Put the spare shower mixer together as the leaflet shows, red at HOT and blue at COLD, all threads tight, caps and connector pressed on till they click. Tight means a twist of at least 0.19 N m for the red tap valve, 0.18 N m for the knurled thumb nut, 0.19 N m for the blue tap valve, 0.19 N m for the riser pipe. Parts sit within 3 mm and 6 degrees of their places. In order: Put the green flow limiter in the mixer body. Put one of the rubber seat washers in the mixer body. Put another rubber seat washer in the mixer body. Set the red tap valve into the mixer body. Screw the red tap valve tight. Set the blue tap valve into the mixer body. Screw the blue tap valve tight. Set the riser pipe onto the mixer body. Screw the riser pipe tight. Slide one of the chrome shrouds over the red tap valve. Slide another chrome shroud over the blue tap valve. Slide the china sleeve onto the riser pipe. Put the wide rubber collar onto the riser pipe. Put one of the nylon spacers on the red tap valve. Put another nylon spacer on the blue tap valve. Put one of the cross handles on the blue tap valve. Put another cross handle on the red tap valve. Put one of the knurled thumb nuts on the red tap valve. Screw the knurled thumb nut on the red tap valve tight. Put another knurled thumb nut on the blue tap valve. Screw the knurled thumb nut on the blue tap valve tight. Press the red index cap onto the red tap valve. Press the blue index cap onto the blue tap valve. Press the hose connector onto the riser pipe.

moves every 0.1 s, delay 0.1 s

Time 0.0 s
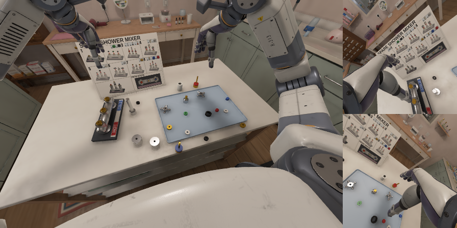C553 R530557361500600500470500595096t515488623i521606624m504606625r487607622l472604602e600562322 L432554355500600500530500405096t515512623i521394624m504394625r487393622l472396602e387547281 E483553

hold
R500497500 L500497500
R500490500e500491500 L500490500e500491500
R500482500e500481500 L500481500e500481500
R500476500e500476500 L500476500e500476500
R500477499e500477500 L500477499e500478500
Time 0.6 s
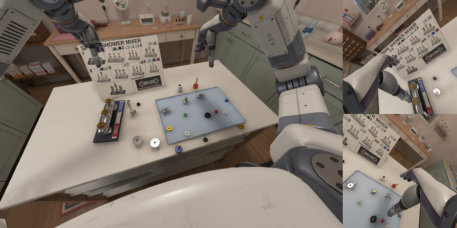C553 R530557361500600500470500595096t515488623i521606624m504606625r487607622l472604602e600562322 L432554355500600500530500405096t515512623i521394624m504394625r487393622l472396602e387548281 E483553

R500481500e501480499 L500481500e499480500
R500490500 L500490500
hold
hold
R500499501
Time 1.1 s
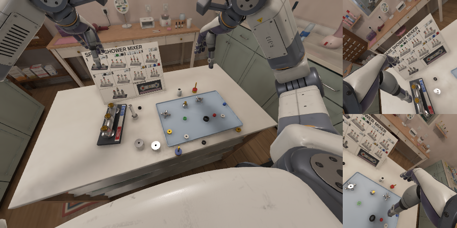C553 R530558361500600500470500595096t515488623i521606624m504606625r487607622l472604602e600562322 L432555355500600500530500405096t515512623i521394624m504394625r487393622l472396602e387547281 E483553

hold
hold
L500500500 B500498500
B500491500
B500478500
B500465500
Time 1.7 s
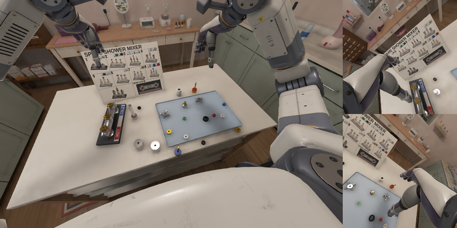C553 R530557361500600500470500595096t515488623i521606624m504606625r487607622l472604602e601562323 L432555355501600500530500405096t515512623i521394624m504394625r487393622l472396602e388547282 E483553

B500453500
B500444499
B500437499
B500433499
B500432500
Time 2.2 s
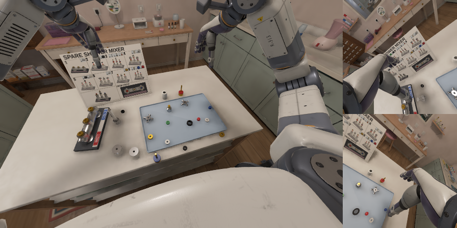C553 R530557361500600500470500595096t515488623i521606624m504606625r487607622l472604602e600562322 L432555355500600500530500405096t515512623i521394624m504394625r487393622l472396602e387547281 E483553

B501433500
B501438500
B500445499
B500454499
B500466500
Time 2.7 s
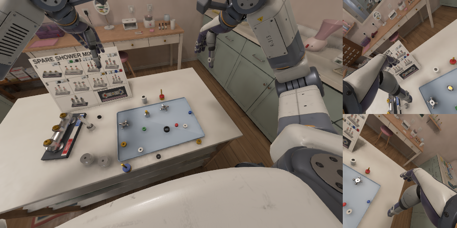C554 R530557361500600500470500595096t515488623i521606624m504606625r487607622l472604602e597562321 L432555355500600500530500405096t515512623i521394624m504394625r487393622l472396602e384547280 E483553

B500479500
hold
hold
hold
hold
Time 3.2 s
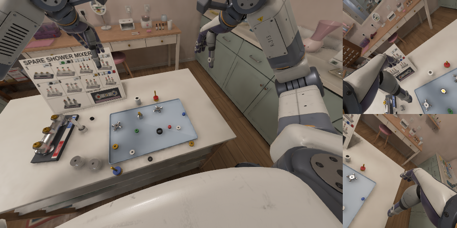C553 R530557361500600500470500595096t515488623i521606624m504606625r487607622l472604602e600562322 L432555355500600500530500405096t515512623i521394624m504394625r487393622l472396602e387547281 E483553

hold
hold
hold
L499500500
hold
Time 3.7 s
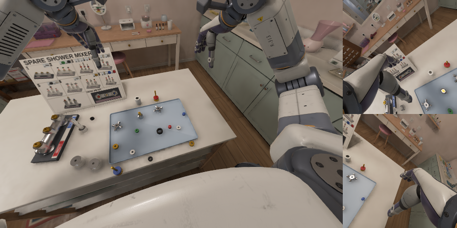C553 R530557361500600500470500595096t515488623i521606624m504606625r487607622l472604602e600562322 L432555355500600500530500405096t515512623i521394624m504394625r487393622l472396602e387547281 E483553

hold
hold
E510501
E536504
E569508
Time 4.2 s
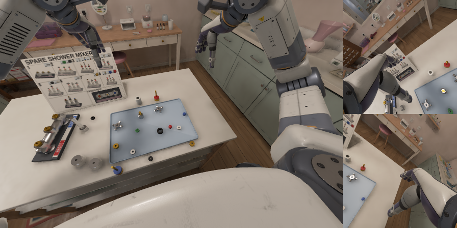C554 R535557360500600500474500597096t515488623i521606624m504606625r487607622l472604602e603562318 L437554358500600500526500404096t515512623i521394624m504394625r487393622l472396602e389547286 E485553

E598512
E610513
E601512
E572509
hold
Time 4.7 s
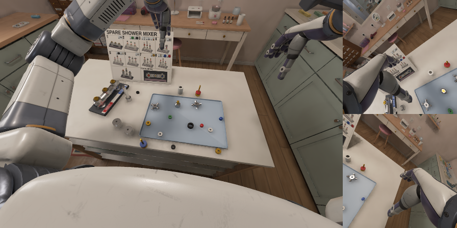C557 R591556329500600500522500597096t515488623i521606624m504606625r487607622l472604602e632561260 L504553373500600500478500402096t515512623i521394624m504394625r487393622l472396602e428546332 E513557

hold
hold
hold
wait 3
Lm500503500
Li498500500m500520498r500513502l500503502
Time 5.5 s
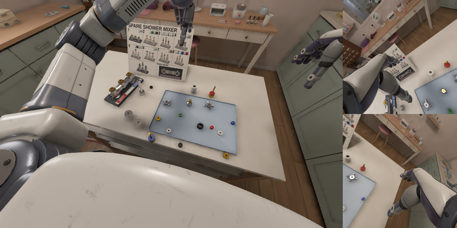C558 R597556323500600500528500596096t515488623i521606624m504606625r487607622l472604602e634560252 L512553373500600500472500404096t515512623i521394624m504394625r487393622l472396602e434546336 E517557

Li496500500m500547483r501546492l502524507
Li495500500m502556459r502561468l506556494
Lm502539454r502550450l507561465
Li498500500m502515467r501520456l504538454
Lr501504475l501510464
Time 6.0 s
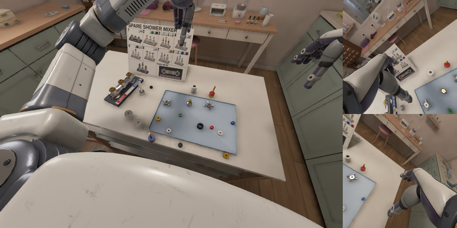C558 R597556323500600500528500596096t515488623i521606624m504606625r487607622l472604602e634560252 L512553373500600500472500404072t515512623i516396624m506455582r490459583l478460585e434546336 E517557

Ll500499488
Lt500498501i500502501r501500496l501499495
L500508496500499500500t500488501i500511501
L500518490
L500532483500498500500t500487501i499513498
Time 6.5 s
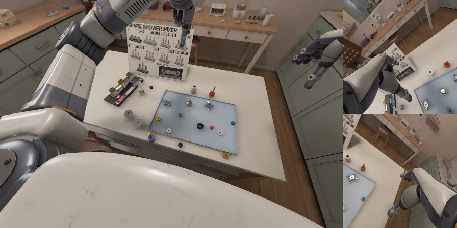C557 R597556323500600500528500596096t515488623i521606624m504606625r487607622l472604602e634560252 L512555372500600500473500404063t515507624i516402625m506456575r490460566l479461560e433546336 E517557

L500542477500497500500i499513488
L499547475500496500500t500497498i501515483
L498547476500496500500t500494493i501511486
L499546476500496500500t500490485i501509493e493524496
L500548474499496500500t500489483i500503498e495523496
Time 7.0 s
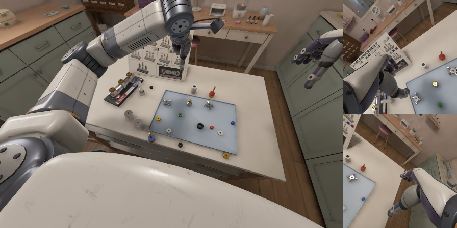C558 R597556323500600500528500596096t515488623i521606624m504606625r487607622l472604602e634561252 L512579359500600500479500402035t516490619i516425608m506456575r490460566l479461560e428561335 E517557

L500548473499496500500t501490488i501504500e495523496
L499549474499496500500t500496498i500502500
L499547476500496500500t499496502i501508498m500500498r500500499l500500498
L498548475500496500500t500496499i500501500m500501500r499500500l500500499
L499548475500496501500t501494496i501505498m500500499r500500499
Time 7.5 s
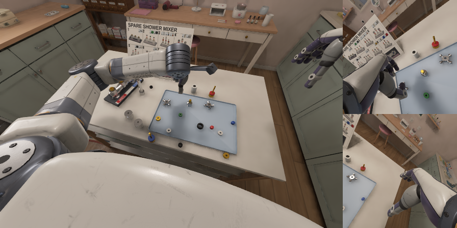C558 R597555323500600500528500596096t515488623i521606624m504606625r487607622l472604602e634560253 L512600348500600500486500401023t515481609i517431607m506456574r490460565l479461559e427570333 E517557

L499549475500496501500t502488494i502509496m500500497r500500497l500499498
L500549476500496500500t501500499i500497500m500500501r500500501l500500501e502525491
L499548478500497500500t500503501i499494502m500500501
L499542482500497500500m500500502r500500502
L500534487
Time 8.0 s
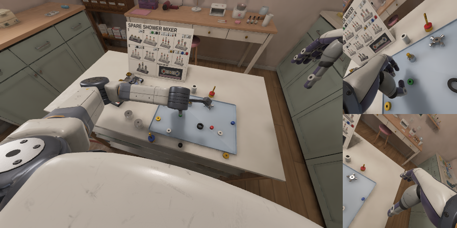C557 R597556323500600500528500596096t515488623i521606624m504606625r487607622l472604602e634560252 L511627335500600500492500400020t517477606i517429607m506456574r490460566l478461560e428587327 E517557

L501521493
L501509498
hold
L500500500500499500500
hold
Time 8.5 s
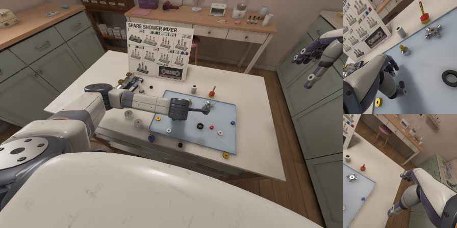C558 R597556323500600500528500596096t515488623i521606624m504606625r487607622l472604602e634560252 L511632333500600500494500400020t517478606i517429607m506456574r490460566l478461560e428590326 E517557

hold
hold
L495498498500507500500
L489496495500514500500
L485495494500518500500e469485497
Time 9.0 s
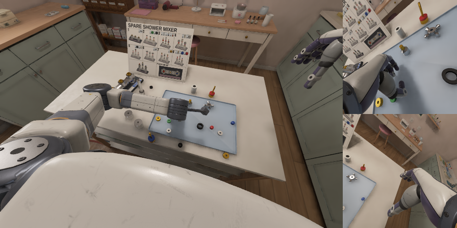C558 R597556323500600500528500596096t515488623i521606624m504606625r487607622l472604602e633560252 L509632332500600500485500401020t517478606i517429607m506456574r490460566l478461560e424588325 E517557

L485496493500518500500e468484496
L485497493499518500500
L485497492499518500500
L485497493500519500500
L485497492500519500500
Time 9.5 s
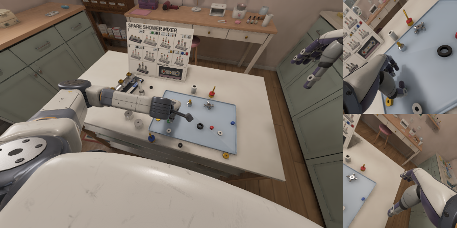C558 R597556323500600500528500596096t515488623i521606624m504606625r487607622l472604602e634561252 L502630329499600500454500411020t517478606i517429607m506456574r490460566l478461560e408581322 E517557

L486499492500518499500
L487501492500517499500
L489507493499515500500
L491511496499511500500
L495509498500506500500
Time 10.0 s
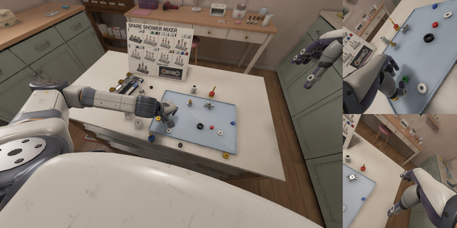C557 R597556323500600500528500596096t515488623i521606624m504606625r487607622l472604602e634561252 L497631325500600500433500426020t517478606i517429607m506456574r490460566l478461560e398577317 E517557

hold
hold
hold
L501507500
L501513500
L500515500499501500500
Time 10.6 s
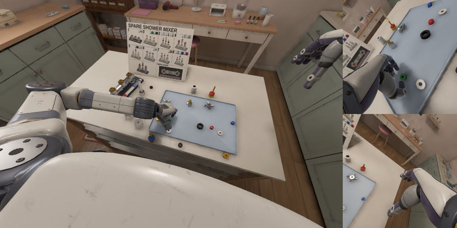C557 R597556323500600500528500596096t515488623i521606624m504606625r487607622l472604602e634561252 L496635325500600500431500428020t517478606i517429607m506456574r490460566l478461560e396578315 E517557

L500511501e500501500
L500507501500500500500e500500501
L500503500
hold
hold
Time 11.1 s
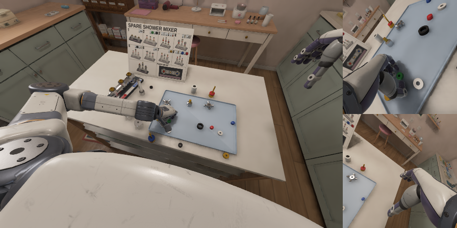C558 R597556323500600500528500596096t515488623i521606624m504606625r487607622l472604602e634560252 L496638325500600500430500428020t517478606i517429607m506456574r490460566l478461560e396578315 E517557

hold
L500500500500501500500t500495500i500505500
hold
Lt501496500
Lt501498500i501505500
hold
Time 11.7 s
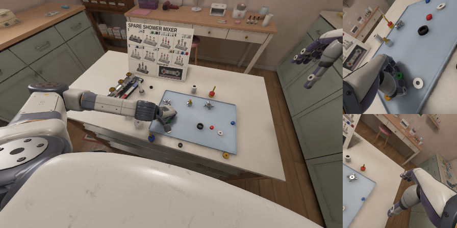C558 R597556323500600500528500596096t515488623i521606624m504606625r487607622l472604602e634560252 L496638325500600500430500429013t517473606i517434607m506456574r490460566l478461560e396578315 E517557

Lt500498500i500505500
Lt500497500i500505500
L500501501500499500500t500497500i500505500
Lt500501500i500501500
L499500500t500498498i500502498m500500499r500500499l501500499
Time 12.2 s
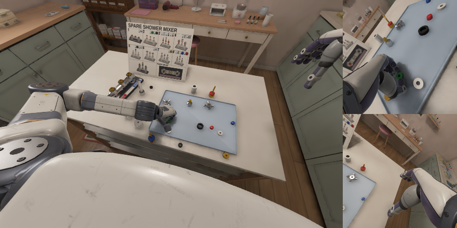C557 R597556323500600500528500596096t515488623i521606624m504606625r487607622l472604602e634560253 L496638325500600500430500428009t517471607i518439608m506457574r490460566l478461560e396578315 E517557

L499498500t501495498i501504498m500500497r500500497l501500497
L500495500t501494497i501505497
L500492500t500494498i501506498m500500497r500500497l501500497
L500489500m500500497r500500497l501499497
L501486501m500500497
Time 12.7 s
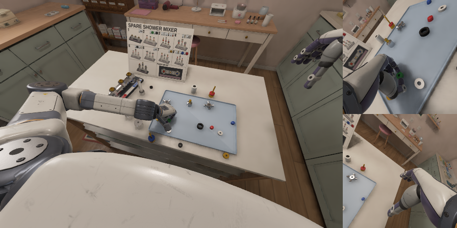C558 R597556323500600500528500596096t515488623i521606624m504606625r487607622l472604602e634560252 L496636325500600500430500428007t518469606i518439608m506456570r490460562l479461556e395577315 E517557

L502484501i501507497m500500497r500500497l500500498
L502489500m500500497r500500497l500500498
L501495500
Lm500500497r500499498l500499498
hold
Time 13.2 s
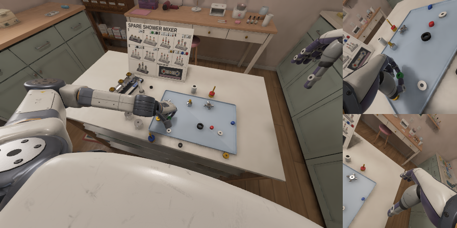C558 R597556323500600500528500596096t515488623i521606624m504606625r487607622l472604602e634560252 L496631325500600500430500428007t517469607i518439608m506456566r491460558l479460553e396575316 E517557

hold
L489492509500497500500m500499498r499499499l500499499
L478484518500493500500
L466478528500489500500
L460478533500488500500r500499499l500499499
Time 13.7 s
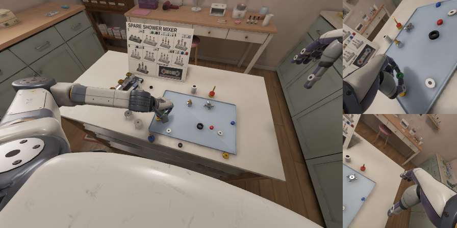C558 R597556323500600500528500596096t515488623i521606624m504606625r487607622l472604602e634560252 L490627330500600500435500424008t517469607i518439608m506455563r490458557l478459551e392572314 E517557

L456479537500487500500e471473476
L456480537500487500500
L456480535500487500500
L456481533500487500500
L457482534500487500500
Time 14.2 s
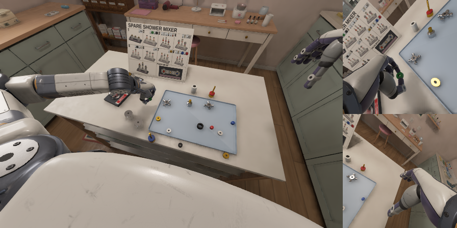C558 R597556323500600500528500596096t515488623i521606624m504606625r487607622l472604602e634560252 L466615350500600500456500410008t517469607i518439608m506455563r490458556l478458551e376559299 E517557

L457483534500487501500
L456482536500487501500
L456479537500487500500
L455479537500487500500
L454481537501487500500
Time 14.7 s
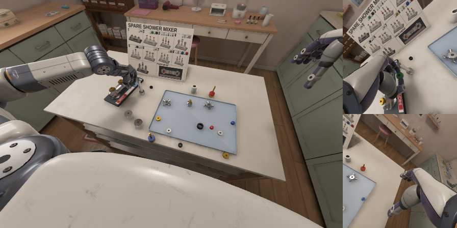C558 R597556323500600500528500596096t515488623i521606624m504606625r487607622l472604602e634560252 L446607366500600499475499403008t517469607i518439608m506455563r490458556l478458551e372556293 E517557

L455484537500487501500
L458491534500487501500
L466510529500488500500
L474530522501489500500
L486538513
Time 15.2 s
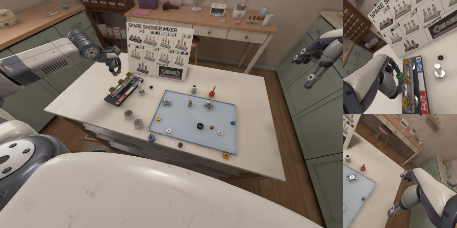C557 R597556323500600500528500596096t515488623i521606624m504606625r487607622l472604602e634560252 L425605382500600499497499400008t517469607i518439608m506455563r490458556l478458551e372555292 E517557

L495533505e502503504
L500520500
L501507499
hold
hold
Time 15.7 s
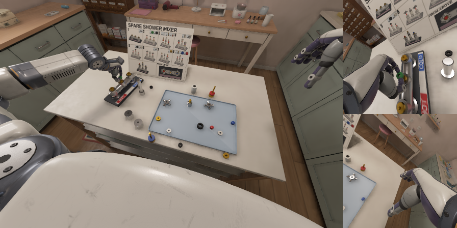C557 R597556323500600500528500596096t515488623i521606624m504606625r487607622l472604602e634560253 L423616384500600500500500400008t517469607i518439608m506455563r490458556l478458551e373556294 E517557

hold
L497501500
L494501500500499500500
L494501500
hold
hold
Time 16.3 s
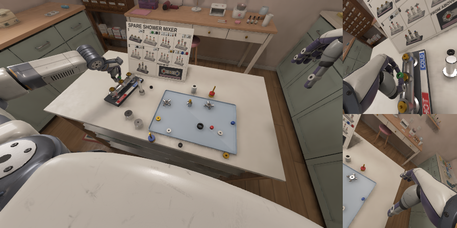C557 R597556323500600500528500596096t515488623i521606624m504606625r487607622l472604602e634560253 L421616384500600500501500400008t517469607i518439608m506455563r490458556l478458551e373556293 E517557

hold
L501504499
L500507499
L500509499
L500508500
L500506500
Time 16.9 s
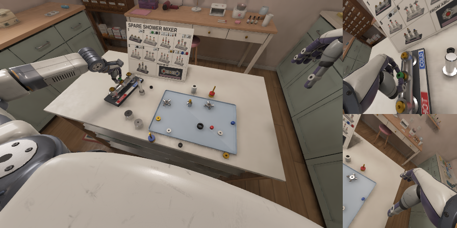C558 R597556323500600500528500596096t515488623i521606624m504606625r487607622l472604602e634560253 L421619384500600500501500400008t517469607i518439608m506455563r490458556l478458551e373557293 E517557

hold
hold
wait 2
L499501500499501500500t501498499i501504499
Lt500499500i500501500
L499500500t500502500i500498500
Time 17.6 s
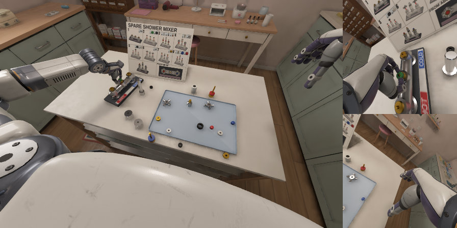C557 R597556323500600500528500596096t515488623i521606624m504606625r487607622l472604602e634560253 L421619384500600499500499400008t518469607i518438608m506455563r490458556l478458551e373557293 E517557

L500497500t499505501i499496500
L500486501500499500500t499508499i499490499m500501503r500501502l500501501
L503473502501497500500t499508500i499490499m500501506r500503503l501502505
L515467502501491500500t499504500i499494500m500500507r500502506l500502504
L529471503500484500500t500501500i500499500m500500506l501502506
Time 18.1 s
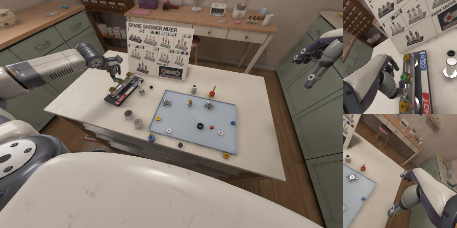C558 R597556323500600500528500596096t515488623i521606624m504606625r487607622l472604602e634560252 L422612384500600500503500400021t517478607i517428607m506456567r490460558l478460553e373556293 E517557

L541481505499480500500m500500506r500500503
L546491506499479500500i500501500r500500502l501501504
L548498505500479501500r500500502e535505542
L547502504500480501500r500500502
L547506504500480501500r500500502
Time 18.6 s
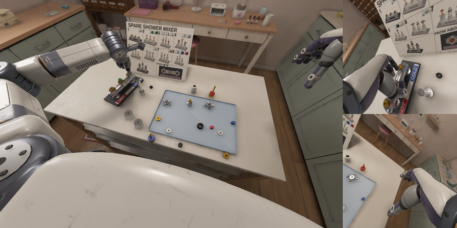C558 R597556323500600500528500596096t515488623i521606624m504606625r487607622l472604602e634560253 L445606387500600500540500408021t517478606i517428608m506456574r490460564l479461559e388558313 E517557

L546513504500479500500r500500502
L540523504500479500500
L532533503500480500500
L520542502500483500500
L511547502500487500500e523520507
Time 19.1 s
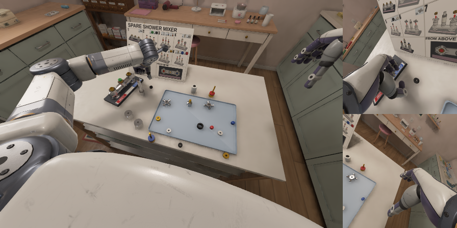C558 R597556323500600500528500596096t515488623i521606624m504606625r487607622l472604602e633560253 L462616388500600500567499426021t517478606i517429608m506456574r490460566l479461559e406565326 E517557

L503545502500493500500
L501537501
L499521500
hold
hold
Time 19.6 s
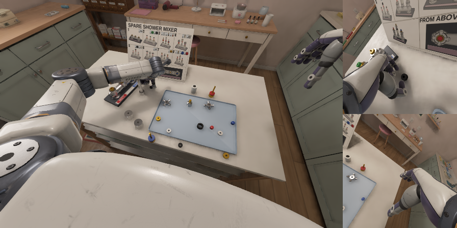C558 R597556323500600500528500596096t515488623i521606624m504606625r487607622l472604602e634560252 L464634389500600499573499432021t517478606i517429608m506456574r490460566l479461559e413573327 E517557

L500500500
hold
L500504500
L500509500
L500514499
L500514499
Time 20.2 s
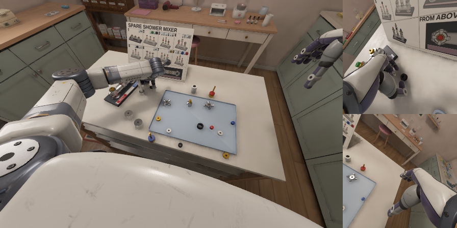C557 R597556323500600500528500596096t515488623i521606624m504606625r487607622l472604602e634560253 L464636389500600500573500432021t517478606i517429608m506456574r490460566l479461559e413575327 E517557

L500511499
hold
hold
hold
L500500499t500495500i500505500
L500501499500501500500
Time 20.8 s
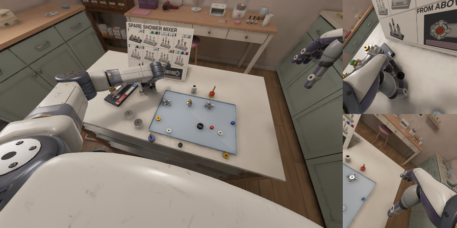C557 R597556323500600500528500596096t515488623i521606624m504606625r487607622l472604602e634560253 L464639389500600500573499432021t517478606i517429608m506456574r490460566l479461559e414576327 E517557

L501501499i500505500
Li500505500
Lt500499500i500505500
Lt501498500i501505500
L500500500500499500500t501497500i501505500
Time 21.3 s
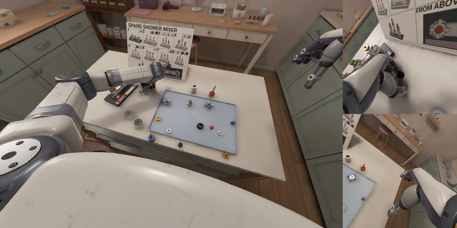C558 R597556323500600500528500596096t515488623i521606624m504606625r487607622l472604602e634560253 L464640389500600500573500431011t517473607i518437608m506456574r490460566l479461559e414576326 E517557

Lt500496500i500505500
Lt500500499i500501500
Lt500498498i500502498m500500499r500499499l500499499
L500499501t500496497i501504497m500500497r500500497l500500497
L500496501t500495498l501500497
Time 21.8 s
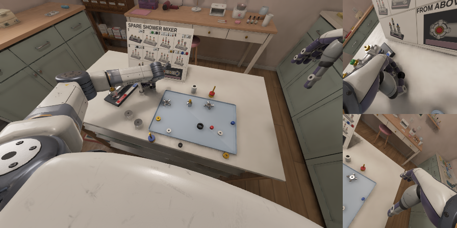C557 R597556323500600500528500596096t515488623i521606624m504606625r487607622l472604602e634560253 L464640389500600500573500432009t517471606i518439608m506456574r490460566l479461559e414576327 E517557

L500491500t500495499i501506498m500500497r500500497l501500497
L500488499i501507497m500500497r500500497l501499497
L500484500t500496498m500500497r500500497
L500483500m500500497r500500497l500500498e499489503
L500488500t500495497m500500497r500500497l500500498e499492502
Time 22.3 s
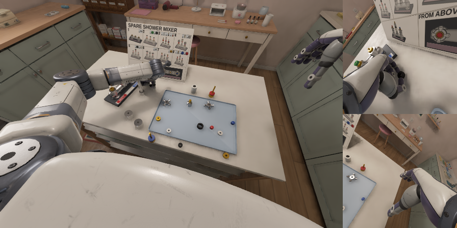C558 R597556323500600500528500596096t515488623i521606624m504606625r487607622l472604602e634560253 L464634389500600500573500432007t518469607i518439608m507456568r490460560l479460554e413573327 E517557

Lm500500497l500500498
L500500500m500500497r500499498l500499498
hold
Lm500499498l500499499
L500494500r499499499l500499499
L500482501
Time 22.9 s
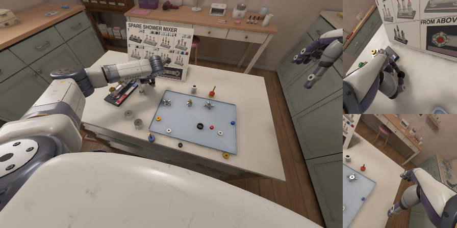C558 R597556323500600500528500596096t515488623i521606624m504606625r487607622l472604602e634560252 L464632389500600500573500432007t518469607i518439608m507456564r491459557l479459551e413572327 E517557

L496469502
L490461504r500498499
L479461506
L467470509e478483492
L458482512e475485489
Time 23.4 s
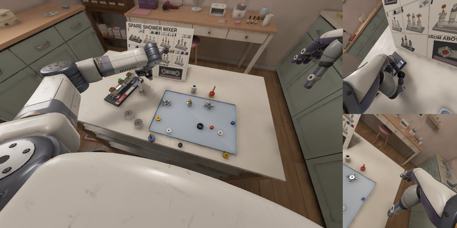C558 R597556323500600500528500596096t515488623i521606624m504606625r487607622l472604602e634560252 L460617390500600500573500432007t518469607i518439608m507455563r490457556l478459551e409567327 E517557

L455491515
L455497516500501500500
L455500516
L461504513
L471509509
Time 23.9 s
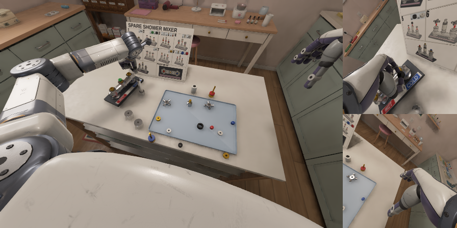C558 R597556323500600500528500596096t515488623i521606624m504606625r487607622l472604602e634560252 L438612397500600499573499431007t518469607i518439608m507455563r490457556l478459551e397562320 E517557

L484509506
L493505503
hold
hold
hold
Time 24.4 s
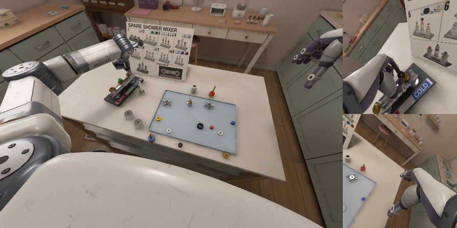C558 R597556323500600500528500596096t515488623i521606624m504606625r487607622l472604602e634560252 L430615400500600500573500431007t518469607i518439608m507455563r490457556l478459551e394563318 E517557

L499502499
L499503498
L499503498
hold
hold
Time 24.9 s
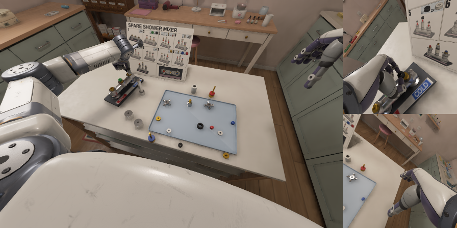C558 R597556323500600500528500596096t515488623i521606624m504606625r487607622l472604602e634560253 L430616399500600500573500431007t518469607i518439608m507455563r490457556l478459551e394563318 E517557

hold
L500504501
L499507502
L499508502
L499506501
L500504500
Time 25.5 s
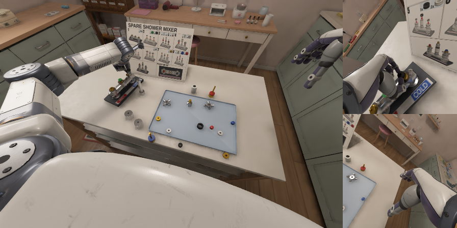C557 R597556323500600500528500596096t515488623i521606624m504606625r487607622l472604602e634560253 L429618400500600500573500431007t518469607i518439608m507455563r490457556l478459551e394564318 E517557

hold
hold
hold
L500500500500501500500t500497498i501506497
Lt500499499i500502499
L499499500t500501500i500499500
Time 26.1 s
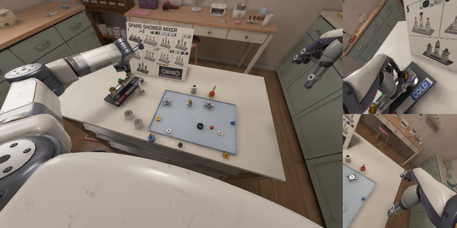C558 R597556323500600500528500596096t515488623i521606624m504606625r487607622l472604602e634560253 L429619400500600500572500431007t518469607i518439608m507455563r490457556l478459551e394565318 E517557

L499496500t500504501i500497500
L500485501500499500500t499506501i499495500e500490502
L501473500500500500500t499509500i499490500m500501505r500502504l500500503e499488501
L503464496500506500500t499505499i499492500m500502507r500501504l500501503e493487496
L505464490500513500500m500502508r500502507l501502506e488487492
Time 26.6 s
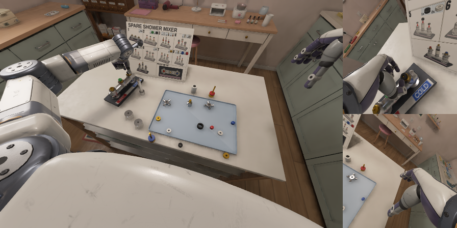C558 R597556323500600500528500596096t515488623i521606624m504606625r487607622l472604602e634560252 L429614400500600500572500431016t517475607i517433608m507456564r490458557l478459551e394562318 E517557

L510470483500517500500m500500506l500501504
L516480477500519500500r500500503l500500503
L520492473499520500500i500501500m500499502r500500502l500500502
L521501472499521500500r500500502
L521506471500521500500m500500501
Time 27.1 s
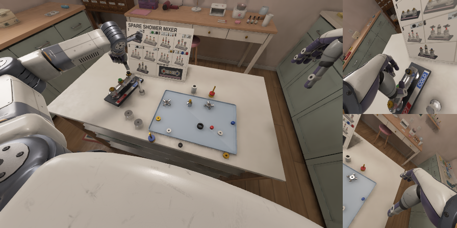C558 R597556323500600500528500596096t515488623i521606624m504606625r487607622l472604602e634560253 L437601389500600500547500412021t516478606i517428608m507457573r490459564l478460558e385557311 E517557

L522508470500521500500r500500502l500500501
L523509470500521499500
L524510471499520499500
L523510471499520500500l501500501
L522510470499521500500
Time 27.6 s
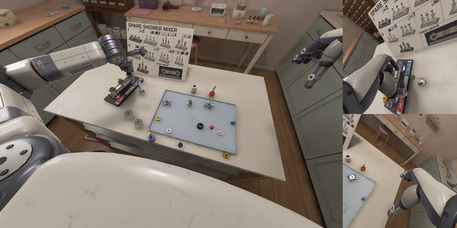C557 R597556323500600500528500596096t515488623i521606624m504606625r487607622l472604602e634560253 L448605375500600500512500401020t516478606i517429608m507457574r490459566l478460559e380558305 E517557

L522510470500521499500
L523509470500521499500
L523508471500520500500
L522507472499520500500
L521508472499521500500e497499496
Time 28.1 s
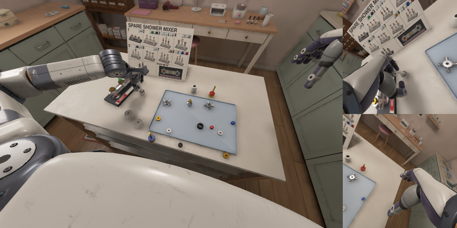C557 R597556323500600500528500596096t515488623i521606624m504606625r487607622l472604602e634560253 L459609361499600500480500402020t516478606i517429608m507457574r490459566l479460560e378559301 E517557

L520509472500521499500e498498496
L521510471500520499500
L521511470500520499500
L523511470499521500500
L523510471499521500500
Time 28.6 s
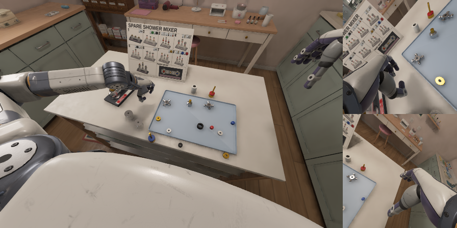C557 R597556323500600500528500596096t515488623i521606624m504606625r487607622l472604602e634560253 L470614347500600500446500416020t516478606i517429608m507457574r490459566l479460560e377559300 E517557

L523510469499521500500
L521510468500520500500
L521509468500520499500
L522509469500520499500
L523510469500521500500
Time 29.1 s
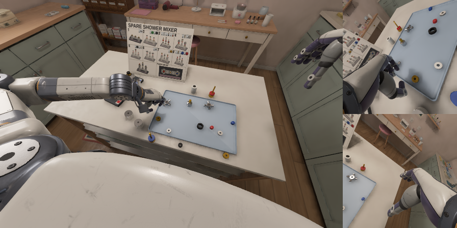C557 R597556323500600500528500596096t515488623i521606624m504606625r487607622l472604602e634560253 L482620329500600500418500443020t516478606i517429608m507457574r490459566l479460560e381563304 E517557

L522510470500521500500e513507514
L522509470499521500500e515506516
L522509470499520500500e517507517
L522509470500520500500
L521509470500521499500
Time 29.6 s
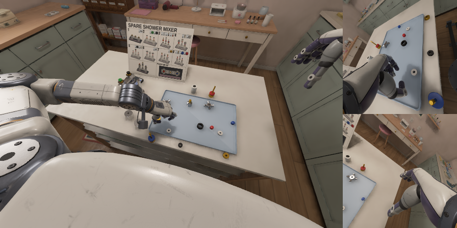C558 R597556323500600500528500596096t515488623i521606624m504606625r487607622l472604602e634560252 L493625314499600500403499476020t516478606i517429608m507457574r490459566l479460560e389567312 E517557

L520510471499521499500
L521510471499520500500
L522510471500520500500
L522510473500520500500
L518513476500518500500
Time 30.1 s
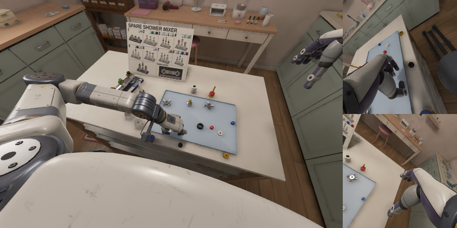C558 R597556323500600500528500596096t515488623i521606624m504606625r487607622l472604602e634561252 L504630299500600500401500512020t516478606i517429608m507457574r490459566l479460560e402573321 E517557

L514514481500514500500
L508511489500508500500
hold
hold
hold
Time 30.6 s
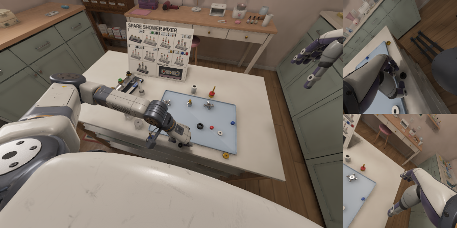C558 R597556323500600500528500596096t515488623i521606624m504606625r487607622l472604602e634561252 L509634293499600500404499529020t516478606i517429608m507457574r490459566l479460560e408576324 E517557

L502506500
L504512500e505505501
L504514500e505505501
L502511500
hold
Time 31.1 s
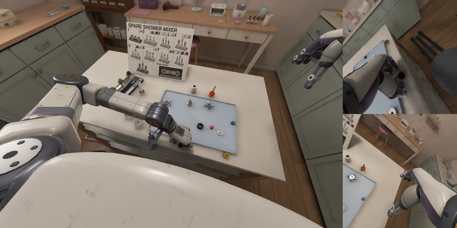C558 R597556323500600500528500596096t515488623i521606624m504606625r487607622l472604602e634560252 L510638293499600500404499529020t516478606i517429608m507457574r490459566l479460560e410578324 E517557

hold
L500500500
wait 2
L500501500500501500500t501495500i501505500
hold
Li501505500
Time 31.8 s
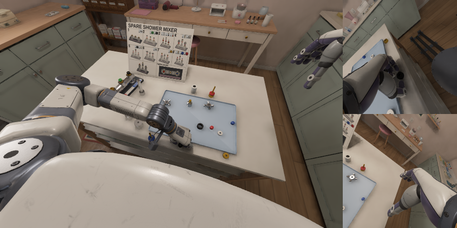C557 R597556323500600500528500596096t515488623i521606624m504606625r487607622l472604602e634561252 L511640293499600500404499529015t517474606i517433608m507457574r490459566l479460560e410579324 E517557

Lt500498500i500505500
Li500505500
Lt500498500i500505500
L500500499t500497500i500505500
Lt501496500i501505500
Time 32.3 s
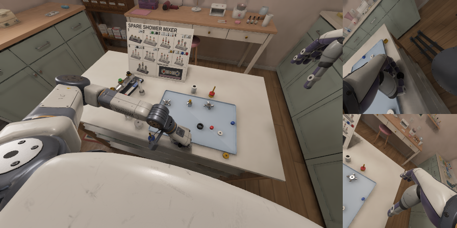C558 R597556323500600500528500596096t515488623i521606624m504606625r487607622l472604602e634561252 L511640293499600500404499529009t517472607i518438608m507457574r490459566l479460560e410579324 E517557

L499500499500499500500t500499499i500502499r500500499
L499500500t501497498i501503498m500500498r500500497l500500498
L499498500t500494497i501505496m500500497
L500495501t500495498m500500497r500500497l500500497
L501491501t500494498i501508497m500500497r500500497
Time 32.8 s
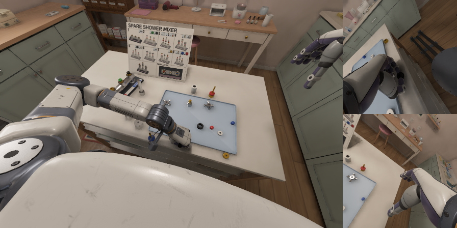C558 R597556323500600500528500596096t515488623i521606624m504606625r487607622l472604602e634561252 L510639293499600500404499529007t518469606i518439608m507457571r490459564l479460557e410579324 E517557

L501489500t500495498m500500497r500500497l501500498
L500486500m500500497r500500497l501499498
L499485500
L499489500m500500497r500500497l500500498
hold
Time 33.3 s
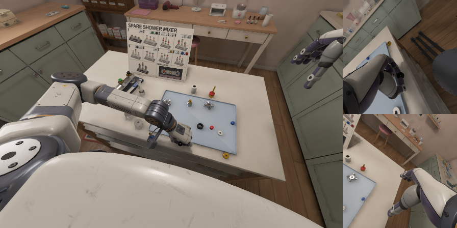C557 R597556323500600500528500596096t515488623i521606624m504606625r487607622l472604602e634561252 L510633293499600500404499529007t518469607i518439609m507456567r490459560l479460554e410575325 E517557

Lm500500497r500499497l500500498
hold
Li502508496m500499498l500499498
L495498505
L486495514m500499498r499499499l500499499
L476492526
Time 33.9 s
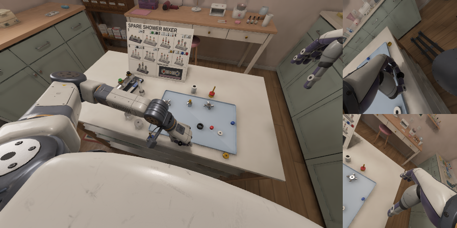C558 R597556323500600500528500596096t515488623i521606624m504606625r487607622l472604602e634561252 L509632294499600500404499529007t518469607i519439609m507456564r490459557l479459551e406573324 E517557

L468491536
L464492541499499500500
L462493542
L462493540500499500500
L461492537
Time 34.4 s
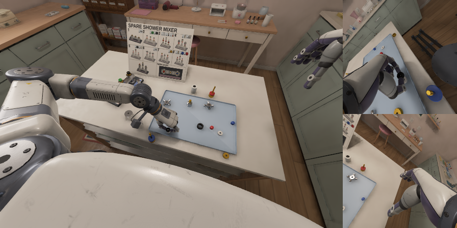C558 R597556323500600500528500596096t515488623i521606624m504606625r487607622l472604602e634561252 L492628312500600499404500528007t518469607i519439609m507455562r490458556l478459551e388563313 E517557

L459491535500499500500
L457490536
L456490537
L456490538
L458491537500499501500
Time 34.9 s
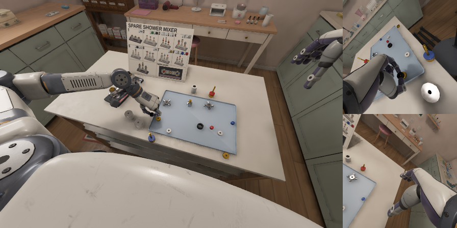C557 R597556323500600500528500596096t515488623i521606624m504606625r487607622l472604602e634561252 L473624329500600500404500526007t518469607i519439609m507455562r490458556l478459551e379559303 E517557

L460493534e492492490
L459493532e494493492
L456490532e494494492
L454490531500499500500e496496494
L455491531
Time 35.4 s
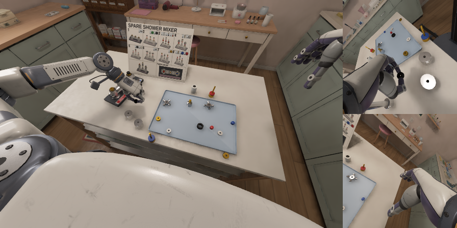C558 R597556323500600500528500596096t515488623i521606624m504606625r487607622l472604602e634560253 L449618347500600500403500525007t518469607i519439609m507455562r490458556l478459551e374555296 E517557

L454491530
L453491528500499501500
L453491526
L455491526
L462496523
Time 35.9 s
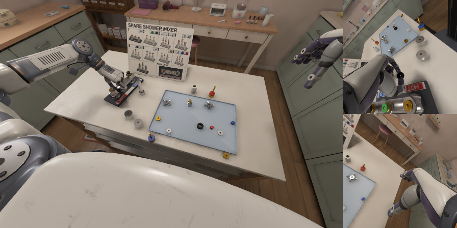C557 R597556323500600500528500596096t515488623i521606624m504606625r487607622l472604602e634560253 L425613362500600500403500524007t518469607i519439609m507455562r490458556l478459551e375555297 E517557

L471503518
L483507510
L492505504
hold
hold
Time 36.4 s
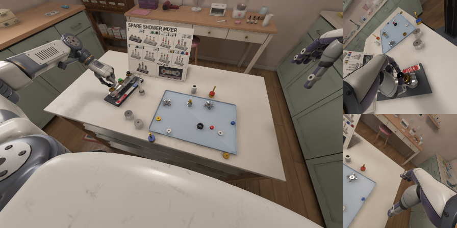C558 R597556323500600500528500596096t515488623i521606624m504606625r487607622l472604602e634560252 L414614368500600500403500524007t518469607i519439609m507455562r490458556l478459551e376556299 E517557

hold
L501503501
L501505502
L501505502500499500500
L500502501
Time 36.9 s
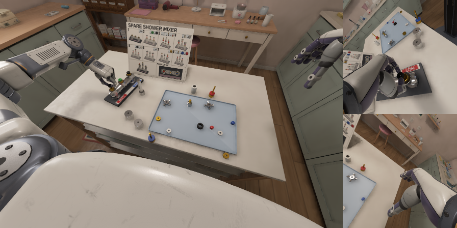C558 R597556323500600500528500596096t515488623i521606624m504606625r487607622l472604602e634560252 L415616368500600500403500524007t518469607i519439609m507455562r490458556l478459551e377557300 E517557

hold
hold
hold
L500503499
L499506498
L499508498
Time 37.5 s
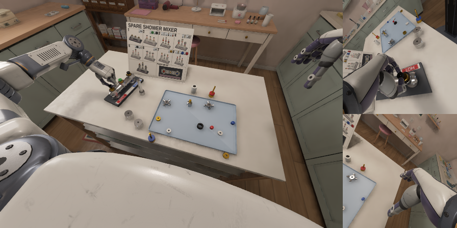C558 R597556323500600500528500596096t515488623i521606624m504606625r487607622l472604602e634560252 L414617368500600500403500523007t518469607i519439609m507455562r490458556l478459551e377557300 E517557

L499507499
hold
hold
hold
L499501500
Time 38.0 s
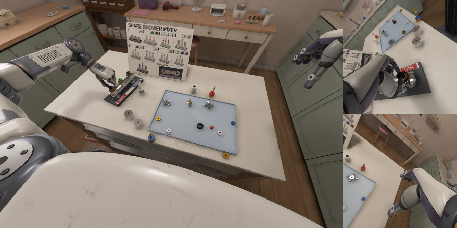C557 R597556323500600500528500596096t515488623i521606624m504606625r487607622l472604602e634561253 L414618368500600500403500523007t517469607i519439609m507455562r490458556l478459551e376557300 E517557

L499496500
L500490500
L500489500
L501494501
L501499502
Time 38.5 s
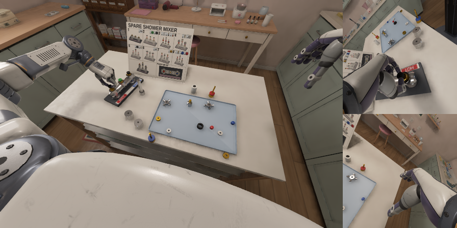C557 R597556323500600500528500596096t515488623i521606624m504606625r487607622l472604602e634560253 L414615368500600500403500523007t518469607i519439609m507455562r490458556l478459551e376557300 E517557

hold
hold
hold
L500505499
L500510499e500498500
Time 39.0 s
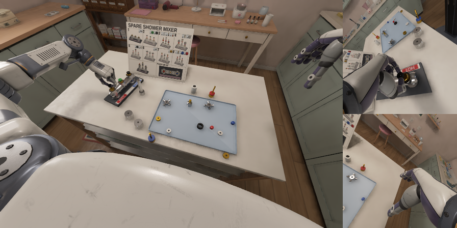C557 R597556323500600500528500596096t515488623i521606624m504606625r487607622l472604602e634560253 L414615368500600500403500523007t518469607i519439609m507455562r490458556l478459551e377557300 E517557

L500511499
L500509499
L500506499
hold
hold
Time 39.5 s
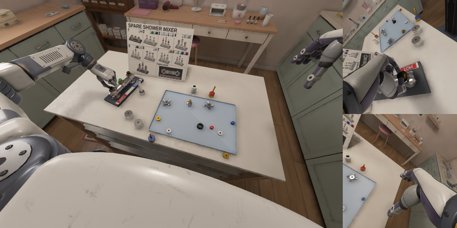C557 R597556323500600500528500596096t515488623i521606624m504606625r487607622l472604602e634561252 L414620368500600500403500523007t518469607i519439608m507455562r490458556l478459551e377557300 E517557

hold
L500502500500501500500t500498499i500504498
L500502500500502500500t499500500i500501500
L500501501500501500500t500502500i500498500
L500499501500499500500t500505501i500496500
L501491501t499509500i499489499m500501503r500501502l500501501
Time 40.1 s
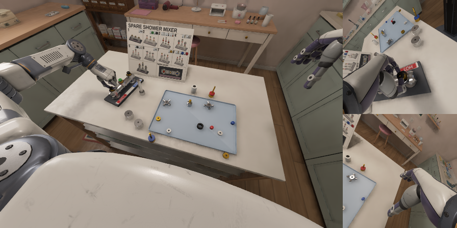C557 R597556323500600500528500596096t515488623i521606624m504606625r487607622l472604602e634561252 L414620368500600500403500524009t518471607i519438608m507455562r490458556l478459551e377557301 E517557

L501483501t499509500m500501507r500503503l500501504
L500485501t499504499m500502507r500501506l500501503
L500494500t500500499i499499500m500501507r500501504l501501506
Lm500500505r500500503l501501504
Lt500499500r500500502l501501504
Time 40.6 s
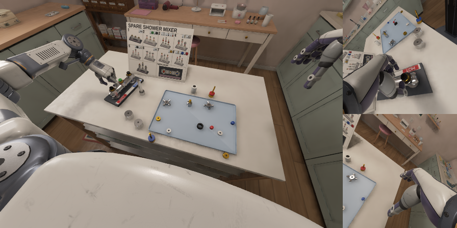C557 R597556323500600500528500596096t515488623i521606624m504606625r487607622l472604602e634561253 L415615368500600500403500523021t517478606i517428608m507457571r490460562l478460556e377556300 E517557

Lm500499502r500500502
Lt500500501i500499502m499500502l500500501
Lt501505508i500492510m499499512
Lt501516516i501479517m498490532r500500501
Lt501527516i503472514m499462547
Lt498528508i506477505m501441538r500500502
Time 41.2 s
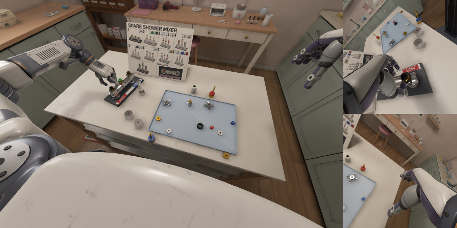C558 R597556323500600500528500596096t515488623i521606624m504606625r487607622l472604602e634561252 L415615368500600500403500523032t518484615i516418619m506456588r490460564l478461559e377556300 E517557

Lt499518501i506489499m502455518
Lt498507499i504496499m502473502
Lt499503499m500489499
hold
hold
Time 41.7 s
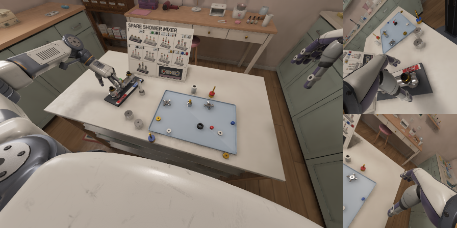C558 R597556323500600500528500596096t515488623i521606624m504606625r487607622l472604602e634561252 L415615368500600500403500523096t516511623i523396625m506397625r490460566l478461559e377556300 E517557

hold
hold
L500486500t500485501i500509501m500510500
L503471499t500483501i500512501m500512500
L519465499500498500500t499484501i500513500m500512500
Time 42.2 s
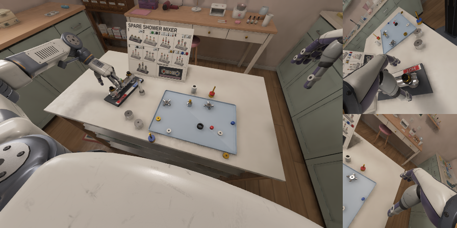C558 R597556323500600500528500596096t515488623i521606624m504606625r487607622l472604602e634561252 L415610368500600500403500523083t516500624i523403626m506402625r490460566l478461559e376555299 E517557

L538469499500496500500t499487500i500511500m500512500
L553481500500495500500t500493500i500512500m500512500
L557493501500495500500t500494500i500512500m500512500e509497514
L559501501500495500500t500495500i500505500m500505500
L558503501500495500500i500504500m500505500
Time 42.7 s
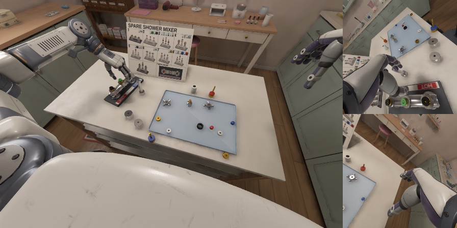C558 R597556323500600500528500596096t515488623i521606624m504606625r487607622l472604602e634560252 L436601368499600500401499517055t515488624i523419625m506418625r490460566l478461559e378553302 E517557

L558503501500495500500m500502500
L558503502500495499500t501489499i500507500m500507499r500499498l501500499
L559503503500495499500t500496500i500502500m500502500r500499500l501500500e522499523
L559504504500495499500t500501500i500499500m501500500l500500501
L559504502501495500500r500500501
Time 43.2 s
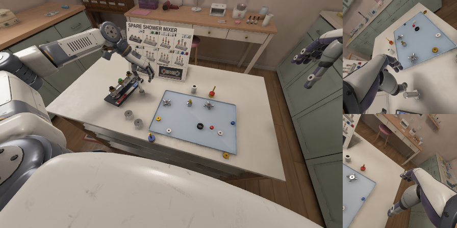C558 R597556323500600500528500596096t515488623i521606624m504606625r487607622l472604602e634560253 L469603370500600499400500507043t515481624i523423625m506423625r490459566l479461559e390553316 E517557

L559505500501495500500i500499500m500498500
L559505500500495500500t500502500
L559505502500495499500e537499524
L559504503501495499500e538496522
L559503502501495500500
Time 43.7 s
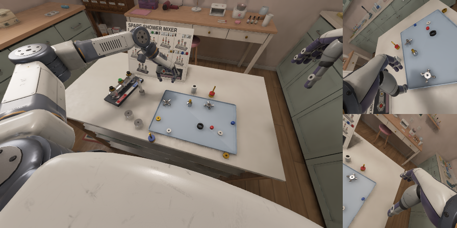C558 R597556323500600500528500596096t515488623i521606624m504606625r487607622l472604602e634560252 L499605371500600499400500498048t515485624i523422625m506421625r490460566l478461560e408554328 E517557

L559504502501495500500
L558505501501495500500
L559505500500495499500e547498514
L560503499500495499500
L560502500501495500500
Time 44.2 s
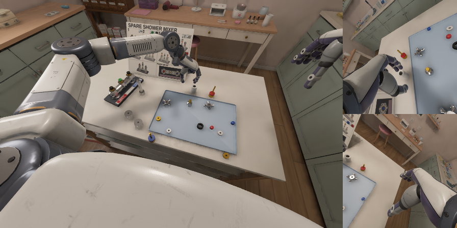C558 R597556323500600500528500596096t515488623i521606624m504606625r487607622l472604602e634560252 L529607371500600499401500490048t515485624i523422625m506421625r490460566l478461560e432553336 E517557

L560503501501495500500
L560505501501495500500e558500502
L557507501500495499500e555501498
L545509501501496500500
L532512501501497500500
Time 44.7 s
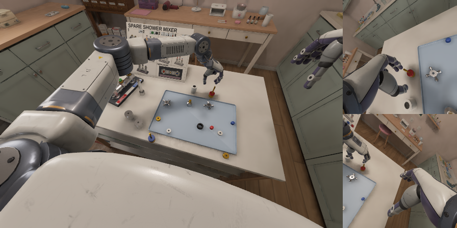C558 R597556323500600500528500596096t515488623i521606624m504606625r487607622l472604602e633560253 L557610372499600499402499482048t515485624i523422625m506421625r490460566l478461560e459554337 E517557

L517509501
L505504500500499499500
hold
L499500500
hold
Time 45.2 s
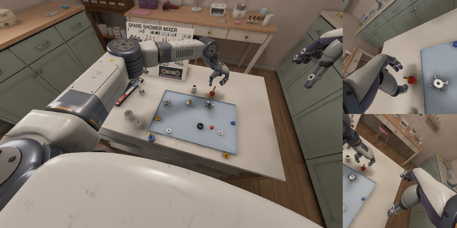C558 R597556323500600500528500596096t515488623i521606624m504606625r487607622l472604602e634560253 L562612372500600500402500480048t515485624i523422625m506421625r490460566l478461560e463556336 E517557

hold
L501512501
L501525502
L500537501
L499539501
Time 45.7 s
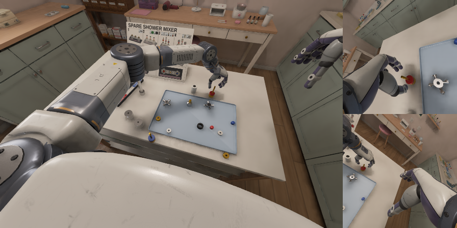C557 R597556323500600500528500596096t515488623i521606624m504606625r487607622l472604602e634560253 L562619373500600500402500480048t515485624i523422625m506421625r490460566l478461560e464558336 E517557

L498535500e503516497
L499526502
L500514501
hold
hold
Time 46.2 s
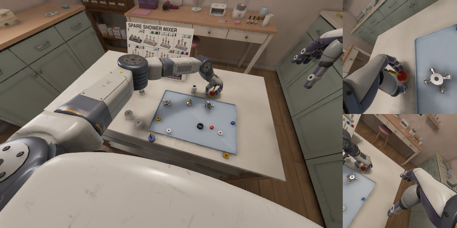C558 R597556323500600500528500596096t515488623i521606624m504606625r487607622l472604602e634560252 L562632373500600500402500480048t515485624i523422625m506421625r490460566l478461560e466567334 E517557

hold
Lt500495500i500505500m500505500
L500500500500501500500
Lt500495500i500505500m500505500
Lt500496500i500505500m500505500
Lt500496500i500505500m500505500
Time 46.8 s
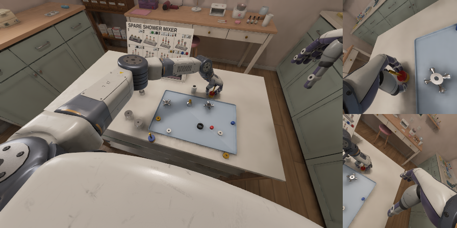C558 R597556323500600500528500596096t515488623i521606624m504606625r487607622l472604602e634560252 L562632373500600500402500481037t515479624i523428625m506427625r490460566l478461560e466567334 E517557

L500500501i500505500m500505500
Lt500496500i500505500m500505500
L501500500500499500500t500496500i500501500m500505500
Lt500501500m500505500
L501499499t500499500i500501500m501500500
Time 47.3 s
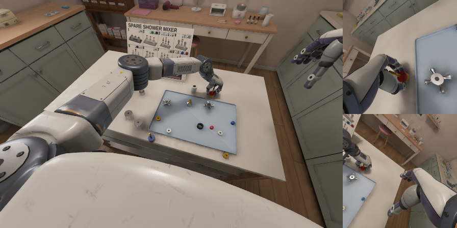C558 R597556323500600500528500596096t515488623i521606624m504606625r487607622l472604602e634560252 L562632373500600500402500480029t515477625i524432626m506434626r490460566l478461560e467567334 E517557

L500498500t501491498i500506499m500503499r500500499l501500499
L500495500t501483496i499509498m500505497r500500497l501500497
L499491500t501486497i499507498
L499488500t501485497i499508498m500506498r500500497l501500497
L499485500r500500497l501500498
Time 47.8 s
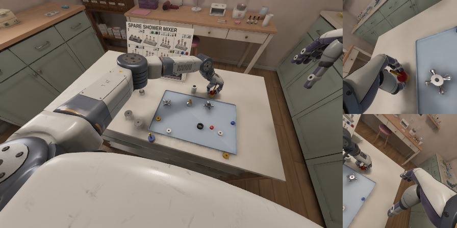C558 R597556323500600500528500596096t515488623i521606624m504606625r487607622l472604602e634560252 L562629373500600500402500480026t515475624i524433625m506435625r490460563l479461557e466565334 E517557

L501484500t502484496i499509498m500507498l501500498
L501489499t502482495i498510497m499508497r500500497l500500498
L501495499t503480494i498511497m499509496l500500498
Lr500499497l500500498
Lr500499497l500499498
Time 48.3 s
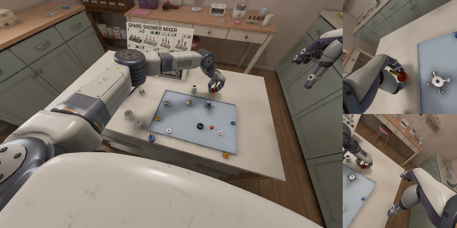C558 R597556323500600500528500596096t515488623i521606624m504606625r487607622l472604602e634560252 L562625373500600500402500480025t515474624i524433626m506435625r490460559l479461554e465563335 E517557

Lt502480494l500499498
L497493500500499500500
L492480500500497500500r499499499l500499499
L480472500500493500500
L463474499500489500500e457472508
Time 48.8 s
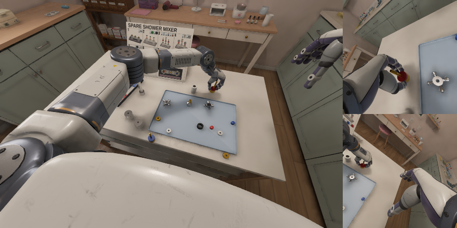C558 R597556323500600500528500596096t515488623i521606624m504606625r487607622l472604602e633560252 L558618372500600500403500476025t515474624i524433626m506435625r490458557l478459551e460558336 E517557

L449481498500486500500r500498499e446472506
L441485498500485500500e440475501
L441489498499485500500e444481497
L442492499499485501500e447484493
L444492499499485501500e450488490
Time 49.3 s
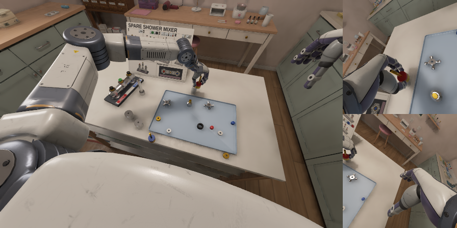C558 R597556323500600500528500596096t515488623i521606624m504606625r487607622l472604602e634561252 L531611372500600500412500452025t515474624i524433626m506435625r490457556l478459551e432547336 E517557

L444491498500485500500e449489486
L443490498500486500500e450490483
L444489499500486500500
L444488500499485501500
L443488499499485501500
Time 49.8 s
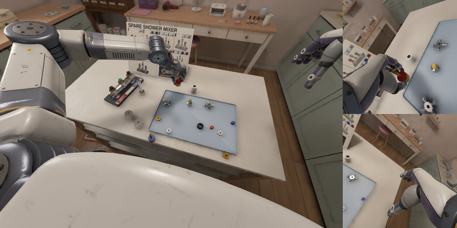C558 R597556323500600500528500596096t515488623i521606624m504606625r487607622l472604602e634560252 L505607371500600500426501433025t515474624i524433626m506435625r490457556l478459551e412543329 E517557

L443488498499485501500
L442490498500485501500e459498470
L442490498500485500500e460499467
L443491498500485500500e463501466
L443491498499485500500
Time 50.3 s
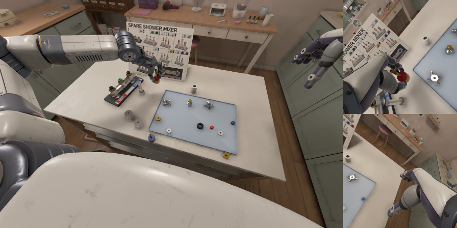C558 R597556323500600500528500596096t515488623i521606624m504606625r487607622l472604602e634560252 L473601370501600500448501414025t515474624i524433626m506435625r490457556l478459551e386543311 E517557

L443492501499486501500
L443493502500486501500
L445493501500485501500
L446491499500485500500t500480494i499512496m500508497
L447490499500485500500
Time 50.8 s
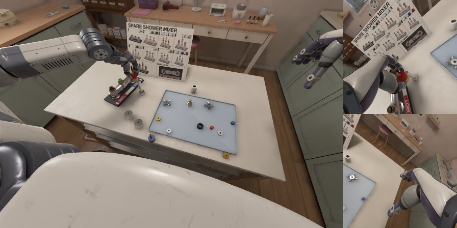C558 R597556323500600500528500596096t515488623i521606624m504606625r487607622l472604602e634561252 L445597369500600500472500404025t515474624i524433626m506435625r490457556l478459551e373547293 E517557

L446492499500485501500
L444495498500485501500
L447505498500486500500
L454519498500486500500t503480494i498510497m500509497
L468530499499489501500
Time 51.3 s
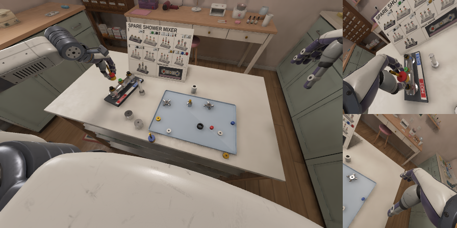C557 R597556323500600500528500596096t515488623i521606624m504606625r487607622l472604602e634561252 L418598368501600500497500400025t513474624i525434625m506435625r490457556l478459551e366552278 E517557

L484532500
L496523501
L500511500
hold
Lt504480494i498511497
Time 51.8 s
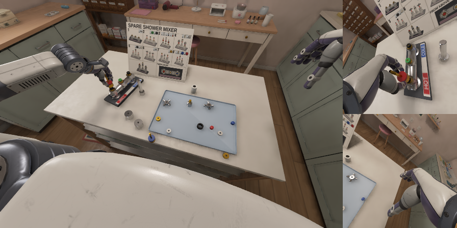C558 R597556323500600500528500596096t515488623i521606624m504606625r487607622l472604602e634561252 L414608368500600499502499400025t514474624i524434625m506434625r490457556l478459551e365552276 E517557

hold
hold
L500501499
L499502497
L499502497
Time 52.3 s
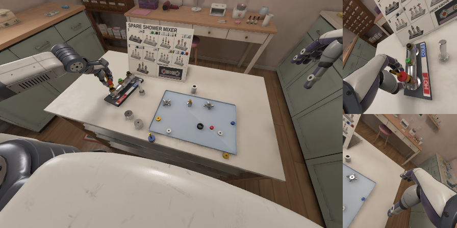C558 R597556323500600500528500596096t515488623i521606624m504606625r487607622l472604602e634561252 L414608368499600499502499400025t515474624i524434625m506435625r490457556l478459551e365552276 E517557

hold
hold
L500503500
L499507500
L499509500
L500509500
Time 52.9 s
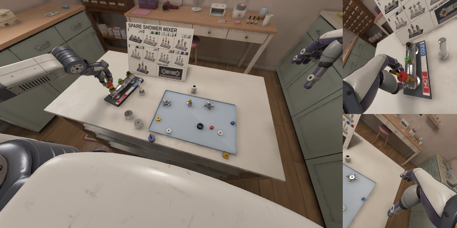C558 R597556323500600500528500596096t515488623i521606624m504606625r487607622l472604602e634561252 L413609367499600499502499400025t515474624i524434625m506435625r490457556l478459551e365553276 E517557

L500508500
L500506500
L500503500
L500501500
hold
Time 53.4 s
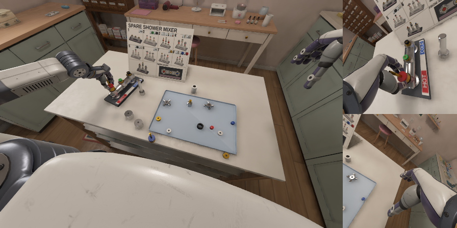C557 R597556323500600500528500596096t515488623i521606624m504606625r487607622l472604602e634561252 L413613368499600500502500400025t515474624i524434625m506435625r490457556l478459551e365553276 E517557

hold
L501501500t503477493i498512496
L501501500500503499500i498513496m500509496
L501501500500517499500e499504493
L501501500500531500500
L501501499500539500500
L501501499500541500500
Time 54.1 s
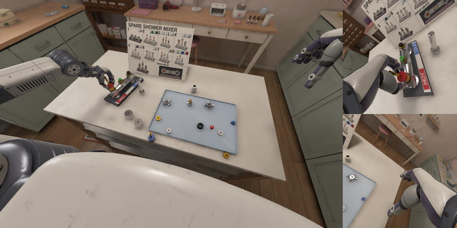C557 R597555323500600500528500596096t515488623i521606624m504606625r487607622l472604602e634560253 L414612368500600500474499403025t515474624i524434625m506435625r490457556l478459551e365553274 E517557

L501501499500541500500
L500501498500542500500
L500500498500543500500
L500500498500546500500
Re501500500 L500501498500550500500e515490537
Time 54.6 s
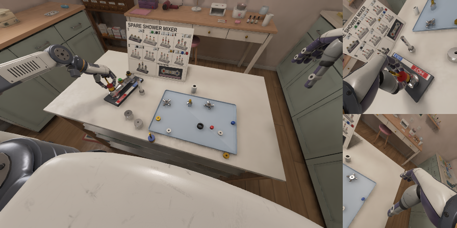C558 R597556323500600500528500596096t515488623i521606624m504606625r487607622l472604602e634560252 L414612367499600500417500445025t515474624i524434625m506435625r490457556l478459551e366552279 E517557

L500501498499553500500
L499500499499553500500
L499501498499553500500
L499501498500553501500
L499501499500553501500e532495540
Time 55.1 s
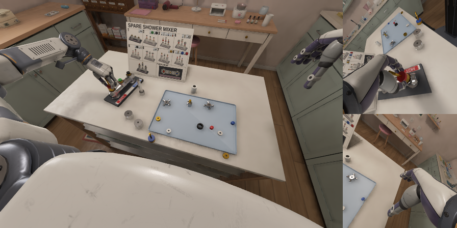C558 R597556323500600500528500596096t515488623i521606624m504606625r487607622l472604602e633561252 L414613367500600501408500540025t515474624i524434625m506434625r490457556l478459551e379549303 E517557

L499501499500553501500
L499501500500553501500
L498501499500553501500e526495525
L498501499500553501500
L498501500500552501500
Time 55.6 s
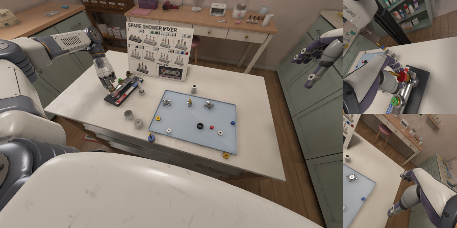C558 R597556323500600500528500596096t515488623i521606624m504606625r487607622l472604602e633561253 L414613367501600501477499597025t515474624i524434625m506435625r490457556l478459551e392546317 E517557

L498501500500541501500
L498501500500522501500
hold
hold
hold
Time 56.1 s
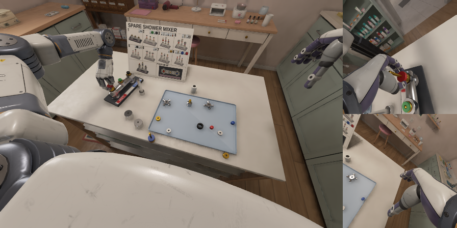C558 R597556323500600500528500596096t515488623i521606624m504606625r487607622l472604602e633561253 L414613367500600500515500599025t515474624i524434625m506435625r490457556l478459551e394545319 E517557

L498501500500500500500t503482495i498510497m500507497
L498501500500497500500t501494499i499503499m500503499
L498502500500478500500t500501500i500499500m500499500e497500497
L498502500501456500500t500503500i500497500m500497500
L499501500500443500500t501503500i500496500m500496500
L500500500500440500500e477503479
L500499501500440500500i500498500m500498500
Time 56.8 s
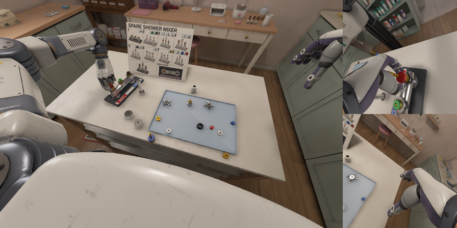C558 R597556323500600500528500596096t515488623i521606624m504606625r487607622l472604602e634561252 L414614367500600500459500591033t515478624i524431625m506431625r490457556l478459551e389547315 E517557

L501499501501441499500i500498500m500498500r500500503l500501503
L500499500501440499500r500502506
L500499500501440499500r500501503l501503504
L500499501501440499500r500502505l501501505
L501498501501441499500t500499500r500501504
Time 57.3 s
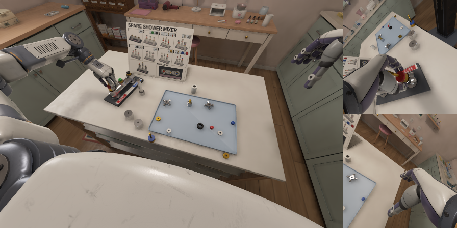C558 R597556323500600500528500596096t515488623i521606624m504606625r487607622l472604602e634561253 L413614367499600500403499524035t515479624i524428625m506429625r490458560l478460554e376549299 E517557

L501498501501444499500r500501504
L501497501501448499500l500500502
L501498500501452499500r500500502
L502499500501456499500
L502500500501459499500
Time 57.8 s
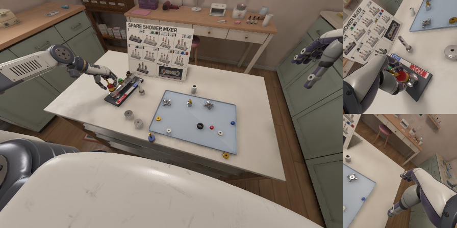C557 R597556323500600500528500596096t515488623i521606624m504606625r487607622l472604602e634561253 L413614367499600499428498431035t515478624i524428625m506429625r490459565l479461559e366553277 E517557

Re499500500 L501499501501460499500e497505488
L500499501501460500500
L500499501501460500500
L500500500501457500500
L500499501501454500500
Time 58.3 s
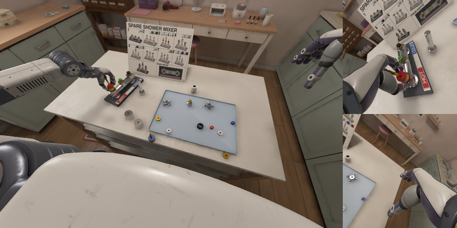C557 R597556323500600500528500596096t515488623i521606624m504606625r487607622l472604602e634561253 L414614367500600499489499401035t515478624i524428625m506429625r490459566l479461560e365553275 E517557

L500500501500450500500
L499500501499447500500
L499500500499444501500e523488547
L500500500500442501500
L500500501500442501500
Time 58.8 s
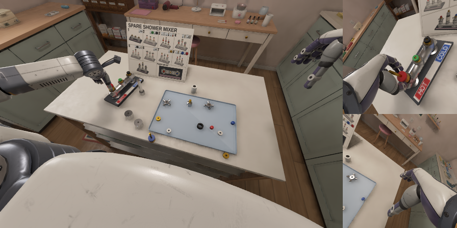C558 R597556323500600500528500596096t515488623i521606624m504606625r487607622l472604602e634561253 L413613367501600500571499430035t515478624i524428625m506429625r490459566l479461560e373549294 E517557

L501501500499442500500e533493547
L501500500498441500500
L500500499498441500500
L500500499498442500500e527500528
L501500499498442500500e526492524
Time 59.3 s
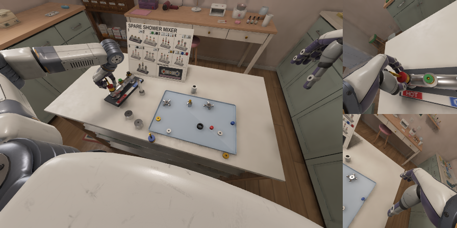C558 R597556323500600500528500596096t515488623i521606624m504606625r487607622l472604602e633561252 L413614367501600501599499513035t515478624i524428625m506429625r490459566l479461560e385548310 E517557

L501499500499452500500e521488518
L501499500499473500500
hold
hold
hold
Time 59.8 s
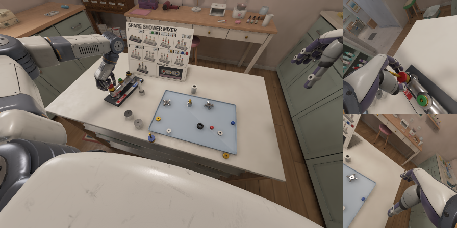C558 R597556323500600500528500596096t515488623i521606624m504606625r487607622l472604602e634561253 L413613367500600500572500570035t515478624i524428625m506429625r490459566l479461560e393545317 E517557

L500500501i500504500m500504500
L500500501500501500500m500504501
L500501501i500504500
Li500504500m500504500
L500501500500499500500i500504500m500505500
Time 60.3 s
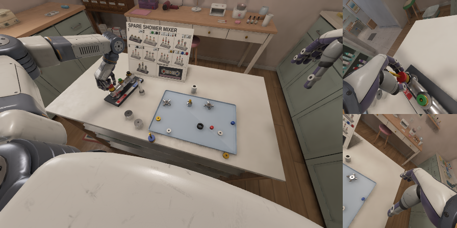C557 R597556323500600500528500596096t515488623i521606624m504606625r487607622l472604602e634561253 L413613367500600500572500569030t515478624i524433625m506433626r490459566l479461560e393545318 E517557

Li500504500m500503500
Lt500495499i499501500m500502499
L500501500500504499500t501485497i499505498m500506497r500500498l500500498
L500501501500522499500t502477494i498509497m500510495r500500497l501500497
L500501501500543500500t502476493i499510496m499511495e487495488
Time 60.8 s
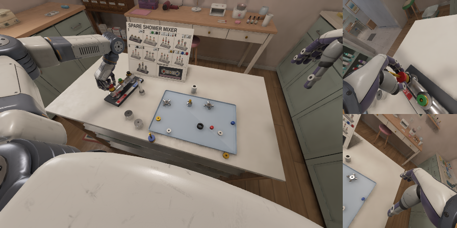C558 R597556323500600500528500596096t515488623i521606624m504606625r487607622l472604602e634561253 L413613367501600500575500566027t515476624i524435625m506435625r490459565l478461559e392545317 E517557

L500500500500555500500i499512497m499512496r500500497l501499497
L500501500500558500500r500500497e476497476
L500501500500557500500l500500498
L501501500500557500500r500500497l500500498
L500501499500557500500
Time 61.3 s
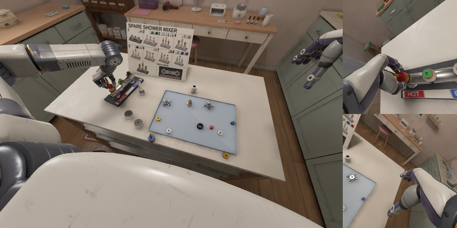C557 R597556323500600500528500596096t515488623i521606624m504606625r487607622l472604602e634561253 L413614367500600499595499469025t516475624i524435625m505435625r490459560l479460554e380545304 E517557

L500501499500558500500t500478493r500499497l500499498
L500501499501557500500
L500501499501557499500
L499501499500554499500r500499498l500499498
L499501499500550499500
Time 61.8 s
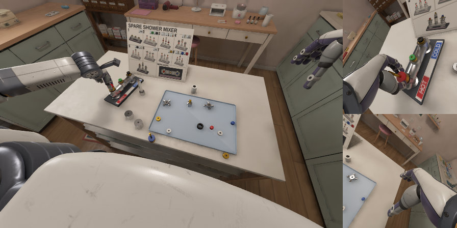C557 R597556323500600500528500596096t515488623i521606624m504606625r487607622l472604602e634561253 L414614367500600499526500403025t516474624i525435625m505435625r490458557l478459552e367552280 E517557

L499501499500546500500
L498501499500543499500e496507484
L498502499499541499500
L498502499499539499500
L498502500499539499500
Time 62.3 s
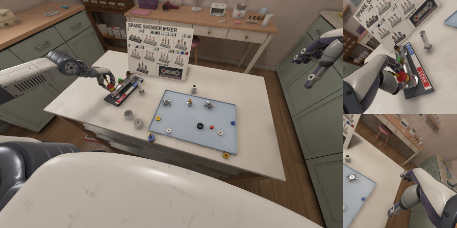C558 R597556323500600500528500596096t515488623i521606624m504606625r487607622l472604602e633561253 L414613367499600500452499412025t516474624i525435625m505435626r490458556l478459551e365554274 E517557

L498502500499539499500
L498502500499542499500t499479494i497512496m501512495r499499500
L498502500499546499500
L498502500499549500500e516488537
L498502500499552500500
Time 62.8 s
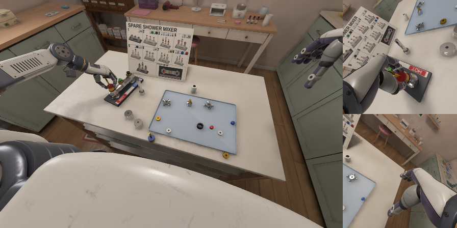C557 R597556323500600500528500596096t515488623i521606624m504606625r487607622l472604602e633561253 L414614367499600501405499469025t515474624i524435625m507434626r490457556l478459551e369551286 E517557

L498502500499556500500e528486549
L498502500499557500500
L498502501499558500500
L499502501498558500500e538495546
L499502501498558501500
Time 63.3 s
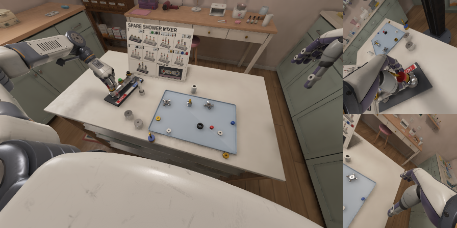C557 R597556323500600500528500596096t515488623i521606624m504606625r487607622l472604602e633561253 L414613367500600502416499555025t514474624i524435625m507434625r490457556l478459551e380547305 E517557

L499502501499558501500
L499502501499558501500e527495523
L499501501499557501500
L499501501499548501500
L500501501499527501500
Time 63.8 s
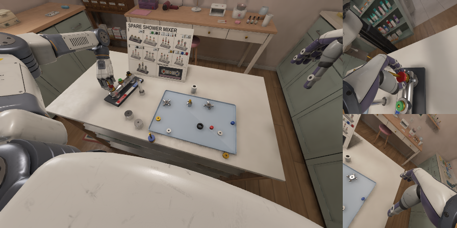C557 R597556323500600500528500596096t515488623i521606624m504606625r487607622l472604602e633561253 L413614367500600501508499600025t514475624i524435625m507434625r490457556l478459551e395544319 E517557

hold
hold
hold
L500501500500500500500t502482495i499509497m499510496
L500501500500497500500t501493499i499504499m500504499
L500501500500478499500t500501500i500499500m500499500e498500499
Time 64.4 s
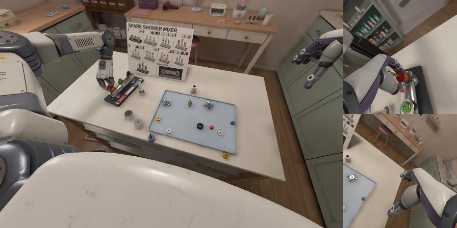C557 R597556323500600500528500596096t515488623i521606624m504606625r487607622l472604602e633561253 L413614367500600501515499599025t514475624i524435625m506434625r490457556l478459551e395544320 E517557

L500501500500456499500t500503500i500497500m500497500
L500501501500444500500t500504500i500495500m500496500
L500501501500442500500m500497500e477507481
L499500500500441499500t500501500
L499499499500441499500t501500500i500499500m500498500r500502502l500501501e467501466
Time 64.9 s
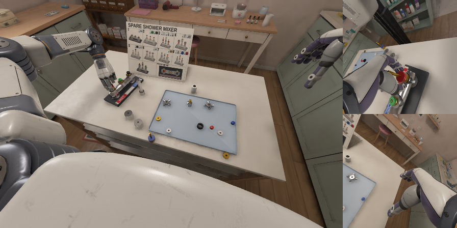C558 R597556323500600500528500596096t515488623i521606624m504606625r487607622l472604602e634561253 L414614367499600500449499586034t514479624i524430625m507430626r490457556l478459551e390546315 E517557

L499499499500442499500t501499500i500499500r500501504l501502505
L500499500500442499500r501503505l500501504
L500499500501442499500i500499500r500501506l501502504
L500499500501443500500l500501504
L501499500501446500500r500499503l501500504
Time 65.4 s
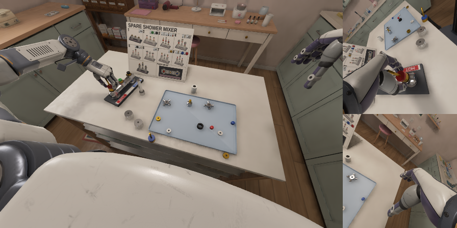C558 R597556323500600500528500596096t515488623i521606624m504606625r487607622l472604602e634561253 L413614367499600499400499502035t514478624i524429625m507428626r490460562l478460555e374548295 E517557

L501499500501449499500r500500502
L501500500501453499500r500500502
L501499500501457500500l500500501
L501499499501460500500
L501499499501460500500e498505487
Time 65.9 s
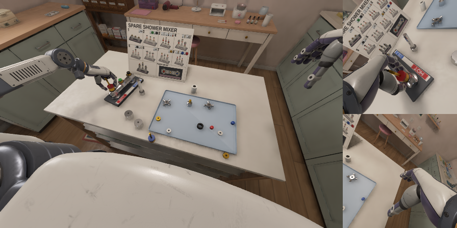C557 R597556323500600500528500596096t515488623i521606624m504606625r487607622l472604602e634561253 L413614367499600499433499426035t514478624i524428625m507428626r490460566l479461559e366553277 E517557

L500500500500459500500t501500500
L500499502500458500500
L500500501501457500500
L500500501501455500500
L500500501500451500500
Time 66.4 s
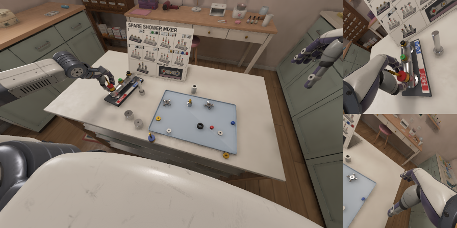C558 R597556323500600500528500596096t515488623i521606624m504606625r487607622l472604602e634561253 L413614367500600500506500400035t515478624i524428625m507428626r490460566l479461560e366553277 E517557

L500500501500447500500e516487542
L500501501499444501500
L500501501499442501500e529483553
L500501500499442501500
L500499500499441501500e534487547
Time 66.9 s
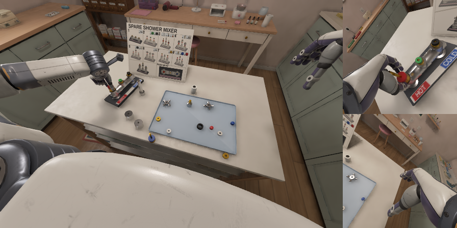C557 R597557323500600500528500596096t515488623i521606624m504606625r487607622l472604602e634561252 L413615367501600500578499437035t515478624i524428625m507428626r490460566l479461560e373549295 E517557

L500500499498441500500
L500499500499442500500
L500500500498442500500e528499528
L501501500498442500500
L501500500499452500500e518500516
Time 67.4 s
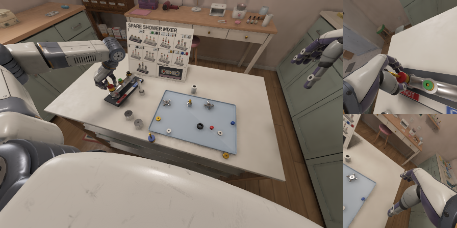C557 R597556323500600500528500596096t515488623i521606624m504606625r487607622l472604602e634561253 L413614367501600501595499533036t515479624i524428625m507428626r490460566l479461560e388545313 E517557

L501500500499473500500
hold
hold
hold
L500500500500501500500t500496500i500504500m500506499
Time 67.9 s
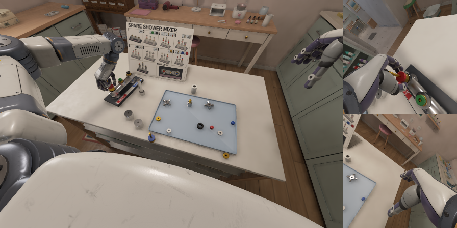C557 R597556323500600500528500596096t515488623i521606624m504606625r487607622l472604602e634561253 L413614367500600500572500570036t515479624i524428625m507428626r490460566l479461560e393545318 E517557

L500501499
L500501499500501500500t500496500i500504500m500506500
Lt500501500i500504500m500499500
L500500500500500500500i500504500m500499500
L500500499500499500500i500504500
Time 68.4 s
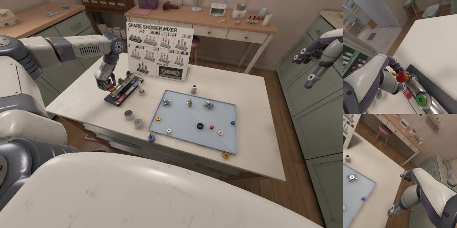C557 R597556323500600500528500596096t515488623i521606624m504606625r487607622l472604602e634561253 L413614367500600500572500569030t515477624i524433625m507432625r490460566l479461560e393545318 E517557

Lt500492499i499503499m500505499r500500499l500500499
L500500500500503500500t501485497i499505498m499508498r500500497l501500497
L500500500500522500500t501487498i499503499m499506499
L500500500500543500500t501487497i499505499m500506498r500500497
L500500500500555500500t500485497i499507499m500507498r500500497l501500498e480494481
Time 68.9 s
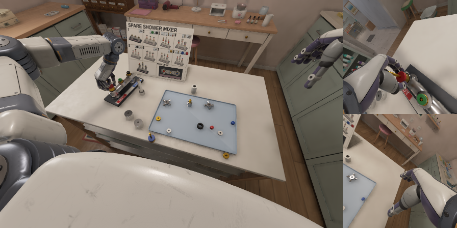C558 R597556323500600500528500596096t515488623i521606624m504606625r487607622l472604602e633561253 L413614367500600500579500562026t516475624i524434625m506434625r490460563l479461557e392545317 E517557

L500500500500558500500t500483496i499509498m500508497l500500498
L500500499500558500500t500481495i499510497m500509497r500500497l500500498
L500501499500557500500t500479493i499511496m500510496r500500497l500500498
L499501499500557500500t500476492i498512496m500511495l500499498
L499501499500557500500r500499498l500499498
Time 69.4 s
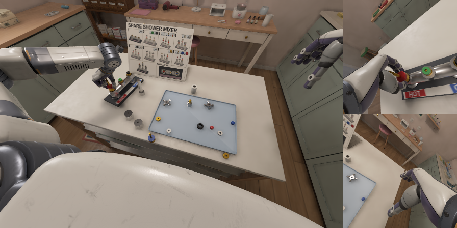C558 R597556323500600500528500596096t515488623i521606624m504606625r487607622l472604602e634561252 L413614367500600500595500468025t516475624i524435625m506434625r490460559l479461554e379545303 E517557

L499501499500558499500t500477493r500499498l500499498
L499501499500557499500
L499501499501554499500
L499501499501550499500r499499499l500499499
L499501499500546499500
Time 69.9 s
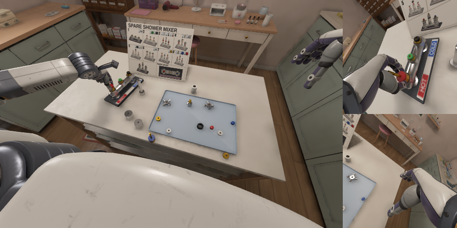C558 R597556323500600500528500596096t515488623i521606624m504606625r487607622l472604602e634561253 L414614367500600500517500401025t516474624i524434625m506434625r490459557l478459552e366553277 E517557

L499501499500543499500
L499501499500540499500t500478493r500498499
L499501499500539499500
L499501500499539500500
L499502500499540500500
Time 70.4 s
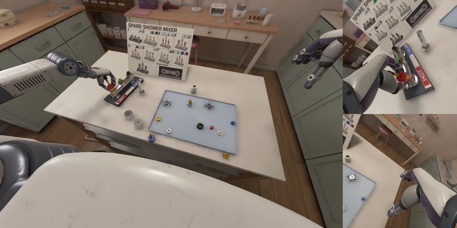C558 R597556323500600500528500596096t515488623i521606624m504606625r487607622l472604602e633561253 L414614367499600500447500415025t515474624i524434625m506434625r490457556l478458551e365553275 E517557

L499501500499543499500
L499501500499545499500
Re501500500 L499501500499549499500e515490538
L499501500499553499500
L499501500499556500500
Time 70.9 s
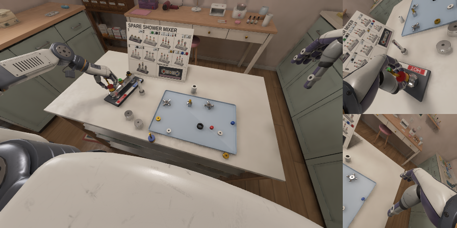C557 R597556323500600500528500596096t515488623i521606624m504606625r487607622l472604602e634561253 L414614367499600501402499478025t515474624i524434625m506434625r490457556l478458551e371549291 E517557

L500501500499557500500
L500500500499558500500e535491547
L499501500498558500500
L500500500499558501500
L500501500499558501500e532497531
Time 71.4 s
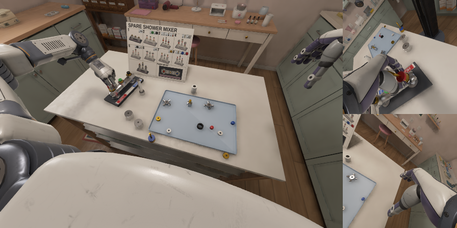C558 R597556323500600500528500596096t515488623i521606624m504606625r487607622l472604602e633561253 L414614367500600501429499570025t514474624i524434625m506434625r490457556l478458551e387546312 E517557

L500501500499558501500
L500500500499558501500e521494517
L501500500499547501500
L501500500499526500500
hold
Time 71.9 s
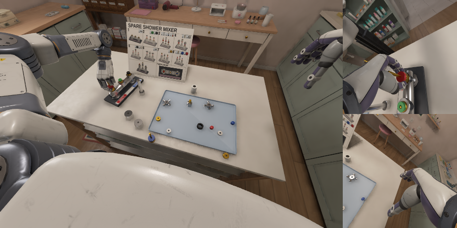C558 R597556323500600500528500596096t515488623i521606624m504606625r487607622l472604602e633561252 L413614367500600500508500600025t514474624i524435625m506434625r490457556l478458551e395544319 E517557

L500500499500501500500t501480494i499510497m500510497
Lt501484496i499508498m500508498
Lt501483496
L500500500t501485496i498507498m499507498
Lt500494499i499503499m500503499
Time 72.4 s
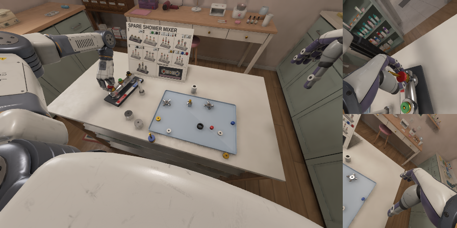C558 R597556323500600500528500596096t515488623i521606624m504606625r487607622l472604602e634561253 L414614367500600500515500599026t515475624i524435625m506434625r490457556l478458551e395544320 E517557

L500500500500498500500t500501500i500499500m500499500
L500500500500480500500t500503500i501497500m501497500e498499498
L500501500500458500500t500504500i500496500m500496500
L499500501500445500500i500497500
L499500500500442500500t500501500i500497500m500497500r500501501l500500501
L499499500501442500500i500498500r500502504l500501504e471502473
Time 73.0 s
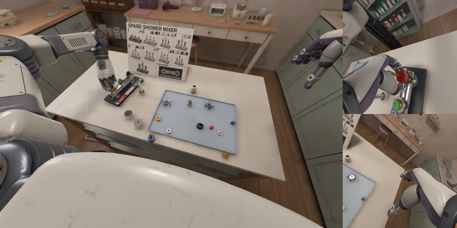C558 R597556323500600500528500596096t515488623i521606624m504606625r487607622l472604602e633561252 L414615367500600500469500595034t515479624i524431625m506430625r490457556l478458551e392546317 E517557

L499499499501443499500t500499500l500501503
L499499500501442499500r500501506l501502505
L499500500500442499500l501500503
L499500500500442499500l500500503
L500499500501443500500r500500502l500500502
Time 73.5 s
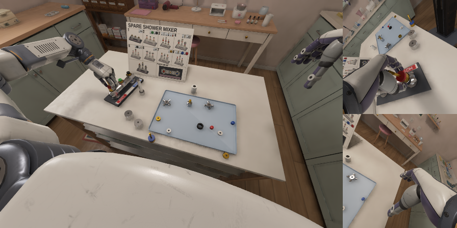C558 R597556323500600500528500596096t515488623i521606624m504606625r487607622l472604602e634561253 L413614367499600499401499515035t515479624i524429625m507429625r490459562l478460557e374549296 E517557

L501499499501445500500r500500502
L501499499502448499500r500500502
L501500500501452500500l501500501
L501500500501457500500r500501501
L501500501501460500500r500501501e496506481
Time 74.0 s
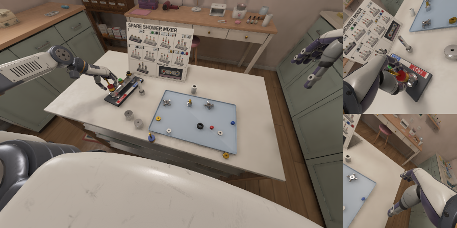C557 R597556323500600500528500596096t515488623i521606624m504606625r487607622l472604602e634561253 L413614367499600499427499431035t515479624i524429625m507428625r490459565l479460559e366553277 E517557

L501500500501461500500l500501501
L501499500501461500500
L501499500500460500500
L501500500500457500500
L501500501501454500500
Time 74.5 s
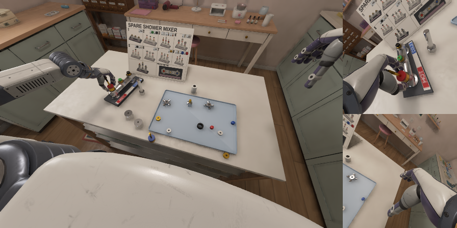C557 R597555323500600500528500596096t515488623i521606624m504606625r487607622l472604602e634560253 L413614367500600499480499402035t515479624i524429625m507428625r490460566l479461560e365554274 E517557

L500500501501451500500
Re501500500 L500500501500447500500e516488541
L500500501499444500500
L499499502499441501500
L500501500499441501500
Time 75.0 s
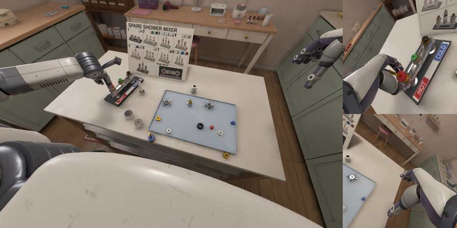C557 R597556323500600500528500596096t515488623i521606624m504606625r487607622l472604602e634561253 L414614367501600501562500422035t515479624i524429625m507428625r490460566l479461560e370550289 E517557

L500500500499442501500e534490548
L500500500499442501500
L500500499498442500500e531496535
L501500499498441500500
L501500500498442500500e525502524
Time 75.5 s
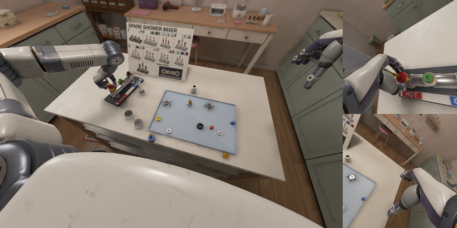C557 R597556323500600500528500596096t515488623i521606624m504606625r487607622l472604602e634561253 L413614367501600501598499521036t515479624i524429625m507428625r490460566l479461560e388546313 E517557

L501500500499450500500e521497519
L500500500499471500500
hold
hold
L500500500500500500500
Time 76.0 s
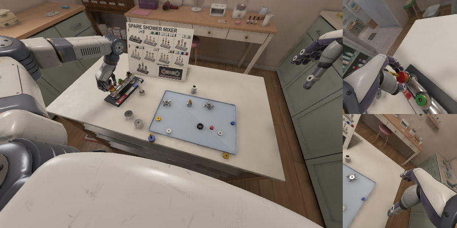C557 R597556323500600500528500596096t515488623i521606624m504606625r487607622l472604602e634561252 L413615367500600500572500570036t515479624i524429625m507428625r490460566l479461560e393546318 E517557

hold
Lt500496500i500503500m500504500
Lt500495500i500504500m500505500
L500499500500501500500t500495500i500504500m500505500
Lt501500500i500504500m500505500
L500500499t500501500i499505500m499500500
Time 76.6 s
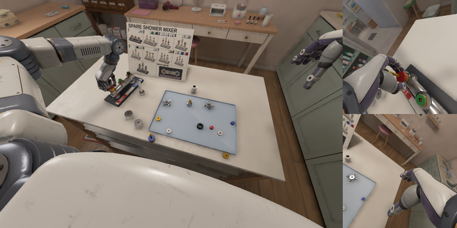C558 R597556323500600500528500596096t515488623i521606624m504606625r487607622l472604602e634561252 L414615367500600500572500569029t515476625i524433625m507432626r490460566l479461560e393546318 E517557

hold
L501501500500499499500t501488497i499503499m500505498r500500499l500500499
Lt502477494i499507498m500510497r500500497l501500497
L501501500500501500500t501481495i499506498m500508497
L500500500500517500500t501482496i499507498m499509497r500500497l501499497
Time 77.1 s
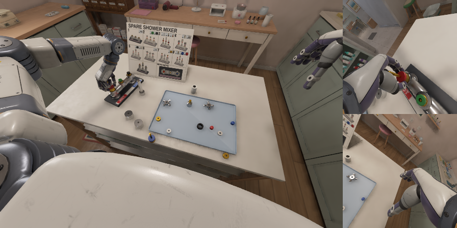C558 R597556323500600500528500596096t515488623i521606624m504606625r487607622l472604602e634561252 L414615367500600500572500569026t515475624i524434625m506433625r490460563l479461557e393546318 E517557

L500500500500537500500t501479494i498509497m499510496r500500497l501499497
L500500500500550500500t501477493i498511497m500512496e483494484
L500501500501553500500t501475492i498512496m500513495r500500497l500500498
L500500500501553500500t502472491i498514496m500514495r500499497l500500498
L500500500500553500500t502470489i498515495m500515494l500500498e472502469
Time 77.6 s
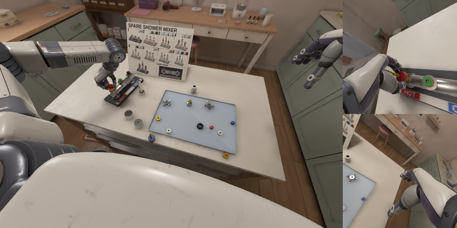C557 R597556323500600500528500596096t515488623i521606624m504606625r487607622l472604602e633561253 L414615367500600500600500507025t515474624i523434625m506434625r490460560l479460554e387544312 E517557

L500500500500554500500r500499498l500499498
L500500499500554500500r500499498
L500500499500554500500l500499499
L500501500500554500500
L499501500500554500500r499499499l500499499
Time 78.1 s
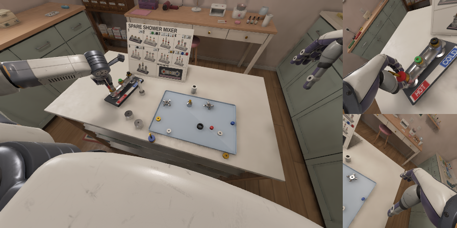C558 R597556323500600500528500596096t515488623i521606624m504606625r487607622l472604602e634561252 L414615367500600499564500423025t516474624i524434625m507434625r490459557l479459552e373548293 E517557

L499501499500553499500
L499501499500550499500
L499501500500545499500e493510476
L499501500500542499500
L499501499500540499500
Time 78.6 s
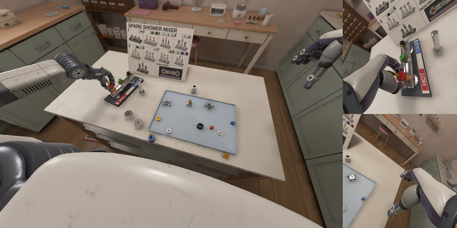C557 R597556323500600500528500596096t515488623i521606624m504606625r487607622l472604602e634561253 L414614367499600499476499403025t516473624i524434625m507434625r490458556l478458551e365554274 E517557

L499501499500540499500
L499501499500540499500
L499501500500541499500t500471489m499516493r500499500
L499501500499541500500
L499502499499546500500
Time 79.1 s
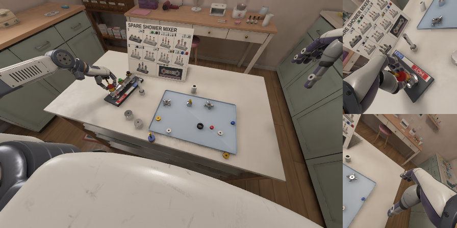C557 R597556323500600500528500596096t515488623i521606624m504606625r487607622l472604602e633561253 L414614367499600501418500442025t515473624i524433625m506433625r490457556l478458551e366552280 E517557

L499502499499551500500e518488540
L499501500499554500500
L500501500499554500500e528487549
L500502500499554500500
L500501500499555500500
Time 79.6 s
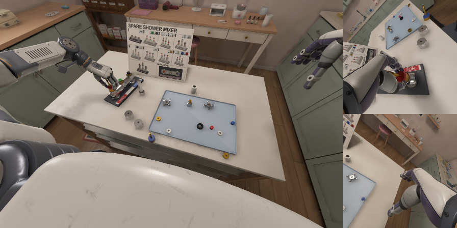C557 R597556323500600500528500596096t515488623i521606624m504606625r487607622l472604602e633561253 L414614367500600502404499528025t515473624i523434625m506433625r490457556l478458551e377547301 E517557

L500502500498555501500
L500502499498552501500e533495535
L499501499498536501500
Lt493471489i499516495m500513494
L498501498499504500500
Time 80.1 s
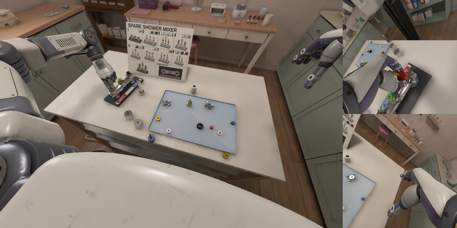C558 R597556323500600500528500596096t515488623i521606624m504606625r487607622l472604602e633561252 L414615367500600501443499582024t522473624i523433625m505436624r490457556l478458551e388546314 E517557

Lt490471489m501512495
hold
L499501499499501501500t495484496i499508498m501507498
L498501499499502501500t500498500i500501500m500501500
Lt500502500i500498500m499498500
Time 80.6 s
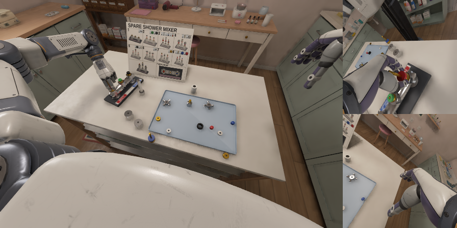C558 R597556323500600500528500596096t515488623i521606624m504606625r487607622l472604602e633561253 L414615367500600501444499583024t522473624i524433625m505436625r490457556l478458551e389546314 E517557

Lt500504500i500496500m499496500
hold
Li500499500
hold
Lm501500499
hold
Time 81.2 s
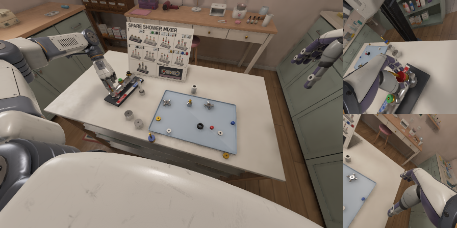C558 R597556323500600500528500596096t515488623i521606624m504606625r487607622l472604602e633561253 L413615367500600500445500584032t522477624i525430625m504431625r490457556l478458551e389546315 E517557

L500500500500501500500t493496500i499505500m503504500r500503510l501503509
Lm502503501
L500500499500501500500t494496500i499505500m501498501
L500500500t498496499i500502499m500502499
Lt500482495i499507498m500509497r500499498l500499498
L501500501500499500500t502474491i498511496m500513495r500500497l501500497
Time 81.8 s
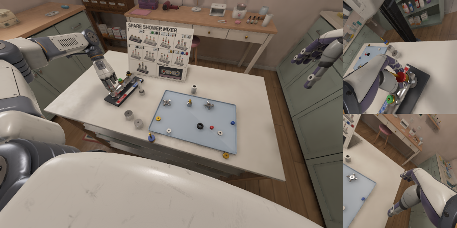C557 R597556323500600500528500596096t515488623i521606624m504606625r487607622l472604602e634561253 L413615367500600500447500585028t516476625i524434625m506431625r490460566l479461560e389546315 E517557

Lt502476492r500500497l501500497
L502499500500499500500t502474491i498513496m499513495r500500497l501500497
L502499500500505500500t502472490i498514496m499515494r500500497
L501499500500518500500t503468488i498516495m499517494r500500497l500500498
L501499501500529500500t503467486m499517493r500499497l500500498
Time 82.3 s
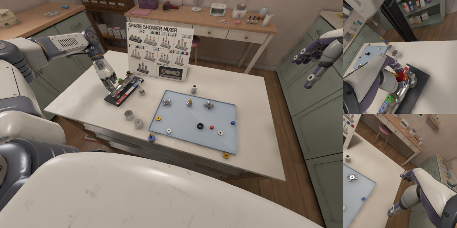C558 R597556323500600500528500596096t515488623i521606624m504606625r487607622l472604602e634561253 L414615367500600500450500586024t518473624i523435625m506433625r490460561l479461555e391546316 E517557

L501499500500534500500i498517494l500500498e514495512
L500500500500535500500t497468487r500499497l500499498
L500499499500536500500
L499499499500530500500t491470488i498518494m501513494r500499498l500499499
L499499499499517500500
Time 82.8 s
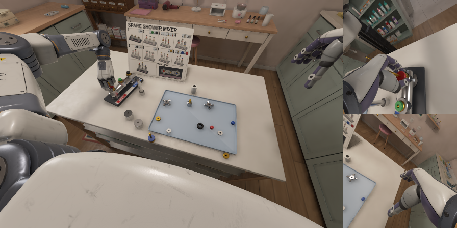C558 R597556323500600500528500596096t515488623i521606624m504606625r487607622l472604602e633561253 L414615367500600501506499600020t527470623i523435625m504436624r490459557l479460552e395544319 E517557

Lt487471488m502513494r500499499l500499499
L499499500500501501500
Lt485471488r499499499l500499499
L501499500t491476491i498512496m500512495
Lt498491498i499503499m499506498r500499500
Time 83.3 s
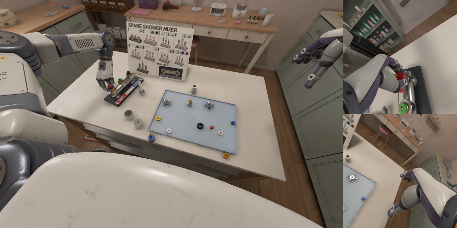C558 R597556323500600500528500596096t515488623i521606624m504606625r487607622l472604602e634561253 L413615367500600500514500599019t524469623i524438625m506434625r490458556l478458551e396544320 E517557

L504499500500502500500t504501500i500496501m499501500r501501500l500501501
L503498500500501500500t503503500i500495501m500498500
L503497500t502505499i500493500m500496499
L503488500500499499500t495515500i500486499m500487499r500500503l501501503
L503476500t491513501i500488500m501488500r500501504e499488498
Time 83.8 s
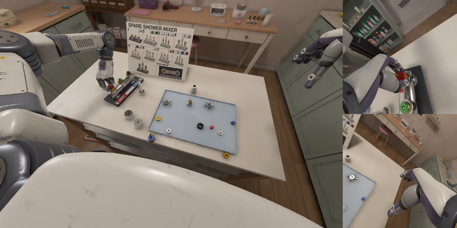C558 R597556323500600500528500596096t515488623i521606624m504606625r487607622l472604602e634561253 L414614367500600500515500599028t528474623i524431625m504431625r491459556l478459552e395543320 E517557

L504461499500496500500t490509501i500493500m501493500r499501507
L506452496500493500500t493502501m501499501l500501505e497480495
L514456487500489500500t496500500r500500504e492482490
L523466477500486500500m501501500r500500502e488486487
L531484467499485500500r500500502l501500502e484495485
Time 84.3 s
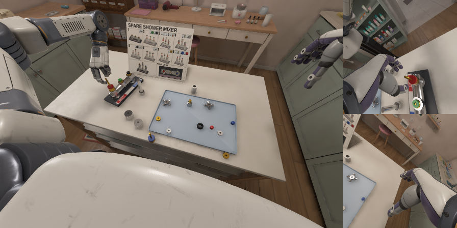C558 R597556323500600500528500596096t515488623i521606624m504606625r487607622l472604602e633561253 L418594364500600501504499600048t516485624i524422625m506421626r490460564l478461558e392535315 E517557

L536498461499484500500t499500500r500500502e482500483
L537509458499483500500
L537513458500483499500
L537514459500484499500
L537515459499484499500
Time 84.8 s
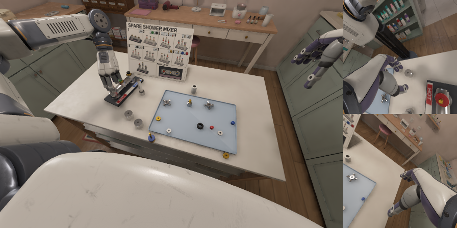C558 R597556323500600500528500596096t515488623i521606624m504606625r487607622l472604602e634561253 L436595344499600501476499597048t515485624i524422625m506422625r490460566l479461560e384537307 E517557

L537514458499483499500e490504489
L536513458499483499500
L536511459500483499500
L536512460500483499500
L537513460500483499500
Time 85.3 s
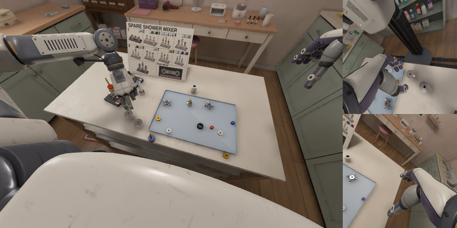C557 R597556323500600500528500596096t515488623i521606624m504606625r487607622l472604602e634561253 L454601324499600501450499587048t515485624i524422625m506422625r490460566l479461560e380539303 E517557

L538514460500483499500
L538514461500484499500
L536513463500484499500
L528515469500487498500
L518516477500491498500
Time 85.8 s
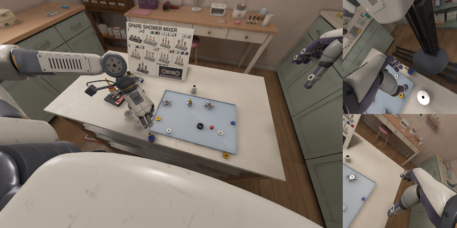C557 R597556323500600500528500596096t515488623i521606624m504606625r487607622l472604602e633561253 L472608305499600501428499570048t515485624i524422625m506422625r490460566l479461560e382541306 E517557

L509512487499495499500
hold
hold
hold
L500513498
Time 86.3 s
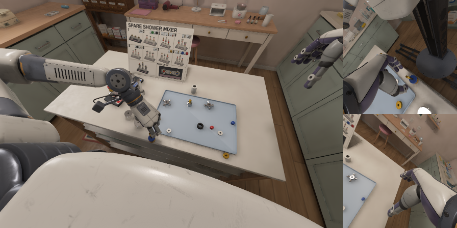C558 R597556323500600500528500596096t515488623i521606624m504606625r487607622l472604602e633561253 L476611301499600500424500565048t515485624i524422625m506422625r490460566l479461560e383541307 E517557

L500527496
L499539497e502521506
L498542499e505521507
L498537500e502520505
Re500500500 L498527499e501516502
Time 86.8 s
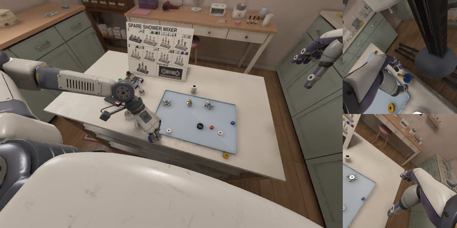C558 R597556323500600500528500596096t515488623i521606624m504606625r487607622l472604602e634561253 L475627299499600499424500565048t515485624i524422625m506422625r490460566l479461560e385549310 E517557

L499514499
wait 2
L500500500
hold
Lt500495500i500505500m500505500
L500501499500501500500
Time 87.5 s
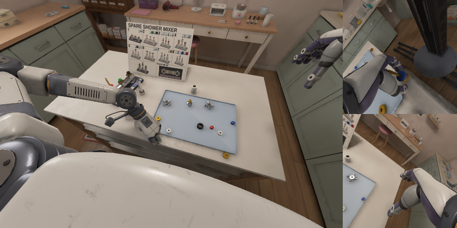C558 R597556323500600500528500596096t515488623i521606624m504606625r487607622l472604602e634561253 L475632299500600500424500565048t515485624i524422625m506422625r490460566l479461560e385552310 E517557

hold
Lt500496500i500504500m500504500
Li500504500m500504500
L500500499t500496500i500504500m500504500
Lt500496500i500504500m500504500
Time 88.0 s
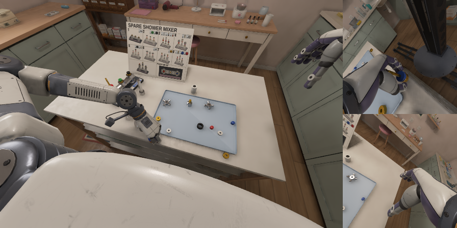C558 R597556323500600500528500596096t515488623i521606624m504606625r487607622l472604602e634561253 L475632299500600500425500566035t515478624i524429625m506429625r490460566l479461560e385552310 E517557

L501500499500499500500t499496500i500504500m500505500
Lt499496500i500504500m500500501
Lt500501500i500504500m500499500
Lt500496499i499501500m500502499
L500498500t501488497i499504499m500507498r500500498l500499498
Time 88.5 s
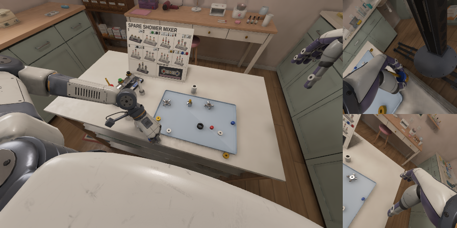C557 R597556323500600500528500596096t515488623i521606624m504606625r487607622l472604602e634561253 L475632299500600500424500565029t515477625i524434625m506431626r490460566l479461560e385552310 E517557

L500495500t501486497r500500497l500500497
L501490499t501485497i499506498m500507498l501500497
L501486499t501485496i499507498m499508497r500500497l501500497
L501483499r500500497
L500486500t501484496i499508498m499509497l500500498
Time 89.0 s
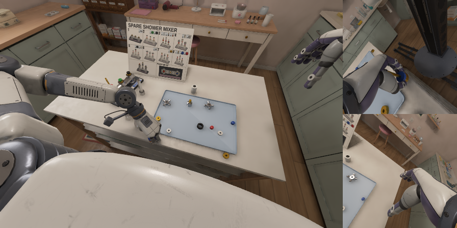C558 R597556323500600500528500596096t515488623i521606624m504606625r487607622l472604602e634561253 L476628299500600500424500565026t515474624i524434625m506432625r490460562l479461556e384551309 E517557

Lt501482495i499509498m500510497r500500497l500500498
L500498500t501480494i499510497m500511496l500500498
Lr500499497l500499498
Ll500499498
L500498502500499500500
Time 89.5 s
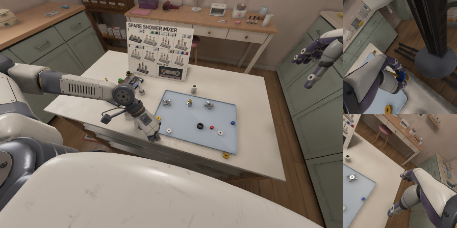C558 R597556323500600500528500596096t515488623i521606624m504606625r487607622l472604602e634561253 L475625298500600500424500565025t515474624i524435625m506433625r490460559l479460553e383550309 E517557

L496489509500496500500r499499498l500499499
L492479518500491500500
L487477528500486500500
L483480537500482500500r500498499l500499499
L481484542500480500500
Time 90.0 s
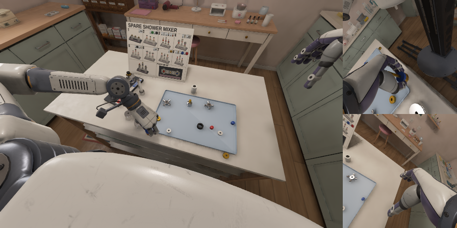C557 R597556323500600500528500596096t515488623i521606624m504606625r487607622l472604602e634561253 L472618307500600500415500553025t515474624i524435625m506433625r490458556l478459551e377549300 E517557

L480485544500480500500
L480487545500480500500
L480488546501481500500
L481488545501480501500
L481487544500480501500
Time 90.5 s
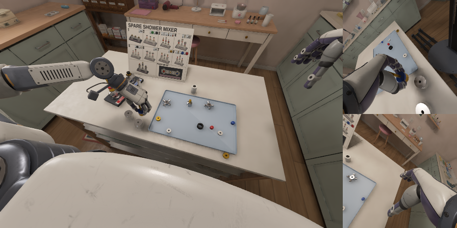C558 R597556323500600500528500596096t515488623i521606624m504606625r487607622l472604602e634561253 L463612327500600500403500524025t515474624i524435625m506433625r490457556l478458550e372549293 E517557

L480486544500480500500
L480487545500481500500e500495498
L481487544501480500500e502493502
L482487545501480501500
L481488546501480501500
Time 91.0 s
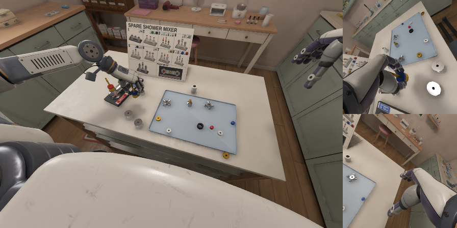C558 R597556323500600500528500596096t515488623i521606624m504606625r487607622l472604602e634561253 L452605350500600500401500490025t515474624i524435625m506433625r490457556l478458550e372548292 E517557

L480489549500480500500
L480490547500480500500
L480490545500480500500
L482489544501480501500
L483488544501481501500
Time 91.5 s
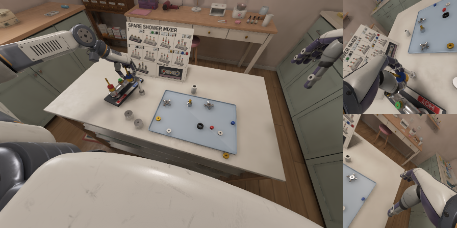C558 R597556323500600500528500596096t515488623i521606624m504606625r487607622l472604602e634561253 L441599375500600499412500453025t515474624i524435625m506433625r490457556l478458550e376545298 E517557

L482489545501480500500
L480495544501480500500e512492515
L483508539500481500500e513495516
L488521533500483501500e513498515
L493530520500489501500e509504511
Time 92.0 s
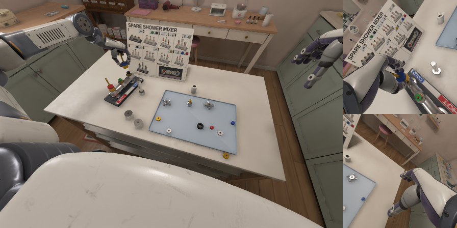C558 R597556323500600500528500596096t515488623i521606624m504606625r487607622l472604602e634561253 L433597395501600500430500428025t515474624i524435625m506433625r490457556l478458550e381542305 E517557

L497528509e504507505
L499518501501499500500e501505502
L500507500
hold
hold
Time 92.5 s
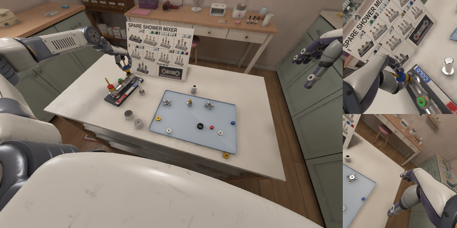C558 R597556323500600500528500596096t515488623i521606624m504606625r487607622l472604602e634561253 L431607400500600500438500422025t515474624i524435625m506433625r490457556l478458550e384544309 E517557

hold
L500503500
L499507499
L499510499
L500511500
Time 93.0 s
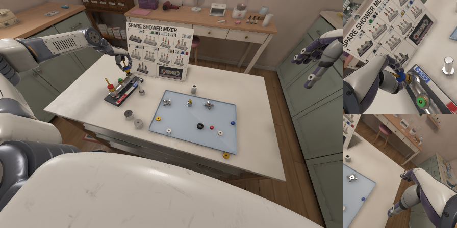C558 R597556323500600500528500596096t515488623i521606624m504606625r487607622l472604602e634561253 L431609400500600500438500422025t515474624i524435625m506433625r490457556l478458550e384545309 E517557

L500510500
L501508500
hold
L500502499
hold
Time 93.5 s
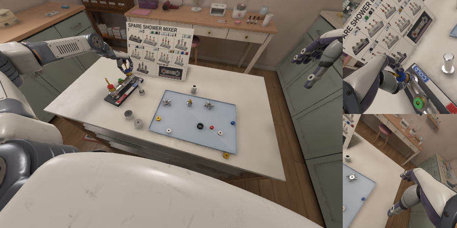C558 R597556323500600500528500596096t515488623i521606624m504606625r487607622l472604602e633561253 L431613400500600500438500422025t515473624i524435625m506433625r490457556l478458550e384546309 E517557

Lt500481494
hold
L498501500500501500500t500479494i498510497m500513495
L498501501
L498501501500510500500
Re500501500 L498501501500525500500t500478493e507517508
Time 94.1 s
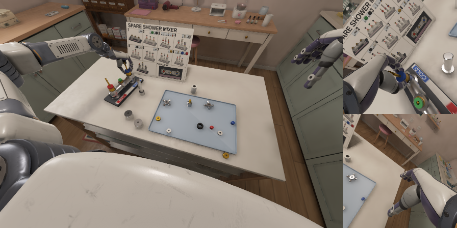C557 R597556323500600500528500596096t515488623i521606624m504606625r487607622l472604602e633561253 L431613400500600500437500423025t515473624i524434625m506433625r490457556l478458550e384546309 E517557

L498501501500538500500
L498501501500546500500
L499501502500550500500
L499501502500546499500
L499501502500538499500
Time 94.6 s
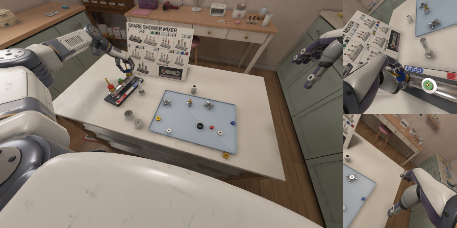C557 R597556323500600500528500596096t515488623i521606624m504606625r487607622l472604602e633561253 L431613401500600500401500490025t516473624i524434625m506433625r490457556l478458550e398555322 E517557

L499501501500534500500
L500501501500525500500
hold
hold
hold
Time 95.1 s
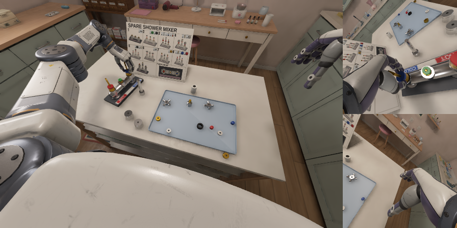C557 R597556323500600500528500596096t515488623i521606624m504606625r487607622l472604602e633561253 L431613401500600500403500523025t516473624i524434625m506432625r490457556l478458550e414557331 E517557

Lt498479494i498512497
Lt498486496i498508498m500509497
L501501501500501500500t500497499i500502499m500502499
L500501501500498500500t500501500i500498500m500498500
L500502501500487500500t500503500i500496500m500496500
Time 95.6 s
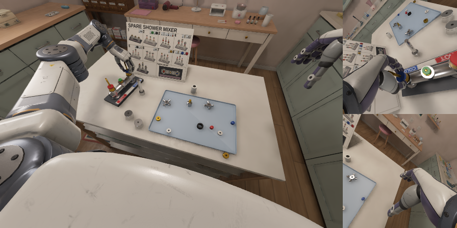C557 R597556323500600500528500596096t515488623i521606624m504606625r487607622l472604602e633561253 L431613401500600500403500523027t517475624i525433625m506432625r490457556l478458550e414557331 E517557

L500501501500476500500t500503500i500496500e456495479
L499500500500471500500
L500499499500465499500m500499500
L500499499501455500500t499501500r500502504l500502504e452489465
L500499500501451500500i499499500r500501504l500501503
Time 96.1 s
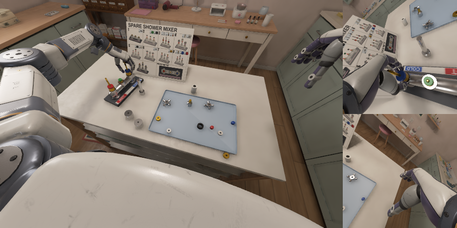C558 R597556323500600500528500596096t515488623i521606624m504606625r487607622l472604602e633561253 L431613400499600499403499477034t516477624i525429625m506428625r490457556l478458551e397555321 E517557

Re500499500 L501499499501454499500r500503504l501502506e470483472
L501499500501458499500r500502503
L501499500501461499500r500501503
L501499501501463499500r500499503l500500502
L501500500500465500500r500499503
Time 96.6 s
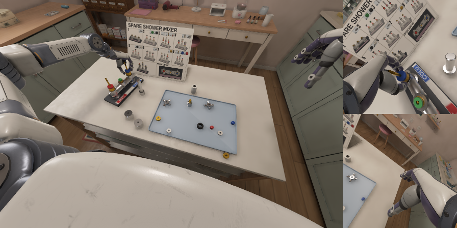C558 R597556323500600500528500596096t515488623i521606624m504606625r487607622l472604602e633561253 L430613400500600500451500413035t516478624i524428625m506428626r490460562l479460557e383547308 E517557

L501500500500465500500r500500502l500500502e503486502
L501500501500463500500r500500502
L501500501500461500500
L500501501500458500500r500500501
L500500501500451500500e522495521
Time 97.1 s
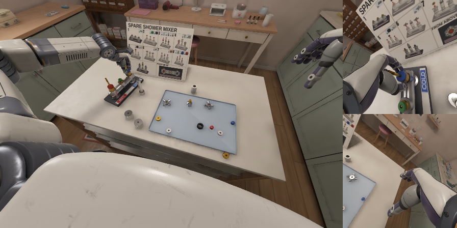C557 R597556323500600500528500596096t515488623i521606624m504606625r487607622l472604602e633561253 L431613400500600499506499400035t516478624i524428625m506428626r490459565l478461559e385543310 E517557

L500500501500446500500
L501500500500444501500e539493531
L501501500499443501500
L500499500499443501500
L500501500499444500500e547506527
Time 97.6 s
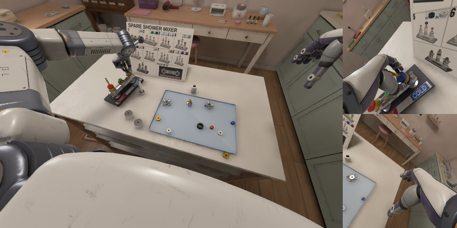C558 R597556323500600500528500596096t515488623i521606624m504606625r487607622l472604602e633561253 L430613401500600500589500454035t516478624i524428625m506428626r490459565l478461559e404541325 E517557

L500501500499443500500
L500500499499444500500
L501500499499446500500
L501501499499454500500
L501501498499472500500
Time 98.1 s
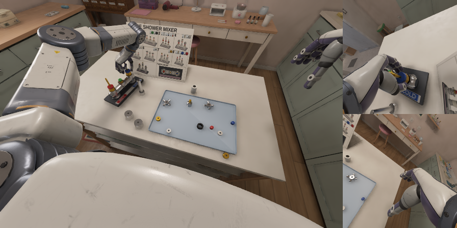C558 R597556323500600500528500596096t515488623i521606624m504606625r487607622l472604602e633561253 L430613401500600501590500544036t515478624i524428625m506428626r490459565l478461559e427549335 E517557

hold
hold
hold
L500500501500501500500t500498500i500501500m500503500
Lt500496500i500504500m500505499
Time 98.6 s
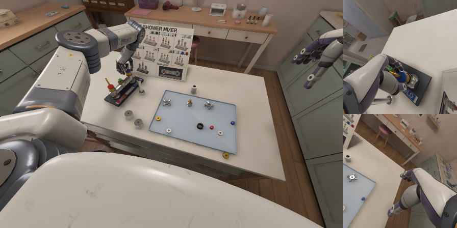C558 R597556323500600500528500596096t515488623i521606624m504606625r487607622l472604602e634561253 L431613400500600500586500551035t515478624i524428625m506428625r490459565l478461559e430550336 E517557

L500500501m500505500
Lt500501500i500504500m500505500
L499501500i500504500m500502500
Li500504500m500499500
Li500504500
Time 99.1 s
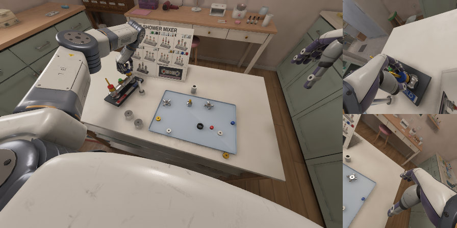C557 R597556323500600500528500596096t515488623i521606624m504606625r487607622l472604602e634561253 L430613401500600500586500551030t515478624i524434625m506433625r490459565l478461559e430551336 E517557

L500501500500502500500t500499500i500499500m500501500
L500501500500518500500t501491499i499503499m500505499r500500499l501500499e483487496
L500501500500535500500t501488498i499504499m500507498r500500497l501500497
L500500499500548500500i499505499
L500500500500552499500t500487497i499506498m500506497r500500497
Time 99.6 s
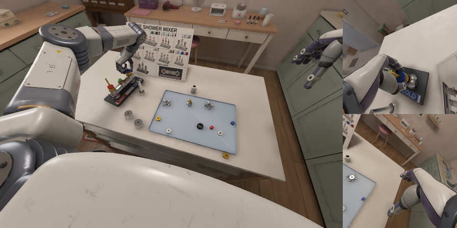C558 R597556323500600500528500596096t515488623i521606624m504606625r487607622l472604602e633561253 L430614401500600500599500512027t516476624i523434625m506434625r490459563l479460557e419545333 E517557

L500500500500554499500t499485496i499508498m500507497r500500497l500500498
L500500500500555500500t499483496i499509498m499508497l500500498e455489476
L500500500500555500500t499480494i499510497m499509496r500500497l500499498
L499500500500555500500t499478493i499511496m500510496l500499498
L499500499500555500500r500499497l500499498e459504470
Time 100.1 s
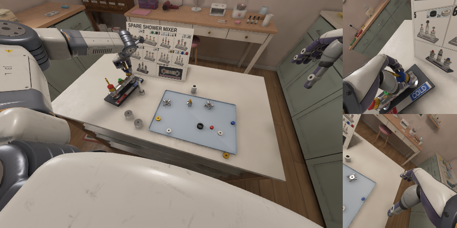C558 R597556323500600500528500596096t515488623i521606624m504606625r487607622l472604602e633561253 L431614401500600499574500433025t516475624i524435625m505435625r490460560l479460554e401541323 E517557

L499500499501554499500t499479494l500499498
L499500500501551499500i498512497l500499498e472504475
L499500500501544499500m499511496r499499499
L499500500500540500500
L499501500500538500500
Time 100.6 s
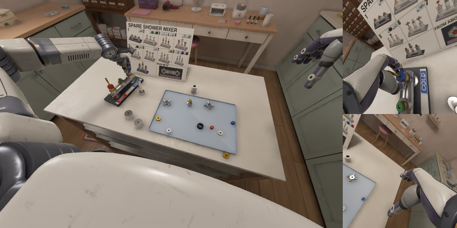C558 R597556323500600500528500596096t515488623i521606624m504606625r487607622l472604602e634561253 L431614401500600500491500400025t516474624i524434625m506434625r490458557l478458551e384543309 E517557

L498500500500536500500r500499499
L498500500500534499500
L498500501500535499500e501516503
L498500501500536500500e504522507
Re500501500 L498500501500538500500e510526511
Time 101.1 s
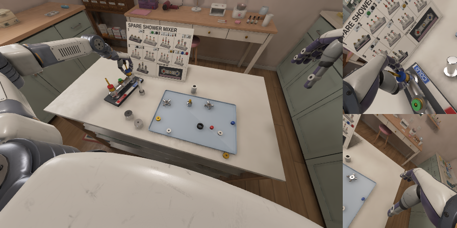C557 R597556323500600500528500596096t515488623i521606624m504606625r487607622l472604602e633561253 L431614401499600500434499425025t515474624i524435625m506434625r490457556l478458551e384550310 E517557

L498500501500543500500
L498500501499549499500
L498500500499549499500
L498500501499545499500
L499500501500539500500
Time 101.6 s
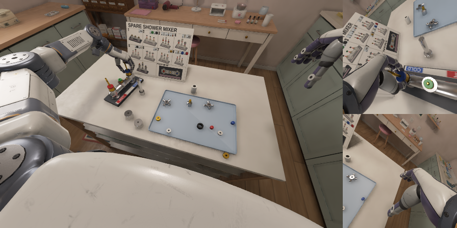C558 R597556323500600500528500596096t515488623i521606624m504606625r487607622l472604602e633561253 L431614401500600500400500494025t516474624i525434626m506434625r490457556l478458551e400558323 E517557

L499500500500523500500
L499500500499509500500
hold
hold
Lt499481495
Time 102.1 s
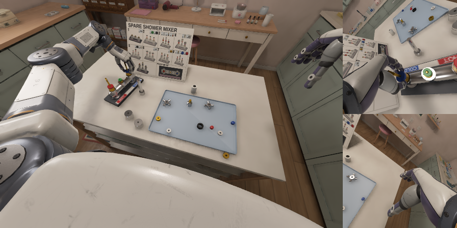C557 R597556323500600500528500596096t515488623i521606624m504606625r487607622l472604602e633561253 L431614401500600500401500515025t516474624i525434625m506434625r490457556l478458551e410558329 E517557

L499500500500500500500t499491498i499506498m500505498
L499500500500498500500t500501500i500499500m500499500
L498500501500485500500t500502500i500497500m500497500
L498501501500471499500t500504500i500496500m500496500
L498500499500462499500
L499500499500455499500t500501500e454493466
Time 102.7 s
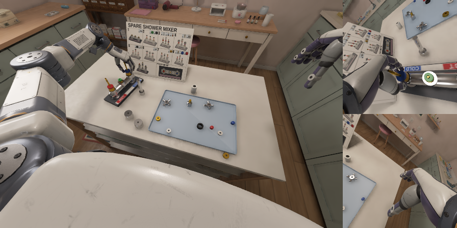C558 R597556323500600500528500596096t515488623i521606624m504606625r487607622l472604602e633561253 L430614401499600500400499490032t516477624i525430626m506430625r490457556l478458551e401558324 E517557

L501499500500450499500
L501500499500453499500
L501500499500457499500
L500500500500460499500i499498500m500499500r500502503l500501503
L500499501501461500500r500503503l500502504
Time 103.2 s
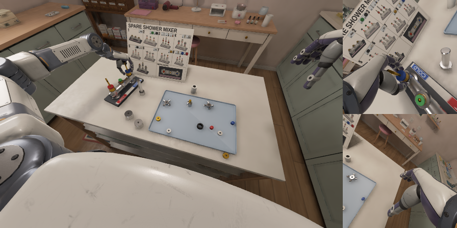C557 R597556323500600500528500596096t515488623i521606624m504606625r487607622l472604602e634561253 L430614401500600499436499423033t516477624i525429625m506429625r490457556l478458551e384555309 E517557

L500500500500462500500t500501500i499499500r500501506l500501503e496491497
L501500500500461500500r500501504l501502503
L501499500500459500500m501500500l501501503
L501499500501456500500r500500502l501501503
L500500501500452500500r500500502
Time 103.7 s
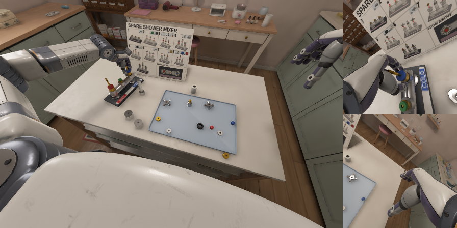C557 R597556323500600500528500596096t515488623i521606624m504606625r487607622l472604602e634561253 L430614400500600500507500400035t516478624i524428625m506428625r490460563l479461557e384551309 E517557

L500501501500448500500r500500502l500500502
L500501501500446501500r500500502
L500501501499444501500r500500502e538500532
L501500501499444500500
L501499500499445500500
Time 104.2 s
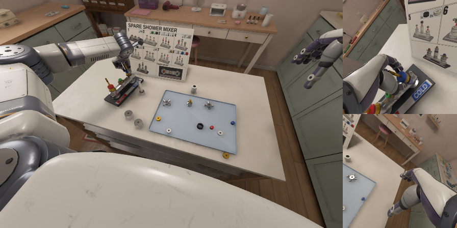C558 R597556323500600500528500596096t515488623i521606624m504606625r487607622l472604602e634561253 L430614401501600501579500438036t516479624i524428625m507428625r490460566l478461559e395552320 E517557

L501500499499444500500t499499501
L500501499498444500500e551507525
L501502499498446500500
L501501499499447500500
L501501498499462500500t501500499
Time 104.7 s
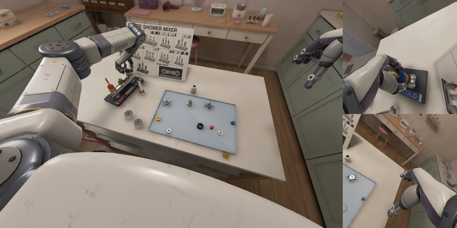C558 R597556323500600500528500596096t515488623i521606624m504606625r487607622l472604602e633561253 L430614401501600501593499537035t515478625i524428625m507428625r490460566l478461559e423556334 E517557

L501501498499482500500
L500500499
hold
hold
L501500501500501500500t500496500i500505500m500505500
hold
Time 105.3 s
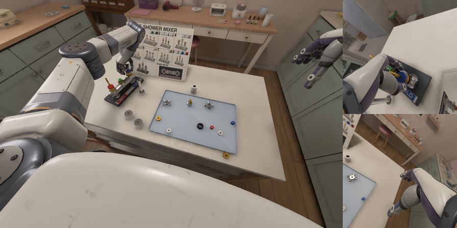C558 R597556323500600500528500596096t515488623i521606624m504606625r487607622l472604602e634561253 L431614400501600500586499552036t515479624i524428625m507429625r490460566l478461559e428557335 E517557

L500499500500501500500t500496500i500505500m500505500
Lt500501500i500506500m500501500
L499500500t500497499i500502499m500503499
L500500500500499500500t501486497i499505498m499506497r500499498l501499498
L500500500t502477494i499508497m499510496r500500497
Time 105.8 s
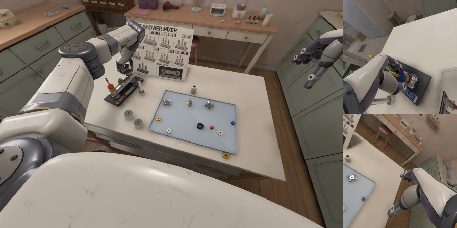C558 R597556323500600500528500596096t515488623i521606624m504606625r487607622l472604602e634561253 L431614400501600500586500551029t515478624i524434626m507433626r490460566l478461559e428557335 E517557

L500500500500502500500t502475493i499510497m499511496l501500497
L499500500500518500500i499511497r500500497l500500498
L499500500500536500500m500511496r500500497l500500498e462490489
L498499500500548500500t501478493r500500497l500500498
L499499500500553500500t501479493r500500497l501499498
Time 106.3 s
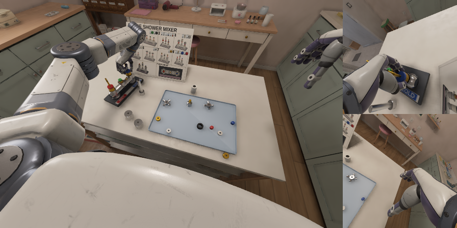C558 R597557323500600500528500596096t515488623i521606624m504606625r487607622l472604602e633561252 L430615400501600500598500521026t516474624i524434625m506434625r490460561l479460555e416555332 E517557

L499499500500554500500t501477493l501499498
L499499500501555500500r500499497l500499498e452492475
L499499500501554500500l500500498
L499499500500555500500l500499498
L499500500500555500500
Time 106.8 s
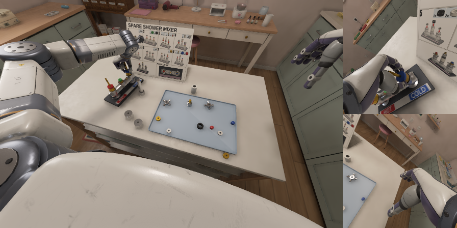C558 R597556323500600500528500596096t515488623i521606624m504606625r487607622l472604602e633561253 L431614401500600500575500434026t516475624i524434625m506434625r490459558l479459552e394551319 E517557

L499500500500555499500i498511497r500499499l500499499e465498470
L499499500501552499500
L499500500501548499500
L499500500501545500500r499499499
L499500500500541500500
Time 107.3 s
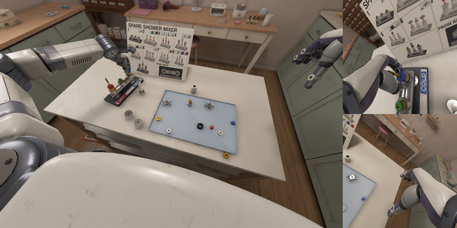C558 R597556323500600500528500596096t515488623i521606624m504606625r487607622l472604602e634561253 L431614401500600499502499400025t516474624i524434625m506434625r490458557l478458551e384552309 E517557

L499500501500539499500
L499500501500538499500
L499500500501539499500
L499500500500539500500
L499500500500542500500e518517517
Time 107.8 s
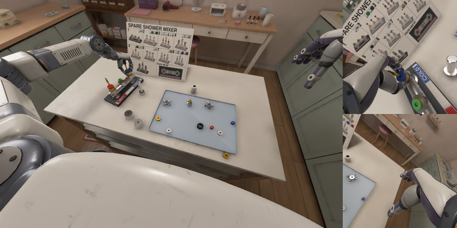C558 R597556323500600500528500596096t515488623i521606624m504606625r487607622l472604602e633561253 L431614401499600500438500422025t516474624i524434625m506434625r490458556l478458551e383554308 E517557

L499500500499548500500
L498500500499550499500
L499500500499547499500
L499500500500541500500
L499500500500528500500
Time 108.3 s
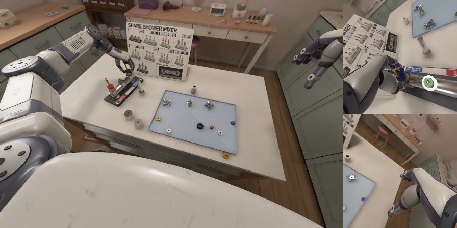C558 R597556323500600500528500596096t515488623i521606624m504606625r487607622l472604602e633561253 L431614400500600500400500497025t516474624i524434625m506433625r490458556l478458551e404561325 E517557

L499500500499513500500
hold
hold
hold
Lt500487497i498508498m500508498
L499500500500498500500t500498500i500501500m500501500
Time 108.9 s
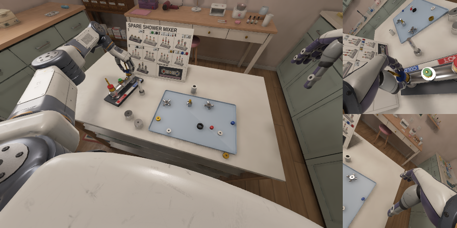C558 R597556323500600500528500596096t515488623i521606624m504606625r487607622l472604602e633561253 L431614401500600500401500515026t516474624i524433625m506433625r490458556l478458551e410560329 E517557

L499500500500486500500t500502500i500498500m500498500
L499500500500471500500t500503500i500496500m500496500
L499500499500461500500t500503500i500496500e449498467
L500500499500455500500
L501500499500450499500t500501500
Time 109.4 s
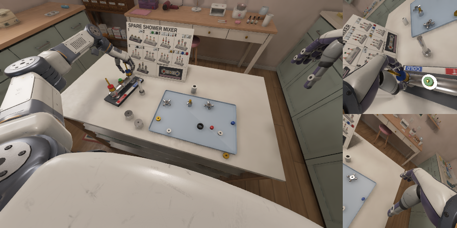C558 R597556323500600500528500596096t515488623i521606624m504606625r487607622l472604602e634561253 L431614401499600500403499476034t516477624i524429626m506429626r490458556l478458551e397561320 E517557

L501500500501452499500
L500499500501456499500m500499500r500500501
L501499500501459499500r500502503l500501501e485487485
L501500500501460499500r500502506l501502506
L502500500500460500500t499501500r500501504l500501504
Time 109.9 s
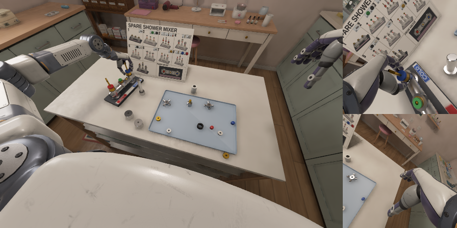C557 R597556323500600500528500596096t515488623i521606624m504606625r487607622l472604602e634561253 L430614401500600500454500411035t516478624i524428626m506428626r490460559l478460553e382555307 E517557

L501500500500459500500r500500503l500501503
L501500500500457500500r500500502l500500502
L500500500500454500500
L500500500500450500500r500500502
L501500501500446500500r500500502l500500502
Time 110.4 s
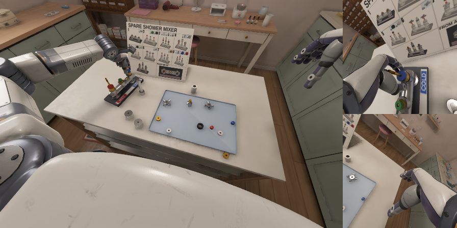C557 R597556323500600500528500596096t515488623i521606624m504606625r487607622l472604602e634561253 L430614400501600500529500404036t515478624i524428626m506428626r490460563l478460557e386555311 E517557

L501501501500445500500r500500502
L501501501499444501500r500500502
L500501500499445501500l501500501
L500501500499445501500r500500501e546505528
L500501499499444500500l501501501
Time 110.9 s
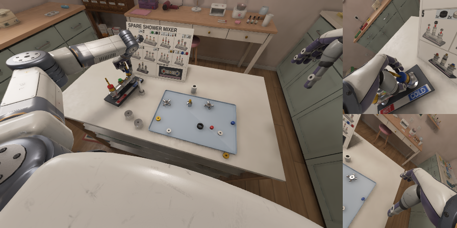C558 R597556323500600500528500596096t515488623i521606624m504606625r487607622l472604602e633561253 L430614401501600501595500468036t515479624i524428626m506428626r490460566l479460559e404558326 E517557

L501500499499445500500
L501501499498447500500
L501501499498451500500e552501516
L501501499499468500500
L500499500500486500500
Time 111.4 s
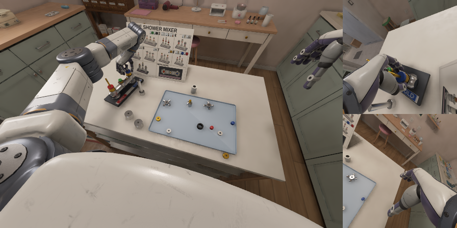C558 R597556323500600500528500596096t515488623i521606624m504606625r487607622l472604602e633561253 L430614400500600500587500549036t515479624i524428626m506428626r490460566l479461560e428560335 E517557

hold
hold
hold
hold
hold
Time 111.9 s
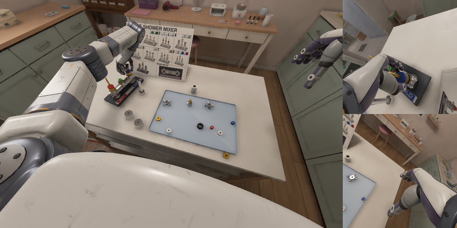C558 R597556323500600500528500596096t515488623i521606624m504606625r487607622l472604602e634561253 L430614400501600500586499552036t515479624i524428626m506428626r490460566l479461560e429560335 E517557

L500501500
hold
L500501500
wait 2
L500500500500501500500t500495500i499507499m500506499
hold
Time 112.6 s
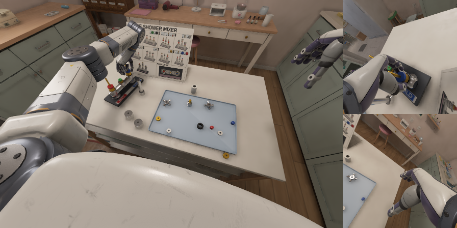C558 R597556323500600500528500596096t515488623i521606624m504606625r487607622l472604602e633561253 L430614401501600500586499551034t515478624i524430626m506429626r490460566l479461560e429560335 E517557

Lm500506500
Lt500501500i500502500m500502500
L500500500500499500500t501491498i500503499m500503498r500500499l500500499
Lt502481495i499507498m500507497r500500497l500500497
Lt503474492i498510497m500510496l501500497
L500500499500503500500r500500497
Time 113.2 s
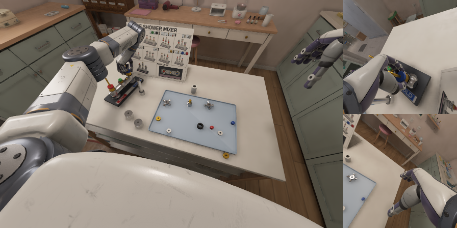C558 R597556323500600500528500596096t515488623i521606624m504606625r487607622l472604602e633561253 L431614401501600500586499551026t515475624i524435625m506433625r490460564l479461558e429560335 E517557

L499500499500518500500i499511497m499511496r500500497l501499497
L499499500500535500500t502477493i499511497e462495490
L499499500500548500500r500500497l500500498
L499499500500553500500r500499497l500500498
L499499500500554500500
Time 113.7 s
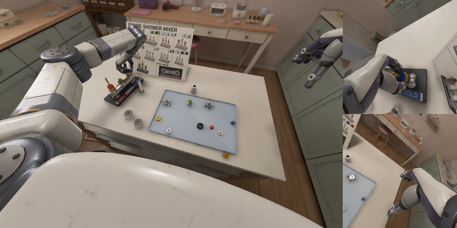C558 R597556323500600500528500596096t515488623i521606624m504606625r487607622l472604602e633561253 L431614401500600500600500494025t516474624i524435625m505435625r490460560l479461554e412558329 E517557

L498499500500555500500e452491474
L498500500500555499500r500499498l500499498
L499500500500555499500
L499500500501555499500
L500499500501556500500t500476493r499499499l500499499e467496471
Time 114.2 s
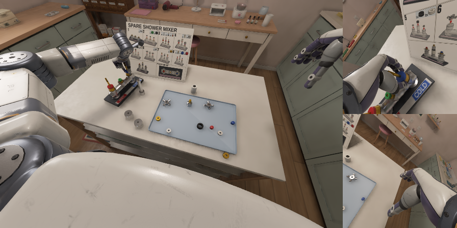C557 R597556323500600500528500596096t515488623i521606624m504606625r487607622l472604602e633561253 L431614401500600499553499415025t516474624i524435625m505435624r490459557l478459551e390556316 E517557

L500499500500553500500
L499499500500550499500
L499500500501546499500
L499499500501543499500
L499499500501540499500t500478493i498512496r500499499
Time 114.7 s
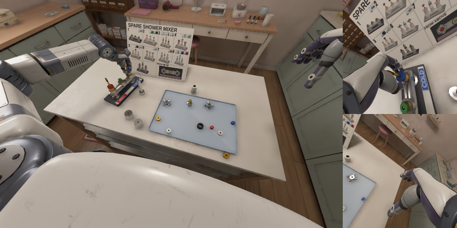C558 R597556323500600500528500596096t515488623i521606624m504606625r487607622l472604602e633561253 L431614401499600500472499404025t515473624i524434625m505434625r490458556l478459551e382555307 E517557

L499499500500540499500
L499499500500540500500
L500499500500541500500
L500499500500544500500
L499499500500549499500
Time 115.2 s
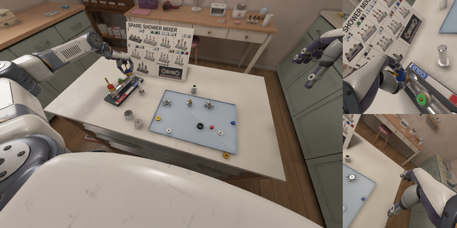C558 R597556323500600500528500596096t515488623i521606624m504606625r487607622l472604602e633561253 L431614400499600500416499446025t515473624i524434625m505434625r490457556l478458551e387559312 E517557

L499499500500549499500
L499499500500546500500
L500499500500539500500
L500499500500524500500
hold
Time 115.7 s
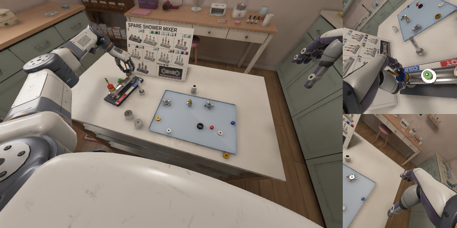C558 R597556323500600500528500596096t515488623i521606624m504606625r487607622l472604602e633561253 L431614400501600500401501513025t515473624i524434625m505434625r490457556l478458551e408561327 E517557

L500498499500502501500
hold
Lt500479494i498512497
L500499500t500490498i499506499m501505499
L500499500500501500500t501500500i500499500m500499500
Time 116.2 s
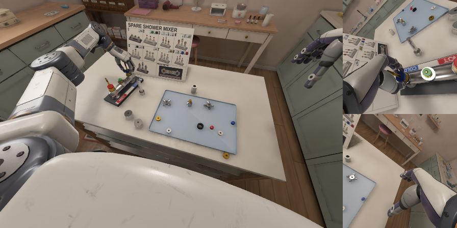C558 R597556323500600500528500596096t515488623i521606624m504606625r487607622l472604602e633561253 L431614400500600500401500515025t514474624i524434625m505434625r490457556l478458551e409561328 E517557

L499499500500492500500t500502500i500497500m500498500
L499500501500476501500t500504500i500496500m499496500
L499500500500463500500e449499467
L499499499500456500500m500498500
L499500499500451499500
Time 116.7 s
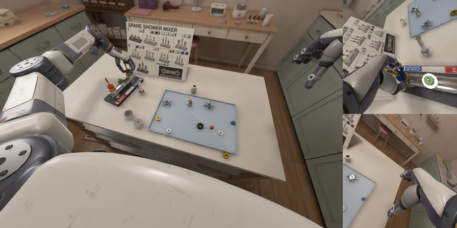C557 R597556323500600500528500596096t515488623i521606624m504606625r487607622l472604602e634561253 L431614401499600499404499472034t514478624i524430625m505429625r490457556l478458551e394561318 E517557

L501500500501451499500
L501500500501455499500
L501500500501458500500
L501500500501460500500t501500500r500501502l500501501
L501500500501461499500i500499500m501499500r500502506l501502505
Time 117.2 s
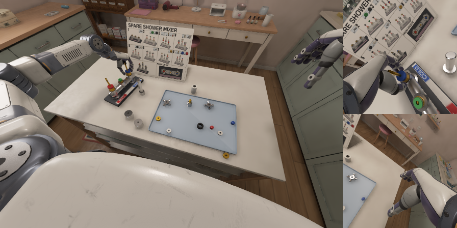C557 R597556323500600500528500596096t515488623i521606624m504606625r487607622l472604602e634561253 L431614401499600500451499413034t514478624i524430625m505429625r490457556l478459551e382557307 E517557

L501500500500460499500r500501505l500501504
L500500500500457500500r500501503l500500505
L501501501500455500500r500502503l500501504
L500501501500451500500r500502504l501501504
L500501501499448500500e525502525
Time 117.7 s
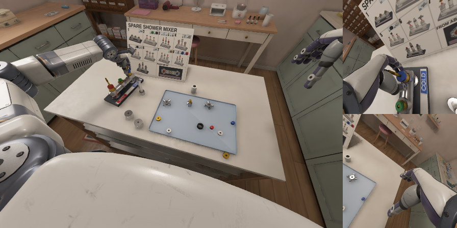C557 R597556323500600500528500596096t515488623i521606624m504606625r487607622l472604602e634561253 L431614401501600500515500401035t515478624i524429625m506428625r490460562l478461558e383557309 E517557

L500500501499445501500
L500500501499444501500r500499501
L501500500499444501500r500499501e542506530
L500501499499444501500r500499501
L500500499499445501500e547504526
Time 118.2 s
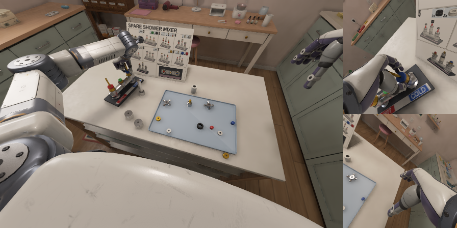C558 R597556323500600500528500596096t515488623i521606624m504606625r487607622l472604602e633561253 L430614401501600501593500463036t515479624i524429625m506428625r490460566l479461559e403560325 E517557

L500500499499445500500i499500500
L501500499499446500500
L502502498498448500500e555498519
L502501498499461500500
L501498500500481500500
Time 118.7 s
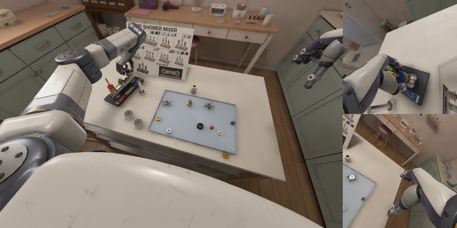C558 R597556323500600500528500596096t515488623i521606624m504606625r487607622l472604602e633561253 L431615400500600500588500548036t515479624i523429625m506428625r490460566l479461559e427560334 E517557

hold
hold
hold
L500500500500501500500t500495500i500505500m500505500
hold
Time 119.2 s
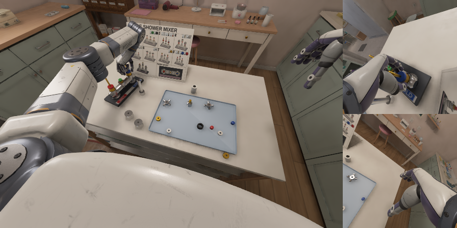C558 R597556323500600500528500596096t515488623i521606624m504606625r487607622l472604602e634561253 L431614400501600500586499551035t515479624i523429625m506428625r490460566l479461559e429561335 E517557

L499501500500501500500t500495500i500505500m500505500
Lt500501500i500501500m500505500
L500501500t500496499i500502499m500502499
L500501500500499500500t501485497i500506499m500505498r500500498l500500498
Lt502477493i499510497m500508496r500500497l501500497
L500500500500502500500t502481495i499508498m500507497
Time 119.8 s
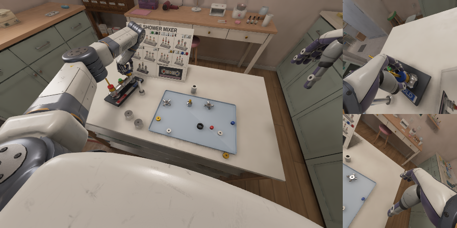C558 R597556323500600500528500596096t515488623i521606624m504606625r487607622l472604602e633561253 L431615400501600500586499551026t515475624i524434625m506434625r490460565l479461558e429561335 E517557

L500500501500518500500i499508498m500508497r500500497l501499497
L499500501500536500500t502482495i499509497r500500497e462494490
L499499500500548500500t502481495m499509497l500500498
L499499500500552500500t502479494i498511497m499510497r500500497l500500498
L499499500500554500500t502476492i498511497m499511496l500500498
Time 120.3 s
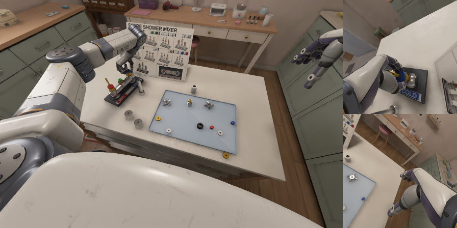C557 R597556323500600500528500596096t515488623i521606624m504606625r487607622l472604602e633561253 L431615401500600500599500512025t515474624i524434625m506434625r490460561l479460555e416559332 E517557

L499499500500555500500t502475492i498512497r500499497l500499498e452491474
L499499500500555500500l500499498
L499499500500556499500
L499499500500555499500r500499499l500499499
L499500500501556499500e466495470
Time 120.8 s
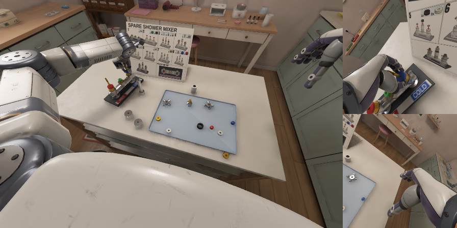C558 R597556323500600500528500596096t515488623i521606624m504606625r487607622l472604602e633561253 L431615401500600499561499421025t516474624i524434625m505435625r490459557l478459552e390556316 E517557

L499500500501553499500
L499499500501550499500r499499499
L499500500501546500500e487497486
L499499500501542500500
L499499500500539499500t500476492m501510496r500499499
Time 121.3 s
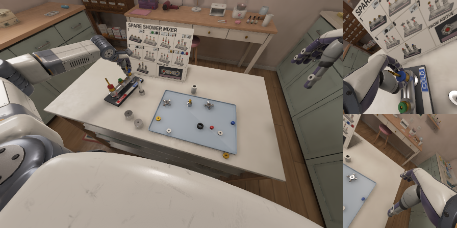C558 R597556323500600500528500596096t515488623i521606624m504606625r487607622l472604602e634561253 L431615401500600500486499401024t516473624i524434625m505435625r490458556l478458551e382555307 E517557

L499500501500539499500
L499500501500539499500
L499500500500539500500
L499500500500543500500e520516519
L499500500500549500500
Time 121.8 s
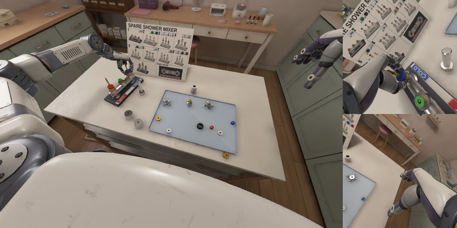C558 R597556323500600500528500596096t515488623i521606624m504606625r487607622l472604602e633561253 L431615401499600500423499437025t516473624i524434625m506434625r490457556l478458551e387559312 E517557

L499500500500551499500
L500500500500547500500
L500500500500541500500
L500499500499527500500
L500499500499512500500
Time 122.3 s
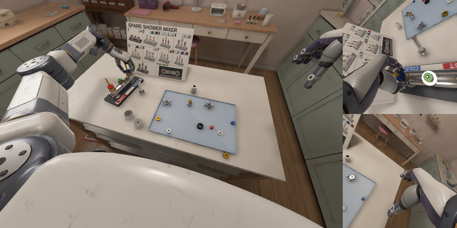C558 R597556323500600500528500596096t515488623i521606624m504606625r487607622l472604602e633561253 L431615401500600501400500504025t516473624i524434625m506434625r490457556l478458551e404562325 E517557

hold
hold
Lt500477493i498513496
L500499500500501501500t500487497i499507498m500506498
Lt500499500i500501500m500501500
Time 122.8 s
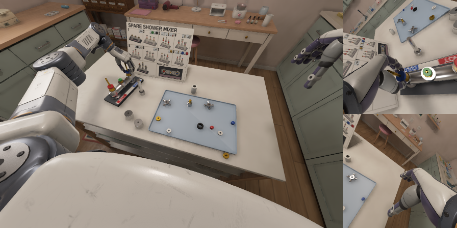C558 R597556323500600500528500596096t515488623i521606624m504606625r487607622l472604602e633561253 L431615401500600500401500514025t516473624i524434625m506434625r490457556l478458551e410561328 E517557

L500500500500495500500t500502500i500498500m500498500
L499500500500480500500t500503500i500496500m500496500
L499500500500467500500t500503500i500495500m500495500e452501470
L499499499500457500500m500497500
L500500499500451499500r500500501l500500501
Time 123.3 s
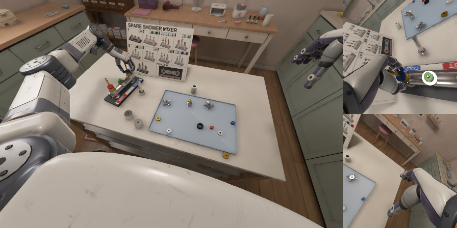C558 R597556323500600500528500596096t515488623i521606624m504606625r487607622l472604602e634561253 L431615401499600500401499484034t516477625i525429626m506429625r490457556l478458551e395562319 E517557

L500500499501450499500i499500500r500501504l501502503
L501500499501454499500r500503505l501502505
L501499500501457500500t499500500m500499500r500502506l500501504e481488481
L501499500501459500500r500500504l500500502
L500499500501460499500r500500504l500500502
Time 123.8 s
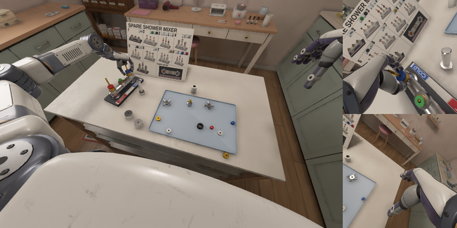C557 R597556323500600500528500596096t515488623i521606624m504606625r487607622l472604602e634561253 L431615401499600499443499418035t515478625i524428626m506428625r490460562l478460556e382557307 E517557

L500500500500459499500r500500502
L500500501500458500500r500500502l500500502
L500500501500456500500r500500502
L500500501500452500500l501500501
L500500501500449500500l501500501
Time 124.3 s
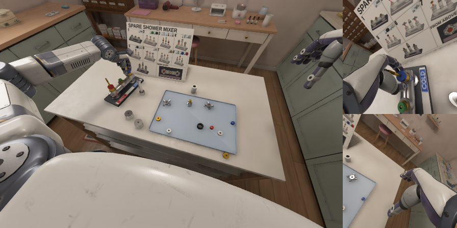C558 R597556323500600500528500596096t515488623i521606624m504606625r487607622l472604602e634561253 L430615401501600500512500401036t515478625i524428626m506428625r490460566l478460558e385558310 E517557

L501501501500446501500
L500501500499446501500l500501501e536502531
L501501500499446500500
L500499500499445501500
L501501499499446501500
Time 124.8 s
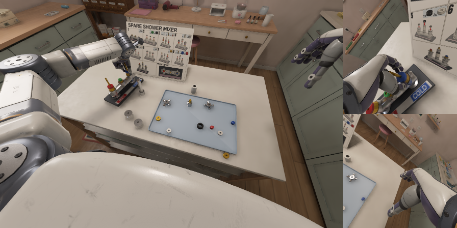C558 R597555323500600500528500596096t515488623i521606624m504606625r487607622l472604602e633561253 L430614401501600501587500450036t514479625i524428626m506428625r490460566l479461560e402559324 E517557

L501501499498446500500
L501502499498445500500t501499500e553504521
L501501499499448500500
L501500499499465500500
L501500499499485500500
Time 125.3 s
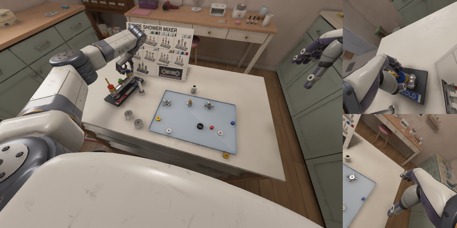C558 R597556323500600500528500596096t515488623i521606624m504606625r487607622l472604602e633561253 L430615401500600501592499538036t515478625i524428626m506428625r490460566l478461560e425562334 E517557

hold
hold
hold
Lt500494500i500506500m500505500
L500500500500501500500
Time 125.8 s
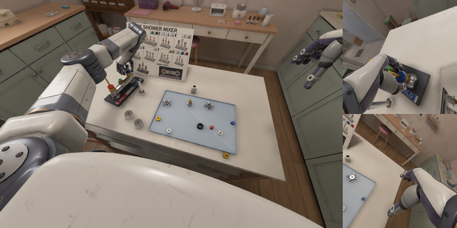C558 R597556323500600500528500596096t515488623i521606624m504606625r487607622l472604602e634561253 L431615401500600500590500544035t515478625i524428626m506428625r490460566l478461560e427562334 E517557

Lt500494500i500506500m500505500
Lt500498500i500502500m500501500
Lt501486496i499506498m500505498r500500499l500500499
L500500500500499500500t502475492i498512496m499510496r500500497l501500497
Lt503466487i498516495m499514494
L500500499500503500500t503468488r500500497l501499497
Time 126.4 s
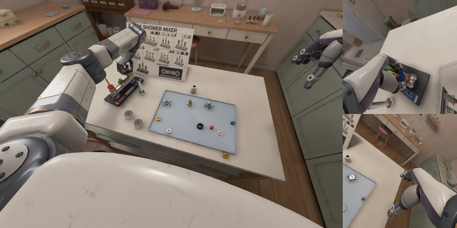C558 R597556323500600500528500596096t515488623i521606624m504606625r487607622l472604602e633561253 L431615401500600500590500543026t515474625i524434625m506433625r490460565l478461558e426562334 E517557

L499499499500520500500i498516495m500514495r500500497l501499497
L499499499500539500500e458495487
L498499499500551500500r500500497l500500498
L498500499500555500500r500500497l500500498
L498500499500556500500
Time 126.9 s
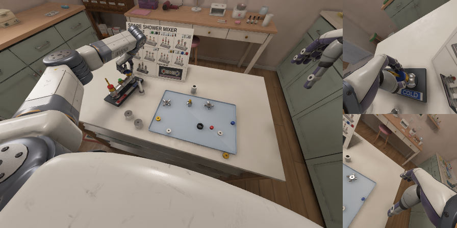C558 R597556323500600500528500596096t515488623i521606624m504606625r487607622l472604602e633561253 L431615401500600500600500491024t516473625i524435625m506434625r490460560l479460554e408560328 E517557

L498500499500556499500r500499497l500499498e452491472
L498500499500555499500
L499499499500556500500
L499499499500556500500
L499499499500556499500t500468488r499499499l500499499
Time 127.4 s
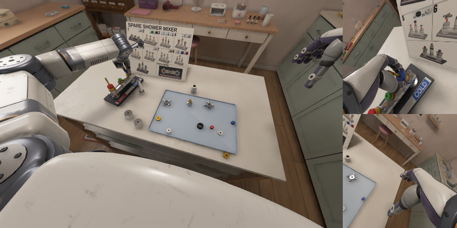C558 R597555323500600500528500596096t515488623i521606624m504606625r487607622l472604602e633561253 L431615400499600499549500413024t517473625i525435625m506434625r490459557l479459552e388557313 E517557

L499499499501552499500e477495476
L499499500501546499500
L499499500501543499500r500498499
L499499500500541499500
L499499500500541500500
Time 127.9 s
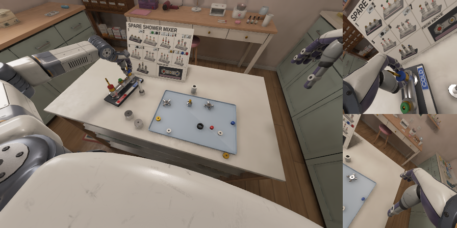C558 R597556323500600500528500596096t515488623i521606624m504606625r487607622l472604602e633561253 L431615400500600500468500405024t516473624i525434626m506433625r490457556l478458551e382557307 E517557

L499499500500541500500
L500499500500542499500
L500499500500542499500t496470488i497518494
L501499499500529499500
Lt492471488i497519494
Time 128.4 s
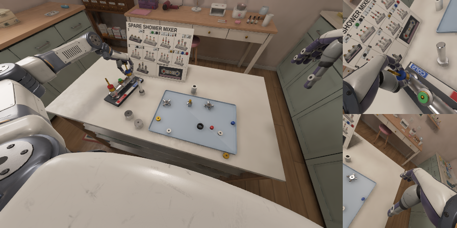C558 R597556323500600500528500596096t515488623i521606624m504606625r487607622l472604602e634561253 L430615401500600500418500442023t522471624i524432626m505435625r490457556l478458551e387560311 E517557

hold
Lt490471488i498519494
hold
L501499498500502500500t495484495i500511497m501507497
Lt499498500i500501500m500501500
L501499498500503501500t500502500i500498500m500498500
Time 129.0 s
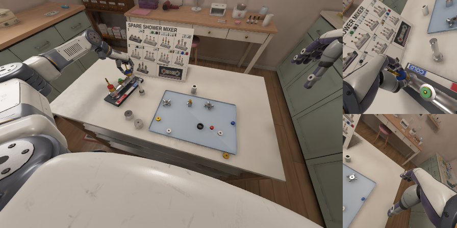C558 R597556323500600500528500596096t515488623i521606624m504606625r487607622l472604602e634561252 L430615401500600500413501451023t522472624i523432626m505435625r490457556l478458551e388561313 E517557

L501499498499502501500t499504500i499496500m500496500
Lt499504500i499496500m500495500
hold
Li500499500
Lt498502500i501501500m501501500r500501502l500501501
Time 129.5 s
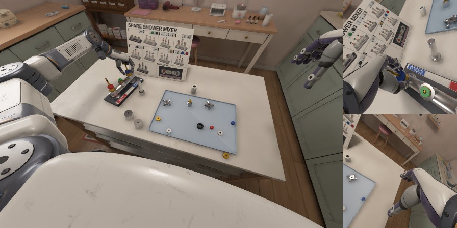C557 R597556323500600500528500596096t515488623i521606624m504606625r487607622l472604602e633561253 L431615400500600500411500453034t522476625i522427626m505429625r490457556l478458551e389561313 E517557

Lt496501500i501502500m501501500r500504504l501502505
Lt495501500i501502499m501500500r500501505l500501504
L500499501t496500500r500501503l500501503
Lr500500502l500500502
Lt498500500r500500502
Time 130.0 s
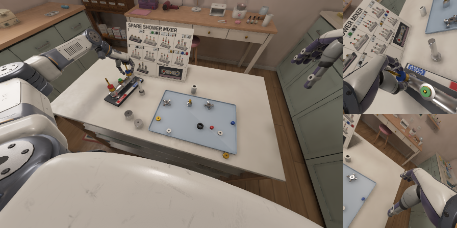C557 R597556323500600500528500596096t515488623i521606624m504606625r487607622l472604602e633561253 L431615401500600500411500453033t517477625i523429625m506429625r490459561l478460555e389561314 E517557

Lr500500502l501500502
Lr500500502
Lt499495500i500504500m500505500r500501504l501501503
Lt499494500
L500500500500501500500i500504500m500505500
Lt500494499i500502500m500502499
Lt502481494i499508498m500508496r500499498l500499498
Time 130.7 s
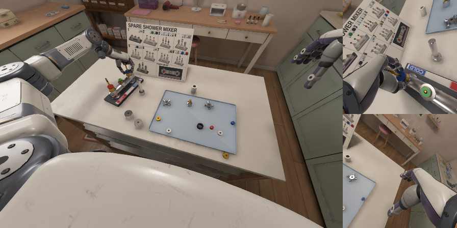C558 R597556323500600500528500596096t515488623i521606624m504606625r487607622l472604602e633561253 L431615401500600500411500454028t515475625i524431625m506432626r490460566l479461559e389561314 E517557

Lt503469488i498514496m500514494r500500497l500500497
L500500500500499500500t504466485i498517494m500517493r500500497l501500497
L501500500t504466486i498518494m500518493r500500497l501499497
Lr500500497l501499498
L501499499500511500500m499517493r500500497l500500498
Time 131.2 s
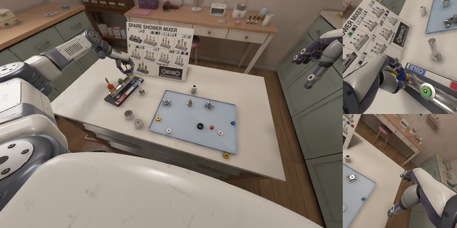C558 R597556323500600500528500596096t515488623i521606624m504606625r487607622l472604602e634561253 L431615401500600500412500453025t515472624i524432625m507433625r490460562l479460555e389561314 E517557

L501500499500524500500r500500497l500500498
L501500499500533500500
L501500499500536500500r500499497l500499498
L501500499500535500500
L501500498499533500500t494467486i498519494m501514494
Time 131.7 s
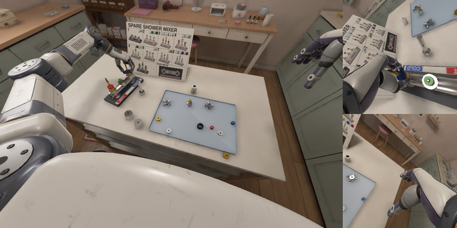C558 R597556323500600500528500596096t515488623i521606624m504606625r487607622l472604602e634561252 L431615401500600501400500496023t524471624i524432625m505436624r490459558l479460552e404562324 E517557

L501499496499525500500t490467486m501512495r500499499l500499499
Lt486468486
L500498495499505501500
Lt482468486m501509496r499499499
hold
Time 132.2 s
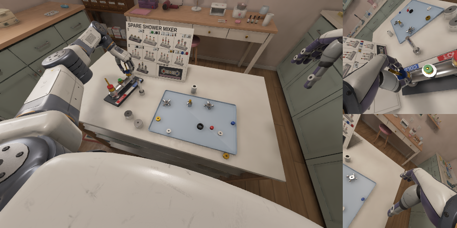C558 R597556323500600500528500596096t515488623i521606624m504606625r487607622l472604602e634561252 L431615401500600501402500522020t529470623i524431625m504438624r490458557l478459551e416561331 E517557

Lt489475491i498514496m501507497
L500499495499503500500t495493498i500504499m501502499r501500500
Lt500501500i500499500m500499500
L499499495t500504500i501497500m500496500
L499496496500501501500t499506500i500494500m500493500r500501501
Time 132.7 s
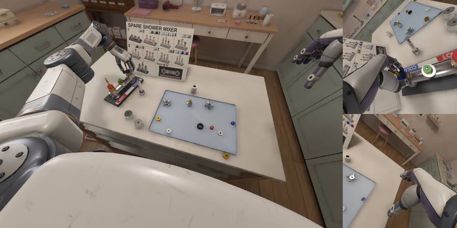C558 R597556323500600500528500596096t515488623i521606624m504606625r487607622l472604602e633561253 L431615401500600500403500523025t529472624i524430625m503436625r491458556l478458551e417561331 E517557

L498484498t493514500i500489500m501485500r499501502l500501501
L499472499500498500500t490511501i500494500m503484500r499501506l500502505
L503465499500494500500t490507501i500497500m503491501l500501504
L506466495500488500500t493502500m502499500l500501503
L509471490500484500500t496500500r500500502l501501503e459493477
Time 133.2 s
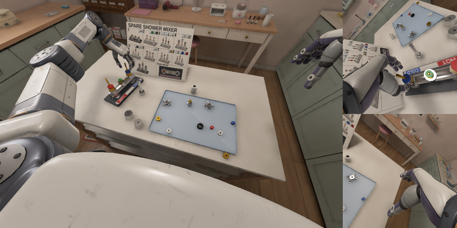C558 R597556323500600500528500596096t515488623i521606624m504606625r487607622l472604602e633561253 L432602400499600501401499516049t518485624i524421625m506420625r490459562l478460555e407557327 E517557

L511479484500481499500t497500500m500501500r500500502
L515487481500480499500r500500502l501501503
L518494479500480499500r500500502l500500502
L519500478500480499500r500500502
L519504478499480499500
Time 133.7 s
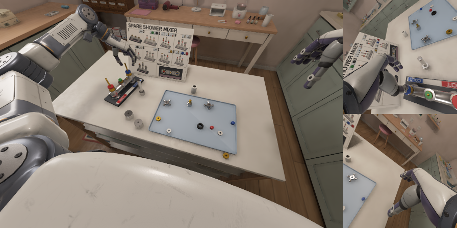C558 R597556323500600500528500596096t515488623i521606624m504606625r487607622l472604602e634561253 L439596392499600501401499485049t515485624i524421625m506421625r490459565l479461559e391556316 E517557

L519506477499480499500
L520508477500480500500
L519509477500480500500
L518510478500481499500
L514512481500483499500
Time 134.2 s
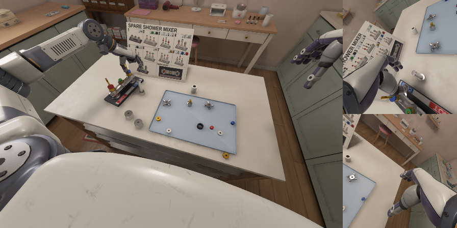C557 R597556323500600500528500596096t515488623i521606624m504606625r487607622l472604602e634561253 L448599381499600500412499452049t515485624i524421625m506421625r490459566l478461559e381556305 E517557

L510513485500486500500
L505509492500492500500
hold
hold
L500502500t500499500i500501500m500501500
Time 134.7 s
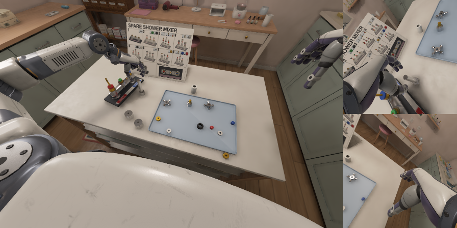C558 R597556323500600500528500596096t515488623i521606624m504606625r487607622l472604602e633561253 L452604375500600500421500439049t515485624i524421625m506421625r490459566l478461559e377556301 E517557

L501512499t500495500i500505500m500505500
L502525499
L502536500t500495500i500505500m500505500e501505501
L501539502t500496500i500505500m500504500e503507503
L501534503t500499500i500501500m500501500e503507503
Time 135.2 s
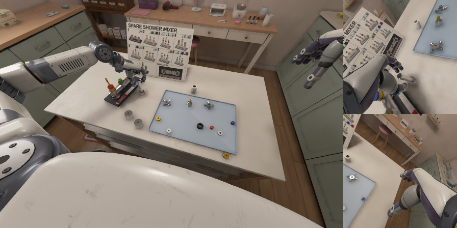C558 R597556323500600500528500596096t515488623i521606624m504606625r487607622l472604602e634561253 L452614375500600500421500439038t515480624i524427625m506427625r490459566l478461559e378558301 E517557

L501526502t500492498i499504499m500504499r500500499e502506502
L500514501t500498500i500501500m500502500r500501500
Lt500492498i499504499m500504499r500500499l501500499
Lt501486496i499508498m500507498r500500497l501500497
Lt500498500i500501500m500501500r500500501l501500500
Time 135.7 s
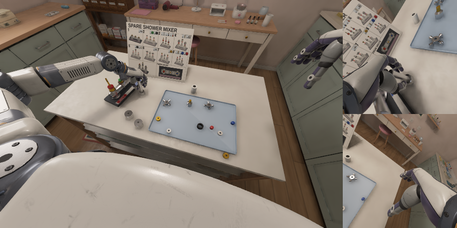C558 R597556323500600500528500596096t515488623i521606624m504606625r487607622l472604602e634561253 L453623376500600500421500439022t516470622i523433624m506433624r490460564l479461558e379560303 E517557

Lt499507502i501497501m500497501l500500501
Lr500500502
Lm500498501
hold
Lt500494500i500504500m500504500
L500500500500501500500m500505500
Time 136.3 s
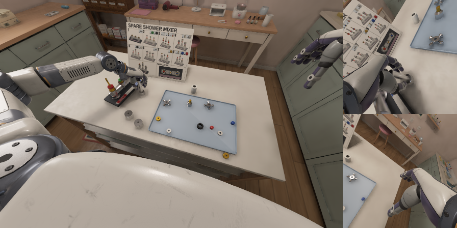C558 R597556323500600500528500596096t515488623i521606624m504606625r487607622l472604602e634561253 L453623376500600500421500439031t514476624i524431625m506430625r490460566l479461559e379560302 E517557

Li500504500m500505500
L500499500t500495500i500504500m500505500
Lt500496500i500504500m500505500
L501499500t500495500i500504500m500505500
Lt500495500i500504500m500505500
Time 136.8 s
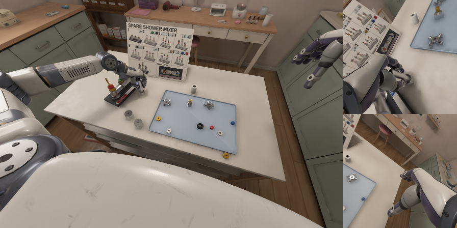C558 R597556323500600500528500596096t515488623i521606624m504606625r487607622l472604602e634561253 L453623376500600500420500440015t515468625i524438625m506439625r490460566l479461559e379560303 E517557

Lt501500500i500504500m500505500
L500500499500499500500i500505500m500500499
Lt501491497i499502499m500503498
Lt501481494i499504498m500505497r500500497l500499498
L500498500t502479493i498505497m500507497l501500497
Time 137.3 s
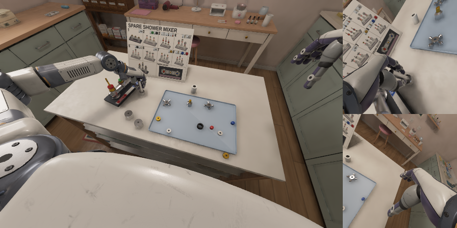C558 R597556323500600500528500596096t515488623i521606624m504606625r487607622l472604602e634561253 L453623376500600500421500439012t515467625i524440625m506441625r490460566l479461559e379560302 E517557

L500494500t501484495r500500497l501499497
L500489500i498508498m499508497r500500497l501499498
L500486500r500500497l501500498
L500482500r500500497l500500498
L500484499t501482494i499509497m500509496r500500497l500500498
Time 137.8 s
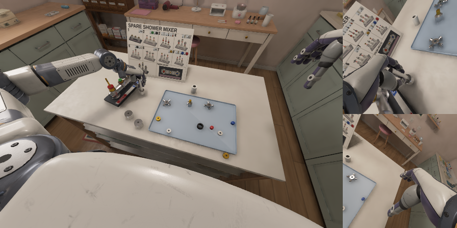C558 R597556323500600500528500596096t515488623i521606624m504606625r487607622l472604602e634561253 L453618376500600500421500439010t515465624i523440626m506441625r490460561l479460555e378559302 E517557

L500490499t502480493i499510496l500500498
Lt502479492i498511496m500510495r500499497l500499498
Ll500499498
hold
L500499500t501480492r499499499l500499499
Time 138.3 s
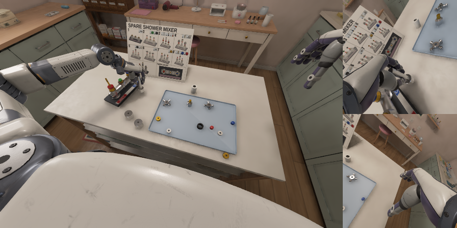C558 R597556323500600500528500596096t515488623i521606624m504606625r487607622l472604602e634561253 L453615375500600500421500439009t515465624i524440625m506442625r490459557l479459552e378558302 E517557

L496491501500497500500
L491481503500493500500
L482475506500489500500r500498499
L475476509500485500500
L469477510500483500500
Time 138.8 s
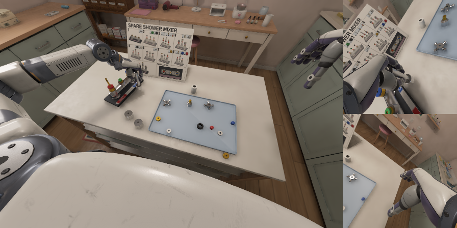C558 R597556323500600500528500596096t515488623i521606624m504606625r487607622l472604602e633561253 L448608377500600500428500431009t515465624i524440625m506442625r490457556l478458551e376556299 E517557

L468477510500482500500
L468477511500483500500
L468480511500483500500
L468483510500483500500
L467486509500483500500
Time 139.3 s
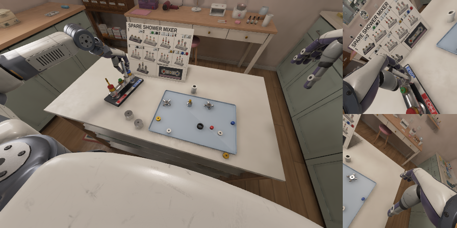C558 R597556323500600500528500596096t515488623i521606624m504606625r487607622l472604602e634561253 L432597382500600500452500412009t515465624i524440625m506442625r490457556l478458551e372553293 E517557

L475498507500487500500
L486510504500492500500
L495513501
L498506501500499501500
hold
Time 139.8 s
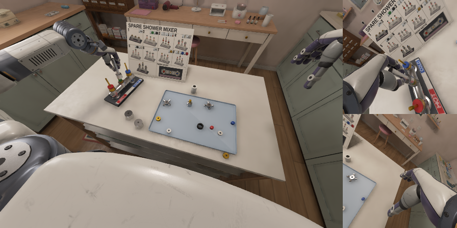C558 R597556323500600500528500596096t515488623i521606624m504606625r487607622l472604602e634561253 L423598385500600500467500406009t515465624i524440625m506442625r490457556l478458551e372553291 E517557

hold
hold
L499503499
L498506499
L498509500
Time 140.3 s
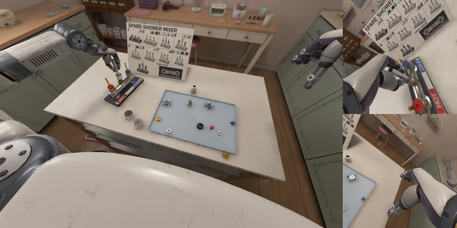C558 R597556323500600500528500596096t515488623i521606624m504606625r487607622l472604602e633561253 L422599384500600500467499406009t515465624i524440625m506442625r490457556l478458551e371553291 E517557

L499509500
L500508500
L501507500
L501504500
hold
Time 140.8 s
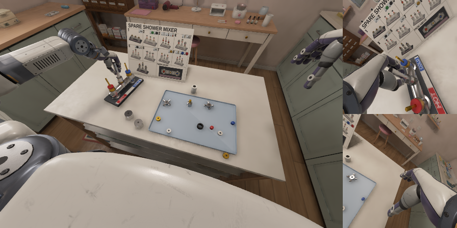C558 R597556323500600500528500596096t515488623i521606624m504606625r487607622l472604602e634561253 L422603385500600500467500406009t515465624i524440625m506442625r490457556l478458551e371554291 E517557

Lt501481493
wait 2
L500496500
L500491501
L500487501
L499488500
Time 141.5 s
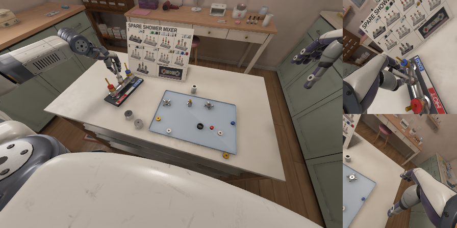C558 R597556323500600500528500596096t515488623i521606624m504606625r487607622l472604602e634561253 L422602385500600500467500406009t515465624i524440625m506442625r490457556l478458551e371554291 E517557

hold
L500498500
hold
hold
hold
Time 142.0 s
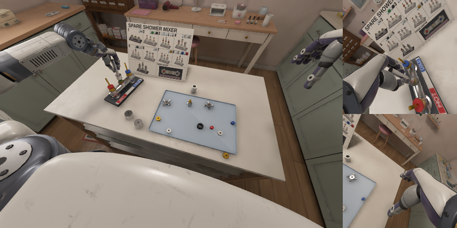C558 R597556323500600500528500596096t515488623i521606624m504606625r487607622l472604602e634561253 L422599385500600500467500406009t515465624i524440625m506442625r490457556l478458551e371553291 E517557

L500505499
L501510498
L500512499
L500510500
L500506500
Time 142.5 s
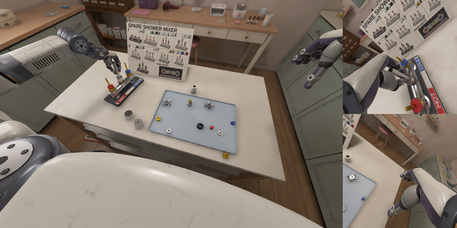C558 R597556323500600500528500596096t515488623i521606624m504606625r487607622l472604602e634561253 L422603384500600500467499406009t515465624i524440625m506442625r490457556l478458551e371554291 E517557

hold
Lt503477492i499508497
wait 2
L501501500t503473489i498510496m499510495
L501501500500504500500t503472489
L501501500500518500500i497511496
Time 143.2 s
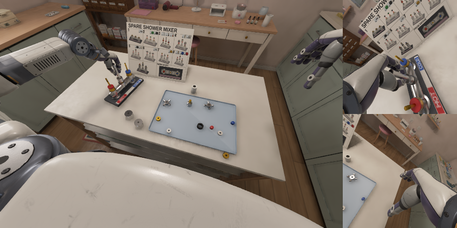C557 R597556323500600500528500596096t515488623i521606624m504606625r487607622l472604602e634561253 L422604384500600500467500406009t515466624i524441625m506443624r490457556l478458551e371554291 E517557

L501501500500533500500
L501502501500543499500i498512495e506501512
L501502500500546499500
L501502500500547500500
L501502500500549500500
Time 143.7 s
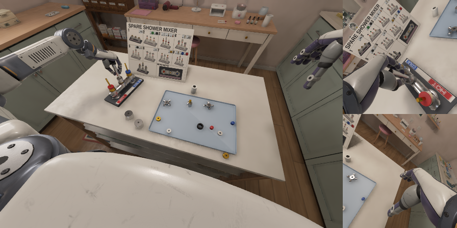C557 R597556323500600500528500596096t515488623i521606624m504606625r487607622l472604602e634561253 L422604384500600500418500442008t515465624i524441625m505443624r490457556l478458551e375556297 E517557

L501502499500550500500e526506536
L501502499500550501500
L501502499499551501500
L501501499499551501500
L501501498499551501500
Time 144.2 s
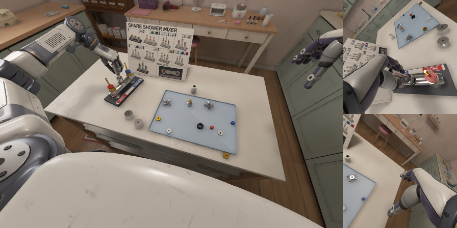C558 R597556323500600500528500596096t515488623i521606624m504606625r487607622l472604602e634561253 L422604384501600501401500516008t515465624i524441625m505443624r490457556l478458551e387558312 E517557

L500501498499551501500e547494535
L500502498499545502500e540487527
L500502498499536502500e530479519
Re500500500 L500501498500530502500e523475513
L499501498500527501500e520477510
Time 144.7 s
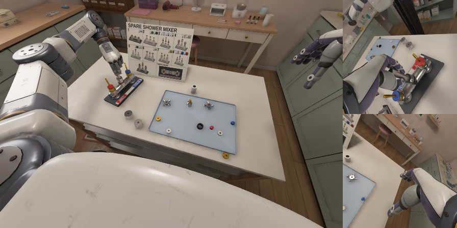C558 R597556323500600500528500596096t515488623i521606624m504606625r487607622l472604602e633561253 L423604384501600501446500584008t515465624i524441625m505444624r490457556l478458551e409550328 E517557

L498501498499518501500
hold
hold
hold
L498502498500501501500t501485495i498507498m500505498
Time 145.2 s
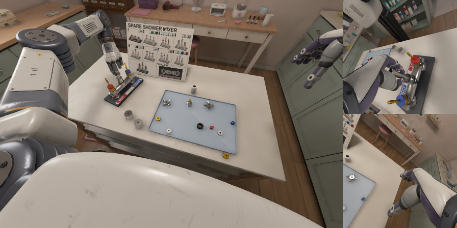C558 R597556323500600500528500596096t515488623i521606624m504606625r487607622l472604602e633561253 L423604384501600501464500593008t515465624i524441625m505444624r490457556l478458551e412547330 E517557

L499502499500498501500t500499500i500501500m500501500e500496500
L498502499500479501500t500502500i500498500m500498500
L498502499499459501500t500503500i500496500m500496500
L497502499499447501500t500505499i500494500m500493500r500501502l500501501
L497501499499446500500t501504499i500495500m501493501r500502504l500501504e451497468
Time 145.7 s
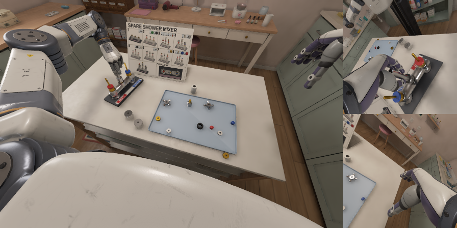C558 R597556323500600500528500596096t515488623i521606624m504606625r487607622l472604602e633561253 L422604384500600500428500569016t514469625i524437625m505440624r490457556l478459551e403547325 E517557

L498499499500445500500i500499500r500503505l500501503
L499499498500445500500t501500500r500501506l501501505
L500499499500445500500l500500503e455498456
L500500500500445499500r500499503l500500503
L500500500501447499500r500500502l500500502
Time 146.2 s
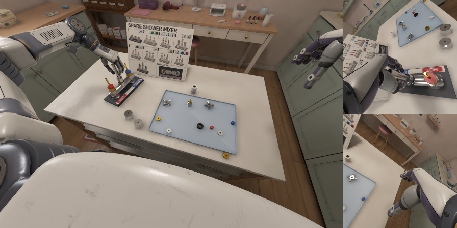C557 R597556323500600500528500596096t515488623i521606624m504606625r487607622l472604602e634561253 L422604384499600500400499492021t515471624i524436625m506435625r490459563l478460557e384546310 E517557

L500500499501449500500r500500502
L500499499501453500500
L501499499501457499500r500501501
L500499500501460499500l501501501
L500500500500461500500
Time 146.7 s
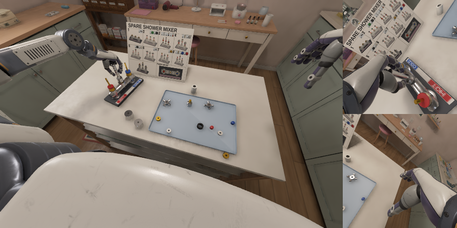C557 R597556323500600500528500596096t515488623i521606624m504606625r487607622l472604602e634561253 L422604384500600500438500422021t515471624i524436625m506435625r490460566l478460559e372547293 E517557

L500500500500460500500
L501501500500458500500
L500500501500456500500
L501500501500453500500
L500500501500450500500
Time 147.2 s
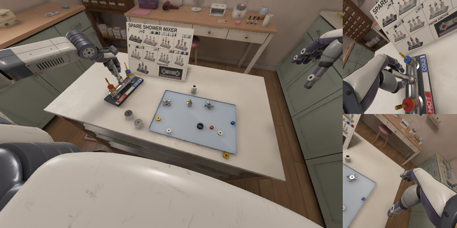C557 R597556323500600500528500596096t515488623i521606624m504606625r487607622l472604602e634561253 L422604384501600500514499401021t515471624i524436625m506435625r490460566l479461559e373547294 E517557

L500500500500448501500
L500500500499446501500
L501500501499446501500e534488540
L501501501499445500500
L500500501499446501500e539489536
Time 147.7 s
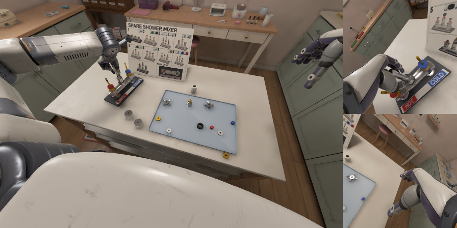C557 R597556323500600500528500596096t515488623i521606624m504606625r487607622l472604602e634561253 L422604384501600501582500443021t515471624i524436625m506435625r490460566l479461559e383543308 E517557

L500501499499446501500
L500500500499446501500
L500501499499446500500e535501525
L501500500499451499500e532498521
L501499500499469500500
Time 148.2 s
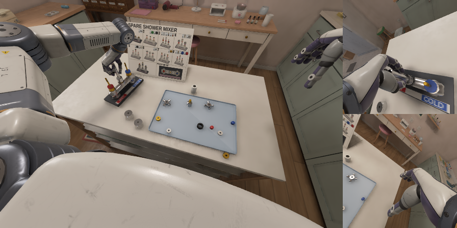C558 R597556323500600500528500596096t515488623i521606624m504606625r487607622l472604602e633561253 L422604384500600501592499539021t515471624i524436625m506435625r490460566l479461559e404541325 E517557

L501499500499488500500
L500500499
hold
L500501500500500500500
hold
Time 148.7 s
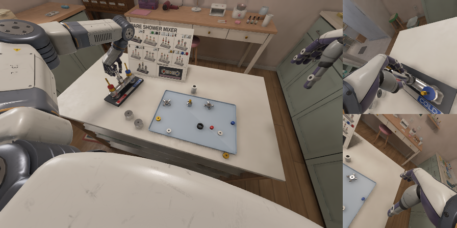C557 R597556323500600500528500596096t515488623i521606624m504606625r487607622l472604602e634561253 L422604384500600500587500549021t515471624i524436625m506435625r490460566l479461559e406541326 E517557

L500500500t500496500i499503500m500504500
L499499500500501500500
Lt500496500i500503500m500504500
Lt500501500i500503500m500504500
L499499499i500503500m500504500
Li500503500m500504500
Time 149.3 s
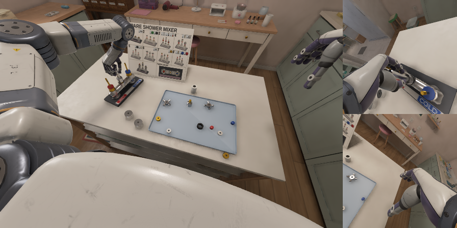C558 R597556323500600500528500596096t515488623i521606624m504606625r487607622l472604602e633561253 L422604384500600500588500548014t515469624i524440625m506440625r490460566l479461559e405541326 E517557

L500499500500499500500i500504500m500499500
hold
L501500500500505500500i500504500
L501500500500524500500t500495499i499501499m500503499
L501500500500543500500t501488497i499504498m500506498r500500498l500500498e476491483
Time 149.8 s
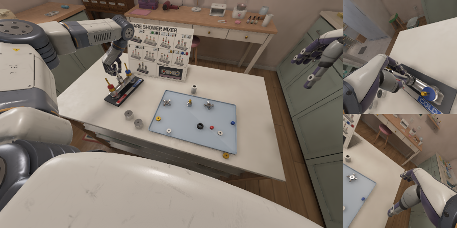C558 R597556323500600500528500596096t515488623i521606624m504606625r487607622l472604602e633561253 L422604384500600500590500544014t515470624i524443626m506440625r490460566l479461559e404541325 E517557

L501499499500554500500t501486496i498506497m500507497r500500497l501500497
L501499499500556500500t500485495i498508497m500507497
L500500500500557500500t499483495i498509497m500508497r500500497l501499497e462501469
L500500500500557499500t499482493i498511496m499509496r500500497
L500500500500556499500t499479492i498512495m499510495l500500498
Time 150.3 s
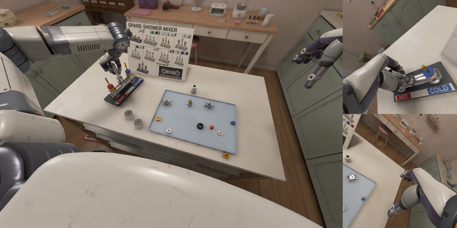C558 R597556323500600500528500596096t515488623i521606624m504606625r487607622l472604602e634561253 L422604384500600499589500454010t517467624i523443625m506442625r490460562l479460556e387539311 E517557

L500500500501557499500t499477491i498513495m499511495r500500497l500500498e464512459
L499500500501556500500m500511495l500500498
L499500499501555499500r500499497l500499498
L499499500500551499500t498477491l500499498
L499499500500546499500
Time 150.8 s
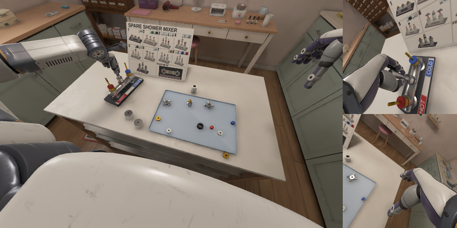C558 R597556323500600500528500596096t515488623i521606624m504606625r487607622l472604602e634561253 L422604384500600500512500401008t517466624i525444625m505443625r490460558l479460552e373546294 E517557

L499499501500543499500m500512494r500499499l500499499
L499499500501541499500
L499500500500540499500
L498500501500540499500r499499499
L499499501500541500500
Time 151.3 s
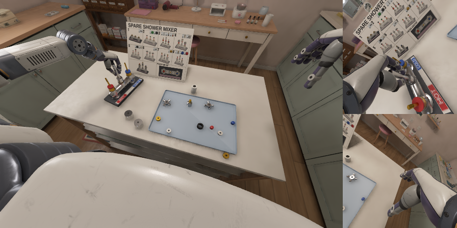C558 R597556323500600500528500596096t515488623i521606624m504606625r487607622l472604602e634561253 L422604384499600500442500419008t517466624i525444625m506442625r490459557l478459551e372547293 E517557

L499500501500543500500
L499500501499548500500
L499500501499553499500
L499501501499556499500
L499501501499557500500
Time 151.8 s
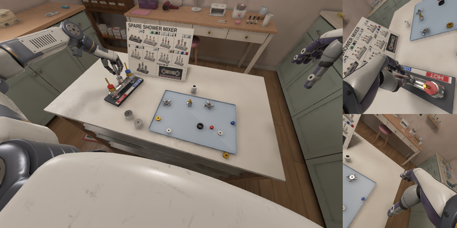C557 R597556323500600500528500596096t515488623i521606624m504606625r487607622l472604602e633561253 L422604384500600501401500488008t517466624i525444625m506442625r490458556l478458551e383547308 E517557

L500501500499557500500
L500501500499557500500t497478491r500499499e553500543
L500501500499557500500
L500500500499556501500
L501500500499552501500e543494521
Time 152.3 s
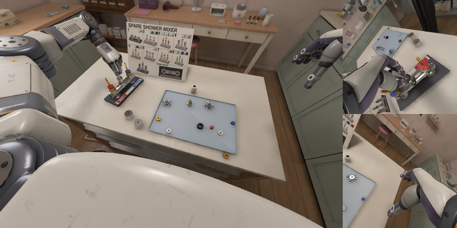C558 R597556323500600500528500596096t515488623i521606624m504606625r487607622l472604602e633561253 L422604384501600501428500569008t516466624i525444625m506442625r490458556l478458551e402548324 E517557

L501500500499548501500e535484515
L501500500500537501500e523481509
L501500500499520501500
hold
hold
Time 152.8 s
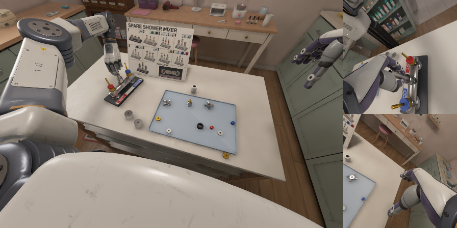C557 R597556323500600500528500596096t515488623i521606624m504606625r487607622l472604602e633561253 L422604384501600501490499599008t515467624i524445625m506442625r490457556l478458551e416543331 E517557

hold
L501500500t499485495i498506497m500508496
L501500500500497500500t500495499i499502499m500503499
L500500500501479500500t500501500i500499500m500499500
L500500501501458500500t500503500i500497500m500497500
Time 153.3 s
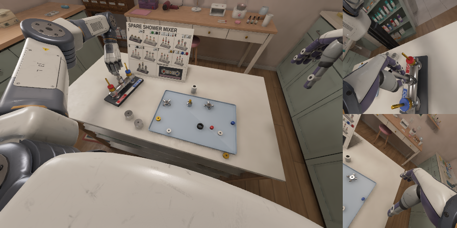C558 R597556323500600500528500596096t515488623i521606624m504606625r487607622l472604602e633561253 L422604384500600500480500598011t515468624i525443625m506441625r490457556l478458551e415544331 E517557

L500500501500445500500t500504500i500495500m500495500e468502485
L500500500500442500500
L499499500500443499500t500501500
L499499499500443499500
L499499499500444499500i500497500m500499500r500500503l500500503
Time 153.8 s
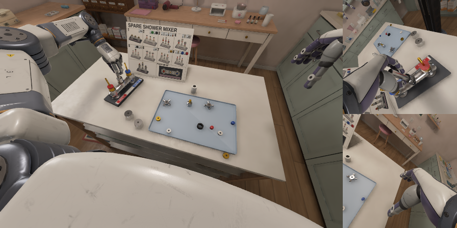C558 R597556323500600500528500596096t515488623i521606624m504606625r487607622l472604602e634561253 L422604384499600500408499538019t515471624i525438625m506436625r490457556l478458551e394543319 E517557

L499499499501444499500r500501504
L499499500501443500500r500501503l500501503e457500452
L499499499501444500500i499499500r500502505l501502505
L500500499501449499500r500500504
L500501499501454499500r500500504l500500503
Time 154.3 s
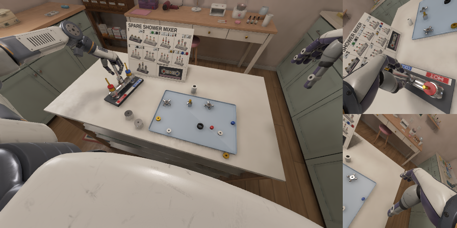C557 R597556323500600500528500596096t515488623i521606624m504606625r487607622l472604602e634561253 L422604384499600499416499446021t515471624i524436625m506435625r490459562l479460557e375544297 E517557

L501501500501458500500i500500501r500500502l500500502
L501500500501459500500r500500502
L501500500501460500500
L501499500500459500500r500501501e498504498
L500500501500458500500r500501501
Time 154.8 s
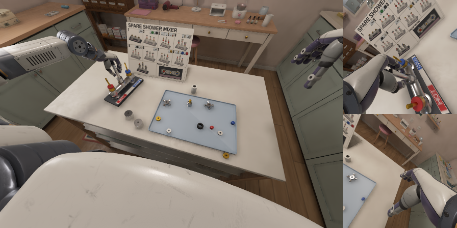C557 R597556323500600500528500596096t515488623i521606624m504606625r487607622l472604602e634561253 L422604384500600500464500407021t515471624i524435626m506435625r490459565l478460559e371546291 E517557

L500500501500456500500
L500500501500451500500
L501500501500447500500
L500500501500444501500
L500500501499443501500
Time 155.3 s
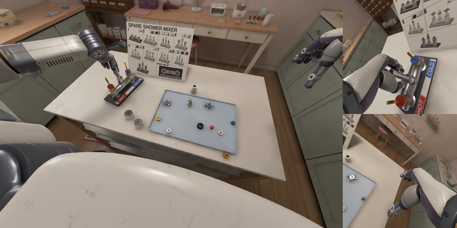C557 R597555323500600500528500596096t515488623i521606624m504606625r487607622l472604602e633561253 L422604384501600500545500411021t515471624i524436626m506435625r490460566l478460559e376544298 E517557

L500500500499443501500
L500500500499443501500e540487539
L500501499499443501500
L500500500499442500500
L500500499498442500500e537502527
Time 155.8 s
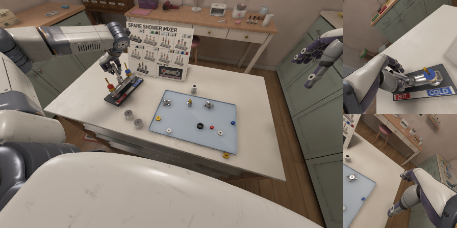C557 R597556323500600500528500596096t515488623i521606624m504606625r487607622l472604602e633561253 L422604384500600501600500498021t514471624i524436626m506435625r490460566l478460559e396540320 E517557

L500500500498445500500
L500500500499463500500e524499515
L500501500499484500500
hold
L500499499
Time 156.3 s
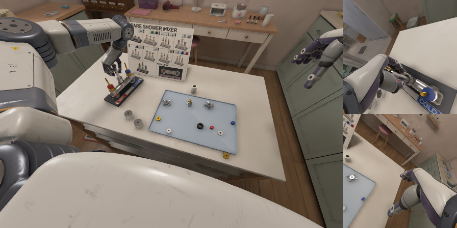C558 R597556323500600500528500596096t515488623i521606624m504606625r487607622l472604602e633561253 L422604384500600500587500549021t514471624i524436626m506435625r490460566l478460559e406540326 E517557

hold
Lt501496501i500506500m500505500
L500500500500501500500
Lt501500500i500507499m500505500
Li500507500m500505500
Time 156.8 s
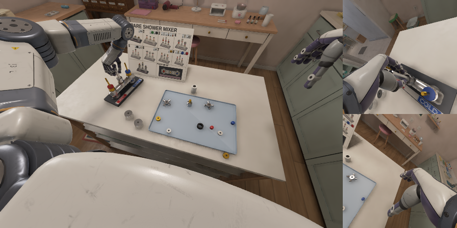C558 R597556323500600500528500596096t515488623i521606624m504606625r487607622l472604602e633561253 L422604384500600500588500548015t515470625i524441626m506440625r490460566l478460559e406540326 E517557

L500500500t500501499i500506500m500505500
L500500500500499500500i500501500m500505500
Lt500493499i499503499m500502499
Lt502482495i498507496m500505496r500500498l501500498
L501500501500510500500t502478493i498510496m500507495r500500497
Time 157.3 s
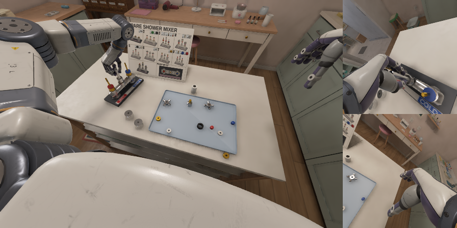C558 R597556323500600500528500596096t515488623i521606624m504606625r487607622l472604602e634561253 L422604384500600500587500549011t515470624i524445626m506443625r490460566l479460559e406540326 E517557

L501500500500530500500t502480494m500508496l501500497
L500500500500548500500i497511496m499510496r500500497
L500500500500555500500r500500497l500500498e466493475
L500500499500557500500t501480493i497513495m499511495l500500498
L500500499500556499500t501476491i497514494m500511494r500500497l500500498
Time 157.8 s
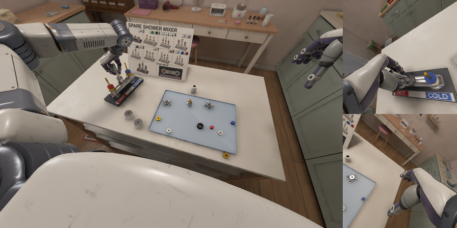C558 R597556323500600500528500596096t515488623i521606624m504606625r487607622l472604602e633561253 L422604384500600500597500476009t516468624i524445626m506444625r490460561l479460555e393538317 E517557

L500501499500556499500t501474490i496515494m500512494l500499498e460508463
L500501499500557499500r500499497l500499498
L500501499500557500500l500499498
L500501499500557500500t500475490i497516493r500499498l500499498
L500501499501554499500
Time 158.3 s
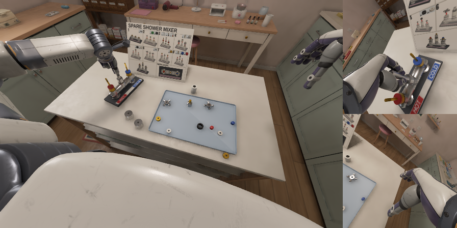C558 R597556323500600500528500596096t515488623i521606624m504606625r487607622l472604602e634561253 L422604384499600499542499409009t517467624i523444626m506444625r490459558l478459552e379543302 E517557

L500501499501549499500
L499501499500545499500m499513493r500499499
L499501499499543499500
L499501500499541499500e500499498
L499502499500540499500t500475490r499498499
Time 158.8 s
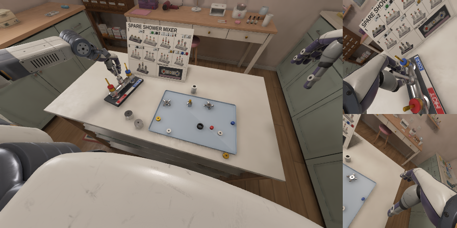C558 R597556323500600500528500596096t515488623i521606624m504606625r487607622l472604602e633561253 L422604384499600500456500410009t516467624i525445626m507443625r490458556l478459551e371547291 E517557

L499501499500541499500
L499501500499543500500
L499501500499546500500e515504526
L498501500499550500500
L498501500499555499500
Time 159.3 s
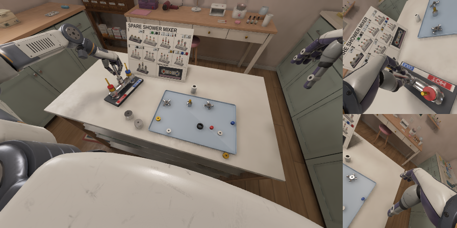C557 R597556323500600500528500596096t515488623i521606624m504606625r487607622l472604602e633561253 L422604384499600501409500458009t516467624i525445626m507443625r490457556l478458551e375547298 E517557

L498501500499556500500e538499545
L499501500499556500500
L498500500499556500500
L498501501498557500500e556500541
L499501501499557501500
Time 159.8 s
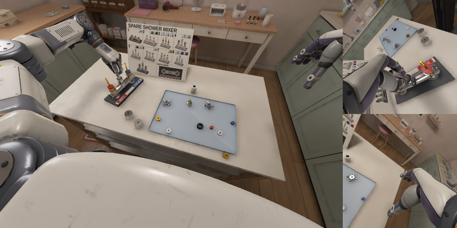C558 R597557323500600500528500596096t515488623i521606624m504606625r487607622l472604602e633561253 L422605384501600501420500560009t516467624i525445626m507442626r490457556l478458551e399549322 E517557

L499500501499555501500e550496527
Re500503502 L499500500499550501500e540489519
L499500501499545501500e531483511
L499500501500529501500
L499500501499513501500
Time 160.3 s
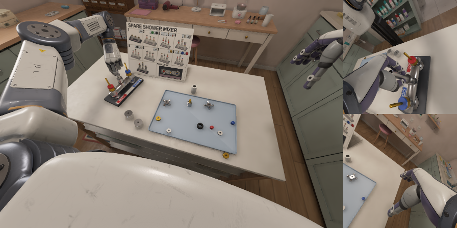C558 R597556323500600500528500596096t515488623i521606624m504606625r487607622l472604602e633561253 L422604384501600500488500599009t515467624i525445626m507443625r490457556l478458551e415543331 E517557

hold
hold
hold
Lt501486496i498508497m499508496
L499500500500497500500t500499500i500501500m500501500
L499500500501478500500t500502500i500498500m500498500
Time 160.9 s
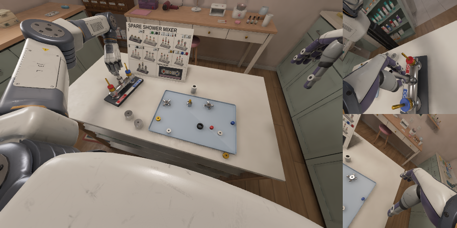C557 R597556323500600500528500596096t515488623i521606624m504606625r487607622l472604602e633561253 L422604384500600500490500600009t515467624i525445626m507442625r490457556l478458551e416543332 E517557

L499501500501457500500t500504500i500496500m500496500e479501492
L498501500500444500500t500506499i501490499m500493499r500501502l500500502
L499501500499442500500t501504500i499489499m500494499r500502504
L500500500499442499500t501500500i499494500r501503505l501502505
L501498500500442499500i498499500m500499500r500501506l500501503
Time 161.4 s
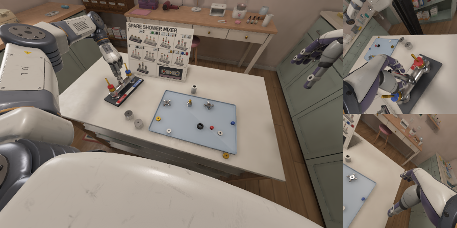C558 R597556323500600500528500596096t515488623i521606624m504606625r487607622l472604602e634561252 L422605384499600501430499572023t515473624i526436625m507435625r490458558l478459552e405544326 E517557

L501498500501442499500t500498500m499501500l501503504
L501498500501443499500r500500504l501501503
L501499499500443499500
L501499500500443498500r500500502l500500502e466501457
L501499500501448498500
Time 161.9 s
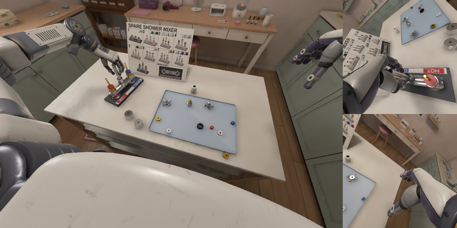C557 R597556323500600500528500596096t515488623i521606624m504606625r487607622l472604602e634561252 L422605384498600500404498472022t515471624i524435625m506435625r490460565l479461558e378544301 E517557

L501499500501454499500r500500501l500500501
L501500500500457499500
L501499500500459499500
L500499500500460500500e494507491
L500499500500460500500
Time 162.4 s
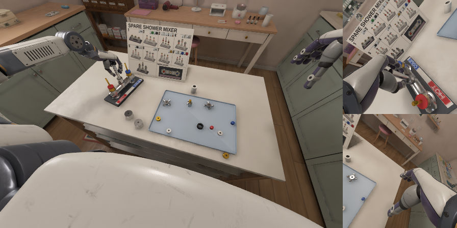C558 R597556323500600500528500596096t515488623i521606624m504606625r487607622l472604602e634561253 L422604384500600499451499413022t515471624i524435625m506435625r490460566l479461559e371546291 E517557

L499500501500458500500
L500499501501457500500e505501511
L500500501500452501500
L501501501500447500500
L501500502500444500500
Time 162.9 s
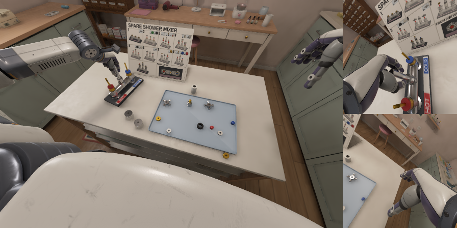C557 R597556323500600500528500596096t515488623i521606624m504606625r487607622l472604602e634561253 L422604384500600500525500403022t515471624i524435625m506435625r490460566l479461559e375546298 E517557

L501501501499443501500
L500501500499443501500e537489542
L500502499499443501500
L500501499499443501500e539492535
L500500500498443500500
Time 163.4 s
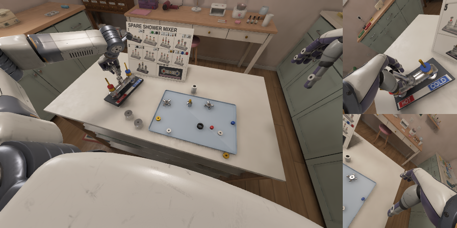C558 R597556323500600500528500596096t515488623i521606624m504606625r487607622l472604602e633560253 L422604384501600501594500467022t515471624i524435625m506435625r490460566l479461559e392542316 E517557

L500500500498443500500e538499528
L501501499498444500500e537495523
L501500500499461501500
L501498500500482500500
hold
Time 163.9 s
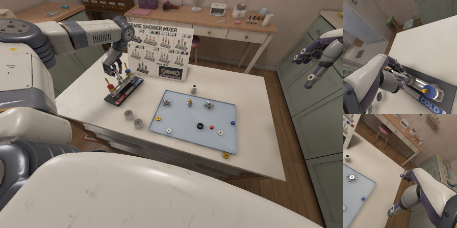C558 R597556323500600500528500596096t515488623i521606624m504606625r487607622l472604602e633560252 L422604384500600500588500548022t515471624i524435625m506435625r490460566l479461559e406541326 E517557

hold
hold
L500500501500501500500t500496500i500504500m500504500
hold
L500501500500501500500t500496500i500504500m500504500
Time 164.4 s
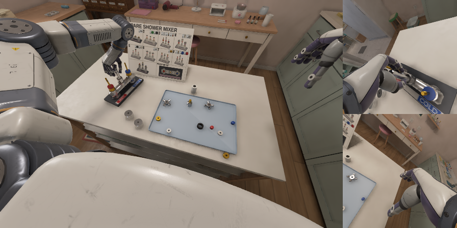C558 R597556323500600500528500596096t515488623i521606624m504606625r487607622l472604602e634560253 L422604384501600500587499549018t515470624i524437625m506437625r490460566l479461559e405540326 E517557

Lt500501500i500504500m500504500
Li500504500m500504500
L500501500500499500500i500504500m500504500
Li500505500m500504500
L500500500500503500500t500494499i499502499m500501499
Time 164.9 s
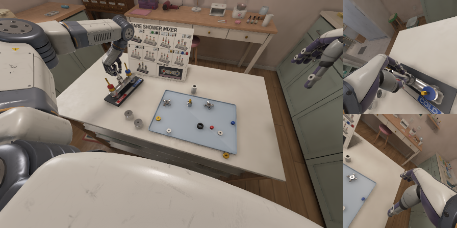C557 R597556323500600500528500596096t515488623i521606624m504606625r487607622l472604602e634561253 L422604384501600500587499549014t515470624i524442625m506442625r490460566l479461559e406541326 E517557

L500500501500522500500t501484495i498506497m500505497r500500497l500499498e490493493
L500500501500542500500t502475491i498510495m500510494l501500497
L500500500500554500500t502475490i498512495m500511494r500500497l501499497
L499500500500556500500t502476491i498513495m499512494r500500497l501499498e465496474
L499500501501556500500r500500497l501500498
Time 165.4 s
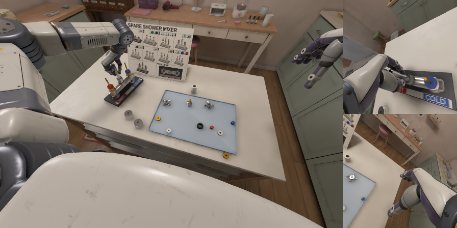C557 R597556323500600500528500596096t515488623i521606624m504606625r487607622l472604602e633560253 L422604384501600500600499493009t516467624i524443625m507442625r490460563l479460556e394538318 E517557

L499500501501556500500i497511496r500500497l500500498
L500500500500556500500r500500497l500500498e462508462
L500500499500556500500
L500500499500556500500i498512495r500499497l500499498
L499500499500556499500
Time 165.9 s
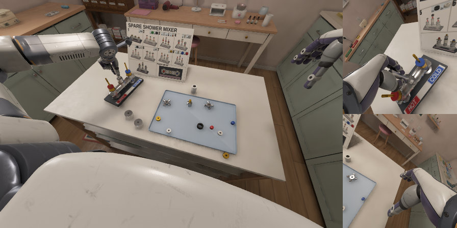C558 R597556323500600500528500596096t515488623i521606624m504606625r487607622l472604602e634561253 L422604384500600499550500413009t516466624i523442625m505443624r490460559l479460553e377543300 E517557

L499500500500552499500
L499500500500546499500t500477491r499499499l500499499
L499500500500543499500
L499500500500541499500
L499500500500540499500t499477491r500499499e502497502
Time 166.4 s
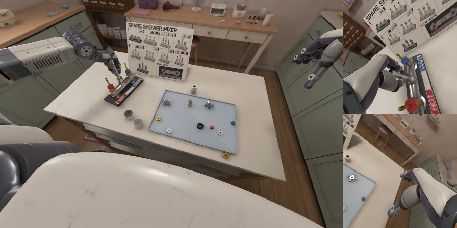C558 R597556323500600500528500596096t515488623i521606624m504606625r487607622l472604602e634561253 L422604384499600499475499403009t516466624i524443625m505443624r490458557l478458552e372547291 E517557

L499500500500541499500
L499500500500542499500e508501516
L499500501500544500500
L499500500499548500500e519507531
L499500500499554500500
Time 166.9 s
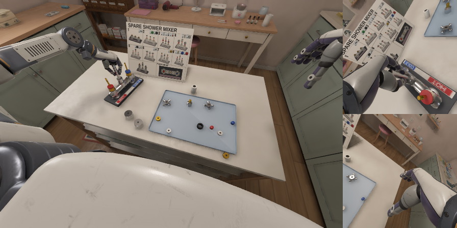C557 R597556323500600500528500596096t515488623i521606624m504606625r487607622l472604602e633561253 L422604384499600501413499451009t516466624i524442625m505443624r490457556l478458551e376548299 E517557

L499500500499557499500
L500500500499556499500
L500500500499556500500
L500500500499556501500e552498542
L500500500499557501500
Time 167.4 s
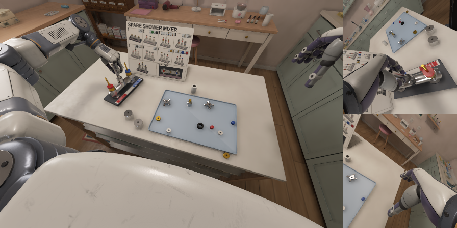C558 R597555323500600500528500596096t515488623i521606624m504606625r487607622l472604602e633560253 L422604384500600502407500536008t516466624i524442625m505443625r490457556l478458551e391549317 E517557

L500499500499555501500t498478491e550496530
L500500500498549501500e544492522
L500499500499543501500e533485515
L500499500499536501500e524484508
L500499500499523501500
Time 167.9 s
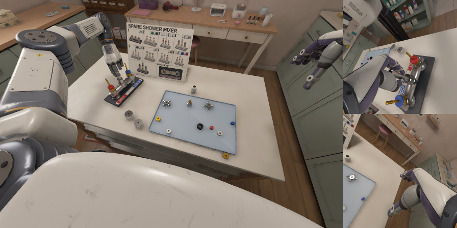C558 R597557323500600500528500596096t515488623i521606624m504606625r487607622l472604602e634561252 L422605384501600501470499595008t515466624i524443625m505443625r490457556l478458551e413547330 E517557

hold
hold
hold
hold
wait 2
L500499499
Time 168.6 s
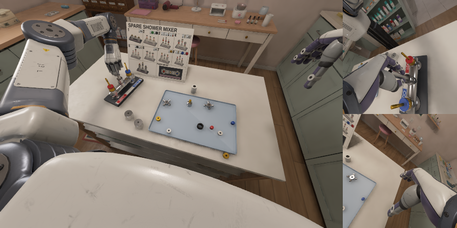C558 R597556323500600500528500596096t515488623i521606624m504606625r487607622l472604602e634561252 L422605384500600500489500599008t514466624i524443625m505443625r490457556l478458551e417544331 E517557

hold
hold
L500499500500501500500t500482494i498509497m501509496
L500499500500498500500t500494498i499503499m500503499
L500499499501478500500t500501500i500499500m500499500
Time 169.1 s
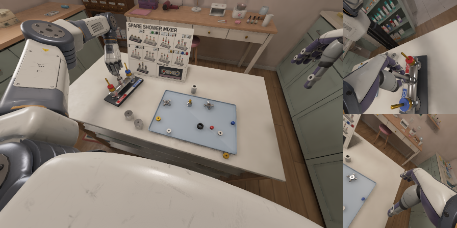C558 R597556323500600500528500596096t515488623i521606624m504606625r487607622l472604602e634561253 L422605384500600500489500599009t514467624i524443625m505442625r490457556l478458551e416544331 E517557

L500499499501456500500t500503500i500497500m499497500e477501491
L500499500500444500500t500504500i500496500m499496500
L500500500500442500500i500497500
L500500500500442499500t500501500m500498500
L499500500501441499500t501500500i500497500m501498500r500500503l500501501
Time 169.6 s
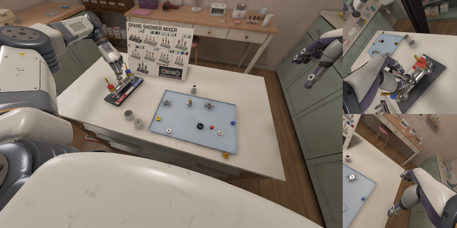C558 R597556323500600500528500596096t515488623i521606624m504606625r487607622l472604602e634561252 L422604384499600500422499563018t514471624i524439625m504438625r490457556l478458551e404544326 E517557

L499499500501441499500m502498500r500501504l501503503
L500499500501442499500r500502507l501502505e452499453
L500499499501444499500i500499500m501499500l500501503
L500500499501447499500r500500503l500500502
L501500499501463499500r500500502l500500502
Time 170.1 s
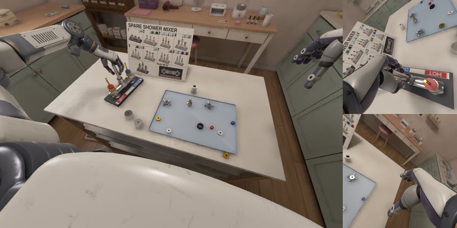C557 R597556323500600500528500596096t515488623i521606624m504606625r487607622l472604602e634561253 L422604384499600499405499469020t514471624i524436625m506436625r490459563l478461556e380544305 E517557

L501500500501483499500r500500502
Lr500500502
Lr500500502l500500502
hold
hold
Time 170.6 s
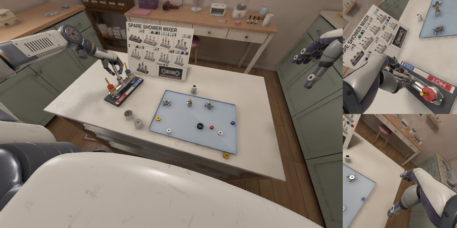C558 R597556323500600500528500596096t515488623i521606624m504606625r487607622l472604602e634561252 L422604384500600500415500448020t514471624i524436625m506436625r490459566l478461559e375545297 E517557

Ll501500501
L499501500
hold
hold
L500500499
hold
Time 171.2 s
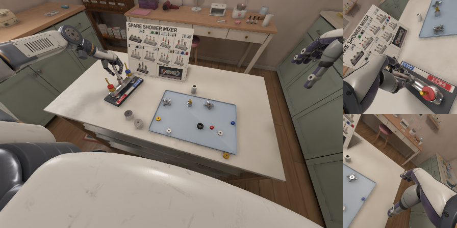C558 R597556323500600500528500596096t515488623i521606624m504606625r487607622l472604602e634561253 L422604384500600500415500448020t514471624i524436625m506436625r490459566l479461560e375545297 E517557

hold
Lt501496500i500504500m500505500
L500500500500501500500
Li500504500
Lt500497501i500505500m501500500
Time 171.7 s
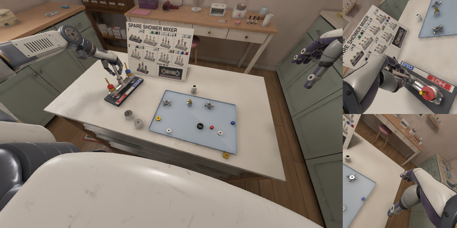C558 R597556323500600500528500596096t515488623i521606624m504606625r487607622l472604602e634561253 L422604384500600500414500449014t515467624i524439625m506439626r490459566l479461560e375545297 E517557

L500500500500499500500i500499500
Lt500498499i499502499m500503499
Lt501488496i498506498m499508497r500500497l500500498
L499500500500503500500t502481492i498511496m499512495
L499500500500521501500t502479492i498512496m499512495r500500497l501500497
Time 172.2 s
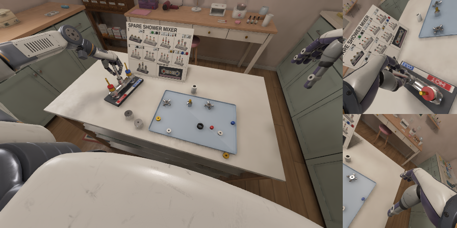C558 R597556323500600500528500596096t515488623i521606624m504606625r487607622l472604602e634561253 L422604384500600500415500448011t515466624i523440625m506440625r490459565l479461559e375545297 E517557

L499501500500541501500t503478492i498513496m500512495r500500497
L499501500499554500500t502477491i498514495m500514494r500500497l501499497
L499501499499557500500m500513494r500500497
L500501498500558500500r500500497l500500498e546500545
L500500498500559500500t501477490m499514493l500500498
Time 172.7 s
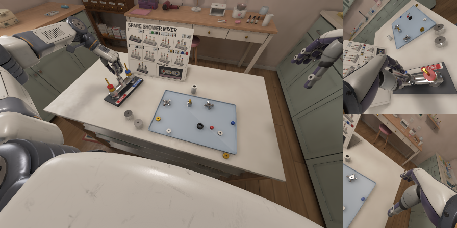C558 R597556323500600500528500596096t515488623i521606624m504606625r487607622l472604602e633561252 L422605384500600501405500532009t516464624i524441625m507441625r490459560l479460554e391546316 E517557

L499500498499558501500r500499497l500500498
L499500498499558502500
L499500498500558502500m499513494l500499498e543498523
L499500498500556501500m499511494r499499498e535488516
L497500498499538501500t495476489m500509495
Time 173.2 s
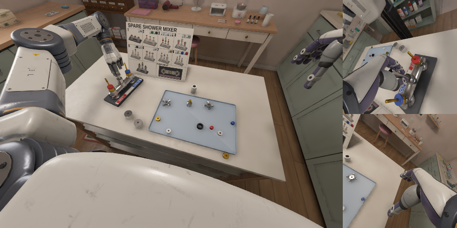C558 R597556323500600500528500596096t515488623i521606624m504606625r487607622l472604602e633561252 L422605384502600501475499597007t522465624i524441625m505445624r490458557l479459552e413545330 E517557

L497499498
Lt490477490m501506497r500499499l500499500
L496499498500501502500
hold
Lt488477490
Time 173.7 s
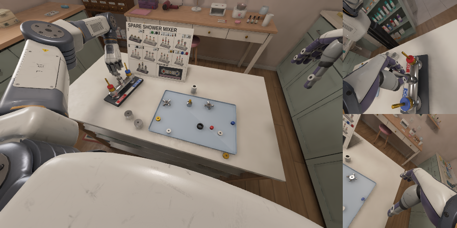C558 R597556323500600500528500596096t515488623i521606624m504606625r487607622l472604602e633561252 L423605384501600500490500600006t524464623i524441625m506446624r490457556l478458551e416544331 E517557

Lt495487496i498507498m500503498
L496500499t499499500i500501500m500501500
L496500499501491501500t500502500i500498500m500498500
L496500499501470501500t500504500i500496500m500495500
L496500500500452501500t497509500i500491500m500487500r500501502l500501501e476501488
L497500500500444500500t494517500i500486500m501478500r500501504l501502503e464497483
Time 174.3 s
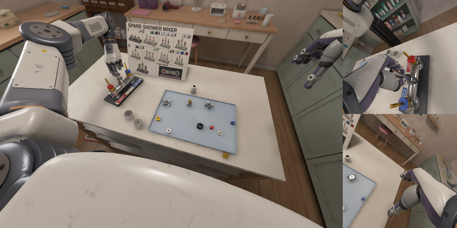C558 R597556323500600500528500596096t515488623i521606624m504606625r487607622l472604602e633561252 L422605384500600500466500594013t524468624i524438625m505442624r490457556l478458551e411545330 E517557

L498500500500443500500t493513501m501479500l501503504
L499500499500443500500m501490501r500501506l501501505
L500498499500442500500t496501500m500500501r500500504
L500498499501442499500r500500503l500501503
L500499500501443499500m500502500r500500502l500500502
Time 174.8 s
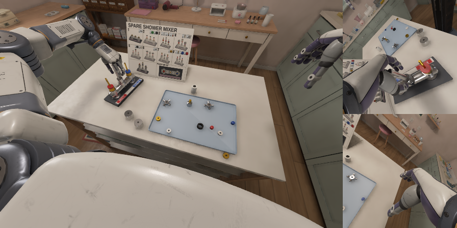C558 R597556323500600500528500596096t515488623i521606624m504606625r487607622l472604602e634561252 L422605384499600499403499525043t516482624i524425625m506423625r490459563l479461557e388544313 E517557

L501500500501443499500r500500502l500500502
L502499500501446499500
L502499500501451499500r500501501
L501499500501455499500r500501501
L501499501501458499500
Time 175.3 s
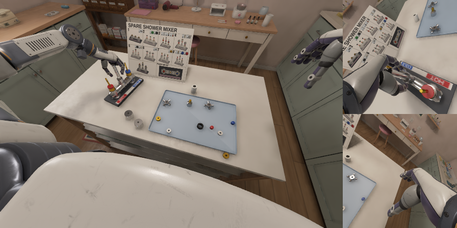C557 R597556323500600500528500596096t515488623i521606624m504606625r487607622l472604602e634561253 L422605384499600499421499439042t515481624i524425625m506424625r490459565l479461559e373546295 E517557

L501499501502460500500
L502499501501461500500
L501500500501459500500
L500499500500458500500
L500499501500463497500e503502507
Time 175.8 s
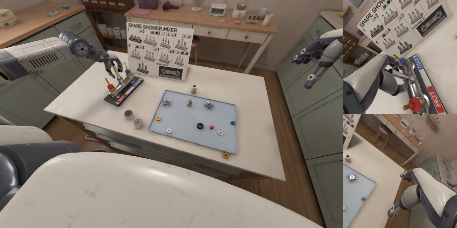C557 R597556323500600500528500596096t515488623i521606624m504606625r487607622l472604602e634561253 L422605384500600499473499404042t515481624i524425625m506425625r490460566l479461559e371547291 E517557

L499500501500478491500
L497502500500492486500
L496503500501499483500
L496506500501500482500
L497508500501500482500
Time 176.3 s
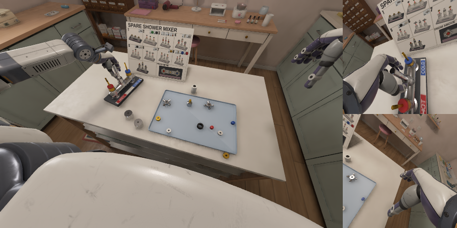C557 R597555323500600500528500596096t515488623i521606624m504606625r487607622l472604602e634560253 L422605384520598501506500400042t515481624i524425625m506425625r490460566l479461559e370549288 E517557

L498511500501500483500
L497513499501500483500
L497514499501500485500
L497515499501500491500
L499516499
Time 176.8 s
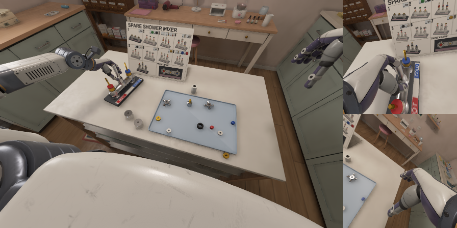C557 R597556323500600500528500596096t515488623i521606624m504606625r487607622l472604602e634560253 L421611384546589503506500400042t515481624i524425625m506425625r490460566l479461559e368552284 E517557

L501513499
L501508500
hold
hold
hold
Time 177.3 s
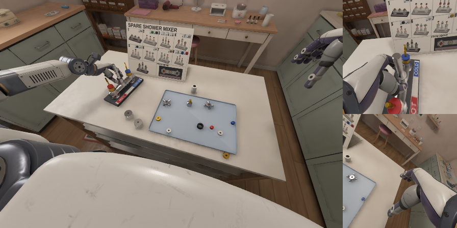C558 R597556323500600500528500596096t515488623i521606624m504606625r487607622l472604602e634560253 L421615384547588503506500400042t515481624i524425625m506425625r490460566l479461559e368552284 E517557

hold
L500500501
hold
L501500501
hold
hold
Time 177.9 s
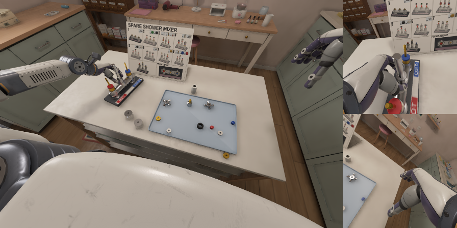C558 R597556323500600500528500596096t515488623i521606624m504606625r487607622l472604602e634560253 L422615384547588503506500400042t515481624i524425625m506425625r490460566l479461559e368552285 E517557

hold
Lt500496500i499505500m500505500
L499500500500501500500
Lt500496500i500505500m500505500
Lt500496500i500505500m500505500
Li500505500m500505500
L500500500500499500500t500496500i500505500m500505500
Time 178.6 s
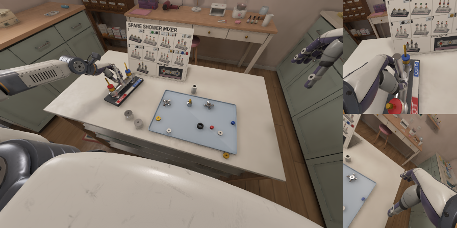C558 R597556323500600500528500596096t515488623i521606624m504606625r487607622l472604602e634560253 L421615384547588503505500400032t515477624i524431625m506431625r490460566l479461559e368552285 E517557

Lt500499500i500500499m500500499
Lt500489498i499505499m500505498r500500499l500500499
Lt502478494i498511497m500510496r500500497l501500497
L500500500500501500500t503470489i498516495m499515494
L500500501500507500500i498516495r500500497
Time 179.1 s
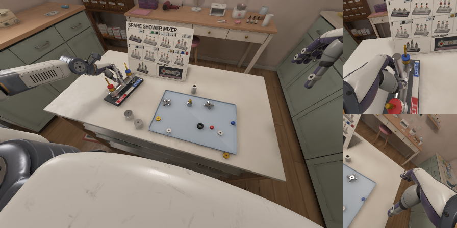C558 R597556323500600500528500596096t515488623i521606624m504606625r487607622l472604602e634560253 L421615384547588503506500400026t515474624i524433625m506433625r490460565l479461558e368552285 E517557

L500500502499514500500t503471489i498517495m499515494r500500497l501500498
L500500502500519500500l500500498
L500500502500520500500t501470489m500514495r500500497l500500498
L501500501500520500500m501513496r500500497l500500498
L501500501500520500500
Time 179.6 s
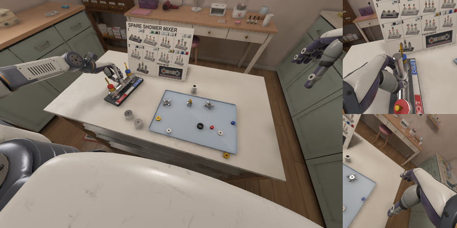C558 R597556323500600500528500596096t515488623i521606624m504606625r487607622l472604602e634560253 L421616384546588492484500401025t518474624i524434625m505435624r490460560l479461555e370551289 E517557

L501499501500520500500t498469488r500499498l500499498
L502499501499520500500
L502498501499520500500e513499522
L501498500500520500500t495469488m500512496r499499499l500499499
L501499500500520500500
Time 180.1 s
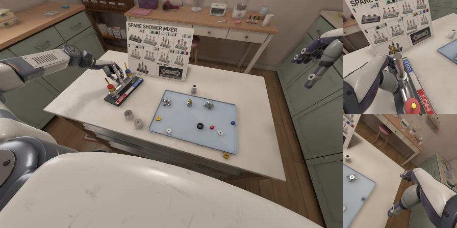C558 R597556323500600500528500596096t515488623i521606624m504606625r487607622l472604602e634560252 L422616385540588476449500414025t520474625i524434625m506435625r490459557l479460552e377552300 E517557

L501498500500520500500
L501498500499521500500t493469488i498515495r500499499l500499499
L502498499499521500500
L502498499499521500500
L503498498499520500500e523511521
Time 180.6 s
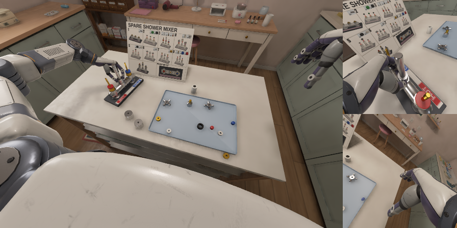C558 R597556323500600500528500596096t515488623i521606624m504606625r487607622l472604602e634561252 L421616385532588466426501432025t518474624i523433626m506435625r490458556l478458551e384554308 E517557

L503499497499514500500t495470488i499518494r500499500
L503499495t501473490i499519494m500512495
hold
hold
hold
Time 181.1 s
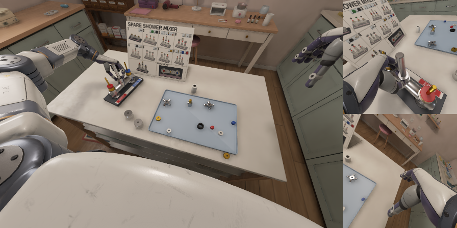C558 R597555323500600500528500596096t515488623i521606624m504606625r487607622l472604602e634560252 L421615385525589461416501446023t512472624i524432626m505436625r490457556l478458551e390556314 E517557

L502499494499502500500t501486496i499510498m500506498
L503499494499503500500t500499500i499500500m500500501
L503499495499502500500t500502500i500498500m500498500
L502499495t500504500i500496500m501495500
L501496497t502509500i500491500m501490500r500501502l500501501
L500491498500499501500t504509500i500494499m501490499r500500504l501503503
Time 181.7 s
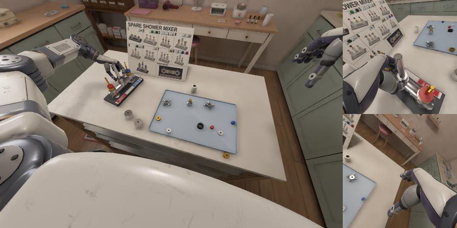C558 R597555323500600500528500596096t515488623i521606624m504606625r487607622l472604602e634560253 L422614385525588460415501448029t511475624i524430626m505433625r490457556l478458551e390556315 E517557

L500486499502499502500t503506500r500501504l500501504
L500483499505500504500t502502500i500501499m501498500r500503504l501501503
L502480498511500506500t501499500i500501500r500502504l501501506
L501477498515500509500r500502504
L501476496518500510500r500500502
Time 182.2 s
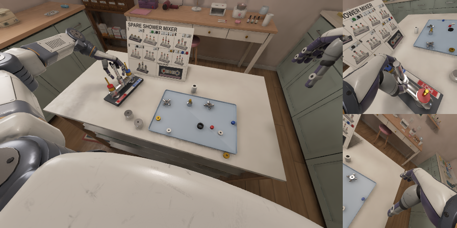C558 R597555323500600500528500596096t515488623i521606624m504606625r487607622l472604602e634560253 L422608384520592467415500448044t515483624i524425625m506424625r490460562l479461556e385552310 E517557

L501476496518500511500r500500502
L501477497518500511500
L501478498517500510500r500500502
L501485499511500506500
hold
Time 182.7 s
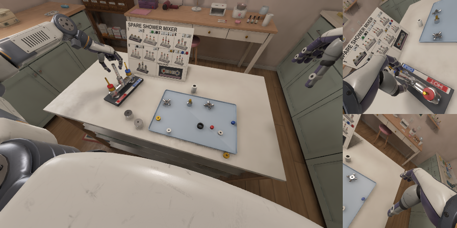C558 R597555323500600500528500596096t515488623i521606624m504606625r487607622l472604602e633560253 L422596384502600497415500448042t515482624i524425625m507424625r490460565l479461559e375548298 E517557

hold
L500501500
hold
L501493497t500509500i500491500m500491500
L502482495
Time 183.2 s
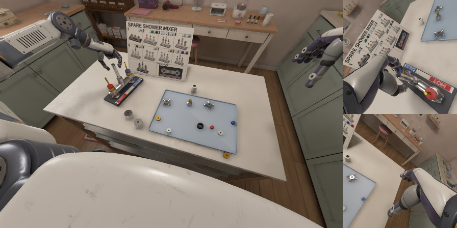C558 R597555323500600500528500596096t515488623i521606624m504606625r487607622l472604602e634560253 L422595384500600500415500448043t515482624i524425625m507424625r490460566l479461559e374548296 E517557

L506482484
L511496466
L515513454500501500500
L517524450
L518529452499501500500
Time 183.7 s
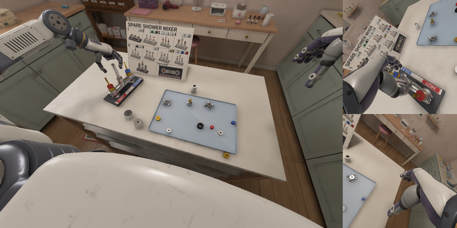C557 R597555323500600500528500596096t515488623i521606624m504606625r487607622l472604602e633560253 L427593370500600501415500448060t515491624i524416625m507415625r490460566l479461559e368550285 E517557

L518530453499501500500
L518530454
L518531452500501500500
L517531453500502500500
L517531456
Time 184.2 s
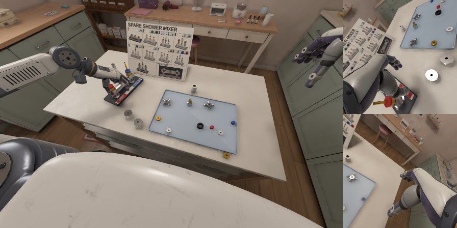C558 R597555323500600500528500596096t515488623i521606624m504606625r487607622l472604602e633560253 L435607348499600500414499449060t515491624i524416625m507415625r490460566l479461559e365552273 E517557

L514531465
L508531478
L503524490
L501513497
hold
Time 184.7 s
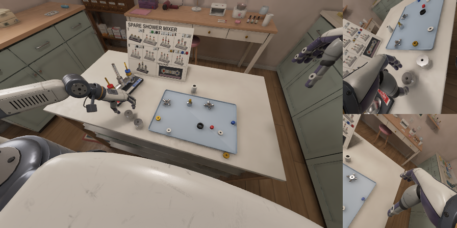C558 R597555323500600500528500596096t515488623i521606624m504606625r487607622l472604602e634560253 L441622333499600500413500450060t515491624i524416625m507415625r490460566l479461559e363552267 E517557

hold
hold
L500510500
L500520499
L499524499
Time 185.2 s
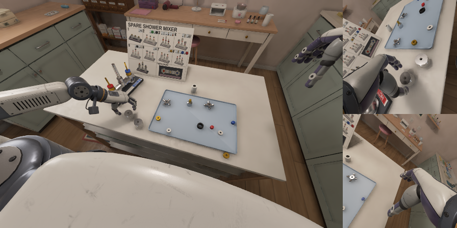C557 R597555323500600500528500596096t515488623i521606624m504606625r487607622l472604602e633560253 L441625333499600500413500450060t515491624i524416625m507415625r490460566l479461559e363552268 E517557

L499520500
L499512500
hold
hold
hold
L500500500500501499500t500493500i500505500m500505500
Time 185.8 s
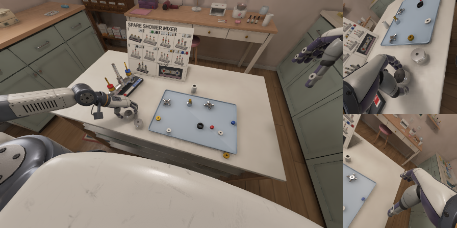C558 R597555323500600500528500596096t515488623i521606624m504606625r487607622l472604602e633560253 L441632333499600500413500450060t515491624i524416625m507415625r490460566l479461559e364552271 E517557

L500500500500502499500
L500500501500501500500i500505500m500505500
L501500501t500496500i500505500m500505500
Lt500497500i500505500m500505500
Lt500497500i500505500m500505500
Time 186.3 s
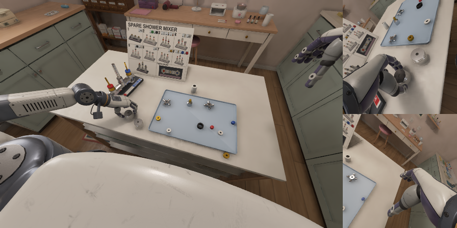C558 R597555323500600500528500596096t515488623i521606624m504606625r487607622l472604602e633560253 L441632333500600500413500451046t515483624i524423625m507422625r490460566l479461559e364552271 E517557

Lt500497500i500504500m500505500
L500500500500499500500t500497500i500504500m500505500
L500500501t500501500i500499500m500505500
L499499501t500497500i500501500m500501500
L499498501t500490499i500504500m500503499r500499498l500499498
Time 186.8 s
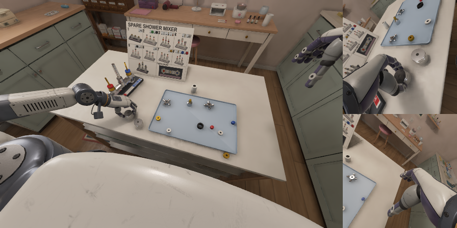C558 R597555323500600500528500596096t515488623i521606624m504606625r487607622l472604602e633560253 L441632333500600500413500451040t515483624i524427625m507428626r490460566l479461559e364552271 E517557

L499495500t501482497i499507499m499505498r500500497l500500497
L499492499t501488498i499505499m499505498r500500497l501500497
L500488499t501488498i499507499m500507498r500500497l501499497
L500485499t501488498i499508499r500500497l501499498
L501483500t501486498i499509499m500508498r500500497l500500498
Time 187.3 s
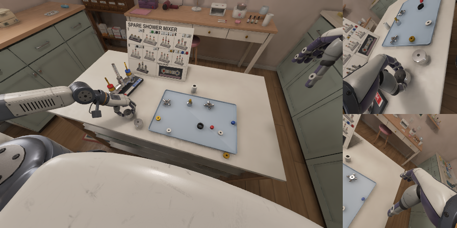C558 R597555323500600500528500596096t515488623i521606624m504606625r487607622l472604602e634560253 L441628333500600500413500451037t515480624i523427626m506428625r490460562l479460555e364552269 E517557

L500489500t501484497i499509498m500509498r500500497l500500498
Lt501482496i499509498l500500498
L500499500r500499497l500499498
hold
Ll500499499
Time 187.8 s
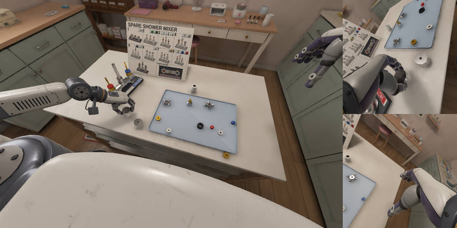C558 R597555323500600500528500596096t515488623i521606624m504606625r487607622l472604602e633560253 L441624333500600500413500451037t515480624i523428626m507429626r490460559l479460553e363552268 E517557

L497494504r499499499l500499499
L492483512
L485472521500501500500
L479464528t502482496r500499499
L476461531500502500500
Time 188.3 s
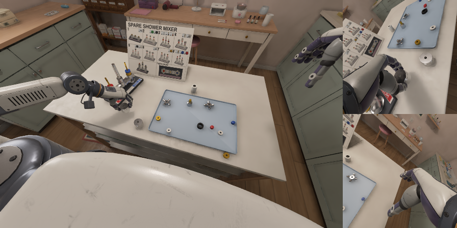C558 R597555323500600500528500596096t515488623i521606624m504606625r487607622l472604602e633560253 L437616339500600500413500451037t515480624i523428626m507429626r490459557l478459551e363552268 E517557

L477460531
L477460531500502500500
L476460531
L475461532500501500500
L474463533500501500500
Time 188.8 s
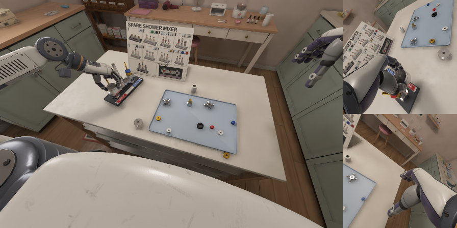C558 R597555323500600500528500596096t515488623i521606624m504606625r487607622l472604602e633560253 L424596354500600500411501454037t515480624i523428626m507429626r490458556l478459551e365551274 E517557

L475476532500502501500
L478498528
L485518520
L493527510
L499522503500500500500
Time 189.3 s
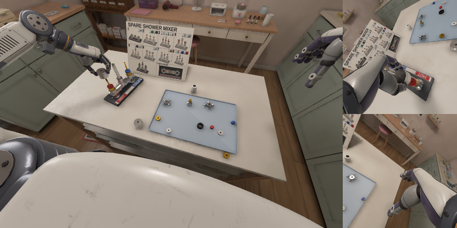C558 R597555323500600500528500596096t515488623i521606624m504606625r487607622l472604602e633560253 L414591367500600500410500455037t515480624i523428626m507429626r490458556l478459551e367551282 E517557

L501511500
hold
L500500500
hold
hold
L499504499
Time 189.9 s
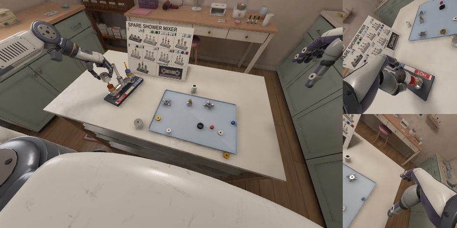C558 R597555323500600500528500596096t515488623i521606624m504606625r487607622l472604602e634560253 L414597368500600500410500456037t515480624i523428626m507429626r490458556l478459551e368551282 E517557

L499508499
L499510499
L499509500
L500506500
hold
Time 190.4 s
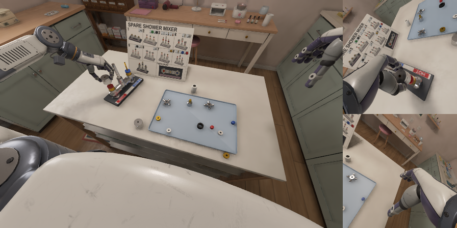C558 R597555323500600500528500596096t515488623i521606624m504606625r487607622l472604602e633560253 L414601368500600500410500455037t515480624i523428626m507429626r490458556l478459551e367551282 E517557

hold
hold
L499507500
L499515500
L500522500
L500524500
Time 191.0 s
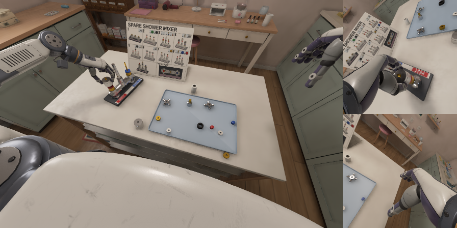C557 R597555323500600500528500596096t515488623i521606624m504606625r487607622l472604602e633560253 L414606368500600500410500456037t516480624i523428626m507429626r490458556l478459551e367552282 E517557

L500522500
L500516500
L501508500
hold
hold
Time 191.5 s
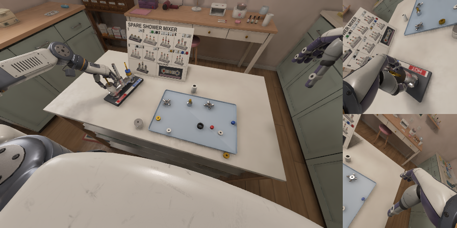C557 R597555323500600500528500596096t515488623i521606624m504606625r487607622l472604602e633560253 L414613368500600500410500455037t516480624i523428626m507429626r490458556l478459551e368552283 E517557

L500501500
hold
Lt500491498i500505499m500504498
L500501500500501500500t500499500i500500501m500501500
Lt500502500i500498500m500498500
L500500500500500500500t500504500i500496500m500496500
L500493500t500510500i500490499m500488500r500501502l500501502
L499481501500499500500t500511500i500489500m500487500r500503503l501503503
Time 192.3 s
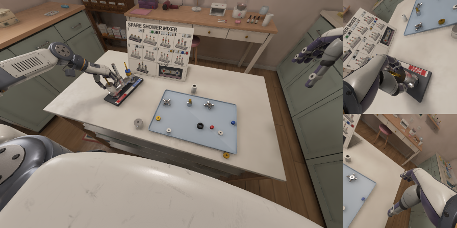C558 R597555323500600500528500596096t515488623i521606624m504606625r487607622l472604602e633560253 L414613368500600500410500456043t515483624i524425626m507425626r490458556l478459551e368552283 E517557

L504470496500502500500t500506500i500492500m500492500r500501506l500502505
L512466486500506500500i500497500l500501503
L522474475500509500500r500501503l500500502
L529492467500511500500r500500502l501500502
L534509462499512500500r500500502
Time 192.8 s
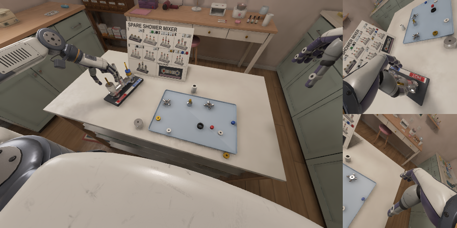C557 R597555323500600500528500596096t515488623i521606624m504606625r487607622l472604602e633560253 L422601359500600501406500466061t515491624i524415626m507415626r490460563l478461556e366551279 E517557

L536518460499512500500r500500502
L536520460500511500500r500500502l500500502
L536520461500511500500r500500502
L535519462500512499500
L536519461499512499500
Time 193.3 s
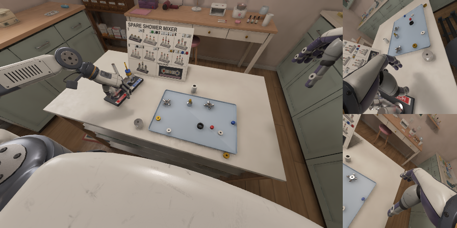C557 R597555323500600500528500596096t515488623i521606624m504606625r487607622l472604602e633560253 L438609341499600500401499483061t515491624i524415626m507415626r490460566l479461559e365551276 E517557

L536520460500512500500
L536520460500512500500
L530521466500510499500
L522521476499507499500
L513517485499505500500
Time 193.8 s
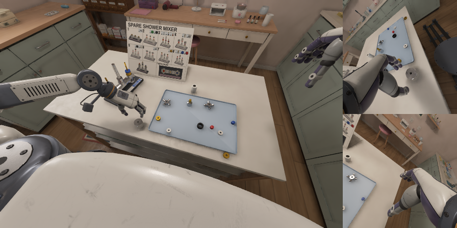C557 R597555323500600500528500596096t515488623i521606624m504606625r487607622l472604602e633560253 L455619323500600501400500503061t515491624i524415626m507415626r490460566l479461559e366552279 E517557

L506508493
hold
hold
L499509499
L499519499
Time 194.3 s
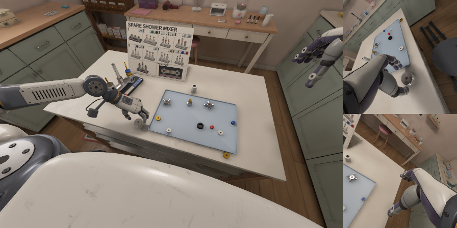C557 R597555323500600500528500596096t515488623i521606624m504606625r487607622l472604602e633560253 L457623320500600500400500506061t515491624i524415626m507415626r490460566l479461559e367553282 E517557

L499522498
L500519499
L500511499
hold
hold
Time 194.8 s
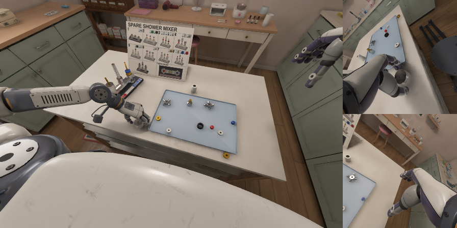C558 R597555323500600500528500596096t515488623i521606624m504606625r487607622l472604602e633560253 L457631319500600500400500506061t515491624i524415626m507415626r490460566l479461559e368555284 E517557

hold
L500500500t500495500i500505500m500505500
L500500500501501500500
Lt500495500i500505500m500505500
L500500499t500496500i500505500m500506500
Lt500496500i500505500m500506500
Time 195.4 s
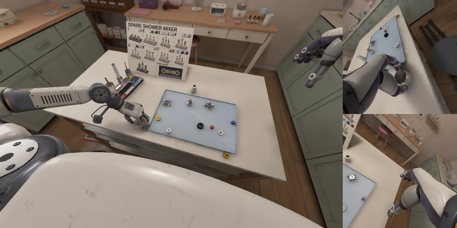C558 R597555323500600500528500596096t515488623i521606624m504606625r487607622l472604602e633560253 L457631319500600501400500507050t515486624i524421626m507421626r490460566l479461559e368555284 E517557

L500501499t500496500i500505500m500506500
L500501500t500496500i500506500m500506500
L500500501500499500500t500496500i500506500m500506500
Lt500501500i500506500m500501500
Lt500497500i500502500m500502499
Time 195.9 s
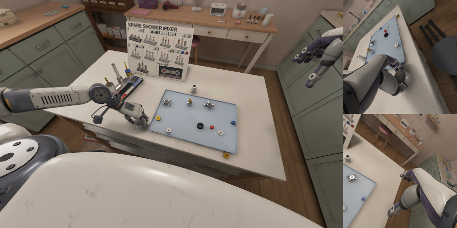C558 R597555323500600500528500596096t515488623i521606624m504606625r487607622l472604602e633560253 L457631319500600501400500506040t515483625i524429626m507428626r490460566l479461559e368555284 E517557

L499498500t500489498i499503499m500505498r500500498l500500499
L499496500t501482497i499505498m499508497r500500497l501500497
L500492500t501487498m499506498
L501488499t501487498i499507499m500508498r500500497l501499497
L501484499r500500497l501499497
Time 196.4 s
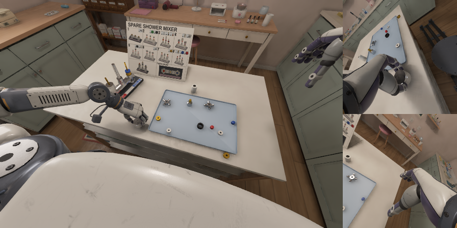C558 R597555323500600500528500596096t515488623i521606624m504606625r487607622l472604602e633560253 L457628319500600501400500506037t516481624i524429625m506429625r490460563l479461556e368554282 E517557

L501483499t500486498
L500488500t500484497i499508498r500500497l500500498
Lt501482496m500509497l500500498
L500500500499500500500t501481496i499509498r500499497
Ll500499498
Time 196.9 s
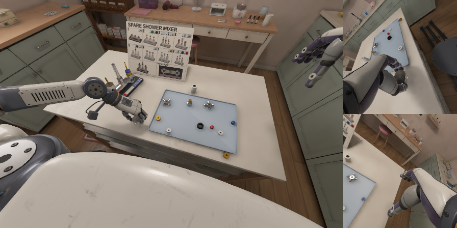C558 R597555323500600500528500596096t515488623i521606624m504606625r487607622l472604602e633560253 L457624319500600500400500506037t515481624i524430625m506429626r490460559l479460553e367553281 E517557

L500500500
Lr499499499
L499492502
L498478505r500499499l500499499
L496468515500499500500
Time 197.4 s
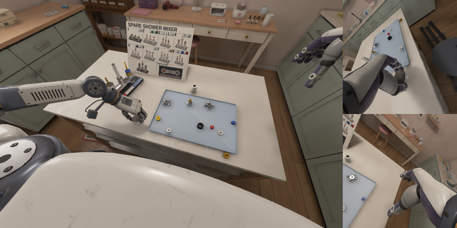C558 R597555323500600500528500596096t515488623i521606624m504606625r487607622l472604602e634560253 L457620320500600500400500506037t515481624i524430625m507429626r490459557l478459551e367553281 E517557

L492466530
L488470543500498500500r499499499
L486473551
L485475554500498500500
L485476553
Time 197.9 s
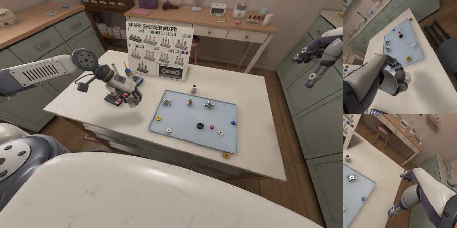C558 R597555323500600500528500596096t515488623i521606624m504606625r487607622l472604602e634560253 L451605340500600500400500503037t515481624i524430625m507429626r490458556l478458550e369553287 E517557

L484476552500499500500
L483477550500499500500e513498526
L483477550501498500500e515495527
L483478550
L483477551500498501500
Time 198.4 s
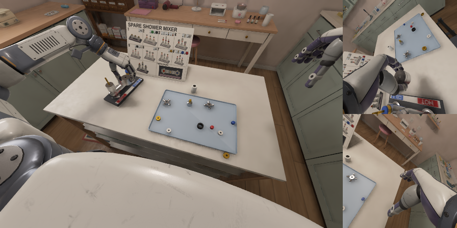C558 R597555323500600500528500596096t515488623i521606624m504606625r487607622l472604602e634560253 L443594364501600500400501501037t515481624i524430625m507429626r489458556l478458550e375552297 E517557

L483475552
L484475552
L484479553501499501500
L486493549501498501500
L488515542
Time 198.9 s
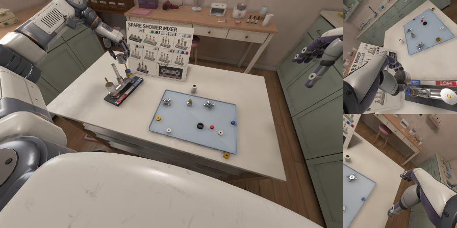C558 R597555323500600500528500596096t515488623i521606624m504606625r487607622l472604602e633560253 L434583392501600500400501498037t515481624i524430625m507429626r489458556l478458550e393549318 E517557

L491531529e526506520
L495536515e513509509
L498527505e503508501
L499514500
hold
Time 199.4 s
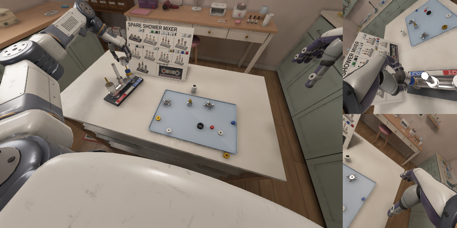C558 R597555323500600500528500596096t515488623i521606624m504606625r487607622l472604602e634560253 L431596400500600500400500498037t515481624i524430625m507429626r489458556l478458550e400552323 E517557

hold
hold
L500503501t502482496r500499500
L501506501
L501507501
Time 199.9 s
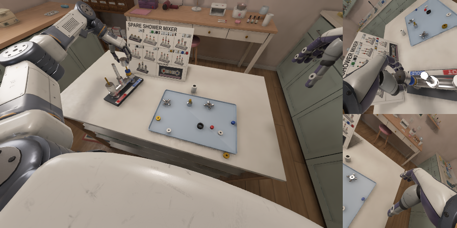C558 R597555323500600500528500596096t515488623i521606624m504606625r487607622l472604602e633560253 L431597400500600500400500498037t515481624i524430625m507429626r490457556l478458550e400553323 E517557

L501506500
hold
hold
hold
L500502500
L500505501
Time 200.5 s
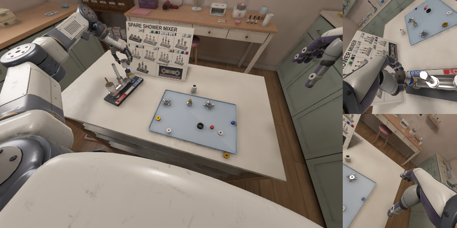C558 R597555323500600500528500596096t515488623i521606624m504606625r487607622l472604602e633560253 L431599400500600500400500498037t516481624i524430625m507429626r490457556l478458550e400554324 E517557

L500507501
L499506501
hold
hold
hold
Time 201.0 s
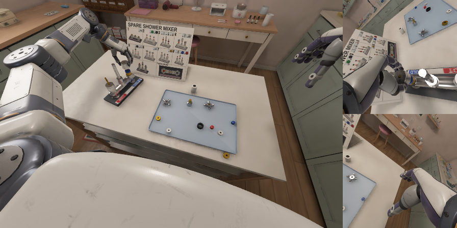C558 R597555323500600500528500596096t515488623i521606624m504606625r487607622l472604602e633560253 L431601401500600500400500498037t516481624i524430625m507429626r490457556l478458550e401555324 E517557

L501507500
L501515500
L501522500
L500523500
L501520499
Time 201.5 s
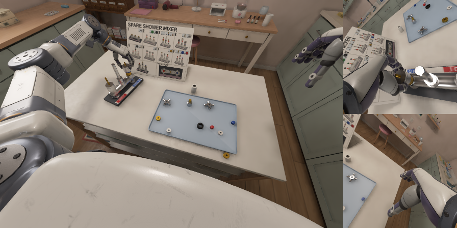C558 R597555323500600500528500596096t515488623i521606624m504606625r487607622l472604602e634560253 L431609401500600500400500498037t516481624i524430625m507429626r490457556l478458550e401558324 E517557

L501515499
L501508499
hold
hold
L500501500t500486497i499506498m500507498
L500501500500501500500t500495500i500502500m500502500
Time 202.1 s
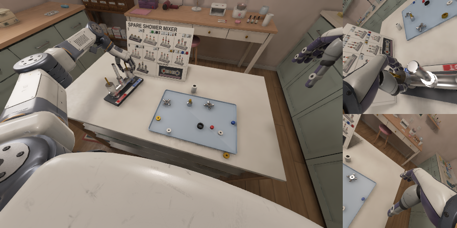C558 R597555323500600500528500596096t515488623i521606624m504606625r487607622l472604602e634560253 L432613400500600500400500498037t516481624i524430625m507429625r490457556l478458550e401560324 E517557

Lt500501500i500499500m500499500
L500498500500499500500t500503500i500497500m500497500
L500488500t500504500i500495500m500495500
L500475501t500511500i500486500m500486500r500502503l500501503e498487501
L505458500500499500500t499508500i500488500m500489500r500501503e497479500
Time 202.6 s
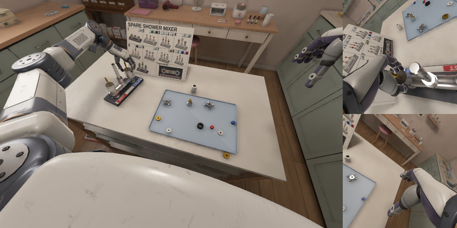C558 R597555323500600500528500596096t515488623i521606624m504606625r487607622l472604602e634560253 L432610400500600500400500497045t516485625i524426625m507425626r490457556l478458551e401560323 E517557

L512449498500498500500t499504500i499492500r500502506l501502506
L526455495500497500500r500501504l500501503
L538470493500496500500
L547491491500495500500t500499500r500500502l500500502
L551506490500495500500i500501500r500500502
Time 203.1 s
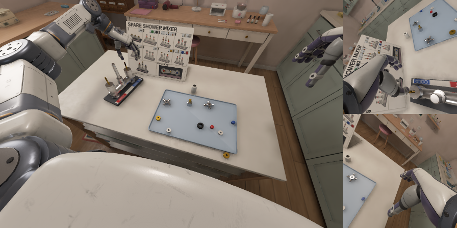C557 R597555323500600500528500596096t515488623i521606624m504606625r487607622l472604602e633560253 L443591399499600500400499493061t515491625i523415626m507415626r490459562l478460556e399551323 E517557

L553516489500495499500r500500502e502504502
L553519489500495499500r500500502l501500502
L553517489500495499500r500500502
L553515489500495500500
L552513489500495500500
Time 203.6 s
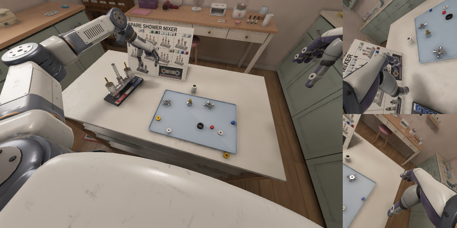C557 R597555323500600500528500596096t515488623i521606624m504606625r487607622l472604602e634560253 L473599393499600500401499483060t515491625i523416626m507415626r490459566l479461559e403554325 E517557

L553513489500495499500e518502510
L554513488500496499500e522500512
L554513488500496499500e524499512
L553514488500495500500
L554513489501495500500
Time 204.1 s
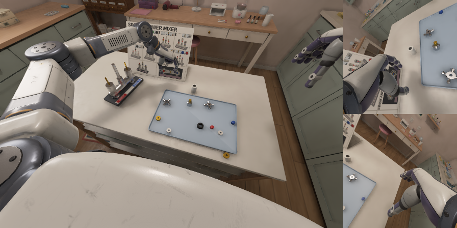C558 R597555323500600500528500596096t515488623i521606624m504606625r487607622l472604602e633560253 L500605387500600500403500475060t515491625i523416626m507415626r490459566l479461559e414554331 E517557

L554515489501495500500
L554516489500495500500
L554518489500495499500e539503510
L552519490500496499500e539501508
L541519491501496500500e532505505
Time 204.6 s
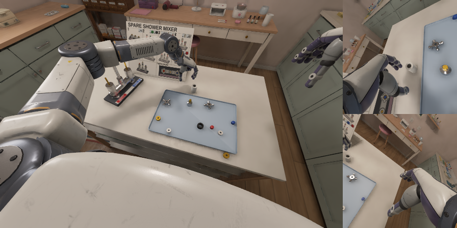C558 R597555323500600500528500596096t515488623i521606624m504606625r487607622l472604602e633561253 L524614382500600500405500468060t515491625i523416626m507415626r490459566l479461559e428557335 E517557

L529517493501497500500e524507503
L514510497
hold
L500500500
hold
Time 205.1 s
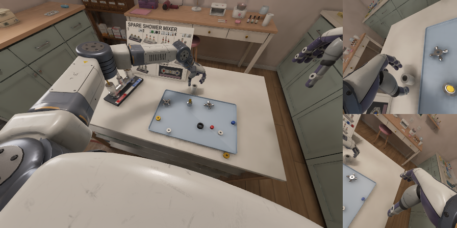C558 R597555323500600500528500596096t515488623i521606624m504606625r487607622l472604602e633560253 L535619380500600500407500464060t515491625i523416626m507415626r490459566l479461559e439558337 E517557

hold
L500510501t500497500i500501500m500502500
L499520501t501485499i500507500m500508499r500500498l500500499
L499524501t500495500i500502500m500503500r500501500l500501500
L499519501t501483497i500510499m500510498r500500498l500500499
L499511500t499505500i500499500m500499500r500500501l500500501
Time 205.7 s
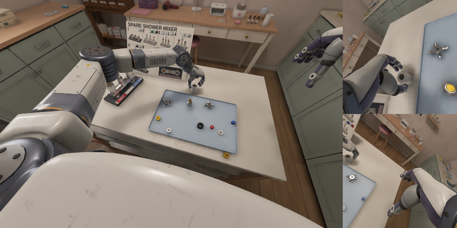C558 R597555323500600500528500596096t515488623i521606624m504606625r487607622l472604602e633560253 L534625381500600500407500464046t516482624i523420626m507421625r490459565l478461559e440561337 E517557

L499504500r500500501
Lt499510501i500496500
hold
hold
Lt500494500i500505500m500505500
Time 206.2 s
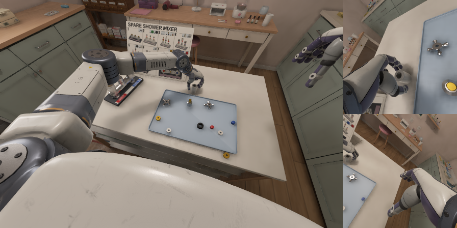C558 R597555323500600500528500596096t515488623i521606624m504606625r487607622l472604602e633560253 L534628381500600500407500465052t515487624i523420625m507420625r490460566l478461560e440563336 E517557

L500500500500501500500
Li500505500m500505500
Lt500496500i500505500m500505500
Lt500496500i500505500m500505500
Li500505500m500505500
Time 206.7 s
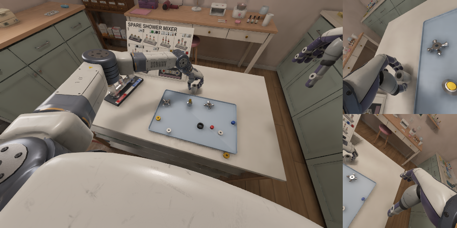C558 R597555323500600500528500596096t515488623i521606624m504606625r487607622l472604602e633560253 L534628381500600500406500465037t515479624i523428625m507428625r490460566l478461560e440563336 E517557

L501500499t500496500i500505500m500505500
L501500499500499500500t500496500i500505500m500505500
Lt500499500i500505500m500502500
Lt500497500i500501500
L499498500t501490498i500503499m500504499r500500498l501500498
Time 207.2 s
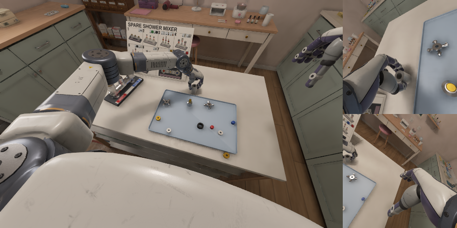C558 R597555323500600500528500596096t515488623i521606624m504606625r487607622l472604602e633560253 L534628380500600500407500464031t515478625i524433626m507432625r490460566l478461560e440563336 E517557

L499496500t502483496i499506498m499506497r500500497
L500492501t501487497i499505498m499505498l501499497
L501488501t501487497i499507498m500507498r500500497
L500484500r500500497l501500498e498488501
L500483499t501487497m500508498l500500498
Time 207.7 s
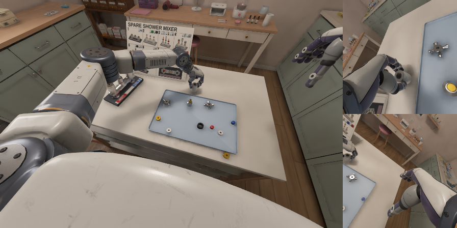C558 R597555323500600500528500596096t515488623i521606624m504606625r487607622l472604602e633560253 L534624381500600500407500464029t515475624i523432625m506432625r490460562l479460556e439562336 E517557

L500489500t501485496i499508498r500500497l500500498
L500496500t501483496i499509498m499509497l500500498
Lr500499497l500499498
Ll500499498
Lm500509497r500499498l500499498
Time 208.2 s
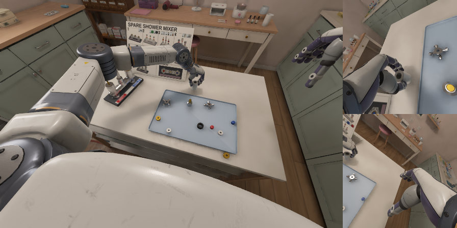C558 R597555323500600500528500596096t515488623i521606624m504606625r487607622l472604602e633560253 L534621380500600500407500465028t515475624i524433625m506432625r490459558l478459553e439559337 E517557

L494495500
L482489501
L468483502t502482495r500499499l500499499
L456481501
L451479501
L451478501e459489489
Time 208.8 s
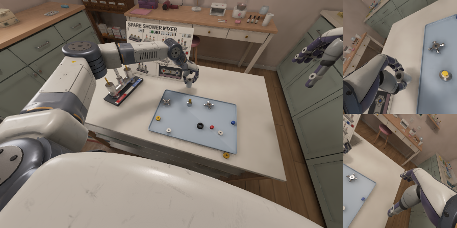C558 R597555323500600500528500596096t515488623i521606624m504606625r487607622l472604602e633560253 L520614381500600501407500464028t515475624i524433625m506432625r490458556l478458551e423556334 E517557

L451478501e459487486
L449478501
L447478502
L449478503
L449478504
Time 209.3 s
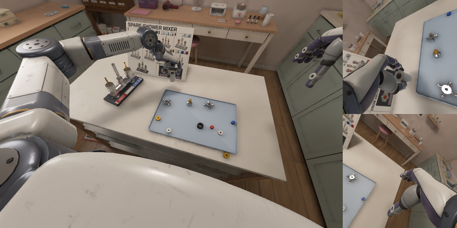C558 R597555323500600500528500596096t515488623i521606624m504606625r487607622l472604602e633560253 L497604381500600501407500464028t515475624i524433625m506432625r490458556l478458551e407552328 E517557

L448478503
L448478503e472492479
L449478502
L452478503
L453477503
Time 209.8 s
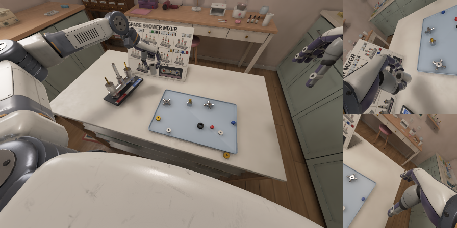C558 R597555323500600500528500596096t515488623i521606624m504606625r487607622l472604602e633560253 L469592383500600501406500465028t515475624i524433625m506432625r490458556l478458551e390548315 E517557

L454477503
L451476502
L449477501e486494485
L448478502e487494485
L447481502e489496487
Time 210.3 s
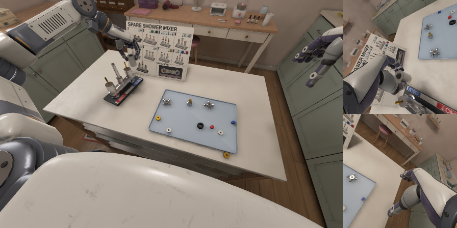C558 R597555323500600500528500596096t515488623i521606624m504606625r487607622l472604602e634560253 L444580383500600501406500465028t515475624i524433625m506432625r490458556l478458551e382547307 E517557

L447485501e491497489
L456494500
L472507500
L487513500
L496509501
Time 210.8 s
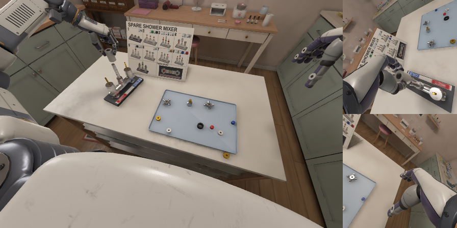C557 R597555323500600500528500596096t515488623i521606624m504606625r487607622l472604602e634560253 L424578384500600500406500465028t515475624i524433625m506432625r490458556l478458551e378547302 E517557

hold
L501500500
hold
hold
L499502501
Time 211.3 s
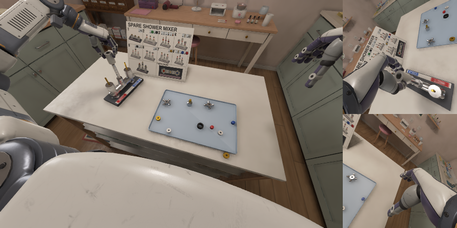C558 R597555323500600500528500596096t515488623i521606624m504606625r487607622l472604602e634560253 L423579384500600500407500465028t515475624i524433625m506432625r490458556l478458551e378548302 E517557

L498504501
L498503501
hold
hold
hold
L500503500
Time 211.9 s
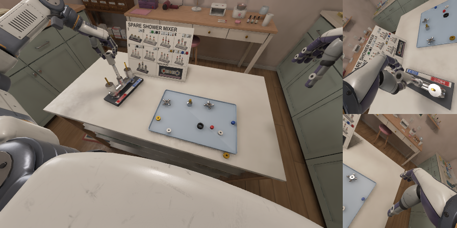C558 R597555323500600500528500596096t515488623i521606624m504606625r487607622l472604602e634560253 L422580384500600500407500465028t515475624i524433625m506432625r490458556l478458551e378548302 E517557

L500507500
L499509500
L499507501
hold
L500501500t501483496m500510496r499499499
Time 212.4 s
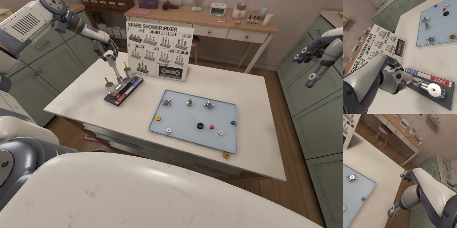C558 R597555323500600500528500596096t515488623i521606624m504606625r487607622l472604602e634560253 L422583384500600500407500465028t515475624i524433625m506432625r490458556l478458551e378549302 E517557

hold
hold
L500507500
L500514500
L500521500
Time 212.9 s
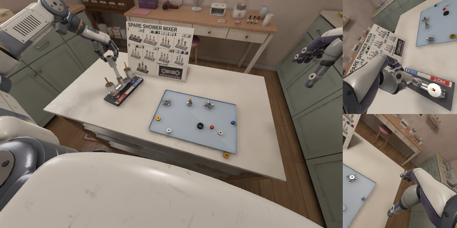C557 R597555323500600500528500596096t515488623i521606624m504606625r487607622l472604602e633560253 L422586384500600500406500465028t515476624i524433625m506433625r490457556l478458551e378549301 E517557

L499523500
L499525500
L500525500
L501525500
L500523500
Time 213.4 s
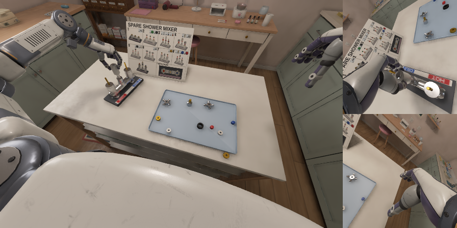C558 R597555323500600500528500596096t515488623i521606624m504606625r487607622l472604602e633560253 L422598384500600500407500464028t515476624i524433625m506433625r490457556l478458551e377552301 E517557

L500518501
L499513501
L499507501
L499503501
hold
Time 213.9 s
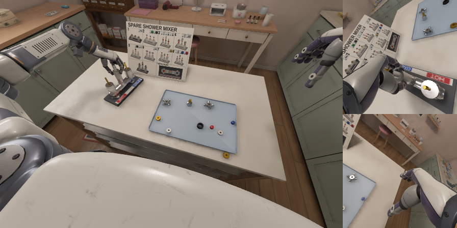C557 R597555323500600500528500596096t515488623i521606624m504606625r487607622l472604602e633560253 L422604384500600500407500465028t516476624i524433625m506433625r490457556l478458551e377554301 E517557

hold
L500502501t500491498i499504499m500505498
L500502501500501500500t500501500i500501500m500501500
L500501501t500502500i500498500m500498500
L499499501500500500500t500504500i500495500m500496500
L498488500t500509500i500488500m500489500r500501502l500501501
L499474499500499500500t499511500i500488500m500488500r500502506l501503503e498491499
L507460495500498500500t499507500i500492500r500501504l501502506
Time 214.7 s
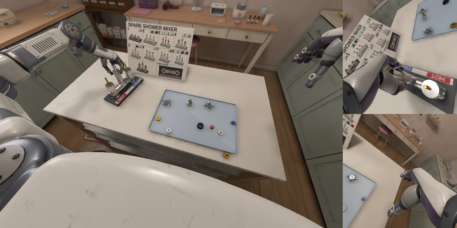C558 R597555323500600500528500596096t515488623i521606624m504606625r487607622l472604602e634560253 L422601384500600500406500465043t516483625i524425625m507425625r490458557l478458551e377552300 E517557

L517456490500496500500t500502500m500497500r501502504l501501504
L531469481500494500500t500499500r500501505l500500502
L542488475499493500500l500500502
L548505472499493500500
L549513473500493500500r500500502
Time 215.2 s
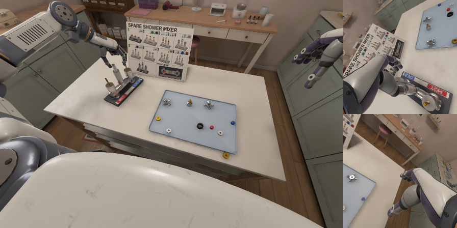C557 R597556323500600500528500596096t515488623i521606624m504606625r487607622l472604602e634561253 L435588377500600500410500456052t515487625i524420625m507420625r490460564l478460557e375550297 E517557

L549517471500493500500l500500502
L548517470500493499500
Re500500501 L547517471500493499500l501500501e504499506
L547517472500493499500e508498512
L546517474500493500500l501501501
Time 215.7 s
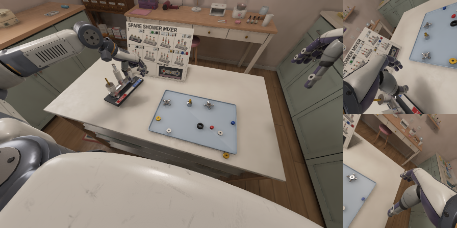C557 R597555323500600500528500596096t515488623i521606624m504606625r487607622l472604602e634560253 L460595362500600500416500446052t515487625i524420625m507420625r490460566l478460559e376550299 E517557

L546519474499493500500
L547520472499493500500
L547518470500492499500
L547517469500492499500
L547516470500493499500e535505533
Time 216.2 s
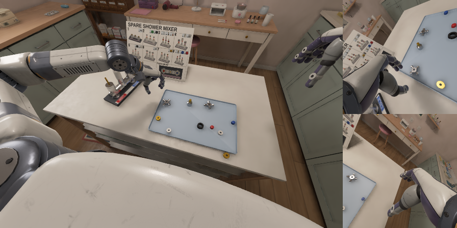C558 R597555323500600500528500596096t515488623i521606624m504606625r487607622l472604602e634560253 L484605348500600500424500436052t515487625i524420625m507420625r490460566l479461560e386553312 E517557

L547517472500493500500e541508535
L549518471500493500500e549513536
L548518470500492500500e554516534
L547518469500492500500
L546517471500493500500
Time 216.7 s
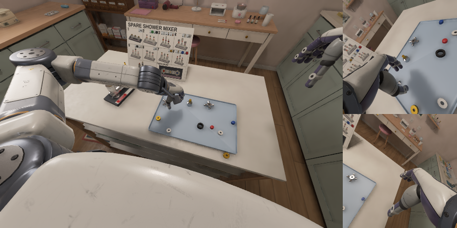C558 R597555323500600500528500596096t515488623i521606624m504606625r487607622l472604602e634560253 L505613335500600500431500427052t515487625i524420625m507420625r490460566l479461560e405557326 E517557

L546519472500493500500
L546520473500493500500e567522513
L546522472500493500500e566522508
L537521478500495500500
L525519485500496500500
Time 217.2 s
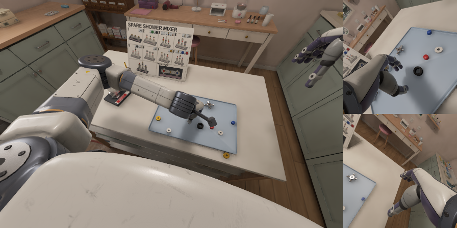C558 R597555323500600500528500596096t515488623i521606624m504606625r487607622l472604602e634560253 L531623319500600500442500419052t515487625i524420625m507420625r490460566l479461560e443570335 E517557

L512511493
hold
hold
hold
hold
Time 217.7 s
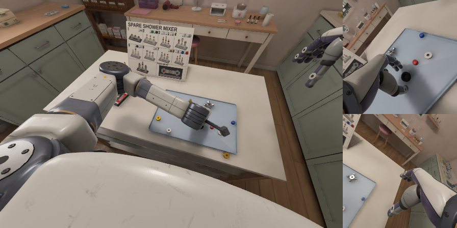C558 R597555323500600500528500596096t515488623i521606624m504606625r487607622l472604602e634560253 L536627317500600500444500417052t515487625i524420625m507420625r490460566l479461560e447573335 E517557

L502506501t500497500i500502500m500501500
L504512501t500491499i499504500m500504500r500499498l500499498
L504515501t500496500i500502500m500502500r500499500l500500499
L502512501t500501500
L501507501m500499500r500500501l500500501
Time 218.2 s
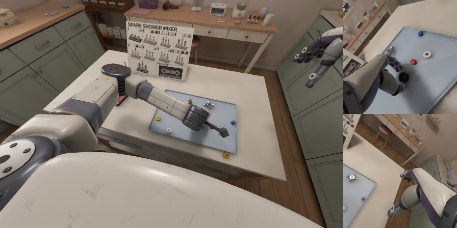C558 R597555323500600500528500596096t515488623i521606624m504606625r487607622l472604602e634560253 L537632317500600500444499417044t515481624i524422625m507423625r490460565l479461559e448575334 E517557

hold
L500500500
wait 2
Lt500494500i500505500m500505500
L500499500500501500500
Li500505500m500505500
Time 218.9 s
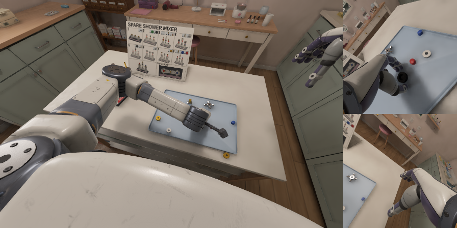C558 R597555323500600500528500596096t515488623i521606624m504606625r487607622l472604602e634560253 L537633317500600500443500418041t515481625i524426625m507425625r490460566l478461560e448576334 E517557

Lt500496500i500505500m500505500
Lt500496500i500505500m500505500
L500499501t500496500i500505500m500505500
Lt500495500i500505500m500505500
L500499500500499500500t500495500i500505500m500505500
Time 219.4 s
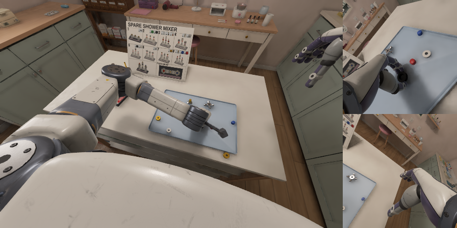C558 R597555323500600500528500596096t515488623i521606624m504606625r487607622l472604602e634560253 L537632317500600500443500418029t515476625i524432625m507432625r490460566l478461560e448576334 E517557

L500500500t500499500i500501500m500501500
Lt500494498i499502499m500502499r500500499
L500498500t501489497i499503499m500503498r500500497l501500497
L500495500t501487497i499505499m499505498
L500491500r500500497e501492502
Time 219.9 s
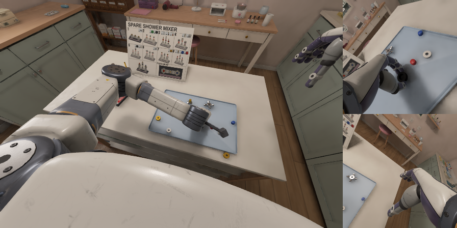C558 R597555323500600500528500596096t515488623i521606624m504606625r487607622l472604602e634560253 L537632317500600500444500417027t515475624i524433625m507432625r490460564l479461558e448576334 E517557

L500489500i499506498m500506498r500500497l501500498
L501485500l501500498
L501484500r500500497l500500498
L501488500r500500497l500500498
hold
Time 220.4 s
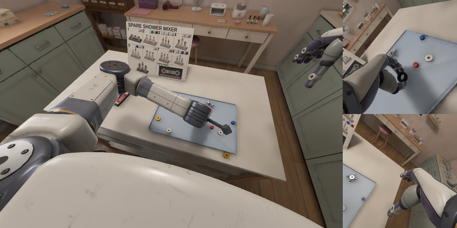C558 R597555323500600500528500596096t515488623i521606624m504606625r487607622l472604602e634560253 L537625317500600500444500417026t515474624i524434625m507433625r490460560l479461555e448572335 E517557

Lr500499497l500499498
hold
hold
L488494507500498500500r500499499l500499499
L474487515500496500500
L462482524500494500500e458484501
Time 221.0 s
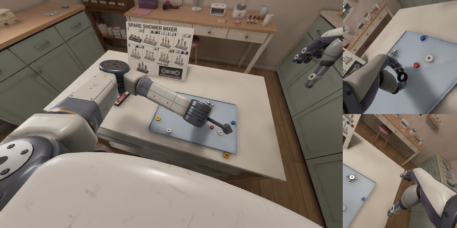C558 R597555323500600500528500596096t515488623i521606624m504606625r487607622l472604602e633560253 L536624318500600500444499417026t515474624i524434625m507433625r490459557l478459552e447572335 E517557

L456480527500493500500r499499499l500499499e450480499
L453479528500493500500e447480494
L452480527500493500500e446483489
L451482526500493500500e446485484
L451482526500492500500e446485481
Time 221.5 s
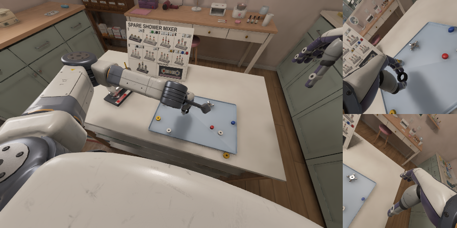C558 R597555323500600500528500596096t515488623i521606624m504606625r487607622l472604602e634560253 L512614332500600500455500411026t515474624i524434625m507433625r490458556l478458551e417561331 E517557

L452481527500492500500e450484478
L453480528500493501500e454484476
L452480530500493501500e455487472
Re499501502 L452482531500493500500e459489470
L451482530500492500500e461490469
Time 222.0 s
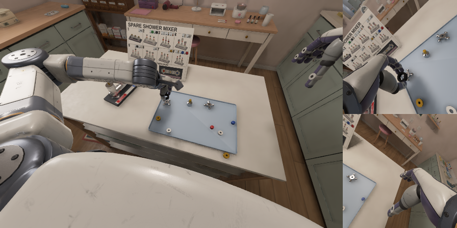C558 R597556323500600500528500596096t515488623i521606624m504606625r487607622l472604602e634560252 L487605346500600500467500406026t515474624i524434625m507433625r490458556l478458551e393555318 E517557

L451481529500492500500e467491470
L452480528500493500500e472491471
L453481526500493501500
L453481526500493501500
L454481526500492500500
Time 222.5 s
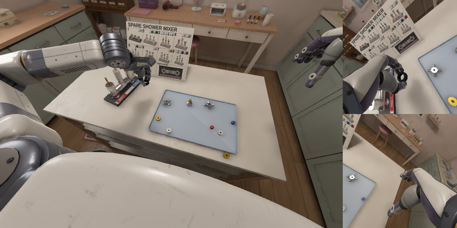C557 R597555323500600500528500596096t515488623i521606624m504606625r487607622l472604602e634560253 L463594360500600500480500402026t515474624i524434625m507433625r490458556l478458551e379551303 E517557

L455480527501492500500
L456479527501493500500
L454479528500493501500
L452480528500492500500
L452484529500492500500
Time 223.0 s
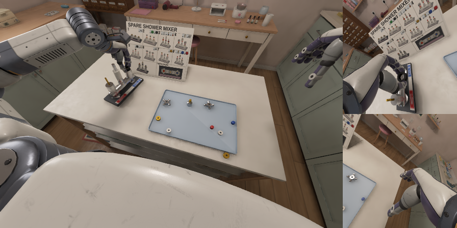C557 R597555323500600500528500596096t515488623i521606624m504606625r487607622l472604602e634560253 L442585372500600500491500400026t515474624i524434625m507433625r490458556l478458551e374550297 E517557

L455489529501493500500
L468503522500495501500
L482514513500497501500
L493514505
hold
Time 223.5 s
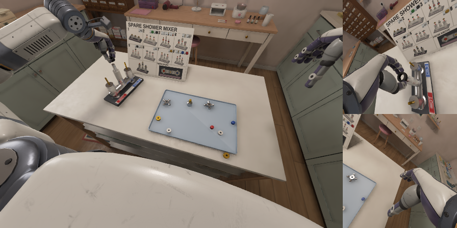C558 R597555323500600500528500596096t515488623i521606624m504606625r487607622l472604602e634560253 L423584384500600499502499400026t515474624i524434625m507433625r490458556l478458551e373550294 E517557

hold
hold
hold
L500505500
L499510500
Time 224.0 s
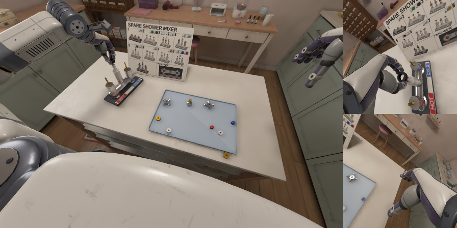C558 R597555323500600500528500596096t515488623i521606624m504606625r487607622l472604602e634560253 L423585384500600500502500400026t515474624i524434625m507433625r490458556l478458551e373550294 E517557

L499512500
L499511500
hold
hold
L500501500
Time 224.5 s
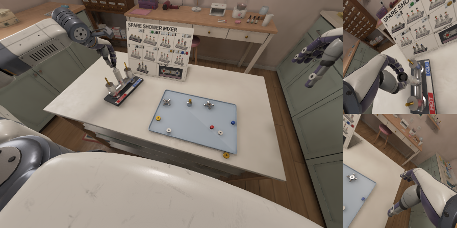C557 R597555323500600500528500596096t515488623i521606624m504606625r487607622l472604602e633560253 L422589384500600500502500400026t515474624i524434625m507433625r490458556l478458551e373551294 E517557

hold
L500500500
L500502500
L500507500
L500513500
L500517500
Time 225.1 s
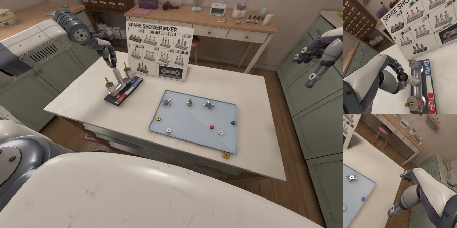C558 R597555323500600500528500596096t515488623i521606624m504606625r487607622l472604602e633560253 L422591384500600500502500400026t515474624i524434625m507433625r490458556l478458551e372551293 E517557

L500516499t500489497i500505499m499507498r500499500
L499513499
L499509500
hold
hold
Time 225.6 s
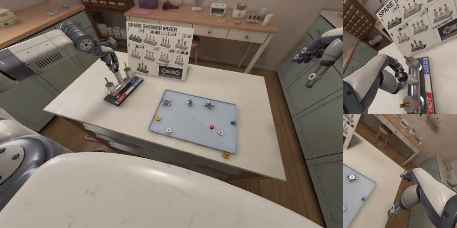C557 R597555323500600500528500596096t515488623i521606624m504606625r487607622l472604602e633560253 L422597384500600500502500400026t515475624i524434625m506433625r490457556l478458551e372552293 E517557

hold
L499501500500501500500t500491498i499503499m500504498
Lt500497500i500501500m500501500
Lt500501500i500499500m500499500
L499499500500499500500t500503500i500497500m500497500
L499491500t500505500i500495500m500495500
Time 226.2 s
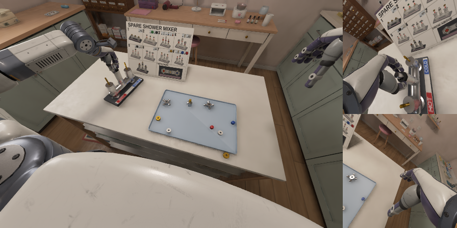C557 R597555323500600500528500596096t515488623i521606624m504606625r487607622l472604602e633560253 L422597384500600500501500400029t515476624i524433625m506432625r490457556l478458551e372552292 E517557

L498483501t500510500i500488500m500489500r500502504l501502502
L499485501t500507500i500491500m500491500r500501503l501503504
Lm500495500r500502507l500501504
Ll500501503
Lr500500504
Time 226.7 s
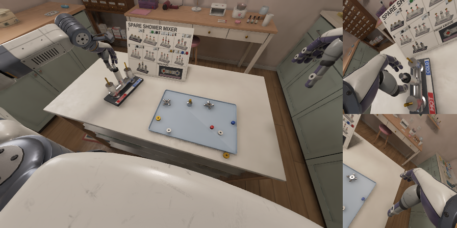C557 R597555323500600500528500596096t515488623i521606624m504606625r487607622l472604602e634560253 L422593384500600500502500400048t515484624i524422625m506422625r490459560l478460554e372552293 E517557

Lr500500502l500500502
Lt500501500i499499500m500501500
Lt500506501i498492502m499509497
Lt500516501i495484501m499526480r500500501
Lt500522500i493477499m500532461l501500501
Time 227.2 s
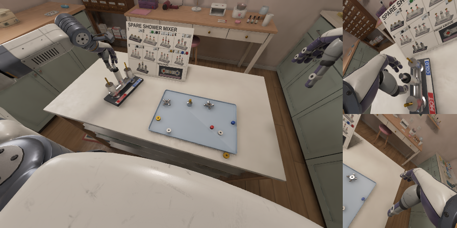C557 R597555323500600500528500596096t515488623i521606624m504606625r487607622l472604602e634560253 L422593384500600500502500400052t515488625i523416626m505428623r490460564l478460557e372552293 E517557

Lt500521498m501523456r500500501
Li496489497r500500501l501500502
Lm501501489
Lm500500496
Ll500501501
hold
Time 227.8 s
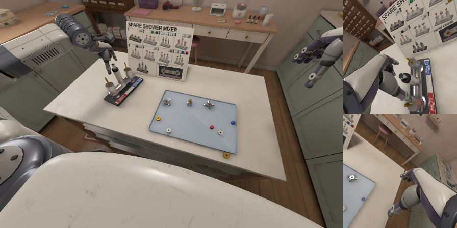C558 R597555323500600500528500596096t515488623i521606624m504606625r487607622l472604602e634560253 L422593384500600500501500400071t515512623i516397625m506456574r490460566l479461560e372552293 E517557

Lt500498501i499501501
L503495497500502500500t500485501i499512501
L508488492500506500500t501484501
L516490484500511500500t500489500i500512495
L524500476500516500500t500494496i500510488
L528510472499519500500t500491489i501512483
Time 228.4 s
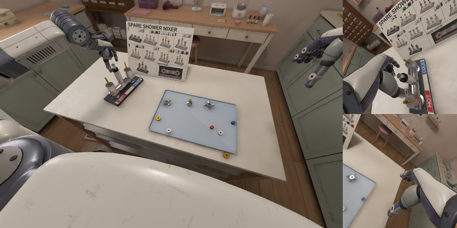C558 R597555323500600500528500596096t515488623i521606624m504606625r487607622l472604602e634560253 L426590380500600500491500400048t515497624i515412623m506456574r490460566l478461560e372551291 E517557

L529515471499520499500t501489483i502510487
L528517472500520499500t501490486i502509494
L527517473500520500500t501491492i501503499
L528517472500520500500t500497498i500503500
L527516472500520500500t500497499
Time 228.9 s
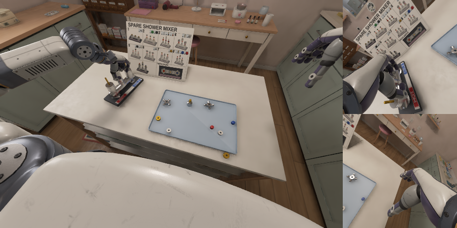C557 R597555323500600500528500596096t515488623i521606624m504606625r487607622l472604602e634560253 L441597366499600500457500410025t517481607i517426608m506456574r490460566l478461560e369552287 E517557

L526517471499520499500t500498499i500504499m500500499l500500499
L526517471499520499500i500501500m501500500l501500500
L527517472500520499500t500498500i500503499m500500499r500500499l501500499
L528517473500520500500t500499500i500499500m500500501r500501500l501500500
Re501500500 L529518474500520500500e505500511
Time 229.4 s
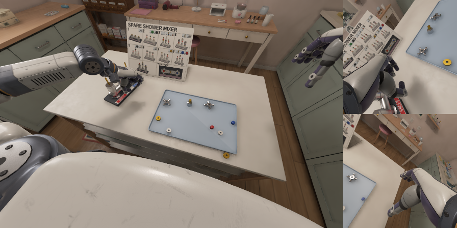C557 R597555323500600500528500596096t515488623i521606624m504606625r487607622l472604602e634560253 L456606350500600500426500432020t516478606i517430607m506456574r490460565l479461559e370553287 E517557

L530518474500520500500t500501500r500500501
L530516473500520500500t500501500i500499500
L529517472499520500500
L528516472499520499500
L527516472500520499500
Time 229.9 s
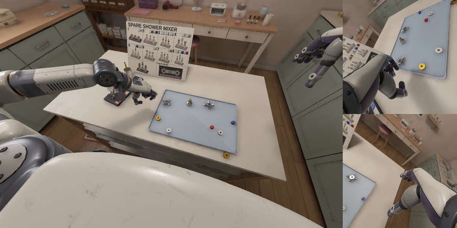C557 R597555323500600500528500596096t515488623i521606624m504606625r487607622l472604602e634560253 L469614338500600500409500459022t516479606i517428607m506456575r490460566l479461559e373554294 E517557

L527516470500520500500
L528516471500520500500
L528516471500520500500
L527516472500520500500
L528517473500520500500
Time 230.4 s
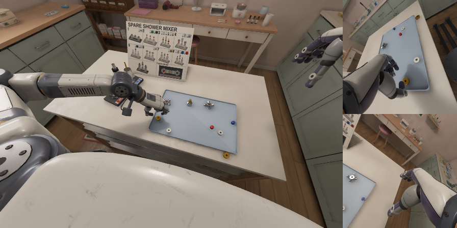C558 R597555323500600500528500596096t515488623i521606624m504606625r487607622l472604602e634560253 L485623322500600501400500497022t516479606i517428607m506456575r490460566l479461559e382560306 E517557

L529519474500520500500
L525520477499518500500e526512524
L518519483499514500500e522509518
L511514490500509499500
L505507495
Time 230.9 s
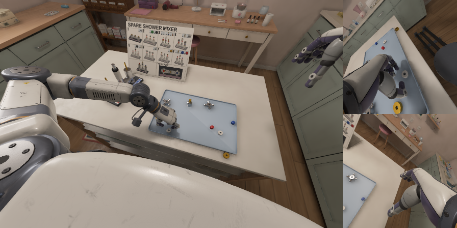C558 R597555323500600500528500596096t515488623i521606624m504606625r487607622l472604602e633560253 L496632312500600500403500524022t516479606i517428607m506456575r490460566l479461559e393565317 E517557

hold
L499499500500500500500
hold
L500500500
L501502500
L501506499
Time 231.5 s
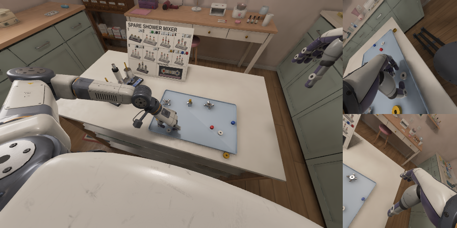C558 R597555323500600500528500596096t515488623i521606624m504606625r487607622l472604602e634560253 L496633311500600500403500525022t516479606i517428607m506456575r490460566l479461559e394566317 E517557

L501511498
L502512498
L502509499
L501505500
hold
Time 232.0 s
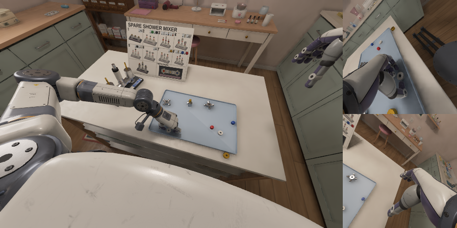C558 R597555323500600500528500596096t515488623i521606624m504606625r487607622l472604602e634560253 L497638311500600500403500525022t516479606i517428607m506456575r490460566l479461559e395568317 E517557

hold
Lt500499500i500501500
L500500500500501500500t501495500i501505500
hold
Li500505500
Lt500498500i500505500
L499499500i500505500
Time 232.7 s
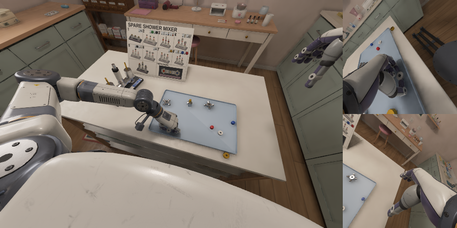C558 R597555323500600500528500596096t515488623i521606624m504606625r487607622l472604602e634560253 L497638311500600500403500526014t517474606i517433607m506456575r490460566l479461559e395568317 E517557

Lt500498500i500505500
Lt500497500i500505500
L500500500500499500500t500499499i500501499m500500499r500500499
Lt500497498i500503498m500500497r500500497l500499498
L501499499t501496498i501504497l500500497
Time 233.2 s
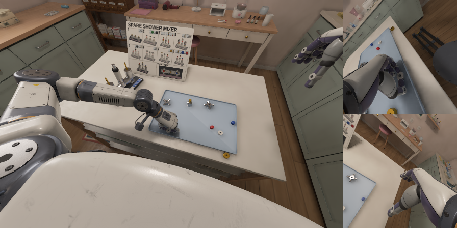C558 R597555323500600500528500596096t515488623i521606624m504606625r487607622l472604602e634560253 L496637311500600500403500525011t517473606i518437608m506456574r490460566l479461559e395568317 E517557

L500497499m500500497r500500497
L500495500t500495499i501506498m500500497r500500497l501500497
L499492500i501507498m500500497r500500497
L499489500m500500497r500500497l501499498
L499486500i501507497m500500497r500500497l500500498
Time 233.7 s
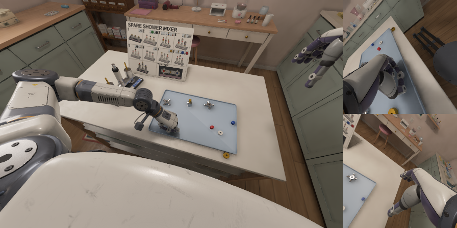C558 R597555323500600500528500596096t515488623i521606624m504606625r487607622l472604602e634560253 L496635311500600500403500525009t517471607i518437608m506456569r490460561l479461555e394567317 E517557

L499484500t501495497m500500497l500500498
L500489500m500500497r500499497l500500498
hold
L500500499m500499497l500499499
hold
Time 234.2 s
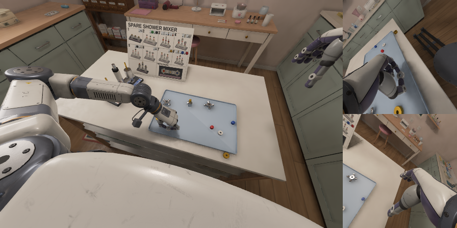C557 R597555323500600500528500596096t515488623i521606624m504606625r487607622l472604602e634560253 L496630311500600500403500525009t518470606i518437608m506456565r490459557l479460552e393565317 E517557

Lr499499499l500499499
L500500500
L498499502
L489494508500497500500t500496498r500498499l500499500
L478488517500493500500
L466483524500490500500
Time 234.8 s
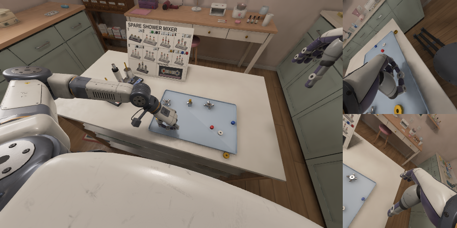C558 R597555323500600500528500596096t515488623i521606624m504606625r487607622l472604602e633560253 L493628312500600500403500523010t518470607i518437608m506455563r490458556l478459551e389563313 E517557

L458481529500488500500
L454482532500487500500
L455483533500488500500
L456482532500488501500
L457480531500488501500
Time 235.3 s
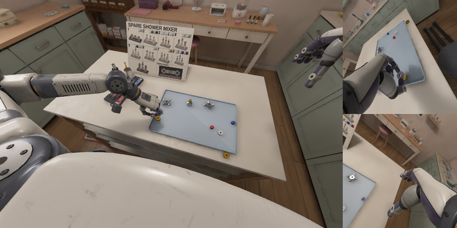C557 R597555323500600500528500596096t515488623i521606624m504606625r487607622l472604602e634560253 L472619328501600500400500502010t518470607i518437608m506455563r490457556l478458551e374556295 E517557

L456481531500487500500
L454482531500487500500
L454483532500487500500
L454482534500487500500
L455480534499487501500
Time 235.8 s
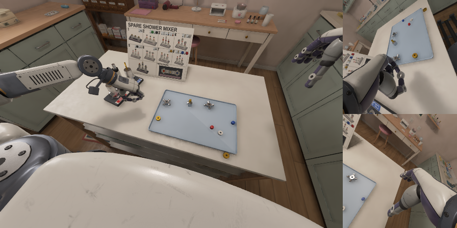C557 R597555323500600500528500596096t515488623i521606624m504606625r487607622l472604602e634560253 L449610343501600500402501480010t518470607i518437608m506455563r490457556l478458551e368552283 E517557

L455479532499488501500
L456480531500488501500
L455482531501487500500
L455483531500487500500
L457486530500488500500
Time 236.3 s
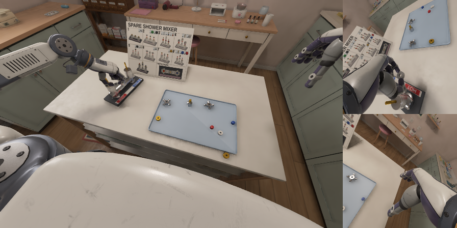C557 R597555323500600500528500596096t515488623i521606624m504606625r487607622l472604602e634560253 L429601358500600500408500461010t518470607i518437608m506455563r490457556l478458551e366551279 E517557

L468493524500491501500
L478501517500494501500
L489504509500497501500
hold
hold
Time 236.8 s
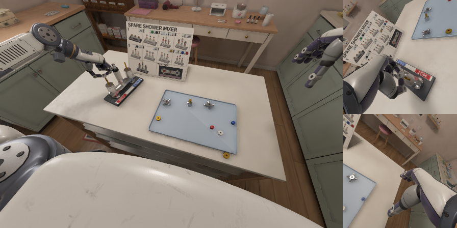C558 R597555323500600500528500596096t515488623i521606624m504606625r487607622l472604602e634560253 L413598368500600500415500448010t518470607i518437608m506455563r490457556l478458551e367551281 E517557

hold
L500504500
L500508501
L499510501
L499509501
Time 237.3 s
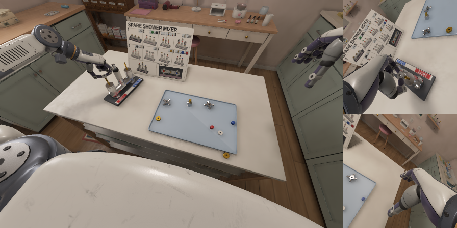C557 R597555323500600500528500596096t515488623i521606624m504606625r487607622l472604602e634560253 L413600368500600500415500448010t518470607i518437608m506455563r490457556l478458551e367551281 E517557

hold
L500502501
hold
hold
L500507500t499496498i502508496
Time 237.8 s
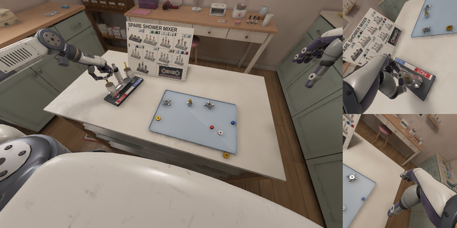C557 R597555323500600500528500596096t515488623i521606624m504606625r487607622l472604602e634560253 L413602369500600500415500448010t518470607i518437608m506455563r490457556l478458551e367551281 E517557

L501514500
L501521499
L501522500
L500519500
L500514500
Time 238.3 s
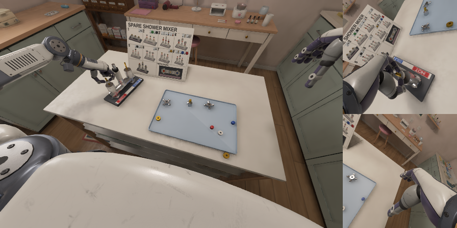C558 R597555323500600500528500596096t515488623i521606624m504606625r487607622l472604602e634560253 L414610369500600500415500448009t516470607i519438608m506455563r490457556l478458551e367552282 E517557

L501507500
hold
L500503500500500500500
hold
hold
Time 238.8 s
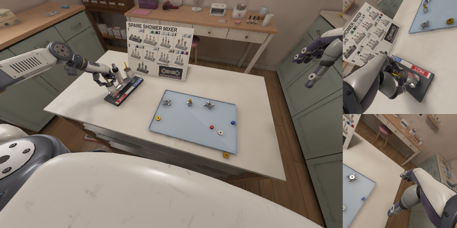C557 R597555323500600500528500596096t515488623i521606624m504606625r487607622l472604602e634560253 L413612369500600500415500448009t517470606i519438608m506455563r490457556l478458551e367552282 E517557

Lt500498499i500503498
L500502500500501500500t501500500i500501500
Lt500503500i500498500
L500499500499500500500t499505500i500496500
L500488500499499500500t499509501i499490500m500501503r500501502l500501501
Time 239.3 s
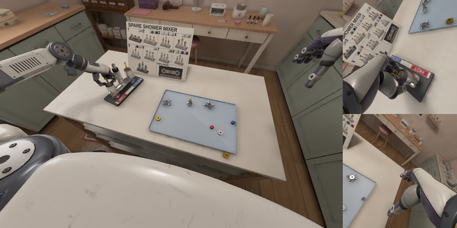C557 R597555323500600500528500596096t515488623i521606624m504606625r487607622l472604602e634560253 L413612369500600501414500448010t517471606i518437608m506455563r490457556l478458551e367552282 E517557

L502474499m500500506r500503503l500500503
L512464496t500504500m500500506r500501505l500501503
L525463492500501500500i499499500m500500506r500501503l501502506
L541476489500502500500t500499500m500501505r500500502
L551492486500502500500m500501504r500501505l500500503
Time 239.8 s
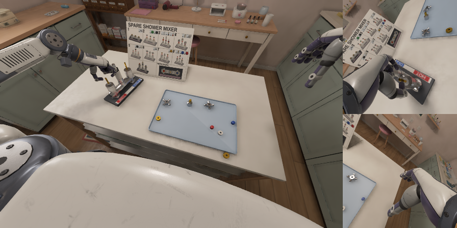C557 R597555323500600500528500596096t515488623i521606624m504606625r487607622l472604602e634560253 L420598367500600500414500448023t516479606i517427608m506456570r490459561l478460556e367551282 E517557

L555505484500502500500m500500503l500500502
L554511482500502499500r500500504
L554513482500502499500r500500502
L554514483500502500500
L554512483500502500500e512505525
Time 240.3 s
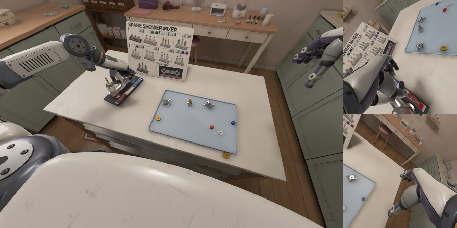C557 R597555323500600500528500596096t515488623i521606624m504606625r487607622l472604602e634560253 L445601359500600500413500451022t516478607i517428608m506456574r490460566l478461559e370553287 E517557

L554511482e514503526
L555511481500502499500e518506529
L554514480
L553515479500502500500
L550514480500502500500
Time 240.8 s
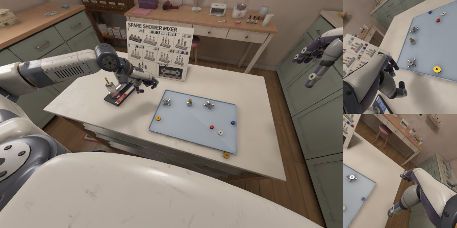C557 R597555323500600500528500596096t515488623i521606624m504606625r487607622l472604602e634560253 L475608349500600500411500454022t516478607i517428608m506456574r490460566l478461559e380557305 E517557

L550513479500502500500
L551512479
L552512479500502500500e538514532
L551512481e542514530
L550512480500502499500e545513527
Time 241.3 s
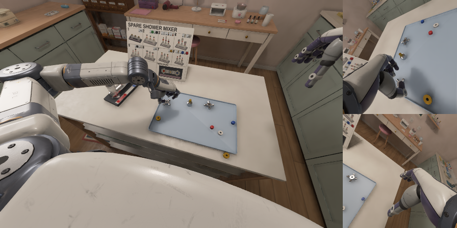C557 R597555323500600500528500596096t515488623i521606624m504606625r487607622l472604602e634560253 L498614340499600500410499456022t516478607i517428608m506456574r490460566l478461559e394563318 E517557

L550512477500502499500
L550512475501502500500
L551511474501502500500
L550511474
L550511473500502500500e556516510
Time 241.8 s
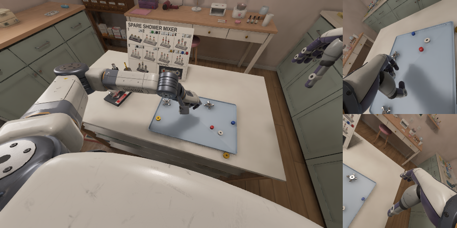C558 R597555323500600500528500596096t515488623i521606624m504606625r487607622l472604602e634560253 L527620327500600500408500460022t516478607i517428608m506456574r490460566l478461559e424573331 E517557

L549512474e555513507
L550512474500502499500e555514502
L549514473500502499500e554514498
L545515473
L536516479500501500500
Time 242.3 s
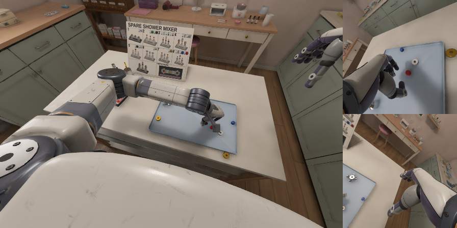C558 R597555323500600500528500596096t515488623i521606624m504606625r487607622l472604602e634560253 L552627314500600500407500463022t516478607i517428608m506456574r490460566l478461559e452580332 E517557

L526516486
L513510494
hold
L500500501
hold
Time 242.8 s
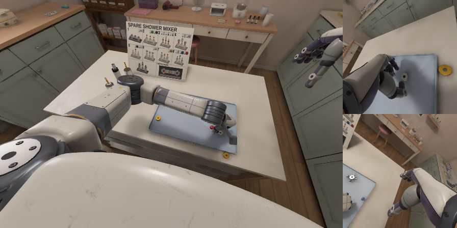C558 R597555323500600500528500596096t515488623i521606624m504606625r487607622l472604602e634560253 L561632309499600500407499463022t516478607i517428608m506456574r490460566l478461559e460584330 E517557

hold
L500506498
L500511496
L500514496
L500512499
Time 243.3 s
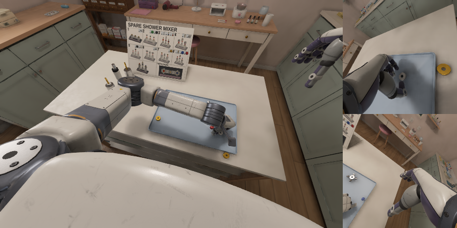C558 R597555323500600500528500596096t515488623i521606624m504606625r487607622l472604602e634560253 L561635308500600500407500463022t516478607i517428608m506456574r490460566l478461559e460585329 E517557

hold
hold
L500500500
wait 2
L500500500500501500500t501495500i500505500
L500500500500502500500
Li501505500
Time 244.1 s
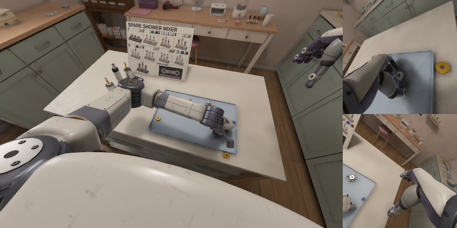C558 R597555323500600500528500596096t515488623i521606624m504606625r487607622l472604602e634560253 L561637308500600500407500464017t517475607i517431608m506456574r490460566l478461559e459587329 E517557

Li501505500
Li501505500
L500501500500499500500t500498500i500505500
Lt500497500i500505500
Lt500496500i500505500
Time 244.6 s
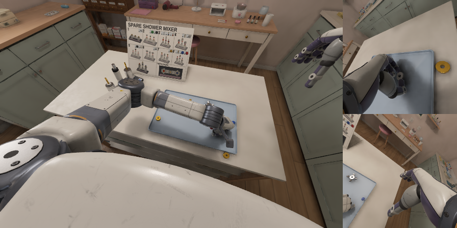C558 R597555323500600500528500596096t515488623i521606624m504606625r487607622l472604602e634560253 L561637308500600500407500464011t517472607i518437608m506456574r490460566l478461559e459587329 E517557

Lt500500499i500502499
Lt501497498i501504497m500500498r500500498l501500499
L500499500t501495497i501506496m500500497r500500497l501500497
L500496500i501505497m500500497
L500491500t500494497i501507497m500500497r500500497
L500488500m500500497r500500497l501500498
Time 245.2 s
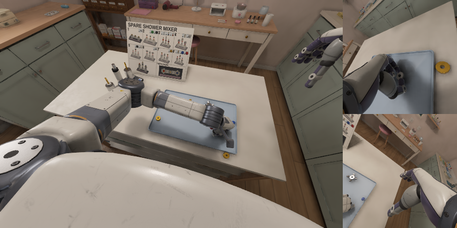C558 R597555323500600500528500596096t515488623i521606624m504606625r487607622l472604602e634560253 L561637308500600500407500464009t518471607i518438608m506456572r490460564l479461557e459587329 E517557

L501486500m500500497l501499498
L501485500m500500497r500500497l500499498
L501489500
Lm500500497r500499497l500500498
hold
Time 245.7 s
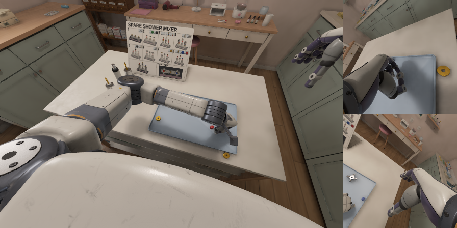C558 R597555323500600500528500596096t515488623i521606624m504606625r487607622l472604602e634560253 L561630308500600500407500464009t518470607i518437608m506456567r490460559l479460554e460584330 E517557

Lm500500497r500499498l500499498
hold
L494498505m500499498r499499499e494495503
L484493513e482491506
L471489522e467488508
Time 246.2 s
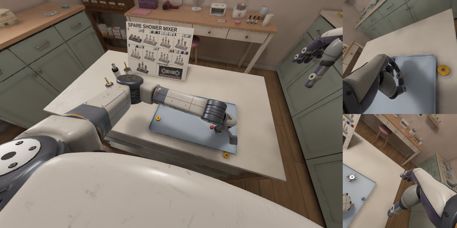C557 R597555323500600500528500596096t515488623i521606624m504606625r487607622l472604602e633560253 L558629310500600500407500464009t518470607i518437608m506455563r490458557l478459552e457582331 E517557

L460486527r500499499l500499499e454486508
L454487530e447484506
L453487531e446483502
L454488531e447483498
L454488533e448484494
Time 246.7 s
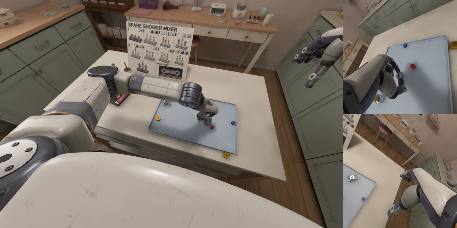C558 R597555323500600500528500596096t515488623i521606624m504606625r487607622l472604602e634560253 L537623324500600500407500464009t518470607i518437608m506455563r490458556l478458551e432574333 E517557

L454489535e449483491
L454488535e453481489
L454486535
L454485534500499500500
L454485534t499495497i502508496r500499500
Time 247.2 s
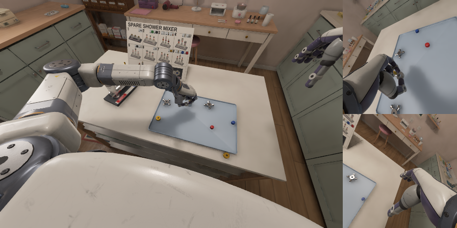C558 R597555323500600500528500596096t515488623i521606624m504606625r487607622l472604602e634560253 L516617340500600500407500464009t518470607i518437608m506455563r490458556l478458551e412567328 E517557

L455488533
L456490533
L455489532
L454487533e475487482
L454488533
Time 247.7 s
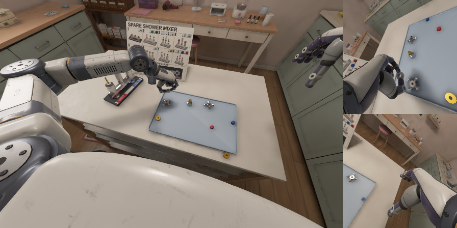C558 R597555323500600500528500596096t515488623i521606624m504606625r487607622l472604602e634560253 L492610356500600500407500463009t517470607i519437608m506455563r490457556l478458551e395561318 E517557

L455489534
L456490533
L456489533
L455490533
L454490532
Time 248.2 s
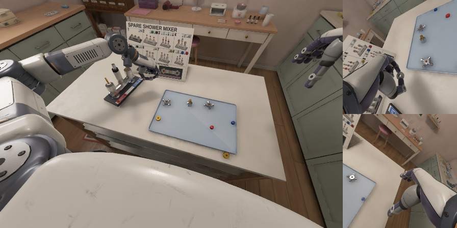C558 R597555323500600500528500596096t515488623i521606624m504606625r487607622l472604602e634560253 L469605373500600500407500463009t517470607i519437608m506455563r490457556l478458551e386558312 E517557

L452489532
L453487533500500501500e501494502
L456485535
L458486535
L457489534
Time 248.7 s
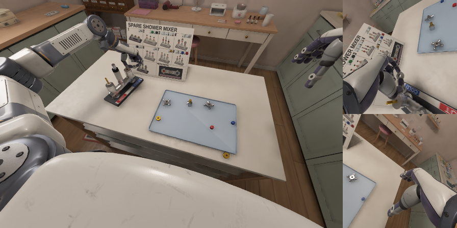C557 R597555323500600500528500596096t515488623i521606624m504606625r487607622l472604602e634560253 L444598392500600500407500463009t517470607i519437608m506455563r490457556l478458551e387556312 E517557

L462495529
L471502521
L483505512
L493503505
hold
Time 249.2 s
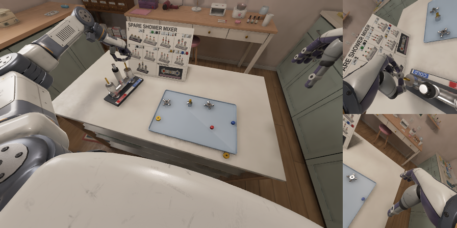C558 R597555323500600500528500596096t515488623i521606624m504606625r487607622l472604602e634560253 L431598401500600500407500464009t517470607i519437608m506455563r490457556l478458551e391557316 E517557

L500500500
hold
hold
L499505501
L499509501
L499512501
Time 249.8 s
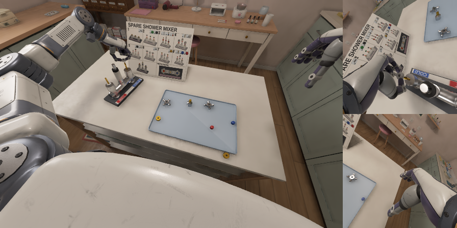C557 R597555323500600500528500596096t515488623i521606624m504606625r487607622l472604602e634560253 L431599401500600500407500463009t517470607i519437608m506455563r490457556l478458551e392557317 E517557

L500511500
hold
L500503500
L500500500
hold
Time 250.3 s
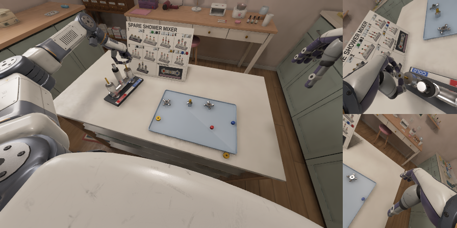C558 R597555323500600500528500596096t515488623i521606624m504606625r487607622l472604602e634560253 L431602401500600500407500463009t517470607i519437608m506455563r490457556l478458551e392559316 E517557

hold
L500506500
L500513501e500501499
L500519500t500496498
L500520500
L500518500
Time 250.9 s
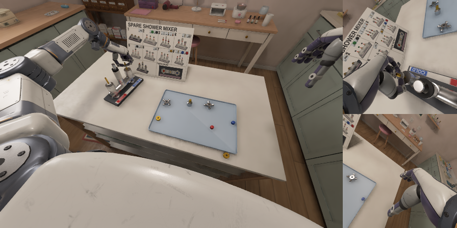C558 R597555323500600500528500596096t515488623i521606624m504606625r487607622l472604602e634560253 L431608401500600500407500463009t517470607i519437608m506455563r490457556l478458551e392559316 E517557

L500513501
L500507501
hold
hold
hold
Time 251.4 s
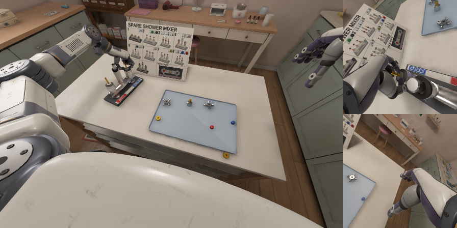C557 R597555323500600500528500596096t515488623i521606624m504606625r487607622l472604602e633560253 L431612402500600500407500463009t517470607i519438608m506455563r490457556l478458551e392561317 E517557

L500503500
L500504500
L500506500
L500507500
hold
hold
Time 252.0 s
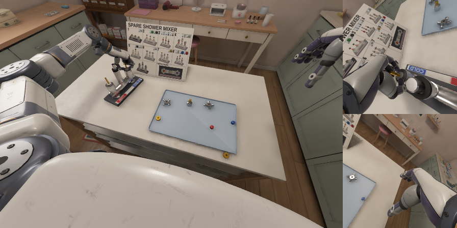C557 R597555323500600500528500596096t515488623i521606624m504606625r487607622l472604602e634560253 L431612402500600500407500463009t517470606i519437608m506455563r490457556l478458551e392562317 E517557

L499506501500501500500t500497499i500506498
Lt500499499i500502499
L499505500t500501500i500499500
L499503500t499504500i500497500
L499491500499499500500t500506502i500495501
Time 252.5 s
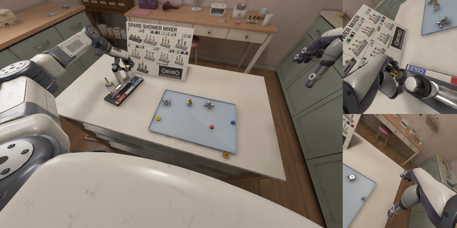C557 R597555323500600500528500596096t515488623i521606624m504606625r487607622l472604602e634560253 L431613402500600501407500464011t517471606i519436607m506455563r490457556l478458551e392562317 E517557

L500476498499498500500t499509500i499489501m500501505r500502503l501502503
L506460493500494500500t499508500i498491500m500501506r500503504l501503504
L513456487500488500500t499504500i498495500m500500506r500502505l500501504
L524471479500483500500t500501500m500500506l500501502e479486481
L532493474500481500500t500499500m500500505r500499504l500500502e480492480
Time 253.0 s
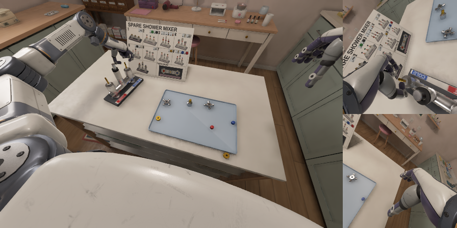C557 R597555323500600500528500596096t515488623i521606624m504606625r487607622l472604602e634560253 L434598398500600500412500453025t516481607i516426608m506456569r490460561l478460555e388557313 E517557

L537513472500480500500r500499504e484496483
L538520472500480500500m500500502l500500502
L539522471500480499500r500500502
L539521470500480499500r500501501l500500502
L540522470500479499500
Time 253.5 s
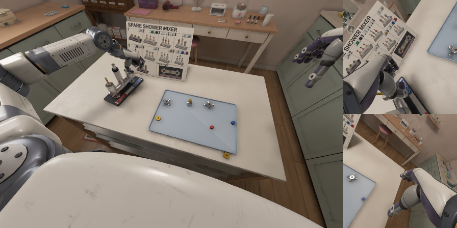C557 R597555323500600500528500596096t515488623i521606624m504606625r487607622l472604602e634560253 L455606382499600500435500424024t516480606i516426608m506456574r490459565l478460558e381556306 E517557

L540523471500479499500r500501501
L539523471500479500500l501500501
L537522472499479500500
L538521472500479500500
L539522473500479500500l500501501
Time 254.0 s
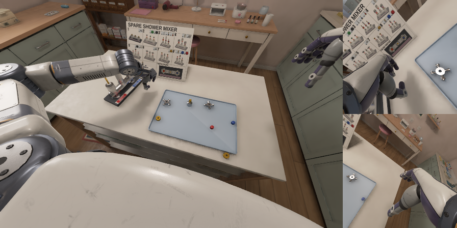C558 R597555323500600500528500596096t515488623i521606624m504606625r487607622l472604602e634560253 L472616369500600500463500407024t516479606i516426608m506456574r490460566l479460559e386560311 E517557

L539523473500480500500e537519527
L537524473500480500500e541521526
L529522477500483500500e536519520
L520521483500488500500
L509513492500494500500
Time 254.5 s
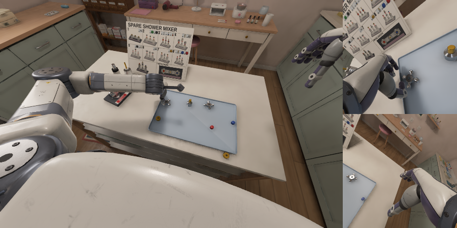C558 R597555323500600500528500596096t515488623i521606624m504606625r487607622l472604602e633560253 L490628356500600500496500400024t516479606i516426608m506456574r490460566l479461560e406571324 E517557

L503506497
L500500500500499500500
hold
hold
L501509501499497500500
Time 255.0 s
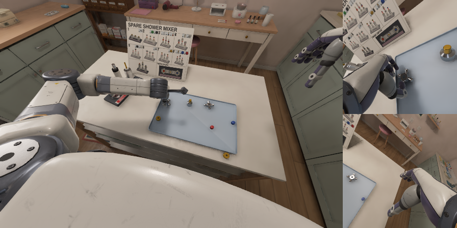C558 R597555323500600500528500596096t515488623i521606624m504606625r487607622l472604602e634560253 L491630355500600500499500400024t516479606i516426608m506456574r490460566l479461560e407573324 E517557

L501518501500494500500
L501521500500495500500
L501517500
hold
L500504499
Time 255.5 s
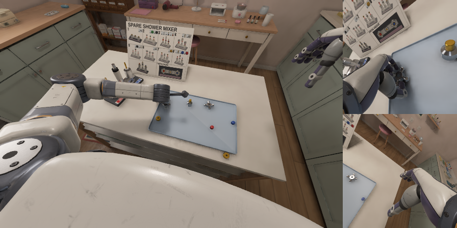C558 R597555323500600500528500596096t515488623i521606624m504606625r487607622l472604602e634560253 L492637355500600500504500400024t516479606i516426608m506456574r490460566l479461560e410577324 E517557

hold
hold
hold
Lt501495500i501505500
L500500501500501500500
Li501505500
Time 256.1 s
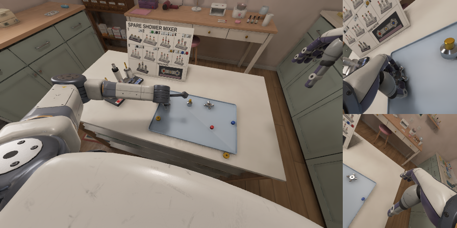C558 R597555323500600500528500596096t515488623i521606624m504606625r487607622l472604602e634560253 L492638355500600500504500400018t517476606i517430608m506456574r490460566l479461560e410577324 E517557

Lt500498500i500505500
Li500505500
Lt500499500i500505500
L500500500500499500500t501497500i501505500
Lt500496500i500501500
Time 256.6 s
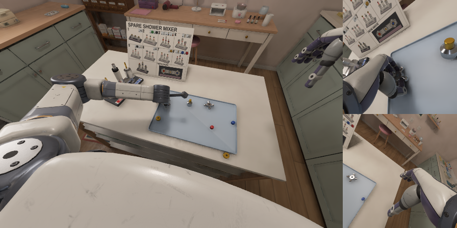C558 R597555323500600500528500596096t515488623i521606624m504606625r487607622l472604602e634560253 L491637355500600500503500400013t517474607i517436608m507456574r490460566l479461560e409577324 E517557

Lt500499499i500502499l500500499
Lt500497498i501504497m500500498r500500498l500499498
L500499500t500495497i501507496m500500497r500500497l501500497
L499497501i501506497m500500497r500500497l501499497
L499491501t500495498i501508497m500500497r500500497
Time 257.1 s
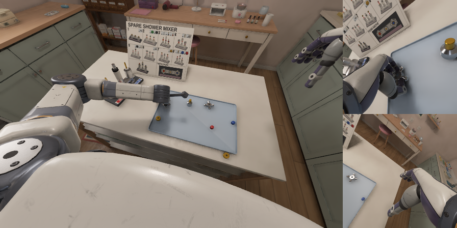C558 R597555323500600500528500596096t515488623i521606624m504606625r487607622l472604602e634560253 L492637355500600500504500400011t517472606i518436608m507456572r490460564l479461558e410577324 E517557

L499487500m500500497r500500497l501499498
L501483499m500500497r500500497l500500498e500490503
L501483499
L500489500m500500497r500500497l500500498
L500496500
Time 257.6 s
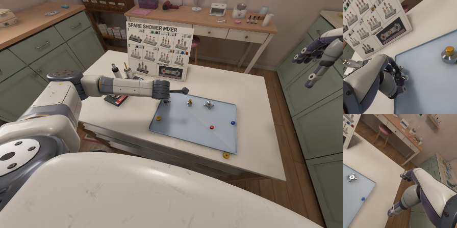C557 R597555323500600500528500596096t515488623i521606624m504606625r487607622l472604602e634560253 L491630355500600500504500400011t517472607i518436608m507456567r490460560l479460554e409574325 E517557

Lm500500497r500499497l500499498
hold
Lm500499498l500499498
L495496503500499500500m500499498r499499499
L486489509500498500500
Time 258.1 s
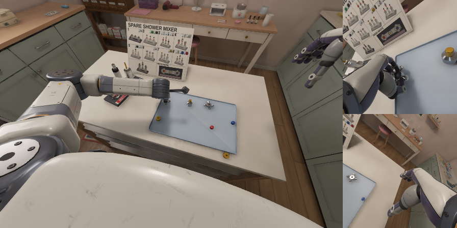C558 R597555323500600500528500596096t515488623i521606624m504606625r487607622l472604602e634560253 L491630355500600500504500400011t517472607i518436608m507455564r491459557l478459552e409574325 E517557

L475482517500496500500
L468478523500495500500r500498499l500499500
L463475527500494500500
L462475529500494500500e476482488
L462475530500494500500e477480488
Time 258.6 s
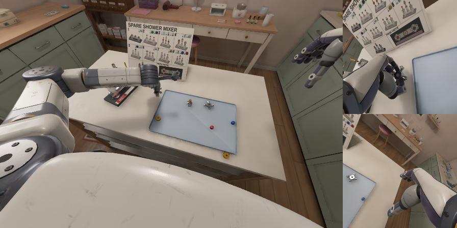C558 R597555323500600500528500596096t515488623i521606624m504606625r487607622l472604602e634560253 L475619367500600500513500401012t517472607i518436608m507455563r490457556l478458551e398566320 E517557

L461475530500494500500
L461475530500494500500
L461476529500495500500
L462477528500495500500
L462477528500494500500
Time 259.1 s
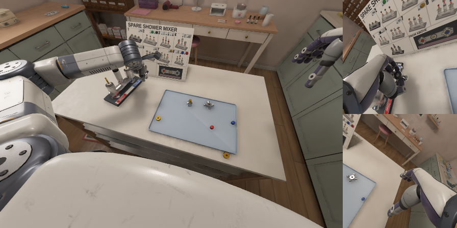C558 R597555323500600500528500596096t515488623i521606624m504606625r487607622l472604602e634560253 L456607382500600500523499403012t517472607i518436608m507455563r490457556l478458551e389559314 E517557

L462476528501494500500
L462476528501494501500
L462477529500494501500e496490497
L463482530500494500500e499490500
L470492525500495500500
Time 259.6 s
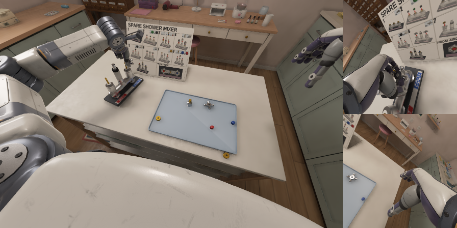C557 R597555323500600500528500596096t515488623i521606624m504606625r487607622l472604602e634560253 L436596396500600500533499406012t517472607i518436608m507455563r490457556l478458551e387555312 E517557

L480506515
L491513507
hold
hold
L501500499501500500500
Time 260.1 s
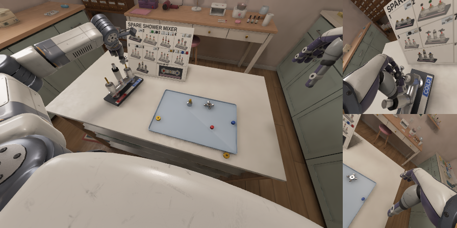C558 R597555323500600500528500596096t515488623i521606624m504606625r487607622l472604602e634560253 L431598400500600499535499406012t517472607i518436608m507455563r490457556l478458551e387555312 E517557

hold
L500500500
hold
L499502501
L499506501
L498508501
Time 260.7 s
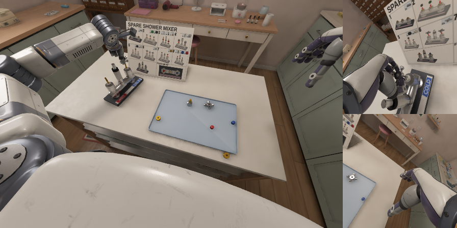C558 R597555323500600500528500596096t515488623i521606624m504606625r487607622l472604602e634560253 L430599401500600500535500406012t517472607i518436608m507455563r490457556l478458551e386556312 E517557

L499508501
hold
hold
hold
hold
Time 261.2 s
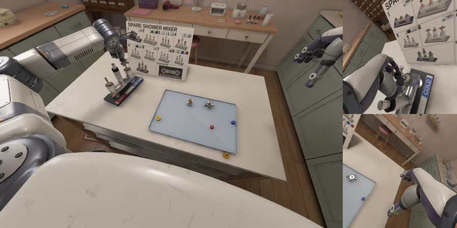C558 R597555323500600500528500596096t515488623i521606624m504606625r487607622l472604602e634560253 L430602401500600500535500406012t518472607i518436608m507455563r490457556l478458551e386556312 E517557

L500506500
L500511500
L501516500
L501516500
L501515500
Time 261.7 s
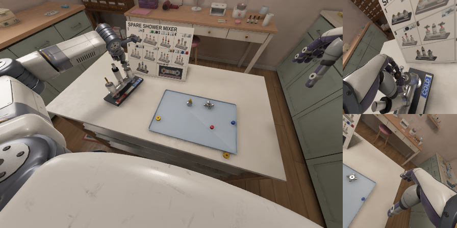C558 R597555323500600500528500596096t515488623i521606624m504606625r487607622l472604602e634560253 L430607401500600500535500406012t518472607i518436608m507455563r490457556l478458551e387558312 E517557

L501510501
L501505501
hold
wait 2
Lt500497499i501504499
L500501500500501500500t500501500i500501500
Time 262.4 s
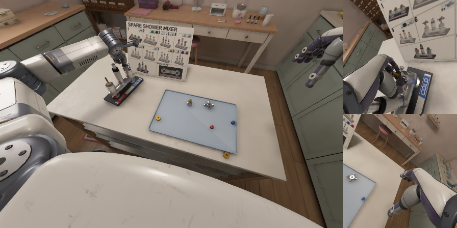C557 R597555323500600500528500596096t515488623i521606624m504606625r487607622l472604602e634560253 L430610401500600500535500406012t517472607i518436608m507455562r490457556l478458551e387559312 E517557

L500500500t500502500i500498500
L500497500499499500500t499505501i499496499
L501486500t499508499i499490499m500500502r500501502l500501501
L505474499500499500500t499507499m500503505r500503503l501502505
L519471493500497500500t500503499m500501507r500502506l500501503
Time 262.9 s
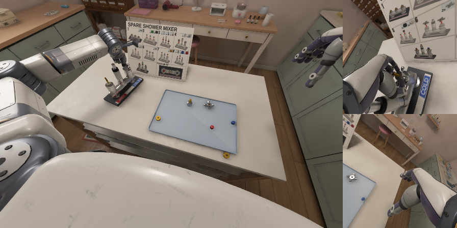C558 R597555323500600500528500596096t515488623i521606624m504606625r487607622l472604602e634560253 L430608401500600500536499407019t517477607i517431608m507455563r490457556l478458551e387559312 E517557

L535477485500494500500i500499500m500500506r500501504l501502505
L547491480500492500500m500499506l500501504e520498518
L552504479500492501500r500500502e524501520
L553514477499493501500m500500503r500500502e529505522
L553516477499493500500r500500502l501500501e532508522
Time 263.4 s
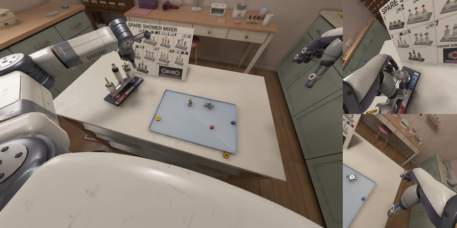C557 R597555323500600500528500596096t515488623i521606624m504606625r487607622l472604602e634560253 L450601393500600500546500411024t517480606i517426608m507456573r490460562l478461558e396558320 E517557

L553515477500492500500r500500502l501500501e534510521
L554513477500492500500r500500502e538510521
L553513477499493500500r500500502e542510520
L552514477499493500500e545511518
L553515478500492500500e549512516
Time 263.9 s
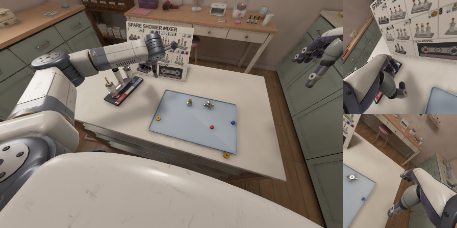C558 R597555323500600500528500596096t515488623i521606624m504606625r487607622l472604602e634560253 L477608381500600500557500418024t517480606i517426608m507456574r490460565l479461559e416563331 E517557

L554515479500492500500e551507514
L555514480500493500500e553495513
L553513480500493500500e554484511
L552512480500493500500e557478508
L553513479499492500500e559480503
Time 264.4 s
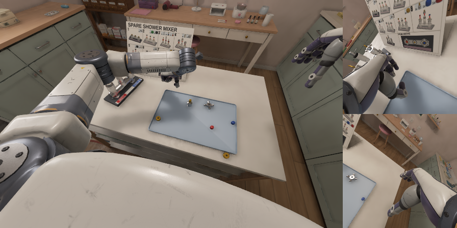C558 R597555323500600500528500596096t515488623i521606624m504606625r487607622l472604602e634560253 L502615372500600500566500425024t517480606i517426608m507456574r490460566l479461559e437562336 E517557

L553513479499492500500e561487498
L555513478500492500500e560501492
L553512477500493500500e557509488
L553513476500493499500e556516483
L552515477500493500500e556521477
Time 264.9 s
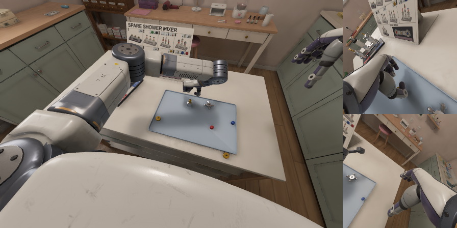C558 R597555323500600500528500596096t515488623i521606624m504606625r487607622l472604602e633560253 L532622360500600500577500436024t517480606i517426608m507456574r490460566l479461559e474560333 E517557

L551516478500493500500e556518472
L542518482500494500500
L529516488501496499500
L513510494
hold
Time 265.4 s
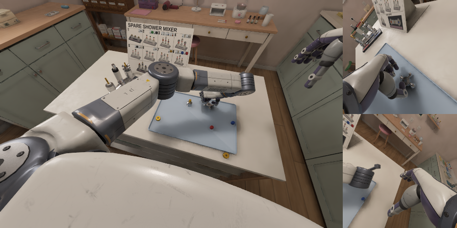C557 R597556323500600500528500596096t515488623i521606624m504606625r487607622l472604602e633560253 L552630351500600500583500444024t517480606i517426608m507456574r490460566l479461559e494568322 E517557

L500500501500500500500
hold
hold
hold
L500504500500506500500
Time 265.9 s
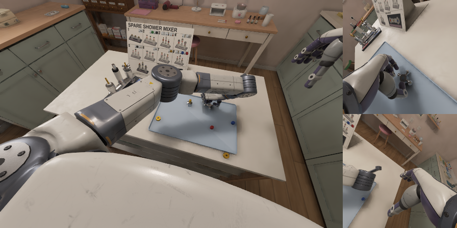C557 R597555323500600500528500596096t515488623i521606624m504606625r487607622l472604602e633560253 L553631351500600500583500444024t517480606i517426608m507456574r490460566l479461559e494568321 E517557

L500508499500512500500
L500510498500515500500
L501509498500514500500e489511504
L501512499500510500500e491511502
L500514500500505500500
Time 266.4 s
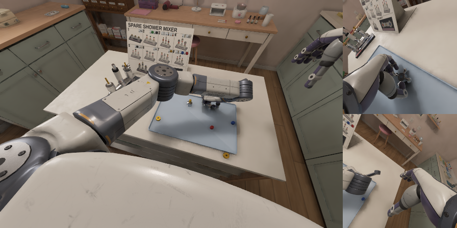C558 R597555323500600500528500596096t515488623i521606624m504606625r487607622l472604602e634560253 L553634351500600500571500430024t517480606i517426608m507456574r490460566l479461559e491570323 E517557

L500510501
hold
hold
hold
L500500499t500495500i500505500
L500499499500501500500
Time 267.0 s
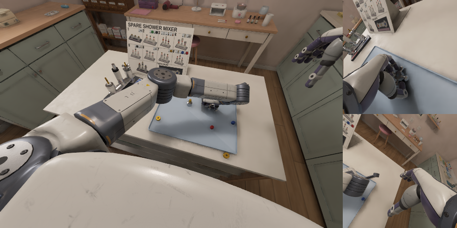C557 R597555323500600500528500596096t515488623i521606624m504606625r487607622l472604602e634560253 L553637351500600500568500427024t517480606i517426608m507456574r490460566l479461559e490572323 E517557

Lt500495500i500505500
Li500505500
Li500505500
L500500499t501499500i501505500
Lt501497500i501505500
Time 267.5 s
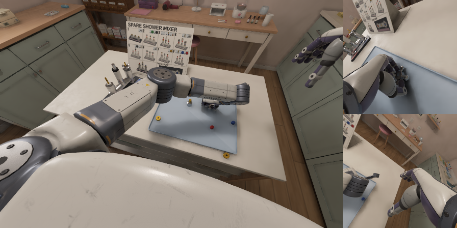C558 R597555323500600500528500596096t515488623i521606624m504606625r487607622l472604602e634560253 L553637350500600500568500426014t517474606i517435608m507456574r490460566l479461559e490572323 E517557

L500501499500499500500t500496500i500501500
Lt500499499i500501499
L500500501t500498498i501504498m500500499r500500498l500500499
L499498501t500496498i501507497m500500497r500500497l500500497
L499495501t500495498
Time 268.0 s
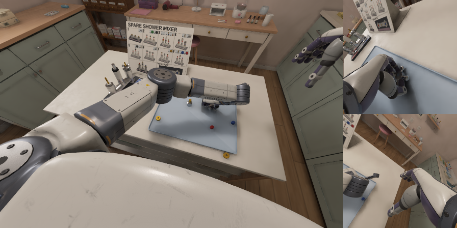C557 R597555323500600500528500596096t515488623i521606624m504606625r487607622l472604602e634560253 L553637350500600500568500427012t517473606i518436608m507456573r490460565l479461559e490572323 E517557

L500491500t500494498i501507497m500500497r500500497
L500488499m500500497r500500497l501499498
L501484499m500500497l501499498
L500483500m500500497r500500497l501499498
L500488501m500500497l500500498
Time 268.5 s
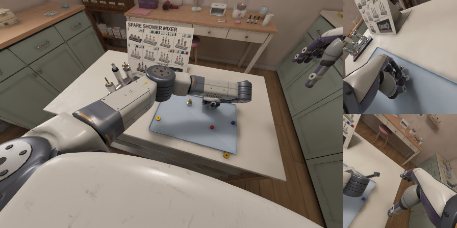C558 R597555323500600500528500596096t515488623i521606624m504606625r487607622l472604602e634560253 L553632350500600500568500427011t517472607i518436608m507456569r490460561l479460555e489570324 E517557

Lm500500497r500499497l500500498
hold
Lm500500497l500499498
Lm500499498r499499498
L496494500
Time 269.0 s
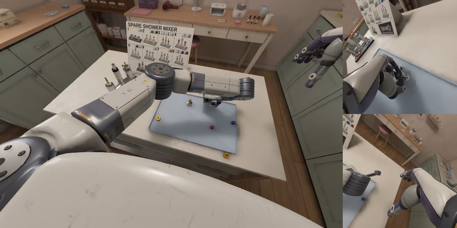C558 R597555323500600500528500596096t515488623i521606624m504606625r487607622l472604602e634560253 L553630350500600500568500427011t517472607i518436608m507456564r490459557l479459552e489568325 E517557

L487484501500501500500
L473477503500502500500e469486518
L459477505500504499500e457474524
L449481506500504500500e449463524
L445486506499504500500e446467520
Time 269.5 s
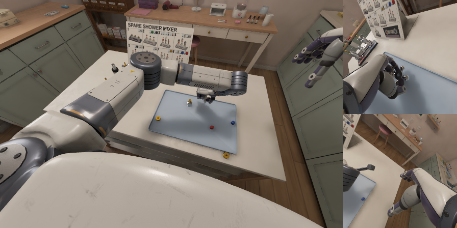C558 R597555323500600500528500596096t515488623i521606624m504606625r487607622l472604602e634560253 L538620352501600501565500424011t517472607i518436608m507455563r490458556l478459551e473558333 E517557

Re500499500 L445488505499504501500e445477514
Re501497497 L444488507499505501500e444475509
L444487509499505501500e445473505
L444488509499504500500e441480501
L445487508500504500500e441487497
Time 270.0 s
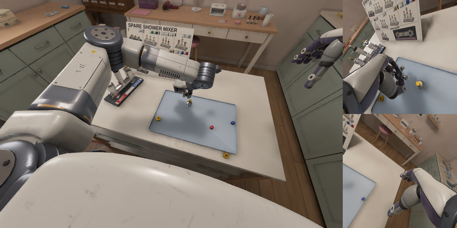C557 R597555323500600500528500596096t515488623i521606624m504606625r487607622l472604602e634560253 L510615355500600500558500419011t517472607i518436608m507455563r490458556l478459551e445547338 E517557

L445486507500504500500e441486492
L446487506500505501500
L447487507500505501500
L448486509500504500500
L447487509499504500500e443493475
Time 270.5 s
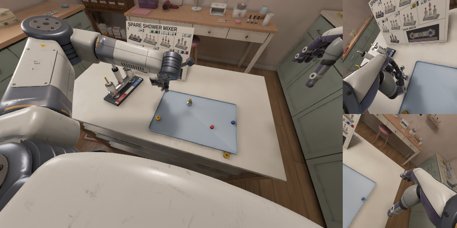C558 R597555323500600500528500596096t515488623i521606624m504606625r487607622l472604602e634560253 L482607359500600500552500414011t517472607i518436608m507455563r490458556l478459551e414541330 E517557

L446488509499504500500e446494471
L445488509500504501500e446502467
L444489509500504501500
L442489508500505500500
L442487507500505500500
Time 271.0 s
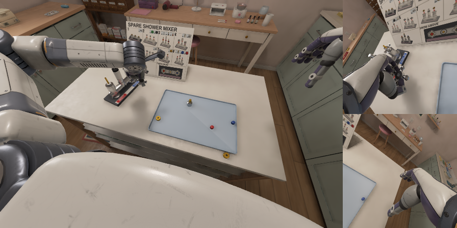C558 R597555323500600500528500596096t515488623i521606624m504606625r487607622l472604602e634560253 L454602363500600499545499411011t517472607i518436608m507455563r490458556l478459551e387543312 E517557

L444486505501504500500
L444485505501504500500
L443485505500504500500
L443487506500504500500
L446491506500504500500
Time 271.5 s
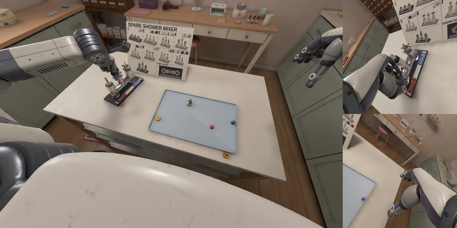C558 R597555323500600500528500596096t515488623i521606624m504606625r487607622l472604602e634560253 L426595366500600500538499408011t517472607i518436608m507455563r490458556l478459551e370548289 E517557

L456501505501504501500
L472512503
L487515502500501500500
L496509501
hold
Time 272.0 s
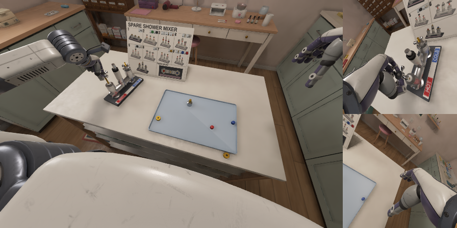C558 R597555323500600500528500596096t515488623i521606624m504606625r487607622l472604602e634560253 L412598367500600500535500406011t517472607i518436608m507455563r490458556l478459551e367551279 E517557

hold
hold
L501504500
L502508501
L502509501
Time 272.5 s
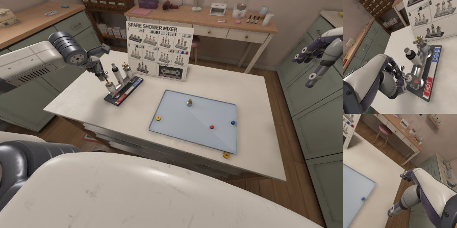C558 R597555323500600500528500596096t515488623i521606624m504606625r487607622l472604602e634560253 L413600367500600500535500406011t517472607i518436608m507455563r490458556l478459551e367551280 E517557

L500507500
L500504500
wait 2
L500500500
hold
L500503499
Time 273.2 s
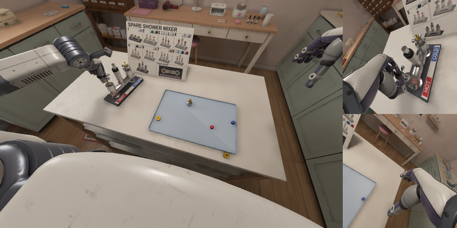C558 R597555323500600500528500596096t515488623i521606624m504606625r487607622l472604602e634560253 L413602367500600500535500406011t517472607i518436608m507455563r490458556l478459551e367551280 E517557

L500507499
L500512499
L500515500
L501515501
L501512501
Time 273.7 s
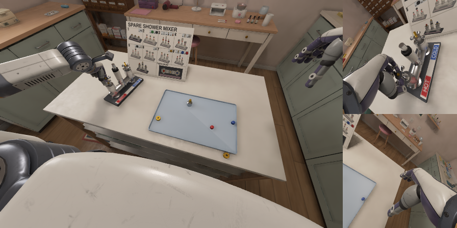C558 R597555323500600500528500596096t515488623i521606624m504606625r487607622l472604602e634560253 L413607367500600500535500406011t517472607i518436608m507455563r490458556l478459551e367552280 E517557

L501507500
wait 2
L500500500
hold
L500500500500501500500t500496498i501506497r500499500
Lt500499499i500502499
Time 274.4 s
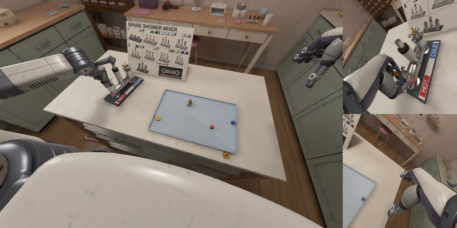C558 R597555323500600500528500596096t515488623i521606624m504606625r487607622l472604602e634560253 L413610367500600500534500406011t517472607i518436608m507455563r490458556l478459551e367552281 E517557

L500499500500501500500t500501500i500499500r500501500
Lt500504501i500497500r500501500
L499497501500499500500t499506501i499495500
L499486501t499508500i499490499m500501505r500500503l500501501
L503472500500501500500t499505500i499493500m500502507r500501503l500502505
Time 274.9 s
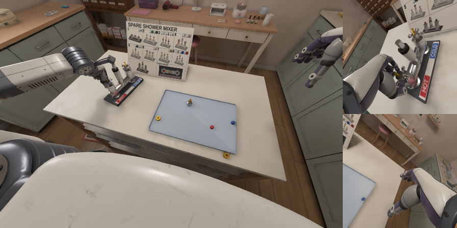C558 R597555323500600500528500596096t515488623i521606624m504606625r487607622l472604602e634560253 L413608367500600500534500406020t517478607i517430608m507455564r490459557l478459551e367552280 E517557

L517464497500507500500t500502499m500502508r500501507l500501504
L532464493500514500500m500500506
L546477490500518500500l501500502
L554493488500519500500m500499502r500500502
Re500500501 L556506487499520500500r500500502l500500502e510491522
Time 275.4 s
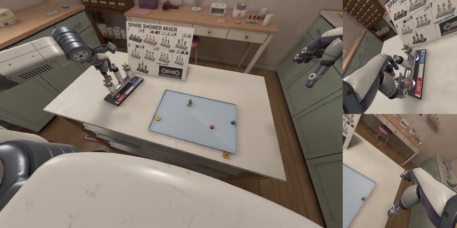C557 R597555323500600500528500596096t515488623i521606624m504606625r487607622l472604602e634560253 L429594364500600500513500401024t517480606i516426608m507457573r490460564l479460557e368550285 E517557

L554511486499520500500i500501499r500500502l500500502e511490522
L552511486500519500500
L553513484500520500500
L554512484500520499500l500500501
L555512483500520499500
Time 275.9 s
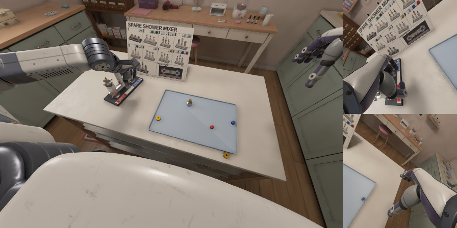C557 R597555323500600500528500596096t515488623i521606624m504606625r487607622l472604602e633560253 L457600357499600500478500403024t517480606i517427607m507456574r490460566l478460559e375546298 E517557

L555512481500519499500
L554512479500519500500l501501501e525494532
L553513476500519500500e528494532
L552514473500520499500e530496530
L552513471500520499500
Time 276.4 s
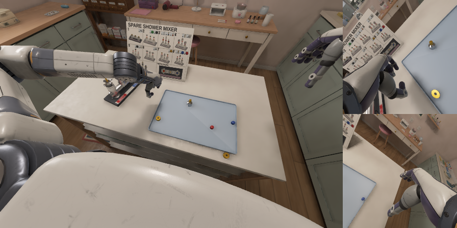C557 R597555323500600500528500596096t515488623i521606624m504606625r487607622l472604602e633560253 L484607346500600500446500416024t517480606i517427607m507456574r490460566l479461560e389544314 E517557

L551512472500519500500
L551513472500519500500
L551515471500520499500e544505527
L549514468500520499500e545506524
L547513466500519500500e547506522
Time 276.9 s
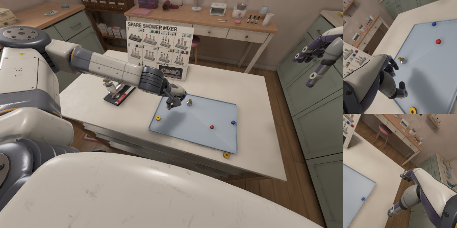C558 R597554323500600500528500596096t515488623i521606624m504606625r487607622l472604602e633560253 L510613331500600500421500439024t517480606i517427607m507456574r490460566l479461560e410545329 E517557

L545512463500519500500e549506519
L545513462500520499500
L544512461499520499500
L542512461499519499500
L541512459500519500500e551508507
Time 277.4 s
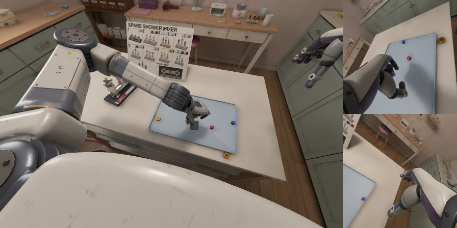C558 R597555323500600500528500596096t515488623i521606624m504606625r487607622l472604602e634560253 L531620314500600500406500466024t517480606i517427607m507456574r490460566l479461560e430549336 E517557

L539514457500520500500e552509503
L538513457500520500500e551507500
L537512457500519499500e551507496
L537511459500519499500
L536512460500519499500
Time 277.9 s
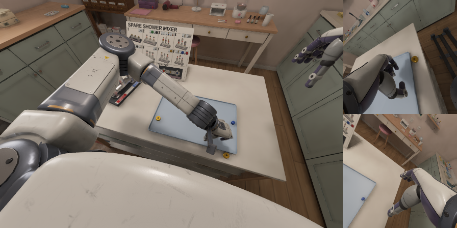C558 R597555323500600500528500596096t515488623i521606624m504606625r487607622l472604602e633560253 L552627290500600500400500503024t517480606i517427607m507456574r490460566l479461560e462553336 E517557

L530515469500515500500
L521516479500511500500
L510511490
hold
L499500500500500499500
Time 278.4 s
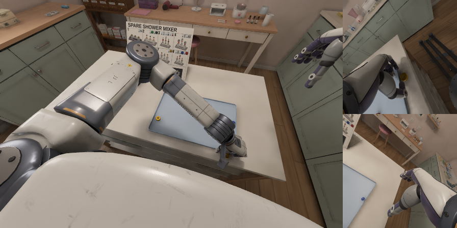C558 R597555323500600500528500596096t515488623i521606624m504606625r487607622l472604602e633560253 L562632281499600500402499520024t517480606i517427607m507456574r490460566l479461560e475557333 E517557

hold
hold
L502507500
L502514500
L501517500
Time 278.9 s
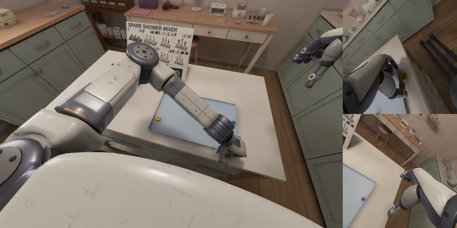C557 R597555323500600500528500596096t515488623i521606624m504606625r487607622l472604602e633560253 L562635281500600500402500520024t517480606i517427607m507456574r490460566l479461560e475559332 E517557

L500514500
L500508500e500503500
hold
hold
hold
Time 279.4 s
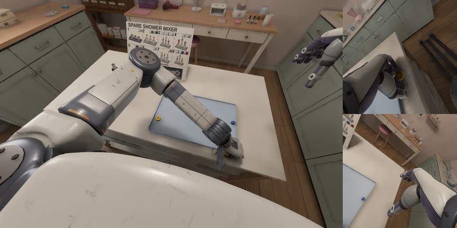C557 R597555323500600500528500596096t515488623i521606624m504606625r487607622l472604602e633560253 L562639281500600500402500520024t517480606i517427607m507456574r490460566l479461560e476561332 E517557

L500501500500501500500t500495500i500505500
hold
hold
Lt500498500i500505500
Lt500498500
Li501505500
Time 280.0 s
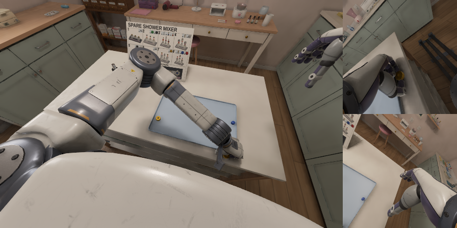C558 R597555323500600500528500596096t515488623i521606624m504606625r487607622l472604602e634560253 L562639281500600500402500521014t517474607i517434607m507456574r490460566l479461560e476561332 E517557

L501501500t501497500i501505500
L500501500500499500500t501497500i500500501
L500501500t500499499i500501499l500500499
Lt500497498i500503498m500500498r500500498l500500498
L501499500t500495498i501506497m500500497r500500497l501500497
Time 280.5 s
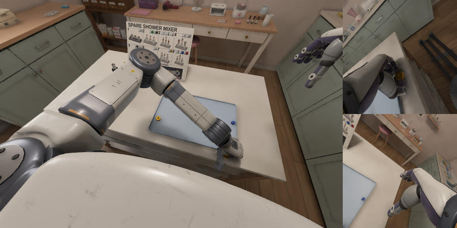C558 R597555323500600500528500596096t515488623i521606624m504606625r487607622l472604602e634560253 L562639281500600500402500520012t517473606i518436608m507456574r490460566l479461559e476562332 E517557

L500496500m500500497r500500497
L500491500t500495498i501507498m500500497r500500497l501499497
L499488500m500500497r500500497
L499484500m500500497r500500497l500500498
L500483500m500500497r500500497l500500498
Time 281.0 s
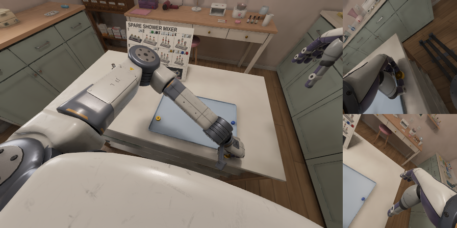C558 R597555323500600500528500596096t515488623i521606624m504606625r487607622l472604602e634560253 L562635281500600500402500520011t517472606i518436608m507456568r490460561l479460555e475558332 E517557

L500488500
L500496500m500500497r500499497l500499498
hold
hold
Lm500499498r500499499l500499499
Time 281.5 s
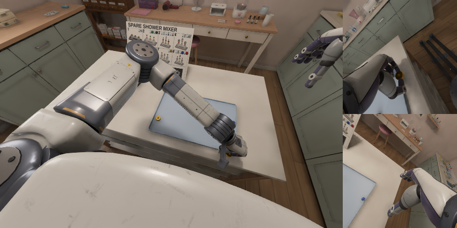C558 R597555323500600500528500596096t515488623i521606624m504606625r487607622l472604602e633560253 L562632281500600500402500520011t517471606i517436608m507456564r490459557l479460552e475556333 E517557

L495498506500499500500
L485493517500497500500
L474489530500495500500i501508496r499499499l500499499e465483511
L465488538499494500500
L460487543500493500500
L460486544500493501500
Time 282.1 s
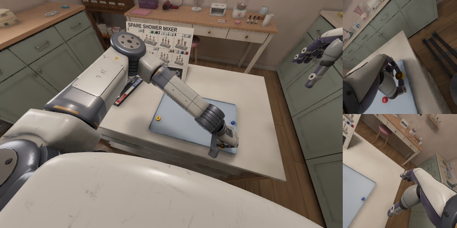C558 R597555323500600500528500596096t515488623i521606624m504606625r487607622l472604602e633560253 L551627293500600500401500513011t517472606i518436608m507455563r490458556l478458551e457550337 E517557

L461486543500493501500
L462489543500493500500e451479497
L461491541500493500500
L460490539500493500500
L458489537500493501500
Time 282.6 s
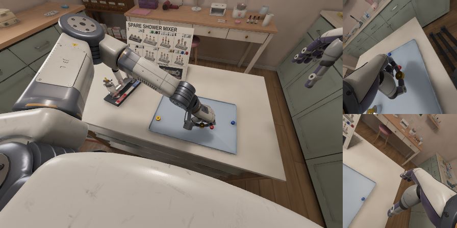C558 R597555323500600500528500596096t515488623i521606624m504606625r487607622l472604602e633560253 L531621314501600500400501500011t517472606i518436608m507455563r490458556l478458551e431540335 E517557

L456487536500493501500
L455487535500493501500e453483481
L452488534500493500500e451488477
L451490532500493500500e451497475
L452490529499493500500e449512473
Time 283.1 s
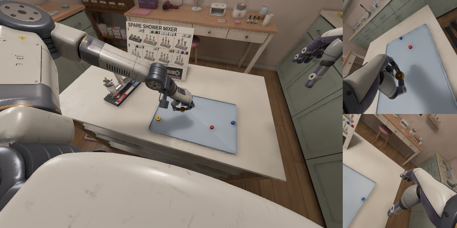C558 R597555323500600500528500596096t515488623i521606624m504606625r487607622l472604602e633560253 L510616331500600500401500489011t517472606i518436608m507455563r490458556l478458551e411534327 E517557

L452489529500493501500
L451488530500493501500
L451486530500493501500
L451485529500494501500
L450486527500494500500
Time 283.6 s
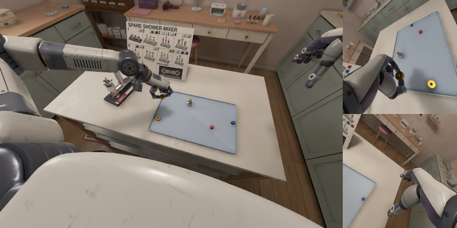C558 R597555323500600500528500596096t515488623i521606624m504606625r487607622l472604602e634560253 L483609347500600500403500476011t517472606i518436608m507455563r490458556l478458551e385540309 E517557

L447488525500493500500e475506470
L445490521500492501500
L445491517500493501500
L445491515500493501500
L444491516500493500500
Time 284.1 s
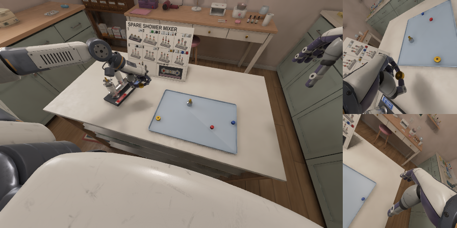C558 R597555323500600500528500596096t515488623i521606624m504606625r487607622l472604602e633560253 L459604357500600500406500465011t517472606i518436608m507455563r490458556l478458551e375544297 E517557

L444490515500493500500
L443489514499493500500
L443488513500493501500
L443488513500493501500
L451493511500494501500
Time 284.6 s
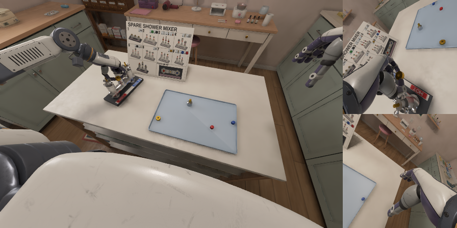C558 R597555323500600500528500596096t515488623i521606624m504606625r487607622l472604602e633560253 L427598364500600500412500453011t517472607i518436608m507455563r490458556l478458551e367551282 E517557

L464501509500496500500
L479505506500497501500
L491504503
hold
hold
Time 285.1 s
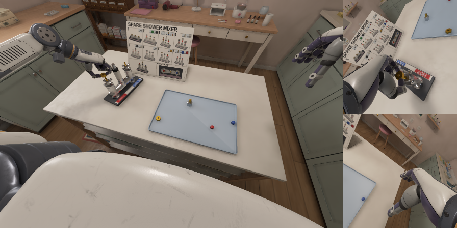C558 R597555323500600500528500596096t515488623i521606624m504606625r487607622l472604602e634560253 L414598367500600500415500448011t517472607i518436608m507455563r490458556l478458551e367551280 E517557

hold
L501504501
L501509501
L501510501
L500508500
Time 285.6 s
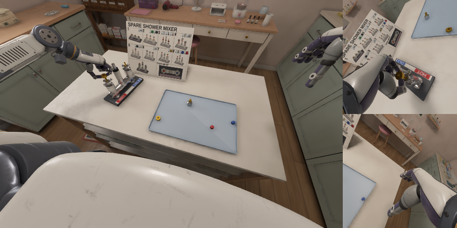C558 R597555323500600500528500596096t515488623i521606624m504606625r487607622l472604602e633560253 L414600368499600500415500448011t517472607i518436608m507455563r490458556l478458551e367551280 E517557

L500505500
hold
hold
hold
L501504500
L501507500
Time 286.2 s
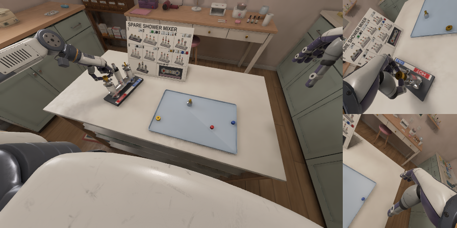C558 R597555323500600500528500596096t515488623i521606624m504606625r487607622l472604602e633560253 L414602368499600500415500448011t517472607i518436608m507455563r490458556l478458551e367551280 E517557

L500509500
L499507501t499496498i502508496r500499500
hold
hold
hold
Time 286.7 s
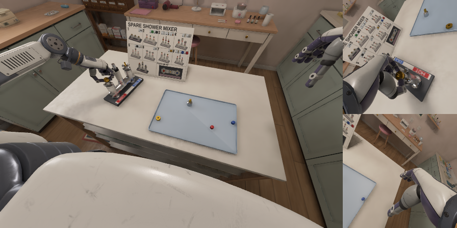C557 R597555323500600500528500596096t515488623i521606624m504606625r487607622l472604602e633560253 L414605368499600500415500448011t517472607i518436608m507455563r490457556l478458551e367552281 E517557

L501500500500508499500
L501500500500516499500
L501500500500520500500
L501500499500520500500e508492516
L501500499500520500500
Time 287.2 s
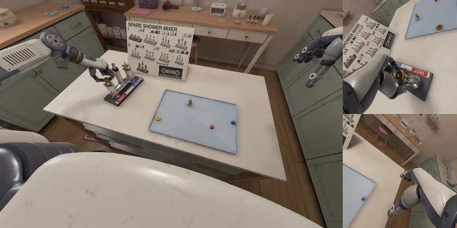C558 R597555323500600500528500596096t515488623i521606624m504606625r487607622l472604602e634560253 L414605368500600500407500463011t517472607i518436608m507455563r490457556l478458551e368550284 E517557

L501500500500520500500
L501500500500520500500
L501500500499519500500e510492517
L501500500500512501500
L501500500500505501500
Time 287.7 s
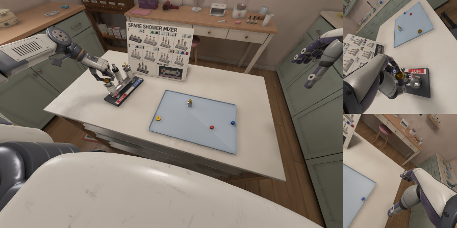C558 R597556323500600500528500596096t515488623i521606624m504606625r487607622l472604602e634561253 L414606368501600500400501497011t517472607i518436608m507455563r490457556l478458551e372548293 E517557

hold
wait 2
L501500500500500500500t500498499i500504498
L501500500500501500500t500499500i500501500
L500499500500500500500t500502500i500498500
L500498500t500505500i500495500
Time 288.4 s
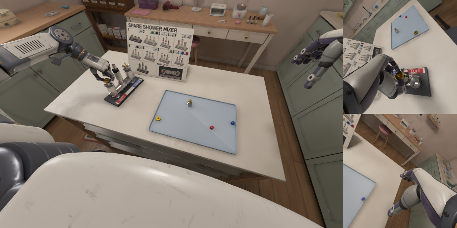C557 R597556323500600500528500596096t515488623i521606624m504606625r487607622l472604602e634561253 L414606368500600500400500502012t517472607i518436608m507455563r490457556l478458551e373547294 E517557

L500494500t499508499i499490500m500501503r500501502l500501501
L501490501t499508500i499492500m500501506r500501504l501502505
L500486501t500503500l500501503
L500485501i499499500m500500506r500501506l501501506
L500489501m500500506l501501504
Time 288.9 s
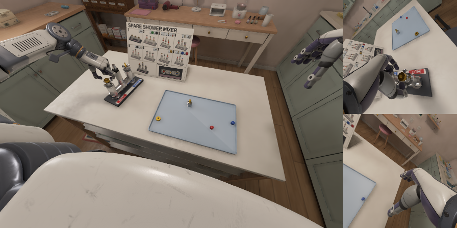C558 R597556323500600500528500596096t515488623i521606624m504606625r487607622l472604602e634561253 L414602368500600500400500502025t516481607i517426608m507456569r490458560l478460554e373546294 E517557

Lr500501505
Lr500500502l500500502
Lr500500502l500500501
hold
Lt500500501i500499502m499500501
Lt500505508i500493510m499499512
Lt501515515i501481516m498490532
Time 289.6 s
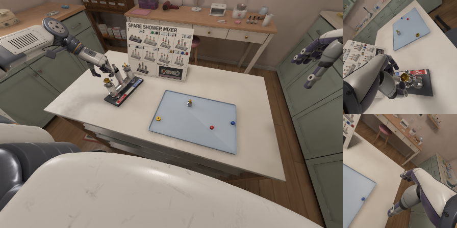C558 R597556323500600500528500596096t515488623i521606624m504606625r487607622l472604602e634561253 L414600368500600500400500502024t517480607i516426608m506456574r490459566l479461559e373546294 E517557

Lt500526515i505473513m499461547
Lt498525508i507478505m501441537
Lt500517502m502455518
Lt499507499i503496499m502472502
Lt499503499m500489499
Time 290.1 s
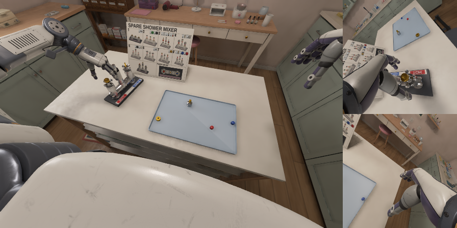C558 R597556323500600500528500596096t515488623i521606624m504606625r487607622l472604602e634561253 L414600368500600500400500502096t516510624i523395624m506402626r490459566l479461559e373546294 E517557

Li501499500
Lt499491501i500508502m500507500
Lt499483501i500517501m500513500
L500500499500501500500t500484501i500515501m500513500
L500501498500500500500t500487500i500511500m500512500
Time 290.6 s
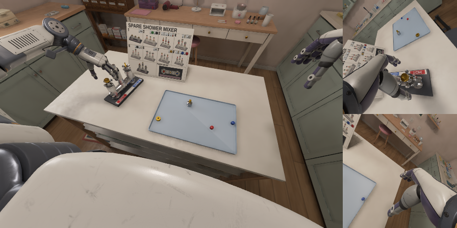C558 R597556323500600500528500596096t515488623i521606624m504606625r487607622l472604602e634561253 L414600368500600500400500502079t515499624i523407626m506404625r490459566l479461559e373546294 E517557

L499502498t500486500i500512500m500512500
L499502499500499500500t500485500i500512500m500512500
Lt500488500i500511500m500512500
Lt500497500i500505500m500512500
Lt500498500i500505500m500505500
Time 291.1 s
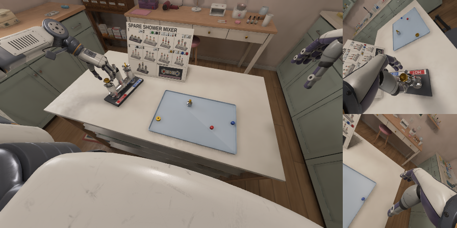C558 R597556323500600500528500596096t515488623i521606624m504606625r487607622l472604602e634561253 L414600368500600500400500501042t515480624i523424626m506422625r490459566l479461559e373547293 E517557

Lt500498500i500504500m500504500
Lt500496499
Lt500501500m500501500
Lt500497500i500503500m500502500
L500501499t501486497i500508498m500507498r500500498l500500499
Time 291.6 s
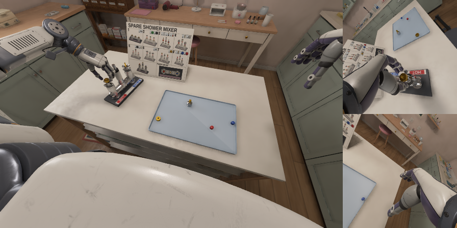C558 R597556323500600500528500596096t515488623i521606624m504606625r487607622l472604602e634561253 L414600368500600500400500501035t515478624i523429626m506428625r490459566l479461559e373547293 E517557

L500501499500486500500t500499500i500501500m500501500r500501500l500500501
L499501499500466500500t501490498i500506499m500505499r500500499l500500499
L500500499500451500500t501497500i500502500m500501500r500500498l501500498
L500499498500447500500t501494499i500504499m500503499r500500497e484519460
L502498499501449500500t500505501i500496501m500498501r500500502l500500501
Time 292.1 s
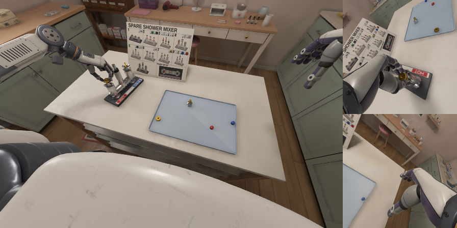C557 R597555323500600500528500596096t515488623i521606624m504606625r487607622l472604602e634561253 L414601367499600499415499447021t515470623i524435625m506434624r490460563l479461557e367552280 E517557

L502499501501451500500t500506501i500495501r500500502
Re500500499 L501499502501453500500t500507501m500498501r500500502e496509484
L500500501500454499500t500502500i500499500r500500501
L500499501501454499500
L500501500500452500500t500499500
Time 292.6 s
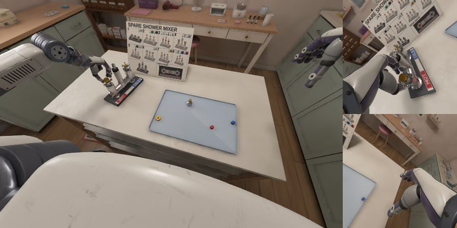C557 R597555323500600500528500596096t515488623i521606624m504606625r487607622l472604602e634560253 L414600367500600499482499402030t515476624i524431625m506432625r490460566l478461559e365555274 E517557

L501500500500451501500
L501500501500448501500
L500500501500447500500
L500500501500446500500e521479545
L499500500499447501500
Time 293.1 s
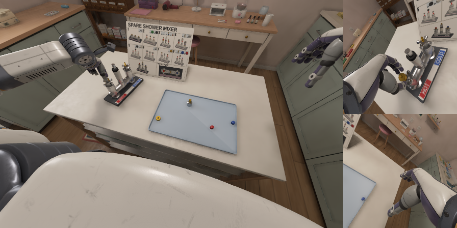C557 R597555323500600500528500596096t515488623i521606624m504606625r487607622l472604602e633560253 L414600367501600501564500424030t515476624i524431625m506432625r490460566l478461559e370548289 E517557

L499499500499447501500e529476546
L500500500498447500500
L500500500499447500500
L500501500498447500500
L500501500498447500500e528494530
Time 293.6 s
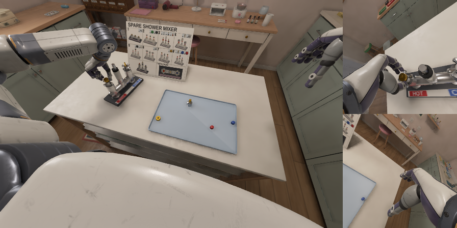C558 R597555323500600500528500596096t515488623i521606624m504606625r487607622l472604602e633560253 L414600367501600501600499505030t515476624i524431625m506432625r490460566l478461559e383540308 E517557

L501500500498449500500e526491525
L501499500499464501500
L500499500500480501500
L499500500500489500500e505498504
L499500500500491499500
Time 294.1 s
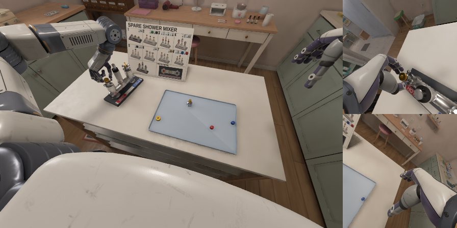C558 R597556323500600500528500596096t515488623i521606624m504606625r487607622l472604602e633560253 L414600367500600500583500556030t515476624i524431625m506432625r490460566l478461559e391539315 E517557

L500500500500491500500
L501500500500491500500e504497503
L500500500500491500500
L500499501500491500500
L500500500500491500500e503498502
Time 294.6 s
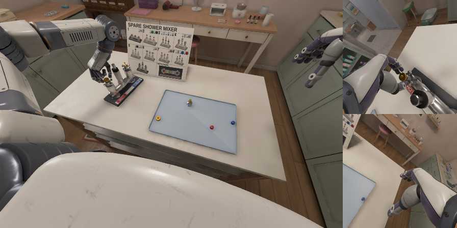C557 R597555323500600500528500596096t515488623i521606624m504606625r487607622l472604602e633560253 L414600367500600500572500569030t515476624i524431625m506432625r490460566l478461559e393537316 E517557

L502502500499492500500e508489504
L502502500499492499500e516469504
L499499500500493500500e517465503
L497497500501495500500
hold
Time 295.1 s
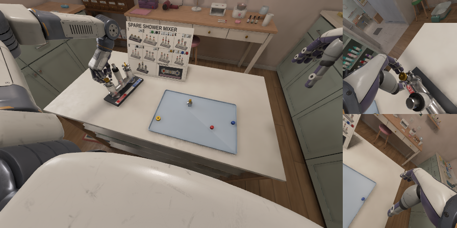C558 R597555323500600500528500596096t515488623i521606624m504606625r487607622l472604602e633560253 L414600367500600500563500578030t515476624i524431625m506432625r490460566l478461559e397528318 E517557

hold
hold
L501500500500501500500t500496500i500505500m500505500
L501500500
L500501500t500496500i500505500m500505500
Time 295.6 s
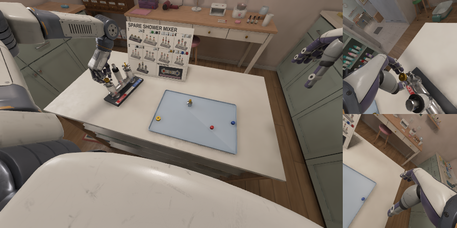C558 R597556323500600500528500596096t515488623i521606624m504606625r487607622l472604602e633560253 L414600367501600500563500578024t515473624i524434625m506435625r490460566l478461559e398527318 E517557

L500502500t500496500i500505500m500505500
L500502500t500496500i500503500m500499500
L501502500t500496499i500502499m500502499
L500502500500499500500t501487496i499506498m500506497r500500497l501500498
L500502500500503500500t502479492i498511496m500511495
L500502500500522500500t502478492i498512496m500511495r500500497l501500497
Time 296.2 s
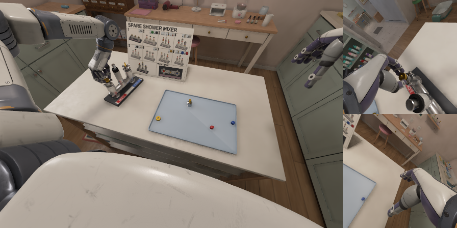C558 R597555323500600500528500596096t515488623i521606624m504606625r487607622l472604602e633560253 L414601367501600500563499577018t516470624i524437625m506437625r490460564l479461558e398527318 E517557

L500502500500543500500i498513496m499512496r500500497e485503489
L500501500500555500500r500500497l501500498e475509482
L500502500500559500500r500500497l500500498e468518477
L500502500500558500500r500500497l500500498e465522472
L500502500500558500500e463528467
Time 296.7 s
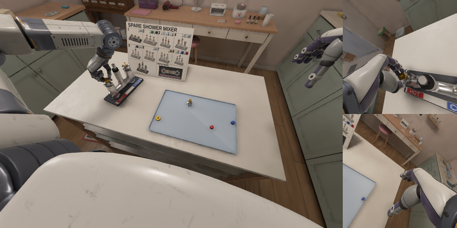C557 R597555323500600500528500596096t515488623i521606624m504606625r487607622l472604602e633560253 L414600367501600499600499501017t516469624i524437625m505438625r490460560l479460554e386532308 E517557

L501502500501559500500r500499497l500499498
L501502501501559500500e464536456
L501502501501558500500
L500502501500558500500t502479493r500499499l500499499
L501502501501557500500
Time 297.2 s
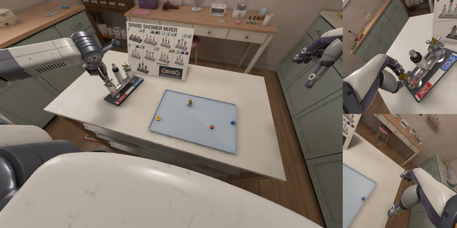C557 R597555323500600500528500596096t515488623i521606624m504606625r487607622l472604602e634560253 L414600368500600499554499416017t515469624i524438625m505438625r490459557l478459552e369548287 E517557

L500502501501555500500
L500502501501552499500i498511496m501511495r499499499l500499499
L500502501501549499500
L501502501501547499500e498509488
L501503501501547500500
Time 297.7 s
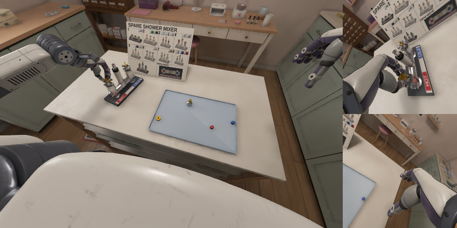C557 R597555323500600500528500596096t515488623i521606624m504606625r487607622l472604602e634560253 L414600368500600499478499402017t514470624i524438625m506438625r490458556l478458551e365555274 E517557

L501503501501547500500
L500503500500548499500
L501503500500549499500
L501504500500552499500
L500504500500556500500
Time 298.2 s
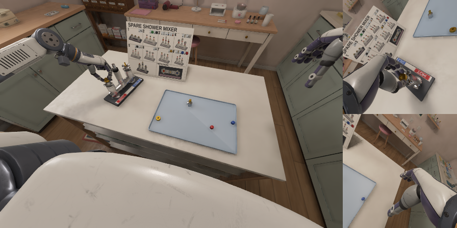C557 R597555323500600500528500596096t515488623i521606624m504606625r487607622l472604602e633560253 L414600367499600500413500450017t514470624i524439625m506438625r490458556l478458551e366552279 E517557

L500504500500558500500
L500504500499558500500
L500504500499559500500e534484551
L500504500499559500500
L500503500499558500500
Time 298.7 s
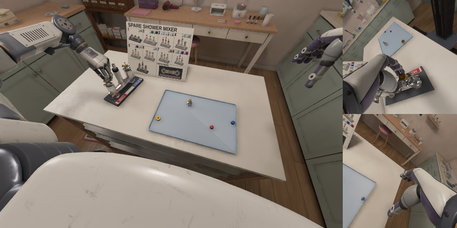C557 R597555323500600500528500596096t515488623i521606624m504606625r487607622l472604602e633560253 L414600367500600501416499554017t515470624i524438625m506438625r490458556l478458551e381542306 E517557

L500503500499559500500e533495534
L500503500499547500500t503477492r500499500
L500503500499526500500
Lt502480493i498509497m499509496
Lt501485495i499507498m499506497
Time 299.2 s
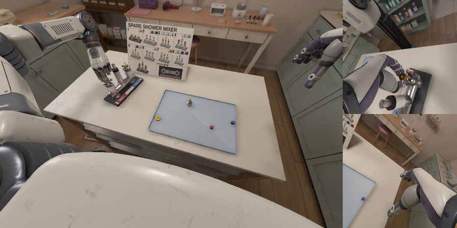C557 R597556323500600500528500596096t515488623i521606624m504606625r487607622l472604602e633560253 L414600367501600501463499593016t516469624i524438625m506439625r490457556l478458551e390541315 E517557

Lt501491498i499504499m500504498r500500501l501501501
Lt501495499i500502499m500502499
L500502500499501501500t500498500i500501500m500501500l500500501
L500500500499498500500t500500499i500499500m500499500r500500499l500499499
L500500500500479500500t500502500i499497500m500497500
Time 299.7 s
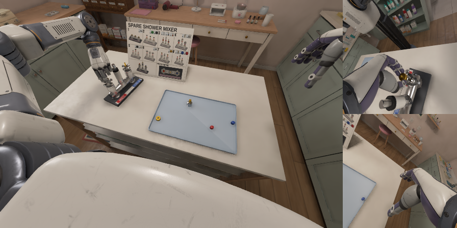C557 R597555323500600500528500596096t515488623i521606624m504606625r487607622l472604602e633560253 L414600367500600500463500593020t516471624i524437625m506437625r490457557l478458552e391541316 E517557

L500500500500457500500t500503500i499496500m500496500l500500499e479503480
L500499500500445500500t500503500
L500499500500443500500m500498500
L500500500500443499500m500498500r500501502l500500501
L500500500500443499500i501499500m500498500r500501504l500501503
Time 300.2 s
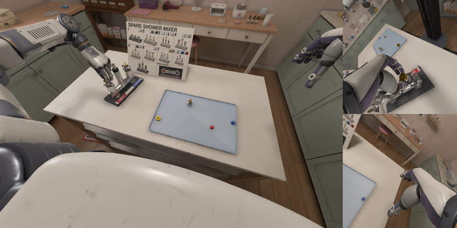C557 R597555323500600500528500596096t515488623i521606624m504606625r487607622l472604602e634560253 L414600367499600500409499542027t516475624i523433625m506433625r490458556l478458551e381543305 E517557

L500500499501443500500l501503504
L500499499501444500500r500501506l502503504
L500499499501446500500i500499500r500501505l501501505
L500499500501448499500t499500501r500501505
L500500500501449500500r500500502l500500503e491516469
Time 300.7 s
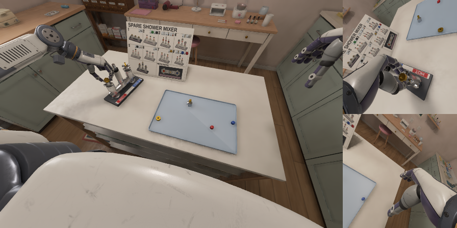C557 R597555323500600500528500596096t515488623i521606624m504606625r487607622l472604602e634560253 L414600367499600499419499442029t515475624i524431625m506432625r490460564l479461558e366552279 E517557

L500500500501451500500r500500502
L500499500501453500500
L500500500501453500500
L501500501501453500500
L501500501500451500500
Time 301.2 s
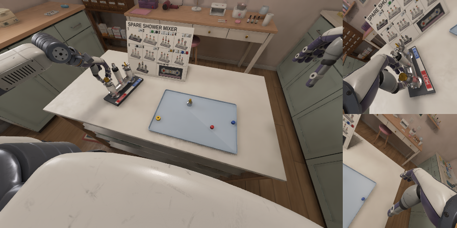C557 R597555323500600500528500596096t515488623i521606624m504606625r487607622l472604602e633560253 L414600367500600500488500401029t515475625i524431625m506432625r490460566l479461559e365554274 E517557

L501500501500449500500
L500501501500447500500e513484537
Re501498499 L500501501499445500500e518477544
L500500501499443501500
L499499501499443502500
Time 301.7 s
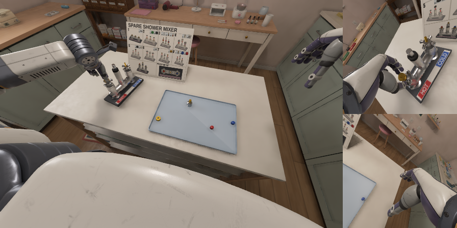C557 R597555323500600500528500596096t515488623i521606624m504606625r487607622l472604602e634560253 L414600368501600501573499431029t515475625i524431625m506432625r490460566l479461559e372546291 E517557

L500501500499444501500
L500501500499444500500e533484542
L500500500498443500500
L500499500498444500500
L501500499498461501500
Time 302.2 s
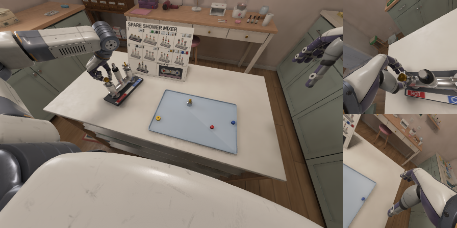C557 R597555323500600500528500596096t515488623i521606624m504606625r487607622l472604602e633560253 L414600368501600501599499512029t515475625i524431625m506432625r490460566l479461559e383540308 E517557

L501500499499482501500
hold
hold
hold
Lt500493500i500505500m500505500
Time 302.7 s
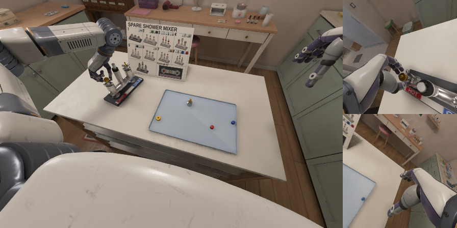C557 R597555323500600500528500596096t515488623i521606624m504606625r487607622l472604602e634560253 L414600367500600500593500537029t515475625i524431625m506432625r490460566l479461559e388540313 E517557

L500501500500501500500
Li500505500m500505500
L499501499t500499499i500506500m501500500
Lt501492498i499503499m500502499
L500502499t501483495i499506498m500506498r500500497l500499498
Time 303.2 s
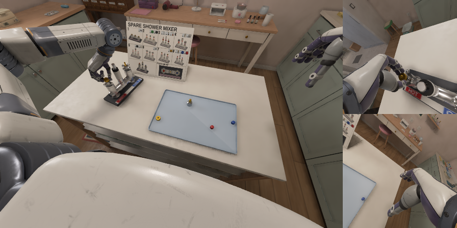C557 R597555323500600500528500596096t515488623i521606624m504606625r487607622l472604602e633560253 L414600367500600500593500536020t515471625i524437626m506435625r490460566l479461559e388540313 E517557

Lt502476492i498508497m499510496l501500497
L500502499499503500500t502480493m500508497r500500497l501499497
L499501499499522500500t502478493i498510497m500509497r500500497l501499498
L499501499500542499500t502477492i498511496m500510496r500500497l500500498e480500479
L499501499500555499500t501476491i498512496r500500497l500500498
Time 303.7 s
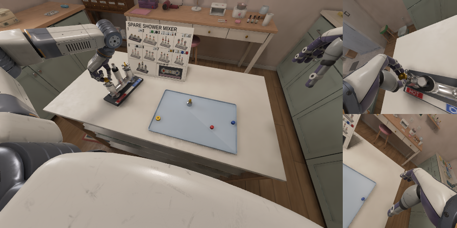C558 R597555323500600500528500596096t515488623i521606624m504606625r487607622l472604602e633560253 L414600367500600500598500518018t516469624i524436625m506436625r490460562l479460556e387540311 E517557

L499501499500558500500r500500497l500500498
L499502500500559500500l500499498
L499502500501559500500r500499497l500499498
L499502500501559500500
L499502500501558500500
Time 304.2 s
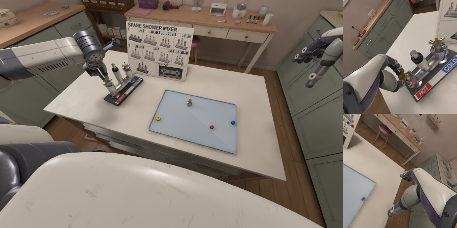C557 R597555323500600500528500596096t515488623i521606624m504606625r487607622l472604602e633560253 L414600367500600499568499427018t515469624i523436625m506436625r490459558l478459552e372546293 E517557

L499502500500555500500r499499499l500499499
L499502501500552500500
L499502501501550499500
L499503501501549499500i499511496r500498499e497509484
L499502501501547499500
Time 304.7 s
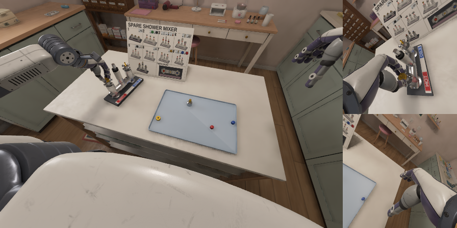C557 R597555323500600500528500596096t515488623i521606624m504606625r487607622l472604602e634560253 L414601367500600499475499403017t515468624i524436625m506436625r490458556l478458551e365555273 E517557

L500502501500546500500
L500502501500547499500
L500502501500549499500
L500502501500551499500
L501502501500554500500e516481539
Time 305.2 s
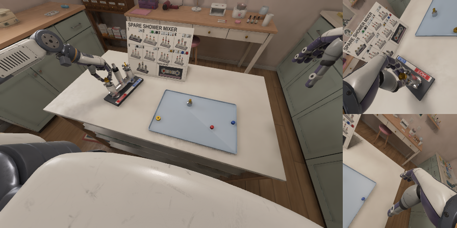C557 R597555323500600500528500596096t515488623i521606624m504606625r487607622l472604602e634560253 L414600367500600500416499445017t515468624i524437625m506436625r490457556l478458551e366553278 E517557

L501502501500556500500
L501502501500558500500e527480548
L501502500500558499500
L501502500499559500500e536485549
L501503500499559500500
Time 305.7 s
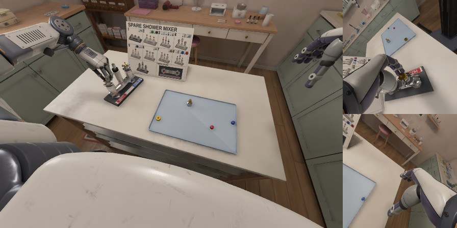C558 R597555323500600500528500596096t515488623i521606624m504606625r487607622l472604602e634560253 L414601367500600501412500547017t514469624i524437625m506436625r490457556l478458551e380543304 E517557

L502502500499559500500
L501502499499558500500e531494530
L501502499499559501500
L501502499500558501500e519493516
L501502499499547501500
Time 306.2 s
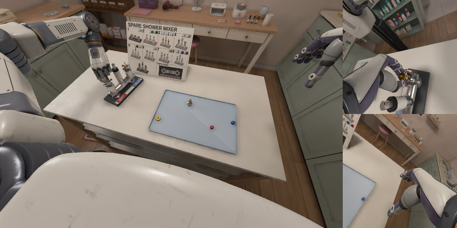C558 R597555323500600500528500596096t515488623i521606624m504606625r487607622l472604602e633560253 L414601367500600501493499600017t515469624i524437625m506437625r490457556l478458551e393539317 E517557

L500502498499526500500
hold
hold
L500502499
Lt502481494i498508498m500507497
L500501499t500494498i499503499m500503499
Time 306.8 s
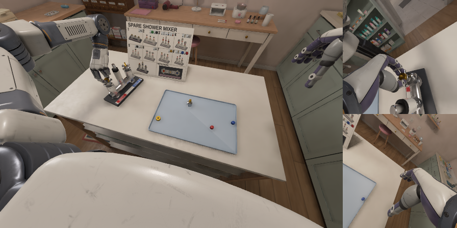C558 R597555323500600500528500596096t515488623i521606624m504606625r487607622l472604602e634560253 L414601367501600501515499599017t515469624i524437625m506437625r490457556l478458551e395538318 E517557

L500499499500497500500t500501500i500499500m500499500
L500499499500478500500t500503500i500497500m500497500e497500498
L500499500500457500500t500504500i500495500m500495500
L499500500499444500500m500496500
L499500500500442500500i500499500m500498500e477507481
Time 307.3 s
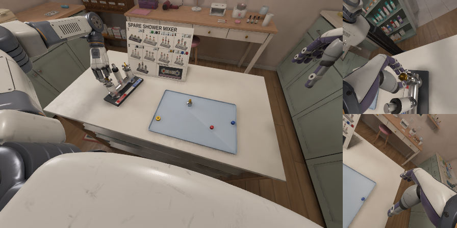C558 R597555323500600500528500596096t515488623i521606624m504606625r487607622l472604602e633560253 L414600367500600500467500594027t515474624i524432625m506432625r490457556l478458551e391540316 E517557

L499500500500442500500t500502500m500499500r500502503l501502503
L500499500500442500500t500501500i500500501r500501503l500501503
L500499500500441499500r500502506l501502505e465508459
L501500500501441499500r500501503l500501503
L501500499501442499500i499499500r500500502
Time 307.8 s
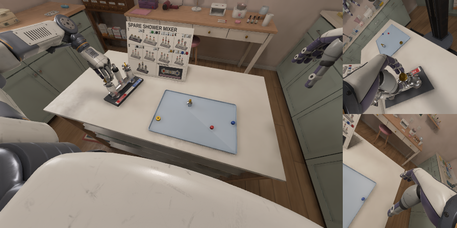C558 R597555323500600500528500596096t515488623i521606624m504606625r487607622l472604602e634560253 L414601367499600499405499532029t515475624i524432626m506432625r490459561l478460555e379543303 E517557

L500499499501442500500r500500502l500500502
L500499500501444500500
L500499500501446499500r500500502
L501499500501449499500r500500502l500500502
L501499500501452500500r500500502e493515474
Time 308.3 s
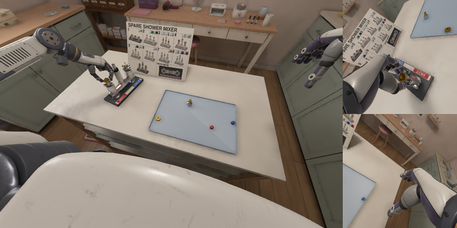C557 R597555323500600500528500596096t515488623i521606624m504606625r487607622l472604602e634560253 L414601367500600499425499433029t515475624i523431626m506432625r490459564l478460558e366553277 E517557

L501499500501454500500l501500501
L500499501501454500500r500501501
L500499501501453500500r500501501
L501500500500452500500
L501501500500451500500
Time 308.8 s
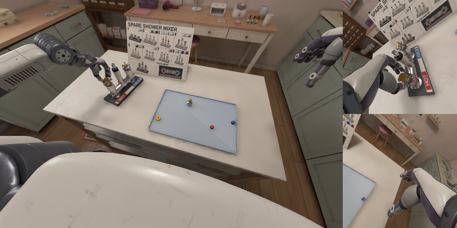C557 R597555323500600500528500596096t515488623i521606624m504606625r487607622l472604602e634560253 L414600367500600499496499400029t515475624i523431626m506432625r490460566l479460559e365554274 E517557

L501501501500448500500
L500501501500445501500e516479542
L499500501499443501500e523474548
L499500500499442501500
L499500500499441501500
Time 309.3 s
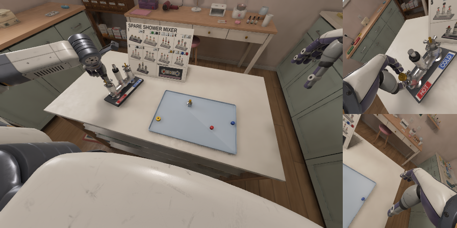C557 R597556323500600500528500596096t515488623i521606624m504606625r487607622l472604602e634560253 L414601367501600501579499439029t515475624i523431626m506432625r490460566l479460559e373545294 E517557

L500500500499442501500e533482545
L500500500499442500500
L500499500498441500500
L501500499498454500500
L501500500498475501500
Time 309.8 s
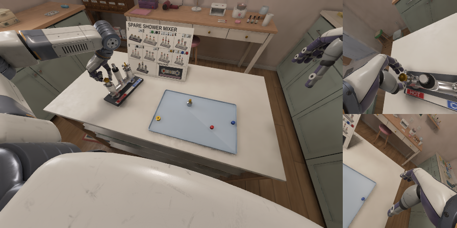C557 R597555323500600500528500596096t515488623i521606624m504606625r487607622l472604602e633560253 L413600367501600501597499524029t515475624i523431626m506432625r490460566l479460559e385540309 E517557

hold
L500499499
L500499499500500499500
hold
Lt500495500i500506500m500504501
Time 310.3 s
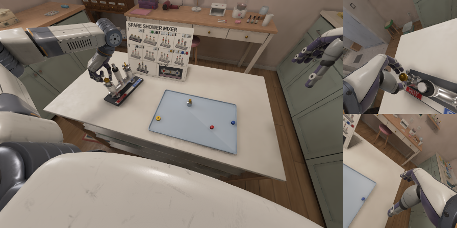C557 R597555323500600500528500596096t515488623i521606624m504606625r487607622l472604602e634560253 L414600367500600500593500536029t515475624i523431626m506432625r490460566l479460559e388540313 E517557

L500501500500501500500
L500501500t500495500i500506500m500505500
L500502500t500496500i500506500m500506500
L500502500t500501500i500501500m500506500
L500503500t500496499i500504499m500502499e501498501
L500503501500499500500t501486496i499508497m500505497r500500498l500500499e502496501
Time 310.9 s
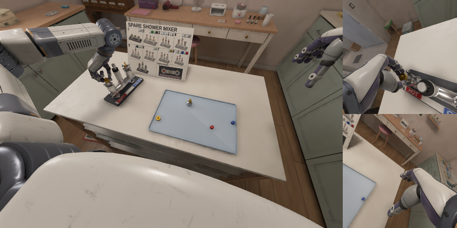C557 R597555323500600500528500596096t515488623i521606624m504606625r487607622l472604602e634560253 L414600367500600500593500536020t515472625i524437626m506437626r490460566l479460559e388540313 E517557

Lt502477492i498512496m499508495r500500497l500500497e502499502
L501502500500503500500t503475491i498513495m499511495
L500502500500523500500r500500497
L500503500500543500500i498514495r500500497l501499498
L500503500500556500500l501499498e473504470
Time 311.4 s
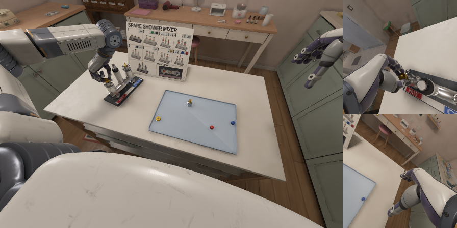C558 R597556323500600500528500596096t515488623i521606624m504606625r487607622l472604602e633560253 L414601367500600500596500526016t515469624i524438626m506438625r490460563l479460557e387540311 E517557

L499503500500558500500m500511495r500500497l501499498
L499503500500559500500l500500498
L499504500500559500500r500499497l500500498
L500504500500559500500
L500504500500558500500t503478493l500499498
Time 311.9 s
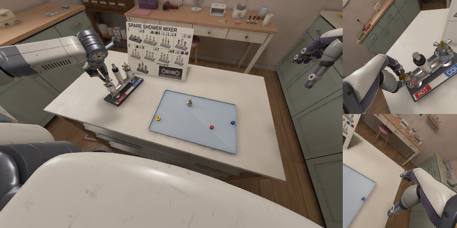C557 R597555323500600500528500596096t515488623i521606624m504606625r487607622l472604602e633560253 L414601367501600499568499427016t515469624i525438625m506438625r490460558l479459553e370548288 E517557

L500504500501556500500
L500504500501553500500t502485496i498510497m500508497r499499499e489518465
L500505500501551500500t501490498i498508498m500505498r499498500e493515474
L500505500501548500500t501495499i498505499m501503499r500499502l500501502e496510485
L500504499501547499500e499504494
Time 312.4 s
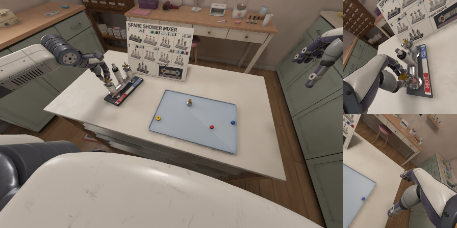C557 R597555323500600500528500596096t515488623i521606624m504606625r487607622l472604602e634560253 L414600368500600499491499400017t514469624i524438626m506438625r490458557l478458551e365554275 E517557

L500504499500547499500t502492498r500501503l501501503e501498504
L500504500500547500500t502490498i499507498m500504499e504493514
L500504500500548500500t502489497m500505498
L500504500500551500500t502488497i499508498
L500505500499554499500t502487496i499508497m500505498r500500499
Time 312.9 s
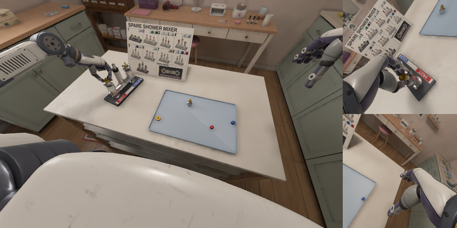C557 R597555323500600500528500596096t515488623i521606624m504606625r487607622l472604602e634560253 L414601368499600500422499438018t515470624i524438626m507438625r490459561l479460555e366553278 E517557

L500504500499556500500
L500504500499558500500t502485496i498509497m499506498l500500499
L500504500500559500500e532482550
L500504500499559500500e536485549
L500504500499559500500t501484495r500499499e536490542
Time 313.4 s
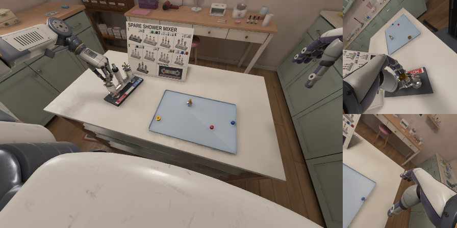C557 R597555323500600500528500596096t515488623i521606624m504606625r487607622l472604602e633560253 L414600367500600501408499538017t516470624i523438626m506438625r490459560l479460554e380542304 E517557

L500505500499559500500t501487496m500505498e534494536
L500504500499558500500t500493498i499506498m501502499e531494530
L500504500499559501500m501501500r500501501l500500501e526495523
L500504500499558501500e520494516
L500503500499547501500e512495509
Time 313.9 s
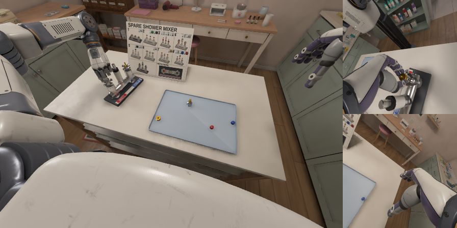C557 R597555323500600500528500596096t515488623i521606624m504606625r487607622l472604602e633560253 L414601367500600501483499599018t516471624i523438625m506438625r490459560l478460554e393539317 E517557

L500503500499525500500r500500502l501500501
L500503500499508500500
hold
hold
L499501500500501500500t499494499i500504499
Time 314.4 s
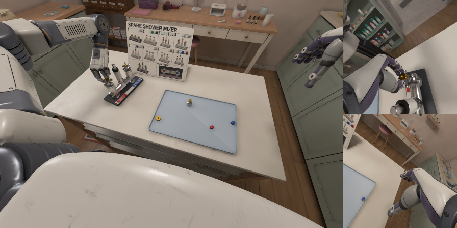C557 R597555323500600500528500596096t515488623i521606624m504606625r487607622l472604602e634560253 L414601367500600501515499599018t516470624i523438625m507438625r490459562l479460555e395538318 E517557

L499500500500498500500t500498500i500502500m500501500
L499500500500478500500t500501500i500499500m500499500
L500501500499456500500t500503500i499497500m500497500e492505494
L499501500499444500500t501505500i499495500m500495500
L499501500500443500500i500496500
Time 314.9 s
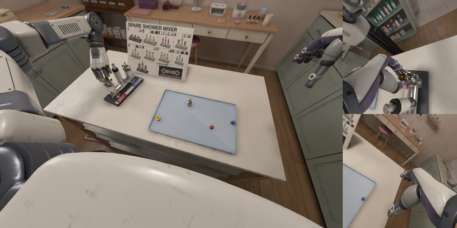C558 R597555323500600500528500596096t515488623i521606624m504606625r487607622l472604602e633560253 L414601367500600500477500597023t515473624i523436626m507436625r490459562l479460555e393539317 E517557

L499501500500442500500t500501500i500496500m500496500l500500501e471506472
L500500500501442499500r500500502l500500502
L500499500501442499500i500499500
L500499500501443499500r500500502l500500502
L501499500501442499500r500500502
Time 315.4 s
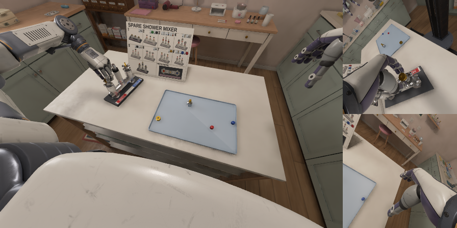C558 R597555323500600500528500596096t515488623i521606624m504606625r487607622l472604602e634560253 L414601367499600500403499523029t516475624i523431626m507431625r490459564l479460557e376544299 E517557

L501499500501442500500
L501499500501444500500l500501501
L501499500501447499500r500501501
L501499500501449499500
L501500500501452500500e493515474
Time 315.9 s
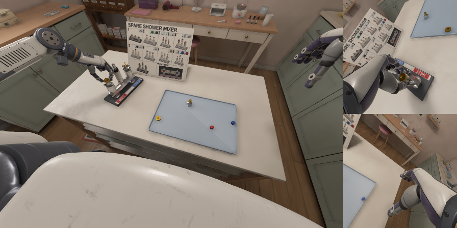C557 R597555323500600500528500596096t515488623i521606624m504606625r487607622l472604602e634560253 L414601367500600499425499433029t516475624i523431626m507431625r490460566l478461559e366553277 E517557

L501500500501454500500l501500501
L501500501501454500500
L501500500500453500500
L500500500500452500500
L500499500500451500500
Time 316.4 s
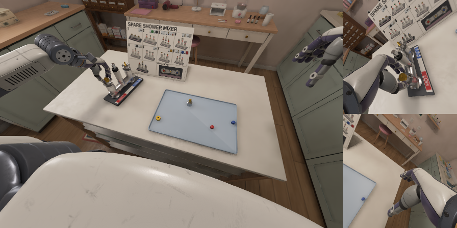C557 R597555323500600500528500596096t515488623i521606624m504606625r487607622l472604602e634560253 L414600367500600499497499400029t516475624i523431626m507431625r490460566l479461560e365554275 E517557

L500500500500448501500
Re500500501 L501500501500445501500e516478542
L501500501500442501500
L499498501500441501500
L500502499498441500500e532477550
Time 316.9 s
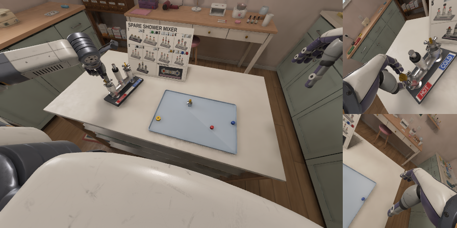C557 R597555323500600500528500596096t515488623i521606624m504606625r487607622l472604602e633561253 L414601367501600501580500440029t516475624i523431626m507431625r490460566l479461560e373545294 E517557

L500501500498442500500
L500500500499442501500
L500500500498442501500e531492534
L501500500498454500500
L501499500499476500500
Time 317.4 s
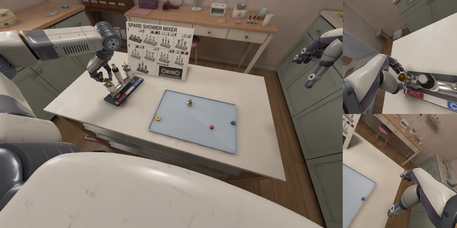C558 R597555323500600500528500596096t515488623i521606624m504606625r487607622l472604602e633561253 L413601367500600501597499525029t516475624i523431626m507431625r490460566l479461560e385540310 E517557

hold
hold
L500500500499500500500
hold
hold
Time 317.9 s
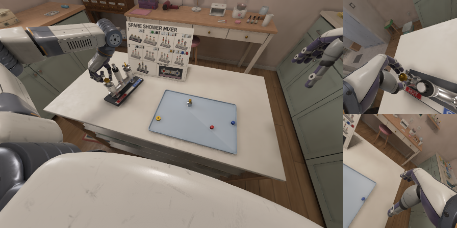C557 R597555323500600500528500596096t515488623i521606624m504606625r487607622l472604602e633561253 L414601367500600500593500536029t516475624i523431626m507431625r490460566l479461560e388539313 E517557

L500501499500501500500t499495500i500506500m500505500
L500502499
Li500506500m500505500
L500502500t500501500i500502500m500506500
Lt501496499i500504499m500502499
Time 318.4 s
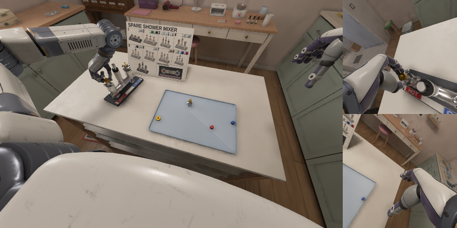C557 R597555323500600500528500596096t515488623i521606624m504606625r487607622l472604602e633561253 L414601367500600500593500536021t515472625i524436626m507435626r490460566l479461560e388540313 E517557

L500502500500499500500t501486496i499508497m499506497r500500498l500500498
Lt502477493i498511496m499509496r500500497l500500497
L501501500500503500500t502475492i498512496m499510496
L500501500500521500500r500500497l501500497
L499501500500540499500i498513496m500510496r500500497
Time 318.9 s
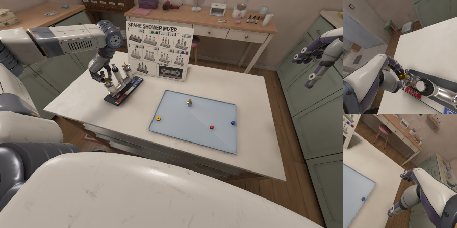C558 R597555323500600500528500596096t515488623i521606624m504606625r487607622l472604602e633561253 L414601367500600500595500533018t515469624i524437625m506437625r490460563l479461557e388540313 E517557

L499501500500551500500l501499498e474503472
L500501500500554500500r500500497l500500498
L500502500500554500500
L500502500500554500500r500499497l500500498
L500502500501554500500
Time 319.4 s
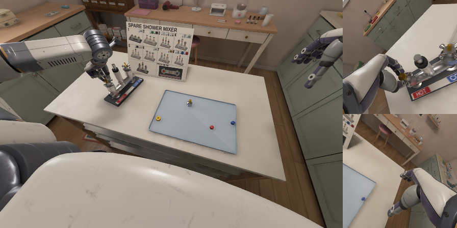C557 R597556323500600500528500596096t515488623i521606624m504606625r487607622l472604602e633561253 L414602367500600499580500440018t515470624i524438625m506437625r491460559l479461554e374545295 E517557

L500502500500555499500
L500502500500554499500r499499499l500499499
L500502500500554499500
L500502499501551499500e492518468
L500502499501548499500r500499499l500499499
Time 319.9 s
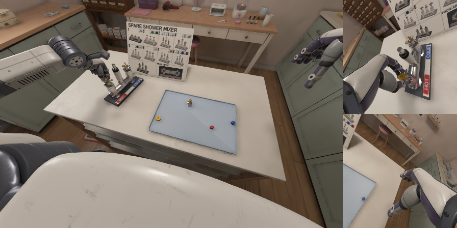C557 R597555323500600500528500596096t515488623i521606624m504606625r487607622l472604602e633561253 L414602367499600499500499400018t514470624i524438625m506437625r490459557l479459552e365554275 E517557

L500502500500547499500
L500502500500546500500
L500502500500546499500
L500502500500547499500
L500503500499549499500
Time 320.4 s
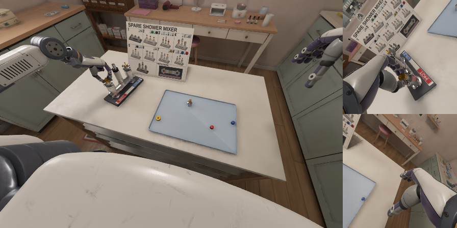C557 R597555323500600500528500596096t515488623i521606624m504606625r487607622l472604602e633561253 L414601367499600500434500425018t514470624i524438625m506437625r490458556l478458551e365555274 E517557

L500503500499551500500
L500503500499553500500e519479541
L500502500499554500500
L500502500499555500500
L500503499499555500500
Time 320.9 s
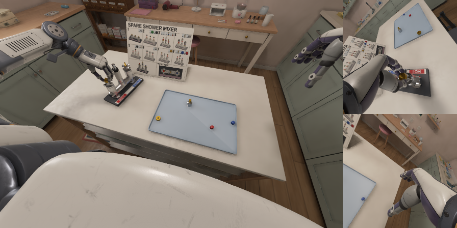C557 R597555323500600500528500596096t515488623i521606624m504606625r487607622l472604602e633561253 L414601367499600501400499505018t518470624i523437626m506438625r490458556l478458551e372546291 E517557

L500503499499554500500t496477491i498514495m500508497r500499499
L500503499499555500500
L500502499498550501500t493477491
L499502499498532501500
Lt490477491i499515495m501505498
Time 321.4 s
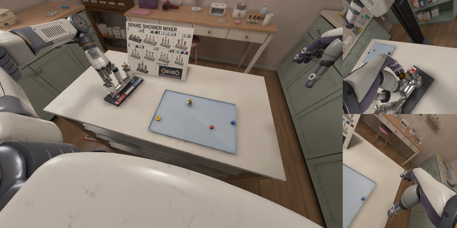C558 R597555323500600500528500596096t515488623i521606624m504606625r487607622l472604602e633561253 L414602367501600501443500582016t523469624i523436626m505441624r490457556l478458551e387542312 E517557

L498502498
Lt488477491
Lt490478492i498515495
L498501498499502501500t494490497i499507498m500502499
L498500497t500501500i499500500m500499500
Lt500502500i500498500m500497500
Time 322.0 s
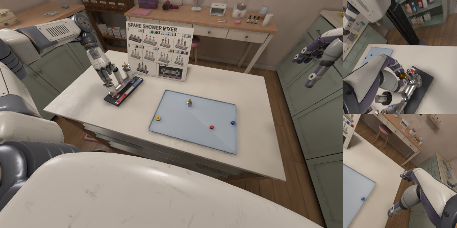C558 R597555323500600500528500596096t515488623i521606624m504606625r487607622l472604602e633561253 L414602368501600501445500583017t523470624i524436626m505441624r490457556l478458551e388542313 E517557

Lt500504500i500496500m500495500
L499500499500501500500i500496500
hold
Lt499500500m500498500r500501501l500501501
Lt496500500m501498501r500501502l500501504
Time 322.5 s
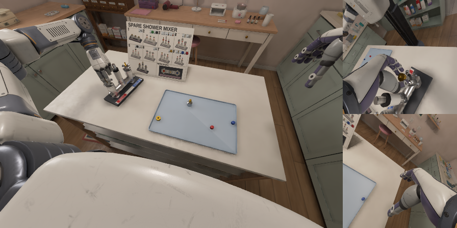C558 R597555323500600500528500596096t515488623i521606624m504606625r487607622l472604602e633561253 L414602367500600500446500584026t523474624i523432626m505436624r490457556l478458551e388542313 E517557

Lt492500500i500503499r500503507l501502508
Lt494496500i500507499m501503501r500502509
L500500500500501500500t496496500
L500501501t499500500i500504500m500504500
hold
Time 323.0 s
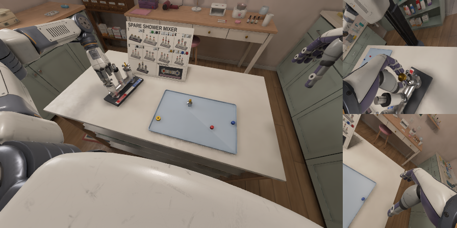C558 R597555323500600500528500596096t515488623i521606624m504606625r487607622l472604602e633561253 L414602367500600500447500585021t516473625i523437625m506436625r490460565l479461559e388542313 E517557

Lt500490497i500503499m500504498r500499500
L500500501500499500500t501480494i499508497m500508496r500500497l500500497
Lt502474491i498511496m500512495
L500499501500498500500i498511496r500500497l501500497
L501499500500507500500m499512495r500500497l501499498
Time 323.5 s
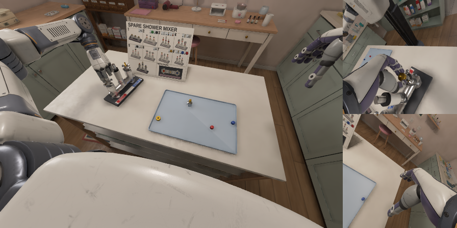C558 R597555323500600500528500596096t515488623i521606624m504606625r487607622l472604602e633561253 L414602367500600500446500584018t515470624i524438625m507437625r490460563l479461557e388542313 E517557

L501499500500521500500t503477492i498512496r500500497l501499498e511495510
L501499500500531500500r500500497l500500498
L500499500500534500500t501477492r500500497l500500498
L500499500500535500500
L499498500500535501500t495478492m500509496r500499498l500499498e509493506
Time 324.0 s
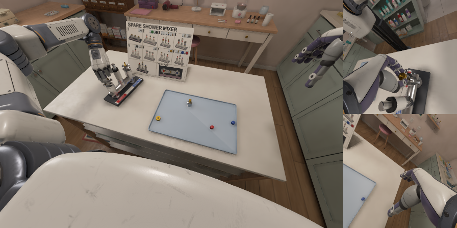C558 R597555323500600500528500596096t515488623i521606624m504606625r487607622l472604602e633561253 L414602367501600500485500599016t522469624i523436625m505440624r491460559l479460553e393541317 E517557

L498498500500527501500
L498498500t489479492i498515494m501507496
Lt487480492i498516494r499499499l500499499
hold
Lt485480492i498516495r499499499
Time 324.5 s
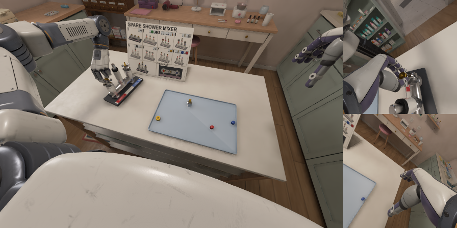C558 R597555323500600500528500596096t515488623i521606624m504606625r487607622l472604602e633560253 L414602367501600500515500599015t525468623i524435625m504441624r490459557l478459552e395539318 E517557

L497498499500501501500t490486496i498511497m501505498
L497499499t497496499i499503499m500501499
L498499499500502500500t500501500i500499500m500499500r500500501
L498499500500501500500t500503500i500497500m500496500
L500497499500499500500t499505500i500494500m500493500l500501501
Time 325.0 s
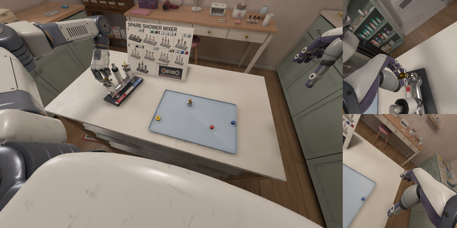C558 R597555323500600500528500596096t515488623i521606624m504606625r487607622l472604602e633561253 L414601367501600500516500599018t526469624i524435625m504439625r490458557l478458551e395539318 E517557

L505492496t494512500i500491500m501486500r500501504l500502503
L513489491t492510501i500494500m502487501l500501504e497492496
L527496485501499500500t492506501m502493501l500501503e498492497
L539507479r500500505l501502503e501497501
L545516475500499500500t497500500l501502503e502502502
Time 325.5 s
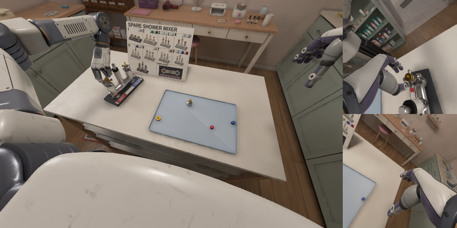C558 R597555323500600500528500596096t515488623i521606624m504606625r487607622l472604602e633561253 L419599364500600501515499599040t518480624i524426625m505425625r490460561l478460555e394537317 E517557

L546518473499498500500r500500504e504504504
L544519472l501500502e506502505
L544519472499498499500
L544518473r500500501l500499501
L544518474500498499500l500499501
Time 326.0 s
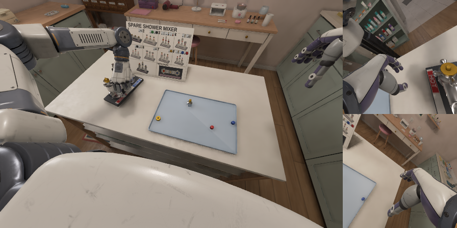C558 R597555323500600500528500596096t515488623i521606624m504606625r487607622l472604602e633561253 L442607351500600500512500599040t515480624i524426625m506426625r490460566l479462559e396538320 E517557

L543518474e517503512
L543517474500498499500e520502513
L543517474e523503514
L544519476500498499500
L543520478
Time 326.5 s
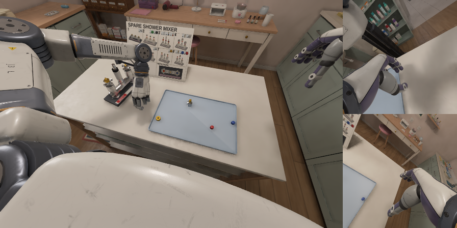C557 R597555323500600500528500596096t515488623i521606624m504606625r487607622l472604602e633561253 L466617337500600501510499600040t515480624i524426625m506426625r490460566l479461560e408541327 E517557

L540521480
L530521484499499500500e523511511
L520518489e516506507
L510511494500499499500
hold
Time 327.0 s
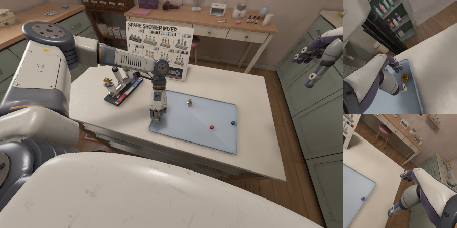C558 R597555323500600500528500596096t515488623i521606624m504606625r487607622l472604602e633561253 L481626329499600500508500600040t515480624i524426625m506426625r490460566l479461560e418545332 E517557

hold
L499500500
hold
L500502500
L499507499
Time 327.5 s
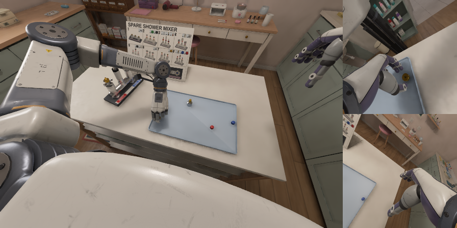C558 R597555323500600500528500596096t515488623i521606624m504606625r487607622l472604602e633561253 L482627328500600500507500600040t515480624i524426625m506426625r490460566l479461560e418545332 E517557

L498512498
L498514498
L499512498
hold
hold
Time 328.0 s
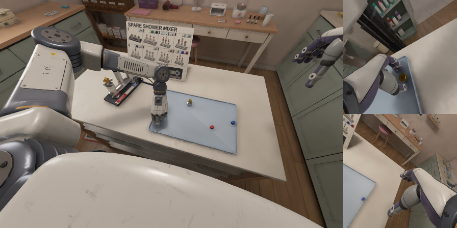C558 R597555323500600500528500596096t515488623i521606624m504606625r487607622l472604602e633561253 L481633327500600500507500600040t515480624i524426625m506426625r490460566l479461560e418548332 E517557

L500500500
hold
Lt500499500i500501500m500501500
Lt500495500i500505500m500505500
L500500500500501500500
Lt499495500i500505500m500505500
L500499499t499496500i500505500m500505500
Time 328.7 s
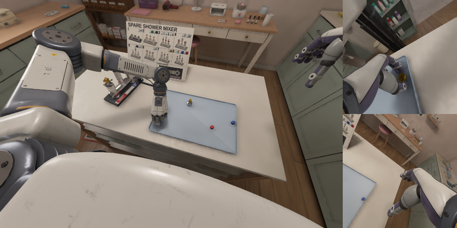C558 R597555323500600500528500596096t515488623i521606624m504606625r487607622l472604602e633561253 L481633327500600500508500600032t516477624i524430625m506429625r490460566l479461560e418548332 E517557

Lt500496500i500505500m500505500
Lt500495500i500505500m500505500
L500499500t500495500i500505500m500505500
L500499499t500500499i500505500m500505500
L500499499500499500500t500497499i500502499m500501499
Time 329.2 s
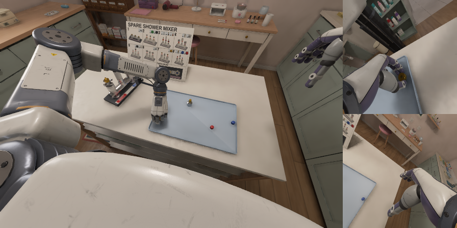C558 R597555323500600500528500596096t515488623i521606624m504606625r487607622l472604602e633561253 L481632327500600500508500600021t515472625i524437626m506436626r490460566l479461560e418548332 E517557

Lt501491498i499502499m500502498r500500498l500500499
L499499500t501486497i499503499m500503498r500500497l500500497
L499497500i499505499m500505498l501500497
L500493500i499507498m500506498r500500497
L501489500r500500497l501499498
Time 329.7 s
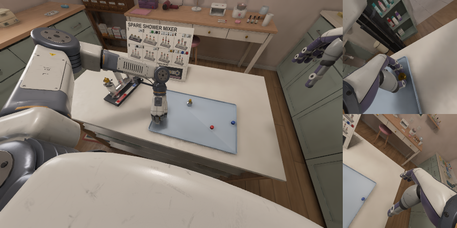C558 R597555323500600500528500596096t515488623i521606624m504606625r487607622l472604602e633561253 L481632327500600500507500600019t515470624i524437626m506436625r490460563l479461557e417547332 E517557

L501486500l500500498e499489499
L501484500r500500497l500500498
L501486500l500500498
hold
Lr500499497l500499498
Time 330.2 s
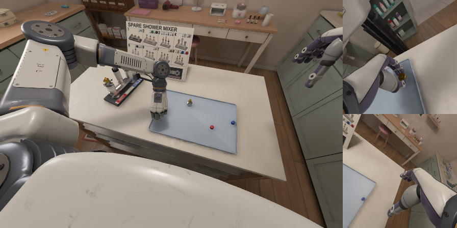C557 R597555323500600500528500596096t515488623i521606624m504606625r487607622l472604602e633561253 L481625327501600500507500600019t515470624i524437626m506437625r490460560l479460554e417544332 E517557

hold
hold
L499489501500497500500r500499499l500499499
L498478503500493500500
L495476507500488500500
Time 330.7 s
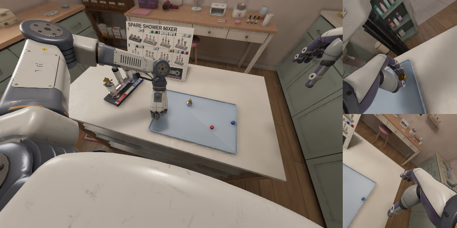C558 R597555323500600500528500596096t515488623i521606624m504606625r487607622l472604602e633561253 L481624327500600500506500600019t515470624i524437626m506437625r490459557l478459552e416543331 E517557

L492481511500483500500r499499499
L489486515500480500500e481493490
L488488518500480500500
L488490518500480500500
L488491518500480500500
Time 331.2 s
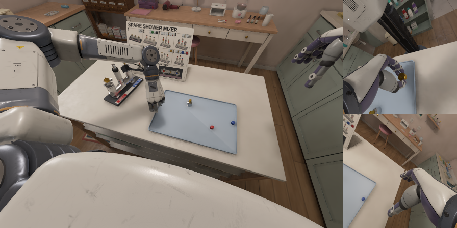C558 R597555323500600500528500596096t515488623i521606624m504606625r487607622l472604602e633561253 L477615333500600500478500598019t515470624i524437626m506437625r490458556l478458551e407540326 E517557

L488492518500480500500
L488494519500480500500
L487495519500480500500e484500489
L486495519500480500500e485499489
L487494519500481500500e486498489
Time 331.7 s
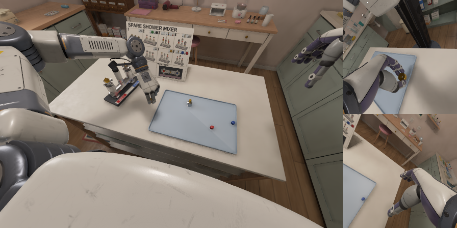C558 R597555323500600500528500596096t515488623i521606624m504606625r487607622l472604602e633561253 L471611342500600500445500584019t515470624i524437626m506437625r489458556l478458551e398540321 E517557

L488493519500480500500e488498490
L489493519500480500500
L488494518501480500500
L487493518501481500500
L487492518500481500500
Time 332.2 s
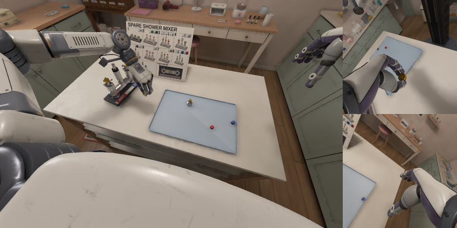C558 R597555323500600500528500596096t515488623i521606624m504606625r487607622l472604602e633561253 L464607353500600500418500557019t515470624i524437626m506437625r489458556l478458551e390540314 E517557

L488492519500480500500
L488493519500480500500
L488492519500480500500e491496490
L487492518500480500500
L488492518501480500500
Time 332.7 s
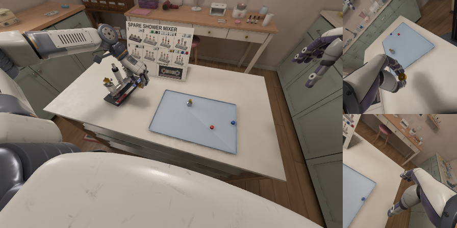C558 R597555323500600500528500596096t515488623i521606624m504606625r487607622l472604602e633561253 L458604361500600500404500529019t515470624i524437626m506437625r489458556l478458551e386540310 E517557

L488493518501480500500
L488493519500480500500
L489494518500480500500
L489494519500481500500
L488494519500480500500
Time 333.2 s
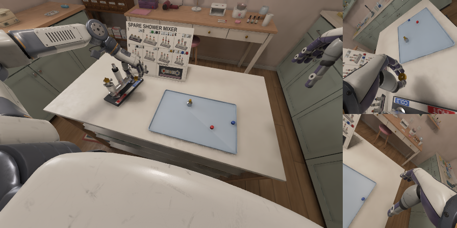C558 R597555323500600500528500596096t515488623i521606624m504606625r487607622l472604602e633561253 L452600371500600500400500491019t515470624i524437626m506437625r489458556l478458551e382539306 E517557

L487494519500480500500
L487494518501480500500
L487493518501480500500
L487493518500480501500
L488493518500481501500
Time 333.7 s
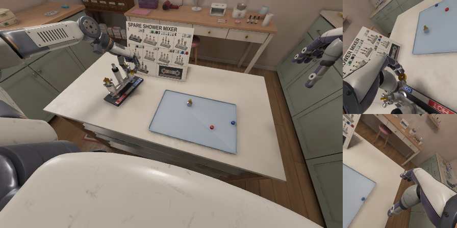C558 R597555323500600500528500596096t515488623i521606624m504606625r487607622l472604602e633561253 L445597381500600500410500457019t515470624i524437626m506437625r489458556l478458551e380539304 E517557

L489493519500481500500
L488493518500480500500e499501499
L486493518501480500500e499503500
L486494518501480500500e500499500
L487495518500480500500
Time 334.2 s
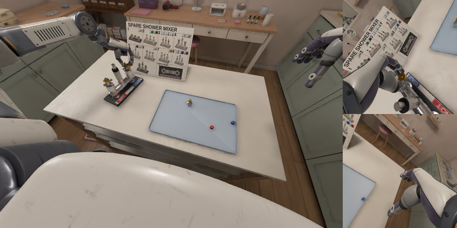C558 R597555323500600500528500596096t515488623i521606624m504606625r487607622l472604602e633561253 L439594389500600500427500431019t515470624i524437626m506437625r489458556l478458551e380539303 E517557

L488495519500480500500
L488497518500481501500
L489502516500484501500e504501505
L492506512500487500500e503505505
L495506507500492500500e502503503
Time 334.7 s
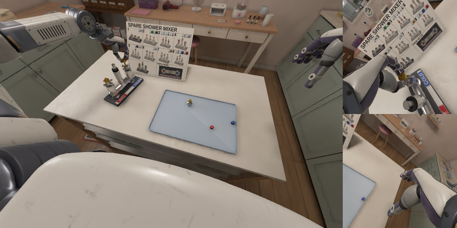C558 R597555323500600500528500596096t515488623i521606624m504606625r487607622l472604602e633561253 L433592398500600500454500411019t515470624i524437626m506437625r489458556l478458551e382537305 E517557

hold
hold
hold
L500501500
L499503501
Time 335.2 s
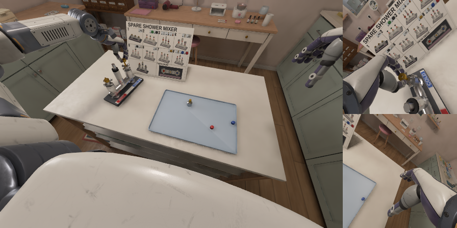C557 R597555323500600500528500596096t515488623i521606624m504606625r487607622l472604602e633561253 L431593400500600500460500408019t515470624i524437626m506437625r489458556l478458551e382538306 E517557

L499503501
hold
L500500500
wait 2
L499503502
L499506502
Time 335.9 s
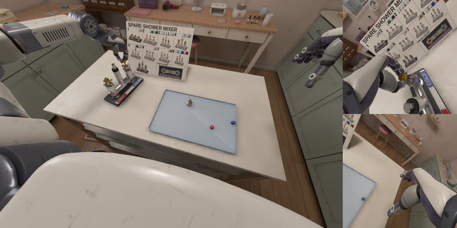C558 R597555323500600500528500596096t515488623i521606624m504606625r487607622l472604602e633561253 L431594400500600500460500408019t515470624i524437626m506437625r489458556l478458551e383538306 E517557

L499507502
L500506500
L500504500
hold
hold
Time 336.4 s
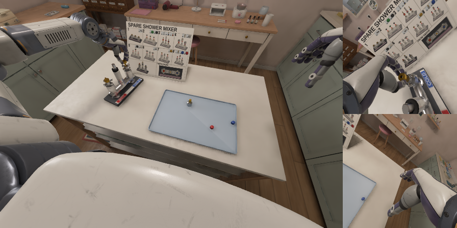C557 R597555323500600500528500596096t515488623i521606624m504606625r487607622l472604602e633561254 L431597401500600500460500408019t515471624i524438625m506437625r489458556l478458551e383539307 E517557

hold
Lt500488497m500504499r500499499
L499502500
L499505500
L499508501
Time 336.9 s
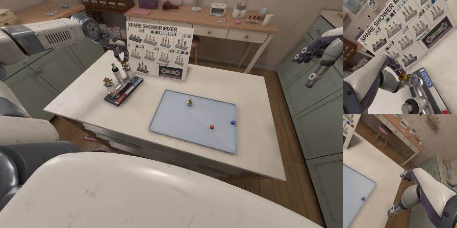C557 R597555323500600500528500596096t515488623i521606624m504606625r487607622l472604602e633561253 L431597401500600500460500408019t515471624i524438625m506437626r490457556l478458551e383539307 E517557

L499509501
L499506501
hold
L499501501
hold
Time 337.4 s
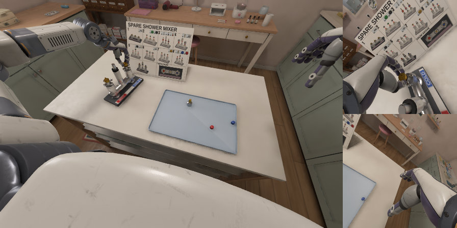C557 R597555323500600500528500596096t515488623i521606624m504606625r487607622l472604602e633561253 L431600401500600500460500408019t515471624i524438625m506437626r490457556l478458551e383540307 E517557

hold
Lt500484495i499508497m500506497
L500501500500504500500t500482494i499509497m500507497
L500501500500516500500e500510502
L500500500500530500500e502520506
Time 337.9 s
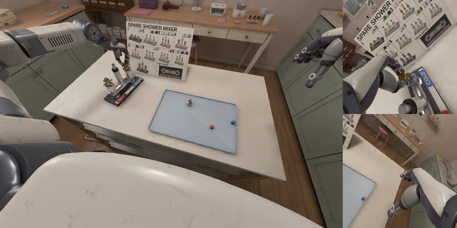C557 R597555323500600500528500596096t515488623i521606624m504606625r487607622l472604602e633561253 L431601401500600500452499412018t515470624i524438625m506438625r490457556l478458551e383541307 E517557

L499500500500540500500
L499500500500545500500
L500500501500547500500
L500500501500547499500
L500500500500546499500
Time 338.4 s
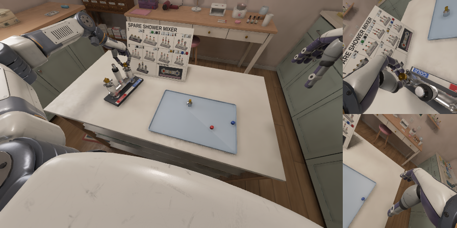C557 R597555323500600500528500596096t515488623i521606624m504606625r487607622l472604602e633561253 L431601401500600500405500468018t515470624i524437625m506437625r490457556l478458551e392549317 E517557

L500500500500546500500
L500499500500535501500
L500499500499518500500t501484495
hold
hold
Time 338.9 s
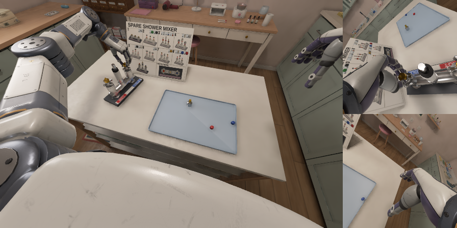C558 R597555323500600500528500596096t515488623i521606624m504606625r487607622l472604602e633561253 L431601401501600500401501515018t515470624i524437625m506437625r490457556l478458551e407551328 E517557

L500499500500500501500
hold
hold
L500497499500501500500t500489497i498507498m500506498
L500496500500499500500t500497499i500502499m500502499
L500496500500484500500t500501500i500499500m500499500
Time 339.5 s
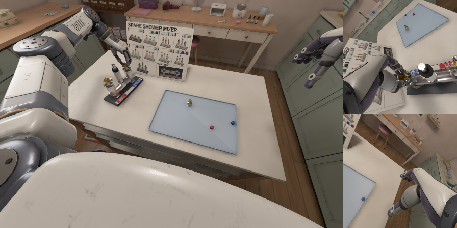C558 R597555323500600500528500596096t515488623i521606624m504606625r487607622l472604602e633561253 L431601400500600500401500516018t515470624i524437625m506437626r490457556l478458551e408551328 E517557

L500497500500468500500t500503500i500497500m500497500
L500497499501457500500t500504500i500496500m500495500e449493466
L500499500501452500500t500503500
L500500500500450500500i500497500m500497500r500501502l500501502
L501500500500453499500r500502506l500501503
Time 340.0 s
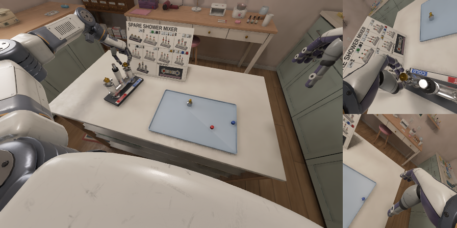C557 R597555323500600500528500596096t515488623i521606624m504606625r487607622l472604602e634560253 L431599401499600500411499455027t515474624i525433625m506432625r490457556l478458551e388548313 E517557

L501500499501457499500i499499500r500501505
L501500499501459499500r500501503l501501505e487489484
L500500499501460500500r500502504
L501500500500459500500l501501504
L500501500500457500500
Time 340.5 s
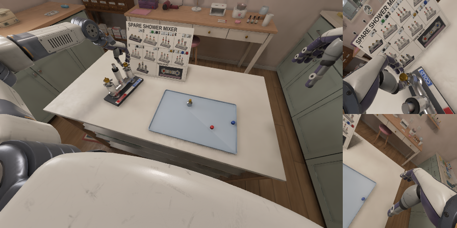C557 R597555323500600500528500596096t515488623i521606624m504606625r487607622l472604602e633561253 L431599401500600500464500407029t515475624i524431625m506431626r490460563l478460557e382543306 E517557

L501500501500454500500r500500502
L500500501500450500500l500500501
L500500501500447500500r500499501
L500501500500444501500r500499501
L500501500499442501500e540494533
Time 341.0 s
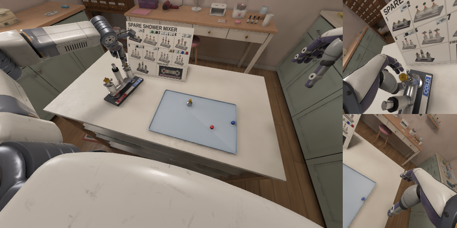C557 R597555323500600500528500596096t515488623i521606624m504606625r487607622l472604602e633561253 L431599401501600500546500411029t515475624i524431625m506431626r490460566l478461559e391541315 E517557

L500500500499442501500
L500500500499442500500e547499531
L501501499499442500500
L501501499499443500500
L501501499498444500500e552509522
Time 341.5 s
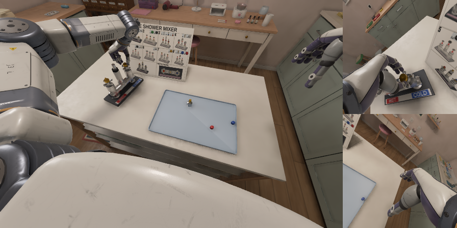C557 R597555323500600500528500596096t515488623i521606624m504606625r487607622l472604602e633561253 L430599401501600501600499490029t515475624i524431625m506431626r490460566l478461560e413542330 E517557

L501501499498451500500
L502500499499457500500
L501501499499466500500e542509510
L500500500500481500500
hold
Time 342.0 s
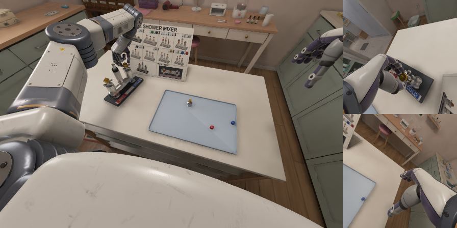C558 R597555323500600500528500596096t515488623i521606624m504606625r487607622l472604602e633561253 L431600400500600500579500561029t515475624i524431625m506431626r490460566l478461560e433546336 E517557

L500500500
hold
Lt500497500i500504500m500504500
Lt500496500i500505500m500506500
L501501500499501500500t500496500i500505500
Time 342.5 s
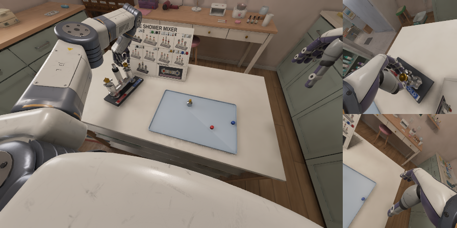C558 R597555323500600500528500596096t515488623i521606624m504606625r487607622l472604602e633561253 L431600400500600500578499562028t515474624i524432625m506432626r490460566l478461560e434546336 E517557

L500502500t500496500i500505500m500506500
L500502500500500500500t500501500i500505500m500501499
L500503500t500494498i499503499m500504498r500500499
L501504500500499500500t501484495i499506497m500507496r500500497l501500497
Lt502475492i498510496m499511496
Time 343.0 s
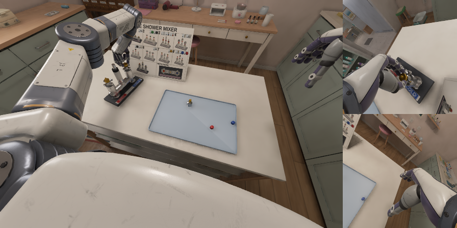C557 R597555323500600500528500596096t515488623i521606624m504606625r487607622l472604602e633561253 L431600401500600500578500562020t515472624i524437626m506437625r490460566l478461559e434546337 E517557

L501503501500501500500r500500497
L500503501500513500500t502478492i498511496r500500497l501500498
L499503501500528500500t501481494i498511497m500510496l501500498e468486493
L499504501500539500500t500488497i499509498m501508497r500500497l500500498
L499505501499547500500t500494498i499505499m501506497l500500498
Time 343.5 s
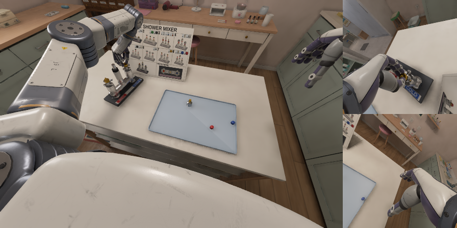C557 R597555323500600500528500596096t515488623i521606624m504606625r487607622l472604602e633561254 L431600401500600501591500542010t516464622i523439625m505438625r490460561l479461555e424542334 E517557

L500505501499551500500t501492497i499505498m500506497r500499498l500499498
L500505501499553500500t502491497m500507497e455488479
L500505500500553500500t502489496i499506498
L500505500500553500500t502488496m500508497r500499499l500499499
L500505501499554500500
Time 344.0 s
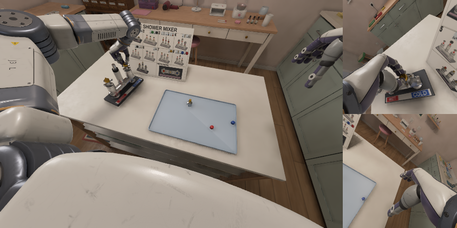C557 R597555323500600500528500596096t515488623i521606624m504606625r487607622l472604602e633561254 L431600401500600500594500465010t515464622i523440624m506439625r490459559l479460553e406537326 E517557

L500505501499554500500t502486495i499507498m499509496r500499499l500499499e460505471
L500505500500554500500t502485495r499499499e463505470
L500505499500554499500t502483494m500509496r499499498l500500499
L499505499500552500500
L499505499500548500500
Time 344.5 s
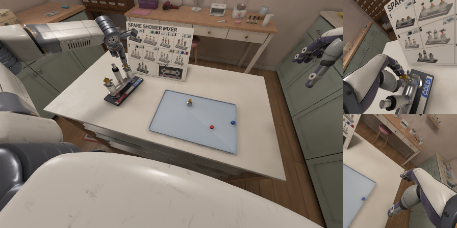C557 R597555323500600500528500596096t515488623i521606624m504606625r487607622l472604602e633561254 L431599401500600500520500402010t515465623i523442624m506439625r490458557l478459552e385540310 E517557

L499506500500544500500
L499506500500541500500
L499506500500540500500
L499505500499540500500
L499505501499542500500e509516511
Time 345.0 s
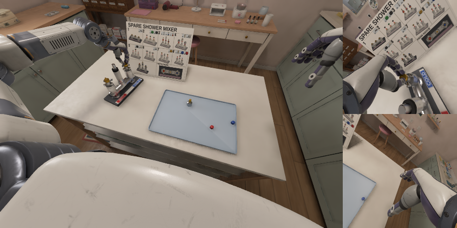C557 R597555323500600500528500596096t515488623i521606624m504606625r487607622l472604602e633561254 L431599401500600500455500411009t515464623i523442624m506439625r490458556l478459551e382544307 E517557

L499506501500545500500e516518519
L499506500500548500500
L499506500500551500500
L499506500499549500500
L499506500499543500500
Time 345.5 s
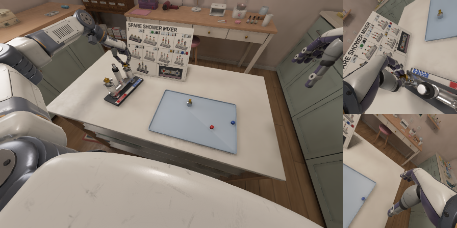C557 R597555323500600500528500596096t515488623i521606624m504606625r487607622l472604602e633561254 L431599401500600501403500478009t516464623i523442624m506439625r490458556l478459551e396551321 E517557

L499507500499538501500
L499506500500527501500
L499506500500514501500
hold
hold
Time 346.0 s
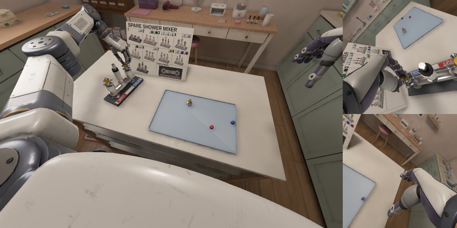C557 R597555323500600500528500596096t515488623i521606624m504606625r487607622l472604602e633561254 L431599401500600501403500523009t516465623i523442624m506439625r490458556l478459551e413551331 E517557

hold
L499505500t501484494r500499500
L499504500499499501500t501491496i500501499m499505497r500500502l500500501
L498504501499488500500t500503500i500494501m500497500r500502506l500501503
Re500500500 L498503501500476500500t499510501i501489501m500493500r500502508l501502507e458498479
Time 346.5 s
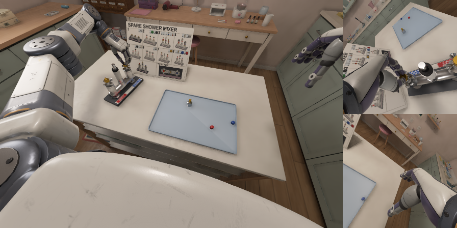C557 R597555323500600500528500596096t515488623i521606624m504606625r487607622l472604602e633561253 L431599401500600500402500518010t516465623i523442623m506439624r490458559l478459553e410551329 E517557

L499503500500469500500t499511502i501488502m500491501
L500503500500462500500t499513502i501489502r500500504
L500501500500453500500t500506501i500497501m500498501l500500502
L500499499501450499500t500501500i500501500e458493463
L501498498501451499500m500501500
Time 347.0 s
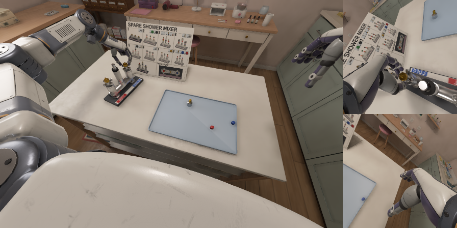C558 R597555323500600500528500596096t515488623i521606624m504606625r487607622l472604602e633561253 L431600401499600499409498459033t515477624i524430626m506430626r490460566l478461559e392550317 E517557

L501499499501454499500t500498500
L501500500501457499500
L501500501501459500500
L501499500501459500500
L500499500500458500500
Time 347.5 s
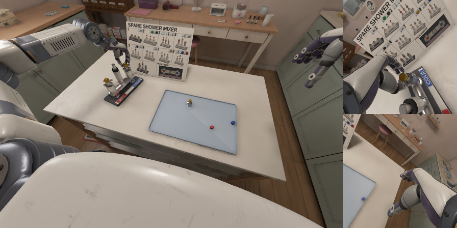C558 R597555323500600500528500596096t515488623i521606624m504606625r487607622l472604602e633561253 L431600401499600500470500405029t515475624i524431625m506431625r490460566l478461559e382546306 E517557

L500500500500456500500
L500500501500452500500
L500500501500449500500
L500500501500446500500
L500499501500446501500
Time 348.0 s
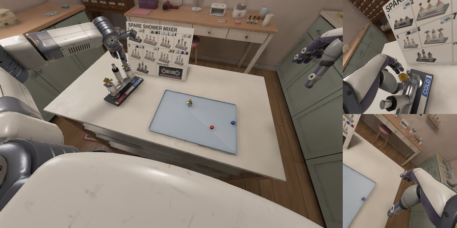C557 R597555323500600500528500596096t515488623i521606624m504606625r487607622l472604602e633561253 L431600401501600500551500414029t515475624i524431625m506431625r490460566l478461559e389545315 E517557

L500500500499447501500e540494531
L500501499499447500500e543491529
Re501498498 L500500500499447500500
L500500500499447501500
L501500500499446500500
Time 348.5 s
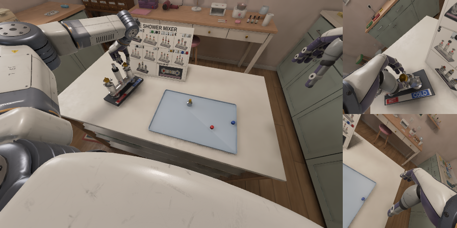C558 R597555323500600500528500596096t515488623i521606624m504606625r487607622l472604602e634560253 L430600401500600501599500488029t515475624i524431625m506431625r490460566l478461559e410543328 E517557

L501502499499448500500
L501501499499453500500
L500502499498458500500e551503512
L500500499499471500500
hold
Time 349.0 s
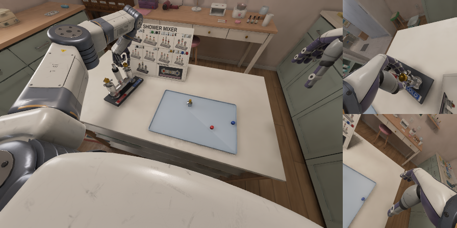C558 R597555323500600500528500596096t515488623i521606624m504606625r487607622l472604602e634560253 L430600400500600499582500558029t515475624i524431625m506431625r490460566l478461559e429547335 E517557

L500499500
L499500500500500500500
hold
L500501500t500495500i500505500m500505500
L500502500500501500500
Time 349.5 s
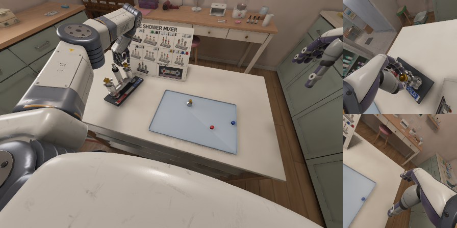C558 R597555323500600500528500596096t515488623i521606624m504606625r487607622l472604602e634560253 L431600401500600500578500563027t515474624i524432625m506432625r490460566l478461559e434547336 E517557

L500502500t500495500i500505500m500505500
L500502500t500500499i500505500m500505500
L500503500i500505500m500505500
L500504500i500506500m500500499
L501504500t501492499i499502499m500503498
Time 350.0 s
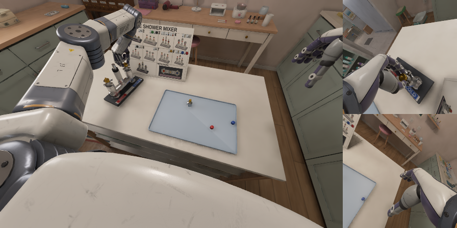C557 R597555323500600500528500596096t515488623i521606624m504606625r487607622l472604602e634560253 L430600401500600500578500562020t515473624i524439626m506438626r490460566l478461559e434547337 E517557

Lt502482496i498505498m500506497r500500497l501500498
L501502501500504500500t503474492i498509496m500511496
L501502500500519500500i498511496r500500497l501500497e478487495
L500502500500534500500t502477492i498512495m499512495r500500497
L499502499500544499500i497513495l501500498
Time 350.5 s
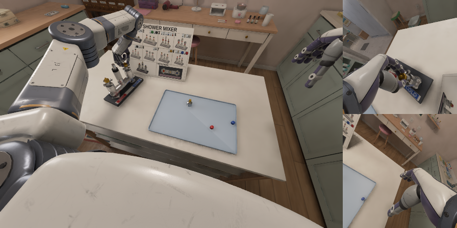C557 R597555323500600500528500596096t515488623i521606624m504606625r487607622l472604602e633560253 L431601401500600500591500542017t516470624i524438625m506438625r490460562l479461556e426543335 E517557

L499502500500549499500r500500497l500500498
L500501500500552500500
L500501500500553500500r500499497l500500498e456489478
L500502500500553500500
L500502499500553500500t500477492r500499497l501499498
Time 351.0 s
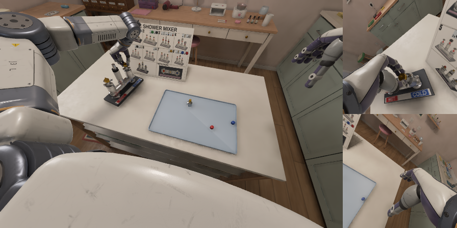C557 R597555323500600500528500596096t515488623i521606624m504606625r487607622l472604602e633560253 L431601401500600500590500456017t516470624i523438625m505438625r490459558l479461553e404537324 E517557

L499502499500553500500
L499502499500554500500e461507471
L499502500500553500500m500511496r500499499l500499499
L499502500500553500500
L499502500500550499500
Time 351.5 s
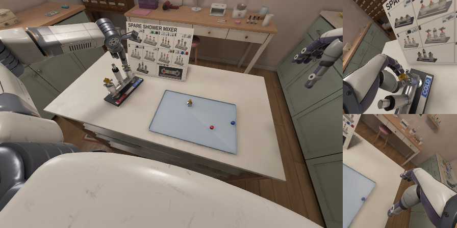C557 R597555323500600500528500596096t515488623i521606624m504606625r487607622l472604602e634560253 L431601401500600500529500404017t516470624i523438625m505438625r490458557l479459552e388540313 E517557

L499502500500546499500e486505485
L498502500500542499500
L498501500500540500500
L498502501500539500500
L498502501500540500500e506515509
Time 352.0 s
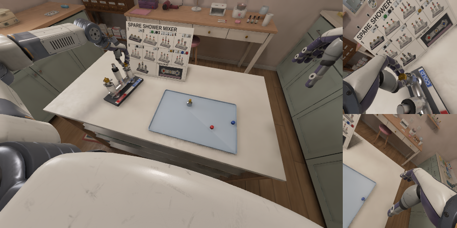C557 R597555323500600500528500596096t515488623i521606624m504606625r487607622l472604602e633560253 L431601401499600499455499411017t515470624i523438625m505438625r490458556l479459551e382543307 E517557

L498502501500543499500
L498503500500547499500
L498502501500550499500t499477492r499499499l500499500
L499502501500550500500
L499502501500545500500
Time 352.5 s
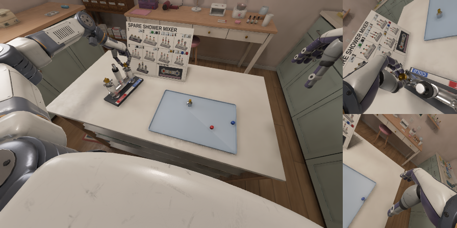C557 R597555323500600500528500596096t515488623i521606624m504606625r487607622l472604602e633560253 L431601401500600500403500477017t515470624i523438625m505438625r490457556l478458551e394551319 E517557

L499502501500539500500
L499502501499533500500
L499502501499521500500
hold
hold
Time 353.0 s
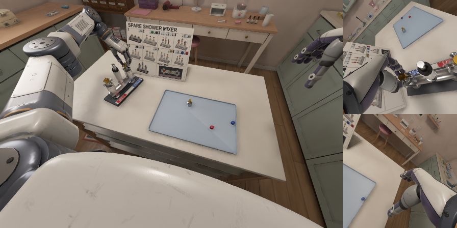C557 R597555323500600500528500596096t515488623i521606624m504606625r487607622l472604602e633560253 L431601401500600500403500523017t515470624i523438625m505438625r489457556l478458551e412552330 E517557

hold
L499500501500501501500t500489497i499507498m500506498
L499498501500500501500t501500500i500500501m500501500
L499499501500489500500t500502500i500498500m500498500
L499499501500476500500t500504500i500496500m500496500
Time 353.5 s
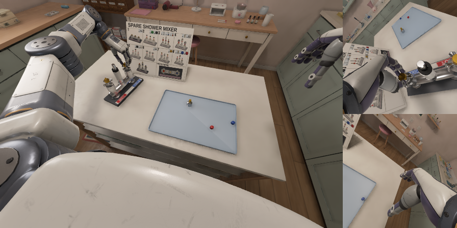C558 R597555323500600500528500596096t515488623i521606624m504606625r487607622l472604602e633560253 L431601401499600500403499523020t515471624i524436626m505437626r489457556l478458551e413552331 E517557

L499499500500469499500t499504499i500496499m500496499
L500499500500463499500t500503500e453496469
L501500500500454500500
L501500499500451500500i500499500m500498500r500501504l501502502
L501499499501452499500m501498500l500501503
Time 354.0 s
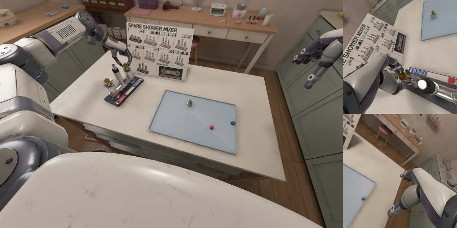C558 R597556323500600500528500596096t515488623i521606624m504606625r487607622l472604602e634561252 L431601401499600499408498460028t515475624i524432625m505433625r489457556l478458551e392551317 E517557

L500499500501454499500r500502507l501502505
L501499501501456499500l500501503e486489483
L501500500501458500500r500499503
L501500500501459500500r500500502l500500502
L500500500500459500500r500500502
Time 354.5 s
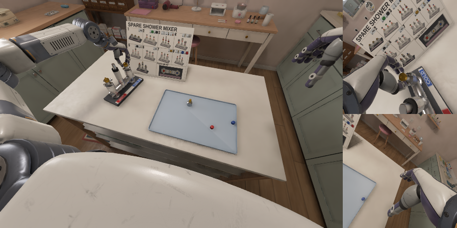C558 R597555323500600500528500596096t515488623i521606624m504606625r487607622l472604602e633560253 L431600401500600500469500405029t515475624i524432625m506431625r490459563l478460556e381546306 E517557

L500500501500456500500r500501503e508502510
L500500502500452500500r500500501l501500502
L501500501500448500500r500501501
L501500501500447500500e529492527
L500500501500447501500l500501501
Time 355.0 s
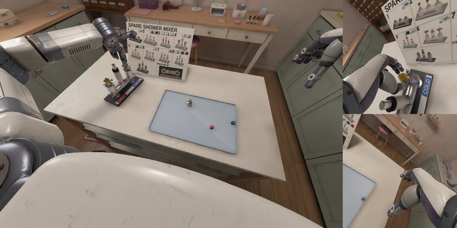C557 R597556323500600500528500596096t515488623i521606624m504606625r487607622l472604602e634560253 L431601401501600500541500409029t515475624i524432625m506431625r490460566l479460559e386546312 E517557

L500500500499447501500
L500501499499446500500e543495530
L500501499499446500500
L500499500499447501500
L501501499498447500500
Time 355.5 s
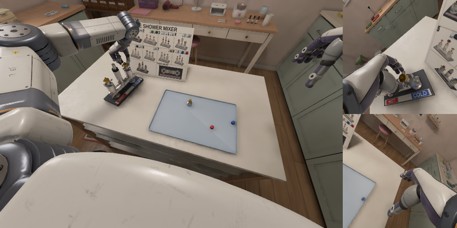C558 R597555323500600500528500596096t515488623i521606624m504606625r487607622l472604602e634560253 L430600401501600501597500478029t515475624i524432625m506431625r490460566l478461560e405543326 E517557

L501501499499447500500e550509521
L501502499499450500500
L501502499499455500500e553502513
L501501498499470500500
hold
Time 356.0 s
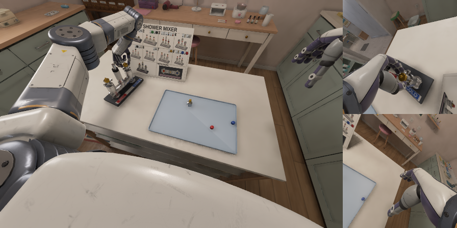C558 R597555323500600500528500596096t515488623i521606624m504606625r487607622l472604602e633560253 L431601400500600500579500561029t515475624i524432625m506431625r490460566l478461560e433547336 E517557

L499499500500498500500
L499500500
hold
hold
L500501500500501500500t500496500i500504500m500504500
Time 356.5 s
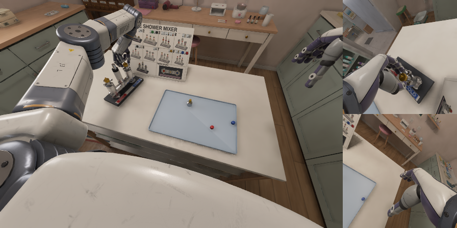C558 R597555323500600500528500596096t515488623i521606624m504606625r487607622l472604602e634560253 L431600400500600500578500563029t515475624i524432625m506431625r490460566l478461560e434547336 E517557

L499501500
L499502501t500496500i500505500m500504500
Lt500501500i500505500m500505500
L500502501i500505500
Lt500499500i500501500m500499500
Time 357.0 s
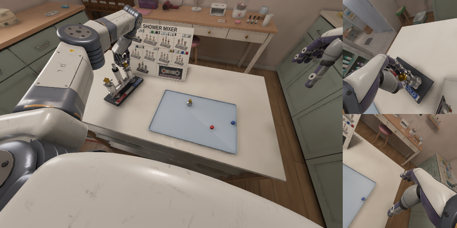C557 R597555323500600500528500596096t515488623i521606624m504606625r487607622l472604602e634560253 L430601401500600500578500562022t515474624i524438626m506436625r490460566l478461560e434547336 E517557

L501502501t501489497i499504498m500503498r500499499l501499499
L501501501500502500500t502480495i498508497m500507497r500500497l501500497
L500501501500515500500t502480494i498510497m500510496e481489495
L500500500500530500500t501485496i499509497m499508497r500500497l501500497
L499500499500541500500t501485495i499510496m499510496r500500497l501500497
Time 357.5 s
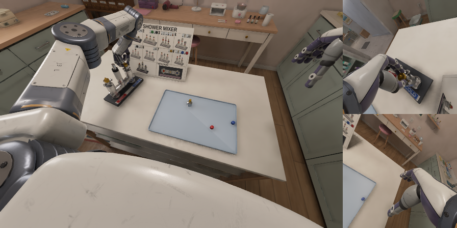C558 R597555323500600500528500596096t515488623i521606624m504606625r487607622l472604602e633560253 L431601401500600500589500545018t515470624i524438625m506436625r490460563l479461557e427544335 E517557

L499500500500547500500t501487496i499508497m500508497
L499500500500551499500t501485495i498508497r500500497l500500498
L500500499500553499500t501481494i498508498m500508497r500499497l500500498e453489478
L500500499500553500500t501479493i498509497m499509496l500500498
L500500499500553500500t501478493i498510497r500499497l500499498
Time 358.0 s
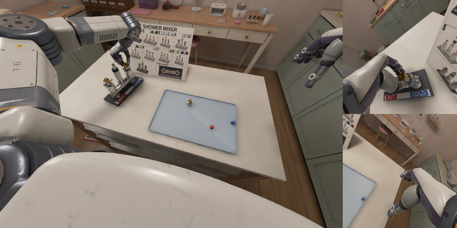C558 R597555323500600500528500596096t515488623i521606624m504606625r487607622l472604602e634560253 L431601401500600500592500461018t516471624i524438625m506437625r490460559l479461553e405538325 E517557

L500500499500552500500i498511496e458502472
L499500499500552499500r500499498l500499499
L499501499500553499500
L498501499500553499500e469509472
L498500500500550500500t499480493m501510496r500498499l500499499
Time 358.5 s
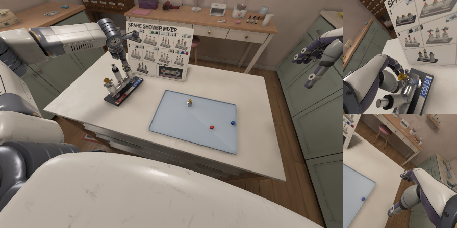C558 R597555323500600500528500596096t515488623i521606624m504606625r487607622l472604602e634560253 L431602401500600499533499406018t516470624i524438625m505437624r490459557l478460552e389541314 E517557

L498501500501545500500
L498501500501542499500
L498501500500540499500
L498501501499539499500
L498501501499539499500
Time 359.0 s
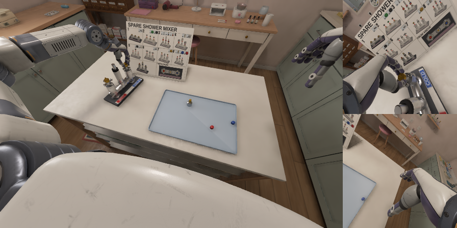C557 R597555323500600500528500596096t515488623i521606624m504606625r487607622l472604602e634560253 L431601400499600500458500409018t515470624i524438625m507436625r490457556l478459551e382544307 E517557

L498501501500542500500e510515513
L499501501500545500500
L498501501499548499500
L499501502499550499500
L499501502499546499500
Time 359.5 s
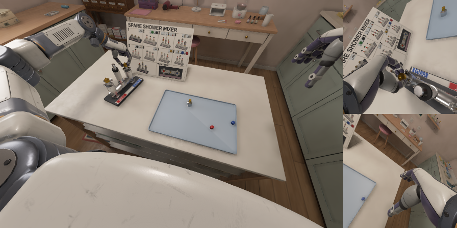C557 R597555323500600500528500596096t515488623i521606624m504606625r487607622l472604602e634560253 L431602401499600501404499473018t516470624i524438625m507436625r490457556l478459551e392551318 E517557

L500501502499539500500
L500501502499535500500
L500501502499526500500
Lt497480493
hold
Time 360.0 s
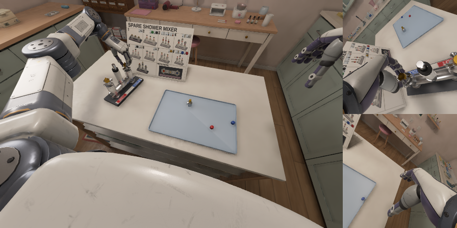C557 R597555323500600500528500596096t515488623i521606624m504606625r487607622l472604602e633560253 L431602401500600501403500523018t516470624i524438625m507437625r490457556l478459551e411552330 E517557

hold
hold
L501499502499500500500t498486496i499508498m499508497
L501498502500499500500t499496499i500502499m500502499
L501498502500489500500t500501500i500499500m500499500
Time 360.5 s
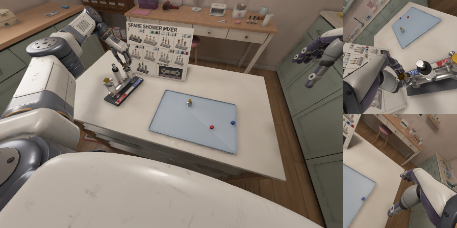C557 R597555323500600500528500596096t515488623i521606624m504606625r487607622l472604602e634560253 L431601401499600500403499524018t516470624i524438625m506436625r490457556l478459551e414552331 E517557

L500498501500476500500t500503500i499497500m500497500e458498480
L500498500499468499500t499503500i499497500m500496500
L500499499500462499500m500497500
Re500499500 L500500500500454499500e454495465
L500500499500451499500
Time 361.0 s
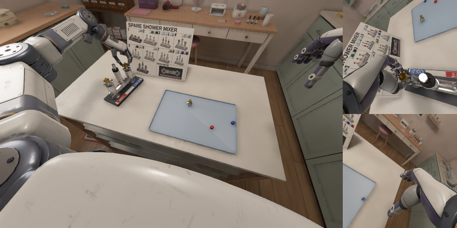C558 R597555323500600500528500596096t515488623i521606624m504606625r487607622l472604602e634560253 L431601401498600500403499477026t516474624i524433625m507432625r490457556l478459551e397552321 E517557

L501499499500451498500i500499500r500502502l500501502
L501499500501453499500t500501500r500501504l500501503
L501500500501456499500r500501504l501501503
L501500500500458499500i500499500r500501504l500500503e492492490
L501500500500459499500t499501500m500499500r500501505l500500503
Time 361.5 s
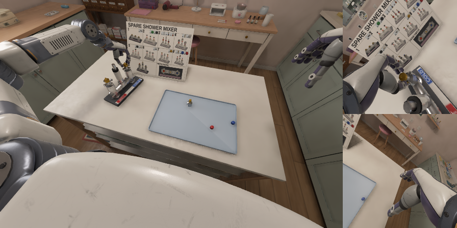C557 R597555323500600500528500596096t515488623i521606624m504606625r487607622l472604602e634560253 L431601401500600500456500410028t516475624i524432625m507432625r490459560l478460554e382547307 E517557

L500500501500459500500r500501505l500500503
L500500501500456500500
L500500501500452500500l500500502
L500500500500449501500r500500501l501501503
L500500500499447501500
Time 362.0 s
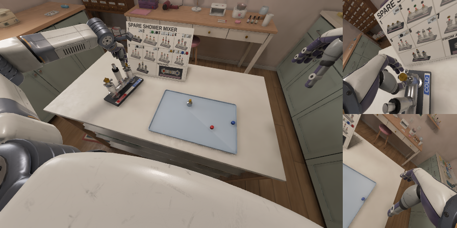C557 R597555323500600500528500596096t515488623i521606624m504606625r487607622l472604602e634560253 L431601401501600500524500403029t515475624i524432625m507431625r490460565l478460558e384546309 E517557

L500500501499446501500l501501501
L501501501499446500500
L501501500499447500500e543494530
L501501500499446501500
L500500500499446501500
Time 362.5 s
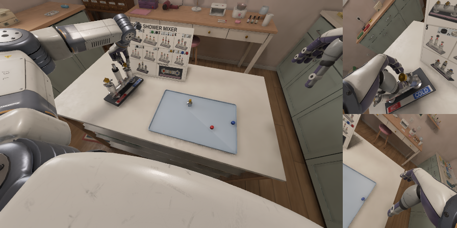C558 R597555323500600500528500596096t515488623i521606624m504606625r487607622l472604602e634560253 L431601401501600501595500469029t515475624i524432625m507431625r491460566l479461559e405544326 E517557

L501501499499447500500
L500501499499448500500
L500501499499451500500e550506517
L500501499499455500500e554499515
L501498500500470500500
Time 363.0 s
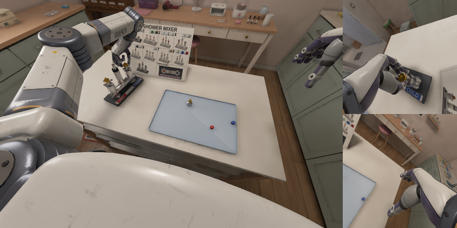C558 R597555323500600500528500596096t515488623i521606624m504606625r487607622l472604602e634560253 L431601401500600500585500553029t515475624i524432625m507431625r491460566l479461559e429547335 E517557

L501497500500487500500
hold
hold
hold
hold
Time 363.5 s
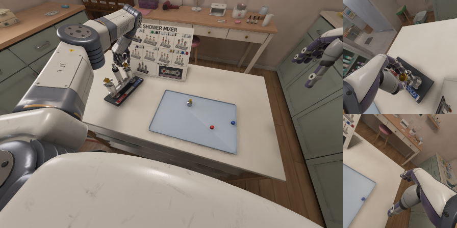C558 R597555323500600500528500596096t515488623i521606624m504606625r487607622l472604602e634560253 L431600401501600500578500563029t515475624i524432625m507431625r491460566l479461559e434547336 E517557

L500501500500501500500t500497500i500503500m500503500
L500502500t500496500i500504500m500504500
L500502500i500504500m500504500
L501502500t500496500i500505500m500504500
L501502499t500502500i500504500m500504500
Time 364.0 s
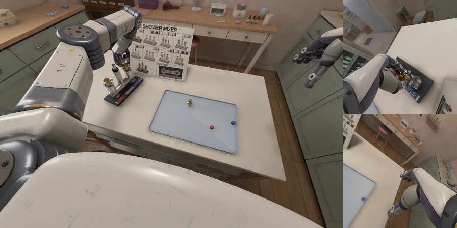C558 R597555323500600500528500596096t515488623i521606624m504606625r487607622l472604602e634560253 L431601401501600500578499562023t515472624i524435625m507435625r491460566l479461559e434547336 E517557

L500502499500499500500t500501500i500501500m499500500
Lt501491498i499503499m500503499r500500499l500500499
L500501500500502500500t502481495i499507498m500506498r500500497l500500497
L501501500500516500500t501485496i499505498m500505498e481492497
L500500500500530500500t501486496i499507498m499506498r500500497
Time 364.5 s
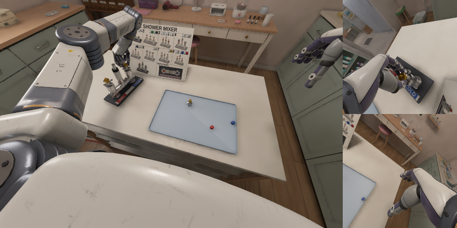C558 R597555323500600500528500596096t515488623i521606624m504606625r487607622l472604602e634560252 L431602400500600500580500560019t515470624i524437625m507437625r491460564l479461557e433547336 E517557

L499500500500541500500t501486496i498508497m499507497r500500497l501499498
L499500500500547500500t501485496i499510497m500508497l501499498e456483484
L499500501500551500500t501482495i499510497m500508497r499500497l501499498
L499500501500553500500t501479493i499511497m500509496r499500497l500500498
L499500501500552500500t501477492i498511497m500510496l500500498
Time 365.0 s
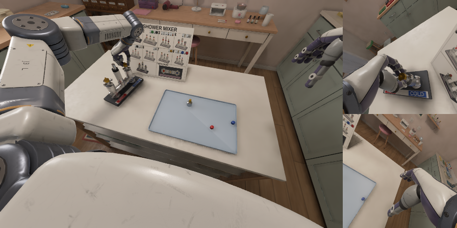C557 R597555323500600500528500596096t515488623i521606624m504606625r487607622l472604602e633560253 L431601401500600500599500487018t516470624i524438625m506438625r490460560l479460554e413540330 E517557

L499500500500552499500r500499498l500500498e456496473
L500500500500552499500r500499498l500499498
L500501500500553499500
L500501500500553500500e465506471
L500501500500553499500i498511496r500498499l500499499
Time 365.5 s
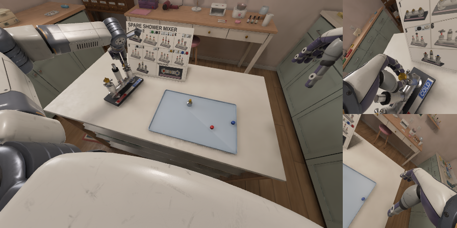C557 R597555323500600500528500596096t515488623i521606624m504606625r487607622l472604602e634560253 L431602401499600499542499409017t515470624i524438625m506438625r490459557l478459551e389540314 E517557

L500501500500551499500
L500501500501546499500
L500500500501542499500
L500500500500540499500
L500500501499539499500
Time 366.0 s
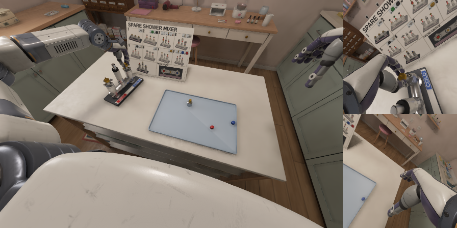C558 R597555323500600500528500596096t515488623i521606624m504606625r487607622l472604602e634560253 L431602400499600500464500407017t515470624i524438625m506438625r490457556l478458551e382544306 E517557

L500501501500539500500
L500501500500542500500e510516513
L500501500500545500500
L500501500500549500500
L500501500500550500500
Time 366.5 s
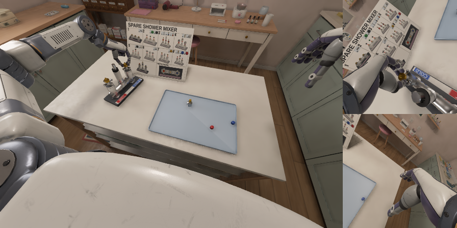C558 R597555323500600500528500596096t515488623i521606624m504606625r487607622l472604602e634560253 L431602401500600500414500449017t515470624i524438625m506438625r490457556l478458551e386550311 E517557

L501501500500547500500
L501501500500541500500
L500501500500536501500
L501500500500525501500
L501500500
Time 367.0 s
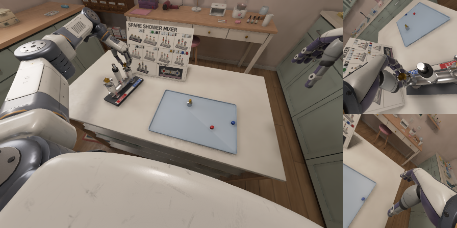C558 R597555323500600500528500596096t515488623i521606624m504606625r487607622l472604602e634560253 L431602401501600501402501519017t515470624i524438625m506438625r490457556l478458551e407553328 E517557

hold
hold
hold
L501498500500501501500t501486496i499507498m500506498
L500497500500499501500t500498500i500501500m500501500
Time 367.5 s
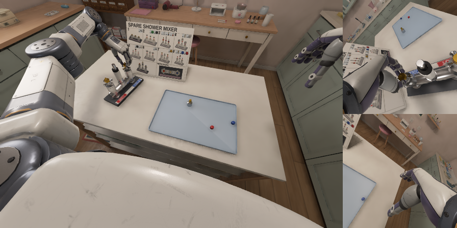C558 R597555323500600500528500596096t515488623i521606624m504606625r487607622l472604602e634560253 L431602400501600500403501524018t515470624i524438625m506438625r490457556l478458551e413553330 E517557

L500497501500488501500t500502500i500498500m500498500
L500497501500476501500t500503500i500496500m500496500e459496479
L499497499500468500500t500503500i500495500m500495500
L499499499500461500500t500502500i500497500
L499500500500453500500i500498500r500500501l500500501
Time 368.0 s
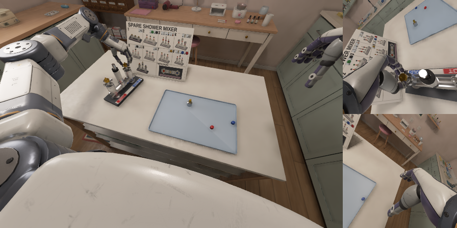C557 R597555323500600500528500596096t515488623i521606624m504606625r487607622l472604602e634560253 L431601401499600499401499484027t515475625i524433625m506433625r490457556l478458551e396551321 E517557

L500500501501450500500m500499500r500500503l500502504e460493464
L500500500501451500500i499499500m500499500r500501503l500501503
L500500499501454500500r500502507l501502505
L501500499501457500500r500501504l501500503
L501499500501459500500i500499500r500500504l500500503
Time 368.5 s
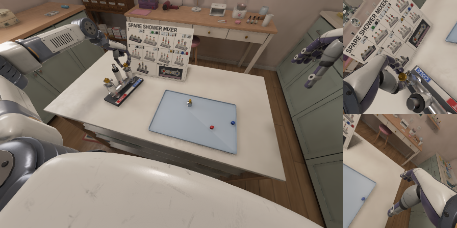C557 R597556323500600500528500596096t515488623i521606624m504606625r487607622l472604602e634560253 L431601400499600499445499417029t515475624i523432625m506432625r490459562l479460556e382549308 E517557

L501500501501459500500r500500502l500500502e499491498
L500500501501458500500
L501500500501456500500r500500502l500500501e507500508
L500500500500452500500r500500502l500500501
L500501501500449500500r500501501
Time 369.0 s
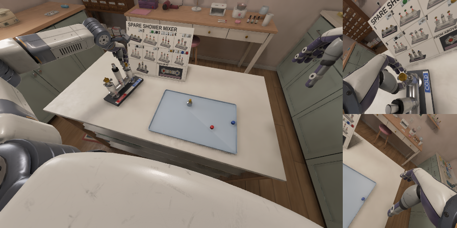C557 R597555323500600500528500596096t515488623i521606624m504606625r487607622l472604602e634560253 L431601400500600500516500401029t515475624i524431625m506432625r490459565l478460558e384546310 E517557

L500500502500447500500r500501501
L500500501499446500500l501501501e535493530
L501500500499446500500
L500500500499446501500e544493530
L500501499499447501500
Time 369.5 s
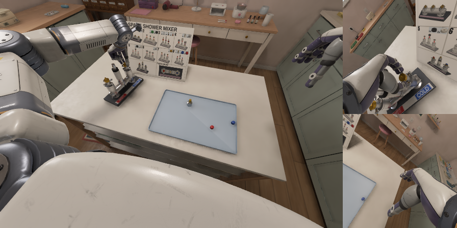C557 R597555323500600500528500596096t515488623i521606624m504606625r487607622l472604602e634560253 L431601401501600501588500453029t515475624i524431625m506432625r490460566l479461560e401544324 E517557

L500500500499447500500
L501501499499446500500
L501501499499447500500
L501501499498452500500e551504516
L501501499499457500500e552498514
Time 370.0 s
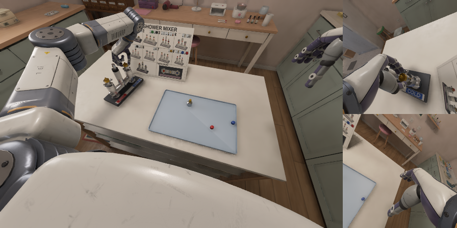C558 R597555323500600500528500596096t515488623i521606624m504606625r487607622l472604602e634560253 L431601401500600501594499534029t515475624i524431625m506432625r490460566l479461560e419547333 E517557

L501498500500472500500
L501498500500488500500
L499500499500498500500
hold
hold
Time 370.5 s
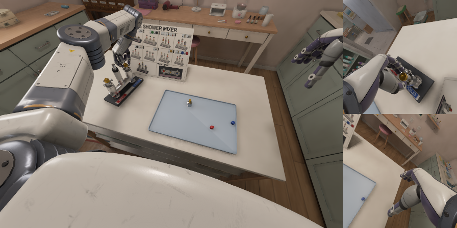C557 R597555323500600500528500596096t515488623i521606624m504606625r487607622l472604602e634560253 L431601400500600500578500563029t515475624i524431625m506432625r490460566l479461560e434547336 E517557

hold
L500501500500501500500t500494500i500505500m500505500
hold
L499502500i500505500m500505500
Lt500500499i500505500m500505500
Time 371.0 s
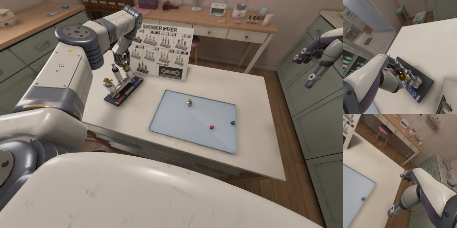C558 R597555323500600500528500596096t515488623i521606624m504606625r487607622l472604602e634560253 L431601400500600500578500562022t515472625i524435625m506436625r490460566l479461560e433547336 E517557

L500503500i500501500m500505500
L500503501500499500500t501490498i499503499m500503499r500500499l500500499
Lt502480495i499507498m500506497r500500497l500500498
L500502501500502500500t503473491i498511496m499509495l501500497
L500501501500516500500t503476492m499511495r500500497e482490497
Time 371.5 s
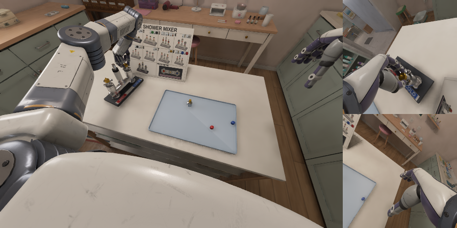C557 R597556323500600500528500596096t515488623i521606624m504606625r487607622l472604602e633560253 L431602400500600500579500562018t515470624i524436625m506438625r490460564l479461558e433548336 E517557

L499501501500531500500t502476492i498513496m499512495r500500497l501499497
L498501500500541500500t502477492r500500497
L498501500500547500500r500500497l500500498
L499501501500551500500i498512496r500500497l500500498e454486481
L499501501500553500500
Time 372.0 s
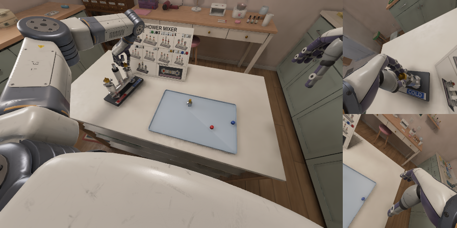C557 R597555323500600500528500596096t515488623i521606624m504606625r487607622l472604602e633560253 L431602401500600500600500497017t515470624i524437625m505438625r491460560l479461554e413540330 E517557

L499501500500553500500r499499497l500499498
L499501500500553499500e455498473
L499501500500552499500
L500501500500553500500r500499499l500499499
L500502500500553500500e466507472
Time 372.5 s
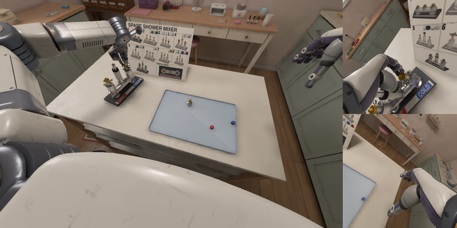C557 R597555323500600500528500596096t515488623i521606624m504606625r487607622l472604602e634560253 L431602401500600500565500424017t515470624i524437625m505438625r490460557l479459552e396539320 E517557

L500502501500553499500
L500501500500551499500r500498499
L500501500500546499500
L501501500500543499500e490505489
L501501500500541499500
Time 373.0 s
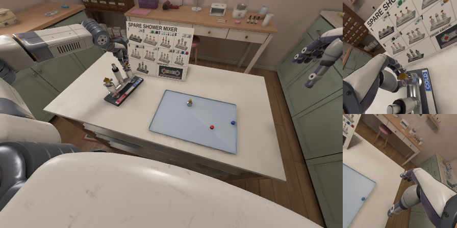C558 R597555323500600500528500596096t515488623i521606624m504606625r487607622l472604602e634560253 L431602400499600499485499401017t516469624i523436625m505439625r490457556l478459551e383543308 E517557

L501501500500540499500t499477491i498514495m501510495
L502501500500540499500
L502501500500542500500e510518513
L503500499500544499500
L503500498499533499500t498478492m500508497
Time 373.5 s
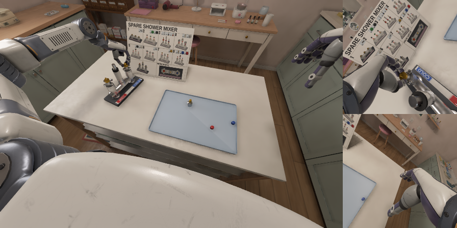C558 R597555323500600500528500596096t515488623i521606624m504606625r487607622l472604602e634560252 L430602401499600501419500441017t517469624i523434626m506440624r490457556l478459551e386549311 E517557

L504500497499516499500
hold
Lt496477492i498517495m501505498
hold
L504500497t497486496i499510497m501503498
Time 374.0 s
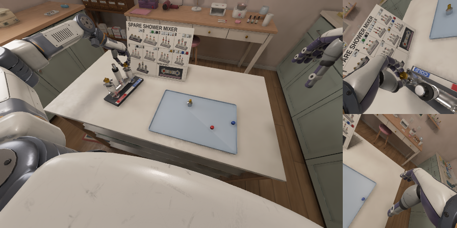C558 R597555323500600500528500596096t515488623i521606624m504606625r487607622l472604602e634560252 L430602401500600501412501452014t512467623i523435626m506442624r490457556l478459551e388550313 E517557

L504499496498502500500t505499500i500501500m499500500
Lt506503500i500498500m499497500
Lt505505500i500496500m499495500
Lt504504500i500496500
Li500498500m500498500
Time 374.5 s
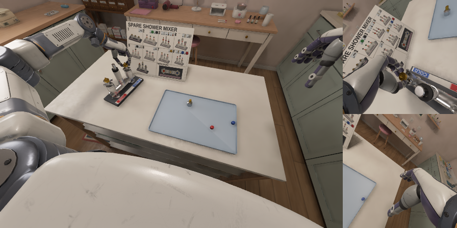C558 R597555323500600500528500596096t515488623i521606624m504606625r487607622l472604602e634560253 L431602401500600500411500453023t516473624i523432626m505438624r490457556l478459551e388550314 E517557

L500499500500500500500t501501500
Lt498497500i500505499m502497501r500502507l500502506
L500500500500501500500t498496501i500507500m502498501r500503510l501502508
L500501500
L500501500t499502500i500505500
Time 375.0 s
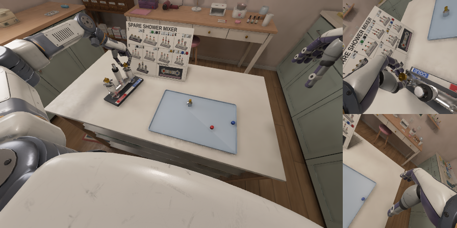C557 R597555323500600500528500596096t515488623i521606624m504606625r487607622l472604602e634560253 L431601401500600500411500454022t516472625i523435626m506435625r490460564l479461558e388550314 E517557

Lt500496499i500502499m500502500l500500501
L499502500t501485496i499506498m500506498r500499498l500500499
L499502500500499500500t502475492i499510496m499510496r500500497l500500497
Lt502473490i498513496m499511495
Lr500500497l501500497
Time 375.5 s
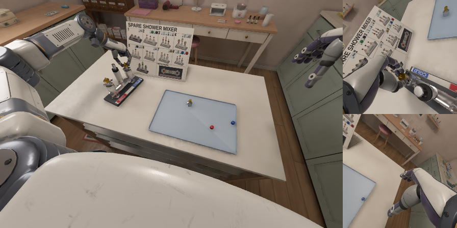C557 R597555323500600500528500596096t515488623i521606624m504606625r487607622l472604602e634560253 L431602401500600500411500454018t516469624i524437625m506436625r490460564l479461557e388551314 E517557

L500501501500510500500t501477492r500500497
L500500501500523500500l501499498
L501501501500532500500t501476491i498514495m500511496r500500497l500500498
L501501500500535500500l500500498
L500501501500535500500t497476491r500499497l500500498
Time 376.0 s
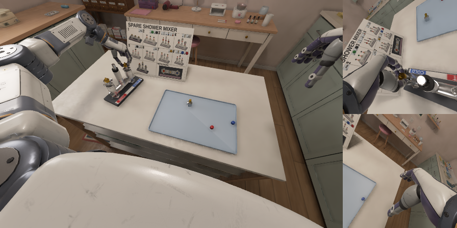C557 R597555323500600500528500596096t515488623i521606624m504606625r487607622l472604602e634560253 L431602401500600500401500484017t520469624i524437625m505438624r490460560l479460554e394552319 E517557

L500501501499534501500
L501500500499525501500
Lt494476491i498515495m501508497r499499499l500499499
L500500498t491476490m501506497
L499500497500501500500
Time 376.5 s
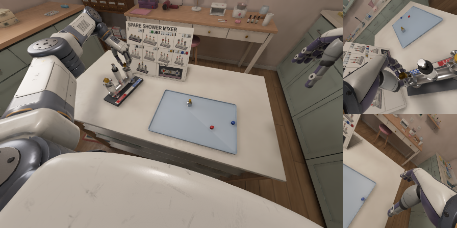C558 R597555323500600500528500596096t515488623i521606624m504606625r487607622l472604602e634560252 L431602401500600500403500523016t522469624i524436625m505440624r490459557l479459552e414553331 E517557

Lt490475490r500499499l500499499
L500500498
Lt490476491r500499499
hold
Lt495484495i498510497m500504498
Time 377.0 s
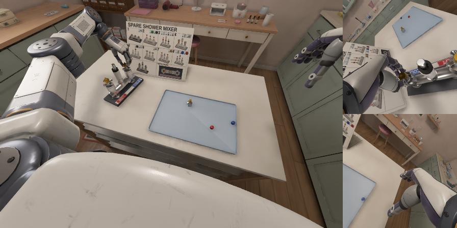C558 R597555323500600500528500596096t515488623i521606624m504606625r487607622l472604602e634560252 L431602401501600501403500523017t520469624i524436625m505439624r490458556l478458551e414553331 E517557

Lt499496499i500502500m500501500
L500500498500502501500t501501500i500498500m500498500
L500499498500501501500t501503500i500496500m500496500
L501495498t499506500i500493500m500493500r500501501l500500501
L503483497500499500500t496511500i500491500m501488501r500501504l500501504
L508475494t495509500l500501503e485487493
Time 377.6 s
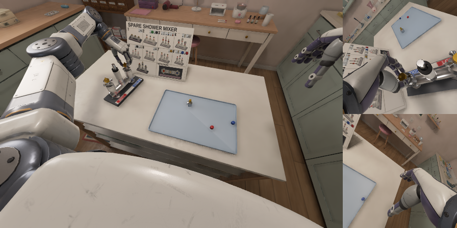C558 R597555323500600500528500596096t515488623i521606624m504606625r487607622l472604602e634560253 L431601400500600500403500524028t521474624i524431626m505434624r490458557l478458551e412552330 E517557

L518480486t496505500r500501506l501502505e473488486
L528490478m500499500l500501503
L536499472t498499500r500501504l500500503
L543506467r500500502l500500502
L547512464r500500502e479504485
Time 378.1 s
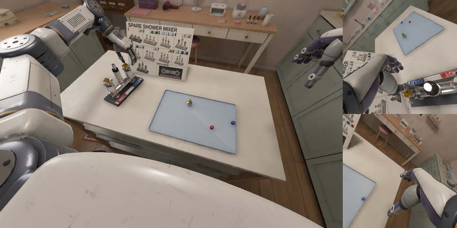C557 R597555323500600500528500596096t515488623i521606624m504606625r487607622l472604602e634560253 L442594393499600501403499524041t516481625i524425626m506426625r490460563l478460557e401549324 E517557

L548513463r500500502e485502489
L548513464l501500501
L549514466
L549514467
L548513467l500501501e505502505
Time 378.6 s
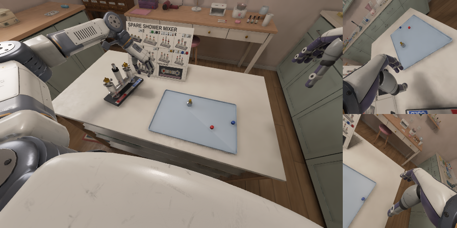C557 R597555323500600500528500596096t515488623i521606624m504606625r487607622l472604602e634560253 L465600375499600501403499524040t515480625i524425626m506426625r490460566l479460559e395550320 E517557

L546512466e507500505
L544512466e510501507
L545513465e513503509
L545513466e517503511
L545512466e519501512
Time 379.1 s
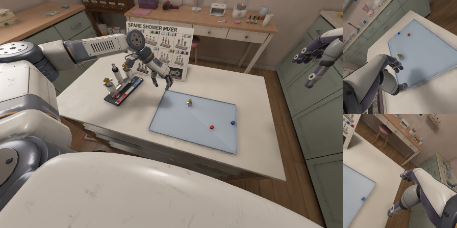C557 R597555323500600500528500596096t515488623i521606624m504606625r487607622l472604602e634560253 L491607356499600500403499524040t515480625i524425626m506426625r490460566l479461560e401552324 E517557

L546513465e522501513
L546514465e528500515
L547513465
L548512466
L549513465
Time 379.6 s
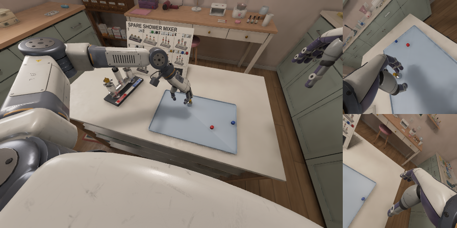C557 R597555323500600500528500596096t515488623i521606624m504606625r487607622l472604602e634560253 L512613341499600500403499524040t515480625i524425626m506426625r490460566l479461560e412552330 E517557

L547513466500501499500e545499514
Re500501500 L546512467e545499511
L545511468e547500509
L545512467
L539514471
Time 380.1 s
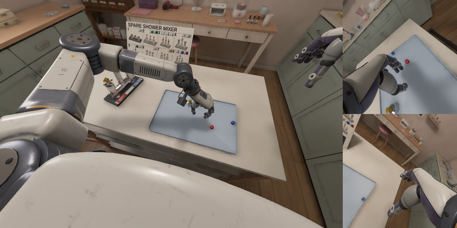C557 R597555323500600500528500596096t515488623i521606624m504606625r487607622l472604602e633560253 L539620322500600500403500525040t515480625i524425626m506426625r490460566l479461560e439552337 E517557

L531515479
L519513488
L509506496
hold
hold
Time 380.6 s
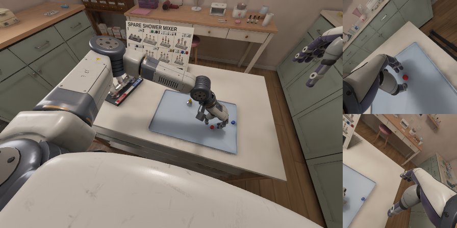C558 R597555323500600500528500596096t515488623i521606624m504606625r487607622l472604602e633560253 L550625314500600500403500525040t515480625i524425626m506426625r490460566l479461560e450555337 E517557

hold
L502508501t500499500i499501500
L505516501t500494499i499503499m500502499r500500499l500499499
L504519501t500499500i500501500m501500500r500499500l500499500
L502515500t500495500i500503500m500502500r500500499l500500499
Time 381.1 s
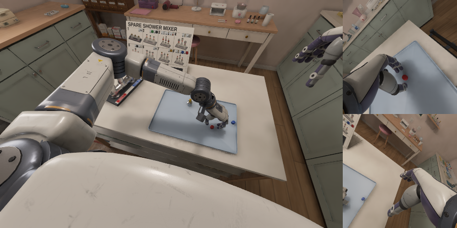C558 R597555323500600500528500596096t515488623i521606624m504606625r487607622l472604602e634560253 L552629315500600500403500525036t515478624i523427625m506427625r490460566l478461559e451558337 E517557

L500508500t500502500i500501500r500500501l501500500
L500502499500500500500m500501500
Li500499500
L500500500t500501500
hold
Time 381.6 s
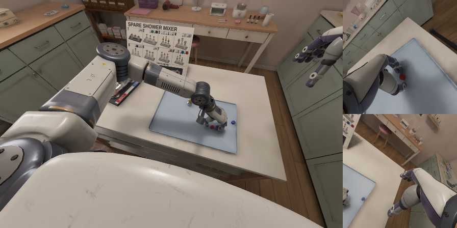C558 R597555323500600500528500596096t515488623i521606624m504606625r487607622l472604602e633560253 L552632315500600500403500525036t515479624i524428625m506428625r490460566l479461559e452559337 E517557

Lt500496500i500505500m500504500
L501501499500501500500i500505500
Lt500496500i500505500m500504500
Lt500496500i500505500m500504500e502496500
Li500505500m500504500
Lt500497500i500505500m500504500
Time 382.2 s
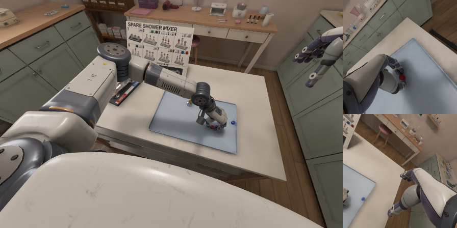C558 R597555323500600500528500596096t515488623i521606624m504606625r487607622l472604602e634560253 L552633315500600500403500526023t515473624i524436625m506434625r490460566l479461559e452559337 E517557

L500501500t500496500i500505500m500504500
Li500505500m500504500
L501501500500499500500t500496500i500505500m500505500
Lt500496500i500505500m500505500
L500499500t500501500i500506500m500505500
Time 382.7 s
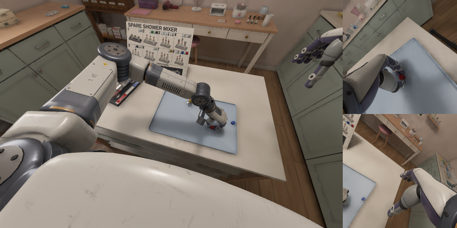C558 R597555323500600500528500596096t515488623i521606624m504606625r487607622l472604602e634560253 L552633315500600500403500525013t515470625i524442626m506440625r490460566l479461559e453559337 E517557

L500497500t500497499i500501499m500500499
L500494500t501492498i499502499m500502499r500500498l500500499
L501490500t501486496i499502498m500502498r500500497l500500497
L501486500t501491498
L501483500i499505498m500504498r500500497
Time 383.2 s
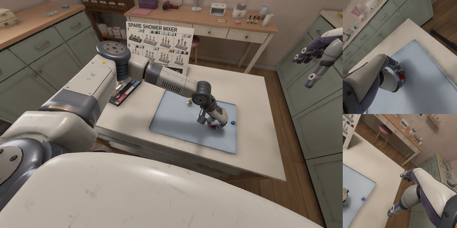C558 R597555323500600500528500596096t515488623i521606624m504606625r487607622l472604602e634560253 L552630315500600500403500525011t515468624i524443626m507440625r490460564l479461557e452558337 E517557

L500485500r500500497l501500498
Ll501499498
Lr500500497l500499498
Li499504499r500500497l500500498
hold
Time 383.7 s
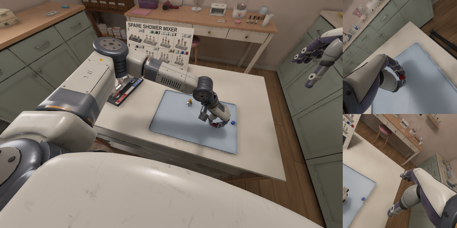C558 R597555323500600500528500596096t515488623i521606624m504606625r487607622l472604602e634560253 L552625315500600500403500525012t515468624i524443625m507441625r490460560l479460554e452556337 E517557

L498499501r500499498l500499498
L488495506500498500500
L475491513500497500500
Re500499500 L463487521500496500500r499499499l500499499e459489499
L456485525500495500500e452487498
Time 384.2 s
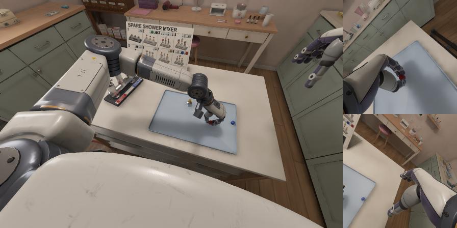C558 R597555323500600500528500596096t515488623i521606624m504606625r487607622l472604602e633560253 L546623318500600500402500522012t515468624i524443625m507441625r490459558l479459552e446554337 E517557

L452486527500494500500e448490494
Re500499500 L449489527499494500500t501491498i499505499m499505499r500499499e446493489
L448489526499494501500t501490497i499505498m499505498
L447488525500494501500t501489497i499506498m499506498r500499499
L446487524500494501500r500499499
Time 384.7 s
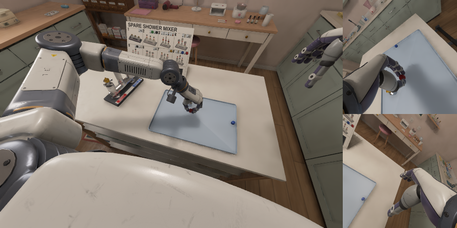C558 R597555323500600500528500596096t515488623i521606624m504606625r487607622l472604602e634560252 L518616332500600500401500511011t515468624i524444625m506441625r490458556l478458551e415549331 E517557

L446488524500495500500m500505498
L448487522500495500500t501489497e457496474
L450487521500494501500
L452487521500494501500
L451488521499494500500
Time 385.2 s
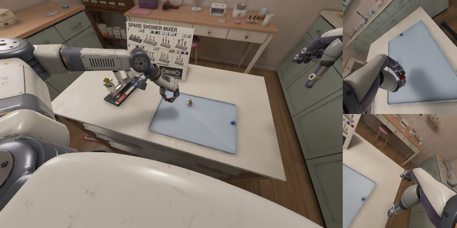C558 R597555323500600500528500596096t515488623i521606624m504606625r487607622l472604602e634560252 L494610342500600500400500502011t515468624i524444625m506441625r490457556l478458551e396548320 E517557

L449488521499494500500
L447487521500494501500
L446487519500494501500e475497470
L445487519500494501500
L446487518500494500500
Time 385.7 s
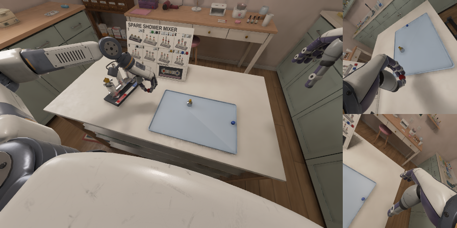C557 R597555323500600500528500596096t515488623i521606624m504606625r487607622l472604602e634560253 L465602353500600500400500490010t515468624i524444625m506441625r490457556l478458551e378548302 E517557

L447487518500495500500
L447487517500495501500
L447487516500494501500
L447487515500494500500
L447488515500494500500
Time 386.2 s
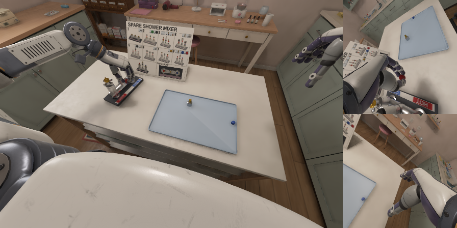C558 R597555323500600500528500596096t515488623i521606624m504606625r487607622l472604602e634560253 L438596361500600500402500480010t515468624i524444625m506441625r490457556l478458551e371550290 E517557

L448489515500494501500
L450492515499494501500
L460498511499496501500
L472504506500498500500
L485505502
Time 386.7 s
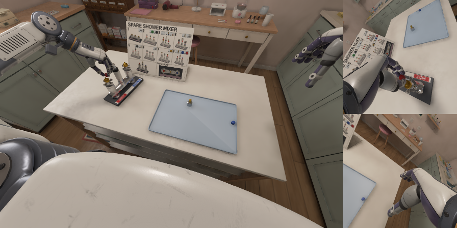C558 R597555323500600500528500596096t515488623i521606624m504606625r487607622l472604602e634560253 L417593367500600500404500473010t515468624i524444625m506441625r490457556l478458551e369550287 E517557

L495502501500499501500
L500500500
L501500500
hold
hold
L499501499
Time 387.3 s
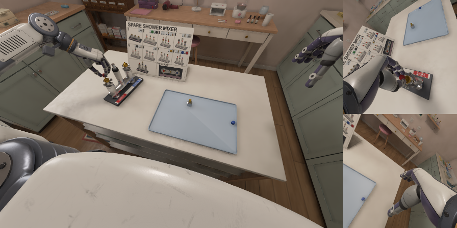C558 R597555323500600500528500596096t515488623i521606624m504606625r487607622l472604602e634560253 L414594367499600500404499472010t515468624i524444625m506441625r490457556l478458551e369550286 E517557

L499502499
hold
hold
hold
L500503499
L500505499
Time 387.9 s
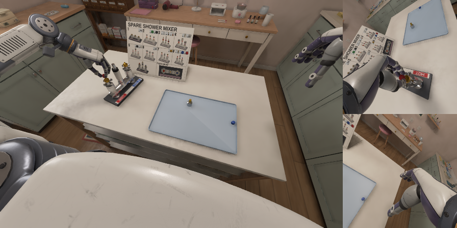C558 R597555323500600500528500596096t515488623i521606624m504606625r487607622l472604602e634560253 L414595367499600500404499472010t515468624i524444625m506441625r490457556l478458551e369550286 E517557

L500506499
L500505499
hold
L500501500
hold
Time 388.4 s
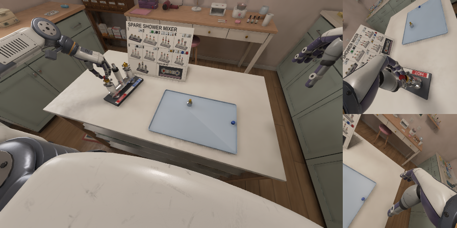C558 R597555323500600500528500596096t515488623i521606624m504606625r487607622l472604602e634560253 L414597367499600500404499472010t515468624i524444625m506441625r490457556l478458551e369551285 E517557

hold
L499503500
L499505500
L499506500
L500505500
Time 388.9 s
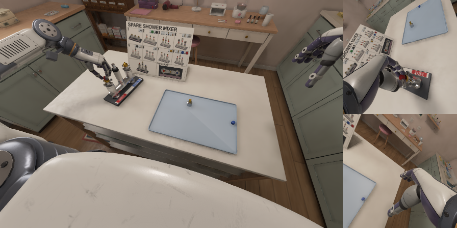C557 R597555323500600500528500596096t515488623i521606624m504606625r487607622l472604602e634560253 L414598367500600500404500472010t515468624i524444625m506441625r490457556l478458551e369551285 E517557

L500505500500500500500
hold
L500502500
L500500500
L500498500
L500498500
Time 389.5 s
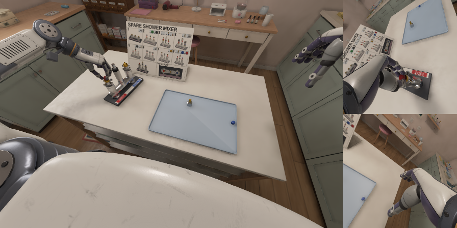C557 R597555323500600500528500596096t515488623i521606624m504606625r487607622l472604602e634560253 L414598367500600500404500472010t515468624i524444625m506441625r490457556l478458551e369551285 E517557

L500498500
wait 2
L500497500
hold
L500497500t500490497m500506497
Lt500489497i499506498m500507497
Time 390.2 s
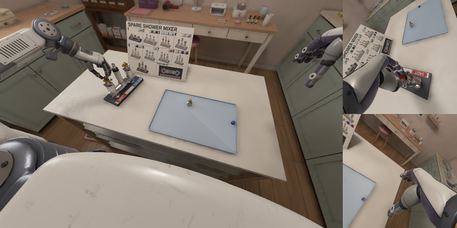C558 R597555323500600500528500596096t515488623i521606624m504606625r487607622l472604602e634560253 L414597367500600500404500472009t515467624i524444625m506441625r490457556l478458551e369551285 E517557

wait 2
L500498500500501500500t500495498i499502499m500504498
Lt500501500i500499500m500499500
Lt500502500i500497500m500498500
L501497499500499500500t500505500i500495500m500495500
L504488499500498500500t500510500i500486500m500490500r500501502l500501501
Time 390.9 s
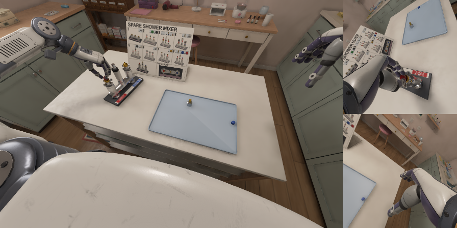C557 R597555323500600500528500596096t515488623i521606624m504606625r487607622l472604602e634560253 L414596367500600500404500472011t515468624i524444625m506440625r490457556l478458551e369551285 E517557

L509479497500497500500t500510500i500485500m500489500r500503503l500500503
L526482492500494500500r500502506l500501504
L543492486500491500500m500496500r500501504l500501503
L553503483500490500500l501502505
L556509483500489500500r500500502l501502503
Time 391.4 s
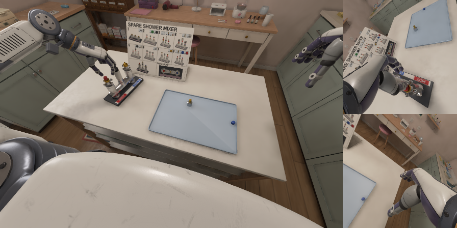C557 R597555323500600500528500596096t515488623i521606624m504606625r487607622l472604602e634560253 L427590363499600500407500463035t515478624i524428625m506428625r490460561l478459555e368550284 E517557

L557513483500489499500r500500502l501501503e504498508
Re501499499 L558512483500489499500r500500502e506495514
L556512484500489499500r500500502l500500501
L556510484500488500500r500500502l500500501
L556511484500488500500r500500502
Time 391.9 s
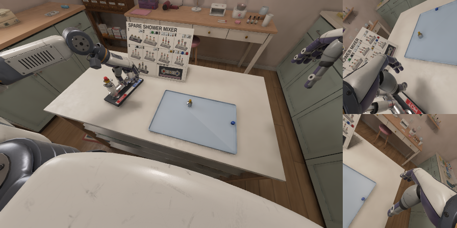C557 R597556323500600500528500596096t515488623i521606624m504606625r487607622l472604602e634560253 L455596355500600500416500446036t515479624i524428625m506428625r490460564l479461559e372549292 E517557

L556511484500489499500e523494535
L557512484500489499500
L559513484500488499500
L558513485500488500500
L557513486500488500500e551499547
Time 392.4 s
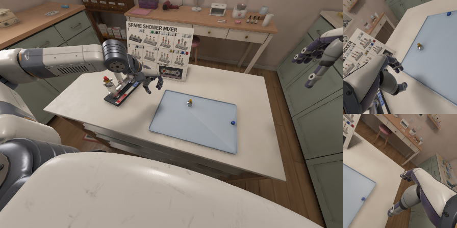C557 R597555323500600500528500596096t515488623i521606624m504606625r487607622l472604602e634560253 L481601348500600500427500432036t515479624i524428625m506428625r490460566l479461560e383547308 E517557

L556512486500489500500e557500544
L557512485500489499500e562503540
L557511486500489499500
L557513486500488500500
L556512486500488500500
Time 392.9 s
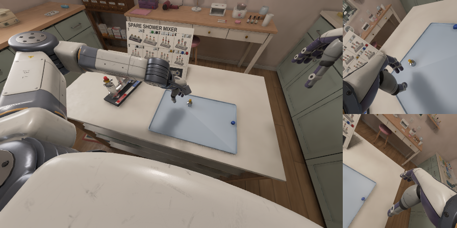C558 R597555323500600500528500596096t515488623i521606624m504606625r487607622l472604602e634560253 L513608340500600500443500418036t515479624i524428625m506428625r490460566l479461560e420549333 E517557

L556512484500489500500e572509516
L554512483501489500500e572509509
L553513482501489500500e570511503
L553514483500489500500e570513496
L556513485500489500500e567514491
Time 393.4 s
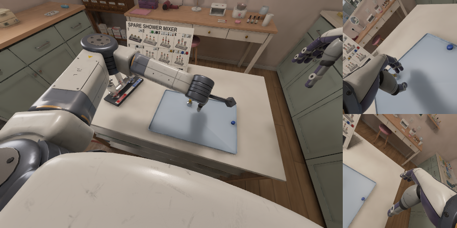C557 R597555323500600500528500596096t515488623i521606624m504606625r487607622l472604602e634560253 L540614332500600500460500408036t515479624i524428625m506428625r490460566l479461560e456555337 E517557

L556514487500489500500e566514485
L556513487501489499500e563522479
L554513485501489499500e557535473
L551514483500489500500e553537468
L542515486500491500500
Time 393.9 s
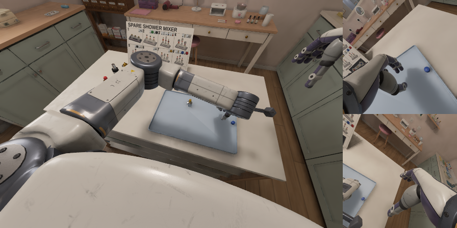C557 R597555323500600500528500596096t515488623i521606624m504606625r487607622l472604602e634560253 L566621326500600500477500403036t515479624i524428625m506428625r490460566l479461560e481564329 E517557

L531515491501494500500
L517510496501497499500
hold
L500500501
hold
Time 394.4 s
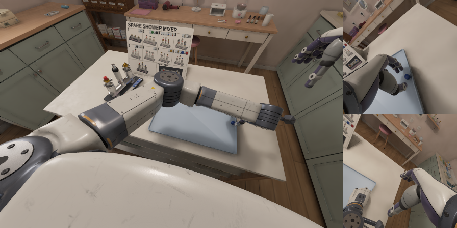C558 R597555323500600500528500596096t515488623i521606624m504606625r487607622l472604602e634560253 L579626322500600500487500401036t515479624i524428625m506428625r490460566l479461560e496572319 E517557

hold
L503507501e502509496
L505513502e502517493
L504516501e501517493
L503512500
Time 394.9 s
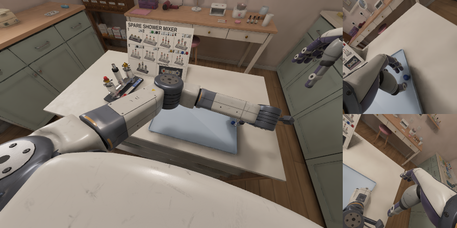C557 R597555323500600500528500596096t515488623i521606624m504606625r487607622l472604602e634560253 L581629322500600500487500401036t515479624i524428625m506428625r490460566l479461560e496576317 E517557

L501507500
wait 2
L500500500
hold
Lt500496500i500504500m500505500
L501500500500501500500
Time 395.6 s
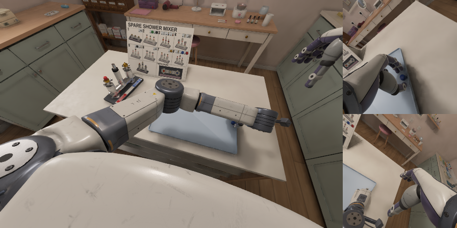C558 R597555323500600500528500596096t515488623i521606624m504606625r487607622l472604602e634560253 L581632322500600500487500401036t515478624i524428625m506428625r490460566l479461560e496577317 E517557

Lt500496500m500505500
Lt500497500i500504500m500505500
L500501499t500497500m500505500
L501500499t500497500i500504500m500505500
Lt500496500i500504500m500505500
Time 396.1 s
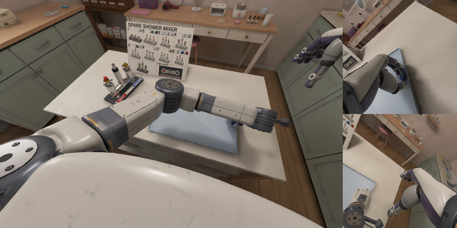C558 R597555323500600500528500596096t515488623i521606624m504606625r487607622l472604602e634560253 L581632322500600500486500401023t515473624i524434625m506437625r490460566l479461560e497577316 E517557

Li500504500m500505500
L500500501500499500500t500496500i500504500m500505500
Lt500496500i500504500m500505500
Lt500501500i500504500m500500499
L500498500i500504500m500499499
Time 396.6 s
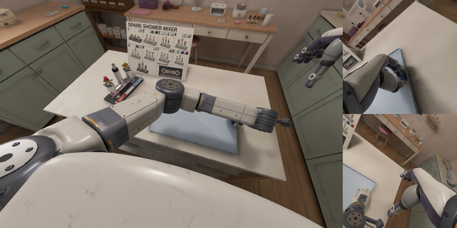C558 R597555323500600500528500596096t515488623i521606624m504606625r487607622l472604602e634560253 L582632322500600500487500401014t516470624i524440625m506442626r490460566l479461560e497577316 E517557

L500495500i500504500
L501490500i500504500
L501487500i500504500
L501484499i500505500
L500486499t500497500i499500500m500501500
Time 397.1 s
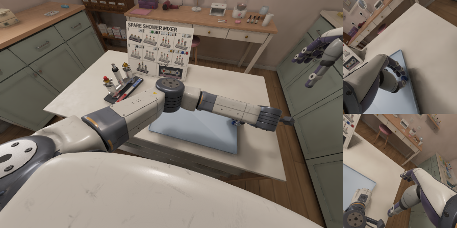C558 R597555323500600500528500596096t515488623i521606624m504606625r487607622l472604602e634560253 L582628322500600500487500401012t515471624i524446625m506441625r490460566l479461560e497575317 E517557

Lt500492498i499501499m500503499r500500499l500500499
L500498500t500495500i500502500m500504500r500500501l501500500
Lt499496500m500504500r500500501
Lm500503501r500500501
Li500499500
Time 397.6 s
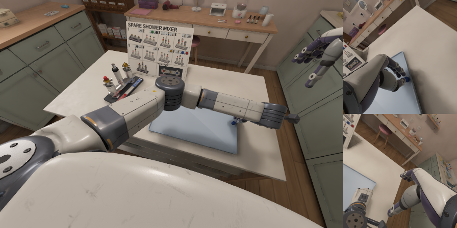C558 R597555323500600500528500596096t515488623i521606624m504606625r487607622l472604602e634560253 L582625322500600500487500401004t515465624i524449626m506445625r490460566l479461559e497574317 E517557

Lt500512500i500481500m500484500
L500500500500501500500t500514500i501482500m500483500
Li500483500m500484500
L500500501500500500500t500506500i499491500
L500499501500499500500
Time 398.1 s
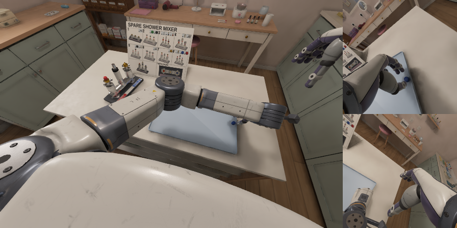C558 R597555323500600500528500596096t515488623i521606624m504606625r487607622l472604602e634560253 L582625322500600500486500401031t515476624i525432625m507430625r490460566l479461560e497574317 E517557

hold
hold
hold
L499501499
L499509498
L499517497
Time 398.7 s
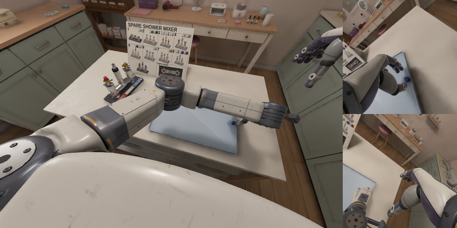C558 R597555323500600500528500596096t515488623i521606624m504606625r487607622l472604602e634560253 L582626322500600500487500401037t515479624i523427626m507427625r490460566l479461560e497575317 E517557

L500520498
L500516499
L499509500
hold
hold
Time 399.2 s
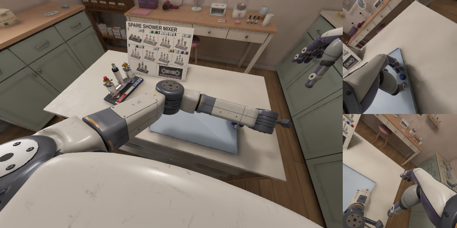C558 R597555323500600500528500596096t515488623i521606624m504606625r487607622l472604602e634560253 L581632321500600500487500401037t515479624i523427626m507427625r490460566l479461560e497579316 E517557

hold
Lt500495500i500506500m500505500e501496501
L501500501500501500500
Lt500495500i500506500m500506500
L500500500t500496500i500506500m500506500
Lt500497500i500506500m500506500
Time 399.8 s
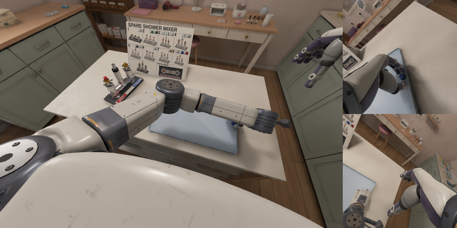C558 R597555323500600500528500596096t515488623i521606624m504606625r487607622l472604602e634560253 L582632321500600500486500401026t515474624i523434626m507433626r490460566l479461560e497577316 E517557

Lt500497500i500506500m500506500
Lt500496500i500506500m500506500
L500500500500499500500t500496500i500506500m500506500
Lt500496500i500507499m500506499
L501499499t500499500i500504499m500501499
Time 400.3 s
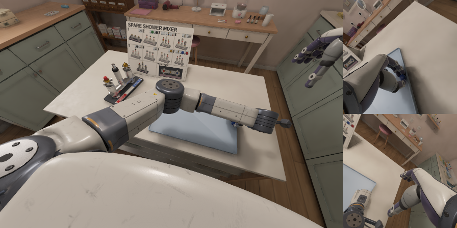C558 R597555323500600500528500596096t515488623i521606624m504606625r487607622l472604602e634560253 L581632321500600500487500401013t515470624i524442626m507442626r490460566l479461560e497577316 E517557

L501498499t500495499m500502499r500500499l500500499
L501496499t501490497i499503498m499503498r500500497l500500498
L500492500t502487496i499504498m499505498l500500497
L500488500i499505498r500500497
L499485500t501489497i499506498m500506497r500500497l501500497
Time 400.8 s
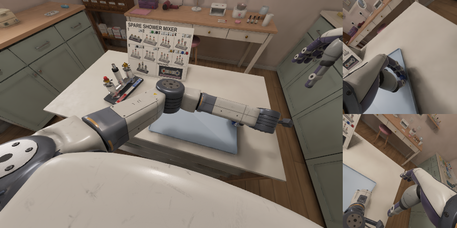C558 R597555323500600500528500596096t515488623i521606624m504606625r487607622l472604602e634560253 L582630321500600500487500401010t515468624i524443625m506442625r490460564l479461557e497576317 E517557

L500484500t500493498i499505499m500505498r500500497
L500489500r500500497l500500498
Lr500500497l500500498
Ll500500498
hold
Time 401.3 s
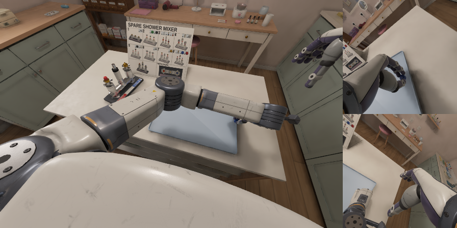C558 R597555323500600500528500596096t515488623i521606624m504606625r487607622l472604602e634560253 L582625321500600500487500401010t515468624i524444626m506443625r491460559l479461553e497574317 E517557

Lr499499498l500499499
L494497504
L483493510
L469489517r500498499l500499499e472495521
L458489522500499500500e461494526
L452489526e455494526
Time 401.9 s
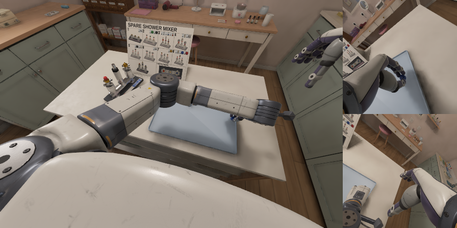C557 R597555323500600500528500596096t515488623i521606624m504606625r487607622l472604602e633560253 L575623325500600500487500401010t515468624i524444626m506443625r490459557l478460552e491574322 E517557

L449489527t501491497i499505498r500499499e450495524
L449487528t501489497m500505498l500499499e448493521
L450487528t501488497i499506498e449493517
L451488527499499500500m500506498e448491514
L451489526t501492498i499504498m500504498
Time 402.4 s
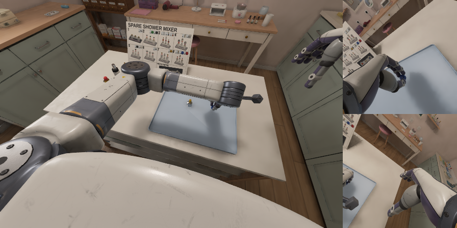C557 R597555323500600500528500596096t515488623i521606624m504606625r487607622l472604602e634560253 L548616339500600500488500401010t515468624i524444626m506443625r490457556l478458551e460570334 E517557

L451488526500499501500
L451487526500499501500
L451487526i499504499
L452489527500499500500e449489497
L452490527e450487494
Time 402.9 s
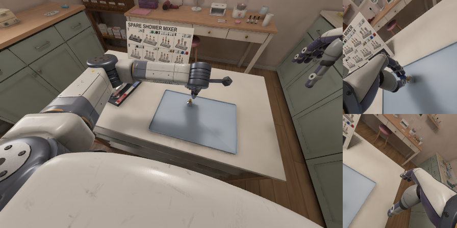C558 R597555323500600500528500596096t515488623i521606624m504606625r487607622l472604602e634560253 L525610351500600500489500401010t515468624i524444625m507443625r490457556l478458551e439567336 E517557

L452490527
L452490527
L453491527500499500500
L453490527
L451490526500499500500e461491482
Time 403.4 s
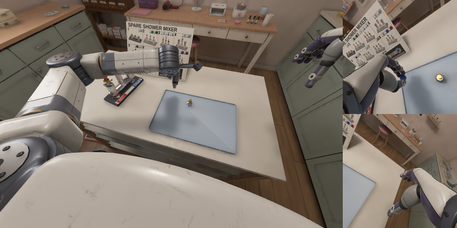C558 R597555323500600500528500596096t515488623i521606624m504606625r487607622l472604602e634560253 L501605365500600500490500400010t515468624i524444626m507443625r490457556l478458551e415562330 E517557

L449489528e461489480
L448488529500499500500e464491479
L448487529l501500501e468491479
L448488528i498505499
L449488527500499500500t501490497i498506498m499505498
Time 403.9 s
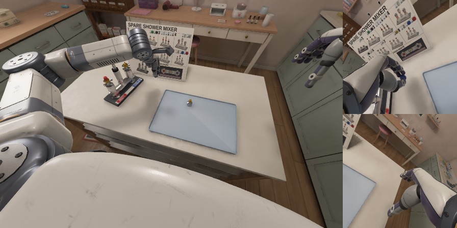C558 R597555323500600500528500596096t515488623i521606624m504606625r487607622l472604602e634560253 L473599380500600500491500400010t515468624i524444626m507443625r490457556l478458551e393557318 E517557

L451487527t501489497
L452487527t501488497
L451488528501499501500m500505498l500500499
L453489528
L453491528500499500500e492494492
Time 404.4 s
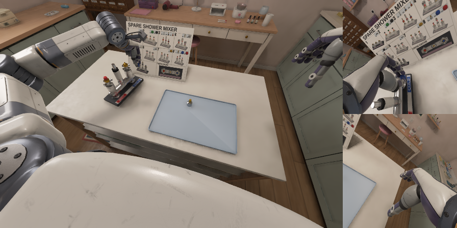C558 R597555323500600500528500596096t515488623i521606624m504606625r487607622l472604602e634560253 L448592393500600500493500400009t515468624i523444626m506443625r490457556l478458551e386555311 E517557

L459496524
L469503517
L482507509
L492505504
L499501501t500493498i499505499m500504499
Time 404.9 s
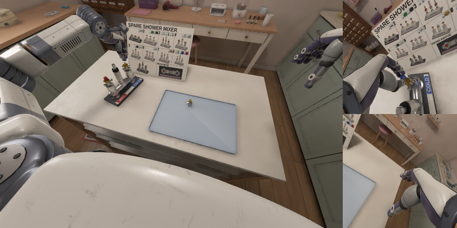C558 R597556323500600500528500596096t515488623i521606624m504606625r487607622l472604602e634560252 L432593402500600499493499400009t515468624i523444626m506443625r490457556l478458551e384555309 E517557

hold
Li499505498l500500501
hold
L499501498
L497502496
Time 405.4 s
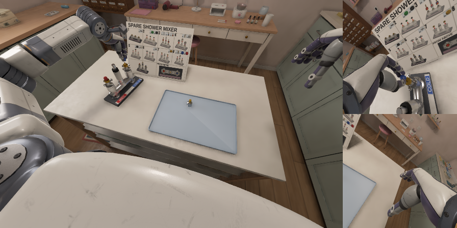C558 R597555323500600500528500596096t515488623i521606624m504606625r487607622l472604602e634560252 L432593402500600500493500400010t515468624i523444626m506443626r490457556l478458551e384555309 E517557

L497504496
L499504497
hold
hold
hold
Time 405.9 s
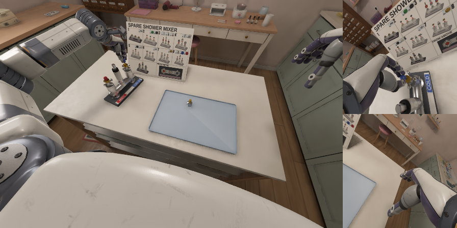C558 R597556323500600500528500596096t515488623i521606624m504606625r487607622l472604602e634560252 L431594401500600500493500400010t515468624i524444625m506443626r490457556l478458551e383555308 E517557

L499504501
L499507501
L499508500
L500506499
hold
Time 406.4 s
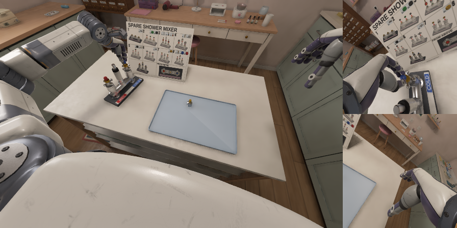C558 R597556323500600500528500596096t515488623i521606624m504606625r487607622l472604602e634560252 L431597401500600500493500400010t515468624i524444626m506443626r490457556l478458551e383556308 E517557

L500501500
hold
hold
hold
L500503500
L500505500
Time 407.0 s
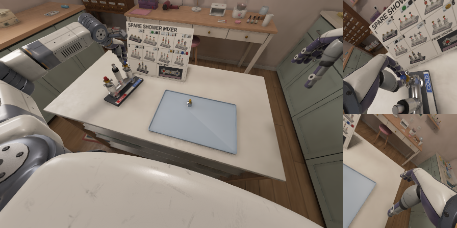C558 R597556323500600500528500596096t515488623i521606624m504606625r487607622l472604602e634560252 L431597401500600500493500400010t515468624i524444625m506443626r490457556l478458551e383556308 E517557

L499506500
L499507500t501490497m500505498
L499507500t501489497
Lt502487496i499505498m499505497
L498504500t502488496
L499502500l501500500
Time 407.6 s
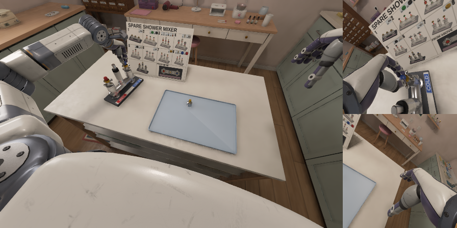C557 R597556323500600500528500596096t515488623i521606624m504606625r487607622l472604602e634560253 L431598401500600500493500400010t515468624i524444625m506443625r490457556l478458551e382556308 E517557

L499500500m500505498
L499499500
hold
Lt500492498i499504499m500504499
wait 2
L499498500
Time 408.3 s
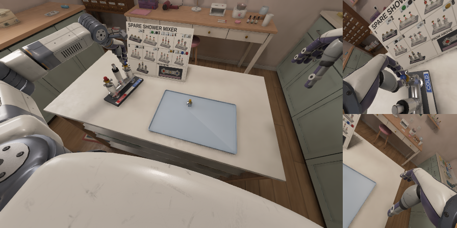C558 R597555323500600500528500596096t515488623i521606624m504606625r487607622l472604602e634560252 L431598401500600500493500400010t515468624i524444626m506443626r490457556l478458551e382556308 E517557

L499497500
Lt500491498i499506498
Lt500490498m500505498
Lt500494498i499505498m500503498
Lt500496499i499505499m500504498r500500501
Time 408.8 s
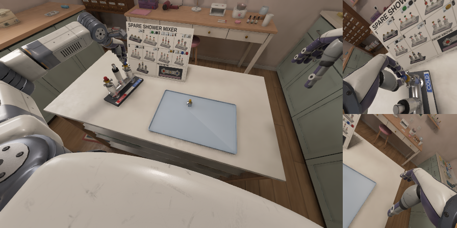C558 R597556323500600500528500596096t515488623i521606624m504606625r487607622l472604602e634560252 L431597401500600500494500400004t515464623i524446626m506444626r490457557l478459552e382556308 E517557

Ll500501501
Lt500498500i499502500m500502499r500500502
L500500500500501500500t500506501i500493500m500493500r500501502l501502504
Lt500514501i500487500m500487499r500502506l500501503
L500500500500500500500t500517501i502482500m500482500r500501504l500502506
L503496498500499500500t500513500i500485500m500486500l500501504
L510488495r500500502l501501504
L522487490t500502500
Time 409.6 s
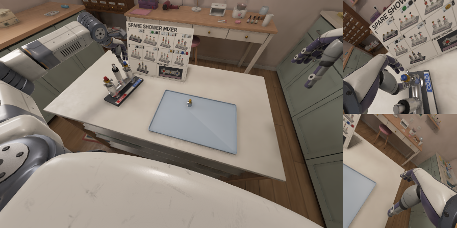C558 R597556323500600500528500596096t515488623i521606624m504606625r487607622l472604602e634560252 L431596401500600499493499400037t515480624i525428626m506427625r490459562l478461558e383556308 E517557

L536494484r500500502
L545505479r500500502e509500510
L548511477e510500511
L549513475
L549514473r500501501
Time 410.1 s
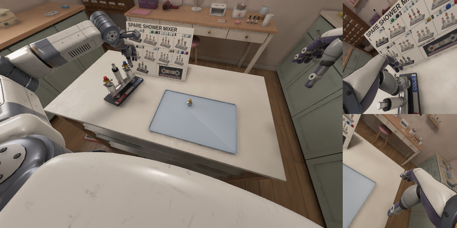C558 R597555323500600500528500596096t515488623i521606624m504606625r487607622l472604602e634560253 L451595391500600500494500400042t515482624i524425626m506425625r490459565l479461560e387555313 E517557

L550514472
L550513472
L549512474
L548511475
L546512476e530507519
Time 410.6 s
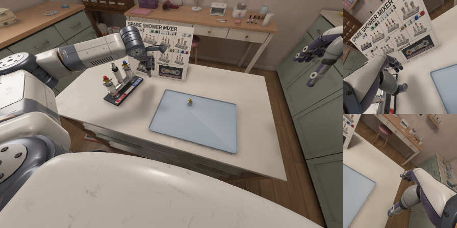C558 R597554323500600500528500596096t515488623i521606624m504606625r487607622l472604602e634559253 L476601378500600500494500400042t515482624i524425626m506425625r490460566l479461560e398559322 E517557

L545511476500499500500e533506519
L546512475e536506519
L547514473
L548514474
L547515473
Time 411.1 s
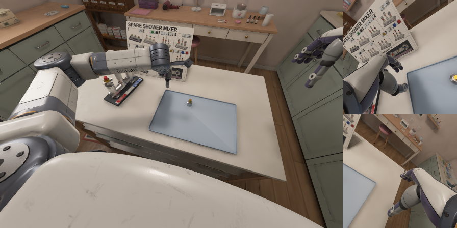C558 R597555323500600500528500596096t515488623i521606624m504606625r487607622l472604602e634560253 L499608365500600500495500400042t515482624i524425626m506425625r490460566l479461560e417564331 E517557

L546515474e545509512
L545515476
L541515481
L532516485
L520512491
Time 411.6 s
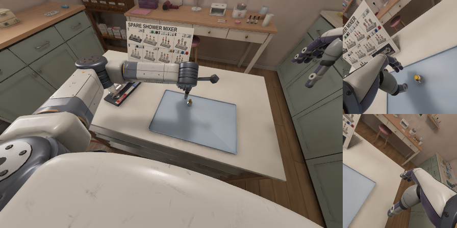C557 R597555323500600500528500596096t515488623i521606624m504606625r487607622l472604602e634560253 L521616354500600500495500400042t515482624i524425626m506425625r490460566l479461560e438569335 E517557

L509506496
hold
hold
hold
L500509500t500503500i500497500m500497500
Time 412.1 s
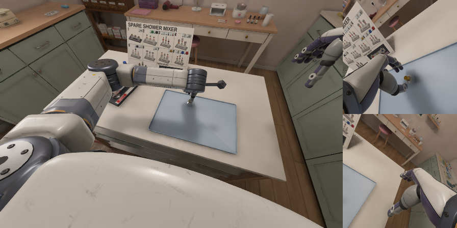C558 R597555323500600500528500596096t515488623i521606624m504606625r487607622l472604602e634560253 L525618352500600500495500400042t515482624i524425626m506425625r490460566l479461560e440571335 E517557

L500518499
L500525500
L501525501e501510497
L501521500e501507498
L500516500
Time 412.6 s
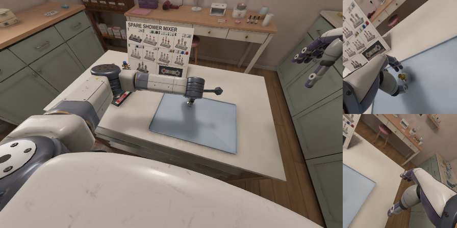C558 R597555323500600500528500596096t515488623i521606624m504606625r487607622l472604602e634560253 L526629352500600500495500400048t515484624i524422626m506422625r490460566l479461560e441575334 E517557

L500509500
L500504500
hold
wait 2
L500499500500501500500t500494500i500506500m500505500
hold
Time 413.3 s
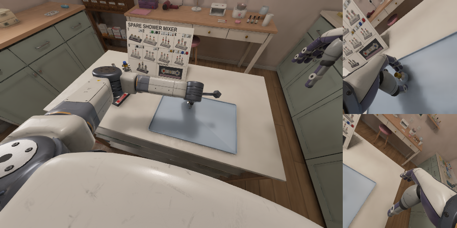C558 R597555323500600500528500596096t515488623i521606624m504606625r487607622l472604602e634560253 L526631352500600500495500400048t515484624i524422626m506422625r490460566l479461560e441577333 E517557

Lt500494500i500506500m500505500
Lt500495500i500506500m500505500
Lt500496500i500506500m500505500
Lt500496500i500506500m500505500
L500501500t500496500i500506500m500505500
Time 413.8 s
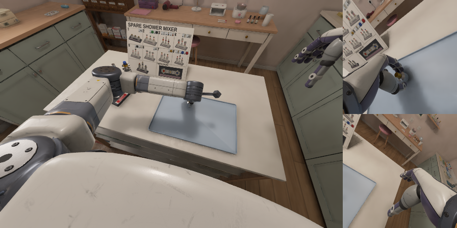C558 R597555323500600500528500596096t515488623i521606624m504606625r487607622l472604602e634560253 L526631352500600500494500400030t515476625i524433626m506430625r490460566l479461560e440576333 E517557

L499501500500499500500t500495500i500506500m500505500
L500501500t499500500i500502500m500505500
Lt500495499i499504499m500502500
L501498500t501486496i498508497m500505497r500499498l500499498
L500496500t502481495i498509497m500506497r500500497l501500497
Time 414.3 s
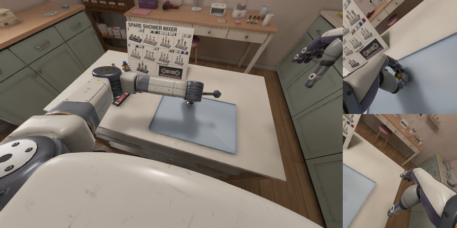C558 R597555323500600500528500596096t515488623i521606624m504606625r487607622l472604602e634560253 L526631352500600500495500400024t515475625i524436626m506435626r490460566l479461560e441577333 E517557

L500491500l501500497
L499488499i499510497m499507497r500500497l501500497
L499484499r500500497
L499484500t502482495m500508497l500500498
L499488501t503479494i498511497r500500497l500500498
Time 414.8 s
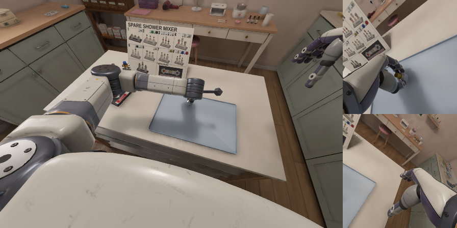C558 R597555323500600500528500596096t515488623i521606624m504606625r487607622l472604602e634560253 L525625352500600500495500400022t515473624i524437626m506435625r491460561l479461555e440574334 E517557

Lt503477493i498512496m500509497l500500498
L500499500t503476492i497513496m499510496r500499497l500499498
Ll500499498
Lr499499498
L494496502
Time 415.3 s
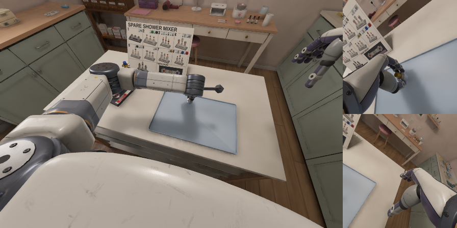C558 R597555323500600500528500596096t515488623i521606624m504606625r487607622l472604602e634560253 L525623352500600500495500400022t515472624i524436626m506435625r491459558l479460552e440574334 E517557

L482489506e482491500
L467482511500499500500r500499499l500499499e467485499
L456478514e456483496
L449476516500499500500e450483492
L446476516i498514495r500498499l500499500e447483487
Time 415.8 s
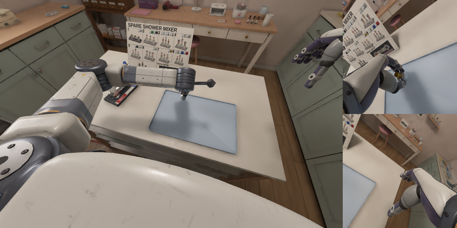C558 R597555323500600500528500596096t515488623i521606624m504606625r487607622l472604602e634560253 L511616357500600500495500400021t515472624i524436626m506435625r490458556l478459551e423567333 E517557

L445476516500499500500e449483483
L446477516e452483480
L448478516500499500500
L448478516
L448478516499499501500
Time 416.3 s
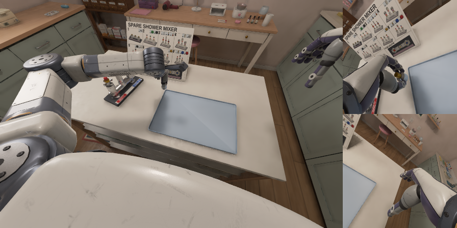C558 R597555323500600500528500596096t515488623i521606624m504606625r487607622l472604602e634560253 L484604365500600500497500400021t515472624i524437626m506435625r490457556l478458551e399559322 E517557

L449476516
L450475516500498500500
L451477514
L451477514
L451477516500499500500
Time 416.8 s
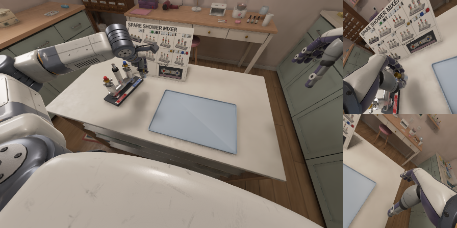C558 R597555323500600500528500596096t515488623i521606624m504606625r487607622l472604602e634560253 L458593372500600500499500400021t515472624i524437626m506435625r490457556l478458551e383554308 E517557

L451477516e479489476
L449477515500499500500
L448479514500499500500
L449483514
L458493513501499500500
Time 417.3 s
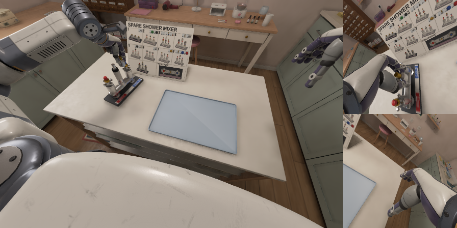C557 R597555323500600500528500596096t515488623i521606624m504606625r487607622l472604602e634560253 L433582380500600500500500400021t515472624i524437626m506435625r490457556l478458551e374551296 E517557

L472507509
L487513505500499501500
L496509502
hold
hold
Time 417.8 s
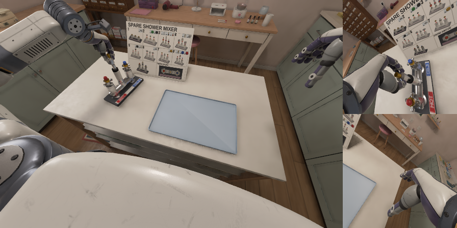C558 R597555323500600500528500596096t515488623i521606624m504606625r487607622l472604602e634560253 L423584383500600500502500400021t515472624i524437626m506435625r490457556l478458551e373551293 E517557

hold
L500500502
L500501504
L500501504
hold
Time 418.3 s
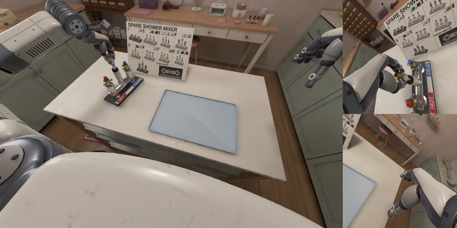C558 R597555323500600500528500596096t515488623i521606624m504606625r487607622l472604602e634560253 L423584384500600500502500400021t515472624i524437626m506435625r490457556l478458551e373551294 E517557

L500500500
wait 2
L500502500
L501505500
L501506500
L500505501
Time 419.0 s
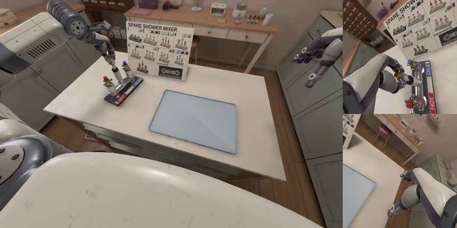C558 R597555323500600500528500596096t515488623i521606624m504606625r487607622l472604602e634560253 L423586384499600500502500400021t515472624i524437626m506435625r490457556l478458551e373552294 E517557

L500503501
hold
hold
L500495500
L500489500
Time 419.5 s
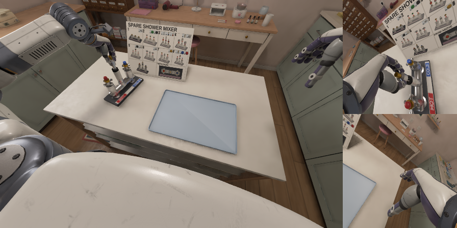C557 R597555323500600500528500596096t515488623i521606624m504606625r487607622l472604602e634560253 L423587384499600500502500400021t515472624i524437626m506435625r490457556l478458551e373552294 E517557

hold
L500497499
hold
L499500500
hold
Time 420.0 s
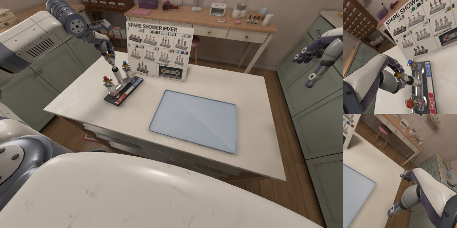C558 R597555323500600500528500596096t515488623i521606624m504606625r487607622l472604602e634560253 L423584384500600500502500400021t515472624i524437626m506435625r490457556l478458551e373552294 E517557

hold
hold
L500504499
L500508499
L500510500
L501508500
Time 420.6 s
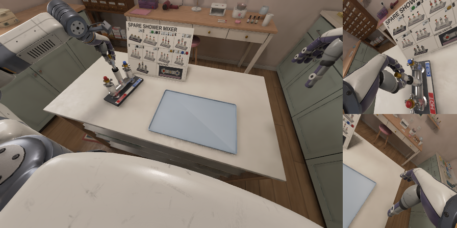C558 R597555323500600500528500596096t515488623i521606624m504606625r487607622l472604602e634560253 L423586384499600500502500400021t515472624i524437626m506435625r490457556l478458551e373552294 E517557

L501505500
hold
hold
L500503500
L500506501
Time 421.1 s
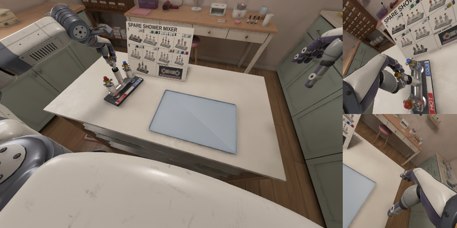C557 R597555323500600500528500596096t515488623i521606624m504606625r487607622l472604602e634560253 L423588384500600500502500400021t515472624i524437626m506435625r490457556l478458551e373552294 E517557

L499509501
L499510501t504477492i498514495m500509497
L499510501
L500510501
L499513501
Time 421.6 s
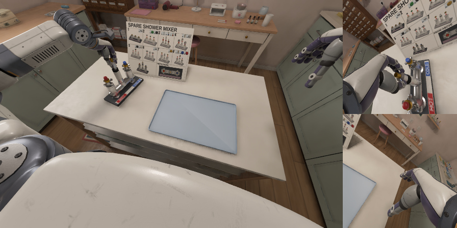C557 R597555323500600500528500596096t515488623i521606624m504606625r487607622l472604602e634560253 L423590385500600501502501400021t515472624i524438625m506436624r490457556l478458551e373553294 E517557

L499514501
L499513502
hold
L499507501
L499504501
L500501501
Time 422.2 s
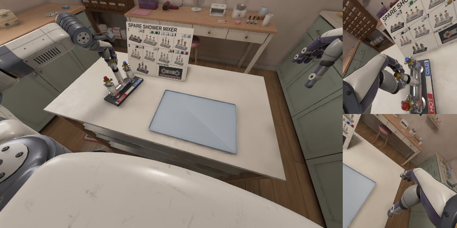C557 R597555323500600500528500596096t515488623i521606624m504606625r487607622l472604602e633560253 L422591385500600501502501400021t515473624i524438625m506436624r490457556l478458551e372553294 E517557

L500500502
L500500501
L500500501
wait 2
L500499501
L500498501
hold
L500498501
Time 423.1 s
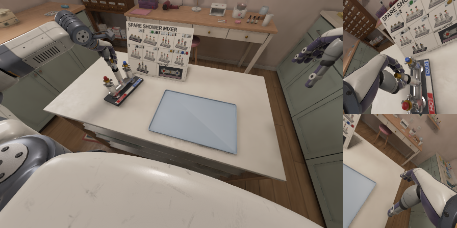C557 R597555323500600500528500596096t515488623i521606624m504606625r487607622l472604602e634560253 L423591384499600500502500400021t515473624i524438625m506436624r490457556l478458551e373553294 E517557

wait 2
L500498501500501499500t502487497i498506498m500504499
L499498501t500499500i500500501m500501500
Lt500502500i500498500m500498500
L499496501t500504500i500496500m500496500
L499488501t500508499i500488499m500489500r500501502l500501501
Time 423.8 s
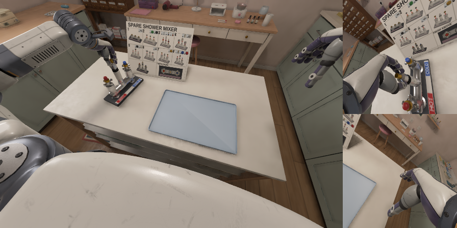C558 R597555323500600500528500596096t515488623i521606624m504606625r487607622l472604602e634560253 L422591385500600500501500400026t515476625i524436626m506435625r490457556l478458551e373553293 E517557

L500478500t500511499i500485499m500488500r500504504l501502505
L500465500t500508500i500489500r500501505l500501503
L501457498t500503500m501495500r500501503l501501506
L504460487t500499500r500499504l500501504
L506469475500499501500r500500504
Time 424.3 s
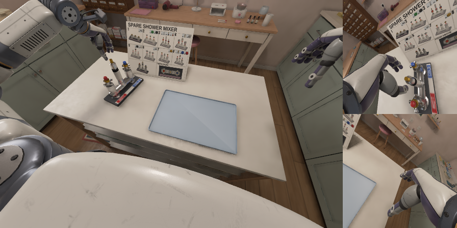C558 R597555323500600500528500596096t515488623i521606624m504606625r487607622l472604602e634560253 L423574383500600500501500400050t515486624i524421625m506422625r490459561l478460557e374550295 E517557

L505480470
L503487474500500500500r500500502l501500501
L502495485
L501499495r500501501
Lr500501501l500500501
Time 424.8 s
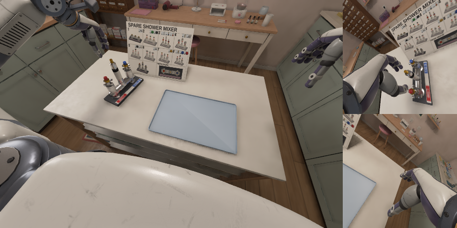C557 R597555323500600500528500596096t515488623i521606624m504606625r487607622l472604602e634560253 L424568373500600500501500400049t515485624i524421625m507422625r490459565l479461559e371549291 E517557

hold
hold
hold
hold
L500500500
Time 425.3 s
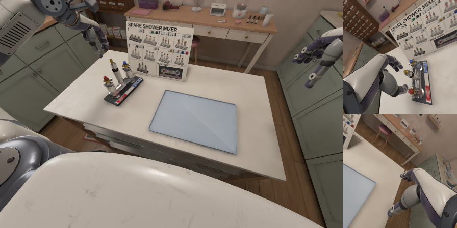C557 R597555323500600500528500596096t515488623i521606624m504606625r487607622l472604602e634560253 L424568373500600500501500400049t515485624i524421625m507422625r490460566l479461560e371549291 E517557

hold
hold
hold
hold
hold
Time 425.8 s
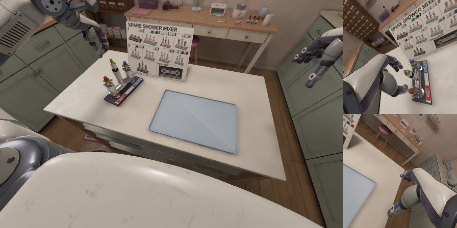C558 R597555323500600500528500596096t515488623i521606624m504606625r487607622l472604602e634560253 L424568373500600500501500400049t515485624i524421625m507422625r490460566l479461560e371549291 E517557

done
